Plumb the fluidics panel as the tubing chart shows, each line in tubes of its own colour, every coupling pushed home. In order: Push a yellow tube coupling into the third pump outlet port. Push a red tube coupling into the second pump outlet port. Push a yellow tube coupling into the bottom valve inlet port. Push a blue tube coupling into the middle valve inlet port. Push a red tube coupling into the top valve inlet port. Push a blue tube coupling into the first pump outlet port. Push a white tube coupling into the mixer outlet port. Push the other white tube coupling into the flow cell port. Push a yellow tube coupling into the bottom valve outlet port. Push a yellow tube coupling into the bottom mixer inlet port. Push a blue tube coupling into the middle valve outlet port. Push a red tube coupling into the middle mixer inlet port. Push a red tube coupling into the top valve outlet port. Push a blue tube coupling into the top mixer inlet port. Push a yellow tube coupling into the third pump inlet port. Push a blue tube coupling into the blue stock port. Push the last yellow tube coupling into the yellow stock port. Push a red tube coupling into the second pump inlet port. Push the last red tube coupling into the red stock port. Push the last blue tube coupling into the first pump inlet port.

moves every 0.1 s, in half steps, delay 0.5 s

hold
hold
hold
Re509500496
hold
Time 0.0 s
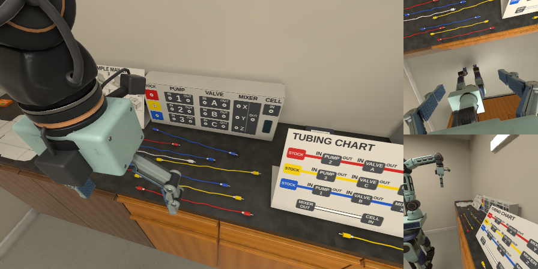C545 R469574290500600501598500481138e431528214

Re511500494
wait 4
B501499500
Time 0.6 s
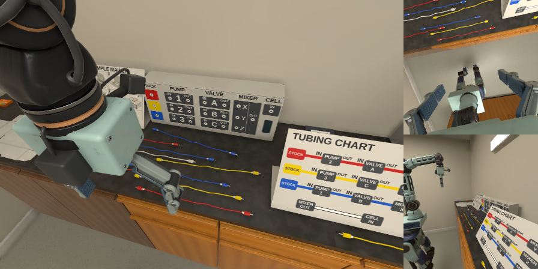C545 R469574290500600501598500481138e432528214

B508495498
B520489495
B532482493
B542476491
B548472489
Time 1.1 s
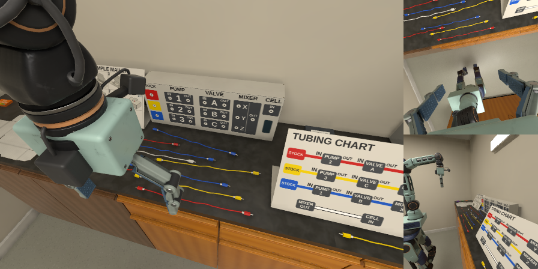C545 R470574290500600501598500481138e433528213

B552469488
B553469488
B551471489
B545474490
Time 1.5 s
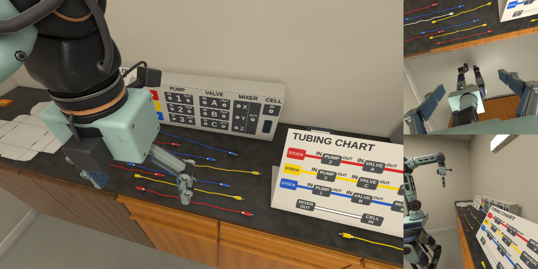C545 R476574295501600501598499480138e439528219

B536479491
B525485494
B513492497
hold
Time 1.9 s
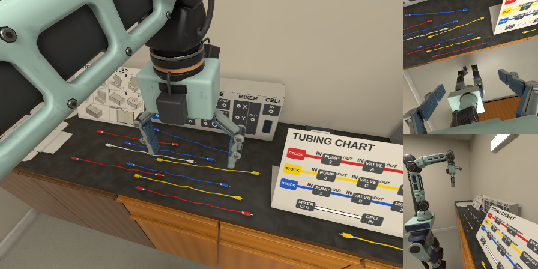C545 R499574315500600501597500476138e461528243

hold
hold
hold
hold
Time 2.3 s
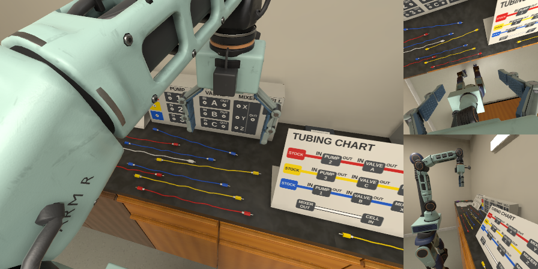C545 R512574326500600500596500474138e470528252

hold
hold
E498508
E493528
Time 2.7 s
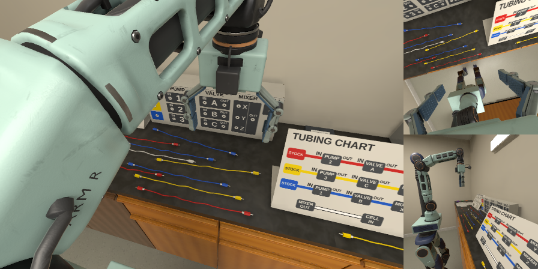C545 R512574326500600501596500473138e470528253

E487551
E485561
E488549
hold
hold
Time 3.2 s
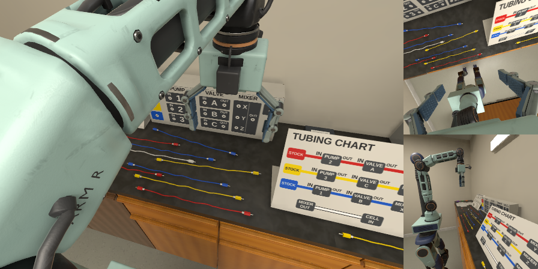C545 R512574326500600501596500474138e470528253

hold
hold
hold
hold
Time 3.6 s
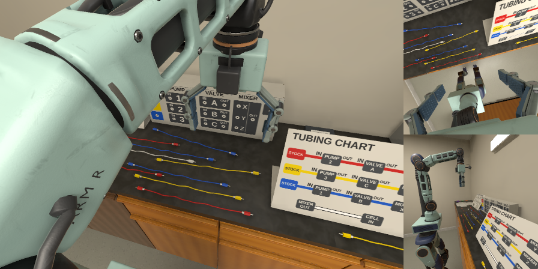C545 R512574326500600501596500474138e470528253

R487518513502490499460
R474538528506478498460
R462556543508468499460
R454568551511460501460
R448576560513456500460
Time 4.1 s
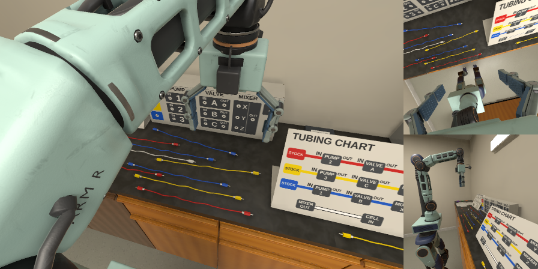C545 R512574326500600501596500474138e470528253

R445580563515452501460
R443580562514452504460
R445580561514452504460
R443580564514452504463
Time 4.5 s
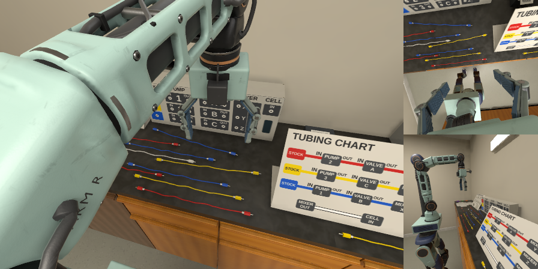C545 R506583333500600505600500492113e470528251

R443580564513452506500
R443582564513452508500
R445582563513454508500
R445582561511454509500
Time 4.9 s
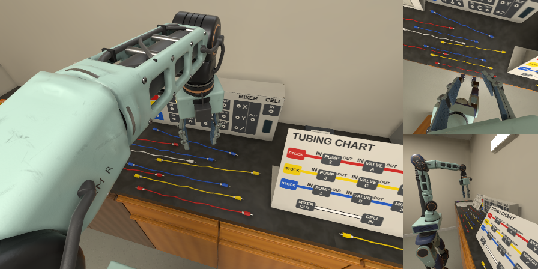C545 R492603349495599514595500532048e470528255

R443580562510452509500
R443580564510452511500
R443582564510452511500
R445582563508452512500
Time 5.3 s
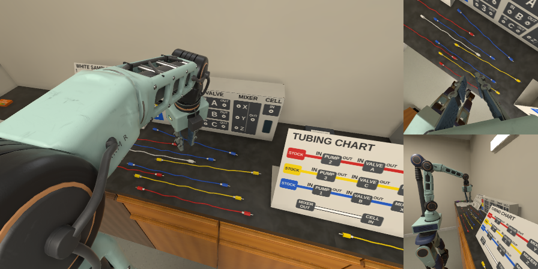C545 R481619361486597519580500560026e469528264

R445580563506454513500
R448576553506462511500
R453570541505470509500
R462554525504482507500e496534550
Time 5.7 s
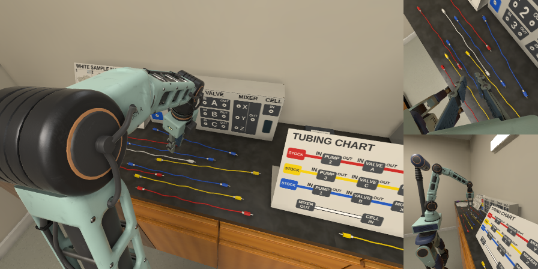C545 R469636374472595517554501584026e467532283

R471540514
R483524506
R492514501
R496506501
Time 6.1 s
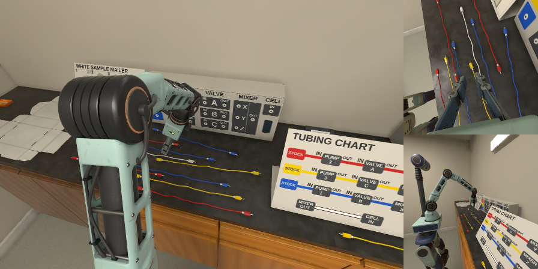C545 R457653386461592509524501597026e468541306

hold
hold
hold
R491524499
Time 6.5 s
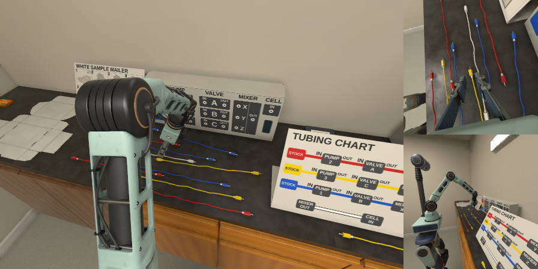C545 R452661389458591508519500598026e467547314

R480546498500502500500
R481554500
R489546499
R497532499
R499520498
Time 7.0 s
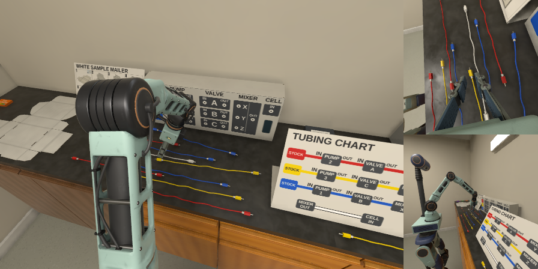C545 R451662389458591508519500598026e467547314

hold
R500502500
hold
hold
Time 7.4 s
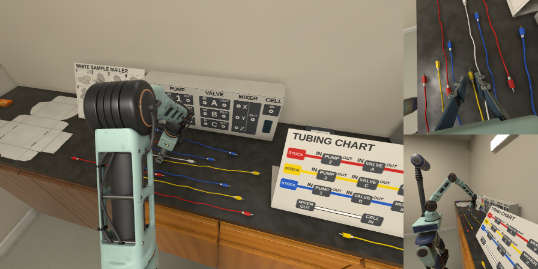C545 R448672389458591508520500598026e466551318

R500502500
R500504500
R500504500
hold
hold
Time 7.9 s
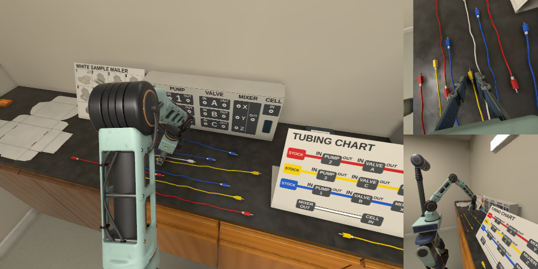C545 R448674389458591508520500598026e467552319

R500504500499500498474
hold
hold
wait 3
R499494498
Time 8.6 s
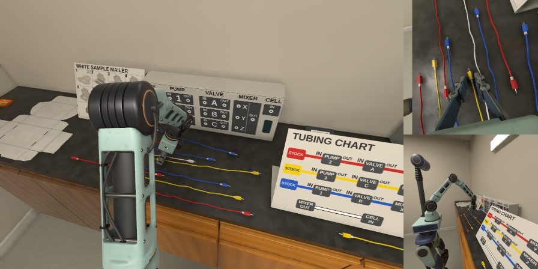C545 R448675389459591509520499598018e466552319

R499480498
R506462506500506500500
R515450518500518500500
R515458520501520502500
R508480510
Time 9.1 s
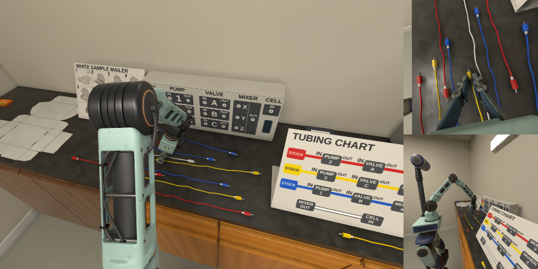C545 R448675389459591509520500598012e466552319

R503496503
hold
hold
R499498496500502500500
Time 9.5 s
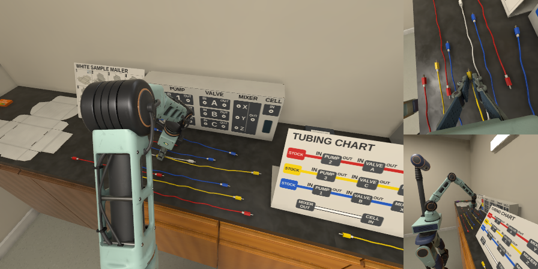C545 R449668391460591511526500597012e466549316

R490488478499512498500
R483476455499524498500
R478462436500538500500
R480458435500550500500
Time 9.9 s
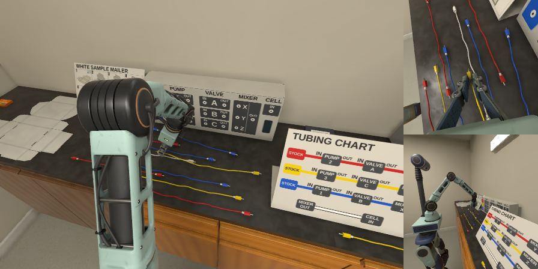C545 R450665392459590513530500595012e466548315

R495468466497560499500
R512484504497564499500
R532502546498568501500e471502501
R548514574498570501500
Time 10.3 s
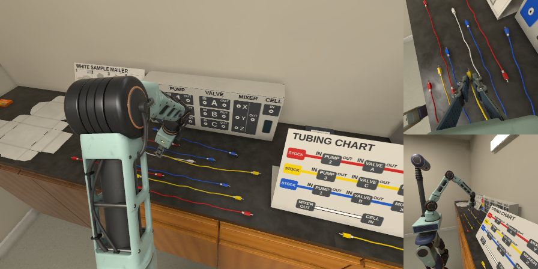C545 R448662387461591517539500592012e465543308

R557520593499572498500
R561522600501572497500
R559520598502572499500
R559520600502570499500
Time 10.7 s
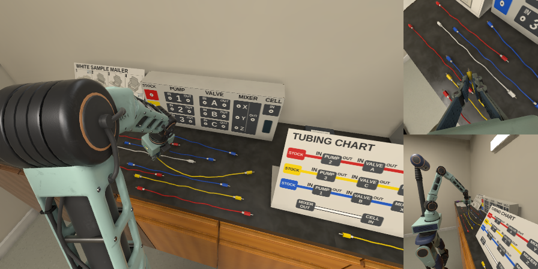C545 R447655380472591532574499567012e462535292

R554518598501558497500
R546514592501544497500e447580569
R533508578502526499500
R519504555502510499500
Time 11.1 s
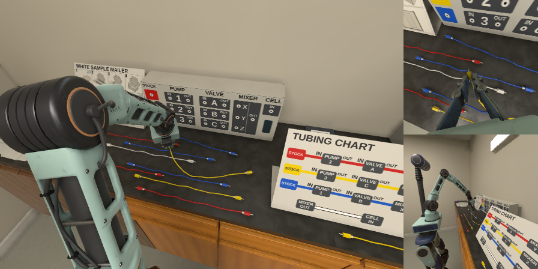C545 R459659398491591541598500520012e452541302

R512502534
R506500519
R503500509
hold
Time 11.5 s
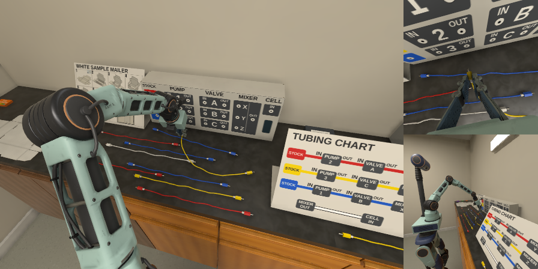C545 R471662419510591540597500476012e439557318

hold
hold
hold
R504502511
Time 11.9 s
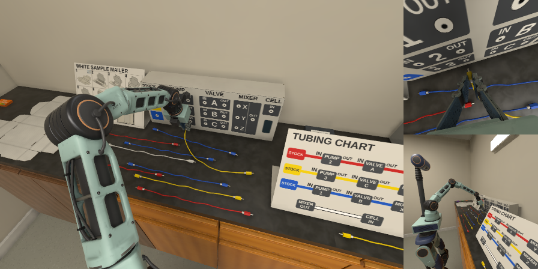C545 R473663428512591540596500472012e439563324

R508502523
R507502521
R504500513
R503498514502500499500
R503500516
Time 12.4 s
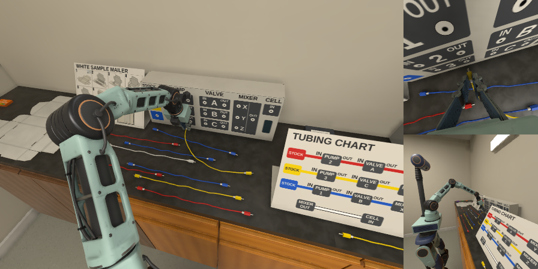C545 R473663428512591540596500472012e439563324

R506502517
R506502519
R507502521
R505500521
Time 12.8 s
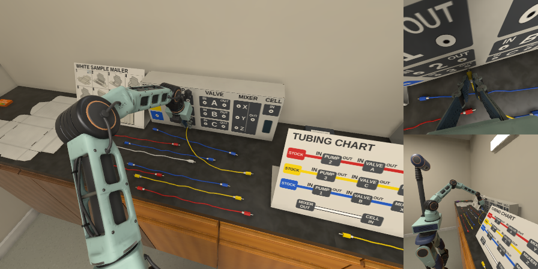C545 R475663432512591540596500472012e440566327

R504498518
hold
hold
R502498506
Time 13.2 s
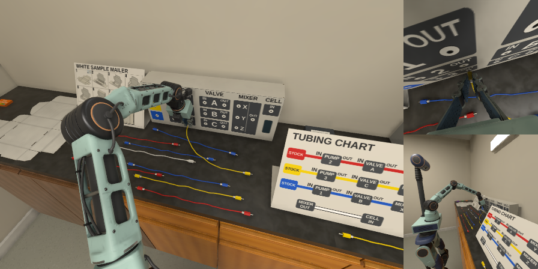C545 R475663434512591540596500472012e441569329

R500498500
R499498496
R498498494
R498498494
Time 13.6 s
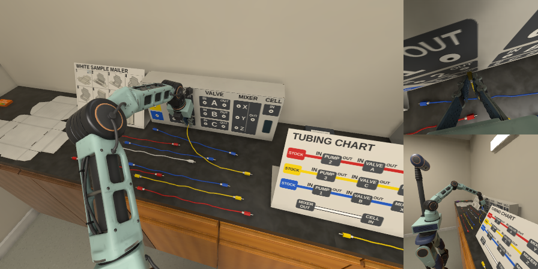C545 R476663436512591539596500472012e442570330

hold
hold
R498498494498500501514
hold
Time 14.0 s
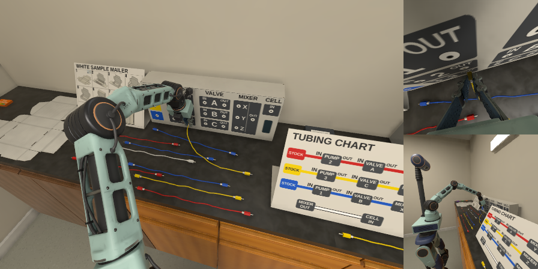C545 R476663436512591541596500472012e441568329

hold
hold
hold
hold
R498488494
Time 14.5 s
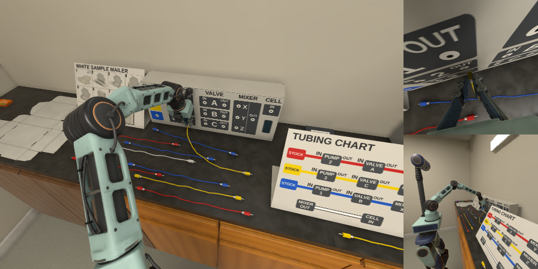C545 R476663435512591540596500472015e441568329

R495466485
R487452475500512500500
R476456468500534500500e440494467
R464474470500552500500
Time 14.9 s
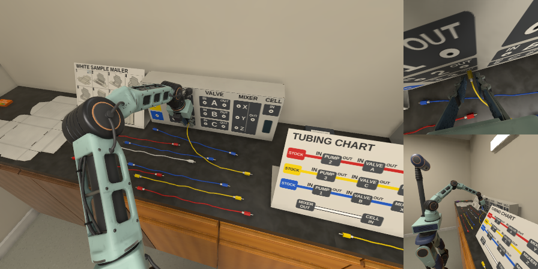C545 R475663435512591540596500472026e441568329

R459490474499564498500
R461500477499568498500
R461504477499570498500
R461504477499570498500
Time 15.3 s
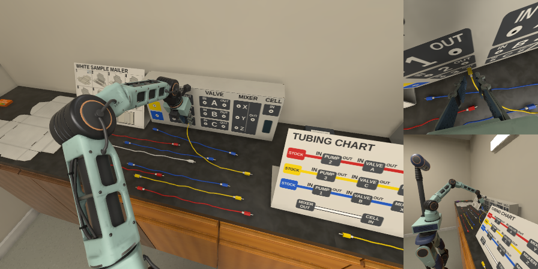C545 R474656431514591540594500465026e439564325

R461504477499570498500
R459504478498570501500
R461504477498568501500
R464508476500566500500
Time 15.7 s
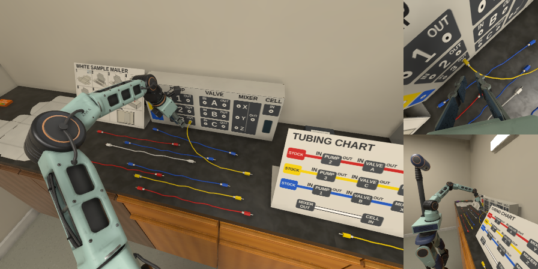C545 R465653425531591529568501426026e423571321

R471512478500562500500
R485520482498546501500
R508532487499526503500e510526516
R516532492501510502500
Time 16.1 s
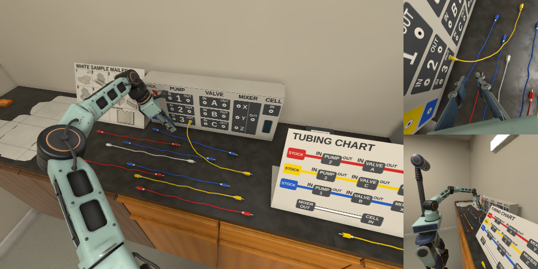C545 R456654420541591509522500402026e417584325

R513522496
R506510500
hold
hold
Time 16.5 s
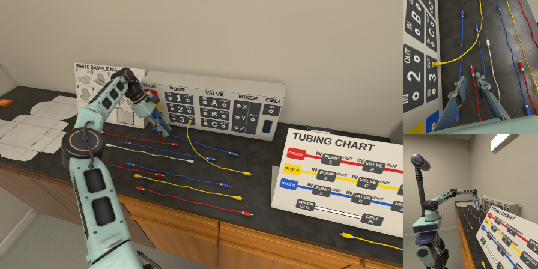C545 R451657416542590493483500402026e421594332

R500500500
hold
R506514498500502500500
R517538494500504500500
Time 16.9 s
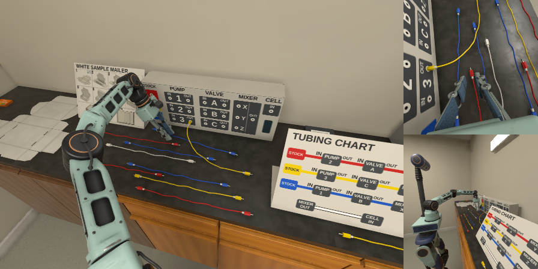C545 R454661415542591492480500402026e420596333

R521554495500504500500
R515554495500504500500
R508542497
R502528499
R500514500500500500500
hold
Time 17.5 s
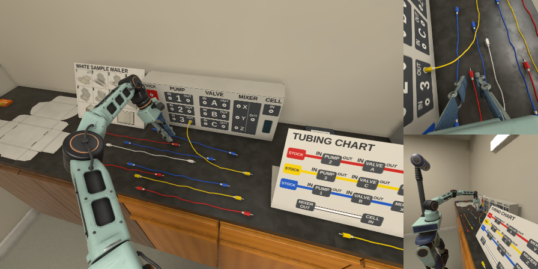C545 R455665414541591491479500402026e420597333

hold
R500508500498500501490
R500508500498500501490
R499508498498500501490
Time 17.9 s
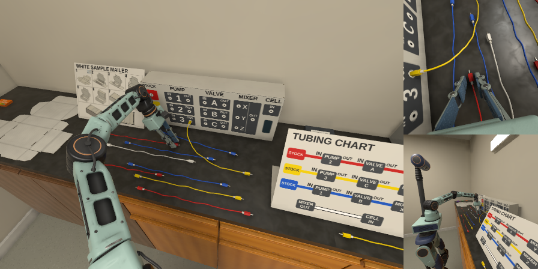C545 R457674414541591491477500403026e420601334

R499508496498500501483
hold
hold
hold
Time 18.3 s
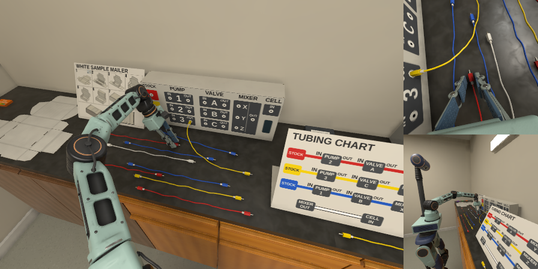C545 R458674414541591491477501403021e420601334

hold
R499498496
R499484496
R508464497500494500500
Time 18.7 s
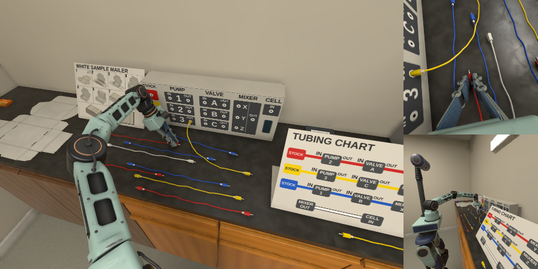C545 R458674414541591491477501403012e420601334

R521450499500482500500
R523456499500482500500
R515478499
hold
hold
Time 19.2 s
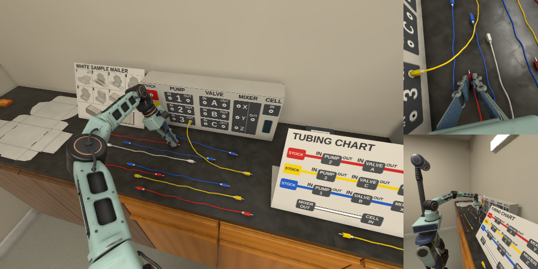C545 R457673414541591490477500403012e420600334

hold
R500498500500496500500
R503492503500482500500e487490487
R508486506500468500500e479478475
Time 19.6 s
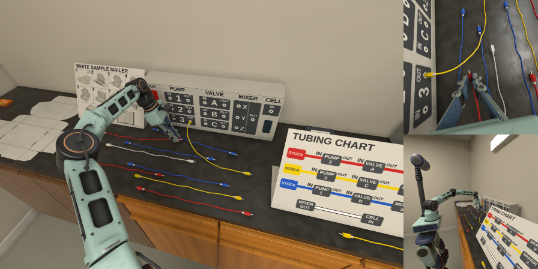C545 R461665413542591494487500401012e419593331

R513478506500452500500e478458465
R515472508500438500500e481440458
R517470507500432500500e491430455
R518468509501428502500e507422458
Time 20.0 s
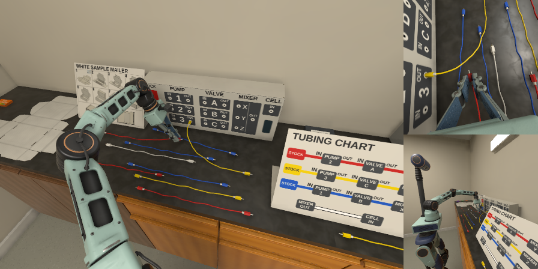C545 R461665413542591495488500401012e419593331

R516468509500428500500e526418464
R516468509500428500500e544416468
R516466509500428500500
R519468513501428502500
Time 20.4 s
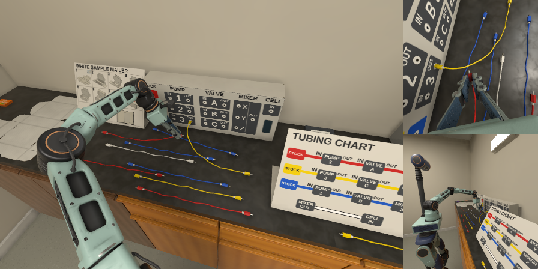C545 R464661415541591509522500403012e415585324

R521472531501438502500
R522478552500450500500
R520488559500468500500
R515496552
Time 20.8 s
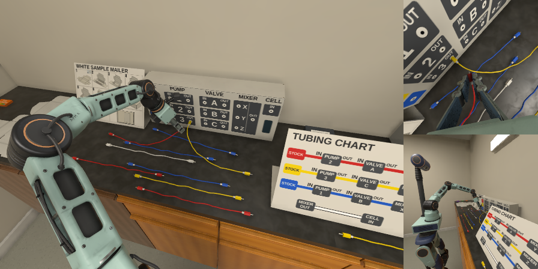C545 R468654417531591529570500428012e420567316

R510498535
R505500520
R503500508
hold
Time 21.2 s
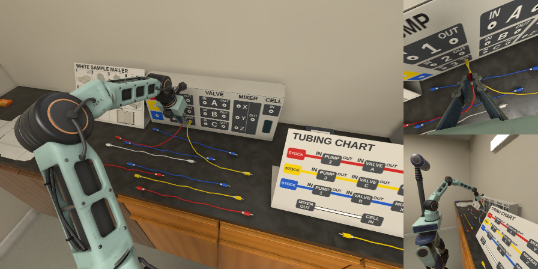C545 R472648423514591540594500467012e437556317

R500500500
hold
hold
hold
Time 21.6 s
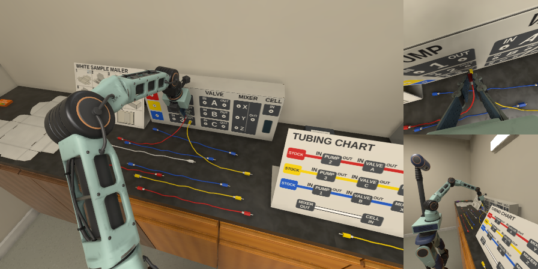C545 R475647432512591541596500473012e441560323

R501500504
R503498509
R505498515
R504500518
R504500518
R505500520
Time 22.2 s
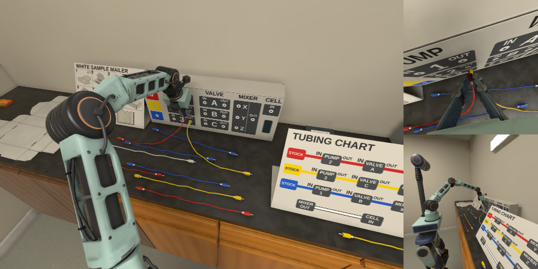C545 R475647432512590541596500472012e441560323

R505500521
R505500521
hold
R503500514
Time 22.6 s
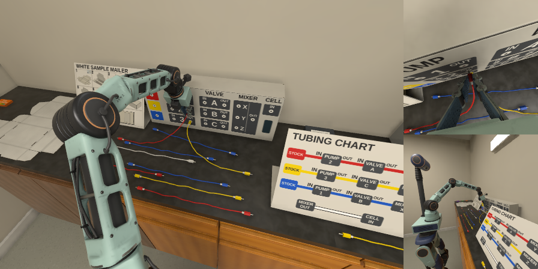C545 R476647435512591540596500472012e442562325

hold
hold
R502500506
R500500500e491494492
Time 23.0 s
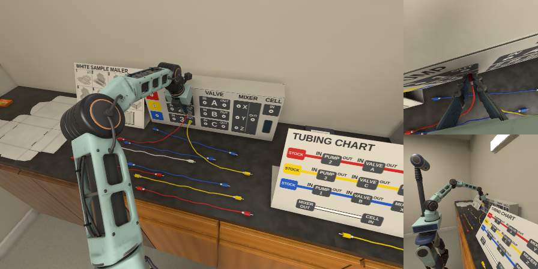C545 R476647437512591539596500472012e444565327

R499500496e491494492
R498500494e494496496
hold
hold
R498500494498500501515
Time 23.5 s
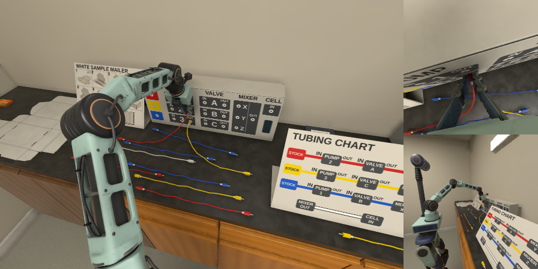C545 R476647437512591540596500472012e443564327

R498500494498500501514
R499498496
hold
R500488494
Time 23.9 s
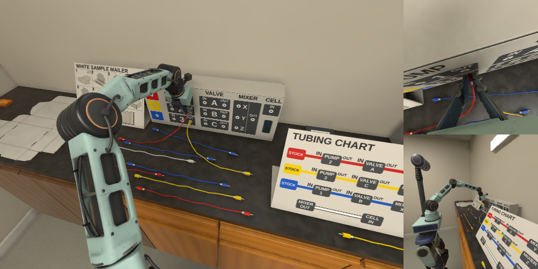C545 R476647437512590541596500472012e442564326

R497466486
R506456466500508500500
R527466442500526500500
R549488426500542500500
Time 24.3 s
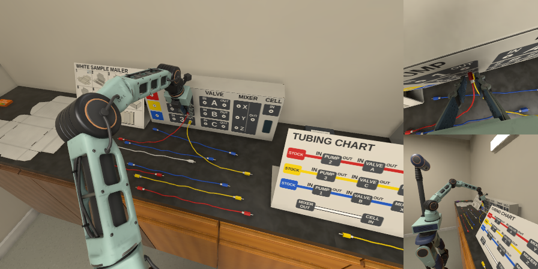C545 R476647436512591541596500472026e442563326

R568510420497554499500
R577524417497560499500e461506486
R579528416497562499500e460516495
R579528414497564499500
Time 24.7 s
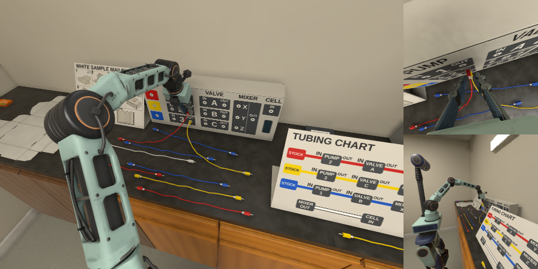C545 R477640431513590540595500468026e441559322

R579528414497562499500
R579528414497562499500
R577526415499562498500
R579526414499564498500
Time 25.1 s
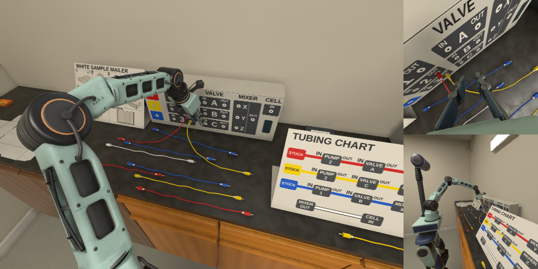C545 R494643410530591530570501429026e433557315

R577528415497562499500e500542538
R575530422497556499500e510542541
R569534435498546501500e520536540
R556536454500532500500e524528534
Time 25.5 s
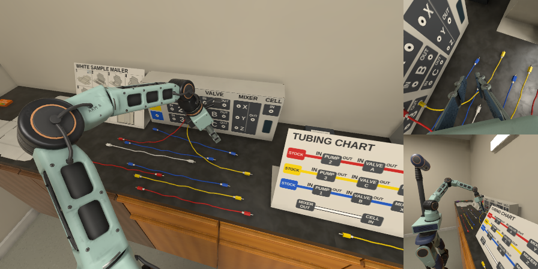C545 R509648394539591515536501407026e430560316

R540534474499516498500
R521528489
R511518496500500500500
R508510499500500500500
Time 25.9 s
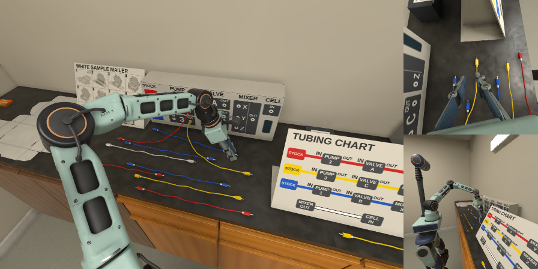C545 R525655377542591497493500400026e430567323

hold
hold
hold
hold
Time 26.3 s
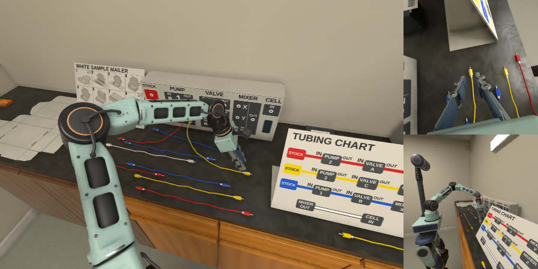C545 R533661372542591492482500402026e435572329

R510524499500506500500
R518546498500512500500
R518554498500512500500
R510544499
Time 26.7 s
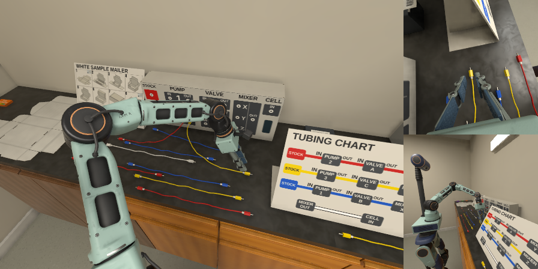C545 R533662372542591492482500402026e436572330

R504530499500502500500
R500518500
hold
hold
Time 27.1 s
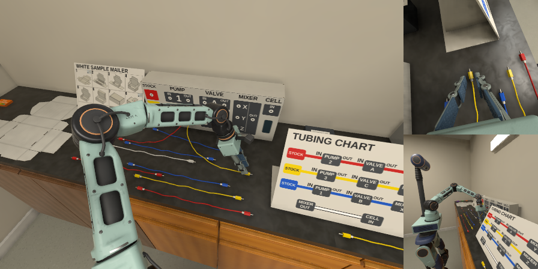C545 R536669371541591489476500403026e437575332

R500504500
hold
R500504500500500500474
hold
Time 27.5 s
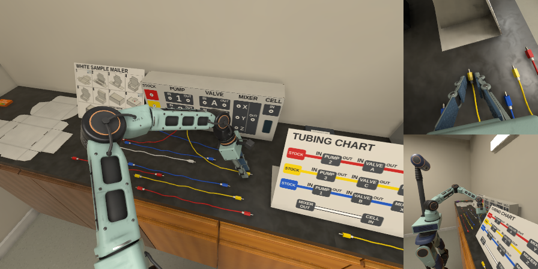C545 R537674371541591489474500403026e439579335

hold
hold
hold
hold
R499500498
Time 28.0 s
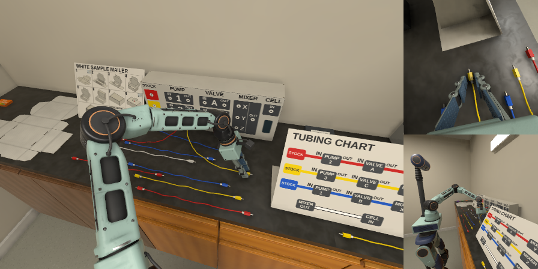C545 R537674371541591489474500403020e439579335

R499488498
R498470501500498500500
R489454510500488500500
R480452517500480500500
R485468511500486500500
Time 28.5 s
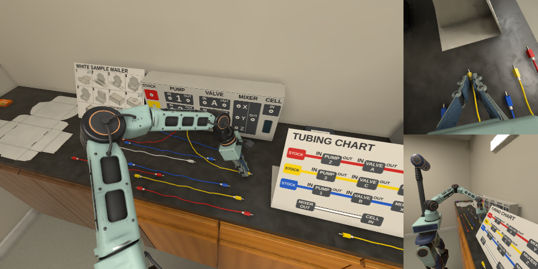C545 R537674371541591489474500403012e439579335

hold
hold
hold
R486500513500486500500e489496493
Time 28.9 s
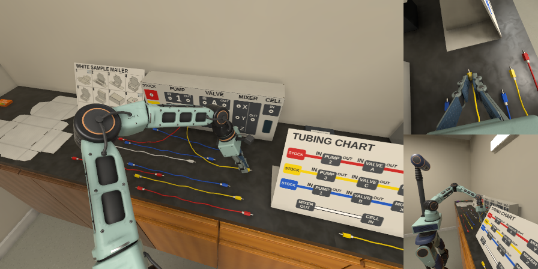C545 R535666373542591493482500402012e437574331

R468498530500470500500e483486482
R452498544500456500500e482472472
R441498552500446500500e489462468
R437496557500438500500e497456465
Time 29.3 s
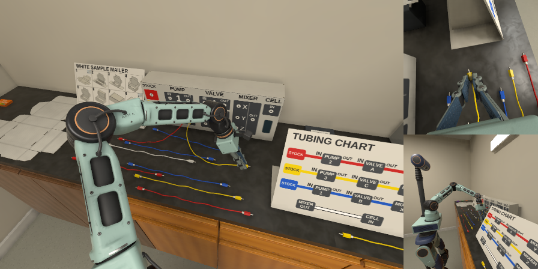C545 R534665373542591493484500401012e437572330

R432498561501434502500
R429498564501434502500
R430496562501436502500
R430496562501436502500
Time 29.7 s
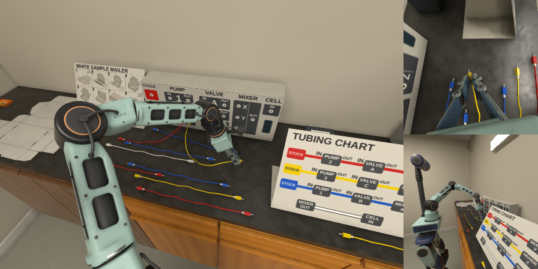C545 R526664381542591504509500400012e434569327

R431498564501436502500
R430498568503434501500
R437496570503438501500
R458496575501452502500
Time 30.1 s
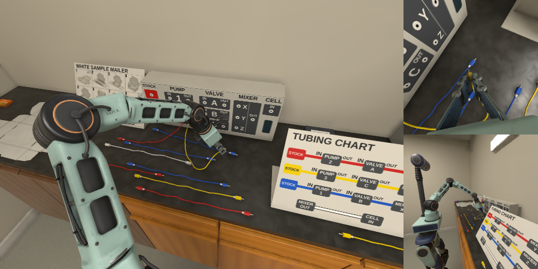C545 R511664394535591523555499417012e435560320

R482498578501470502500
R498502564501484502500
R507502546e512528528
R507500527e502520518
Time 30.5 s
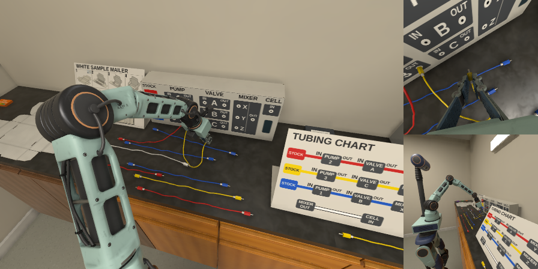C545 R496663408521591537588499452012e444554317

R505500515
R503500508
hold
hold
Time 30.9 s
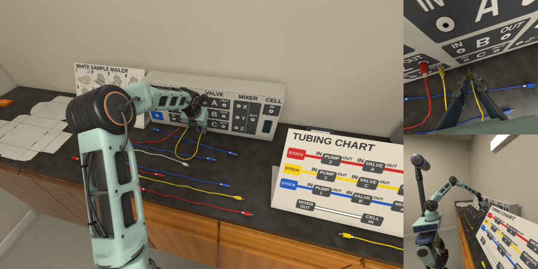C545 R493663424513591540596499471012e452559325

hold
hold
R504500505
R508502512
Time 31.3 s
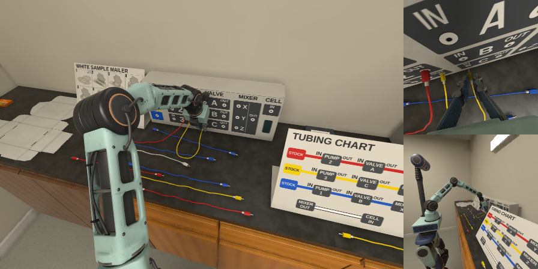C545 R493663426513591540596500471012e452560326

R510502518
R506502519
R502500512
hold
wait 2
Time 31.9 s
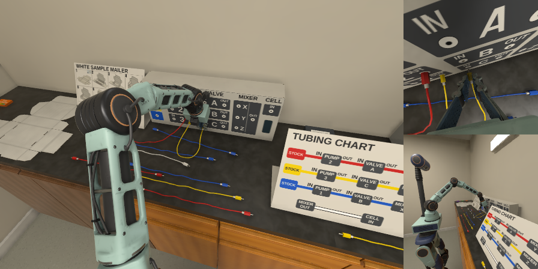C545 R494663427513591540596500471012e453561327

R503500509
R505500515
R506500519
R507500521
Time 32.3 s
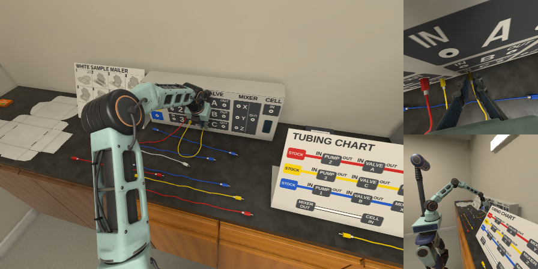C545 R495663430513591540596500471012e454563329

hold
R504500513
hold
hold
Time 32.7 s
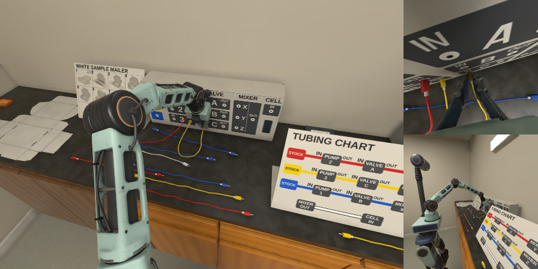C545 R495663431512591539596500471012e454565330

R502500506
R500500500
R499500496
R498498494
R500498494
hold
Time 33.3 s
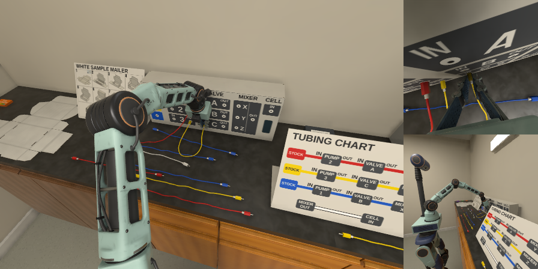C545 R495663431512591539596500471012e455565331

hold
R498498494498500501515
R498498494498500501514
hold
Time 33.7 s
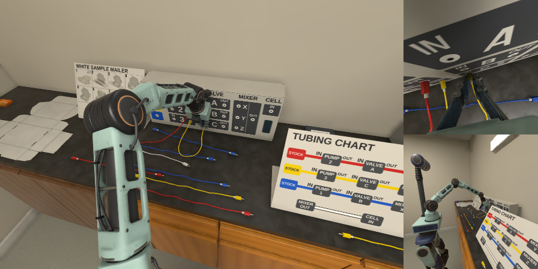C545 R495663431513591541596500471012e454564329

hold
R500490494
R497468484
R500454475500512500500
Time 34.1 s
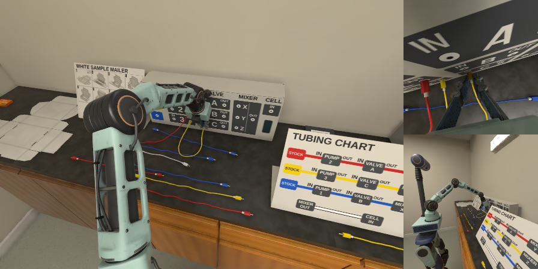C545 R495663430512591540596500471020e454564329

R509454465500530500500
R519470462500548500500
R528488465500560500500
R533502466497566499500e439538512
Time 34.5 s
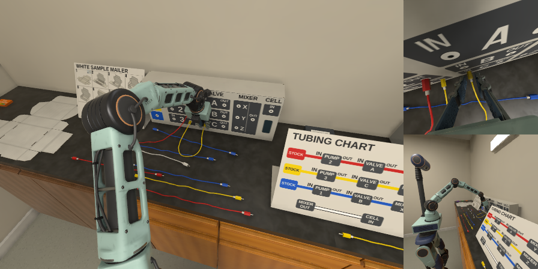C545 R495661429512591540596500471026e454563329

R533504468497566499500e445548519
R533504468499566498500
R535504467499566498500
R535504467499568498500
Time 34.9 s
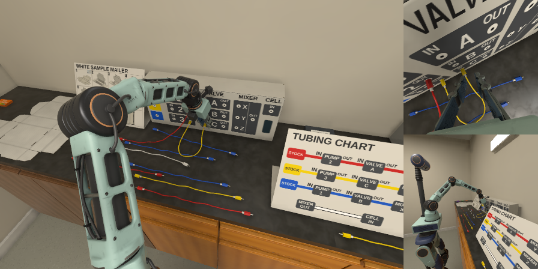C545 R498653422522591536585501447026e448558323

R533504466497568499500
R533504466498568501500
R533504468500566500500
R535508467499562498500
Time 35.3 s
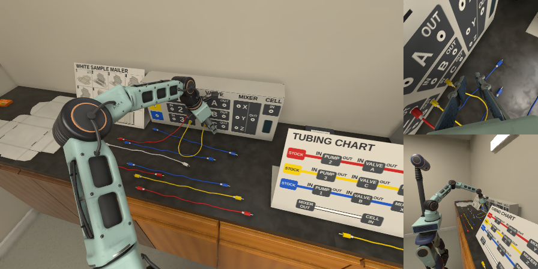C545 R505654415536591521549501413026e437567326

R534516469499554498500
R533524474500540500500e525536525
R530530482501520502500
R521526489500506500500
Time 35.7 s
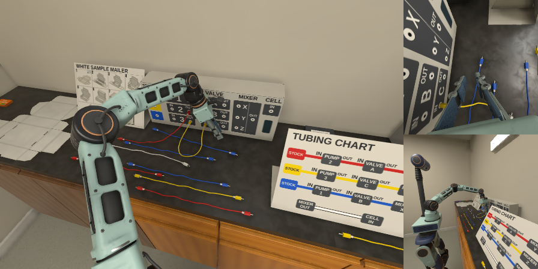C545 R512654407542591500500500400026e436577333

R513518494
R506510498
R502504499
hold
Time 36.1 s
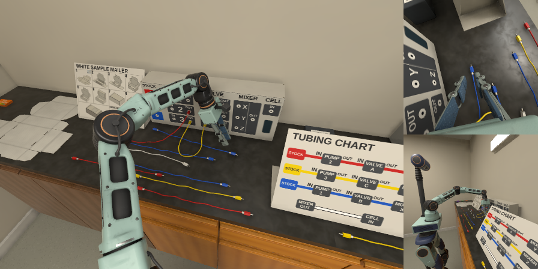C545 R519658401539591485465500406026e442585339

hold
hold
R511522496500504500500
R518546492500508500500
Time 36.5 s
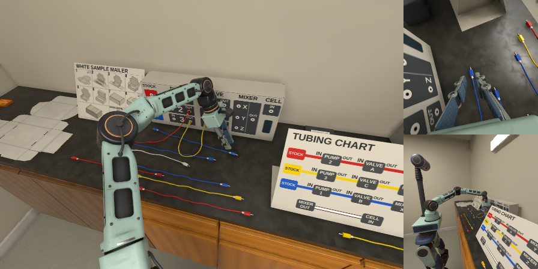C545 R522662400539591485464500407026e443587340

R518554492
R509546495500504500500
R503532497
R502518499
R500508500
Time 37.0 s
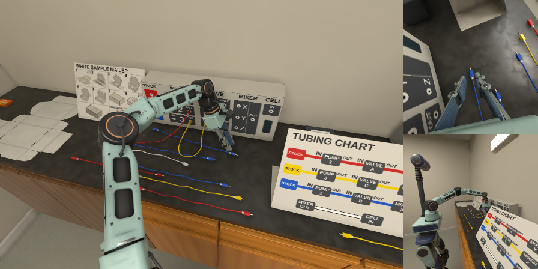C545 R523665399539591484463500407026e443588340

R500504500
hold
hold
R500504500500500500474
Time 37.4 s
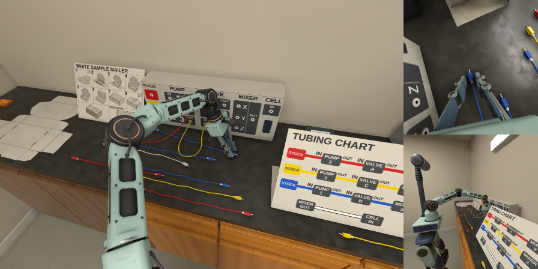C545 R525674398539591483460500408026e445593342

hold
hold
hold
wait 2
R499494498
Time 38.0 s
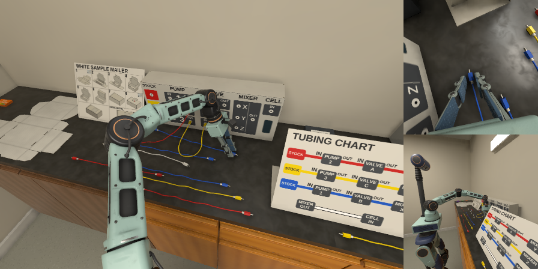C545 R525674398539591484460500408026e445593342

R500480500
R492462503500492500500
R479450507500482500500
R477456506500482500500
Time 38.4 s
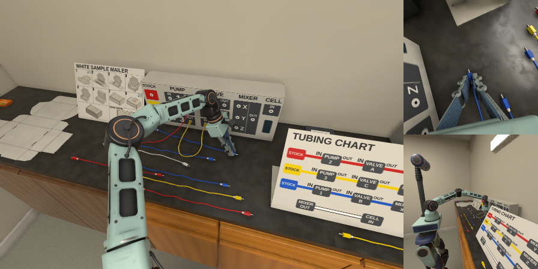C545 R525674398539591484460501408012e445593342

R488478502
R499496503498498501500
hold
hold
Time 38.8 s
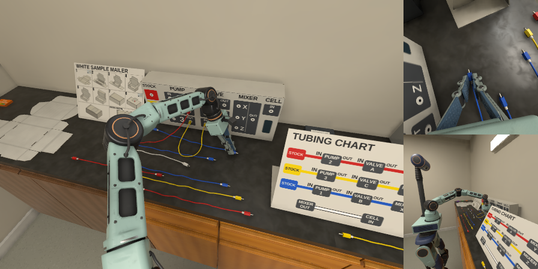C545 R525670398539591484462500407012e444590341

R487478494502492499500e479486488
R477452487500486500500
R463428479500480500500
R460416476500476500500
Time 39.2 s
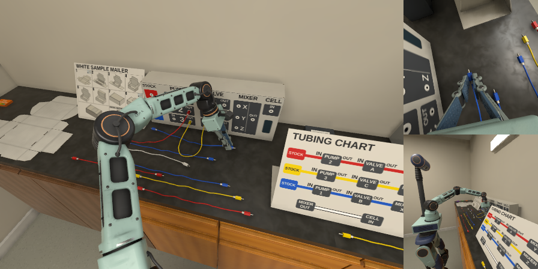C545 R522664399540591487470500405012e442586339

R456410475500474500500
R455408473498472501500
R456408475497472499500e471440434
R456406475497474499500e477444432
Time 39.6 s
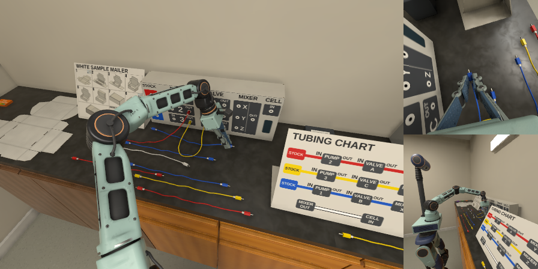C545 R519660398541591490475500403012e438583336

R454408476498474501500e485444431
R452410478498470501500e492444427
R454430490498458501500e501448428
R454456507498446501500
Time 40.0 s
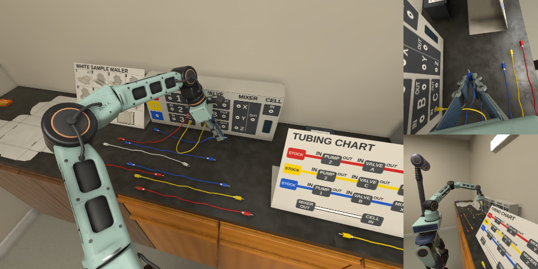C545 R510640393542591499495501400012e430566322

R467506532500438500500
R481552555500434500500
R492582568500434500500
R493594572501434502500
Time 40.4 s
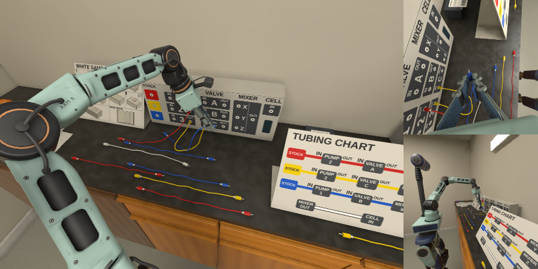C545 R500620387541591508517501401012e426553306

R493594574503434503500
R498588575503438503500
R504572579503450501500
R509550582503466501500e544540567
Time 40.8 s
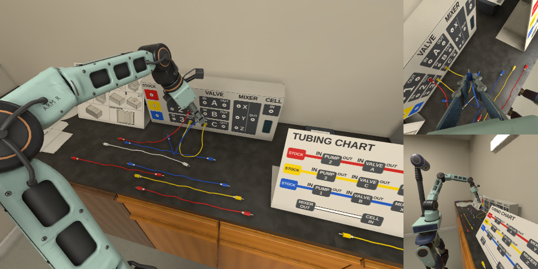C545 R492620393534591524558499419012e431545298

R511526570503484501500e527538556
R514510552503494501500e518530540
R511502532e510520524
R506502519
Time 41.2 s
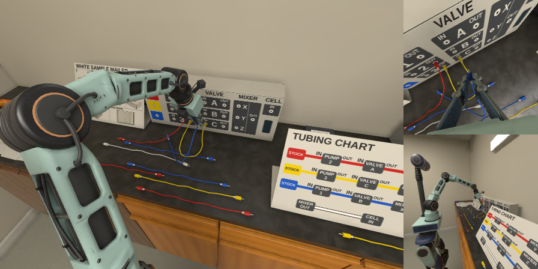C545 R491640409519591537590499456012e444547308

R503500509
hold
hold
hold
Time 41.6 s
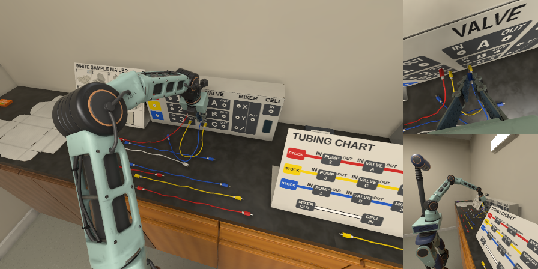C545 R493647424513591539596499471012e450554320

R501500504
R505500509
R506502513
R505502515
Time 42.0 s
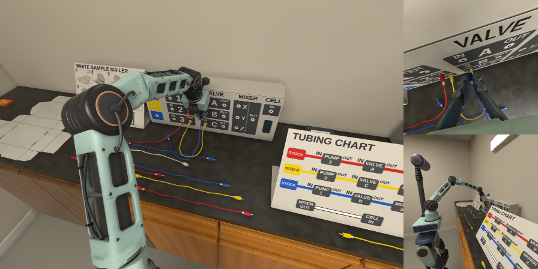C545 R494647427512591540596500471012e451556322

R504500518
R506500519
R507500521
R507500521
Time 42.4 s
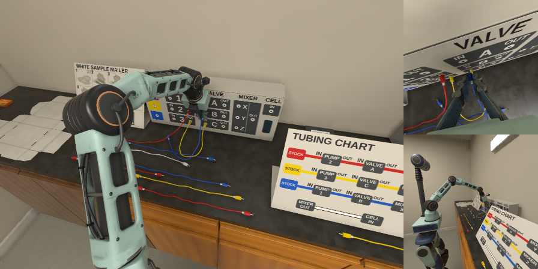C545 R494647427512591540596500471012e451557323

hold
hold
hold
R504498513
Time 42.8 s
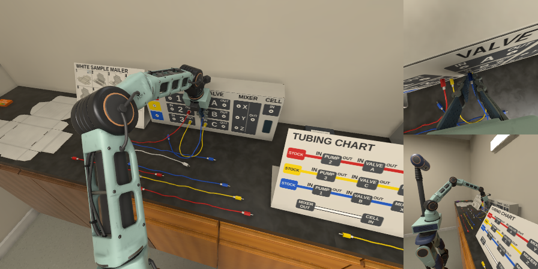C545 R495647430512591539596500471012e453560326

hold
R503498508
R500500500
R499498498
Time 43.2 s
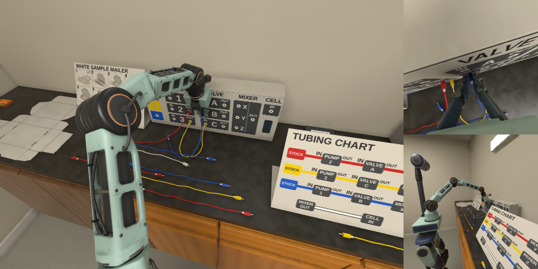C545 R495647431512591539596500471012e453561327

R501498496
R501498496
hold
hold
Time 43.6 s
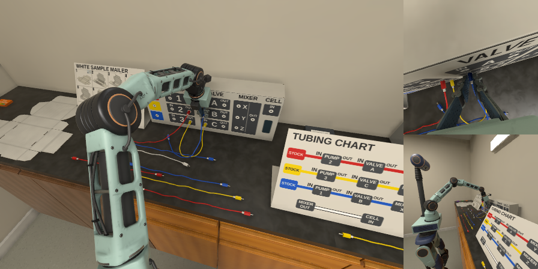C545 R495647431512591539596500471012e453561327

R499498496500500500514
hold
hold
R499500498
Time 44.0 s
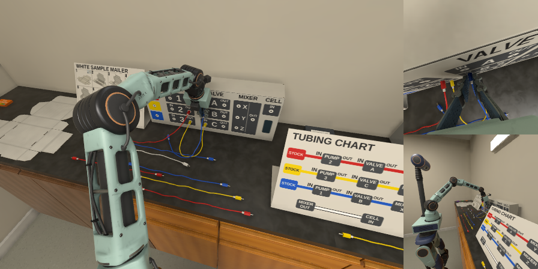C545 R495647431512591540596500471012e453559325

hold
hold
R498488494
R495466485
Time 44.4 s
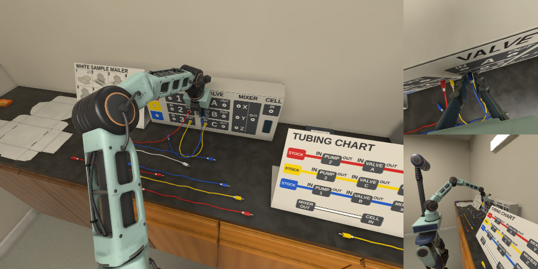C545 R495647431512591541596500471024e453559325

R477458476500494500500
R446468472500482500500
R416490476500468500500
R398514480500460500500
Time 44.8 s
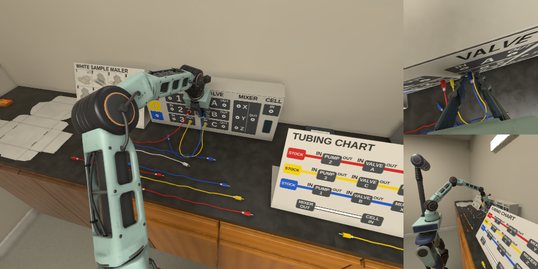C545 R495647430512591540596500471026e453559325

R393528483500458500500e487488481
R389532485498456501500
R387532484498454501500
R391532484500456500500
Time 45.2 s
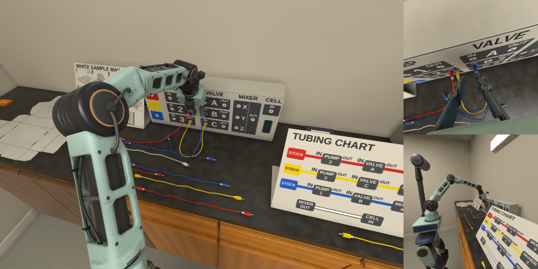C545 R487639425508590542598500480026e451553319

R397534489501460502500
R410538497501466502500
R436538505499476503500
R465536514499488503500
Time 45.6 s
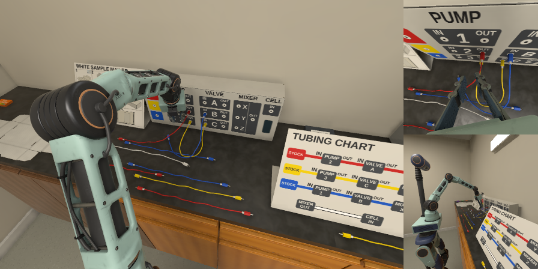C545 R463645422495591542599500513026e449549313

R482528517
R493518511
R497508505
hold
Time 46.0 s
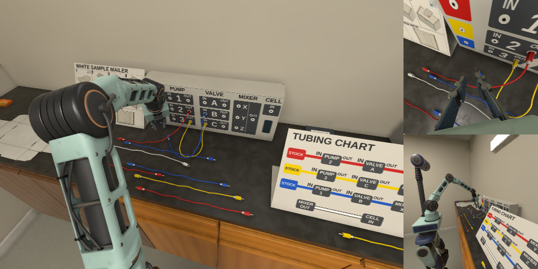C545 R442653420484591539592500540026e448550314

hold
R500500500
hold
R489500499500492500500
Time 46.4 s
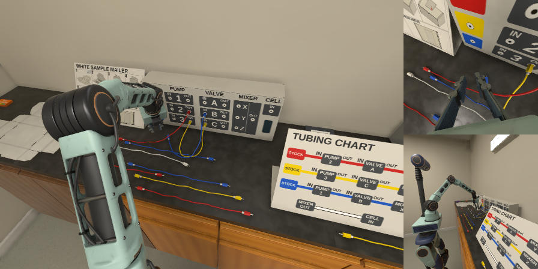C545 R439659423482591538590500543026e447554319

R472498499500480500500
R454494501500466500500e501508508
R438494498500454500500
R425494498500446500500
R419492498500440500500
R415490497501438502500
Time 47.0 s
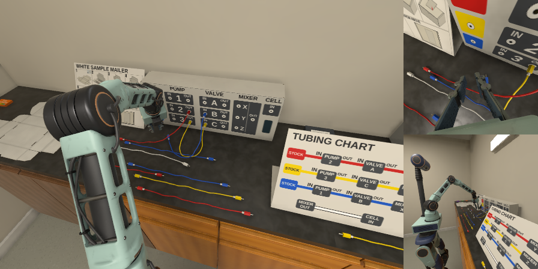C545 R437659423480591537588501547026e448555319

R415492497501438502500
R419498498501444502500
R429510501501456502500
R442522503501470502500
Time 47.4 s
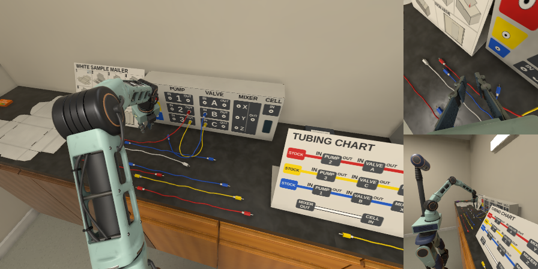C545 R425658423470591530571500571026e448557322

R461528503500486500500
R478524503
R488514502501500502500
R494506502
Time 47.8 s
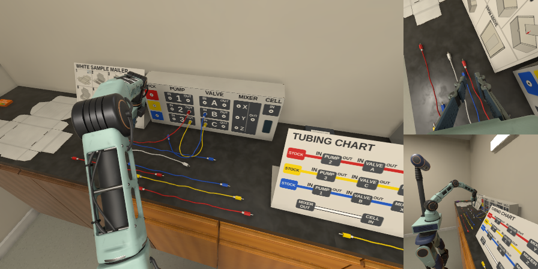C545 R407656422460591514532500595026e448566330

hold
hold
hold
R488524502500506500500
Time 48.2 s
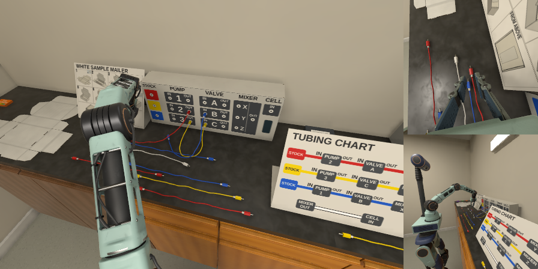C545 R397661423459591507518500598026e445575335

R478546503500512500500
R479556501500510500500
R490546501500508500500e484516501
R496532501
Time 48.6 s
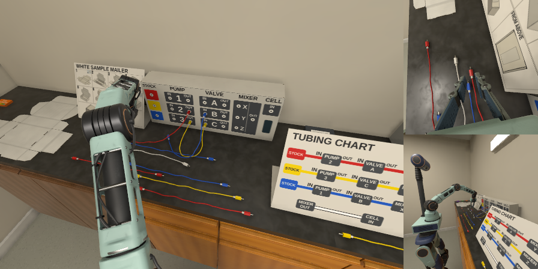C545 R397662423458591508518500598026e445576335

R498520501
hold
hold
R500506500500500500474
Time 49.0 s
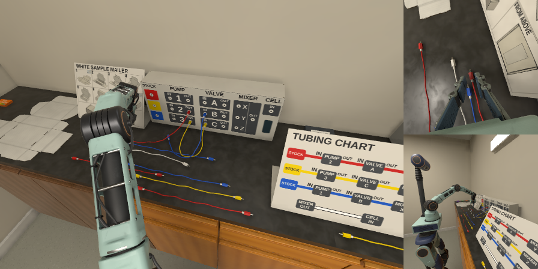C545 R393670423459591510524500597026e442578336

hold
hold
hold
hold
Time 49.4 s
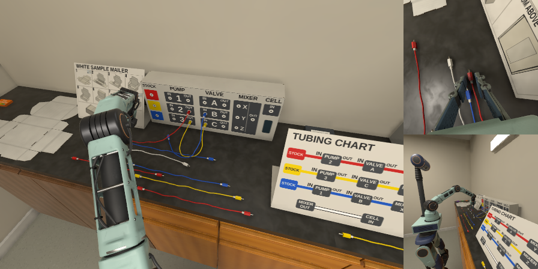C545 R393674423459590511526500597026e441580336

hold
R499496496
R499480496
R506462500499506498500
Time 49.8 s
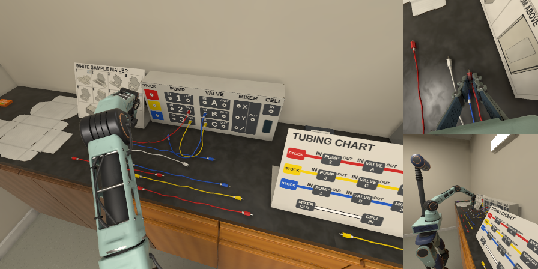C545 R393674424459590512526499597012e441580336

R522450497499518498500
R524458496500518500500
R515478499
hold
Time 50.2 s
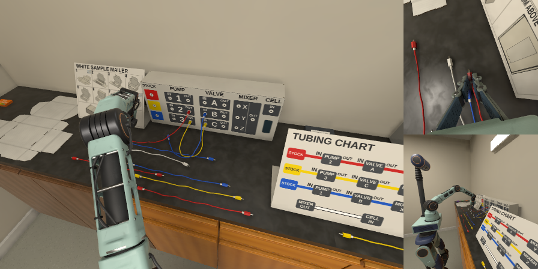C545 R393674423459590511526500597012e441580336

hold
hold
R499498498500502500500
R510496499500506500500
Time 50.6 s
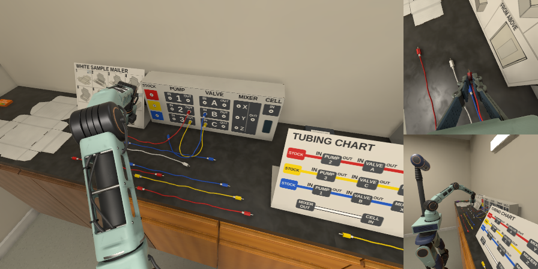C545 R396665423460590515535500594012e442572332

R533488497500514500500
R559478495500526500500
R582468491500536500500
R595464489499542498500
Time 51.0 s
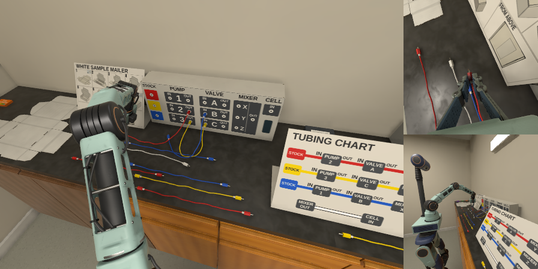C545 R396665423461591515535500594012e442572332

R604462490499546498500
R609460491497548499500e510450454
R611460490497548499500
R608460489499550498500
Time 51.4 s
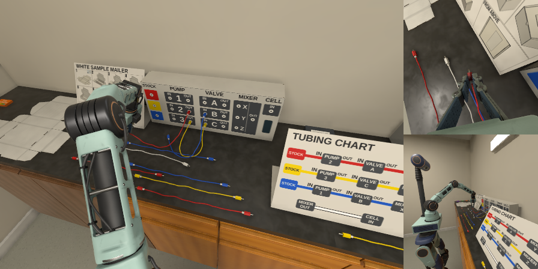C545 R406662422463590521549500587012e444566328

R608462489499550498500
R611460490499548498500
R609460491497548499500
R609460491497548499500
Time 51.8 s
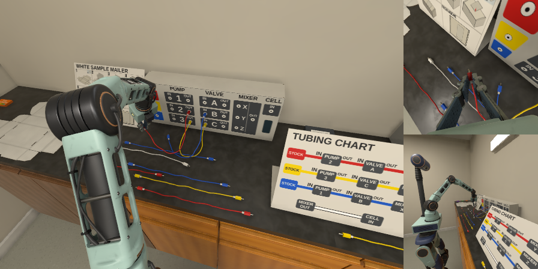C545 R429653420472590533576500565012e449554319

R608462489499548498500e494490481
R609462491499550498500
R607462493499548498500
R600466508499542498500
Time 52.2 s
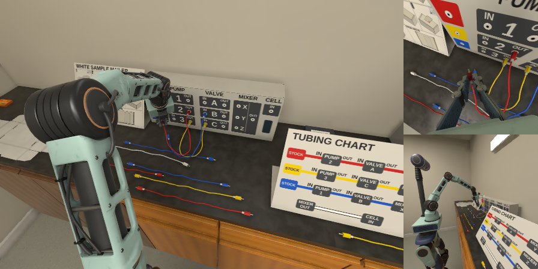C545 R453644417486590541595500533012e451546310

R583474533500532500500
R559486550499522498500
R533496548
R515498537502502499500
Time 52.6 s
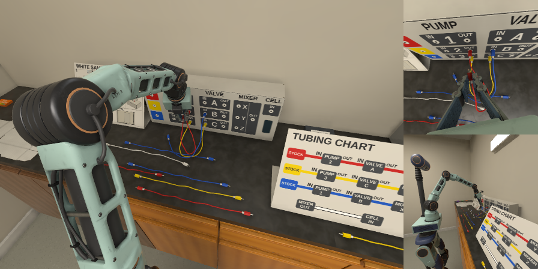C545 R477635415501591542600500496012e451543306

R506498525
R503500514
hold
hold
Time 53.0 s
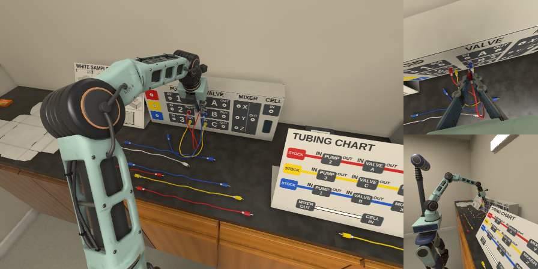C545 R493631422511591540597500475012e453548313

hold
hold
hold
hold
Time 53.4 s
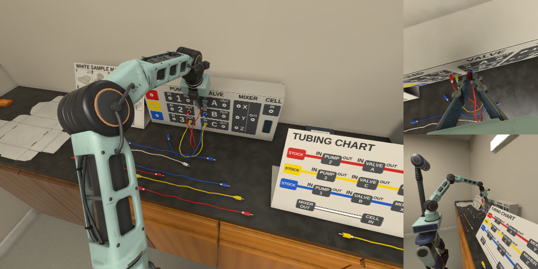C545 R494630427511591541597500475012e454552318

hold
R501500504
R504500507
R506502511
R504502513
R504502518
R505500520
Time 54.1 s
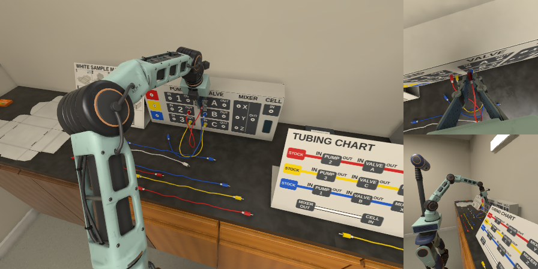C545 R494630427511591541597500475012e454552318

R505500521
R505500521
R505500520
R503500514
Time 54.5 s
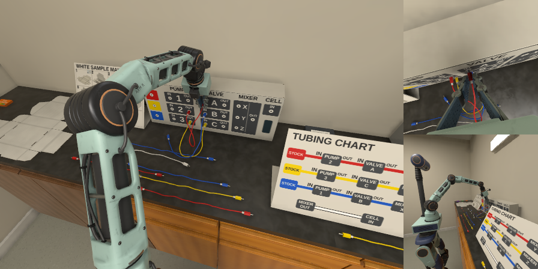C545 R495631429511591540597500475012e455553320

hold
hold
R500500506
R500500500
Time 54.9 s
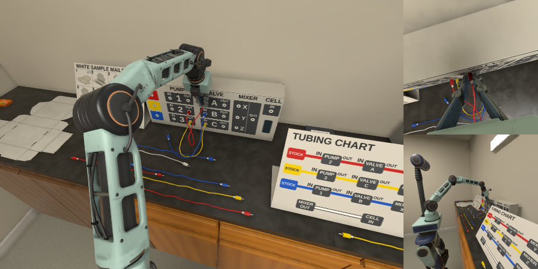C545 R496631431510591539597500475012e456556323

R499500496
R498498494
R498498494
hold
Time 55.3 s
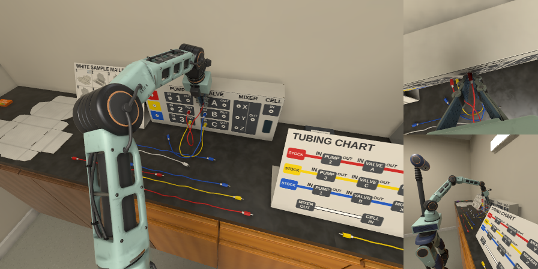C545 R496631431510591540597500475012e456556323

hold
R498498494500500500514
hold
hold
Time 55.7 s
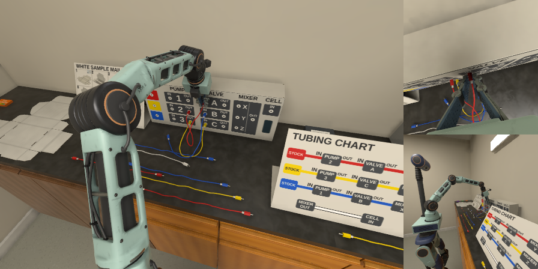C545 R495631431511590541597500475012e456554321

hold
R498490494
R495466485e490488484
R477462476500498500500
R447486476502496499500
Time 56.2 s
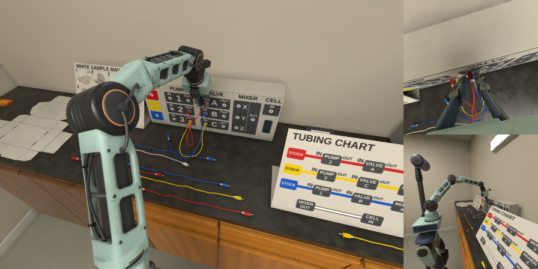C545 R495630430511590541597500475026e455554321

R421518480504492499500
R405544488504486499500
R402558491504480499500
R401564494506472498500
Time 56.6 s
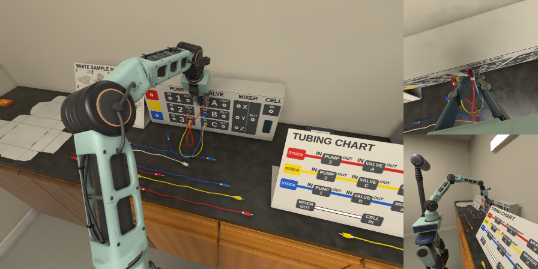C545 R494626428511590542597500475026e454552319

R404566486504464501500
R415570474501460502500
R433576470496462501500
R454578469491468499500e507512521
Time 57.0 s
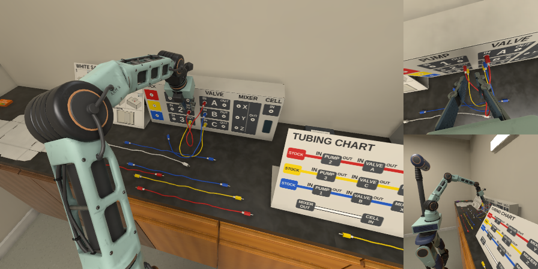C545 R477631424508589545599500483026e448548312

R473572482489480499500
R485556501494490500500
R494536513
R498520511
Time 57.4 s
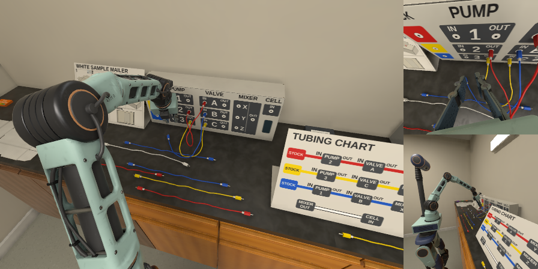C545 R457646420496588547600500510026e447547309

R498508507
hold
hold
hold
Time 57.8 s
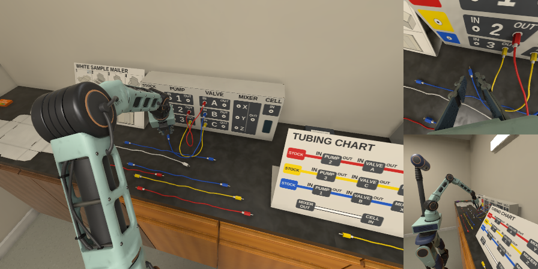C545 R452660418491591541597500523026e448550315

hold
R499524509
R498546518
R495554516
R497544510
R501530502
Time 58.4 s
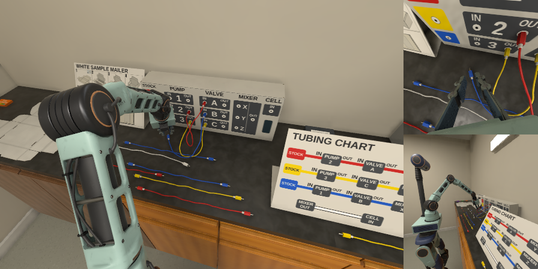C545 R451662420491591541597500523026e448552317

R500518500
R500508500
hold
hold
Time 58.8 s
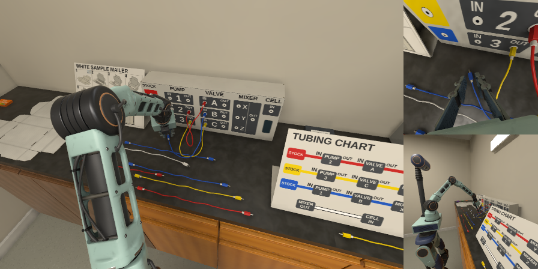C545 R451671423491591541597500523026e448558323

R500504500498500501490
R500504500498500501490
R500504500500500500490
R497504499500500500480
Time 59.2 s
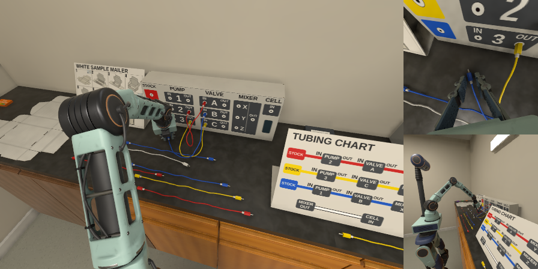C545 R451674423491590542597500523026e449559324

hold
hold
hold
hold
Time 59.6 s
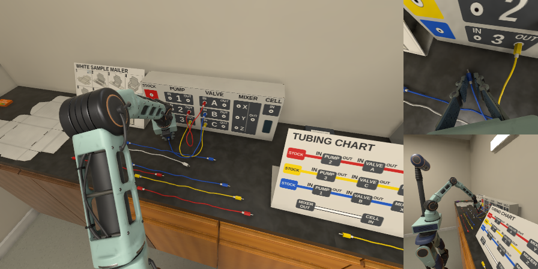C545 R451674423491591541597500523016e449559324

R498494501
R498480501
R508462497500506500500
R520450491500518500500
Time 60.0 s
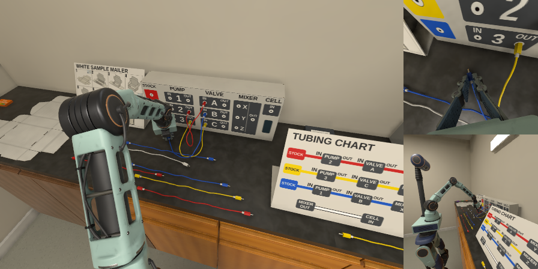C545 R451674423491591541597500523012e448559324

R521458489500520500500
R511480494
hold
hold
hold
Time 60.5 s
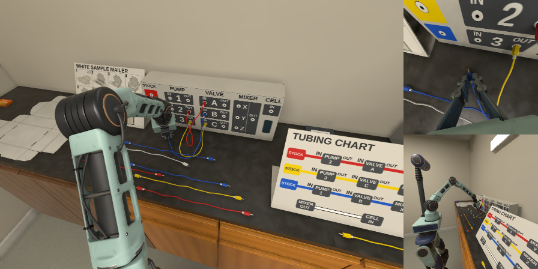C545 R451670423491591541598500521012e448557322

hold
hold
hold
hold
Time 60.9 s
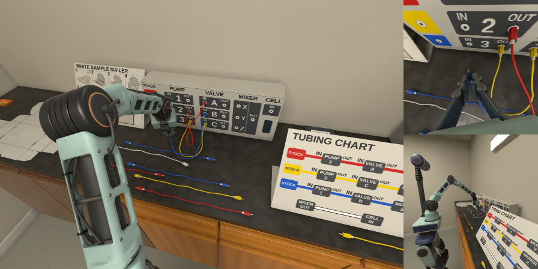C545 R454665421495591542599500512012e446554319

R505474503500504500500
R511444507500506500500e489490485
R513416514
R520404514500508500500
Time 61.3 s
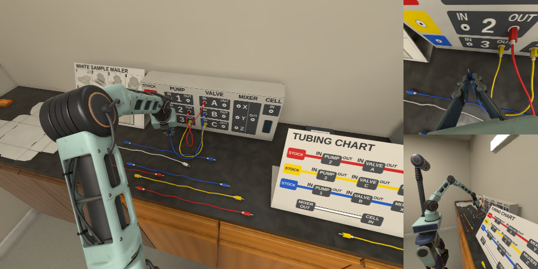C545 R454665421495591542599500512012e446554319

R544402500500526500500
R563410485500542500500
R570426500500546500500
R565448522497542499500
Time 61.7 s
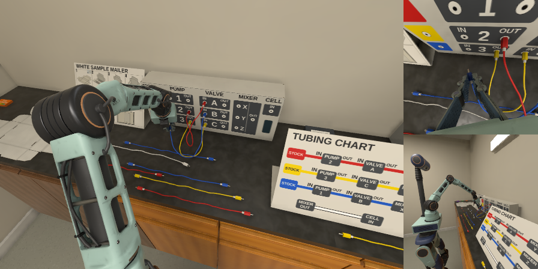C545 R456654423496590542600500510012e445552316

R545476540497526499500
R526492544
R511500532
R505500520
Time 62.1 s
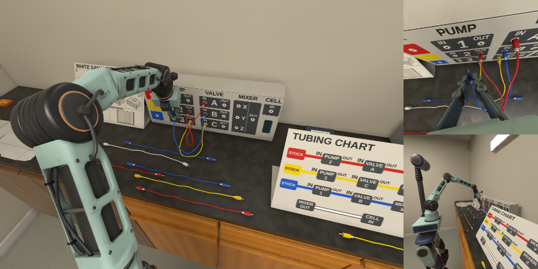C545 R466636422504590543599501488012e444548310

hold
R501500502
hold
hold
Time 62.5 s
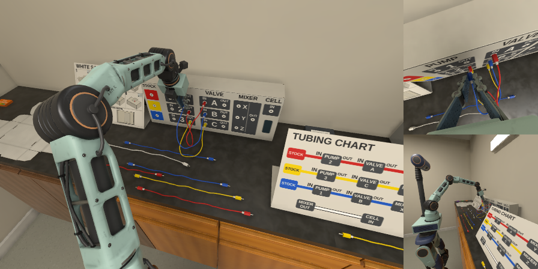C545 R474630429512591540596500472012e444553317

R503500508
R504500513
R505500515
R505500515
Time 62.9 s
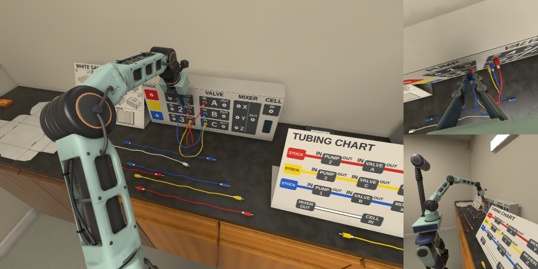C545 R475631431511591540596500473012e445555319

R504500518
R505500520
R505500521
R505502521
R505502521
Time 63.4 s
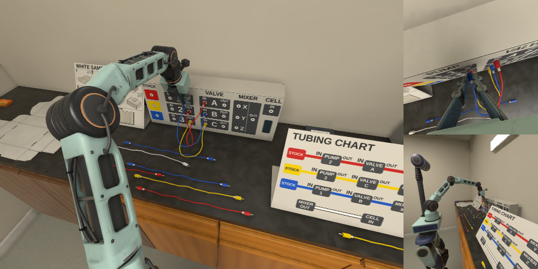C545 R475630434511591540596500473012e446557321

hold
R504500513
hold
hold
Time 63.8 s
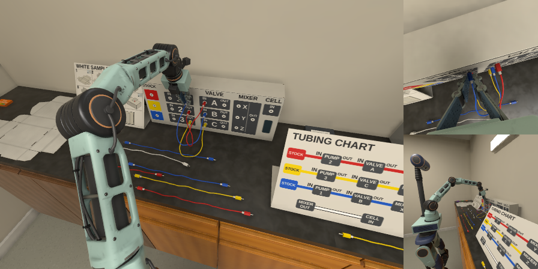C545 R476630435511591539596500473012e447559324

R503500509e490500497
R501500502
R499500498
R501498496
R500498494
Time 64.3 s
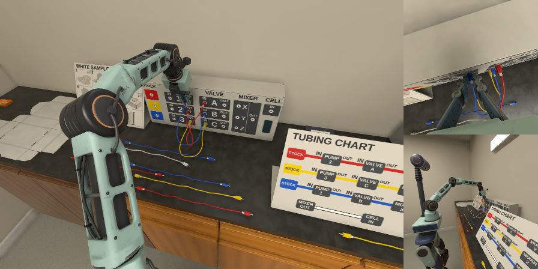C545 R476631436511591539596500473012e447560324

hold
hold
R500498494500500500515
R500498494500500500514
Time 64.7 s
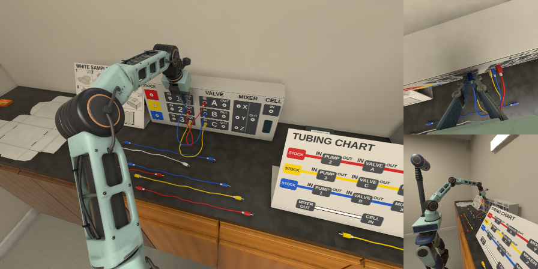C545 R476631436511591540596500473012e446559323

R499498496
hold
R499496498
R496474489
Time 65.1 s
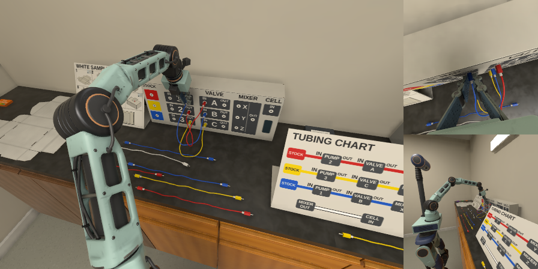C545 R476631436511591541596500473012e446558323

R486458477500496500500
R454466471500482500500
R422490469500466500500
R401518475500454500500
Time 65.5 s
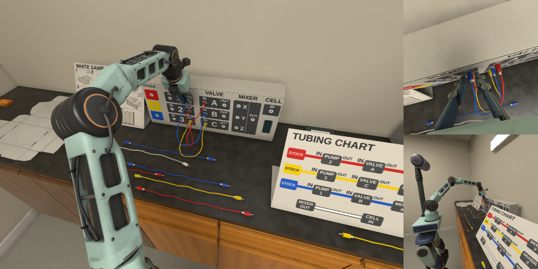C545 R476630435511590541596500473026e445558322

R391534478498446501500
R390542480498446501500
R388542481500446500500e494498496
R387542479500446500500e492504503
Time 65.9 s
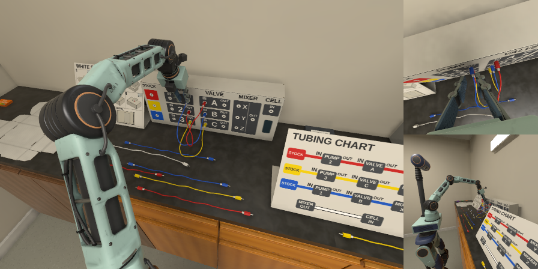C545 R471624431509590542598500479026e445553317

R387542477499444503500e496508508
R392542480501444502500
R390540480501444502500
R387540479500446500500
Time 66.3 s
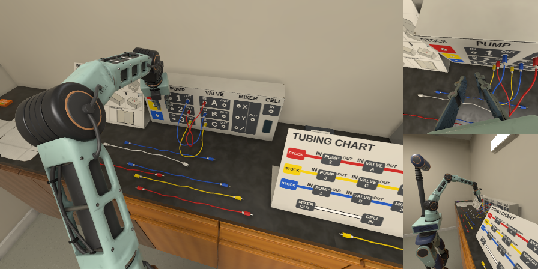C545 R449630426493591542599500516026e444549311

R389542478498446501500
R389542478499446503500
R394542481501448502500
R404542484501454502500
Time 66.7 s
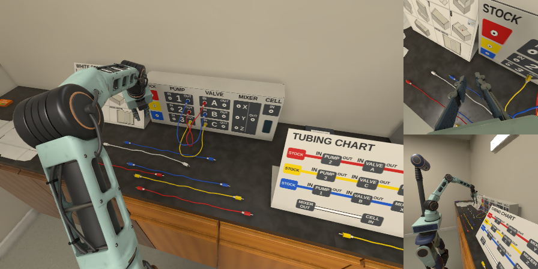C545 R424640422477591536583499555026e443550313

R418544490501464502500
R442542497501480502500e475542521
R465534501
R480522505501498502500
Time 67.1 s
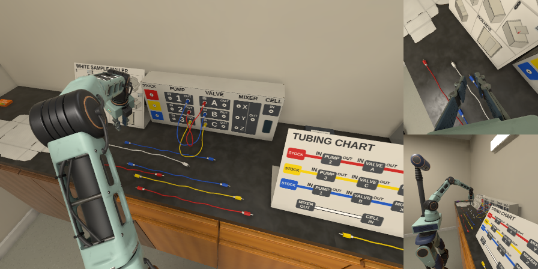C545 R399649417465591523554500584026e440557320

R491514503
R497506503
hold
hold
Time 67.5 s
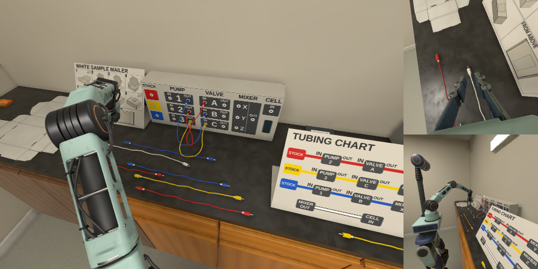C545 R382658415460591512530500596026e435568326

R500504500
R494524500500498500500
R487546500500494500500
R487554500500494500500
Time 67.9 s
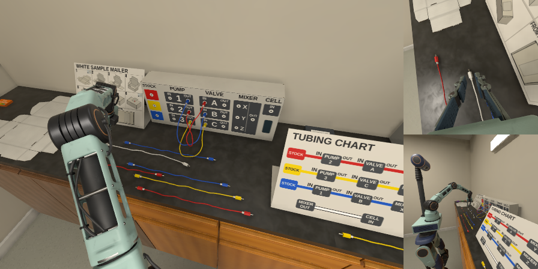C545 R379662415459591512529500596026e433571328

R491548499
R496530499
R500518500
R501508502
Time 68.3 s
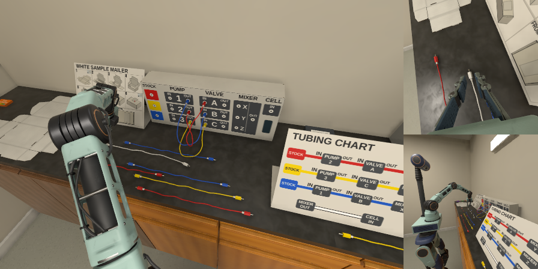C545 R378664415459591512528500596026e433572328

hold
hold
R500504500499498498474
hold
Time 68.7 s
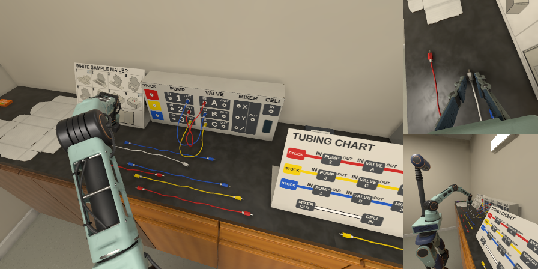C545 R376674415459591511525500597026e432577331

hold
hold
R499502498
hold
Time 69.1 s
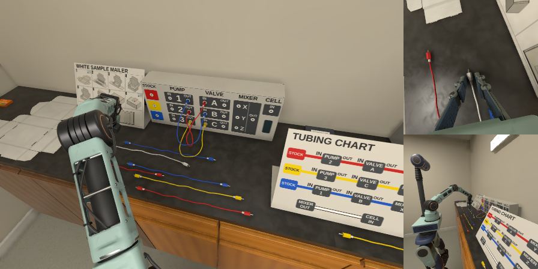C545 R376674415459590511525500597026e432578331

R499494498
R499478498
R508460499500508500500
R523450499500518500500
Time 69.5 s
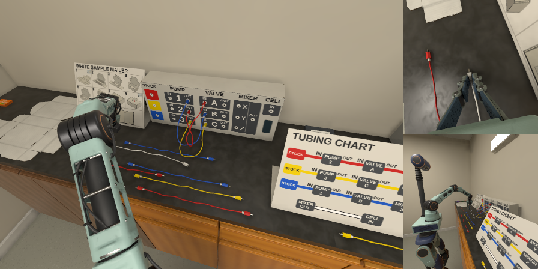C545 R376674416460591511525499597012e432578331

R524460496500518500500
R512478498
hold
hold
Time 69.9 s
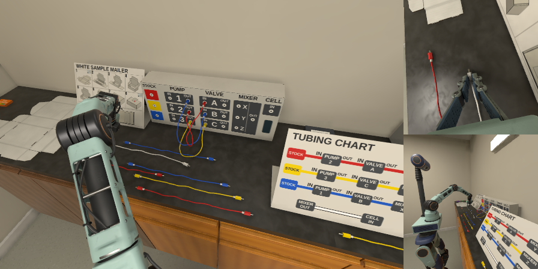C545 R376671415460591511525500597012e432577331

hold
R525488494500508500500
R551474487499514498500e510458473
R576458481499520496500
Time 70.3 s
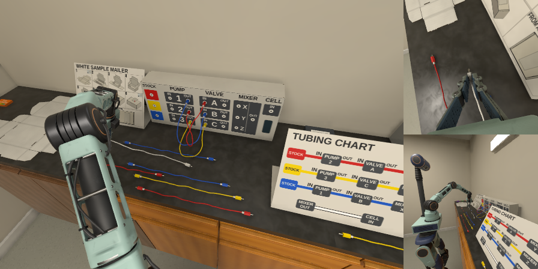C545 R380664415461591515535500594012e434569327

R590450474496526495500
R600446472496528493500
R607442472496528493500
R609444472494528494500
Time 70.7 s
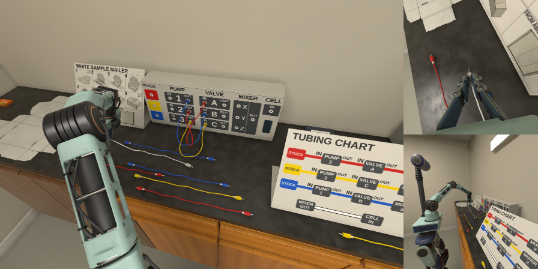C545 R383663414461591516538500592012e434568326

R611448473494528494500
R611452477494526496500e524464458
R614454480494526496500
R616458482494524494500
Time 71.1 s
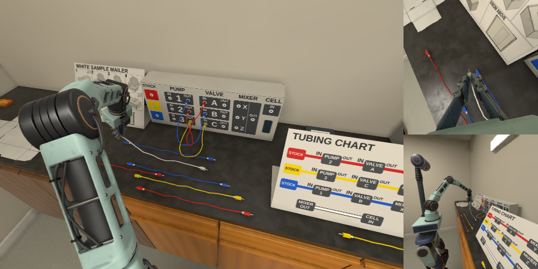C545 R403652409468592522555499583012e440554316

R619462485494522494500
R618466487494520496500
R618470487494520496500
R621472489495518497500
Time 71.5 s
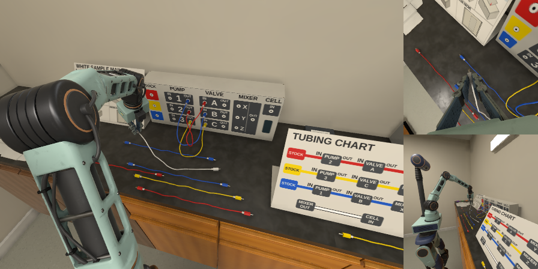C545 R427641403475593525571500570012e447544305

R619474491497518497500
R622482492497522497500e521500506
R623490494499526498500e518504511
R621502497502528499500
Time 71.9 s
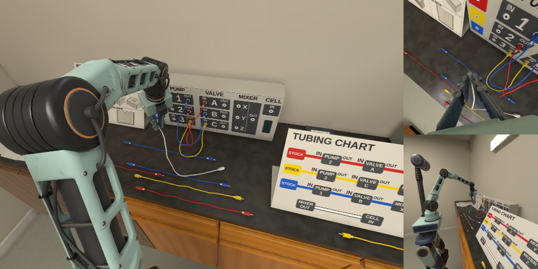C545 R453633399482595525582500557012e454539299

R624512498504532501500
R621524501506534500500
R617534503506536500500
R617540503509540501500
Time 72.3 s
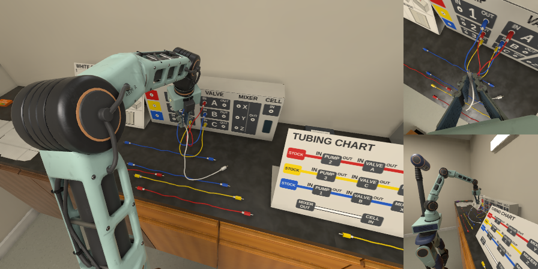C545 R480628397487596525590500544012e460538299

R618544504511540501500
R616544505512540498500e526524533
R613544510511538496500e525530538
R596536529509532497500
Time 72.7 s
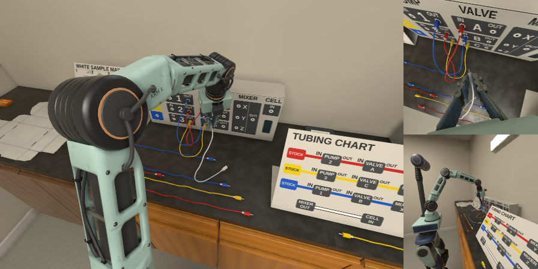C545 R507631397493595530598500521012e466540303

R579526547508524497500
R550514555504512499500
R524506551
R508500537
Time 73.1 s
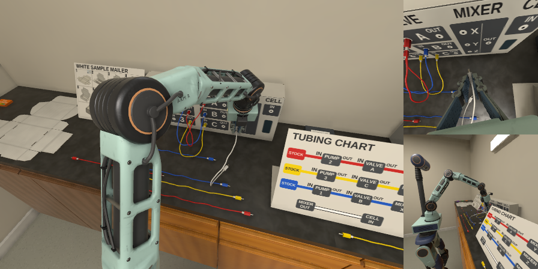C545 R532641398503592538600501491012e473545310

R501498523
R501498510502500499500
hold
hold
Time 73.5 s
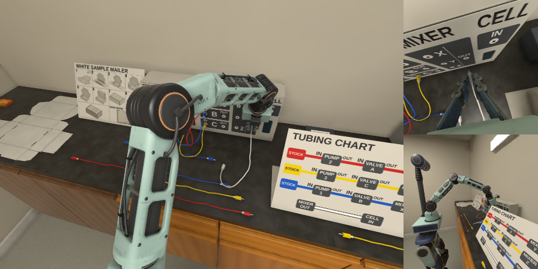C545 R547646407509591540597500477012e480554320

hold
R500500506
R500500513
R504500518
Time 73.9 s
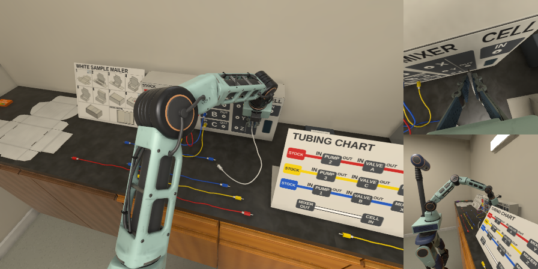C545 R548646411510591541597500477012e482557323

R505500520
hold
R501500508
hold
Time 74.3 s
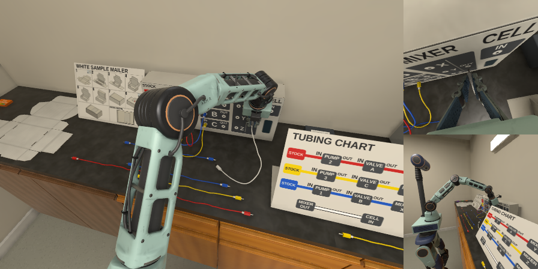C545 R548646412509591541597500477012e482558324

hold
hold
R503500509
R503500514
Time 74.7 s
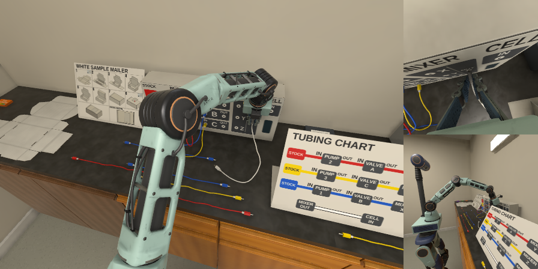C545 R549646415509591541597500477012e483560326

R505500520
R505500521
R505500520
hold
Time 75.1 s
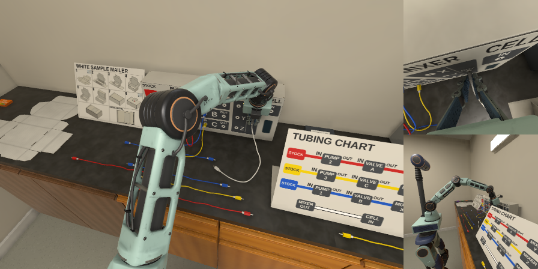C545 R549646415509591540597500477012e483561326

hold
R500500506
R500500500
R499498496
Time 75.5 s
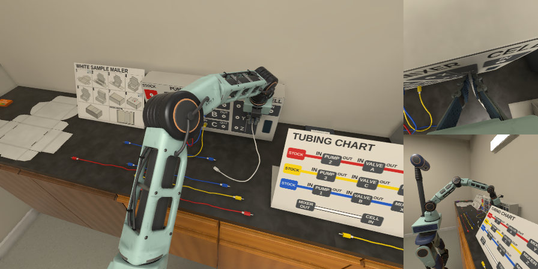C545 R549646416509591540597500477012e484562327

R498498494
hold
R498498494
hold
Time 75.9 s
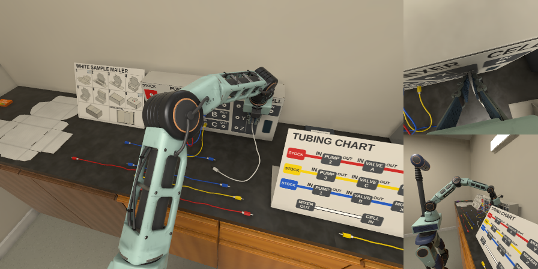C545 R549646416509591540597500477012e484562327

hold
hold
hold
R498498494500500500514
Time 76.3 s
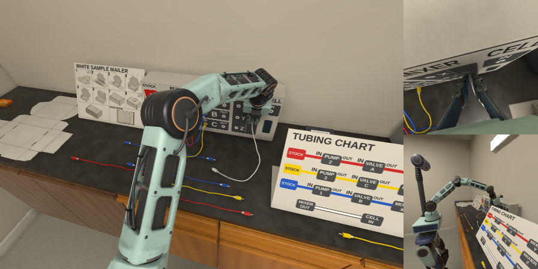C545 R549646416510591541597500477012e483561326

hold
hold
hold
R499496498
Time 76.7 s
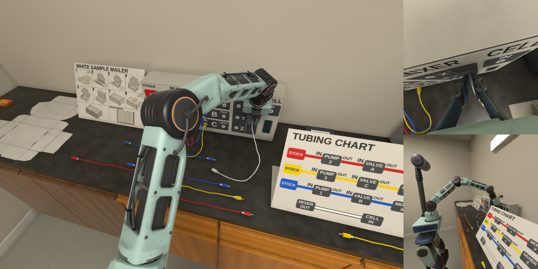C545 R549646416510590541597500477012e483561326

R498474488
R491458473500496500500e485472480
R473464450500478500500
R453488431500458500500
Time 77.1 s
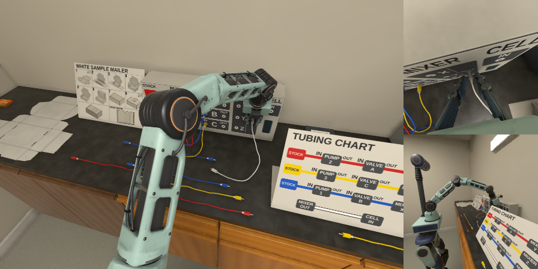C545 R549645416510590542597500477026e483560325

R443512418500444500500
R437530414498434501500
R433540415498432501500
R433542415499432503500
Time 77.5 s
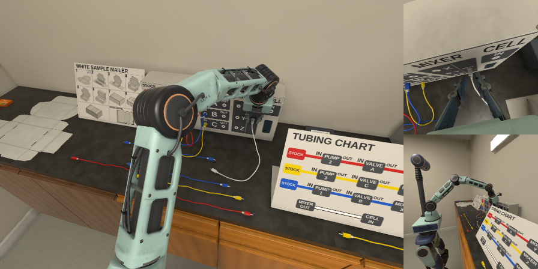C545 R547640411509590542598500480026e481557323

R433540413499430503500e513488475
R436540416498432501500
R438544428498440501500
R444544447498452501500
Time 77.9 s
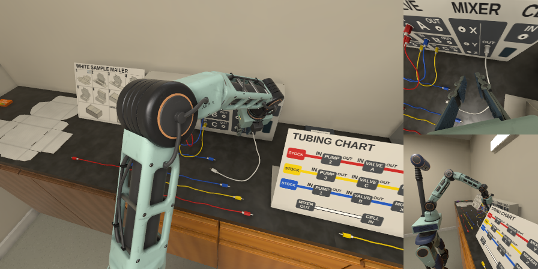C545 R535643394491590542597499523026e483546310

R457542474498470501500
R474536498
R485526507499496503500
R491516505
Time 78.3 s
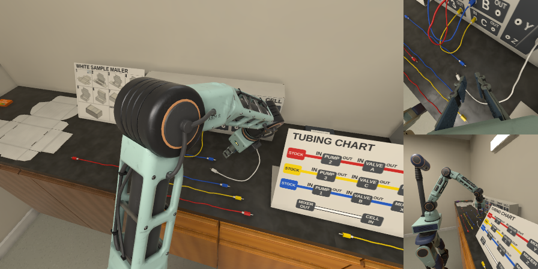C545 R521652376472591532574499567026e485542303

hold
hold
hold
R500504500
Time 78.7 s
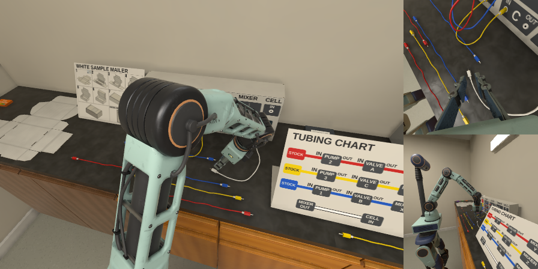C545 R512661371467591526560499580026e487543304

R492524503499498498500
R484546503499496498500
R484552501
R492546501
R497532499
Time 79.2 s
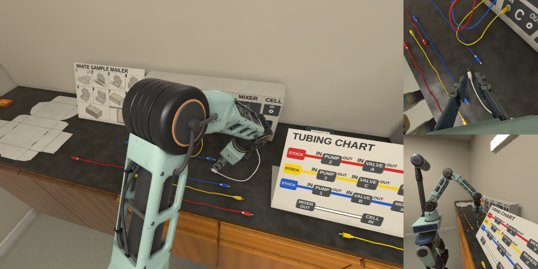C545 R512662372466591525560500580026e487544305

R500520500
R500508500500498500500
R500504500
R500504500500500500500
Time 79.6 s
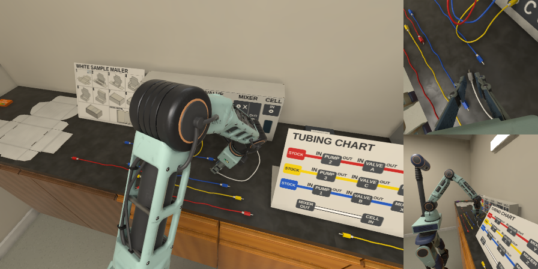C545 R509671372466591524558500581026e489547310

hold
R500504500500500500490
R500504500498500501490
R500504500498500501490
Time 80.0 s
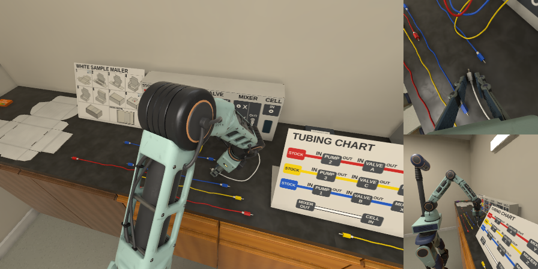C545 R509674372466591525558500581026e490549311

R497504499500500500481
hold
hold
hold
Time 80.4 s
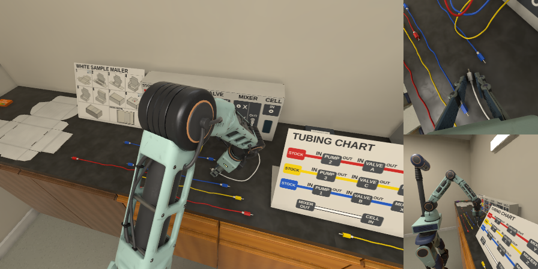C545 R509675372466591525558499582026e490548311

hold
R499500498e493502504
R499486498
R501470502500502500500
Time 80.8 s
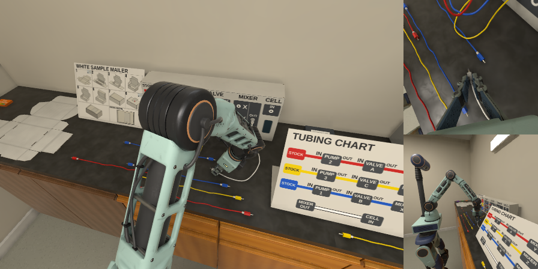C545 R509675372466591525558499581012e490548311

R513454506500512500500
R524452509498520501500
R519468506498514501500
R508490504
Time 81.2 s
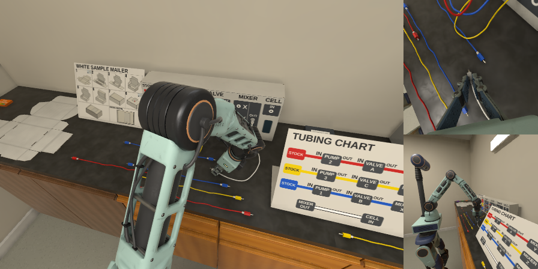C545 R509675372466591525558499581012e489549311

hold
hold
hold
R519484506500516500500
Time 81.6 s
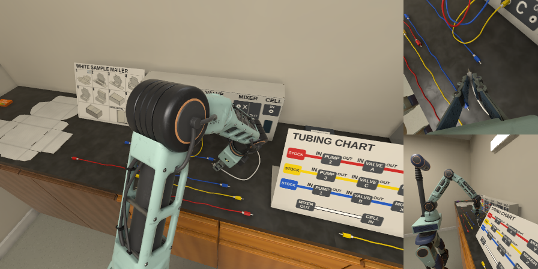C545 R511666373468591527564500576012e487545307

R541466516499532498500
R561450526497546497500
R575440534497556497500
R582434544499564498500
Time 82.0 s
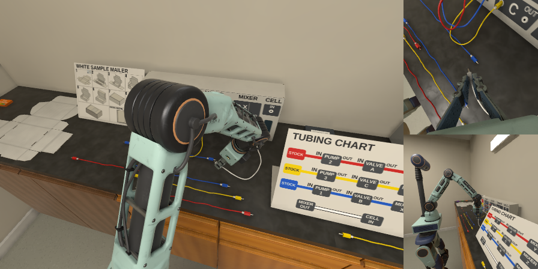C545 R512665373469591527566500575012e487545307

R582436550500568500500
R583438556502568499500e482508521
R583442558504564499500e482514529
R589442546506560498500e495518529
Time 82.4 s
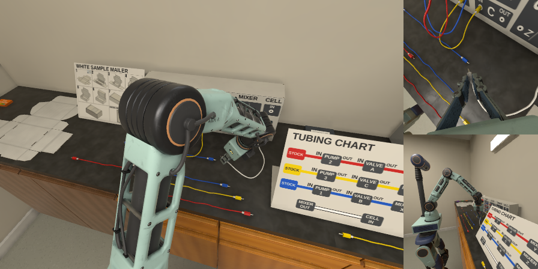C545 R520659376476591533580500559012e485543305

R596446533504550499500e508524529
R587456538502536499500e522534539
R569470553502522499500e528544545
R542488555501510497500
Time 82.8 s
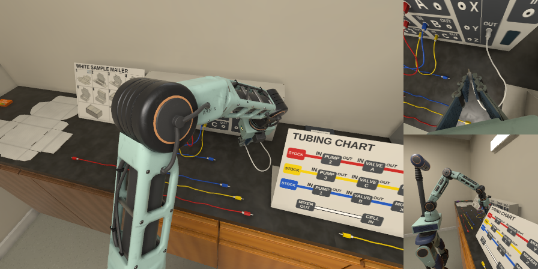C545 R538644387494592540599500514012e482544307

R522498545
R508500531
R504500518
R503498508
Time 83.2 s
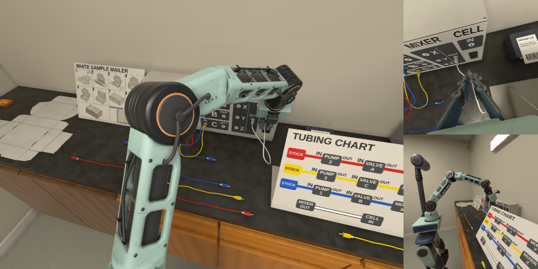C545 R558632396509591541597500477012e484550315

R501500502
hold
hold
R501500504
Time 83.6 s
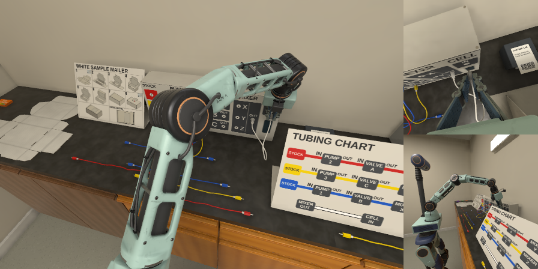C545 R564631406512591540596499473012e489558322

R503502508
R505502515
R505502520
R504500513
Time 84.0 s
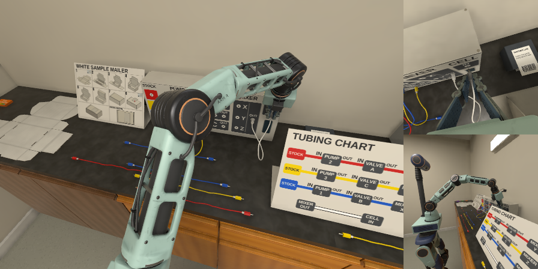C545 R564630407512591541596499473012e489558322

R502500506502502499500
hold
hold
hold
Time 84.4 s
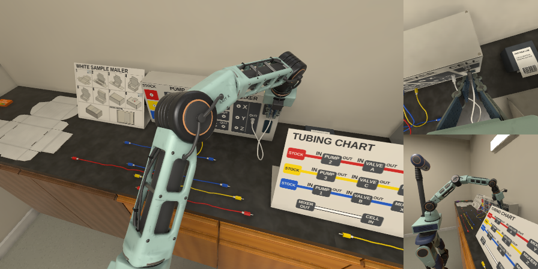C545 R565631409512591540596499473012e490560323

R505500509
R507500515
R506500519
R507500521
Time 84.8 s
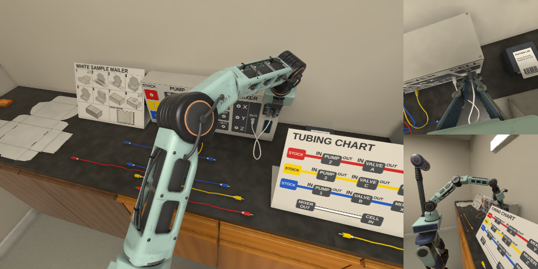C545 R565631410512591541596500472012e491561324

hold
R506500513
hold
hold
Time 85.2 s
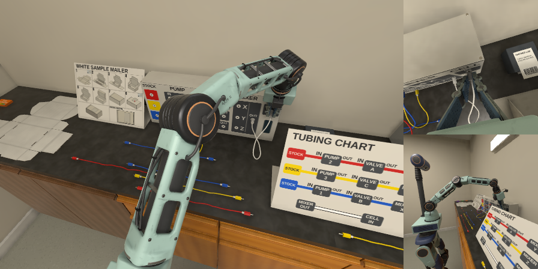C545 R565631411512591540596500472012e492562325

R502500506
R502500499
R501500496
R500500494
R500498494
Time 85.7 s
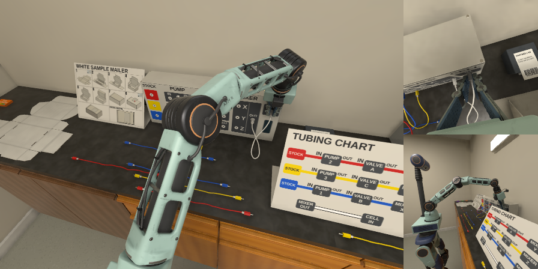C545 R565631412511591539596500472012e493564325

hold
hold
R500498494498500501514
hold
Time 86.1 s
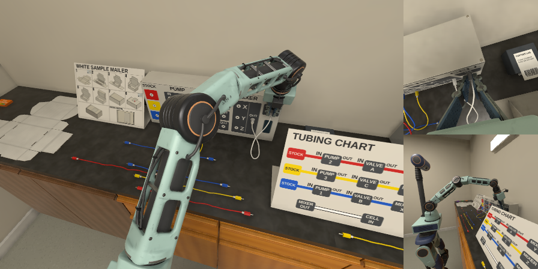C545 R565631412512590541596500472012e492562324

hold
hold
R498490494
R495466485
R482460466500510500500
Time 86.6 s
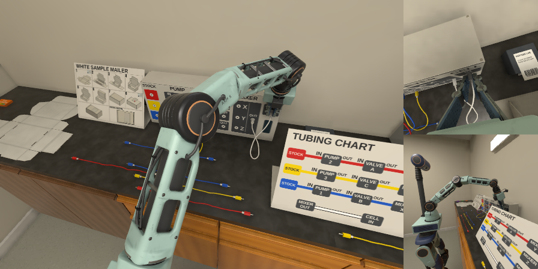C545 R565631412512590541596499472013e492562324

R464476443500528500500
R446504428500544500500e404442461
R436528418498556501500e393454465
R434544417498562501500e392468469
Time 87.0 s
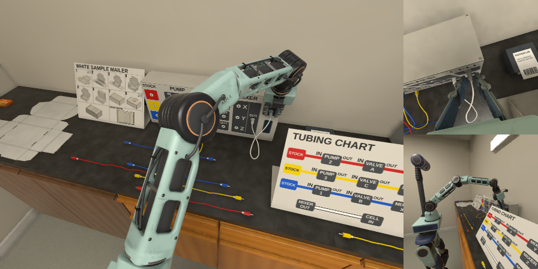C545 R565629410512591540596499472026e491559323

R436550416497562499500
R435550414496562499500
R433548415496564501500
R433548415498564501500e389530504
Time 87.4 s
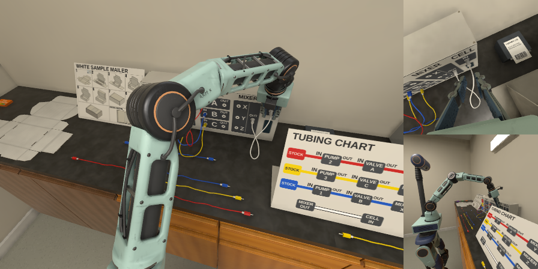C545 R558625399520590538589500454026e478550316

R433548415497564499500e387544511
R431548416496566499500
R433548415496564499500
R441550419497560499500
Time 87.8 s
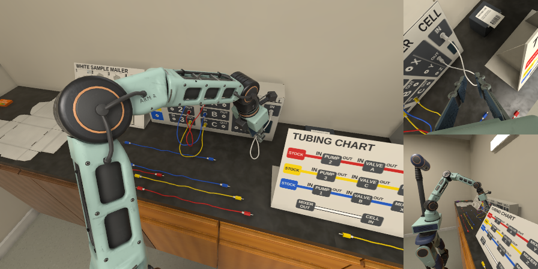C545 R544635381534590526559501420026e456545309

R452552428498554501500
R475550445498540501500
R500546468498520501500
R512534485
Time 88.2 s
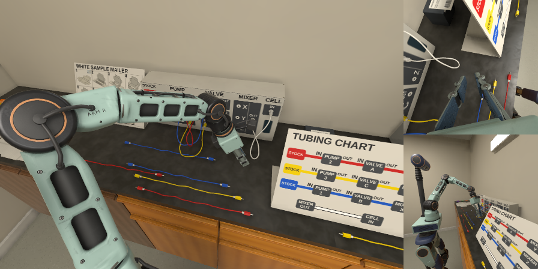C545 R529646362541591508516501401026e433552309

R513520494498502501500
R506508500
R503504501
hold
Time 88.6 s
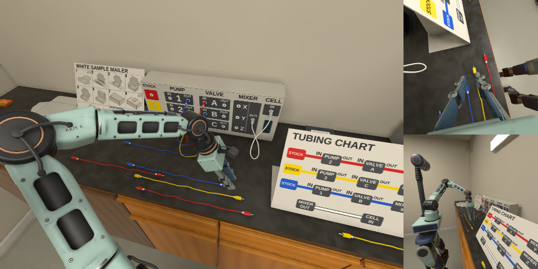C545 R519657347541591491478501403026e420562311

hold
hold
R508522497500498500500
R517544494
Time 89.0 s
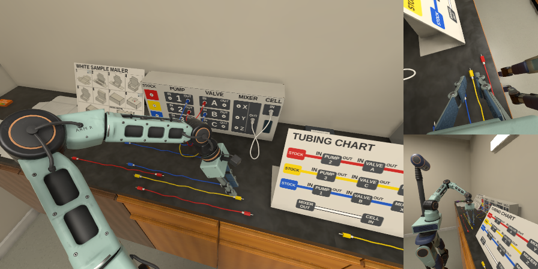C545 R521662345541591489474500403026e421564315

R517552494502498499500e518512523
R509546497e513512519
R501530497e508508512
R499516498e504504507
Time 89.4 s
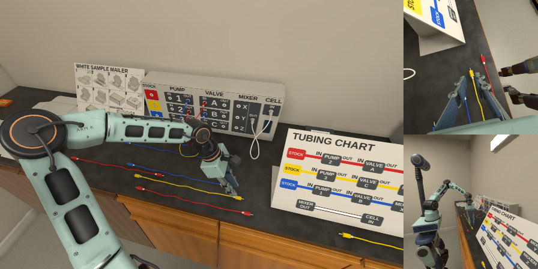C545 R521663345541591489475500403026e421564315

R500508500e503502503
Re503500501
hold
hold
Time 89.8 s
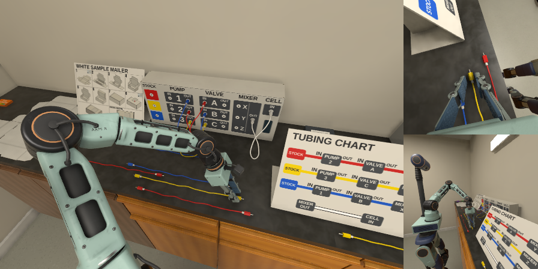C545 R524673344541590490476500403026e425567320

R500502500501500502490
R500502500501500502490
R500502500498500501490
R500502500498500501484
R500502500500500500500
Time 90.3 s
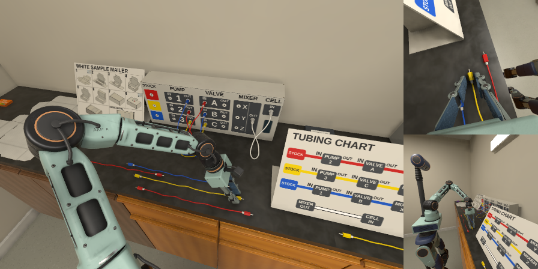C545 R524674344541590490476501403026e426567320

hold
hold
hold
R500492500
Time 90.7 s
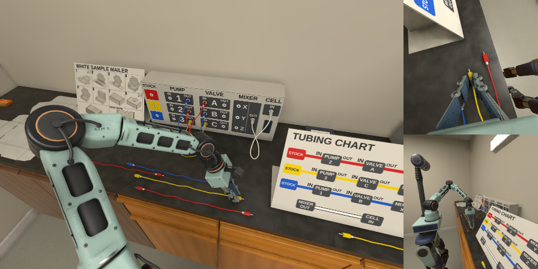C545 R524675344541591490476500403013e426567321

R500478500
R498462507500494500500
R495452523500482500500
R496458525500480500500
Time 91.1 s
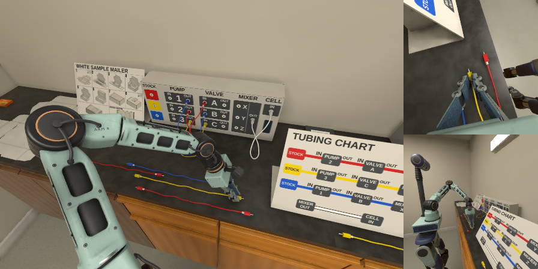C545 R524675344541591490476500403012e426567321

R498480511
hold
hold
R500500500
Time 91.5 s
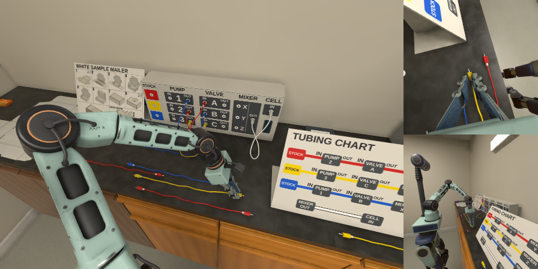C545 R524669345541591492480500402012e425565318

R504486505500496500500
R513464514500490500500
R522440522500486500500e514478485
R529420530500480500500e518470479
R531408534500476500500
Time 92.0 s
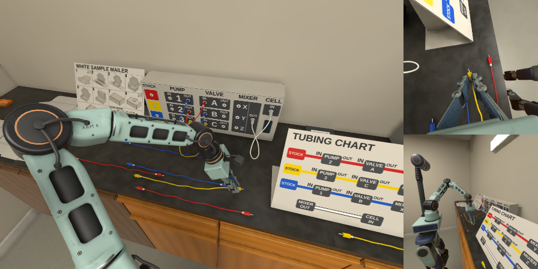C545 R523665348542591495487500401012e425561315

R533404535500476500500
R535402535500476500500
R533404535500476500500
R532404538500476500500
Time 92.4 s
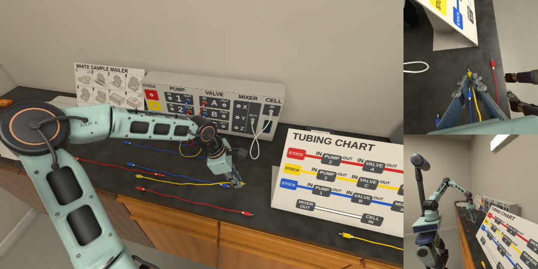C545 R527655351542591498495500400012e428556311

R533402542499472498500
R521428554500464500500
R497474573502452499500e541482490
R476522580502444499500e530490496
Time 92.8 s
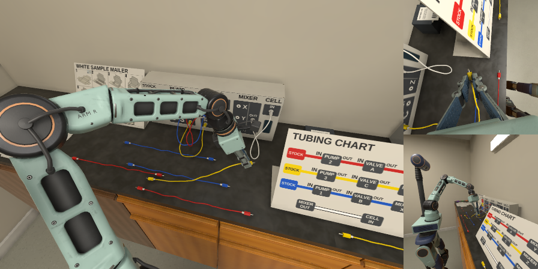C545 R533636358541591505511500401012e434549306

R459564573502448499500
R450588565502454499500
R445596563503456501500
R445598563503458501500
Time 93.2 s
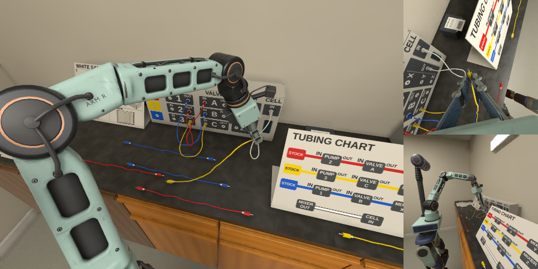C545 R539616369539591515537500407012e446542302

R445598561503458501500
R445596561503456501500
R447596560501456502500
R457586567501462502500e533538552
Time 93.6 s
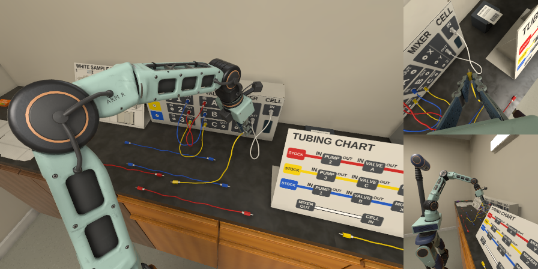C545 R532627383532591527566499425012e450542304

R473566577503472501500e526546559
R489544573503482501500
R502522563
R507508544500498500500
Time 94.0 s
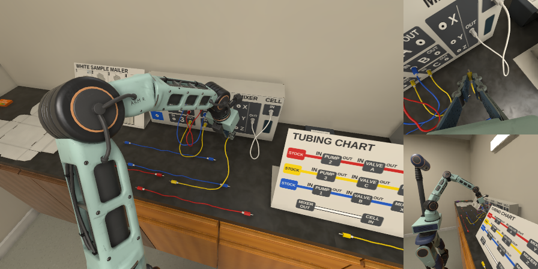C545 R520648397521591536586500450012e456546311

R505504526500498500500
R503502514
hold
hold
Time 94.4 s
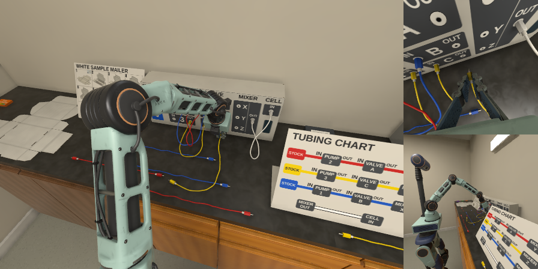C545 R515662415512591540596500471012e462557325

hold
R502500506
R504500511
R505502515
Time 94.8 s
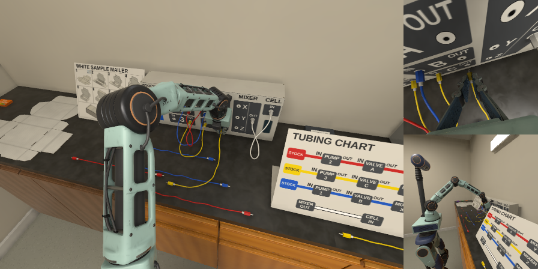C545 R516663420512591540596500472012e463560327

R505502515
R504500518
R505500520
R505500520
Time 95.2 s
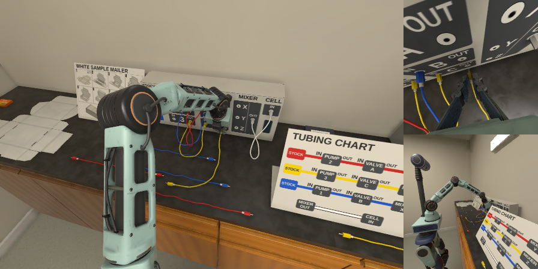C545 R516663420512591541596500472012e463560327

R505500520
R506500519
hold
hold
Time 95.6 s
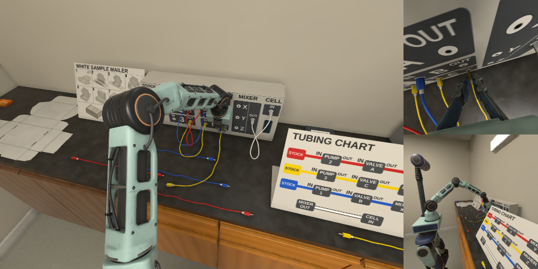C545 R517663423512591540596500472012e464562329

hold
R502500506
R500498500
R499498496
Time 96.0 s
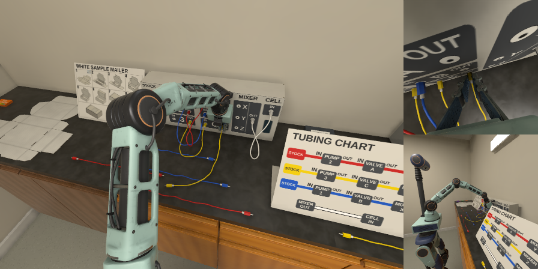C545 R517663425511591539596500472012e465564331

R498498494
R497498492
hold
hold
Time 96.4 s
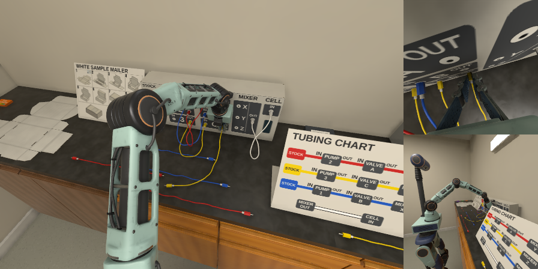C545 R517663425512591540596500472012e465563330

R497498492500500500514
hold
hold
R500500500
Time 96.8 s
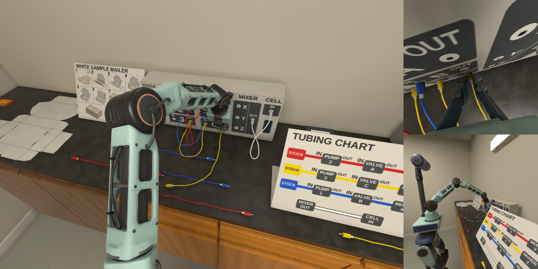C545 R517663425512590541596500472012e465563330

hold
hold
R498486494
R494464483
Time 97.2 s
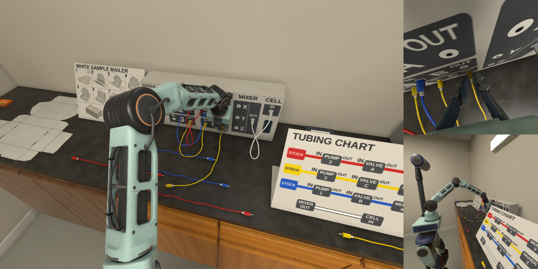C545 R517663424512590541596500471025e464562329

R491452461498488501500
R486458433498468501500e519442443
R481474413498448501500e536438433
R472492406496436501500
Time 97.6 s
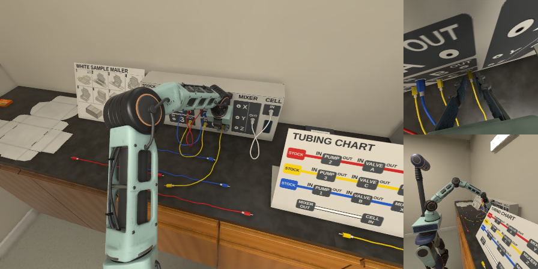C545 R517663424512590541596500472026e464562329

R465504404496430501500
R456510407498426501500
R444510409501426502500
R434512411501426502500
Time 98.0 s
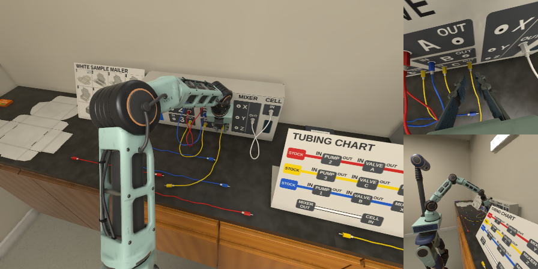C545 R514654413506591542599500487026e465553321

R424514414501428502500
R415516417499428504500e500490481
R412514420499426504500
R414510421499426503500
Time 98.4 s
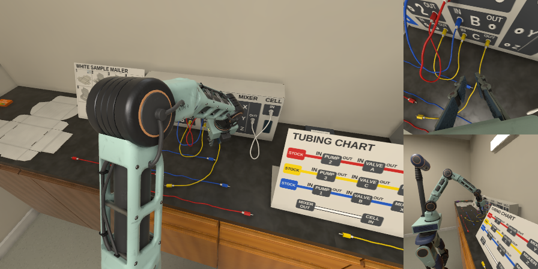C545 R506655393485591538592499539026e475543307

R420500426499430503500
R425490435498436501500
R437498452498450501500
R451516474500470500500
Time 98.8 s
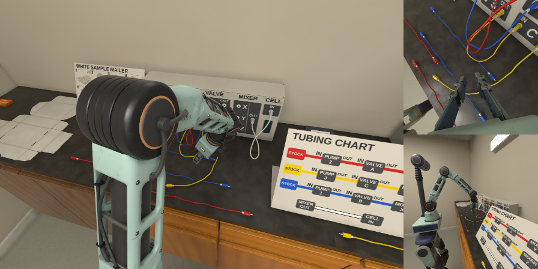C545 R487658372464590523553499585026e477538298

R468526492498488501500
R480520498
R492510501500500500500
hold
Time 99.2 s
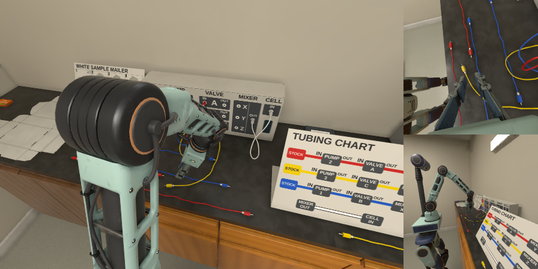C545 R473657359458591507514499599026e476536295

hold
R491526499500498500500
R484550497500496500500
R487556498498496501500
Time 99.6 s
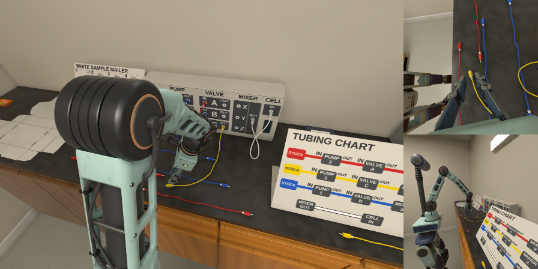C545 R466662357458591502505500600026e474537297

R494546500
R496532499
R497520499
hold
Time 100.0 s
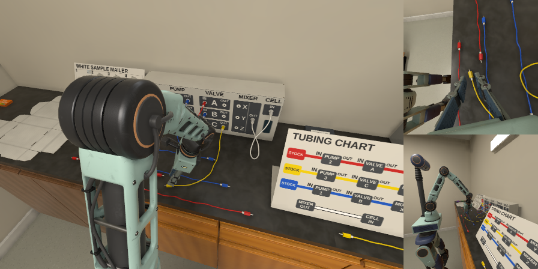C545 R465666357458591502504500600026e474538298

hold
R500504500500500500474
hold
hold
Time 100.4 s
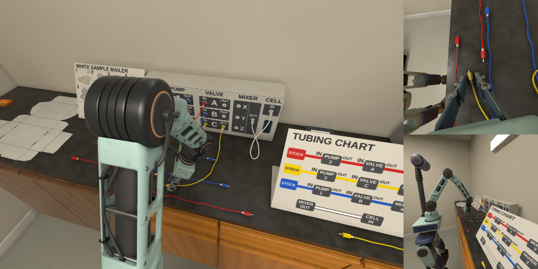C545 R463675357457590501503500600026e476542305

R500504500
hold
hold
R499494498
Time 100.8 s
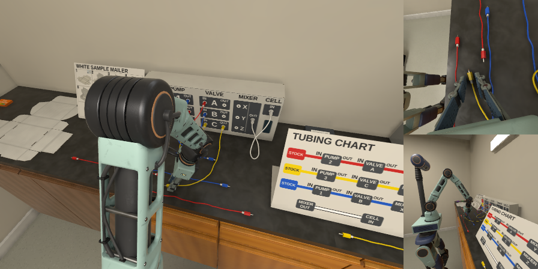C545 R463675357457590501502499600024e476542305

R499480498
R508462506499506498500
R519450513500516500500
R520458514500518500500
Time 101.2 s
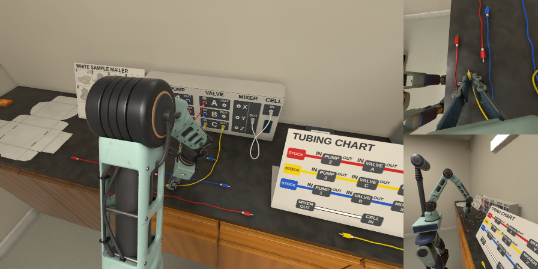C545 R463675357457590501502500600012e476542306

R511480507500510500500
hold
hold
hold
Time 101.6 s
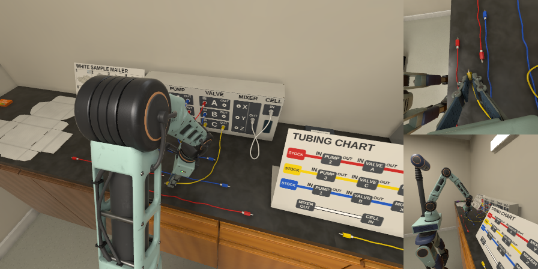C545 R465669358458591503506500600012e475540302

R517500513500514500500
R537498530500532500500e502502506
R557498542501546502500e504504507
R568498551500556500500
R578496556500562500500
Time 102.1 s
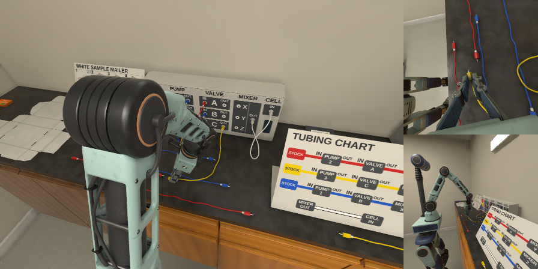C545 R467665359458591505513500599012e475538299

R581496559500566500500
R582496561502568499500
R584496560501568497500
R583496558499568498500
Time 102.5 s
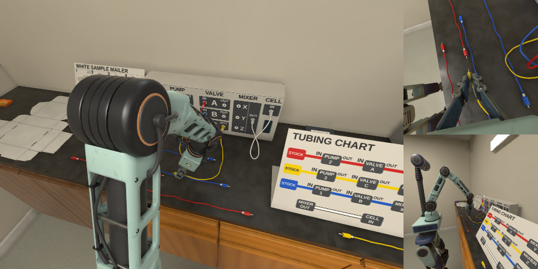C545 R474665365460590514533500594012e476539300

R581496559499568498500
R581496559501568497500
R581496559501566497500
R584496562501566497500e472530549
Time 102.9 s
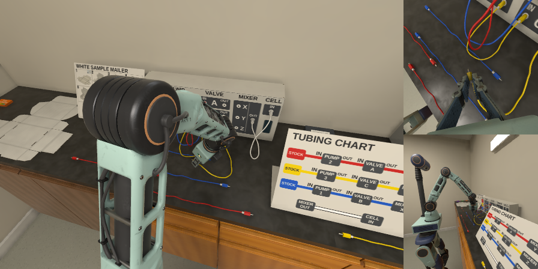C545 R491664377470590531574501568012e478540302

R579498566501562497500e465540558
R564498571502548499500e472550562
R548498572501530497500e486552558
R532500563501516497500e496544544
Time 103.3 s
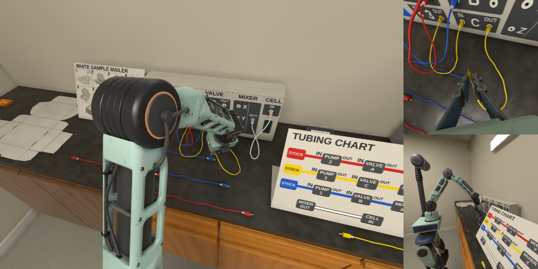C545 R510663390490591541597501522012e477543307

R516502547e501532529
R508500529
R506498517
hold
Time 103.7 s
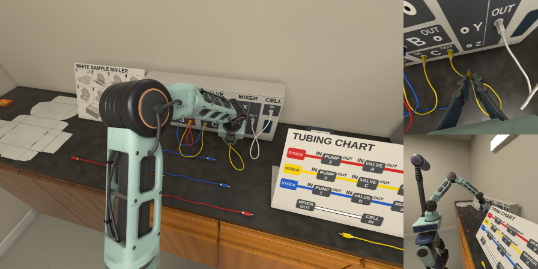C545 R528662406510590542597501476012e471555323

hold
hold
R500500500
hold
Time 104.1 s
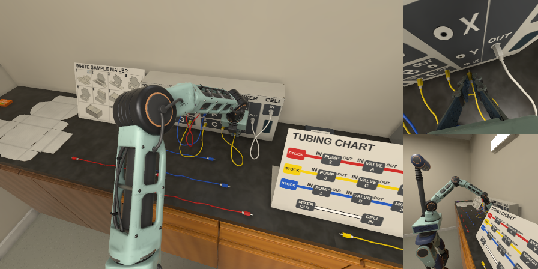C545 R531662415512590541596500472012e471560327

R499500504
R499500509
R501500515
R504502518
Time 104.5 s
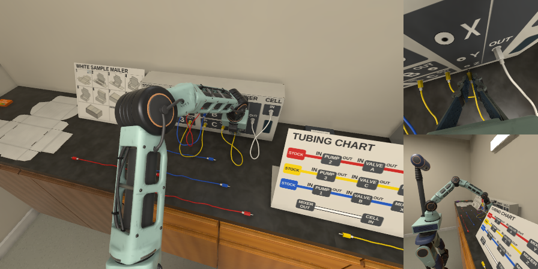C545 R531662416512590542596500472012e471560327

R504502511
R502500506
hold
hold
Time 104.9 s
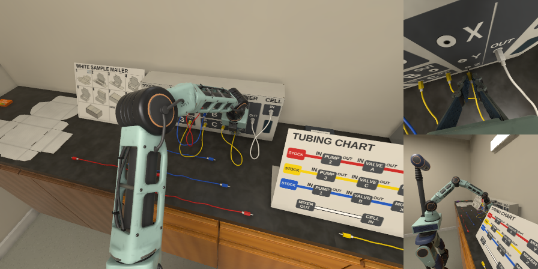C545 R531662417512590542596500472012e471561328

R503500509
R503500516
R504500518
R505500520
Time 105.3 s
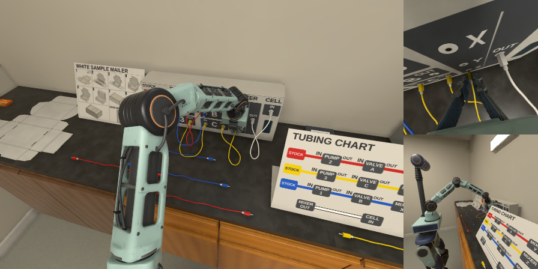C545 R532662419512590541596500472012e472562329

R505500520
hold
hold
R502500506
R500500500
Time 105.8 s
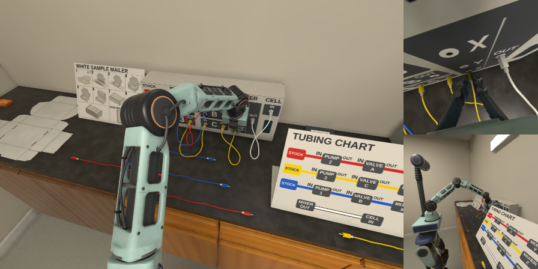C545 R532662420512591541596500472012e472564330

R499500496
R498500494
hold
hold
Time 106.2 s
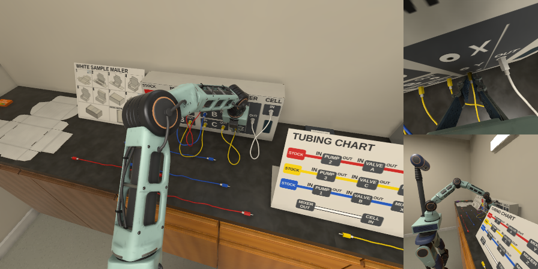C545 R532662421512591540596500472012e472565331

R498498494498500501514
hold
hold
hold
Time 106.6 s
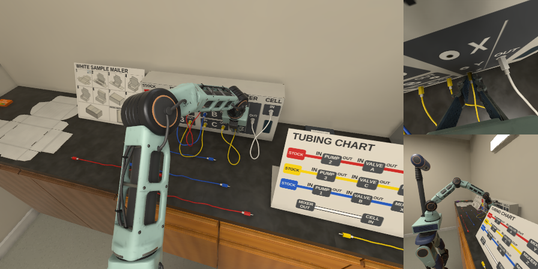C545 R532662421512590542596500472012e472563330

R498490494
R495466485
R481456464502496499500
R459464442506490498500
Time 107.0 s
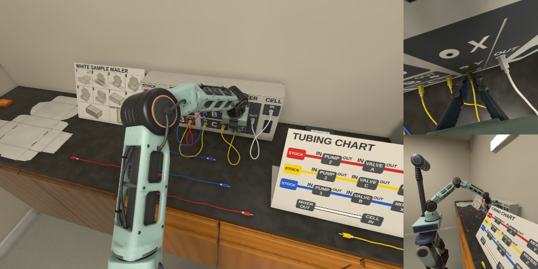C545 R532662420512590541596500472021e472563330

R440482428508484499500e482430428
R427502421506480500500e493436424
R419514418504474499500e505442422
R419514416502472499500e510452425
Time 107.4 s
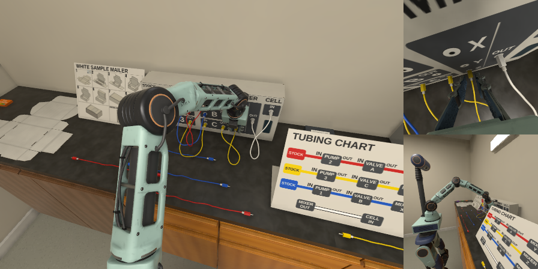C545 R531657418512590542596500472026e470557325

R415510417498468501500e507462432
R413506418492464501500e498470439
R407502426487458500500e491476448
R400500441487452500500e487484460
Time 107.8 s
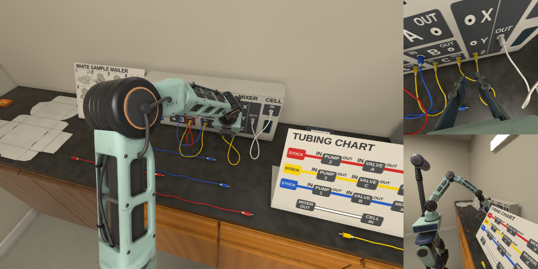C545 R520654404508588548598500482026e469546312

R391498459487448500500
R386498475491446499500
R383498491496444499500
R379498505498442501500
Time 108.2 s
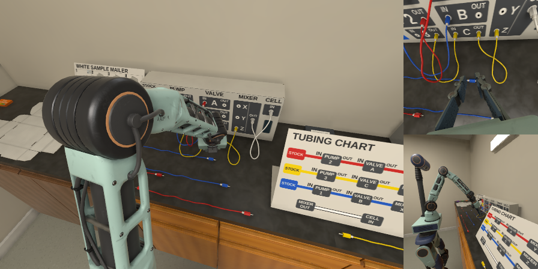C545 R501657386498588548600499506026e470536296

R382496513499444503500
R381498515499444503500
R381498517501444502500
R383498516501446504500e474518541
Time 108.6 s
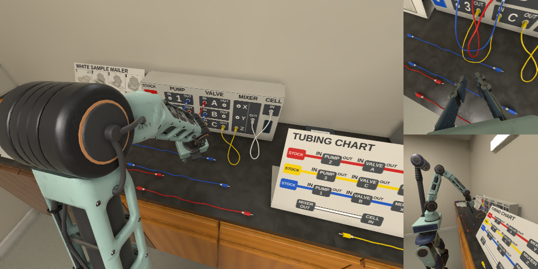C545 R478656376483591538591499542026e467533289

R389500516501450504500
R400510515501458504500
R424520513501472502500
R450528508501486502500
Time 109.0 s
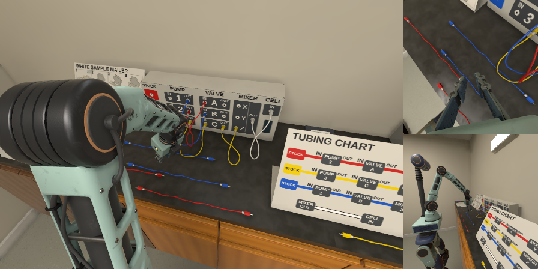C545 R452656378469591526565500576026e463535293

R472526505
R487518504501500502500
R494508502
R498504501
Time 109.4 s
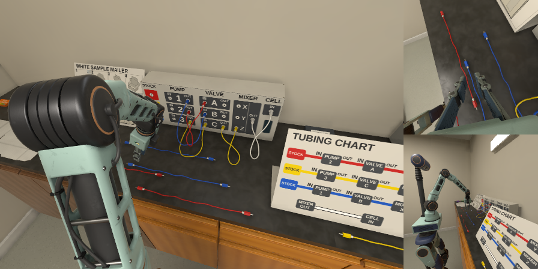C545 R425657381460591512529500596026e456541304

hold
hold
hold
R489522506
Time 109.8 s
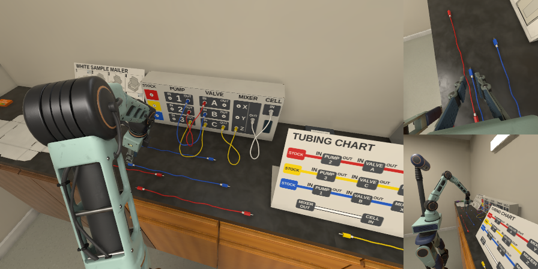C545 R420662383459591510526500597026e455543307

R480544509
R482554508500502500500
R491546505
R498530501
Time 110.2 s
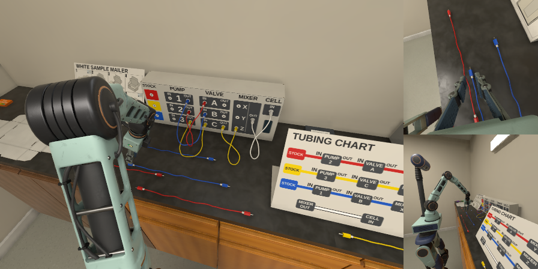C545 R420662383459591511526500597026e455543308

R500518500
R500508500
hold
hold
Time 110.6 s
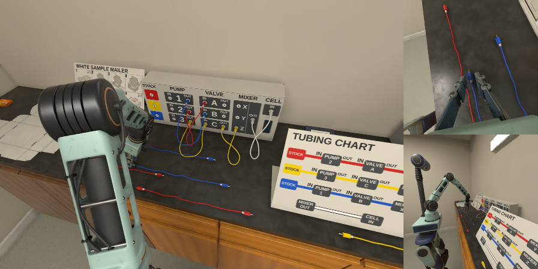C545 R416671384459591511526501596026e454547313

R500506500502500499474
hold
hold
hold
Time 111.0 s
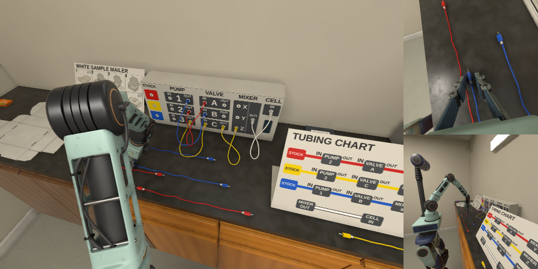C545 R416674384459591511527500596026e454549315

hold
hold
hold
R498488501e491496492
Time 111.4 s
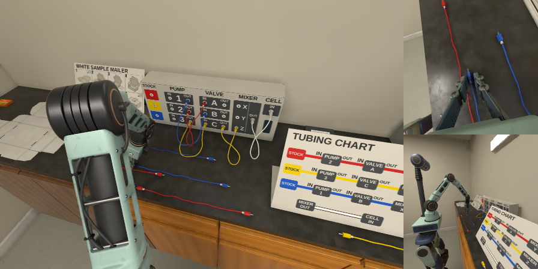C545 R416675384459591511527500596014e454549315

R500472500
R511456502500510500500
R525450504498520501500
R523464505498516501500
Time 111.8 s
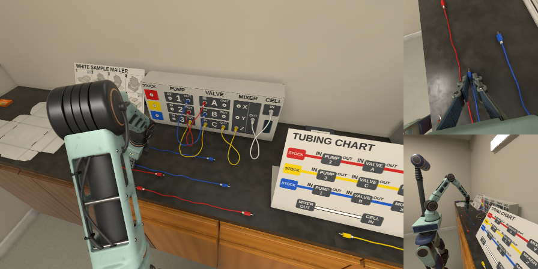C545 R416675384459591512527499596012e454549315

R510488503500506500500
R501502502
hold
hold
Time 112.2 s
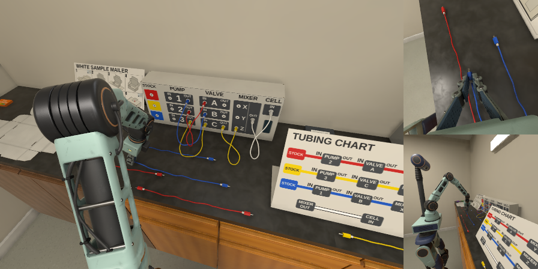C545 R419666385460590514534500594012e454545309

R515480501500506500500
R533458504500512500500
R550436504500514500500
R557428506499518498500
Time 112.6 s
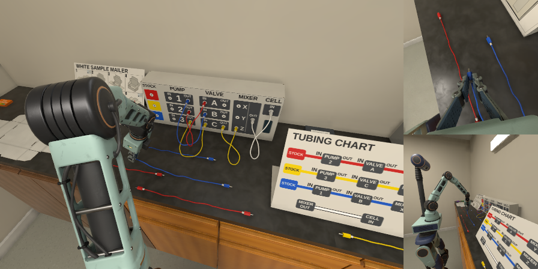C545 R420665385460590515536500593012e454544308

R562420509499520498500
R564420508498520501500
R566418507498520501500
R564420508500520500500
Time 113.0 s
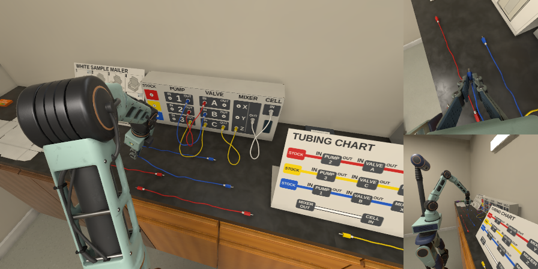C545 R424659385461590518542500591012e455542305

R564418508500520500500
R564420508499520498500
R566422509499522498500
R569426510500524500500
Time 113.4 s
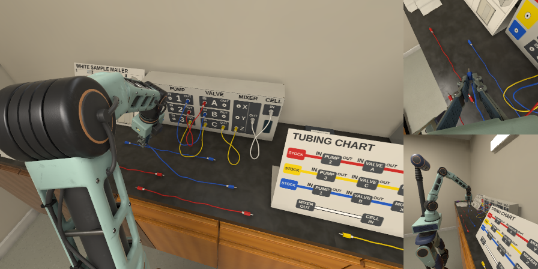C545 R440639387465590524556500583012e461535293

R582446517500532500500
R594472523498540501500
R596514529500546500500e499506517
R596546533500550500500
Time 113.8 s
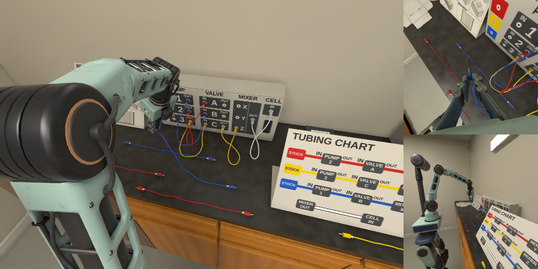C545 R453623388469591529567500574012e463533286

R589568533499550498500
R589574533501550497500
R587576532501550497500
R584576531501550497500
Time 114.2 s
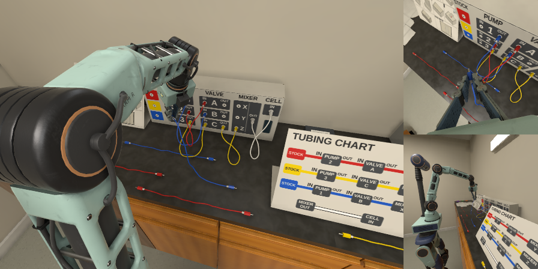C545 R472614392477591535584501554012e466532284

R584576535501548497500
R583572539500544500500
R570556552500536500500
R553538562501524497500e497552573
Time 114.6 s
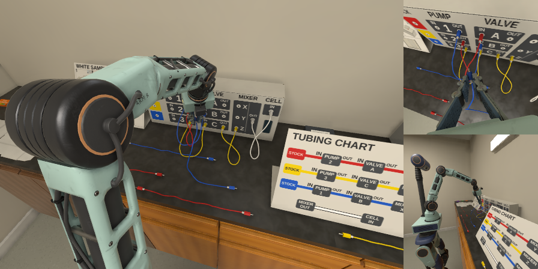C545 R491628399491591541598501519012e465535293

R531518559501512497500
R514506548
R508500531
R504500518
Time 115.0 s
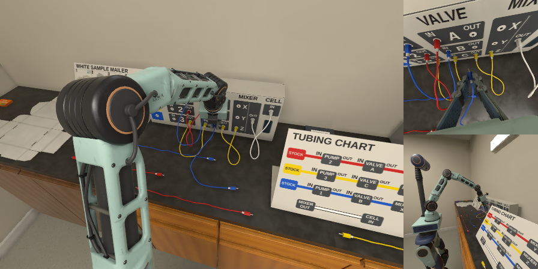C545 R509643407505591541599501485012e465542307

R501500508
hold
hold
hold
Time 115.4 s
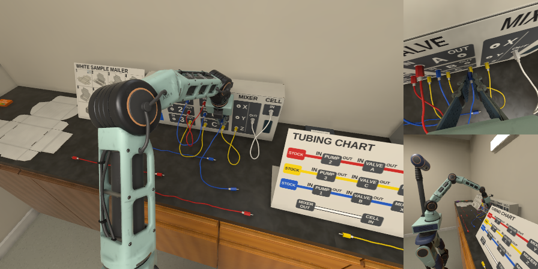C545 R516647419510591540597500477012e466552320

R499500503
R500500506
R502500512
R504500513
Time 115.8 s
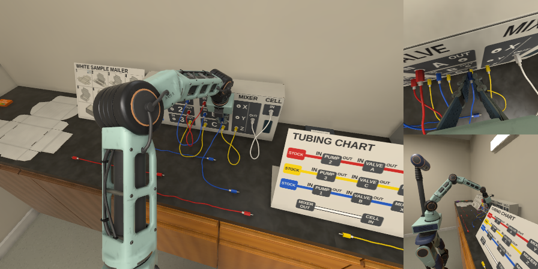C545 R516647420510591541597500477012e467553321

R506502517
R505500520
R505500521
R505500521
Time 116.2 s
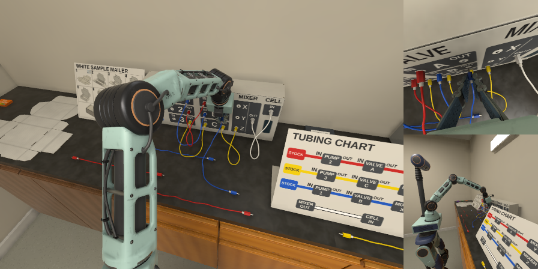C545 R516647421510591541597500477012e467554322

hold
hold
R502500512
hold
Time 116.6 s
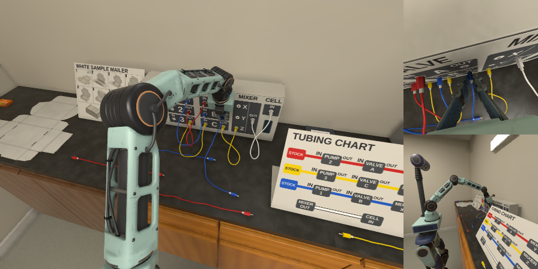C545 R517647424509591540597500477012e468556324

hold
R501500508
R499500503
R499500498
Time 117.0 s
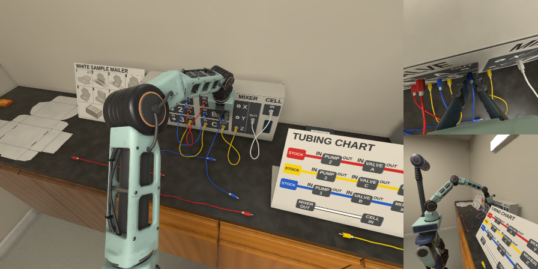C545 R517647425509591540597500477012e468558325

R498498494
R498498494
hold
hold
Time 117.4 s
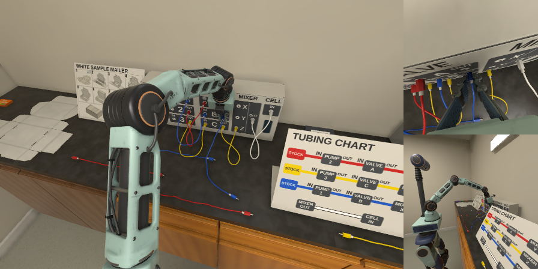C545 R517647425509591540597500477012e468557325

R498498494500500500514
hold
hold
hold
R499496496
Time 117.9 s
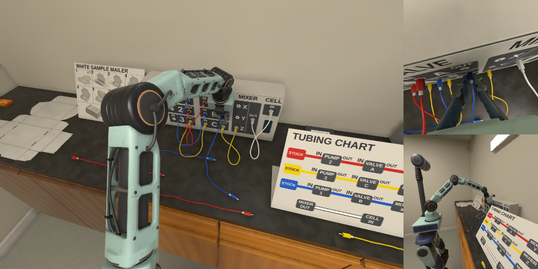C545 R517647425510591541597500477012e468556324

R497474486
R496454470500506500500
R498460437500522500500
R502482406498540501500e449456443
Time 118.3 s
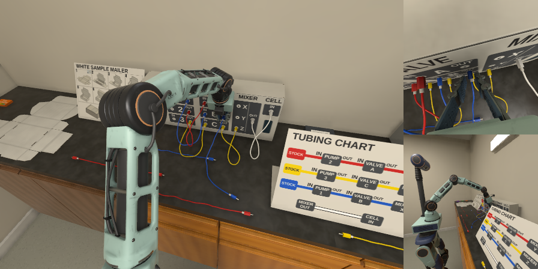C545 R517647424510590541597500477026e467556323

R506504388498552501500e438464443
R508520381497560499500
R511526376497564499500
R511526378497566499500
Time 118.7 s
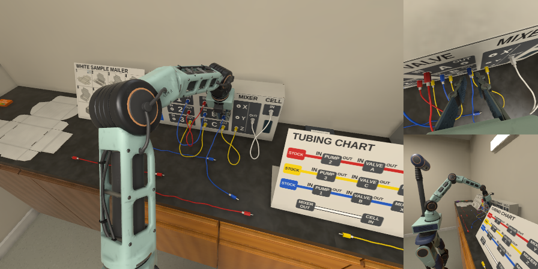C545 R516640416513590541595500470026e464549317

R511526378497566499500e427506478
R511526376497566499500e425514485
R511526376497566499500e428522493
R510526374497566499500e432528500
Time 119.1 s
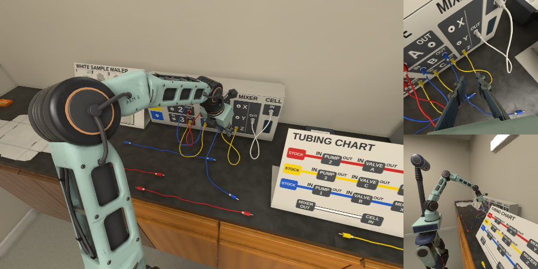C545 R518642394526590534578501438026e454543307

R510526374497566499500e437534507
R511526378497564499500e446536516
R513528388496558499500e463536523
R517532408498548501500e483530531
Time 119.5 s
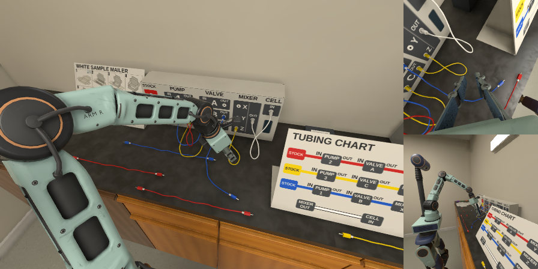C545 R520648368538591518540501409026e440543300

R524536439498530501500e503522535
R523536469497514499500e518512534
R517526488e517506524
R509514497e511504513
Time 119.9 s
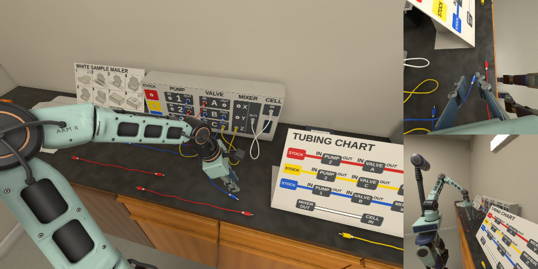C545 R522653341542591499494501400026e428548300

R504506499e506502506
Re503500501
hold
R500500500
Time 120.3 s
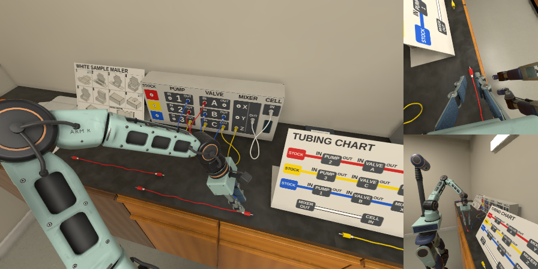C545 R527662330541591490475500403026e429553307

R502506499
R512526498
R520544495500498500500
R516550497
R508544497
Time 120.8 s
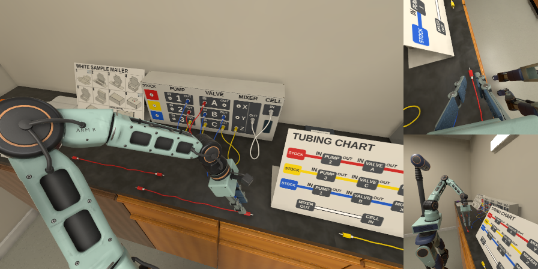C545 R527662329541591490475500403026e430553308

R504530499
R502516499
R500506500
hold
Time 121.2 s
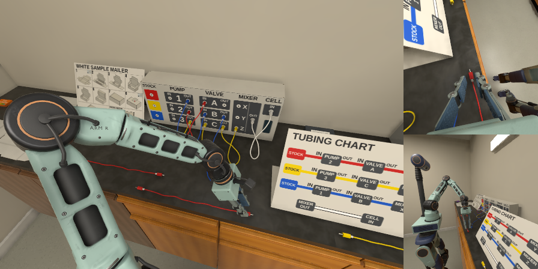C545 R530669329541591490476500403026e433554312

hold
R498504501501500502490
R498504501501500502490
R498504501498500501490
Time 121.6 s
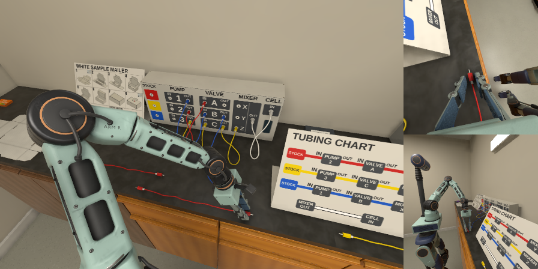C545 R531674329541590490476500403026e437555316

R500504500498498501480
hold
R499502498500500500500
hold
R499502498
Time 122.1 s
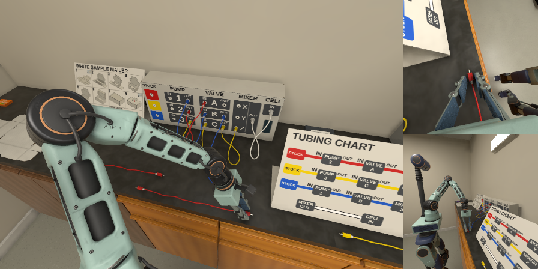C545 R531674329541591490476501403020e438554315

R499498498
R499486498
R501468504500498500500
R499454517500488500500
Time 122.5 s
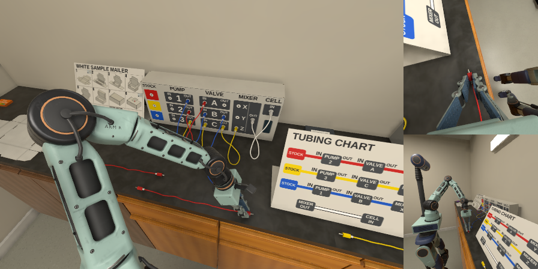C545 R531675329541591491477500403012e438555316

R498454526500480500500
R498472518500486500500
R500492506
hold
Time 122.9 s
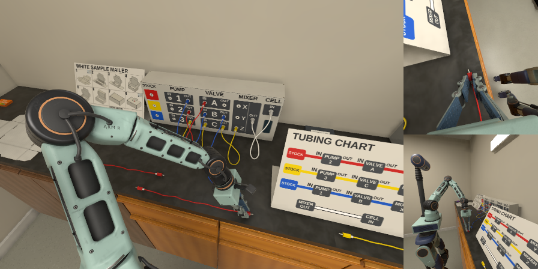C545 R531674329541591490477500403012e437554315

hold
R497488522500486500500
R493476549500470500500
R489464573500458500500
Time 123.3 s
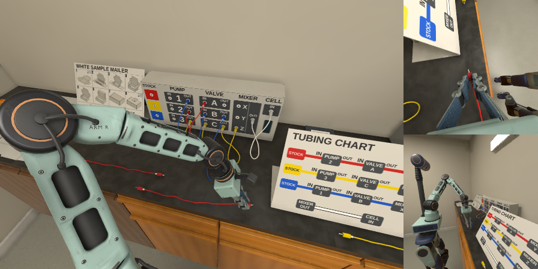C545 R530665332542591495486500401012e436550308

R487456593499446498500
R489454603501440497500
R489454609502436499500
R494456612503434501500e565472480
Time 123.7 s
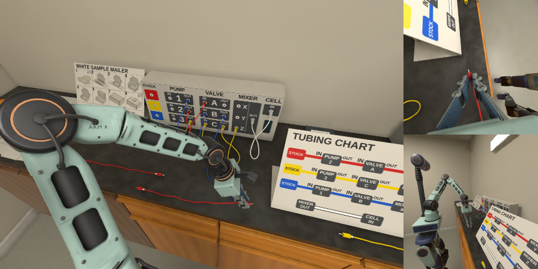C545 R530664335542591496491500400012e436549308

R496458613503434501500e573478492
R501464614503434501500e580488505
R504470617503432501500
R504486619501432502500
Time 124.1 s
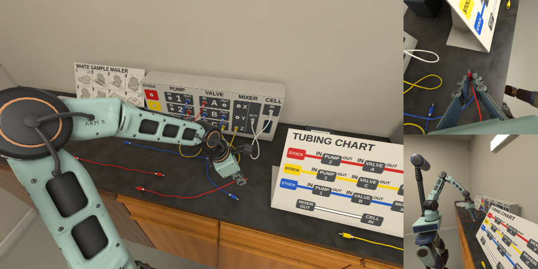C545 R528655353542590512528499404012e441543301

R504498619501436504500
R508508609501454504500
R513512595503472501500
R512510572
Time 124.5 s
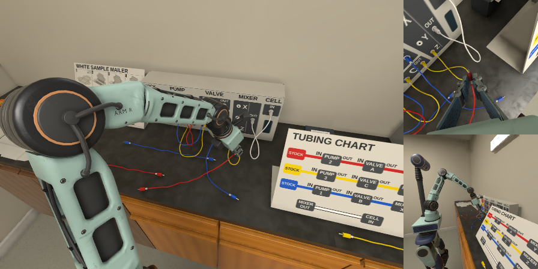C545 R527646378531590530571499429012e455539300

R511506551
R508502531503500501500
R504502518
hold
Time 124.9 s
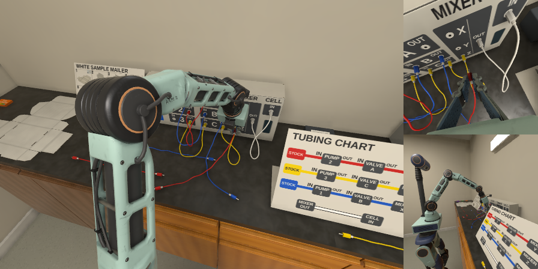C545 R529644403514591539594500466012e470545311

R501502502
hold
hold
R503500503
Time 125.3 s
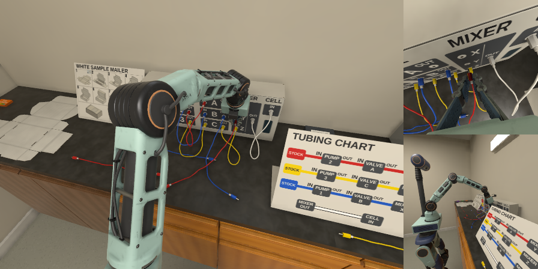C545 R531645415512591540596500472012e475552319

R505502509
R505502515
R503502516
R504500518
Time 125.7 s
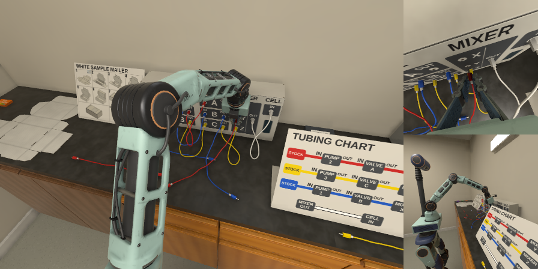C545 R531646416512590541596500472012e475553320

R506500519
R507500521
R506500519
R506502517
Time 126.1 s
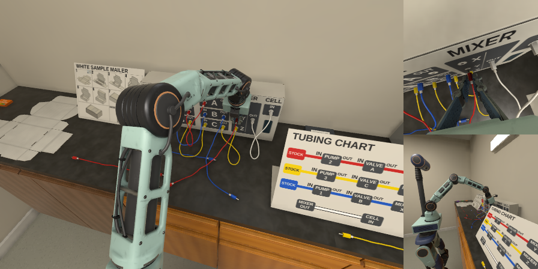C545 R532646419512591541596500472012e476554321

hold
hold
R504500513
hold
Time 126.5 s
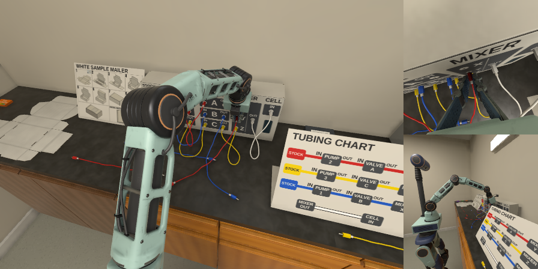C545 R533646421511591540596500472012e477557324

R503500508
R502500499
R501500496e490494495
R500500494
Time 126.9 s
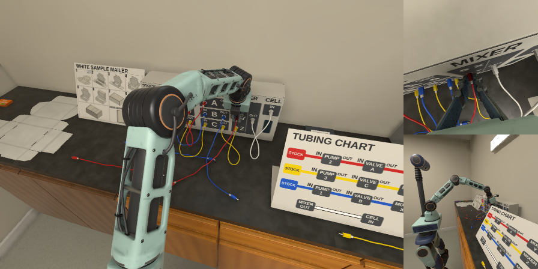C545 R533646421511591540596500472012e477558324

hold
hold
R501500496498500501514
hold
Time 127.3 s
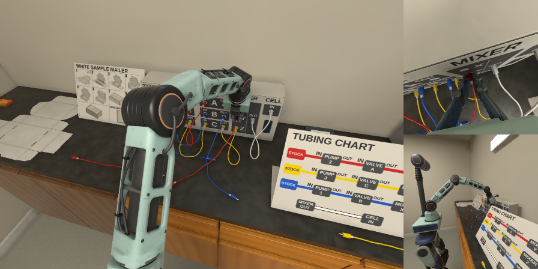C545 R533646421512591541596500472012e477557324

hold
hold
R496488495
R495466485
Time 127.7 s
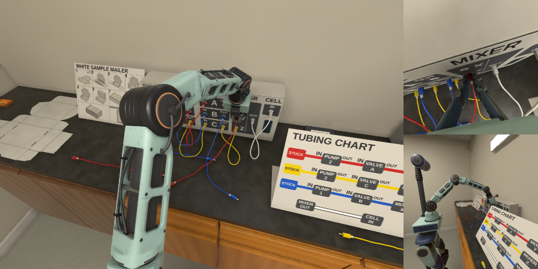C545 R533646421512590541596500472012e476557324

R485456469502490499500
R473466450502470499500
R460488439502452499500
R451510436503440501500
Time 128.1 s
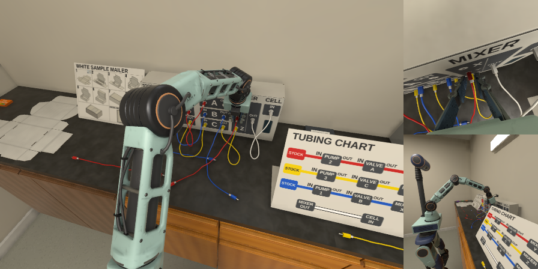C545 R532645420512591541596500472026e476556323

R443524437503434501500
R438528436501434502500
R431530435498434501500
R426532430498432501500
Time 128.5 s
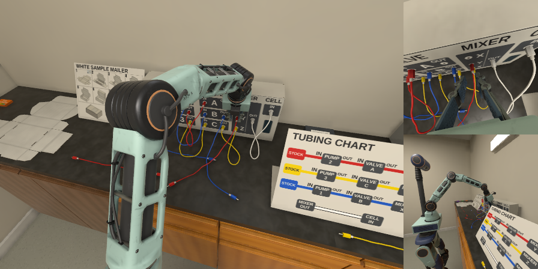C545 R527638410504590544600500492026e477547312

R421532430498430501500
R419530428496432499500e497494492
R417530429495432497500
R416528432497432497500
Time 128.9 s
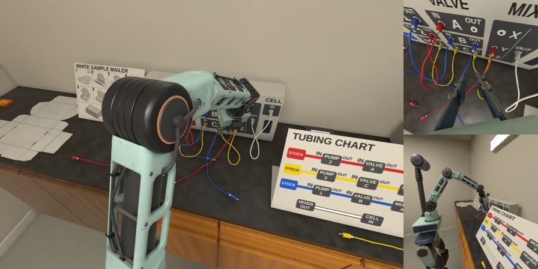C545 R516644398485590542594500534026e481542304

R423524435497432497500
R430520443497434499500
R440514453498434501500
R450506460499432503500
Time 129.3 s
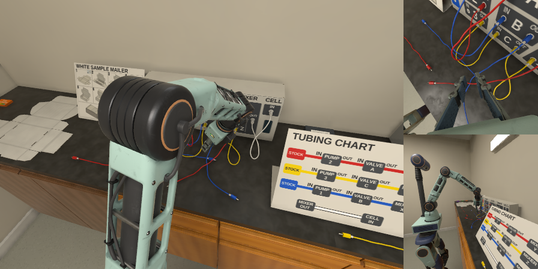C545 R498650383468590528566499575026e483540300

R460504469499438503500
R464508476499446504500
R466518482499460504500
R472526486499478503500
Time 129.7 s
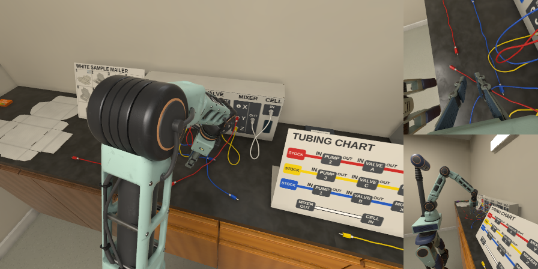C545 R482655370461592509520499598026e481539299

R478526491
R486518496
R493510498
hold
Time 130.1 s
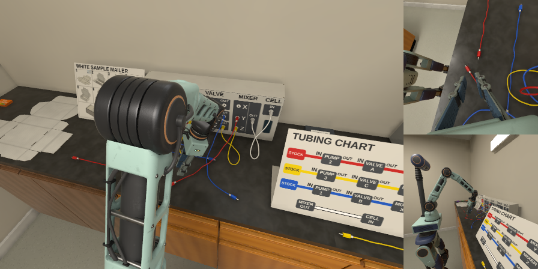C545 R473657363459591490476500597026e481541302

hold
hold
R490524495500504500500
R480546490499508498500e492506513
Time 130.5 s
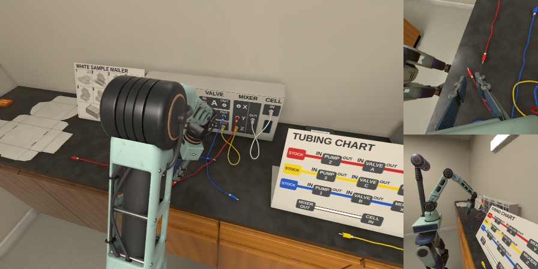C545 R469662362459590487471500596026e481542305

R480552492499508498500e493510517
R488546496502506499500e500512519
R497534497
R499520498
hold
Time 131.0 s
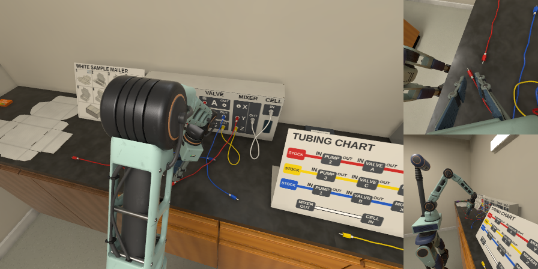C545 R467666361459590488473500596026e480543307

hold
R500502500500500500490
R500502500500500500490
R500502500500500500490
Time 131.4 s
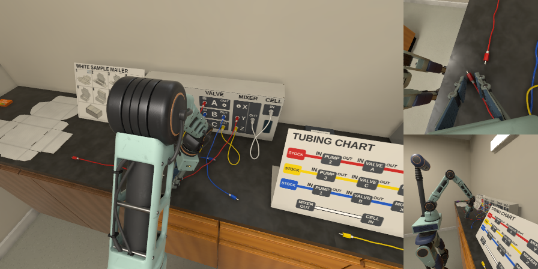C545 R465674360459591490476500597026e480545310

R500502500500500500482
hold
hold
R500498500
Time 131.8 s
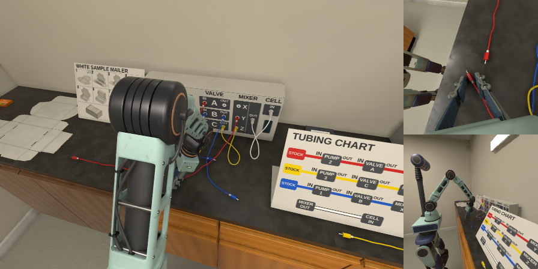C545 R465675360459591490476500597026e481545310

R500486500
R501470502500502500500
R510456511500512500500
R518452517498520501500
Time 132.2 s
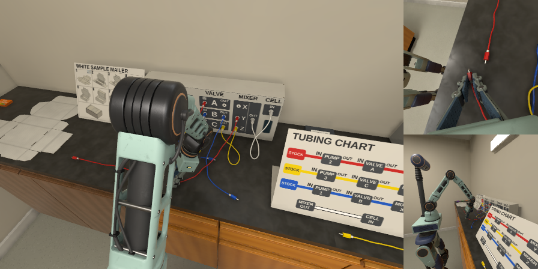C545 R465675360459591490476500597012e481546310

R515468514498516501500
hold
hold
hold
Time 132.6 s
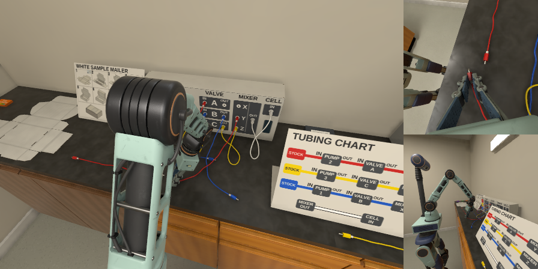C545 R465672360459591491477499597012e480544308

hold
hold
R520492510501516497500
R543482521501534496500
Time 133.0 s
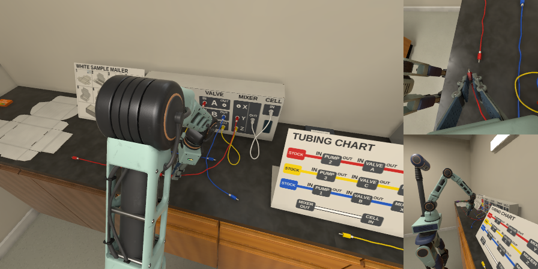C545 R468665362458591494487500599012e480542305

R566472533501550496500
R579466545499560496500
R586462553499568498500
R588460559499572498500
R582454567502572499500
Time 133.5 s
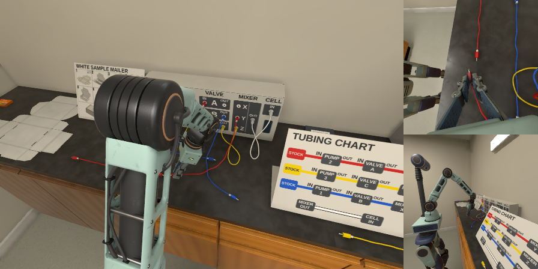C545 R471664364459591498495500600012e480541304

R576450575503570501500
R567448581505572503500
R557450576505572503500e480500505
R544452567504572501500
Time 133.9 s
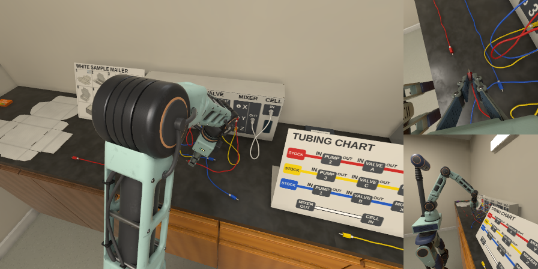C545 R488656374464592516541500591012e482540300

R531456559504572499500
R524458551501574497500
R518460547499572498500
R518466559497560499500
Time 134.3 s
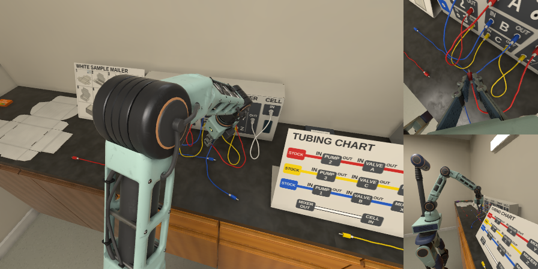C545 R504645390476591534582500557012e482539300

R523474573498548501500
R521490569500528500500
R515498556502512499500
R510498535
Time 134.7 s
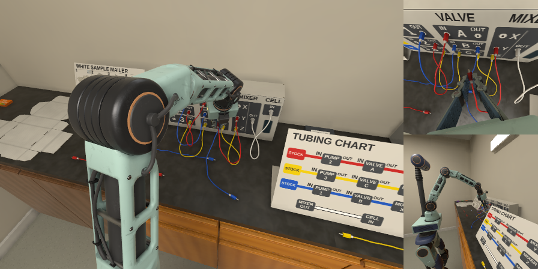C545 R511635402498590543600500506012e474539301

R505498520
R503500508
R501500502
hold
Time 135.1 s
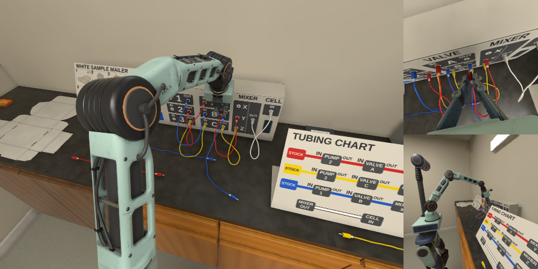C545 R515631416510591540597500477012e468545311

hold
hold
R501502504
R503502509
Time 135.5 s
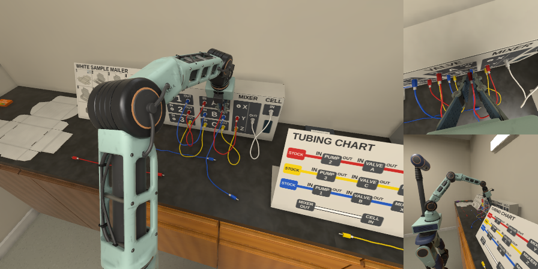C545 R516630420510591541597500476012e469548315

R504502513
R505502515
R506500517
R505500520
R505500521
R505500521
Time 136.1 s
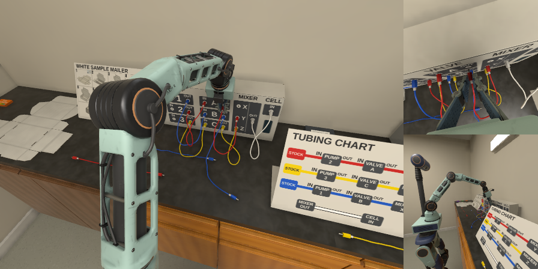C545 R516631421510590541597500476012e470549316

R505502520
hold
R504500513
hold
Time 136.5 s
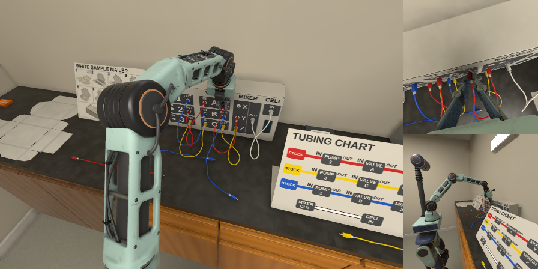C545 R517631424510591540597500476012e471552319

hold
R503500508
R500500500
R499500496
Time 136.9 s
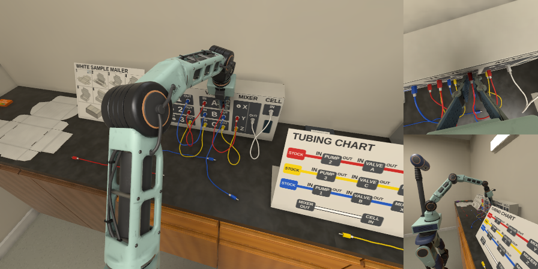C545 R517631425510591540597500476012e471553321

R498500494e490496497
hold
hold
hold
R498500494498500501515
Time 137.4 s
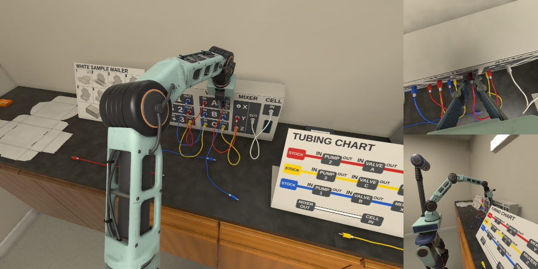C545 R517631425510591541597500476012e471552320

R498500494498500501514
hold
hold
R500486494
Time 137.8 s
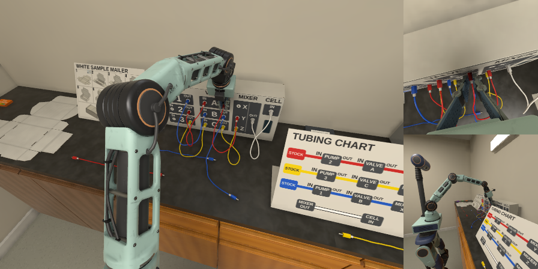C545 R517631425510590542597500476012e470552319

R496464482
R496458457500512500500
R498476427500532500500
R501502404500552500500
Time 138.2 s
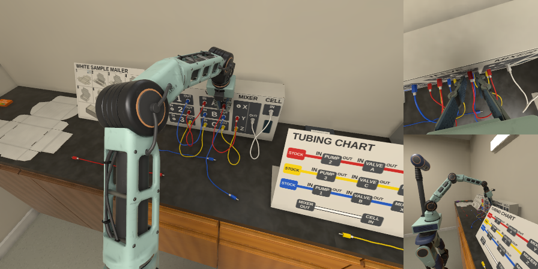C545 R517631424510591541597500476026e470551319

R505526395497564499500
R508542392496570499500
R508550392496572501500e437496477
R509552396496572501500
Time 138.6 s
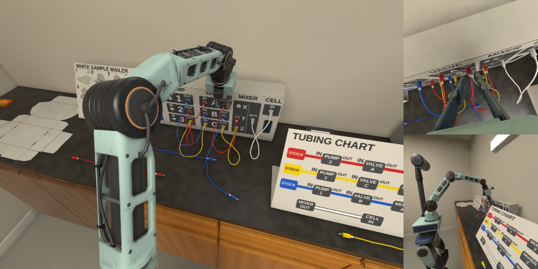C545 R517625417513591540595500469026e468548314

R509556402496572501500
R506560407496572501500
R501560409496572501500
R492554414497572499500
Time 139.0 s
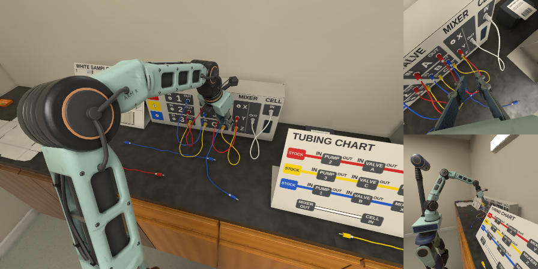C545 R518631395529591530570501429026e457540302

R484546415497572497500
R479542419497568497500
R482542422499562496500
R494542439497546497500
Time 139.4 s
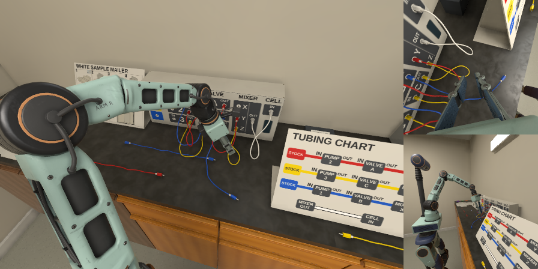C545 R519643373538592510524501403026e445542302

R508540461497524499500
R514534480
R513522489500502500500
R508510497
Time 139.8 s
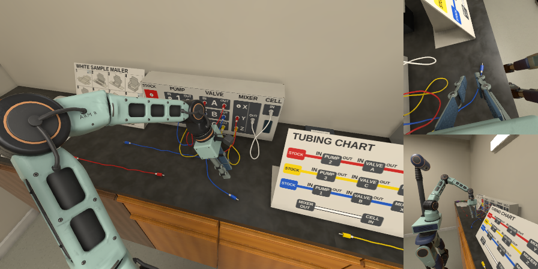C545 R515653355540591489472500404026e433550307

hold
hold
R500500500
hold
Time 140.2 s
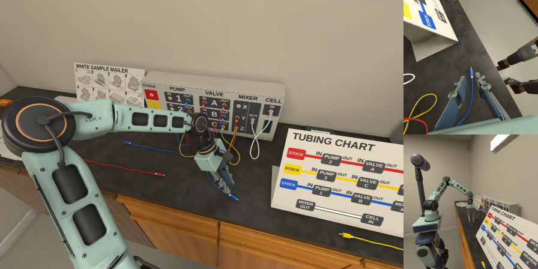C545 R517662347538591482457500410026e430555312

R504514499500506500500
R513536494500518500500
R517548494498520501500
R513548496500516500500
R505540496
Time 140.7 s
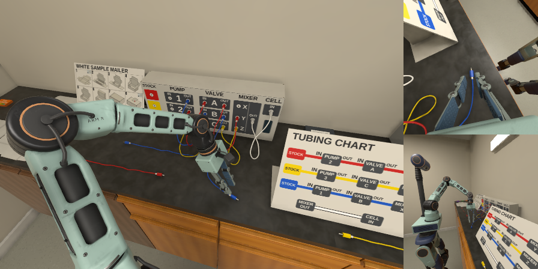C545 R518662347538591482457500410026e431556313

R501526497500502500500
R500512500
hold
hold
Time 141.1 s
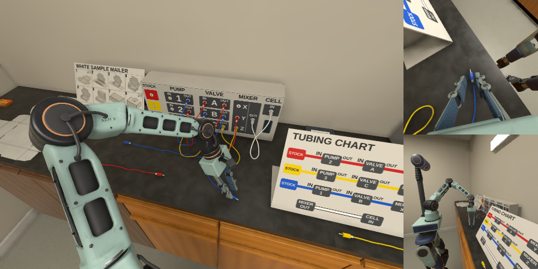C545 R521671346535591477446500416026e433563321

R497504499500500500474
hold
hold
R499504498
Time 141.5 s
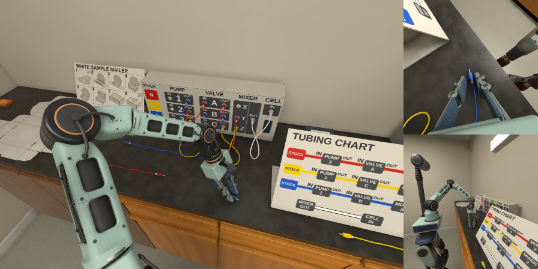C545 R521674346535590476445500417026e433564323

hold
hold
R499494498e496502499
R499480498
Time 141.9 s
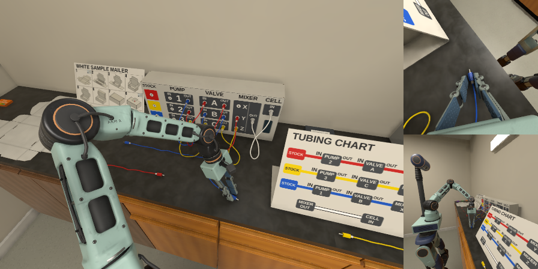C545 R521675346536590477445501417014e433564322

R501462508500494500500
R503452522500482500500
R502460525500482500500
R503480514500490500500
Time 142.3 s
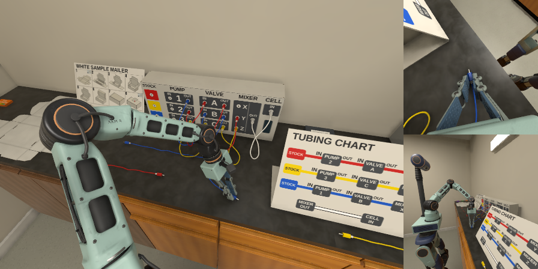C545 R521675346536590477445500417012e433564322

R501496504
hold
hold
hold
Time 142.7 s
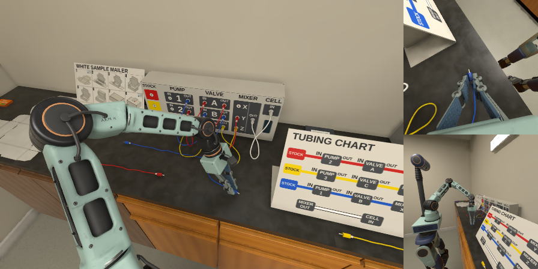C545 R521666349537591480452500412012e432561319

R501490515500486500500
R505478532500470500500
R507468551500454500500
R508462561500442500500
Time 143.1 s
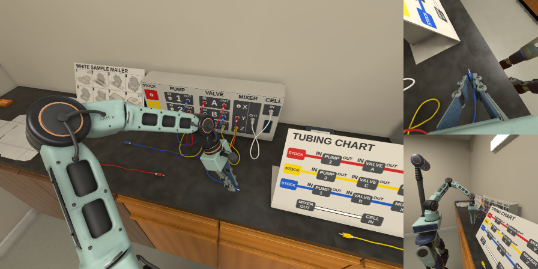C545 R521665350538591481454500411012e433560318

R508456567501436502500
R509454571501434502500
R510452573502432499500
R510454573502432499500
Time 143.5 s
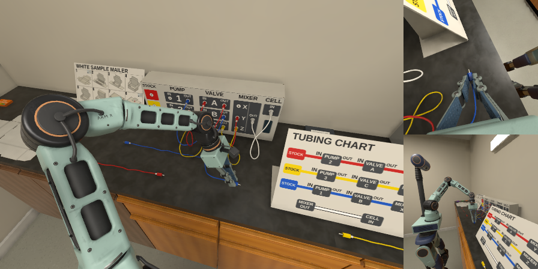C545 R522662354540590486468500405012e433557316

R507454571501430502500
R510454573501432502500
R510452573503432501500
R507452571503432501500
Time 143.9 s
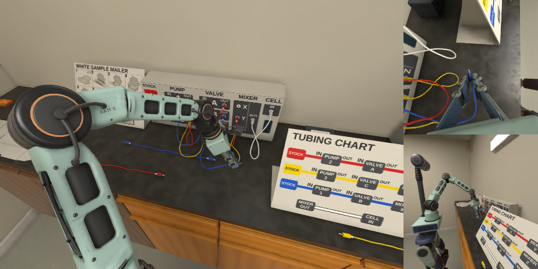C545 R524652369542591506516499401012e441548309

R506452574503430501500
R509454577501434502500
R512466580501450502500
R516480583503464501500e538536555
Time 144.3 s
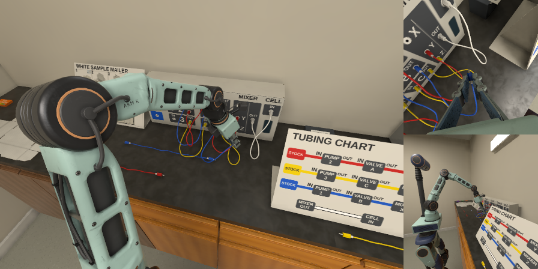C545 R526642385533591526563499422012e455541303

R513492570503482501500e524536551
R511498551
R508500531502498499500
R506500517
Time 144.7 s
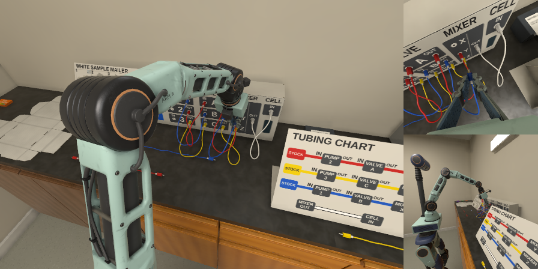C545 R528631401517591538592499461012e470540303

R503500508
hold
hold
R502500506
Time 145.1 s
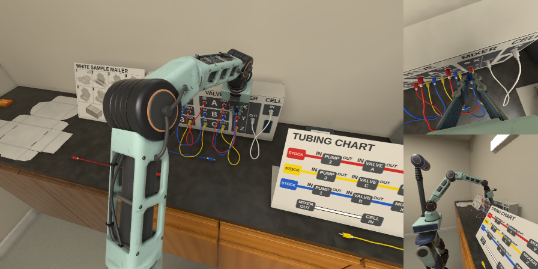C545 R531630415512591540596500472012e476547314

R504498513
R506500519
R507500521
R504500513
hold
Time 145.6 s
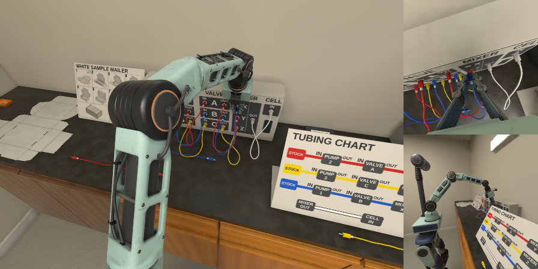C545 R531630416512591541596500473012e477549315

hold
R502500499
R500500494
R499500492
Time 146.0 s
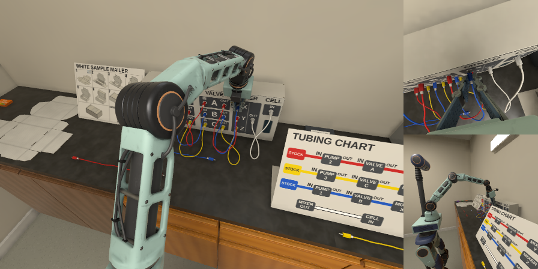C545 R532629420511591540596500473012e478552318

hold
hold
hold
hold
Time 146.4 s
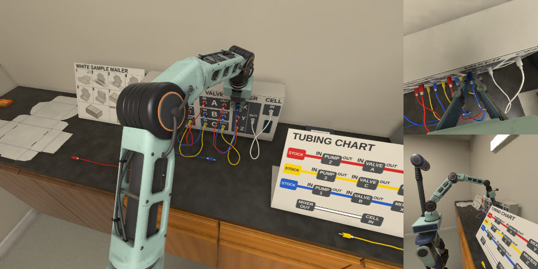C545 R532629420511591540596500473012e478552318

hold
hold
R504498499
hold
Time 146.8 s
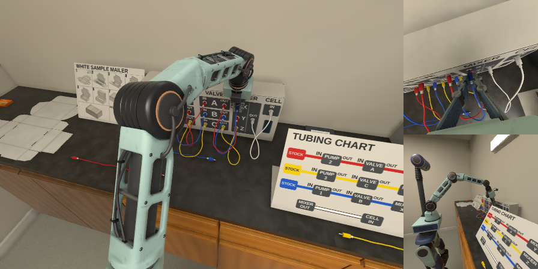C545 R532629419511591541596500473012e478551317

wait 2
R503500497
R503502495
R503504497
R504502505
R502502512
R503500516
R504502518
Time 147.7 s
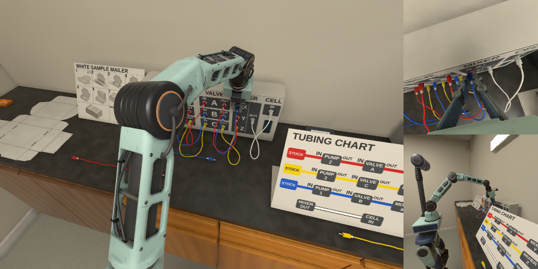C545 R532629419511591541596500473012e478551317

R505502520
hold
hold
R500502506
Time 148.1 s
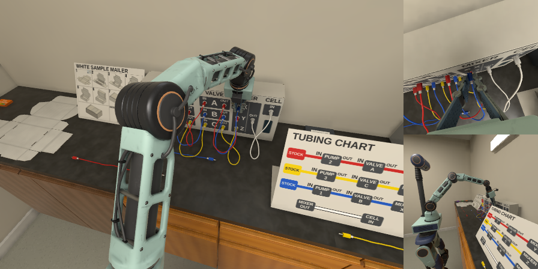C545 R533630418511591539596500473012e479552318

R496502495
R496500493
hold
hold
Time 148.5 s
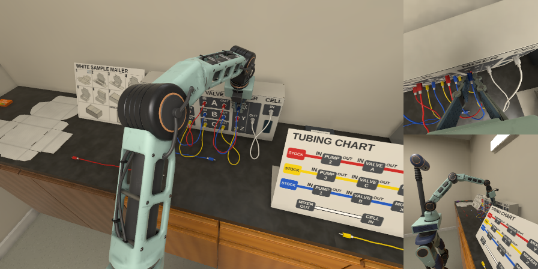C545 R533630418511592539596500473012e479552319

hold
hold
hold
hold
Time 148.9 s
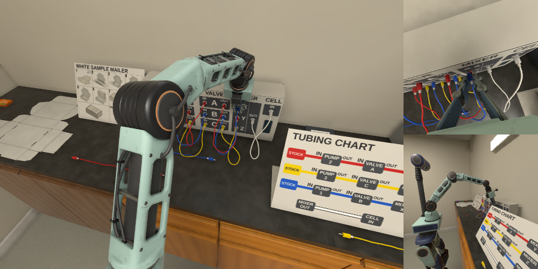C545 R532630418512591541596500473012e478550316

R498500501
hold
hold
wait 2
R501500502
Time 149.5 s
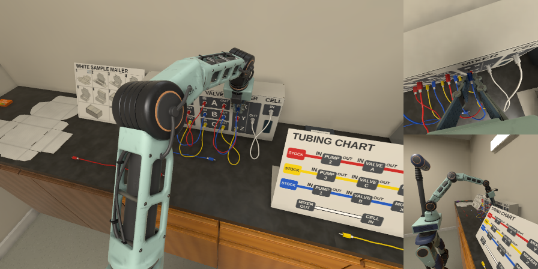C545 R532630417512591540596500473012e478550316

R499500503
R497500503
R498500507
R501500510
R504502513
R503502514
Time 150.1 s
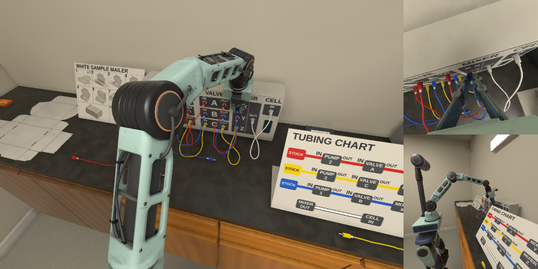C545 R532630418512591541596500473012e478550316

hold
R503502508
hold
hold
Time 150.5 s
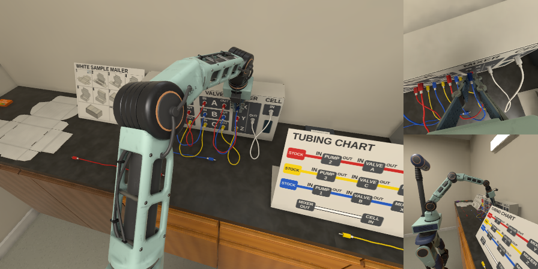C545 R532630419512591540596500473012e478551317

R500502500
R497502492
hold
R497502492
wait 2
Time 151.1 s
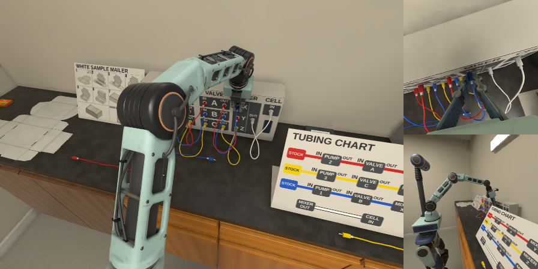C545 R532630420511591540596500473012e479552319

hold
R499502498
R499502496
hold
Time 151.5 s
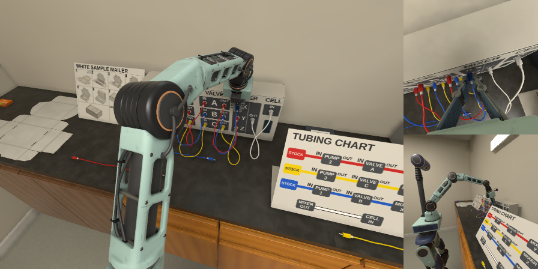C545 R532630419512590541596500473012e478551317

R502502499
R504502505
R506502511
R504500513
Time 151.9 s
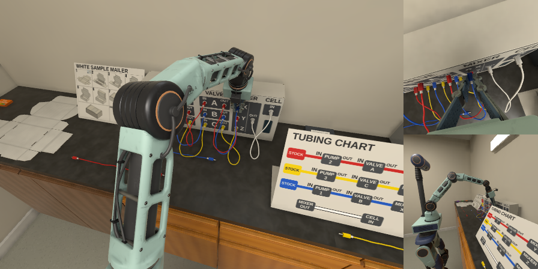C545 R532630418512591541596500473012e478550317

R506500517
hold
R506502517
hold
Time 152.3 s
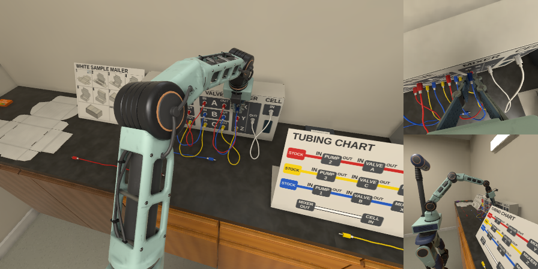C545 R532630418511591540596500473012e478551317

hold
R502500506
R498500494
R497500492
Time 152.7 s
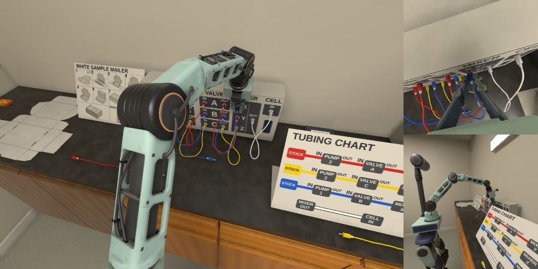C545 R532630419511591539596500473012e479552319

hold
hold
hold
R503500501
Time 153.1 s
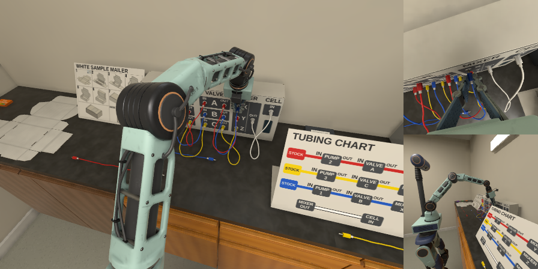C545 R532630418511591540596500473012e479551318

hold
R503498501
R503496501
R504498505
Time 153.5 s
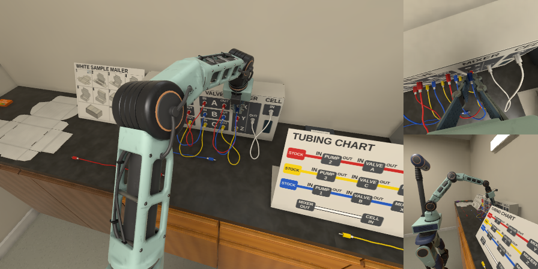C545 R532630418512591540596500473012e478550316

R504500511
R503500514
R503500516
R504500518
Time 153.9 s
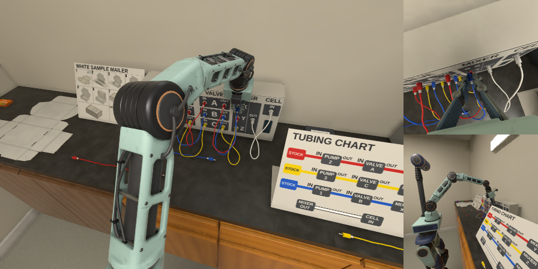C545 R532630418512591541596500473012e478550317

hold
hold
R501500504
R498500494
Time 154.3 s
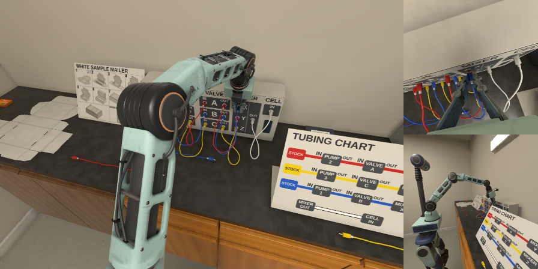C545 R533630418511591539596500473012e479552318

R497500492
hold
hold
hold
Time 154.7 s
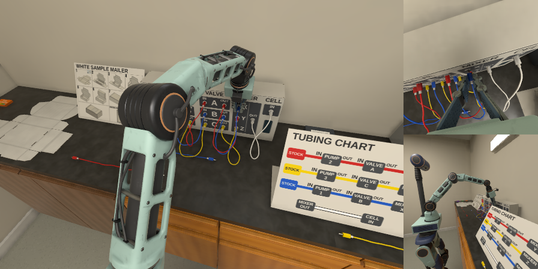C545 R533630418511591539596500473012e479552319

R501500504
hold
R499500498
R497500491
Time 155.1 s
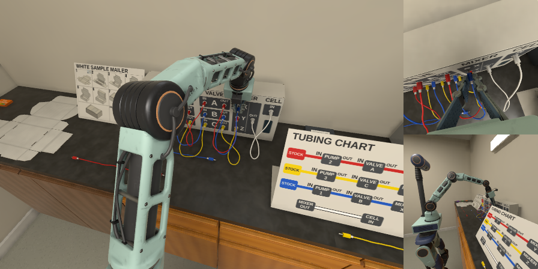C545 R532630417512591541596500473012e478550316

R495500485
R497500484
R499500490
hold
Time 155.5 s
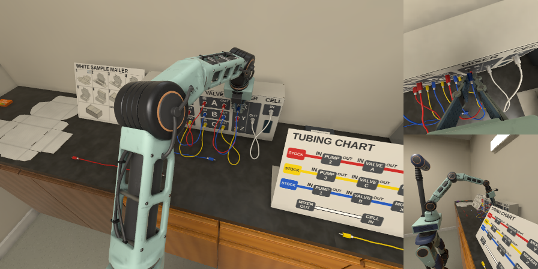C545 R532630418512591540596500473012e478550317

hold
hold
hold
hold
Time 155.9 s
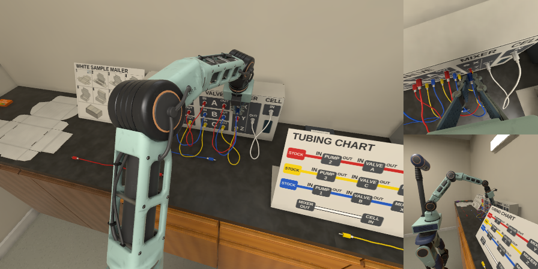C545 R532630415512591541596500473012e478548314

R494500477500502500500
R487504449500506500500
R484512427500522500500
R483524419498540501500e447470457
R486534422497554499500
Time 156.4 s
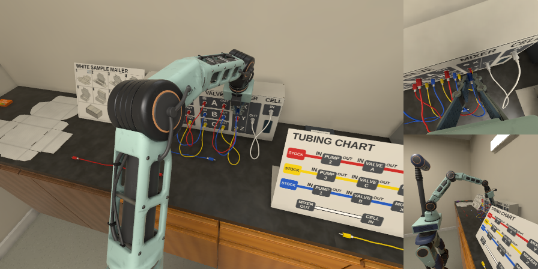C545 R532630415512591540596500473012e478548314

R489540425497564499500
R490542427497568499500
R490542427497568499500
R490542427497568499500
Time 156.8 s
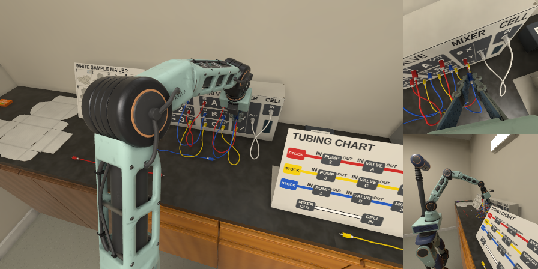C545 R529632403516590540592500461012e474542307

R491542425498568501500
R492542427497568499500e429534528
R490542427497568499500e429542535
R488542428497568499500
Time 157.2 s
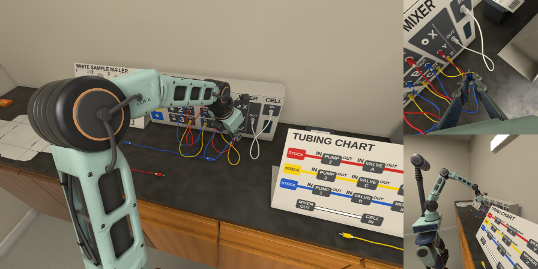C545 R526642385534590526560501420012e457540302

R489542425498568501500
R489542425500566500500
R488544428500564500500
R490550438497556499500
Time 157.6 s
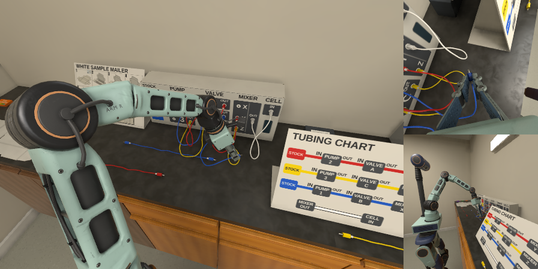C545 R525650370541591509519500402012e446544305

R494558451498544501500
R497556472498526501500
R499544490500510500500
R497528499
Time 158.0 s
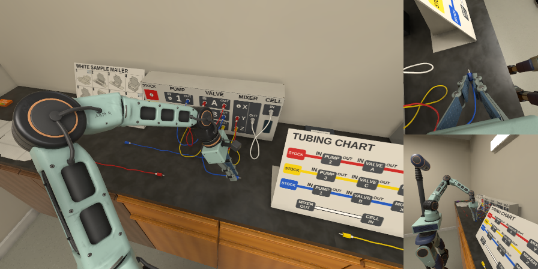C545 R522659354540591488469501405012e435553312

R500516500
R500506500
R500502500
hold
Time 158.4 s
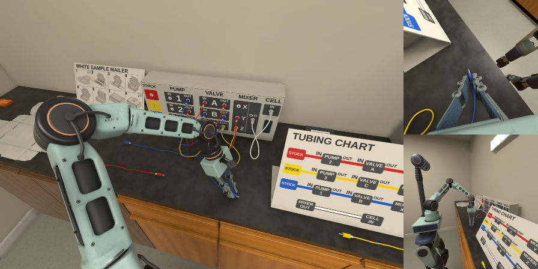C545 R521671346535590476444500417012e433562320

hold
R500500500500500500514
hold
hold
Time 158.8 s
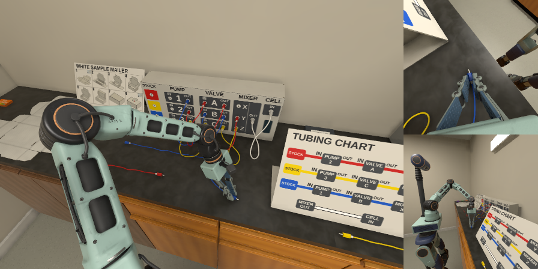C545 R521674346535591476444500417012e433564322

hold
hold
hold
R495488504
R487464511
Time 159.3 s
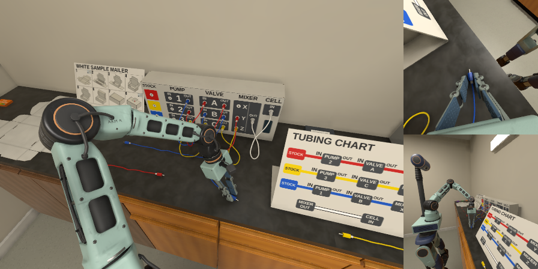C545 R520674346535591476444500417025e433564322

R478440516
R471424520
R479440513
R500482500
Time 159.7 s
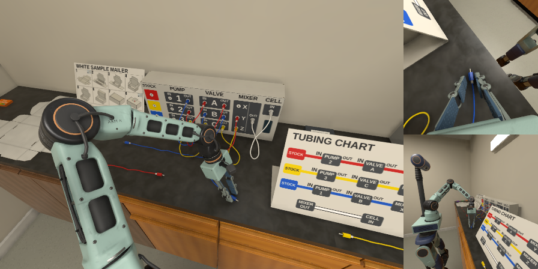C545 R520674346535591476444500417026e433564322

R514512491
R514518491
R507510496
R502504499
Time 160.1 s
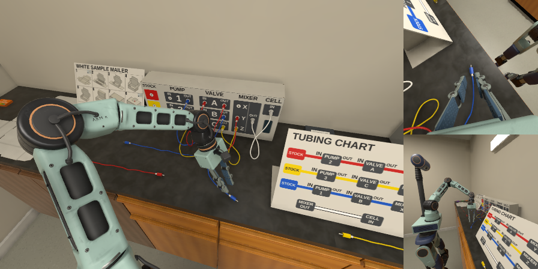C545 R515661349535591477445501417026e430559316

hold
hold
R508524491500510500500
R514546485500518500500
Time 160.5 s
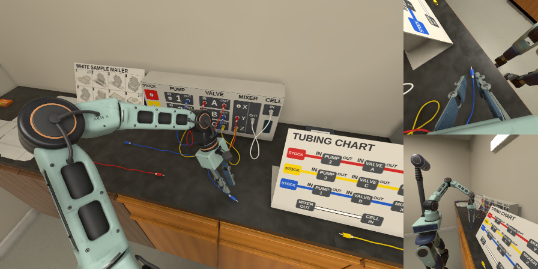C545 R517662348535591476444500417026e431559316

R514552487500516500500
R508544493500508500500
R503530495500504500500e502520518
R500520500e499512511
Re501504504
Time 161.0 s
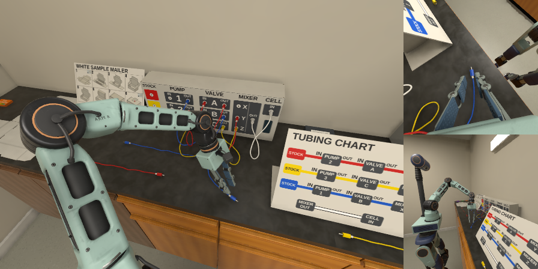C545 R518664347534591475442500419026e432560318

hold
R500504500
hold
R500504500501500502490
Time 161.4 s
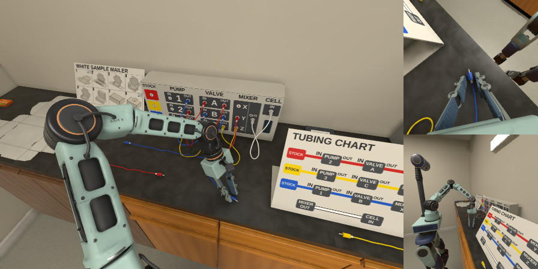C545 R520674345532590472435500424026e433566324

R500504500501500502490
R500504500500500500490
R497502497498500501483
hold
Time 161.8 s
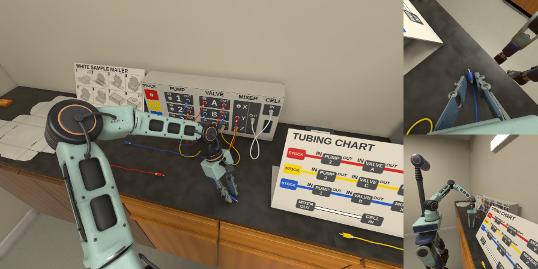C545 R520674345533590473435500424026e433566324

hold
R499500498
R499486498
R501470502500498500500
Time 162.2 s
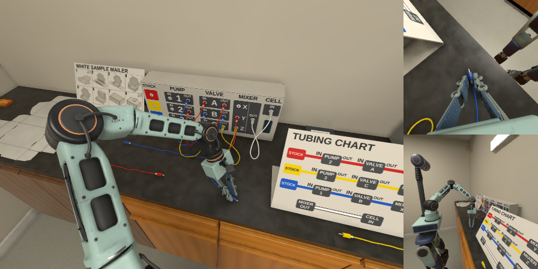C545 R520675345533591473435501424013e434566324

R501456516500488500500
R503452527500480500500
R503468520500486500500
hold
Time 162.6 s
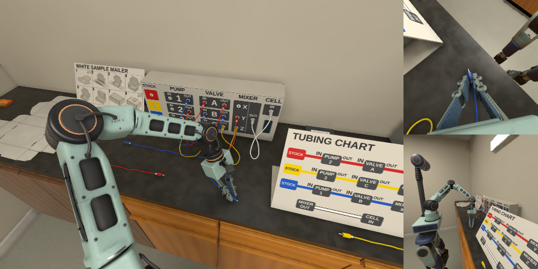C545 R520674345532591473435500424012e434566324

hold
hold
hold
R503490516500484500500
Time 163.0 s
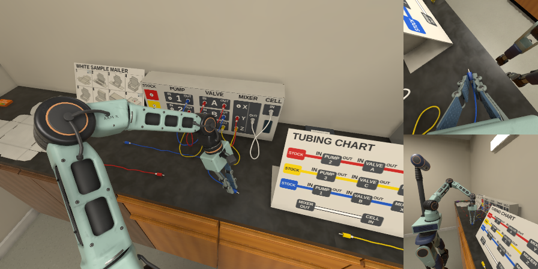C545 R521665349535591476443500418012e433561320

R505478534500466500500
R506468549500450500500
R508462561500440500500
R510456566500434500500
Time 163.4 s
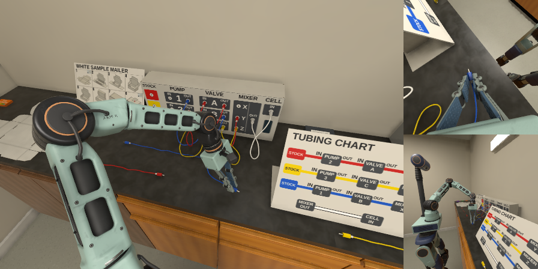C545 R521665349535591476443500418012e433561320

R511454570503430501500
R511454570503430501500
R509454571502430499500
R507454571500430500500
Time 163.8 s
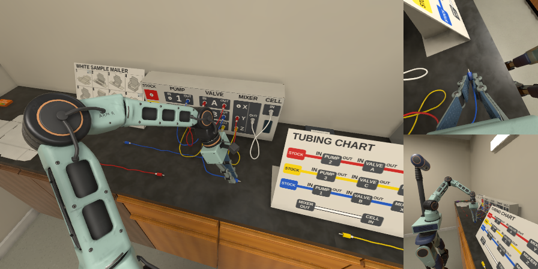C545 R522660357540591487469500405012e434557316

R507454571501428502500
R509454571503428501500
R510452573503428501500
R507452571503428501500e564494497
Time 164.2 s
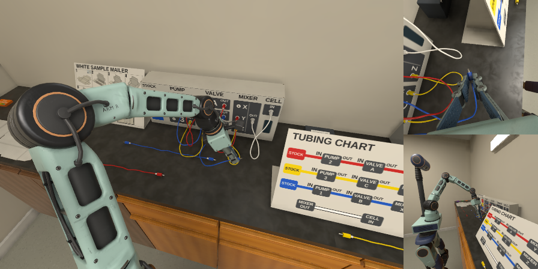C545 R524649372541591509521500402012e443547308

R508454573503430501500
R512466580503444501500
R517476587501460502500
R516490577500478500500
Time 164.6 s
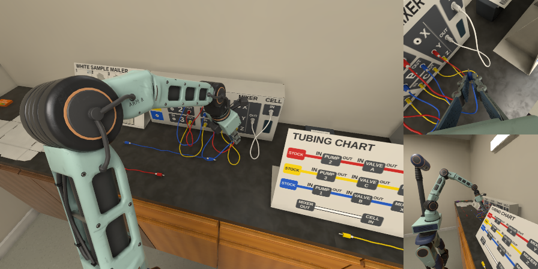C545 R526639388531591528568500427012e458540302

R512498555502492499500
R507500533
R504498518
R503500508
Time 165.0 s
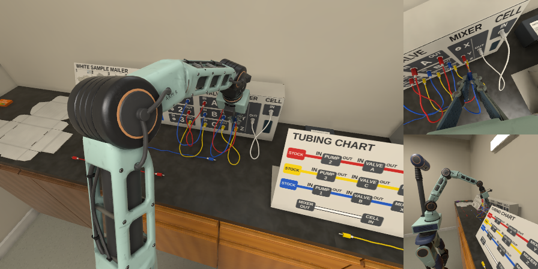C545 R529630407514591539595500467012e473543308

hold
hold
R504500505
R506502513
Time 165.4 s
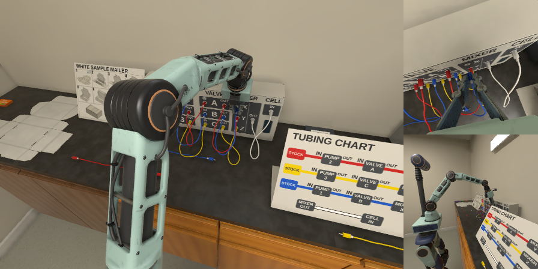C545 R531629415512591540596500471012e476548314

R506502519
R505502520
hold
R503500508
hold
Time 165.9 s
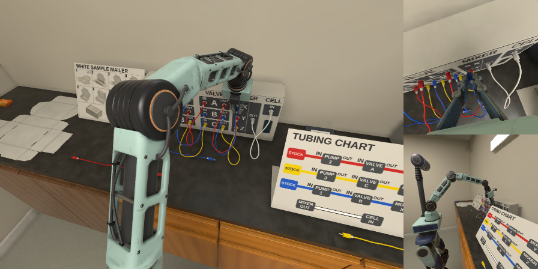C545 R531629416513590541596500471012e477549315

hold
R503500509
R504500513
R506500517
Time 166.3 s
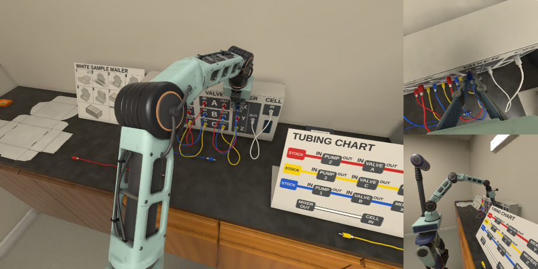C545 R532629419512591540596500471012e478551318

R507500521
R506500519
R504500513
hold
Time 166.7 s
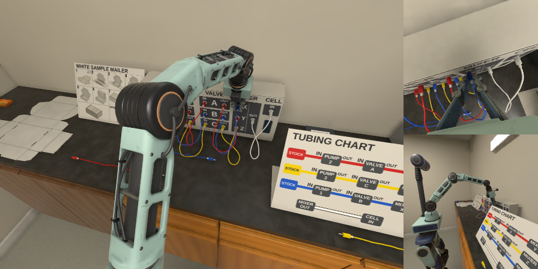C545 R532629420512591540596500471012e478552318

hold
R502500506
R500500500
R501500496
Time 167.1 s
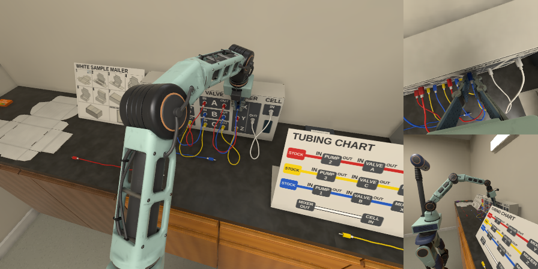C545 R533629421512591539596500471012e479553320

R500498494
hold
hold
R500498494498500501515
R500498494498500501514
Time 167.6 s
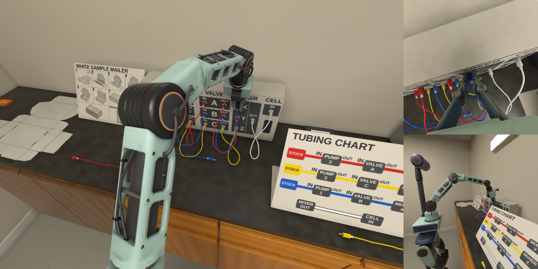C545 R532630421512591540596500471012e478552319

R500498494500500500500
hold
R496488495
R495466485
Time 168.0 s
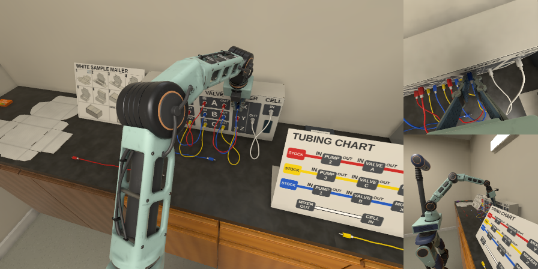C545 R532630421512591541596500471013e478552318

R499454460498496501500
R509460427496490501500
R522478402496484501500
R530498389494478502500
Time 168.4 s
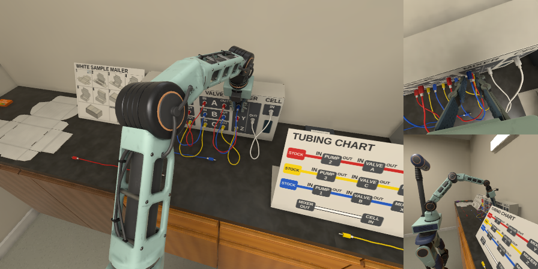C545 R532629420512591541596500471026e478551318

R532508383492476503500
R534512383492476501500
R534514383492476501500
R537514384492476501500
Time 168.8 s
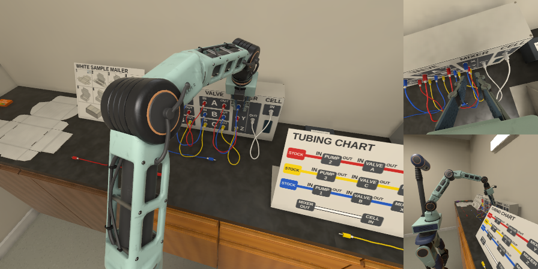C545 R534621405509591540597500477026e478542306

R544514386492474501500
R549518390492470501500e519498481
R560522395494464500500
R568526401496458499500
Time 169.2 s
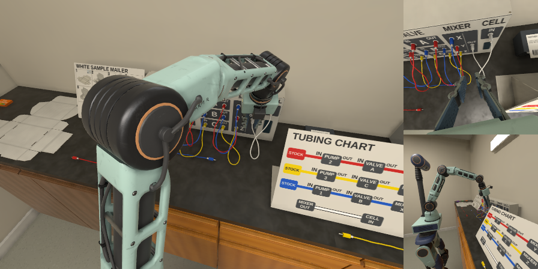C545 R540623383503593537600500493026e481537295

R577530410498454501500
R585534421498450501500
R592538429500450500500
R594540434502454499500
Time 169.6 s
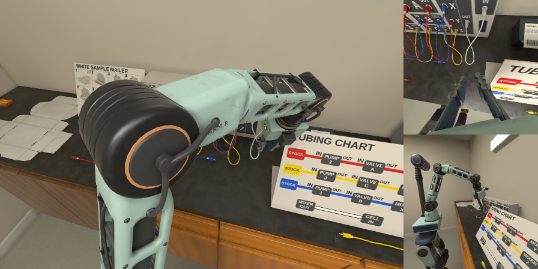C545 R550626358496594532599500514026e484534287

R596540436502458499500
R596540436502464499500
R596540436502472499500
R596540436502478499500
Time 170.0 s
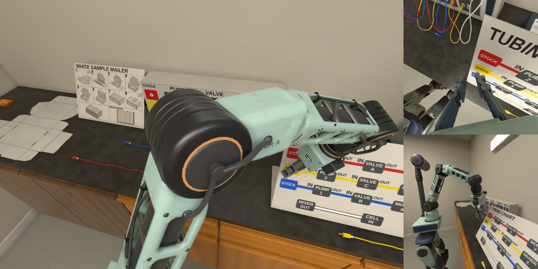C545 R568633339485595527588500548026e498539289

R598542435500484500500
R599542437500490500500
R587538445502494499500
R567534456502496499500
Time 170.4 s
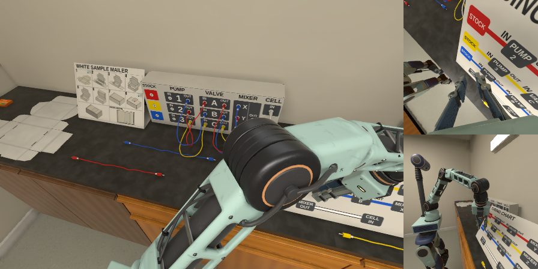C545 R588641325476594523569500572026e519552291

R554530467502496499500
R535534480
R511542496502498499500
R494534508
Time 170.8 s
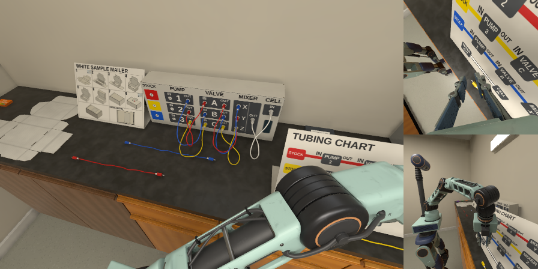C545 R609650311473594520561501579026e540572285

R491522510
R493510504
hold
hold
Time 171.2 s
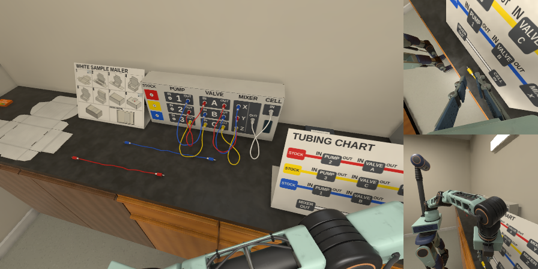C545 R619658304471594520558501581026e552594278

hold
hold
R491522505500494500500e495498516
R484546510499490498500
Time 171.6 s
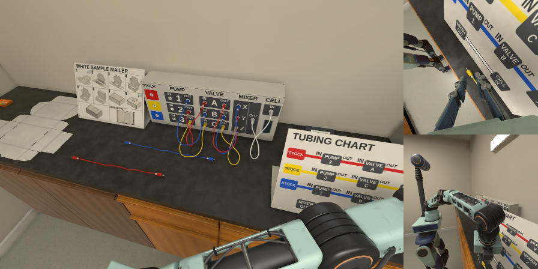C545 R617662306471594520558500582026e550591279

R484554510499492498500
R491544503500494500500
R496532501
R499520503
hold
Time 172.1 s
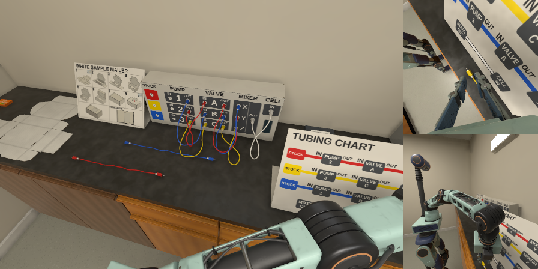C545 R617664306471594520557500582026e550590281

R500504500
R500504500
hold
R500504500500500500490
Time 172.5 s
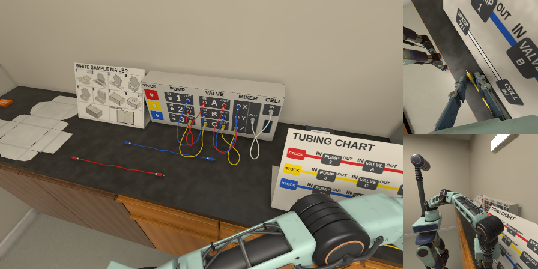C545 R614674307471594518552500585026e549591284

R500504500500500500490
R500504500500500500490
R501504502500500500483
hold
R501502502
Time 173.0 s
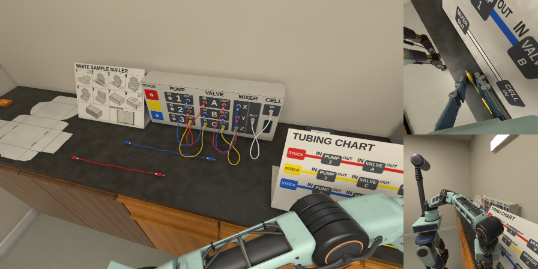C545 R614674307471594518552500585026e549591284

R501500502
R501486502
R499470498500502500500
R496454487500512500500
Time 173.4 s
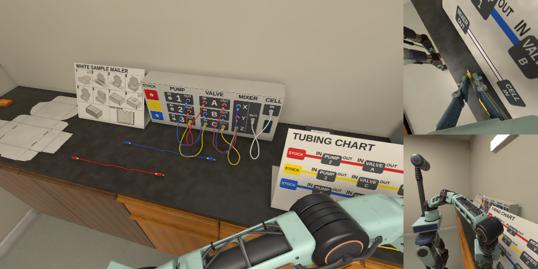C545 R614675307471594518552500585013e549591284

R494450477500520500500
R495468480500514500500
R497490492
hold
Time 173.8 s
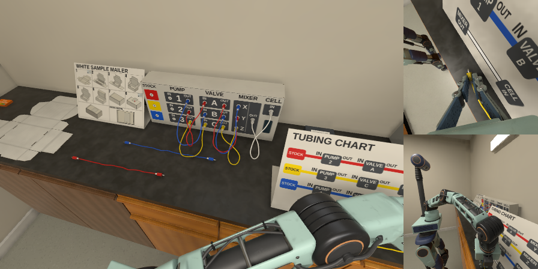C545 R614673307471594518553500585012e549591284

hold
R477496506
R449494513500496500500
R423490522500494500500
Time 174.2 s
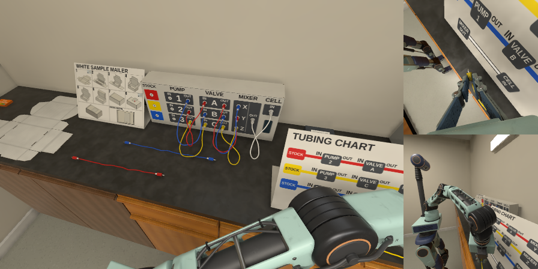C545 R613665304473594521561500579012e546582282

R407488525498492501500
R399488526498492501500e431424526
R398488524499492503500e431434521
R396488525499492503500
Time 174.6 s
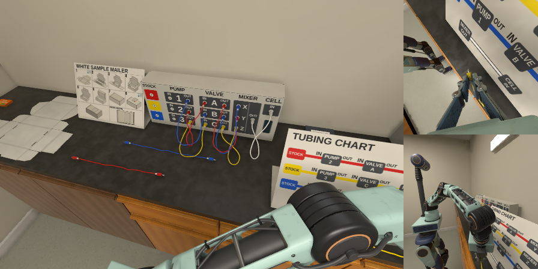C545 R608664305473594521560500580012e543576284

R398486524499490503500
R399488526499490503500
R399488526499492503500
R399488526500492500500
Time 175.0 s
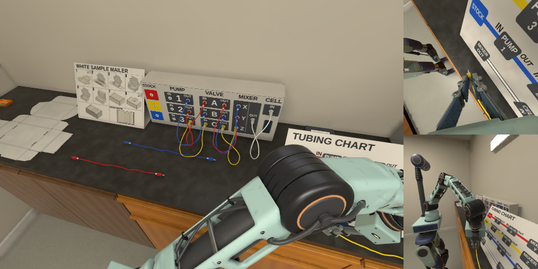C545 R590663310472594519556499583012e532562287

R400488528500492500500
R398488530499494503500
R400490536
R403494545498502501500
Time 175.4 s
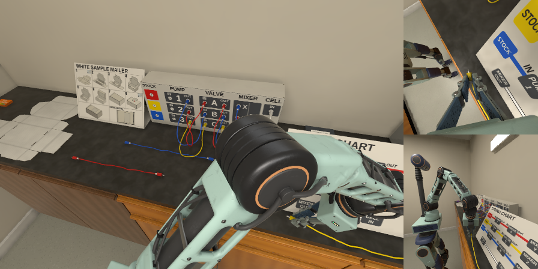C545 R567660316471594517551500586012e517549289

R405498556499508498500
R406504566499514498500
R411506573497518499500
R414506576497522499500
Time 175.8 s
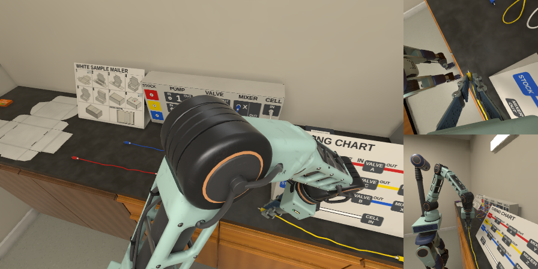C545 R545658322470594516547500588012e502540286

R414506578499524496500e457494510
R411506574499524496500
R407506574499522496500
R406506572497524497500
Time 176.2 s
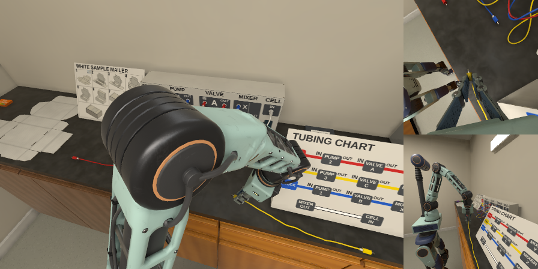C545 R525658335473595517553500585012e490535284

R407502568497524499500
R404502564497524499500
R403502562499522498500
R403500562499522496500
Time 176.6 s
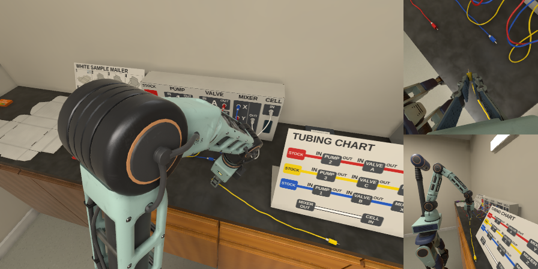C545 R505659352479596519567500574012e482534286

R403500562497524499500
R405502568497528499500
R409504575500532500500
R421504584502538499500e438530548
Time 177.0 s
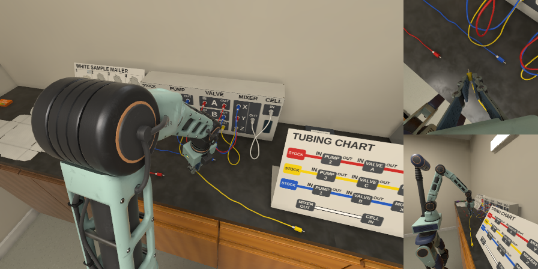C545 R484660367484597520579501561012e474534290

R435504594504546501500e433538552
R455508604507554502500e436546553
R475510612511560502500
R493510616513562500500
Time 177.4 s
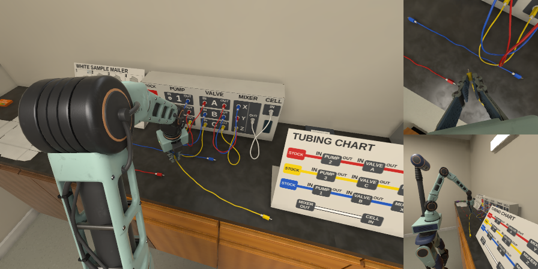C545 R463660382490597520590500545012e464537298

R505508614514558497500
R513506606512542498500
R518504595508528499500
R521502573
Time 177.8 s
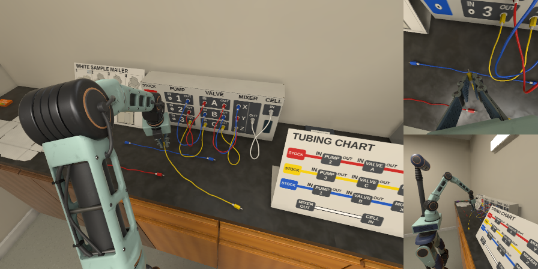C545 R450662403498597525600500509012e450546309

R517502551504504501500
R513500532
R506498519
R503500509500500500500
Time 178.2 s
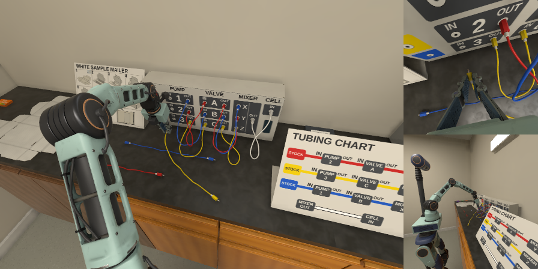C545 R450663427509595531596499473012e439561323

hold
hold
hold
R501500504
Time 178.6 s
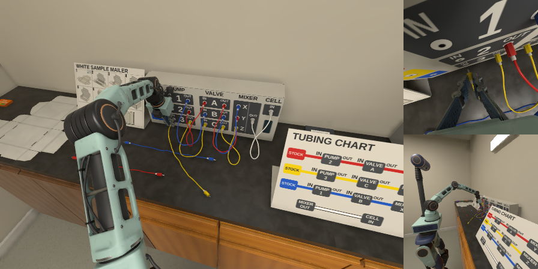C545 R453663437510594532595500469012e441570330

R501500510
R503500514
R503500516
R506500517
R508500518
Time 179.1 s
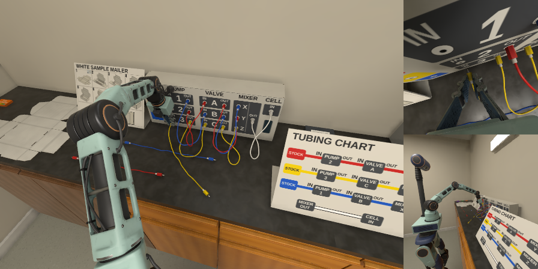C545 R453663438510594532595500469012e441571331

R509500520
R509500520
hold
hold
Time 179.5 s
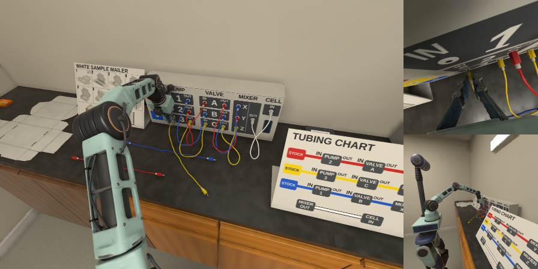C545 R454663440510594532595500470012e442574333

R506500511
hold
hold
R506500504
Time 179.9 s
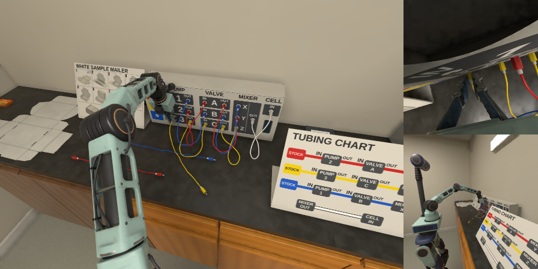C545 R454663442510595531595500470012e444577335

R504500499
R503500495
R502500493
hold
R502500493
hold
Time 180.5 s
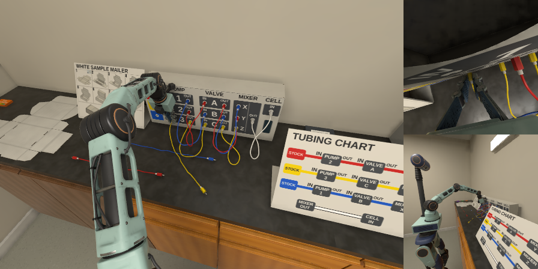C545 R454663442510594532595500470012e444577335

hold
R501500491497502499514
hold
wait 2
R499488496
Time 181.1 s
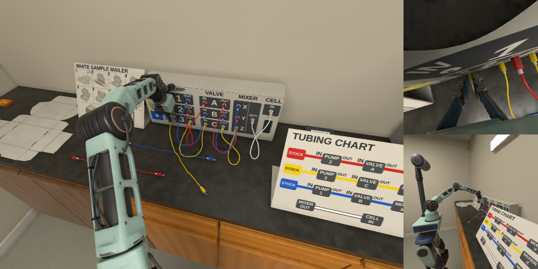C545 R454663442510594533595500470012e443575334

R496464489
R484450478503488501500
R466452469503470501500
R454468465502454499500
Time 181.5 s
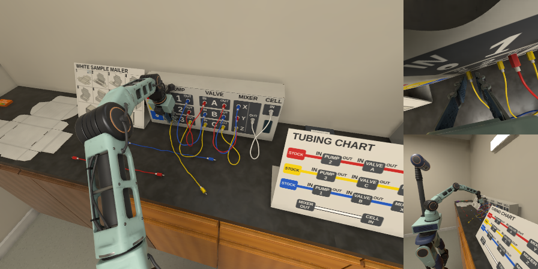C545 R454663441511594532595500469026e443575334

R444488466502440499500e514454468
R440500467503434501500
R440504467503434501500
R442502467503434501500
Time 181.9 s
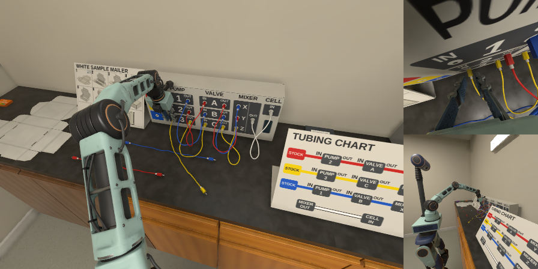C545 R453657439509594533596500472026e443570331

R440502466503432503500
R440502466503432503500
R440502467501434504500
R440502467501434504500
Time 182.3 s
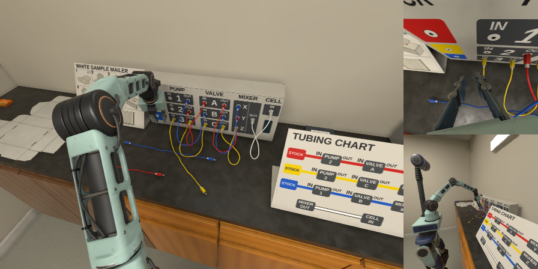C545 R441653431495593536599500514026e446559323

R442504467501432504500
R442508467502436506500
R442516473501444504500
R450524483499460504500
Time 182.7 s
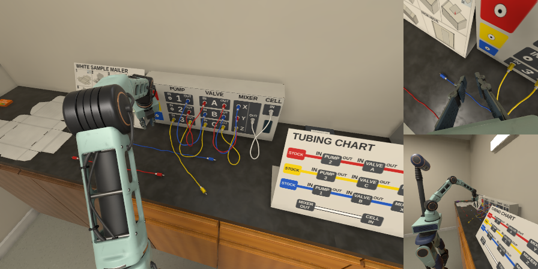C545 R428654424477592531580499560026e454555322

R462530494499480503500
R477526501
R486518503
R494510502
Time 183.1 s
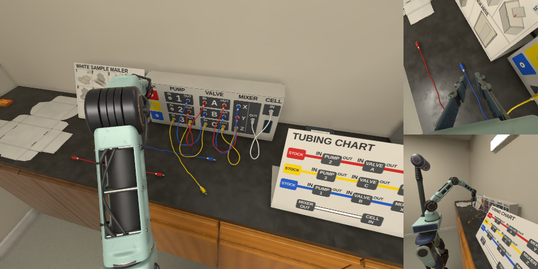C545 R415655417463591517542500591026e459558325

hold
hold
hold
R491522505500502500500e487512506
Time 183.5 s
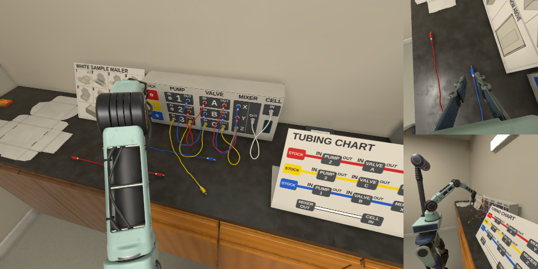C545 R407661415459591509523500597026e458564330

R482546510500504500500e482526515
R482554510500504500500e486528515
R492546507
R499532503502502499500
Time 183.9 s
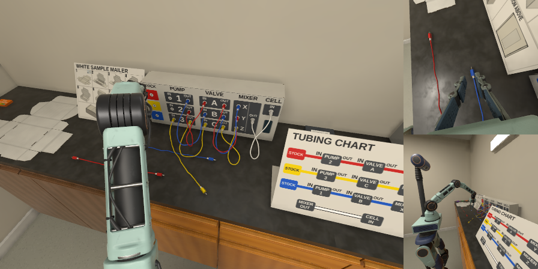C545 R406662415459591510524500597026e458565331

R500518500
R499508498
hold
hold
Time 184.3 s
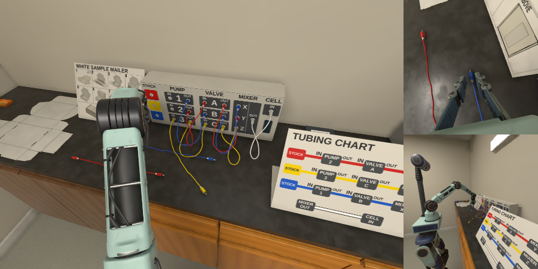C545 R403671417459591510526501597026e455569333

R500502500500500500474
hold
hold
hold
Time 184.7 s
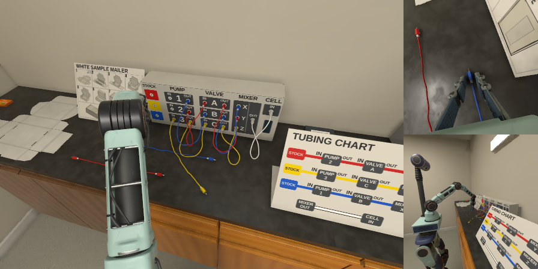C545 R403674417459591511526500596026e455571334

hold
hold
R500492500
R500476500
R508460504500506500500
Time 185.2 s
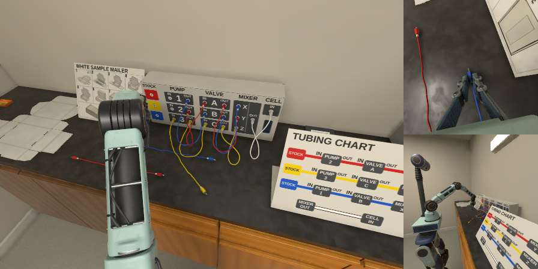C545 R403675417459591512526499596012e455571334

R520450510500516500500
R522460509498518501500
R512480504
R503498501500502500500
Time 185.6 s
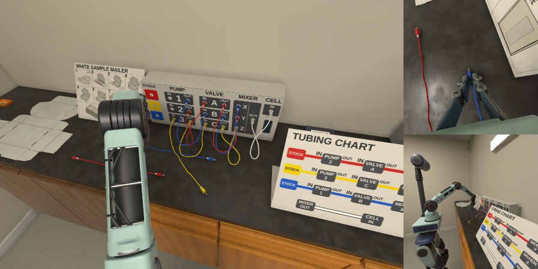C545 R403674417459591511526500596012e455571334

hold
hold
hold
Re518502504
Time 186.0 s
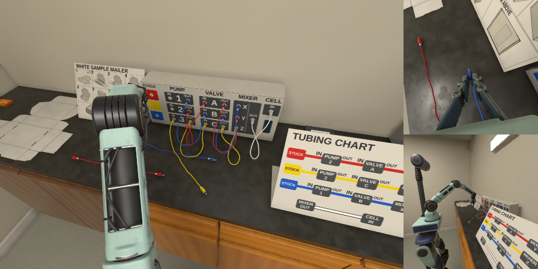C545 R407665418460591515536500593012e455566331

Re539504508
Re546508510
R500498500e546512512
Re546516512
Re546518512
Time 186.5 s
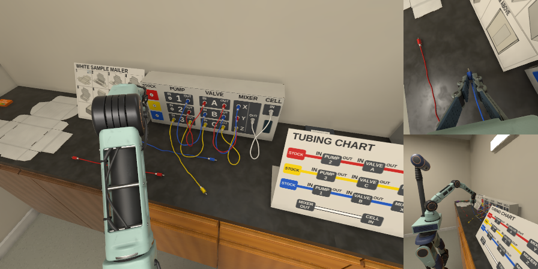C545 R407665418460591515536500593012e456565331

Re544520512
Re544524511
Re544528512
Re542530513
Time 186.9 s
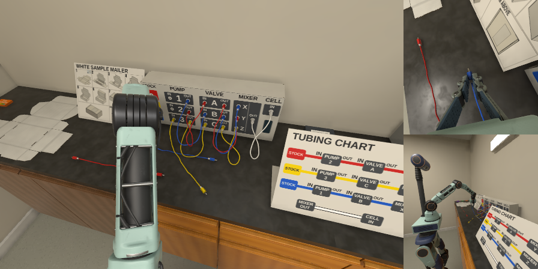C545 R406665418461591515536500593012e464567333

R500498500e540532512
Re540536512
Re538542512
Re536546513
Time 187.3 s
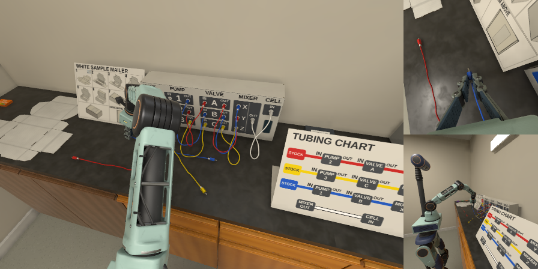C545 R407665418461591515536500593012e474571335

R497488484501504502500e532516500
R496472463501508502500e525468479
R494454439500512500500e519434462
R493444422499516498500e516420448
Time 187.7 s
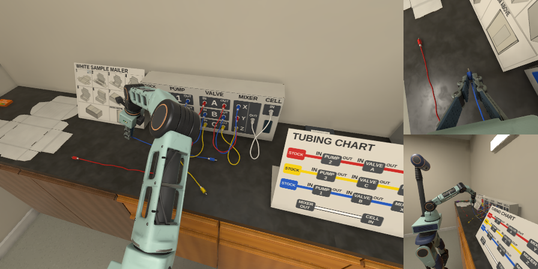C545 R407665418461591515536500593012e483578338

R494440413499516498500
R493438410497516499500
R493438411496518499500
R493438410496518501500
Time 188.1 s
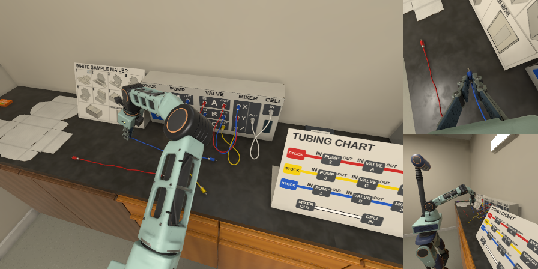C545 R406662415460590517539500592012e489580337

R491438410498518501500
R493436411497518499500e484430410
R491436412497518499500e483438406
R491436412498518501500e480444399
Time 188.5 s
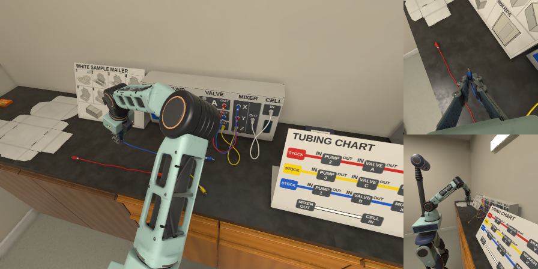C545 R404649397463590522550499586012e492561324

R496440421498526501500e470448392
R503448435497536499500e465460398
R513482483496538499500e459478442
R522518541496536501500e461494503
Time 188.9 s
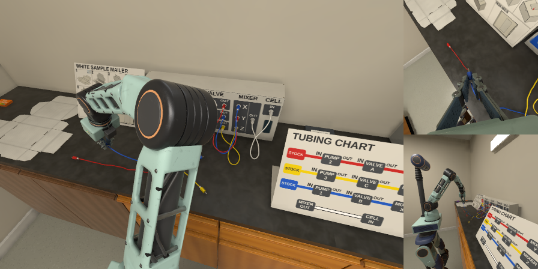C545 R403635377467590527562499578012e489544304

R524538578498534501500e475508551
R528548594500534500500e486522577
R532554599503536501500e489530586
R533558605502536499500e488536589
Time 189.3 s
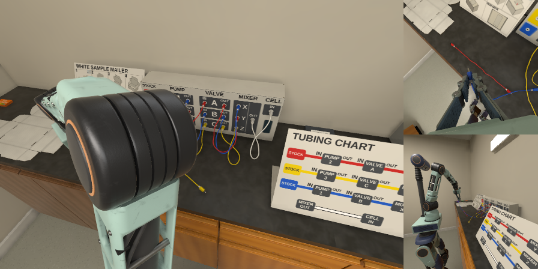C545 R402623360473590534577499564012e483532280

R534558607502536499500e483542586
R534558607502536499500e480546583
R534560607503536501500e477552582
R535560604502536499500e476558578
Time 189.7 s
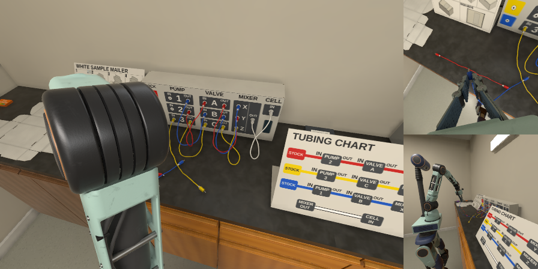C545 R408630373483591537591500541012e477534288

R535558604504536499500e473564577
R533556605504536499500
R533554605503532501500
R532542601503524501500
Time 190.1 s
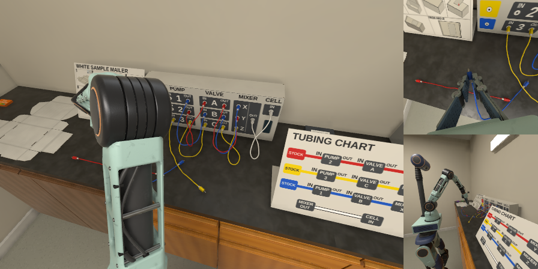C545 R415643396494591540599500515012e474543308

R530526595502516499500
R522512577502508499500
R515504556
R512500534
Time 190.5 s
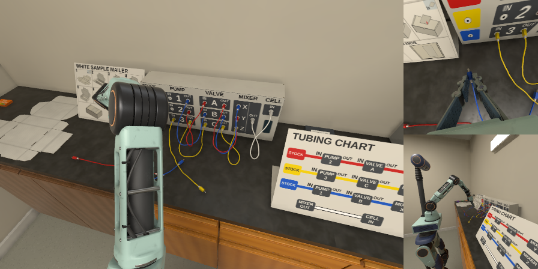C545 R423655418505591541599500488012e468558325

R507500521
hold
hold
hold
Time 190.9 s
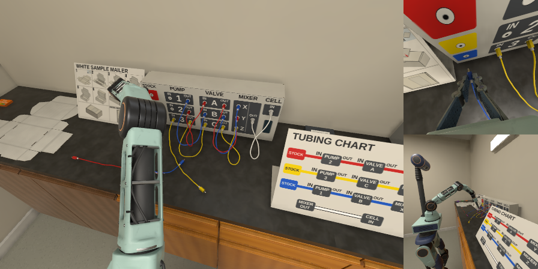C545 R428662438510591540597500475012e463573337

hold
R502500506
R504502511
R505502515
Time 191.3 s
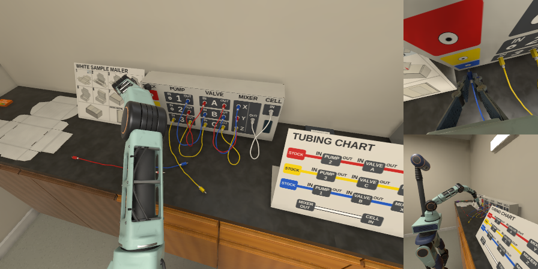C545 R430662443510591541597500475012e463577339

R506500517502502499500
R506500517
R505500520
R505500521
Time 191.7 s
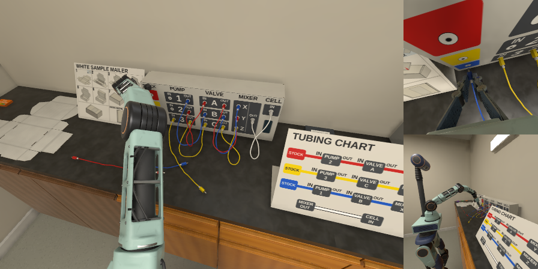C545 R430662443510591541597500475012e463578339

R506500523
hold
R505500515
hold
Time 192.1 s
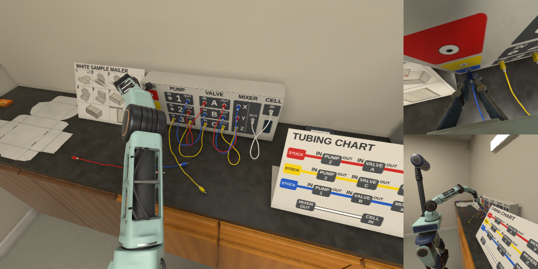C545 R431662446511591541597500475012e462581341

hold
R503500508
R500500500
R501500496e513490496
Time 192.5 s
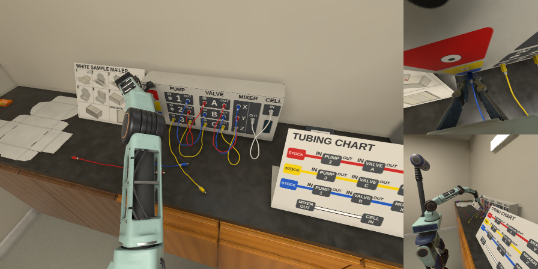C545 R431662448511591539597500474012e460584342

R500498494
hold
R500498494498500501500
hold
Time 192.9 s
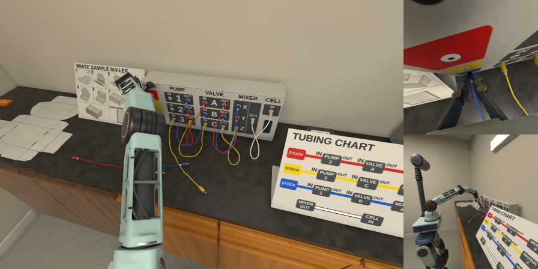C545 R432662448511591540597500474012e461583342

hold
R498498494498500501514
hold
hold
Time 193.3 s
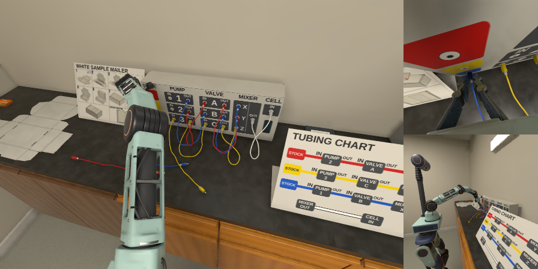C545 R432662448511590542597500475012e462582341

hold
R500488494
R497466484
R501458460498512501500
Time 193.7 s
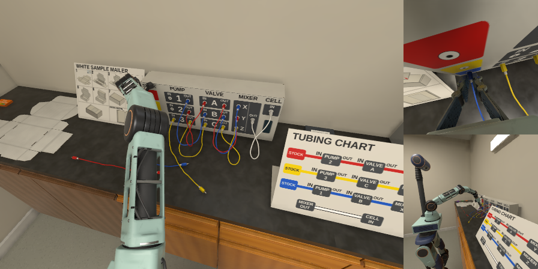C545 R431662447510591541597501475017e463582341

R512476428494530500500
R527494404494548500500
R537504392496560501500
R544506386499568498500
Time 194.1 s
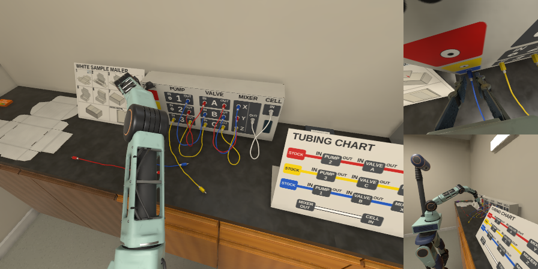C545 R431660446510591541597500475026e463581341

R547502383499572498500e490446457
R547498385501572496500e493454460
R551496388500572494500
R554496391500572494500
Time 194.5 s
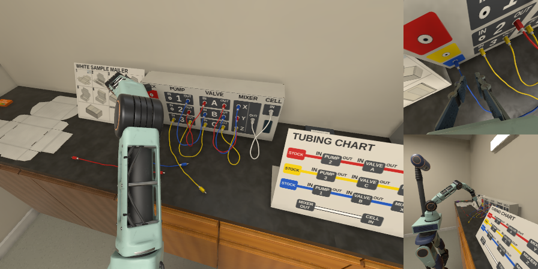C545 R435656430519592535587501451026e463568334

R561494393498570494500
R570492396498570494500
R577492404498570494500
R584492410497568492500
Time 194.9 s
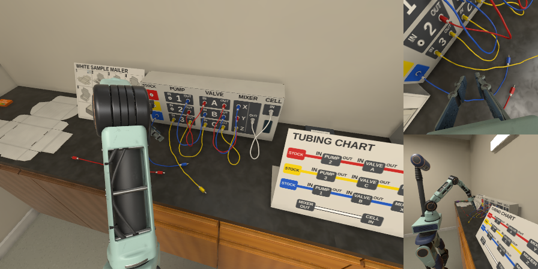C545 R447656402537591520545501411026e461553321

R590492417496566493500e530486481
R589496426496560495500e535490486
R583504434496552495500
R567514448497538497500
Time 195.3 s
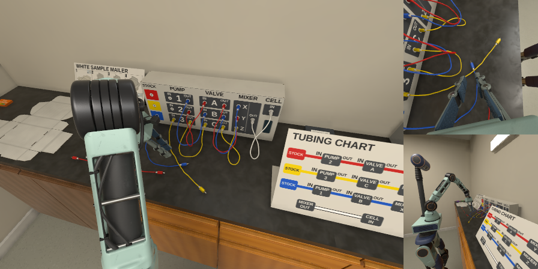C545 R459654382545589502501502400026e462548315

R543524466497520499500
R527526480497508499500
R513520489
R507512496
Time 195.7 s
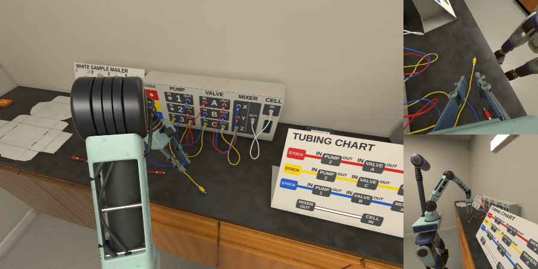C545 R478653364544588480456501410026e467544309

hold
hold
hold
R505518496500496500500
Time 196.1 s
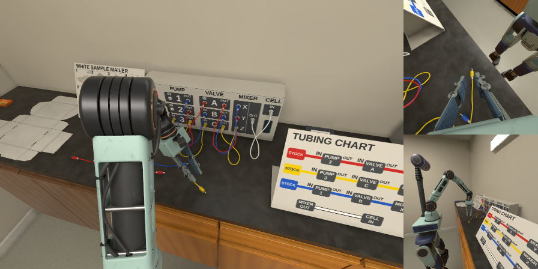C545 R487658357541587472444500417026e471543309

R512540492500492500500
R513552489500490500500
R511552490500490500500
R508544493500492500500
R503534497
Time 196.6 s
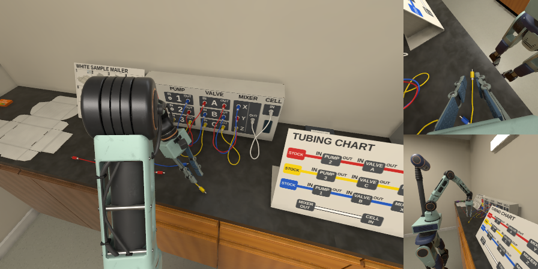C545 R487659357541587472444500417026e471544309

R500522500
R499514498
hold
hold
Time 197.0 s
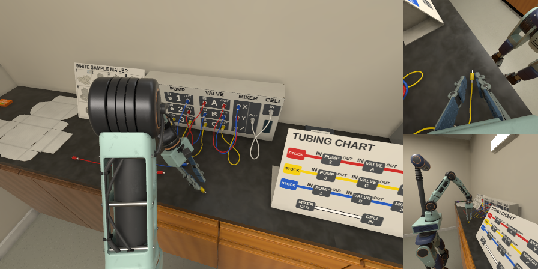C545 R490669355543586475449500414026e471546312

R500504500501500502474
hold
hold
hold
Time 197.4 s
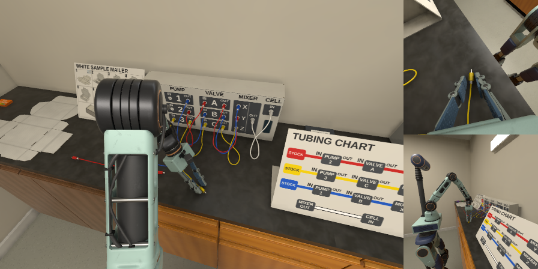C545 R490674355544586475451500413026e471548315

R499502498
hold
R499492498
R499478498
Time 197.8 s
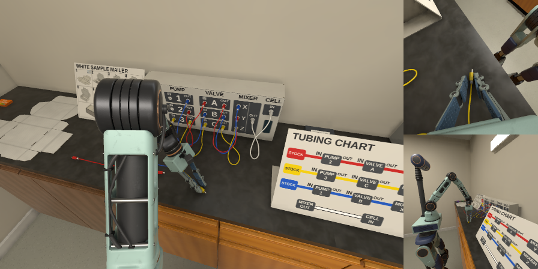C545 R491675355543587476451501413015e471548315

R496462506500494500500
R487452517500482500500
R483458518499480498500
hold
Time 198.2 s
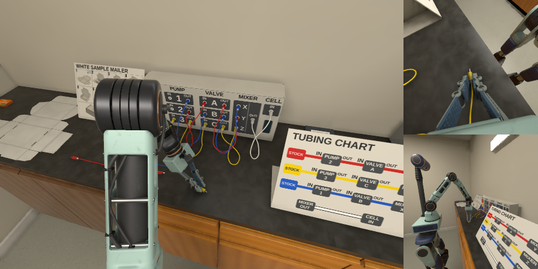C545 R490675355543587476451500413012e471548315

R499496503
hold
hold
hold
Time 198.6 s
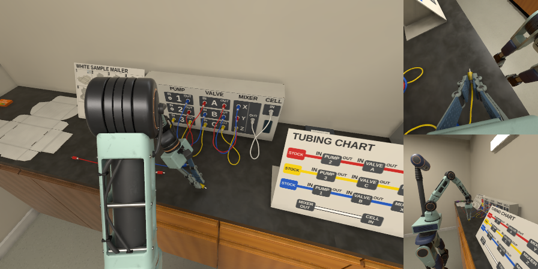C545 R489668356545587479456500410012e470545310

hold
R482496517501488502500e502500499
R460490532501472502500e494500500
R441482550500458500500
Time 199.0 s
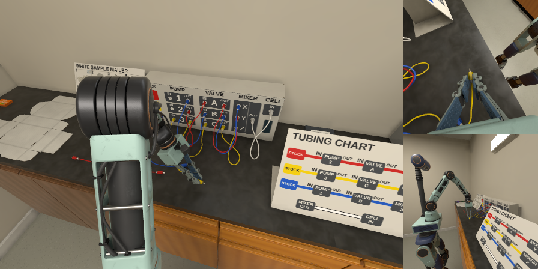C545 R488665357546586480460500408012e470544309

R426478561501450502500
R418476570501444504500
R418476574501440504500
R418476576501438504500
R415474579499438504500
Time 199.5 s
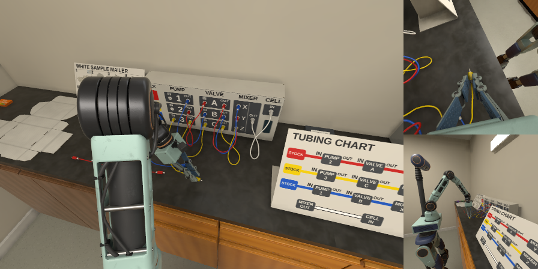C545 R484664361547587485469500405012e469544309

R420476582499438504500e498510513
R425476585501438502500e503512516
R431476589503436501500
R433478595503434501500
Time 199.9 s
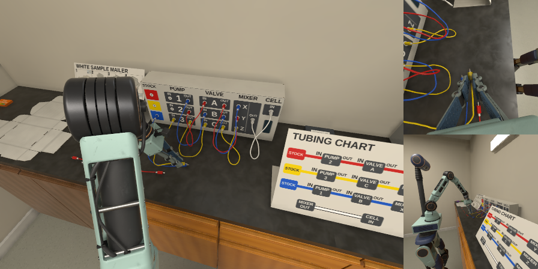C545 R467659375548588505510500401012e464544310

R439480599503434501500
R445482601504436501500
R450482601506438500500
R456484601506442500500
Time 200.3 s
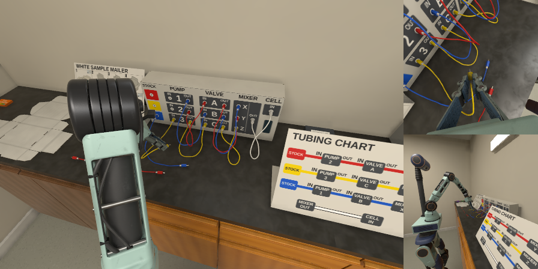C545 R449653393539589525554499416012e463546312

R474490598506456500500
R492494589504472501500e518552547
R505498570
R512500549503496501500
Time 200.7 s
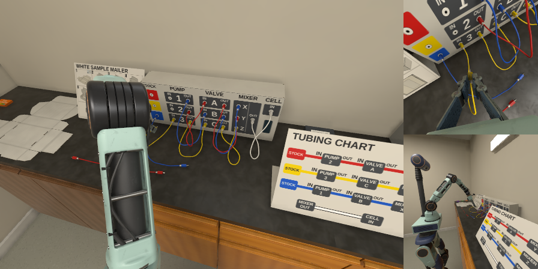C545 R435648414523588541587499451012e464551319

R508500529
R506500517
R503500508
hold
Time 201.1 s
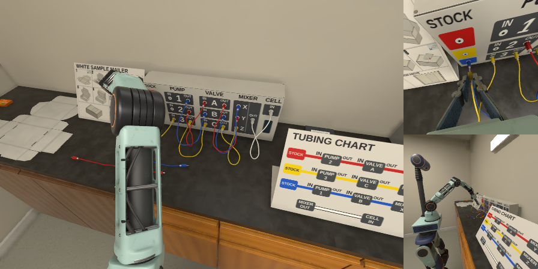C545 R429646435509587549599499483012e467562329

hold
R503502508
R504502518
R503502522
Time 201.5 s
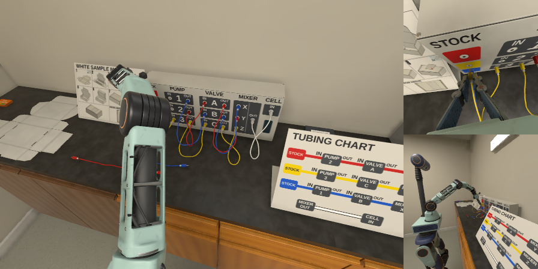C545 R431646443508587549599500485012e467567333

R503500522
R503500516
hold
hold
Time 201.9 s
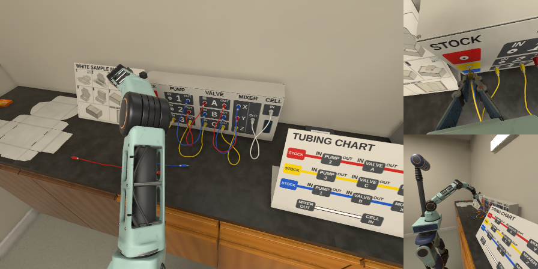C545 R431645444508586550599500485012e467568333

hold
R501500502
R499500496
R498500494
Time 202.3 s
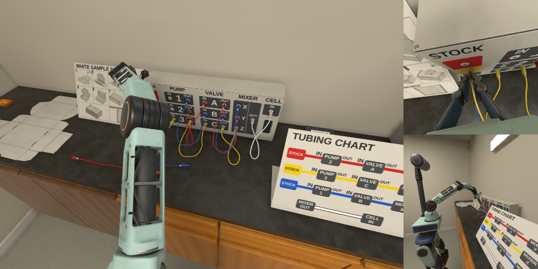C545 R432646446508587548599500485012e466571336

hold
hold
R499500504
R503500514
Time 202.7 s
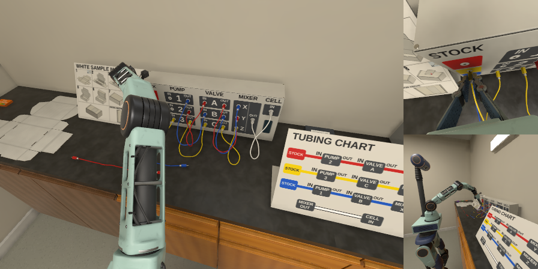C545 R432646446508587549599500485012e466571335

R505500520
R506500523
R505500521
hold
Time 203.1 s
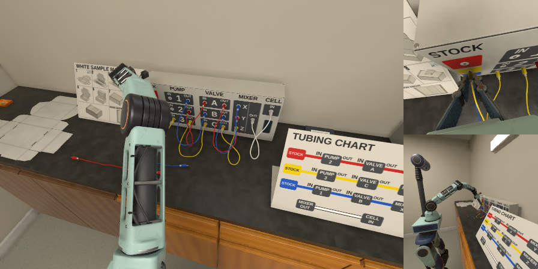C545 R432646446508586550599500485012e466570335

hold
R503500508
R500500500
R499500496
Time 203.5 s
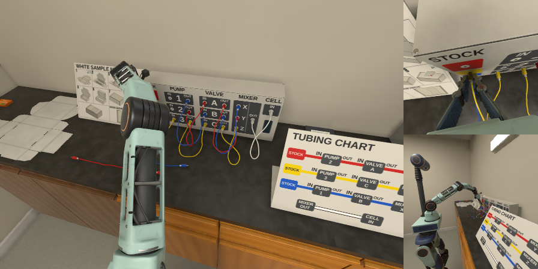C545 R432646447508587548599500485012e465573336

R498500494
hold
hold
R498498494498500501515
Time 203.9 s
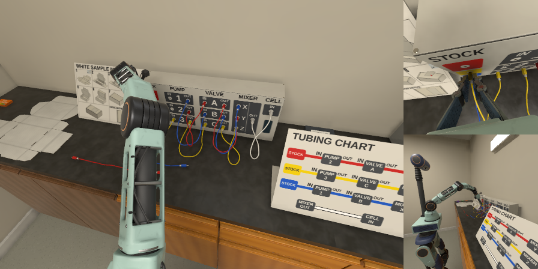C545 R432646447508587549599500485012e465572336

R498498494498500501514
hold
hold
R501498497
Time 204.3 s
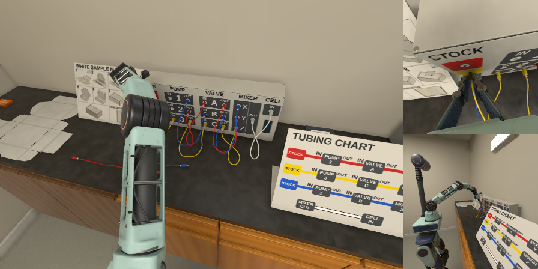C545 R432646447508586550599500485012e466570335

R497478486
R496460470500504500500
R501464441498522501500
R505482414496542501500e485448456
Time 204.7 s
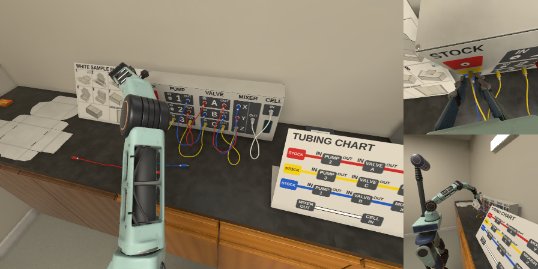C545 R431646446508587550599500485026e466570335

R506506399496556499500e474454460
R508524392496566499500e464466468
R510532391494570500500
R511532389494572502500
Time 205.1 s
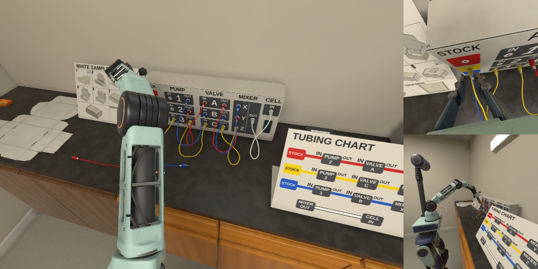C545 R431640442509587549598500482026e466566332

R511532389494572502500
R511532389494572502500
R509534389497572503500
R509532389497570503500e492492490
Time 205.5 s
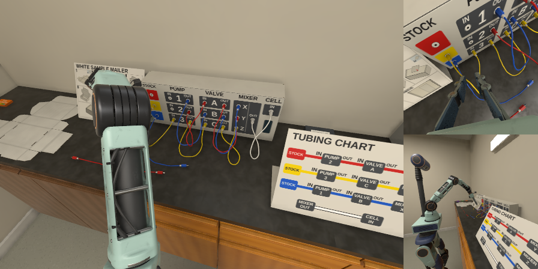C545 R432642420527588540582501442026e462555323

R512534399497564503500
R517540414497554503500
R520540447496534501500
R523538475498516501500
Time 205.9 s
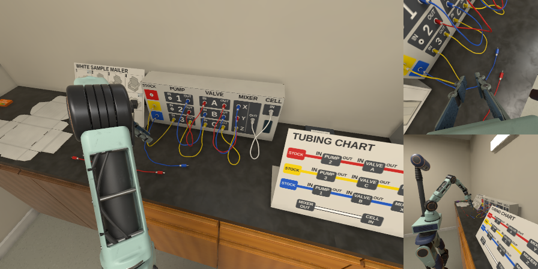C545 R435649396540589519541501409026e455552319

R519528494498506501500
R511516496
R504506499
hold
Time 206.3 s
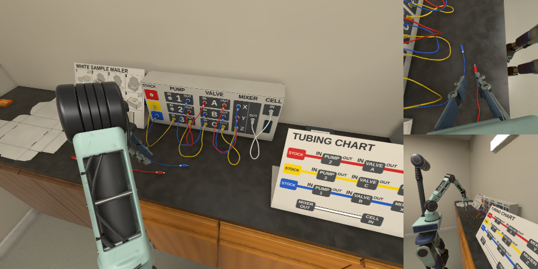C545 R438658375542591500497501400026e455549316

hold
R508524499500504500500
R515548499500508500500
R515554499500508500500
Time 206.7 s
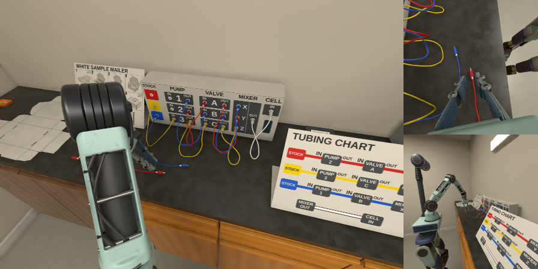C545 R441662374542591498495500400026e455550317

R508546497
R503532497
R500518500e503510509
R500508500
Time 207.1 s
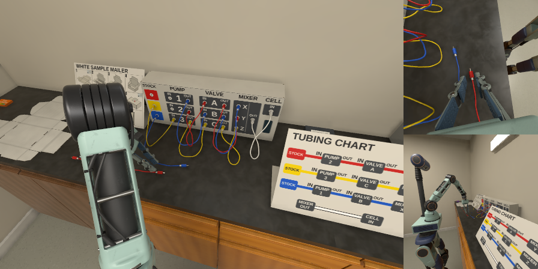C545 R442666374542591497493500400026e455551317

R500504500500500500500
hold
hold
R500504500498500501490
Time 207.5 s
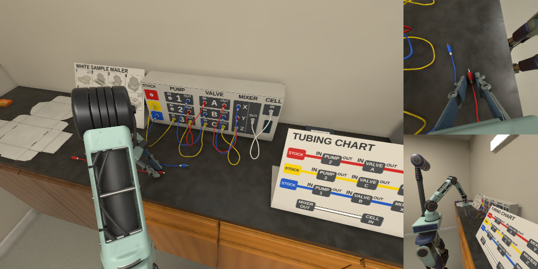C545 R444674374542591496490500401026e454555322

R500504500498500501490
R499504498500500500476
hold
hold
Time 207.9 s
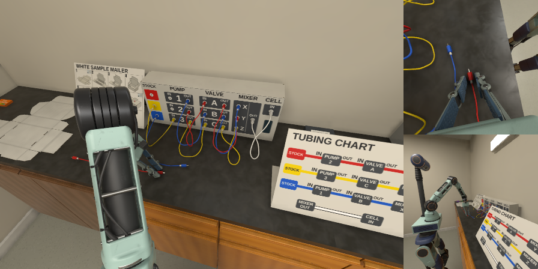C545 R444674374542591496490501401026e455555322

hold
hold
hold
R500502500498500501500
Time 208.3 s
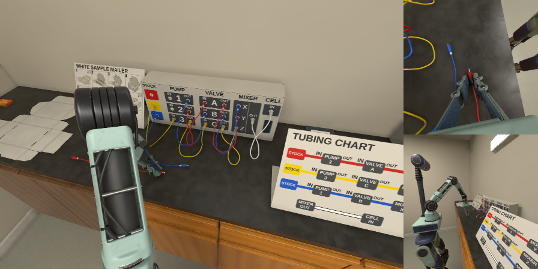C545 R444675374542591497490501401016e455555322

hold
R500494500
R500478500
R503462508500494500500
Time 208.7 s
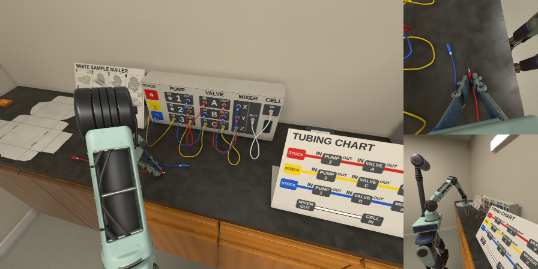C545 R444675374542591496490501401012e455555322

R503450522500484500500
R502458525500482500500
R502480512499490498500
hold
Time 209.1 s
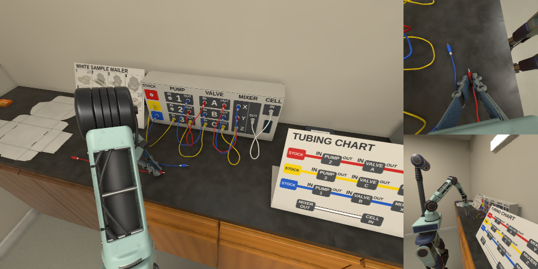C545 R444674374542591496490500401012e455555322

hold
hold
hold
R503494520501484502500
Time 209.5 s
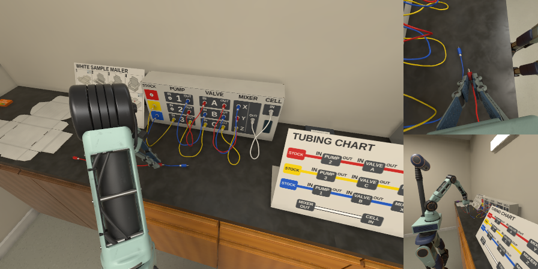C545 R445665377542591500499500400012e457552318

R503486541501466502500
R506476561500452500500
R508472573500440500500
R509470583501432502500e535492497
R511468587503428501500e541494497
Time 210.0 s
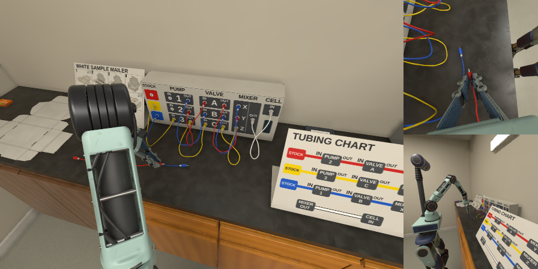C545 R445665378543590500501500400012e457552318

R511466587503428501500e544496498
R508466586503430501500
R509466588501430502500
R509470590501432502500
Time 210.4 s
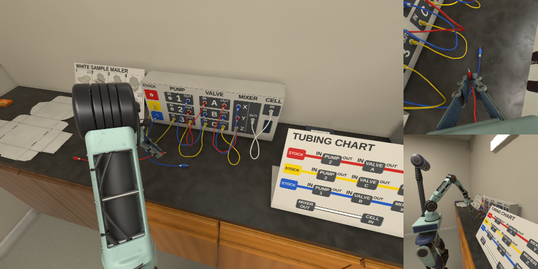C545 R446660390540591513534499406012e459551318

R514476592503444501500
R516482592503460501500
R516492577502480499500
R513498557502492499500
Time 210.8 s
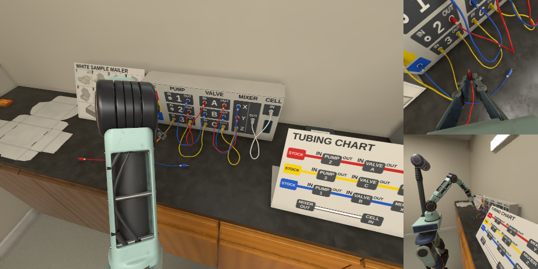C545 R448653409527591532577500436012e468550318

R509500533502498499500
R504500518e504516511
R501500508
hold
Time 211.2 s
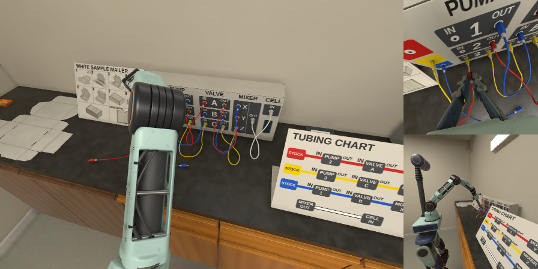C545 R451647428511591540596500473012e478557324

hold
hold
hold
R501500504
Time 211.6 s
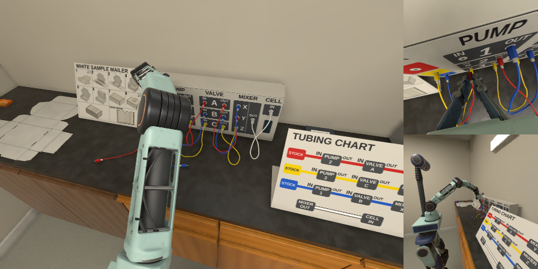C545 R453647437510591541597500476012e479564329

R503500508
R504500513
R505500515
R504500518
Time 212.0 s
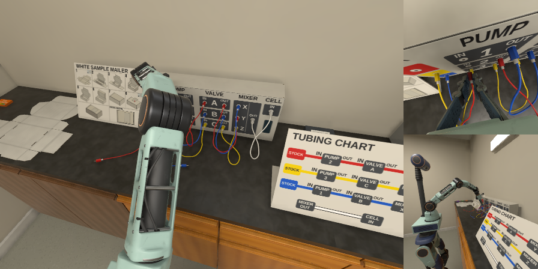C545 R453647437510591541597500476012e479564329

R505500520
R505500521
R505500521
R505500520
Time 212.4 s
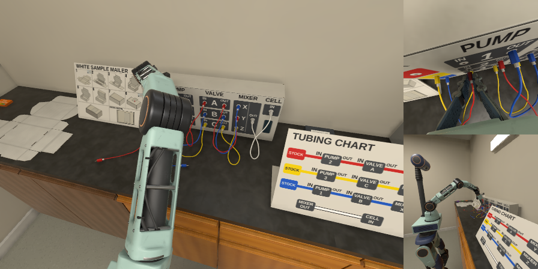C545 R454647439510591541597500476012e479565330

hold
R503500514
hold
hold
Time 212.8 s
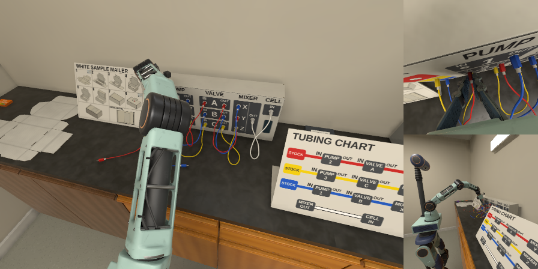C545 R455647441510591540597500476012e478568333

R502500506
R500500500
R499500496
R498500494
hold
R498498494
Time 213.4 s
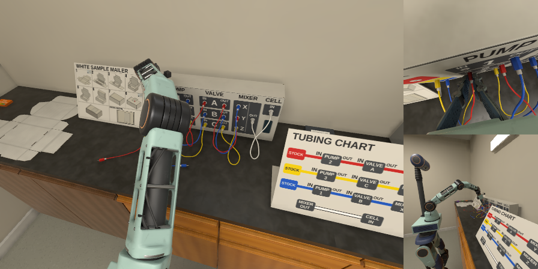C545 R455647442510591540597500476012e478569333

hold
hold
R498498494498500501515
R498498494498500501514
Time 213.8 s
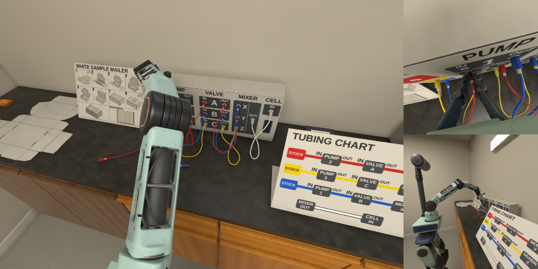C545 R455647442510590542597500476012e478567332

hold
hold
R498488494
R494464483
R478454467502486499500
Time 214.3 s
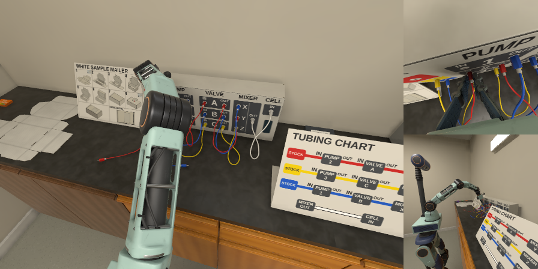C545 R454647441510591541597500476018e478567332

R455466456502464499500
R439488451502446499500e535470467
R426508451503436501500e543486477
R423518452503430501500e545502489
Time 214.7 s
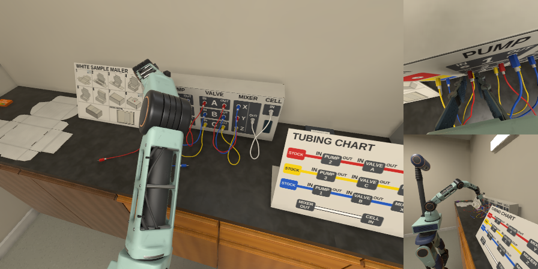C545 R454645440510591541597500476026e478566331

R420522451501428502500
R423522452501428504500
R421522453501428504500
R421522453501428504500
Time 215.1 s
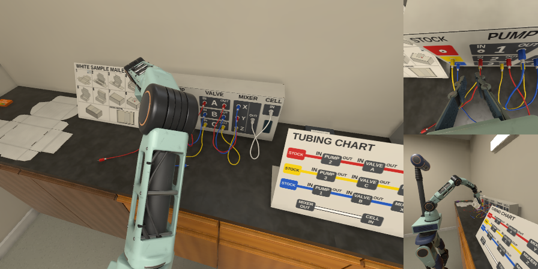C545 R444639431498590544600500506026e482558324

R421522453501428504500
R423522452501428504500e520570542
R423520452501428504500e507576546
R424522452501428504500
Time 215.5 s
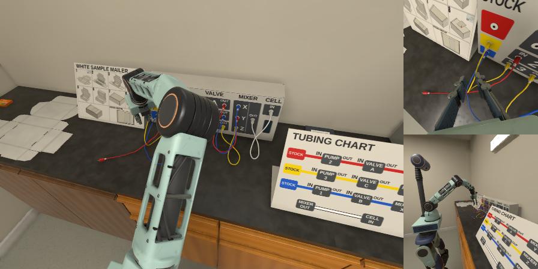C545 R426644420475589538582499557026e491560323

R424522450499428504500
R423524452499432504500
R426528457501440504500
R437534464501454502500
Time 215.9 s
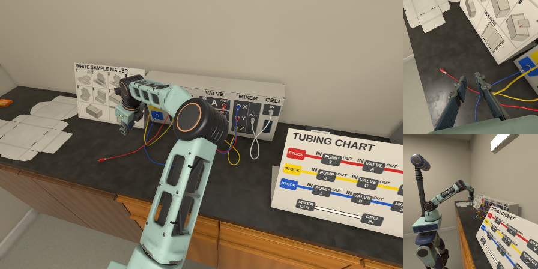C545 R407650408456588517535500594026e497576332

R454536477501476502500
R473532488500492500500
R485520494500498500500
R493510498
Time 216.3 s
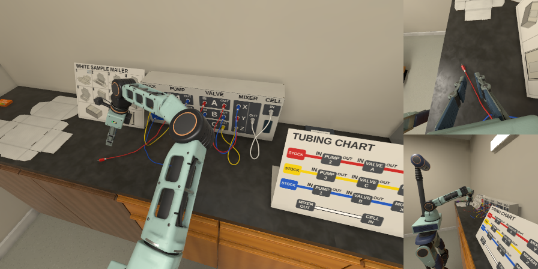C545 R392654399451587495490500600026e491587340

hold
R500502500
hold
R500500500
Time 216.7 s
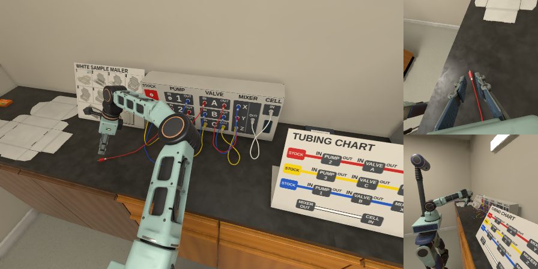C545 R384661395452587487474500596026e482594344

R497512499
R490536495e501522504
R487554492
R489554493
R497540497500502500500
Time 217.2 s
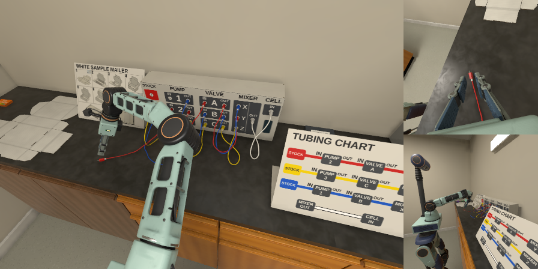C545 R383662394452587487474500596026e481595344

R499526498
R500514500
hold
hold
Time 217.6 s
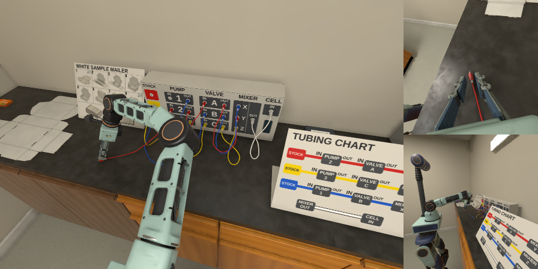C545 R381671393452587487474500596026e481598345

R501504502500500500490
R501504502500500500490
R501504502500500500490
R500502500500500500482
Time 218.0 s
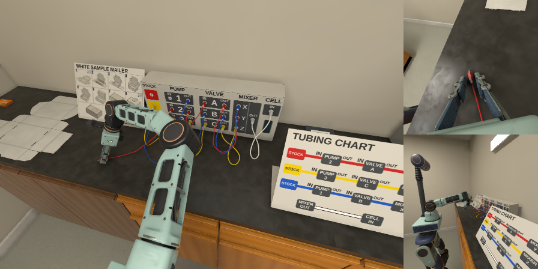C545 R381675393452587487474500597026e481601346

hold
hold
hold
hold
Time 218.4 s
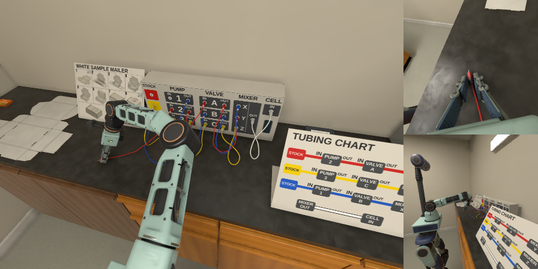C545 R381675393452587487474500597016e481601346

R500492500
R500478500
R506462504500506500500
R517452513500516500500
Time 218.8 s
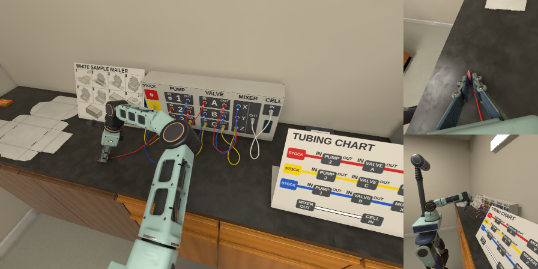C545 R381675393452587487474500597012e481601346

R520458514500518500500
R511480507498510501500
hold
hold
hold
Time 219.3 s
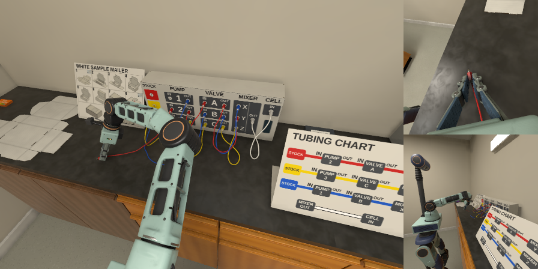C545 R381671393451587488476500597012e482598345

hold
R510492509500514500500e515488493
R522480520500530500500e526472485
R535470528500546500500e534452476
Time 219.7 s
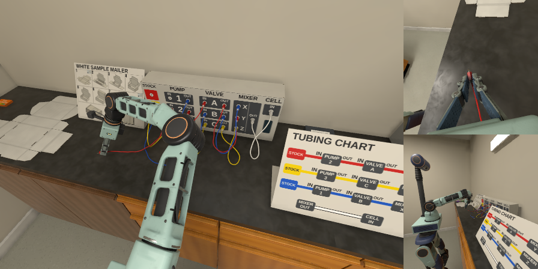C545 R384666395450586492485500599012e484594344

R541466533499556498500e531436466
R546460537499562498500
R550460540499564498500
R550460540500566500500
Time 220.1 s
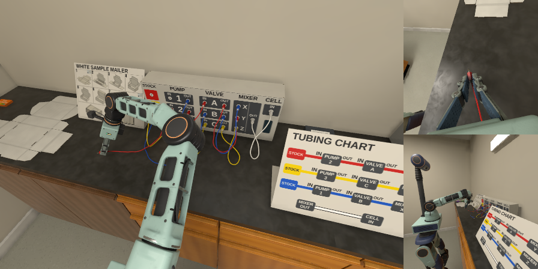C545 R384665396450586494489500599012e485593343

R550458542500568500500
R550458540499568498500
R550460540499568498500e453436461
R550460542499568498500
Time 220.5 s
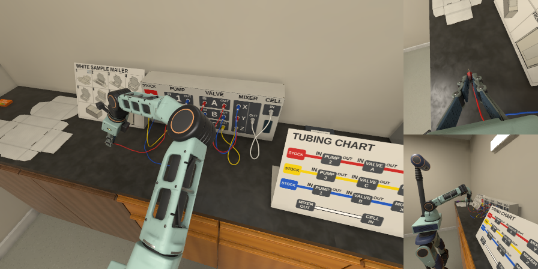C545 R393658403452587514529500596012e491580336

R552460541499568498500
R550458542499568498500
R550458540501568497500
R552460541501568497500
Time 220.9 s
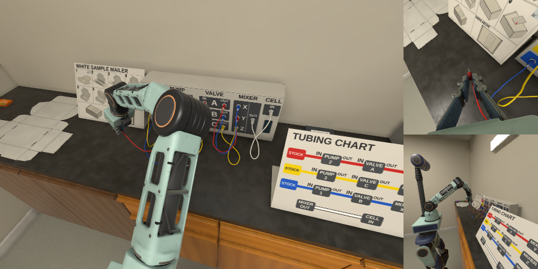C545 R404649412464587535571501570012e487562326

R551460546501564497500
R545470559499550498500e465536535
R538482569500534500500
R528494564500518500500
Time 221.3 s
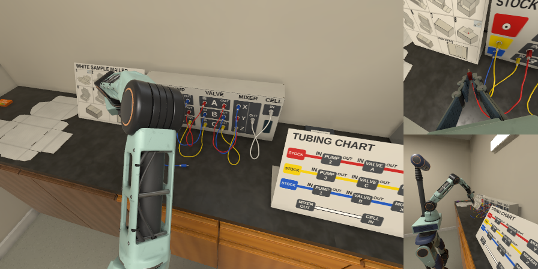C545 R416638422489587548598501520012e472552320

R516500547502506499500
R508500529
R504500518
hold
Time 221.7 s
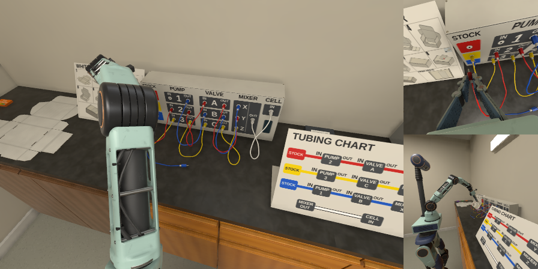C545 R426630431509587549598500481012e465556324

R501500502
hold
hold
R501500502
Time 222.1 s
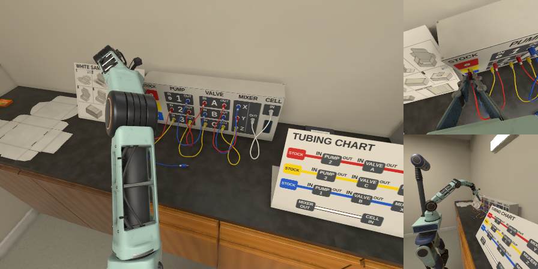C545 R430630442513587548596500473012e461565331

R502500506
R504500511
R503500514
R504500518
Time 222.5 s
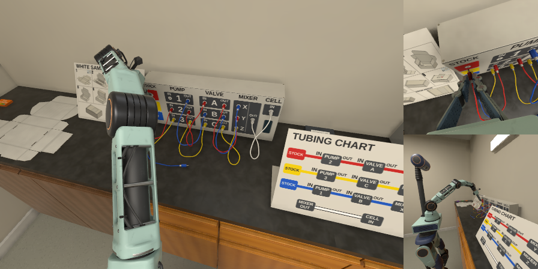C545 R430630443513587548596500473012e461565331

R505500521
R505500521
R505500521
R506500519
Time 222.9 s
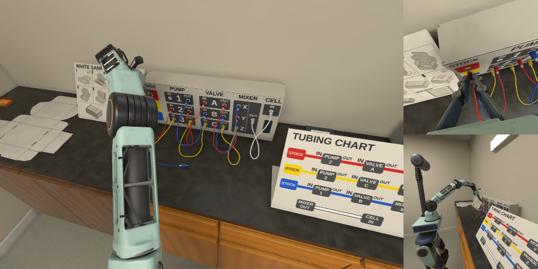C545 R431630445513587548596500473012e460567333

R504500513
hold
hold
R502500506
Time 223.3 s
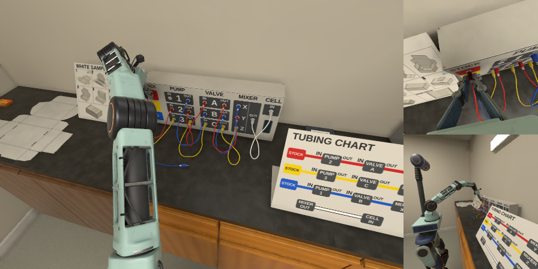C545 R431629447513587547596500473012e459571335

R502500499
R501500496
R500500494
hold
hold
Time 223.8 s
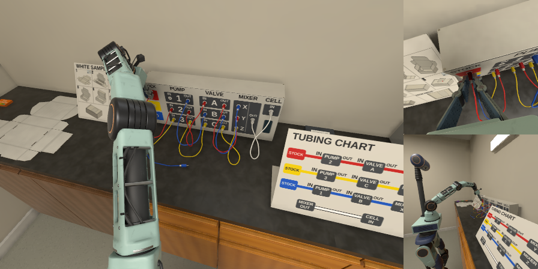C545 R431629447513587547596500473012e459572335

R500498494498502501514
hold
hold
R499498498
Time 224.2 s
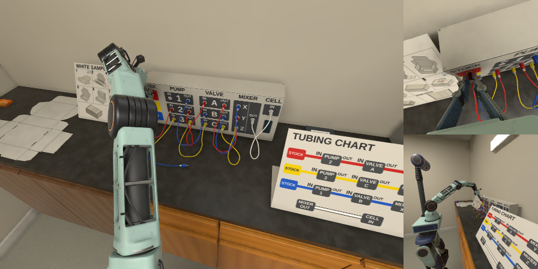C545 R432630447513586549596500473012e460569334

R499498498
R496480489
R495462474500502500500
R505470447497516499500
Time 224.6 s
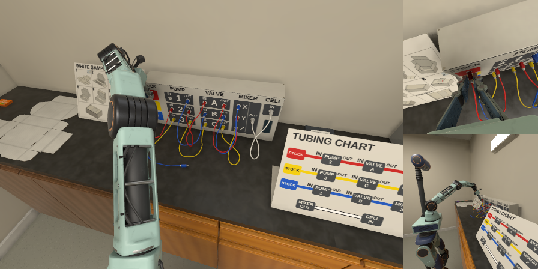C545 R431630447513587548596500473018e460569334

R519490424496534499500
R527518413496548501500e505454460
R538542407494556502500
R542556406494560502500
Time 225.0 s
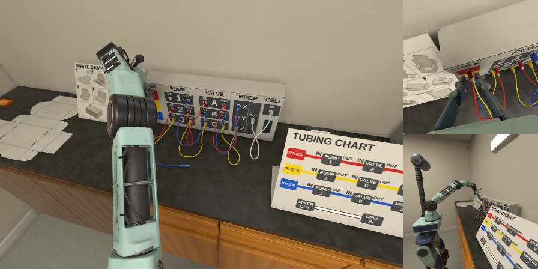C545 R431628446513587548596500473026e460567333

R540556406494560502500
R537556405494558502500
R540558406496558501500
R539558409496556501500
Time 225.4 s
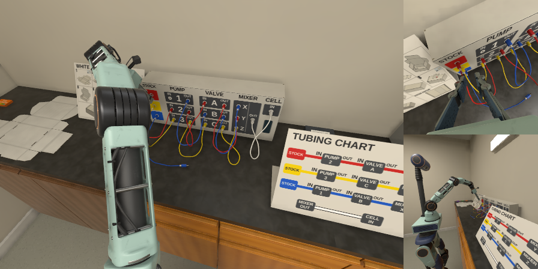C545 R434625431523587543588501452026e461557324

R539558409496554501500
R544558411498556501500
R551554419498552501500e515494495
R560548441499540503500e525496498
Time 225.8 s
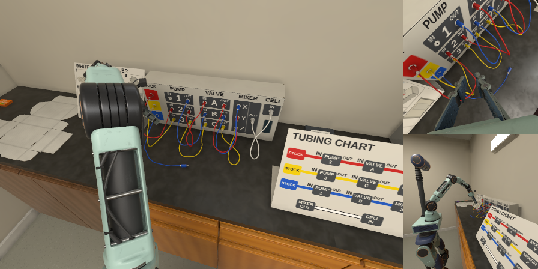C545 R443637410536589527559501419026e460551318

R567540467497524503500
R552534486497512503500
R532530495
R517522501
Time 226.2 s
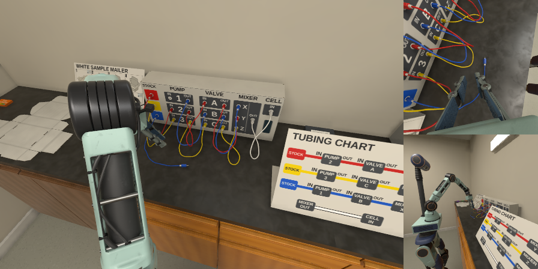C545 R452650391543590510521501402026e460548315

R509514501
R504506501
hold
hold
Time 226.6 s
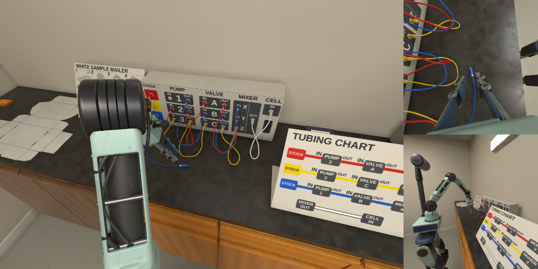C545 R465659382542591500500500400026e465548315

hold
R506522498
R512544498
R510552499502502499500
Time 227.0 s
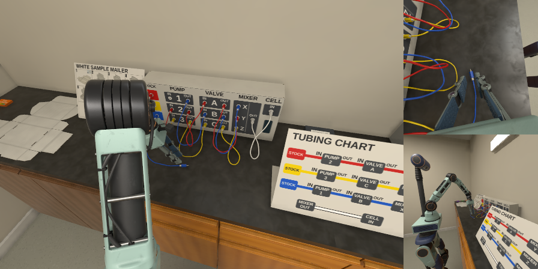C545 R467663382542591500500500400026e466549316

R506544500
R501530497
R500516500
R500506500
R500504500
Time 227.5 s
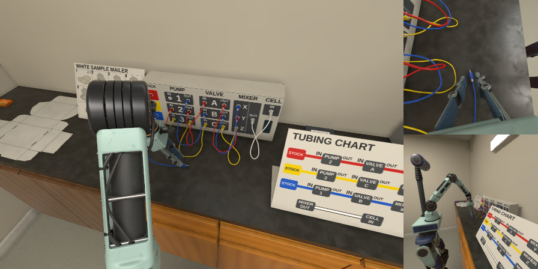C545 R469668382542591500500500400026e466550318

hold
hold
R500504500498500501490
R500504500498500501490
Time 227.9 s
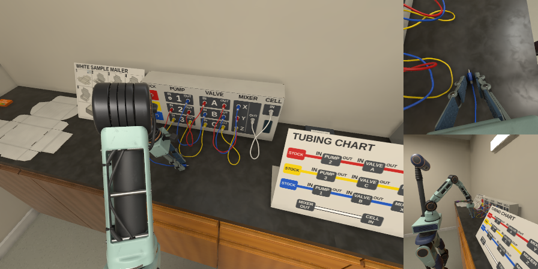C545 R469674382543590500499501400026e465553321

R499504498500500500476
hold
hold
hold
R500494500
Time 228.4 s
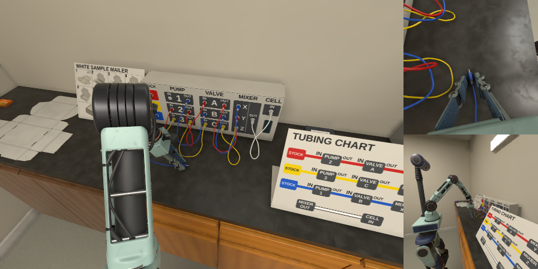C545 R469674382542591500499500400020e465553321

R500478500
R498462507500494500500
R490450520500482500500e511484482
R488458521498480501500
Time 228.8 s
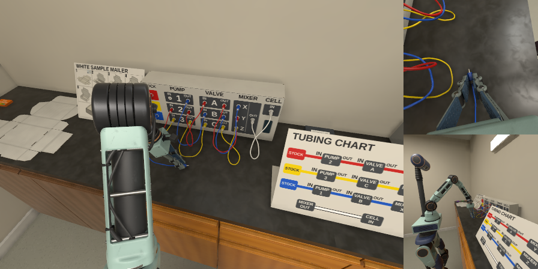C545 R469675382543590501499501400012e465553321

R496480512
R497496503500498500500
hold
R500500500
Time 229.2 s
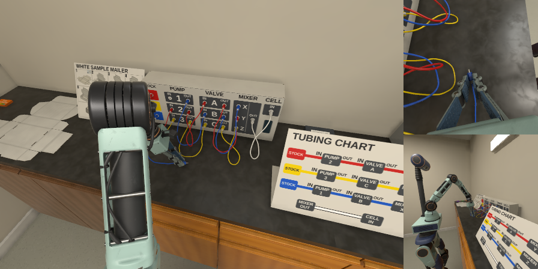C545 R469669383542591502503501400012e465551319

R497498499500496500500
R478488491500484500500
R456472488500470500500
R437452507501454497500
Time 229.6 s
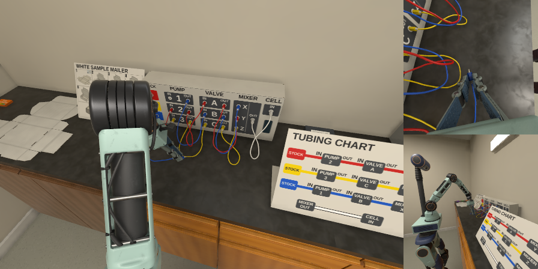C545 R468665385542591504510500401012e466550317

R429438535503442495500
R433432563502436493500
R448432583503436495500
R468434598502432499500
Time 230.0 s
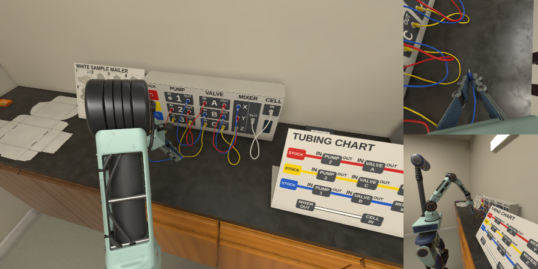C545 R464663384542591508518500402012e466548315

R488436601501432502500
R504438606497434505500e555514519
R517446606496438506500e561530536
R525462604497454505500e550542547
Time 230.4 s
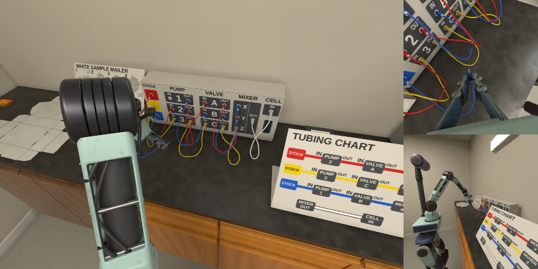C545 R449647396536588529563499423012e463544309

R524474595499468503500
R517488575500484500500
R514498552
R508500531
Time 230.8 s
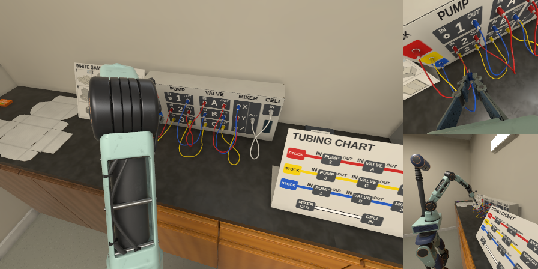C545 R448635415520590539590499457012e470545312

R504500518
R503500508
hold
hold
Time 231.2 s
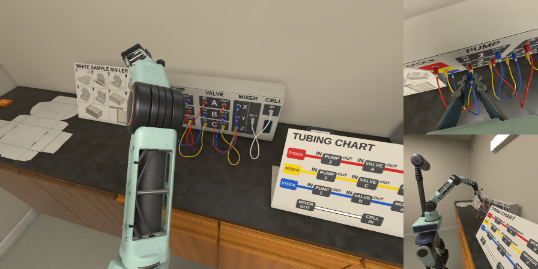C545 R453631434510591540597500476012e477556323

R500500500
R501500502
R502502506500498500500
R502502512
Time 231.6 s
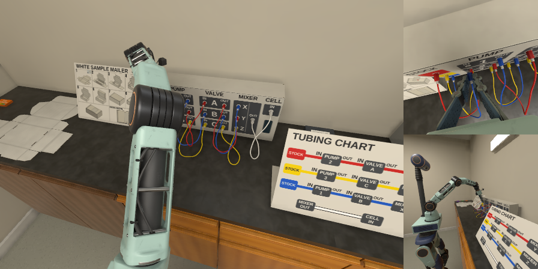C545 R453631437511591541597500476012e476559326

R503502516
R503502516
R503500516
R505500520
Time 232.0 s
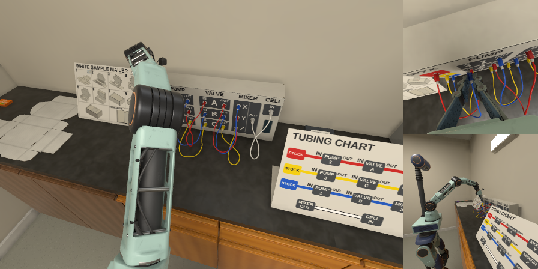C545 R454631437511591541597500476012e476559326

R505500521
R505500521
R505500520
hold
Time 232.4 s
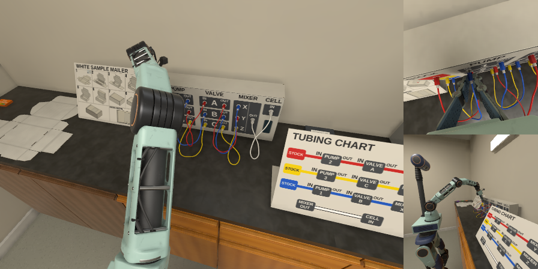C545 R454631440510591541597500476012e476562328

hold
R503500508
R500500500
R499500496
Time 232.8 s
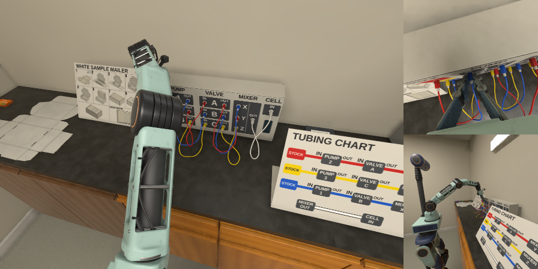C545 R455631442510591539597499476012e474565331

R498498494
hold
hold
R498498494500500500514
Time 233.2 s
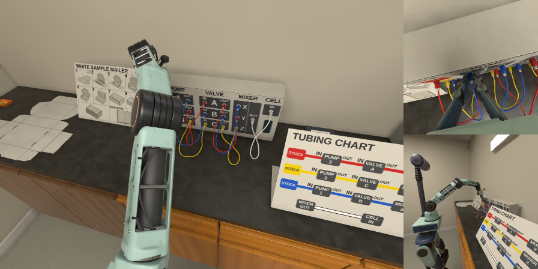C545 R455631442510591540597499476012e475565331

hold
hold
R500500500
hold
hold
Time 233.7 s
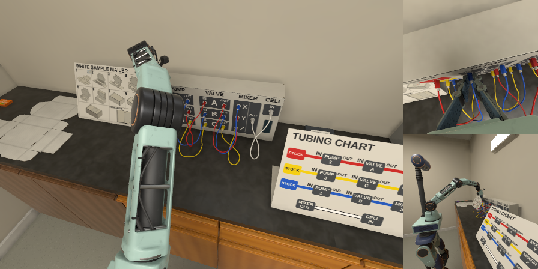C545 R455631442510590541597500476012e475563329

R498488494
R497466484
R506450466
R521448442498500501500
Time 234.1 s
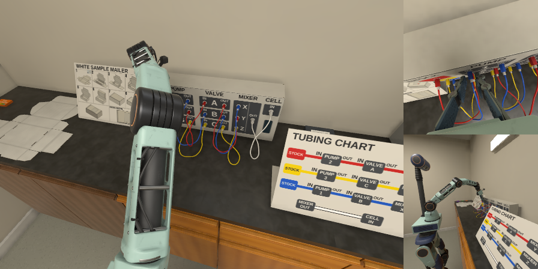C545 R454631441510590542597500476026e475562329

R542458425496502501500e539442434
R560470414496502501500
R568482409494500502500
R570486407
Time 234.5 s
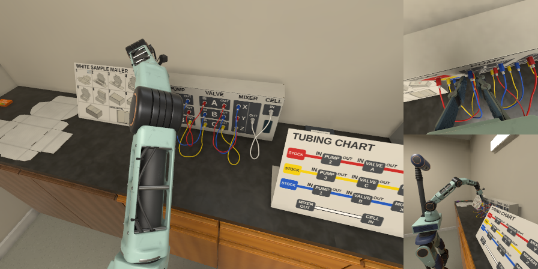C545 R454628440510590542597500476026e475561327

R565486412494502502500
R560486421
R550490435
R536494452496500499500
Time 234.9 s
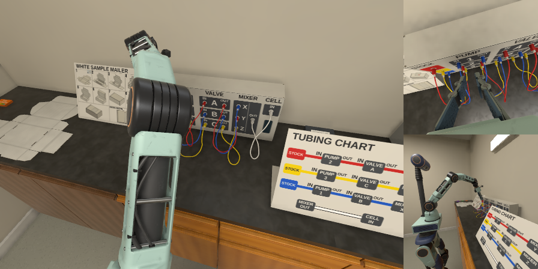C545 R462618425510591541597500475026e482548313

R525496468
R515498482
R508498491498502501500
hold
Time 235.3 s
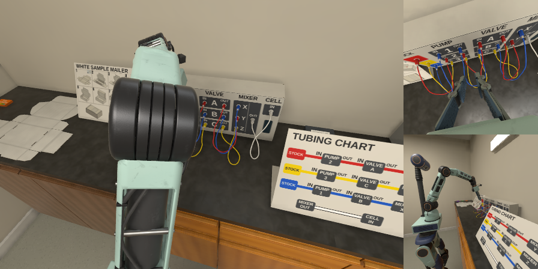C545 R476615406509592539597501475026e485537294

R500500500498500501500
hold
hold
hold
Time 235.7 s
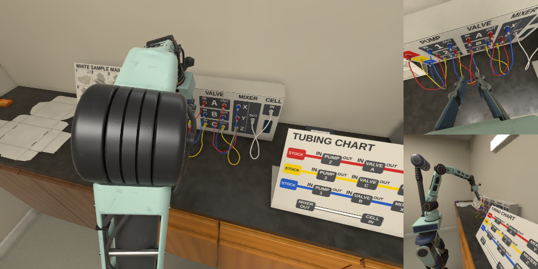C545 R482614398510592537597500475026e484534286

hold
hold
hold
hold
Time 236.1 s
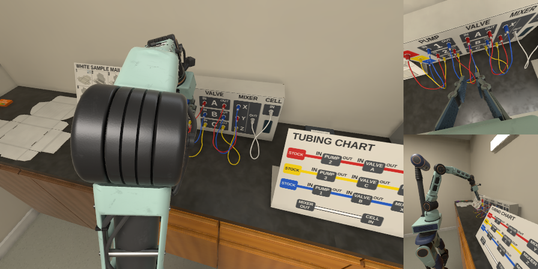C545 R482614397509593536597500475026e484534286

hold
hold
hold
hold
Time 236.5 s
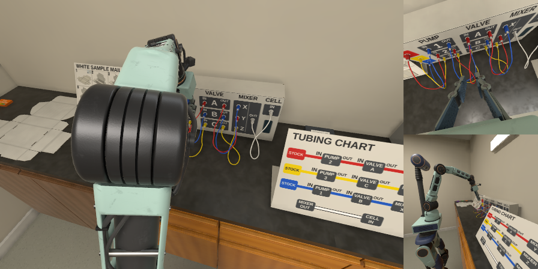C545 R482614397509593536597500475026e484534286

hold
hold
hold
hold
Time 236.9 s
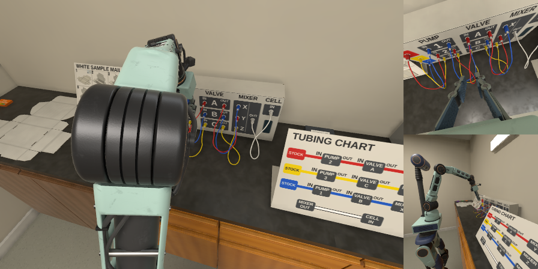C545 R482614397509593536597500475026e484534286

done
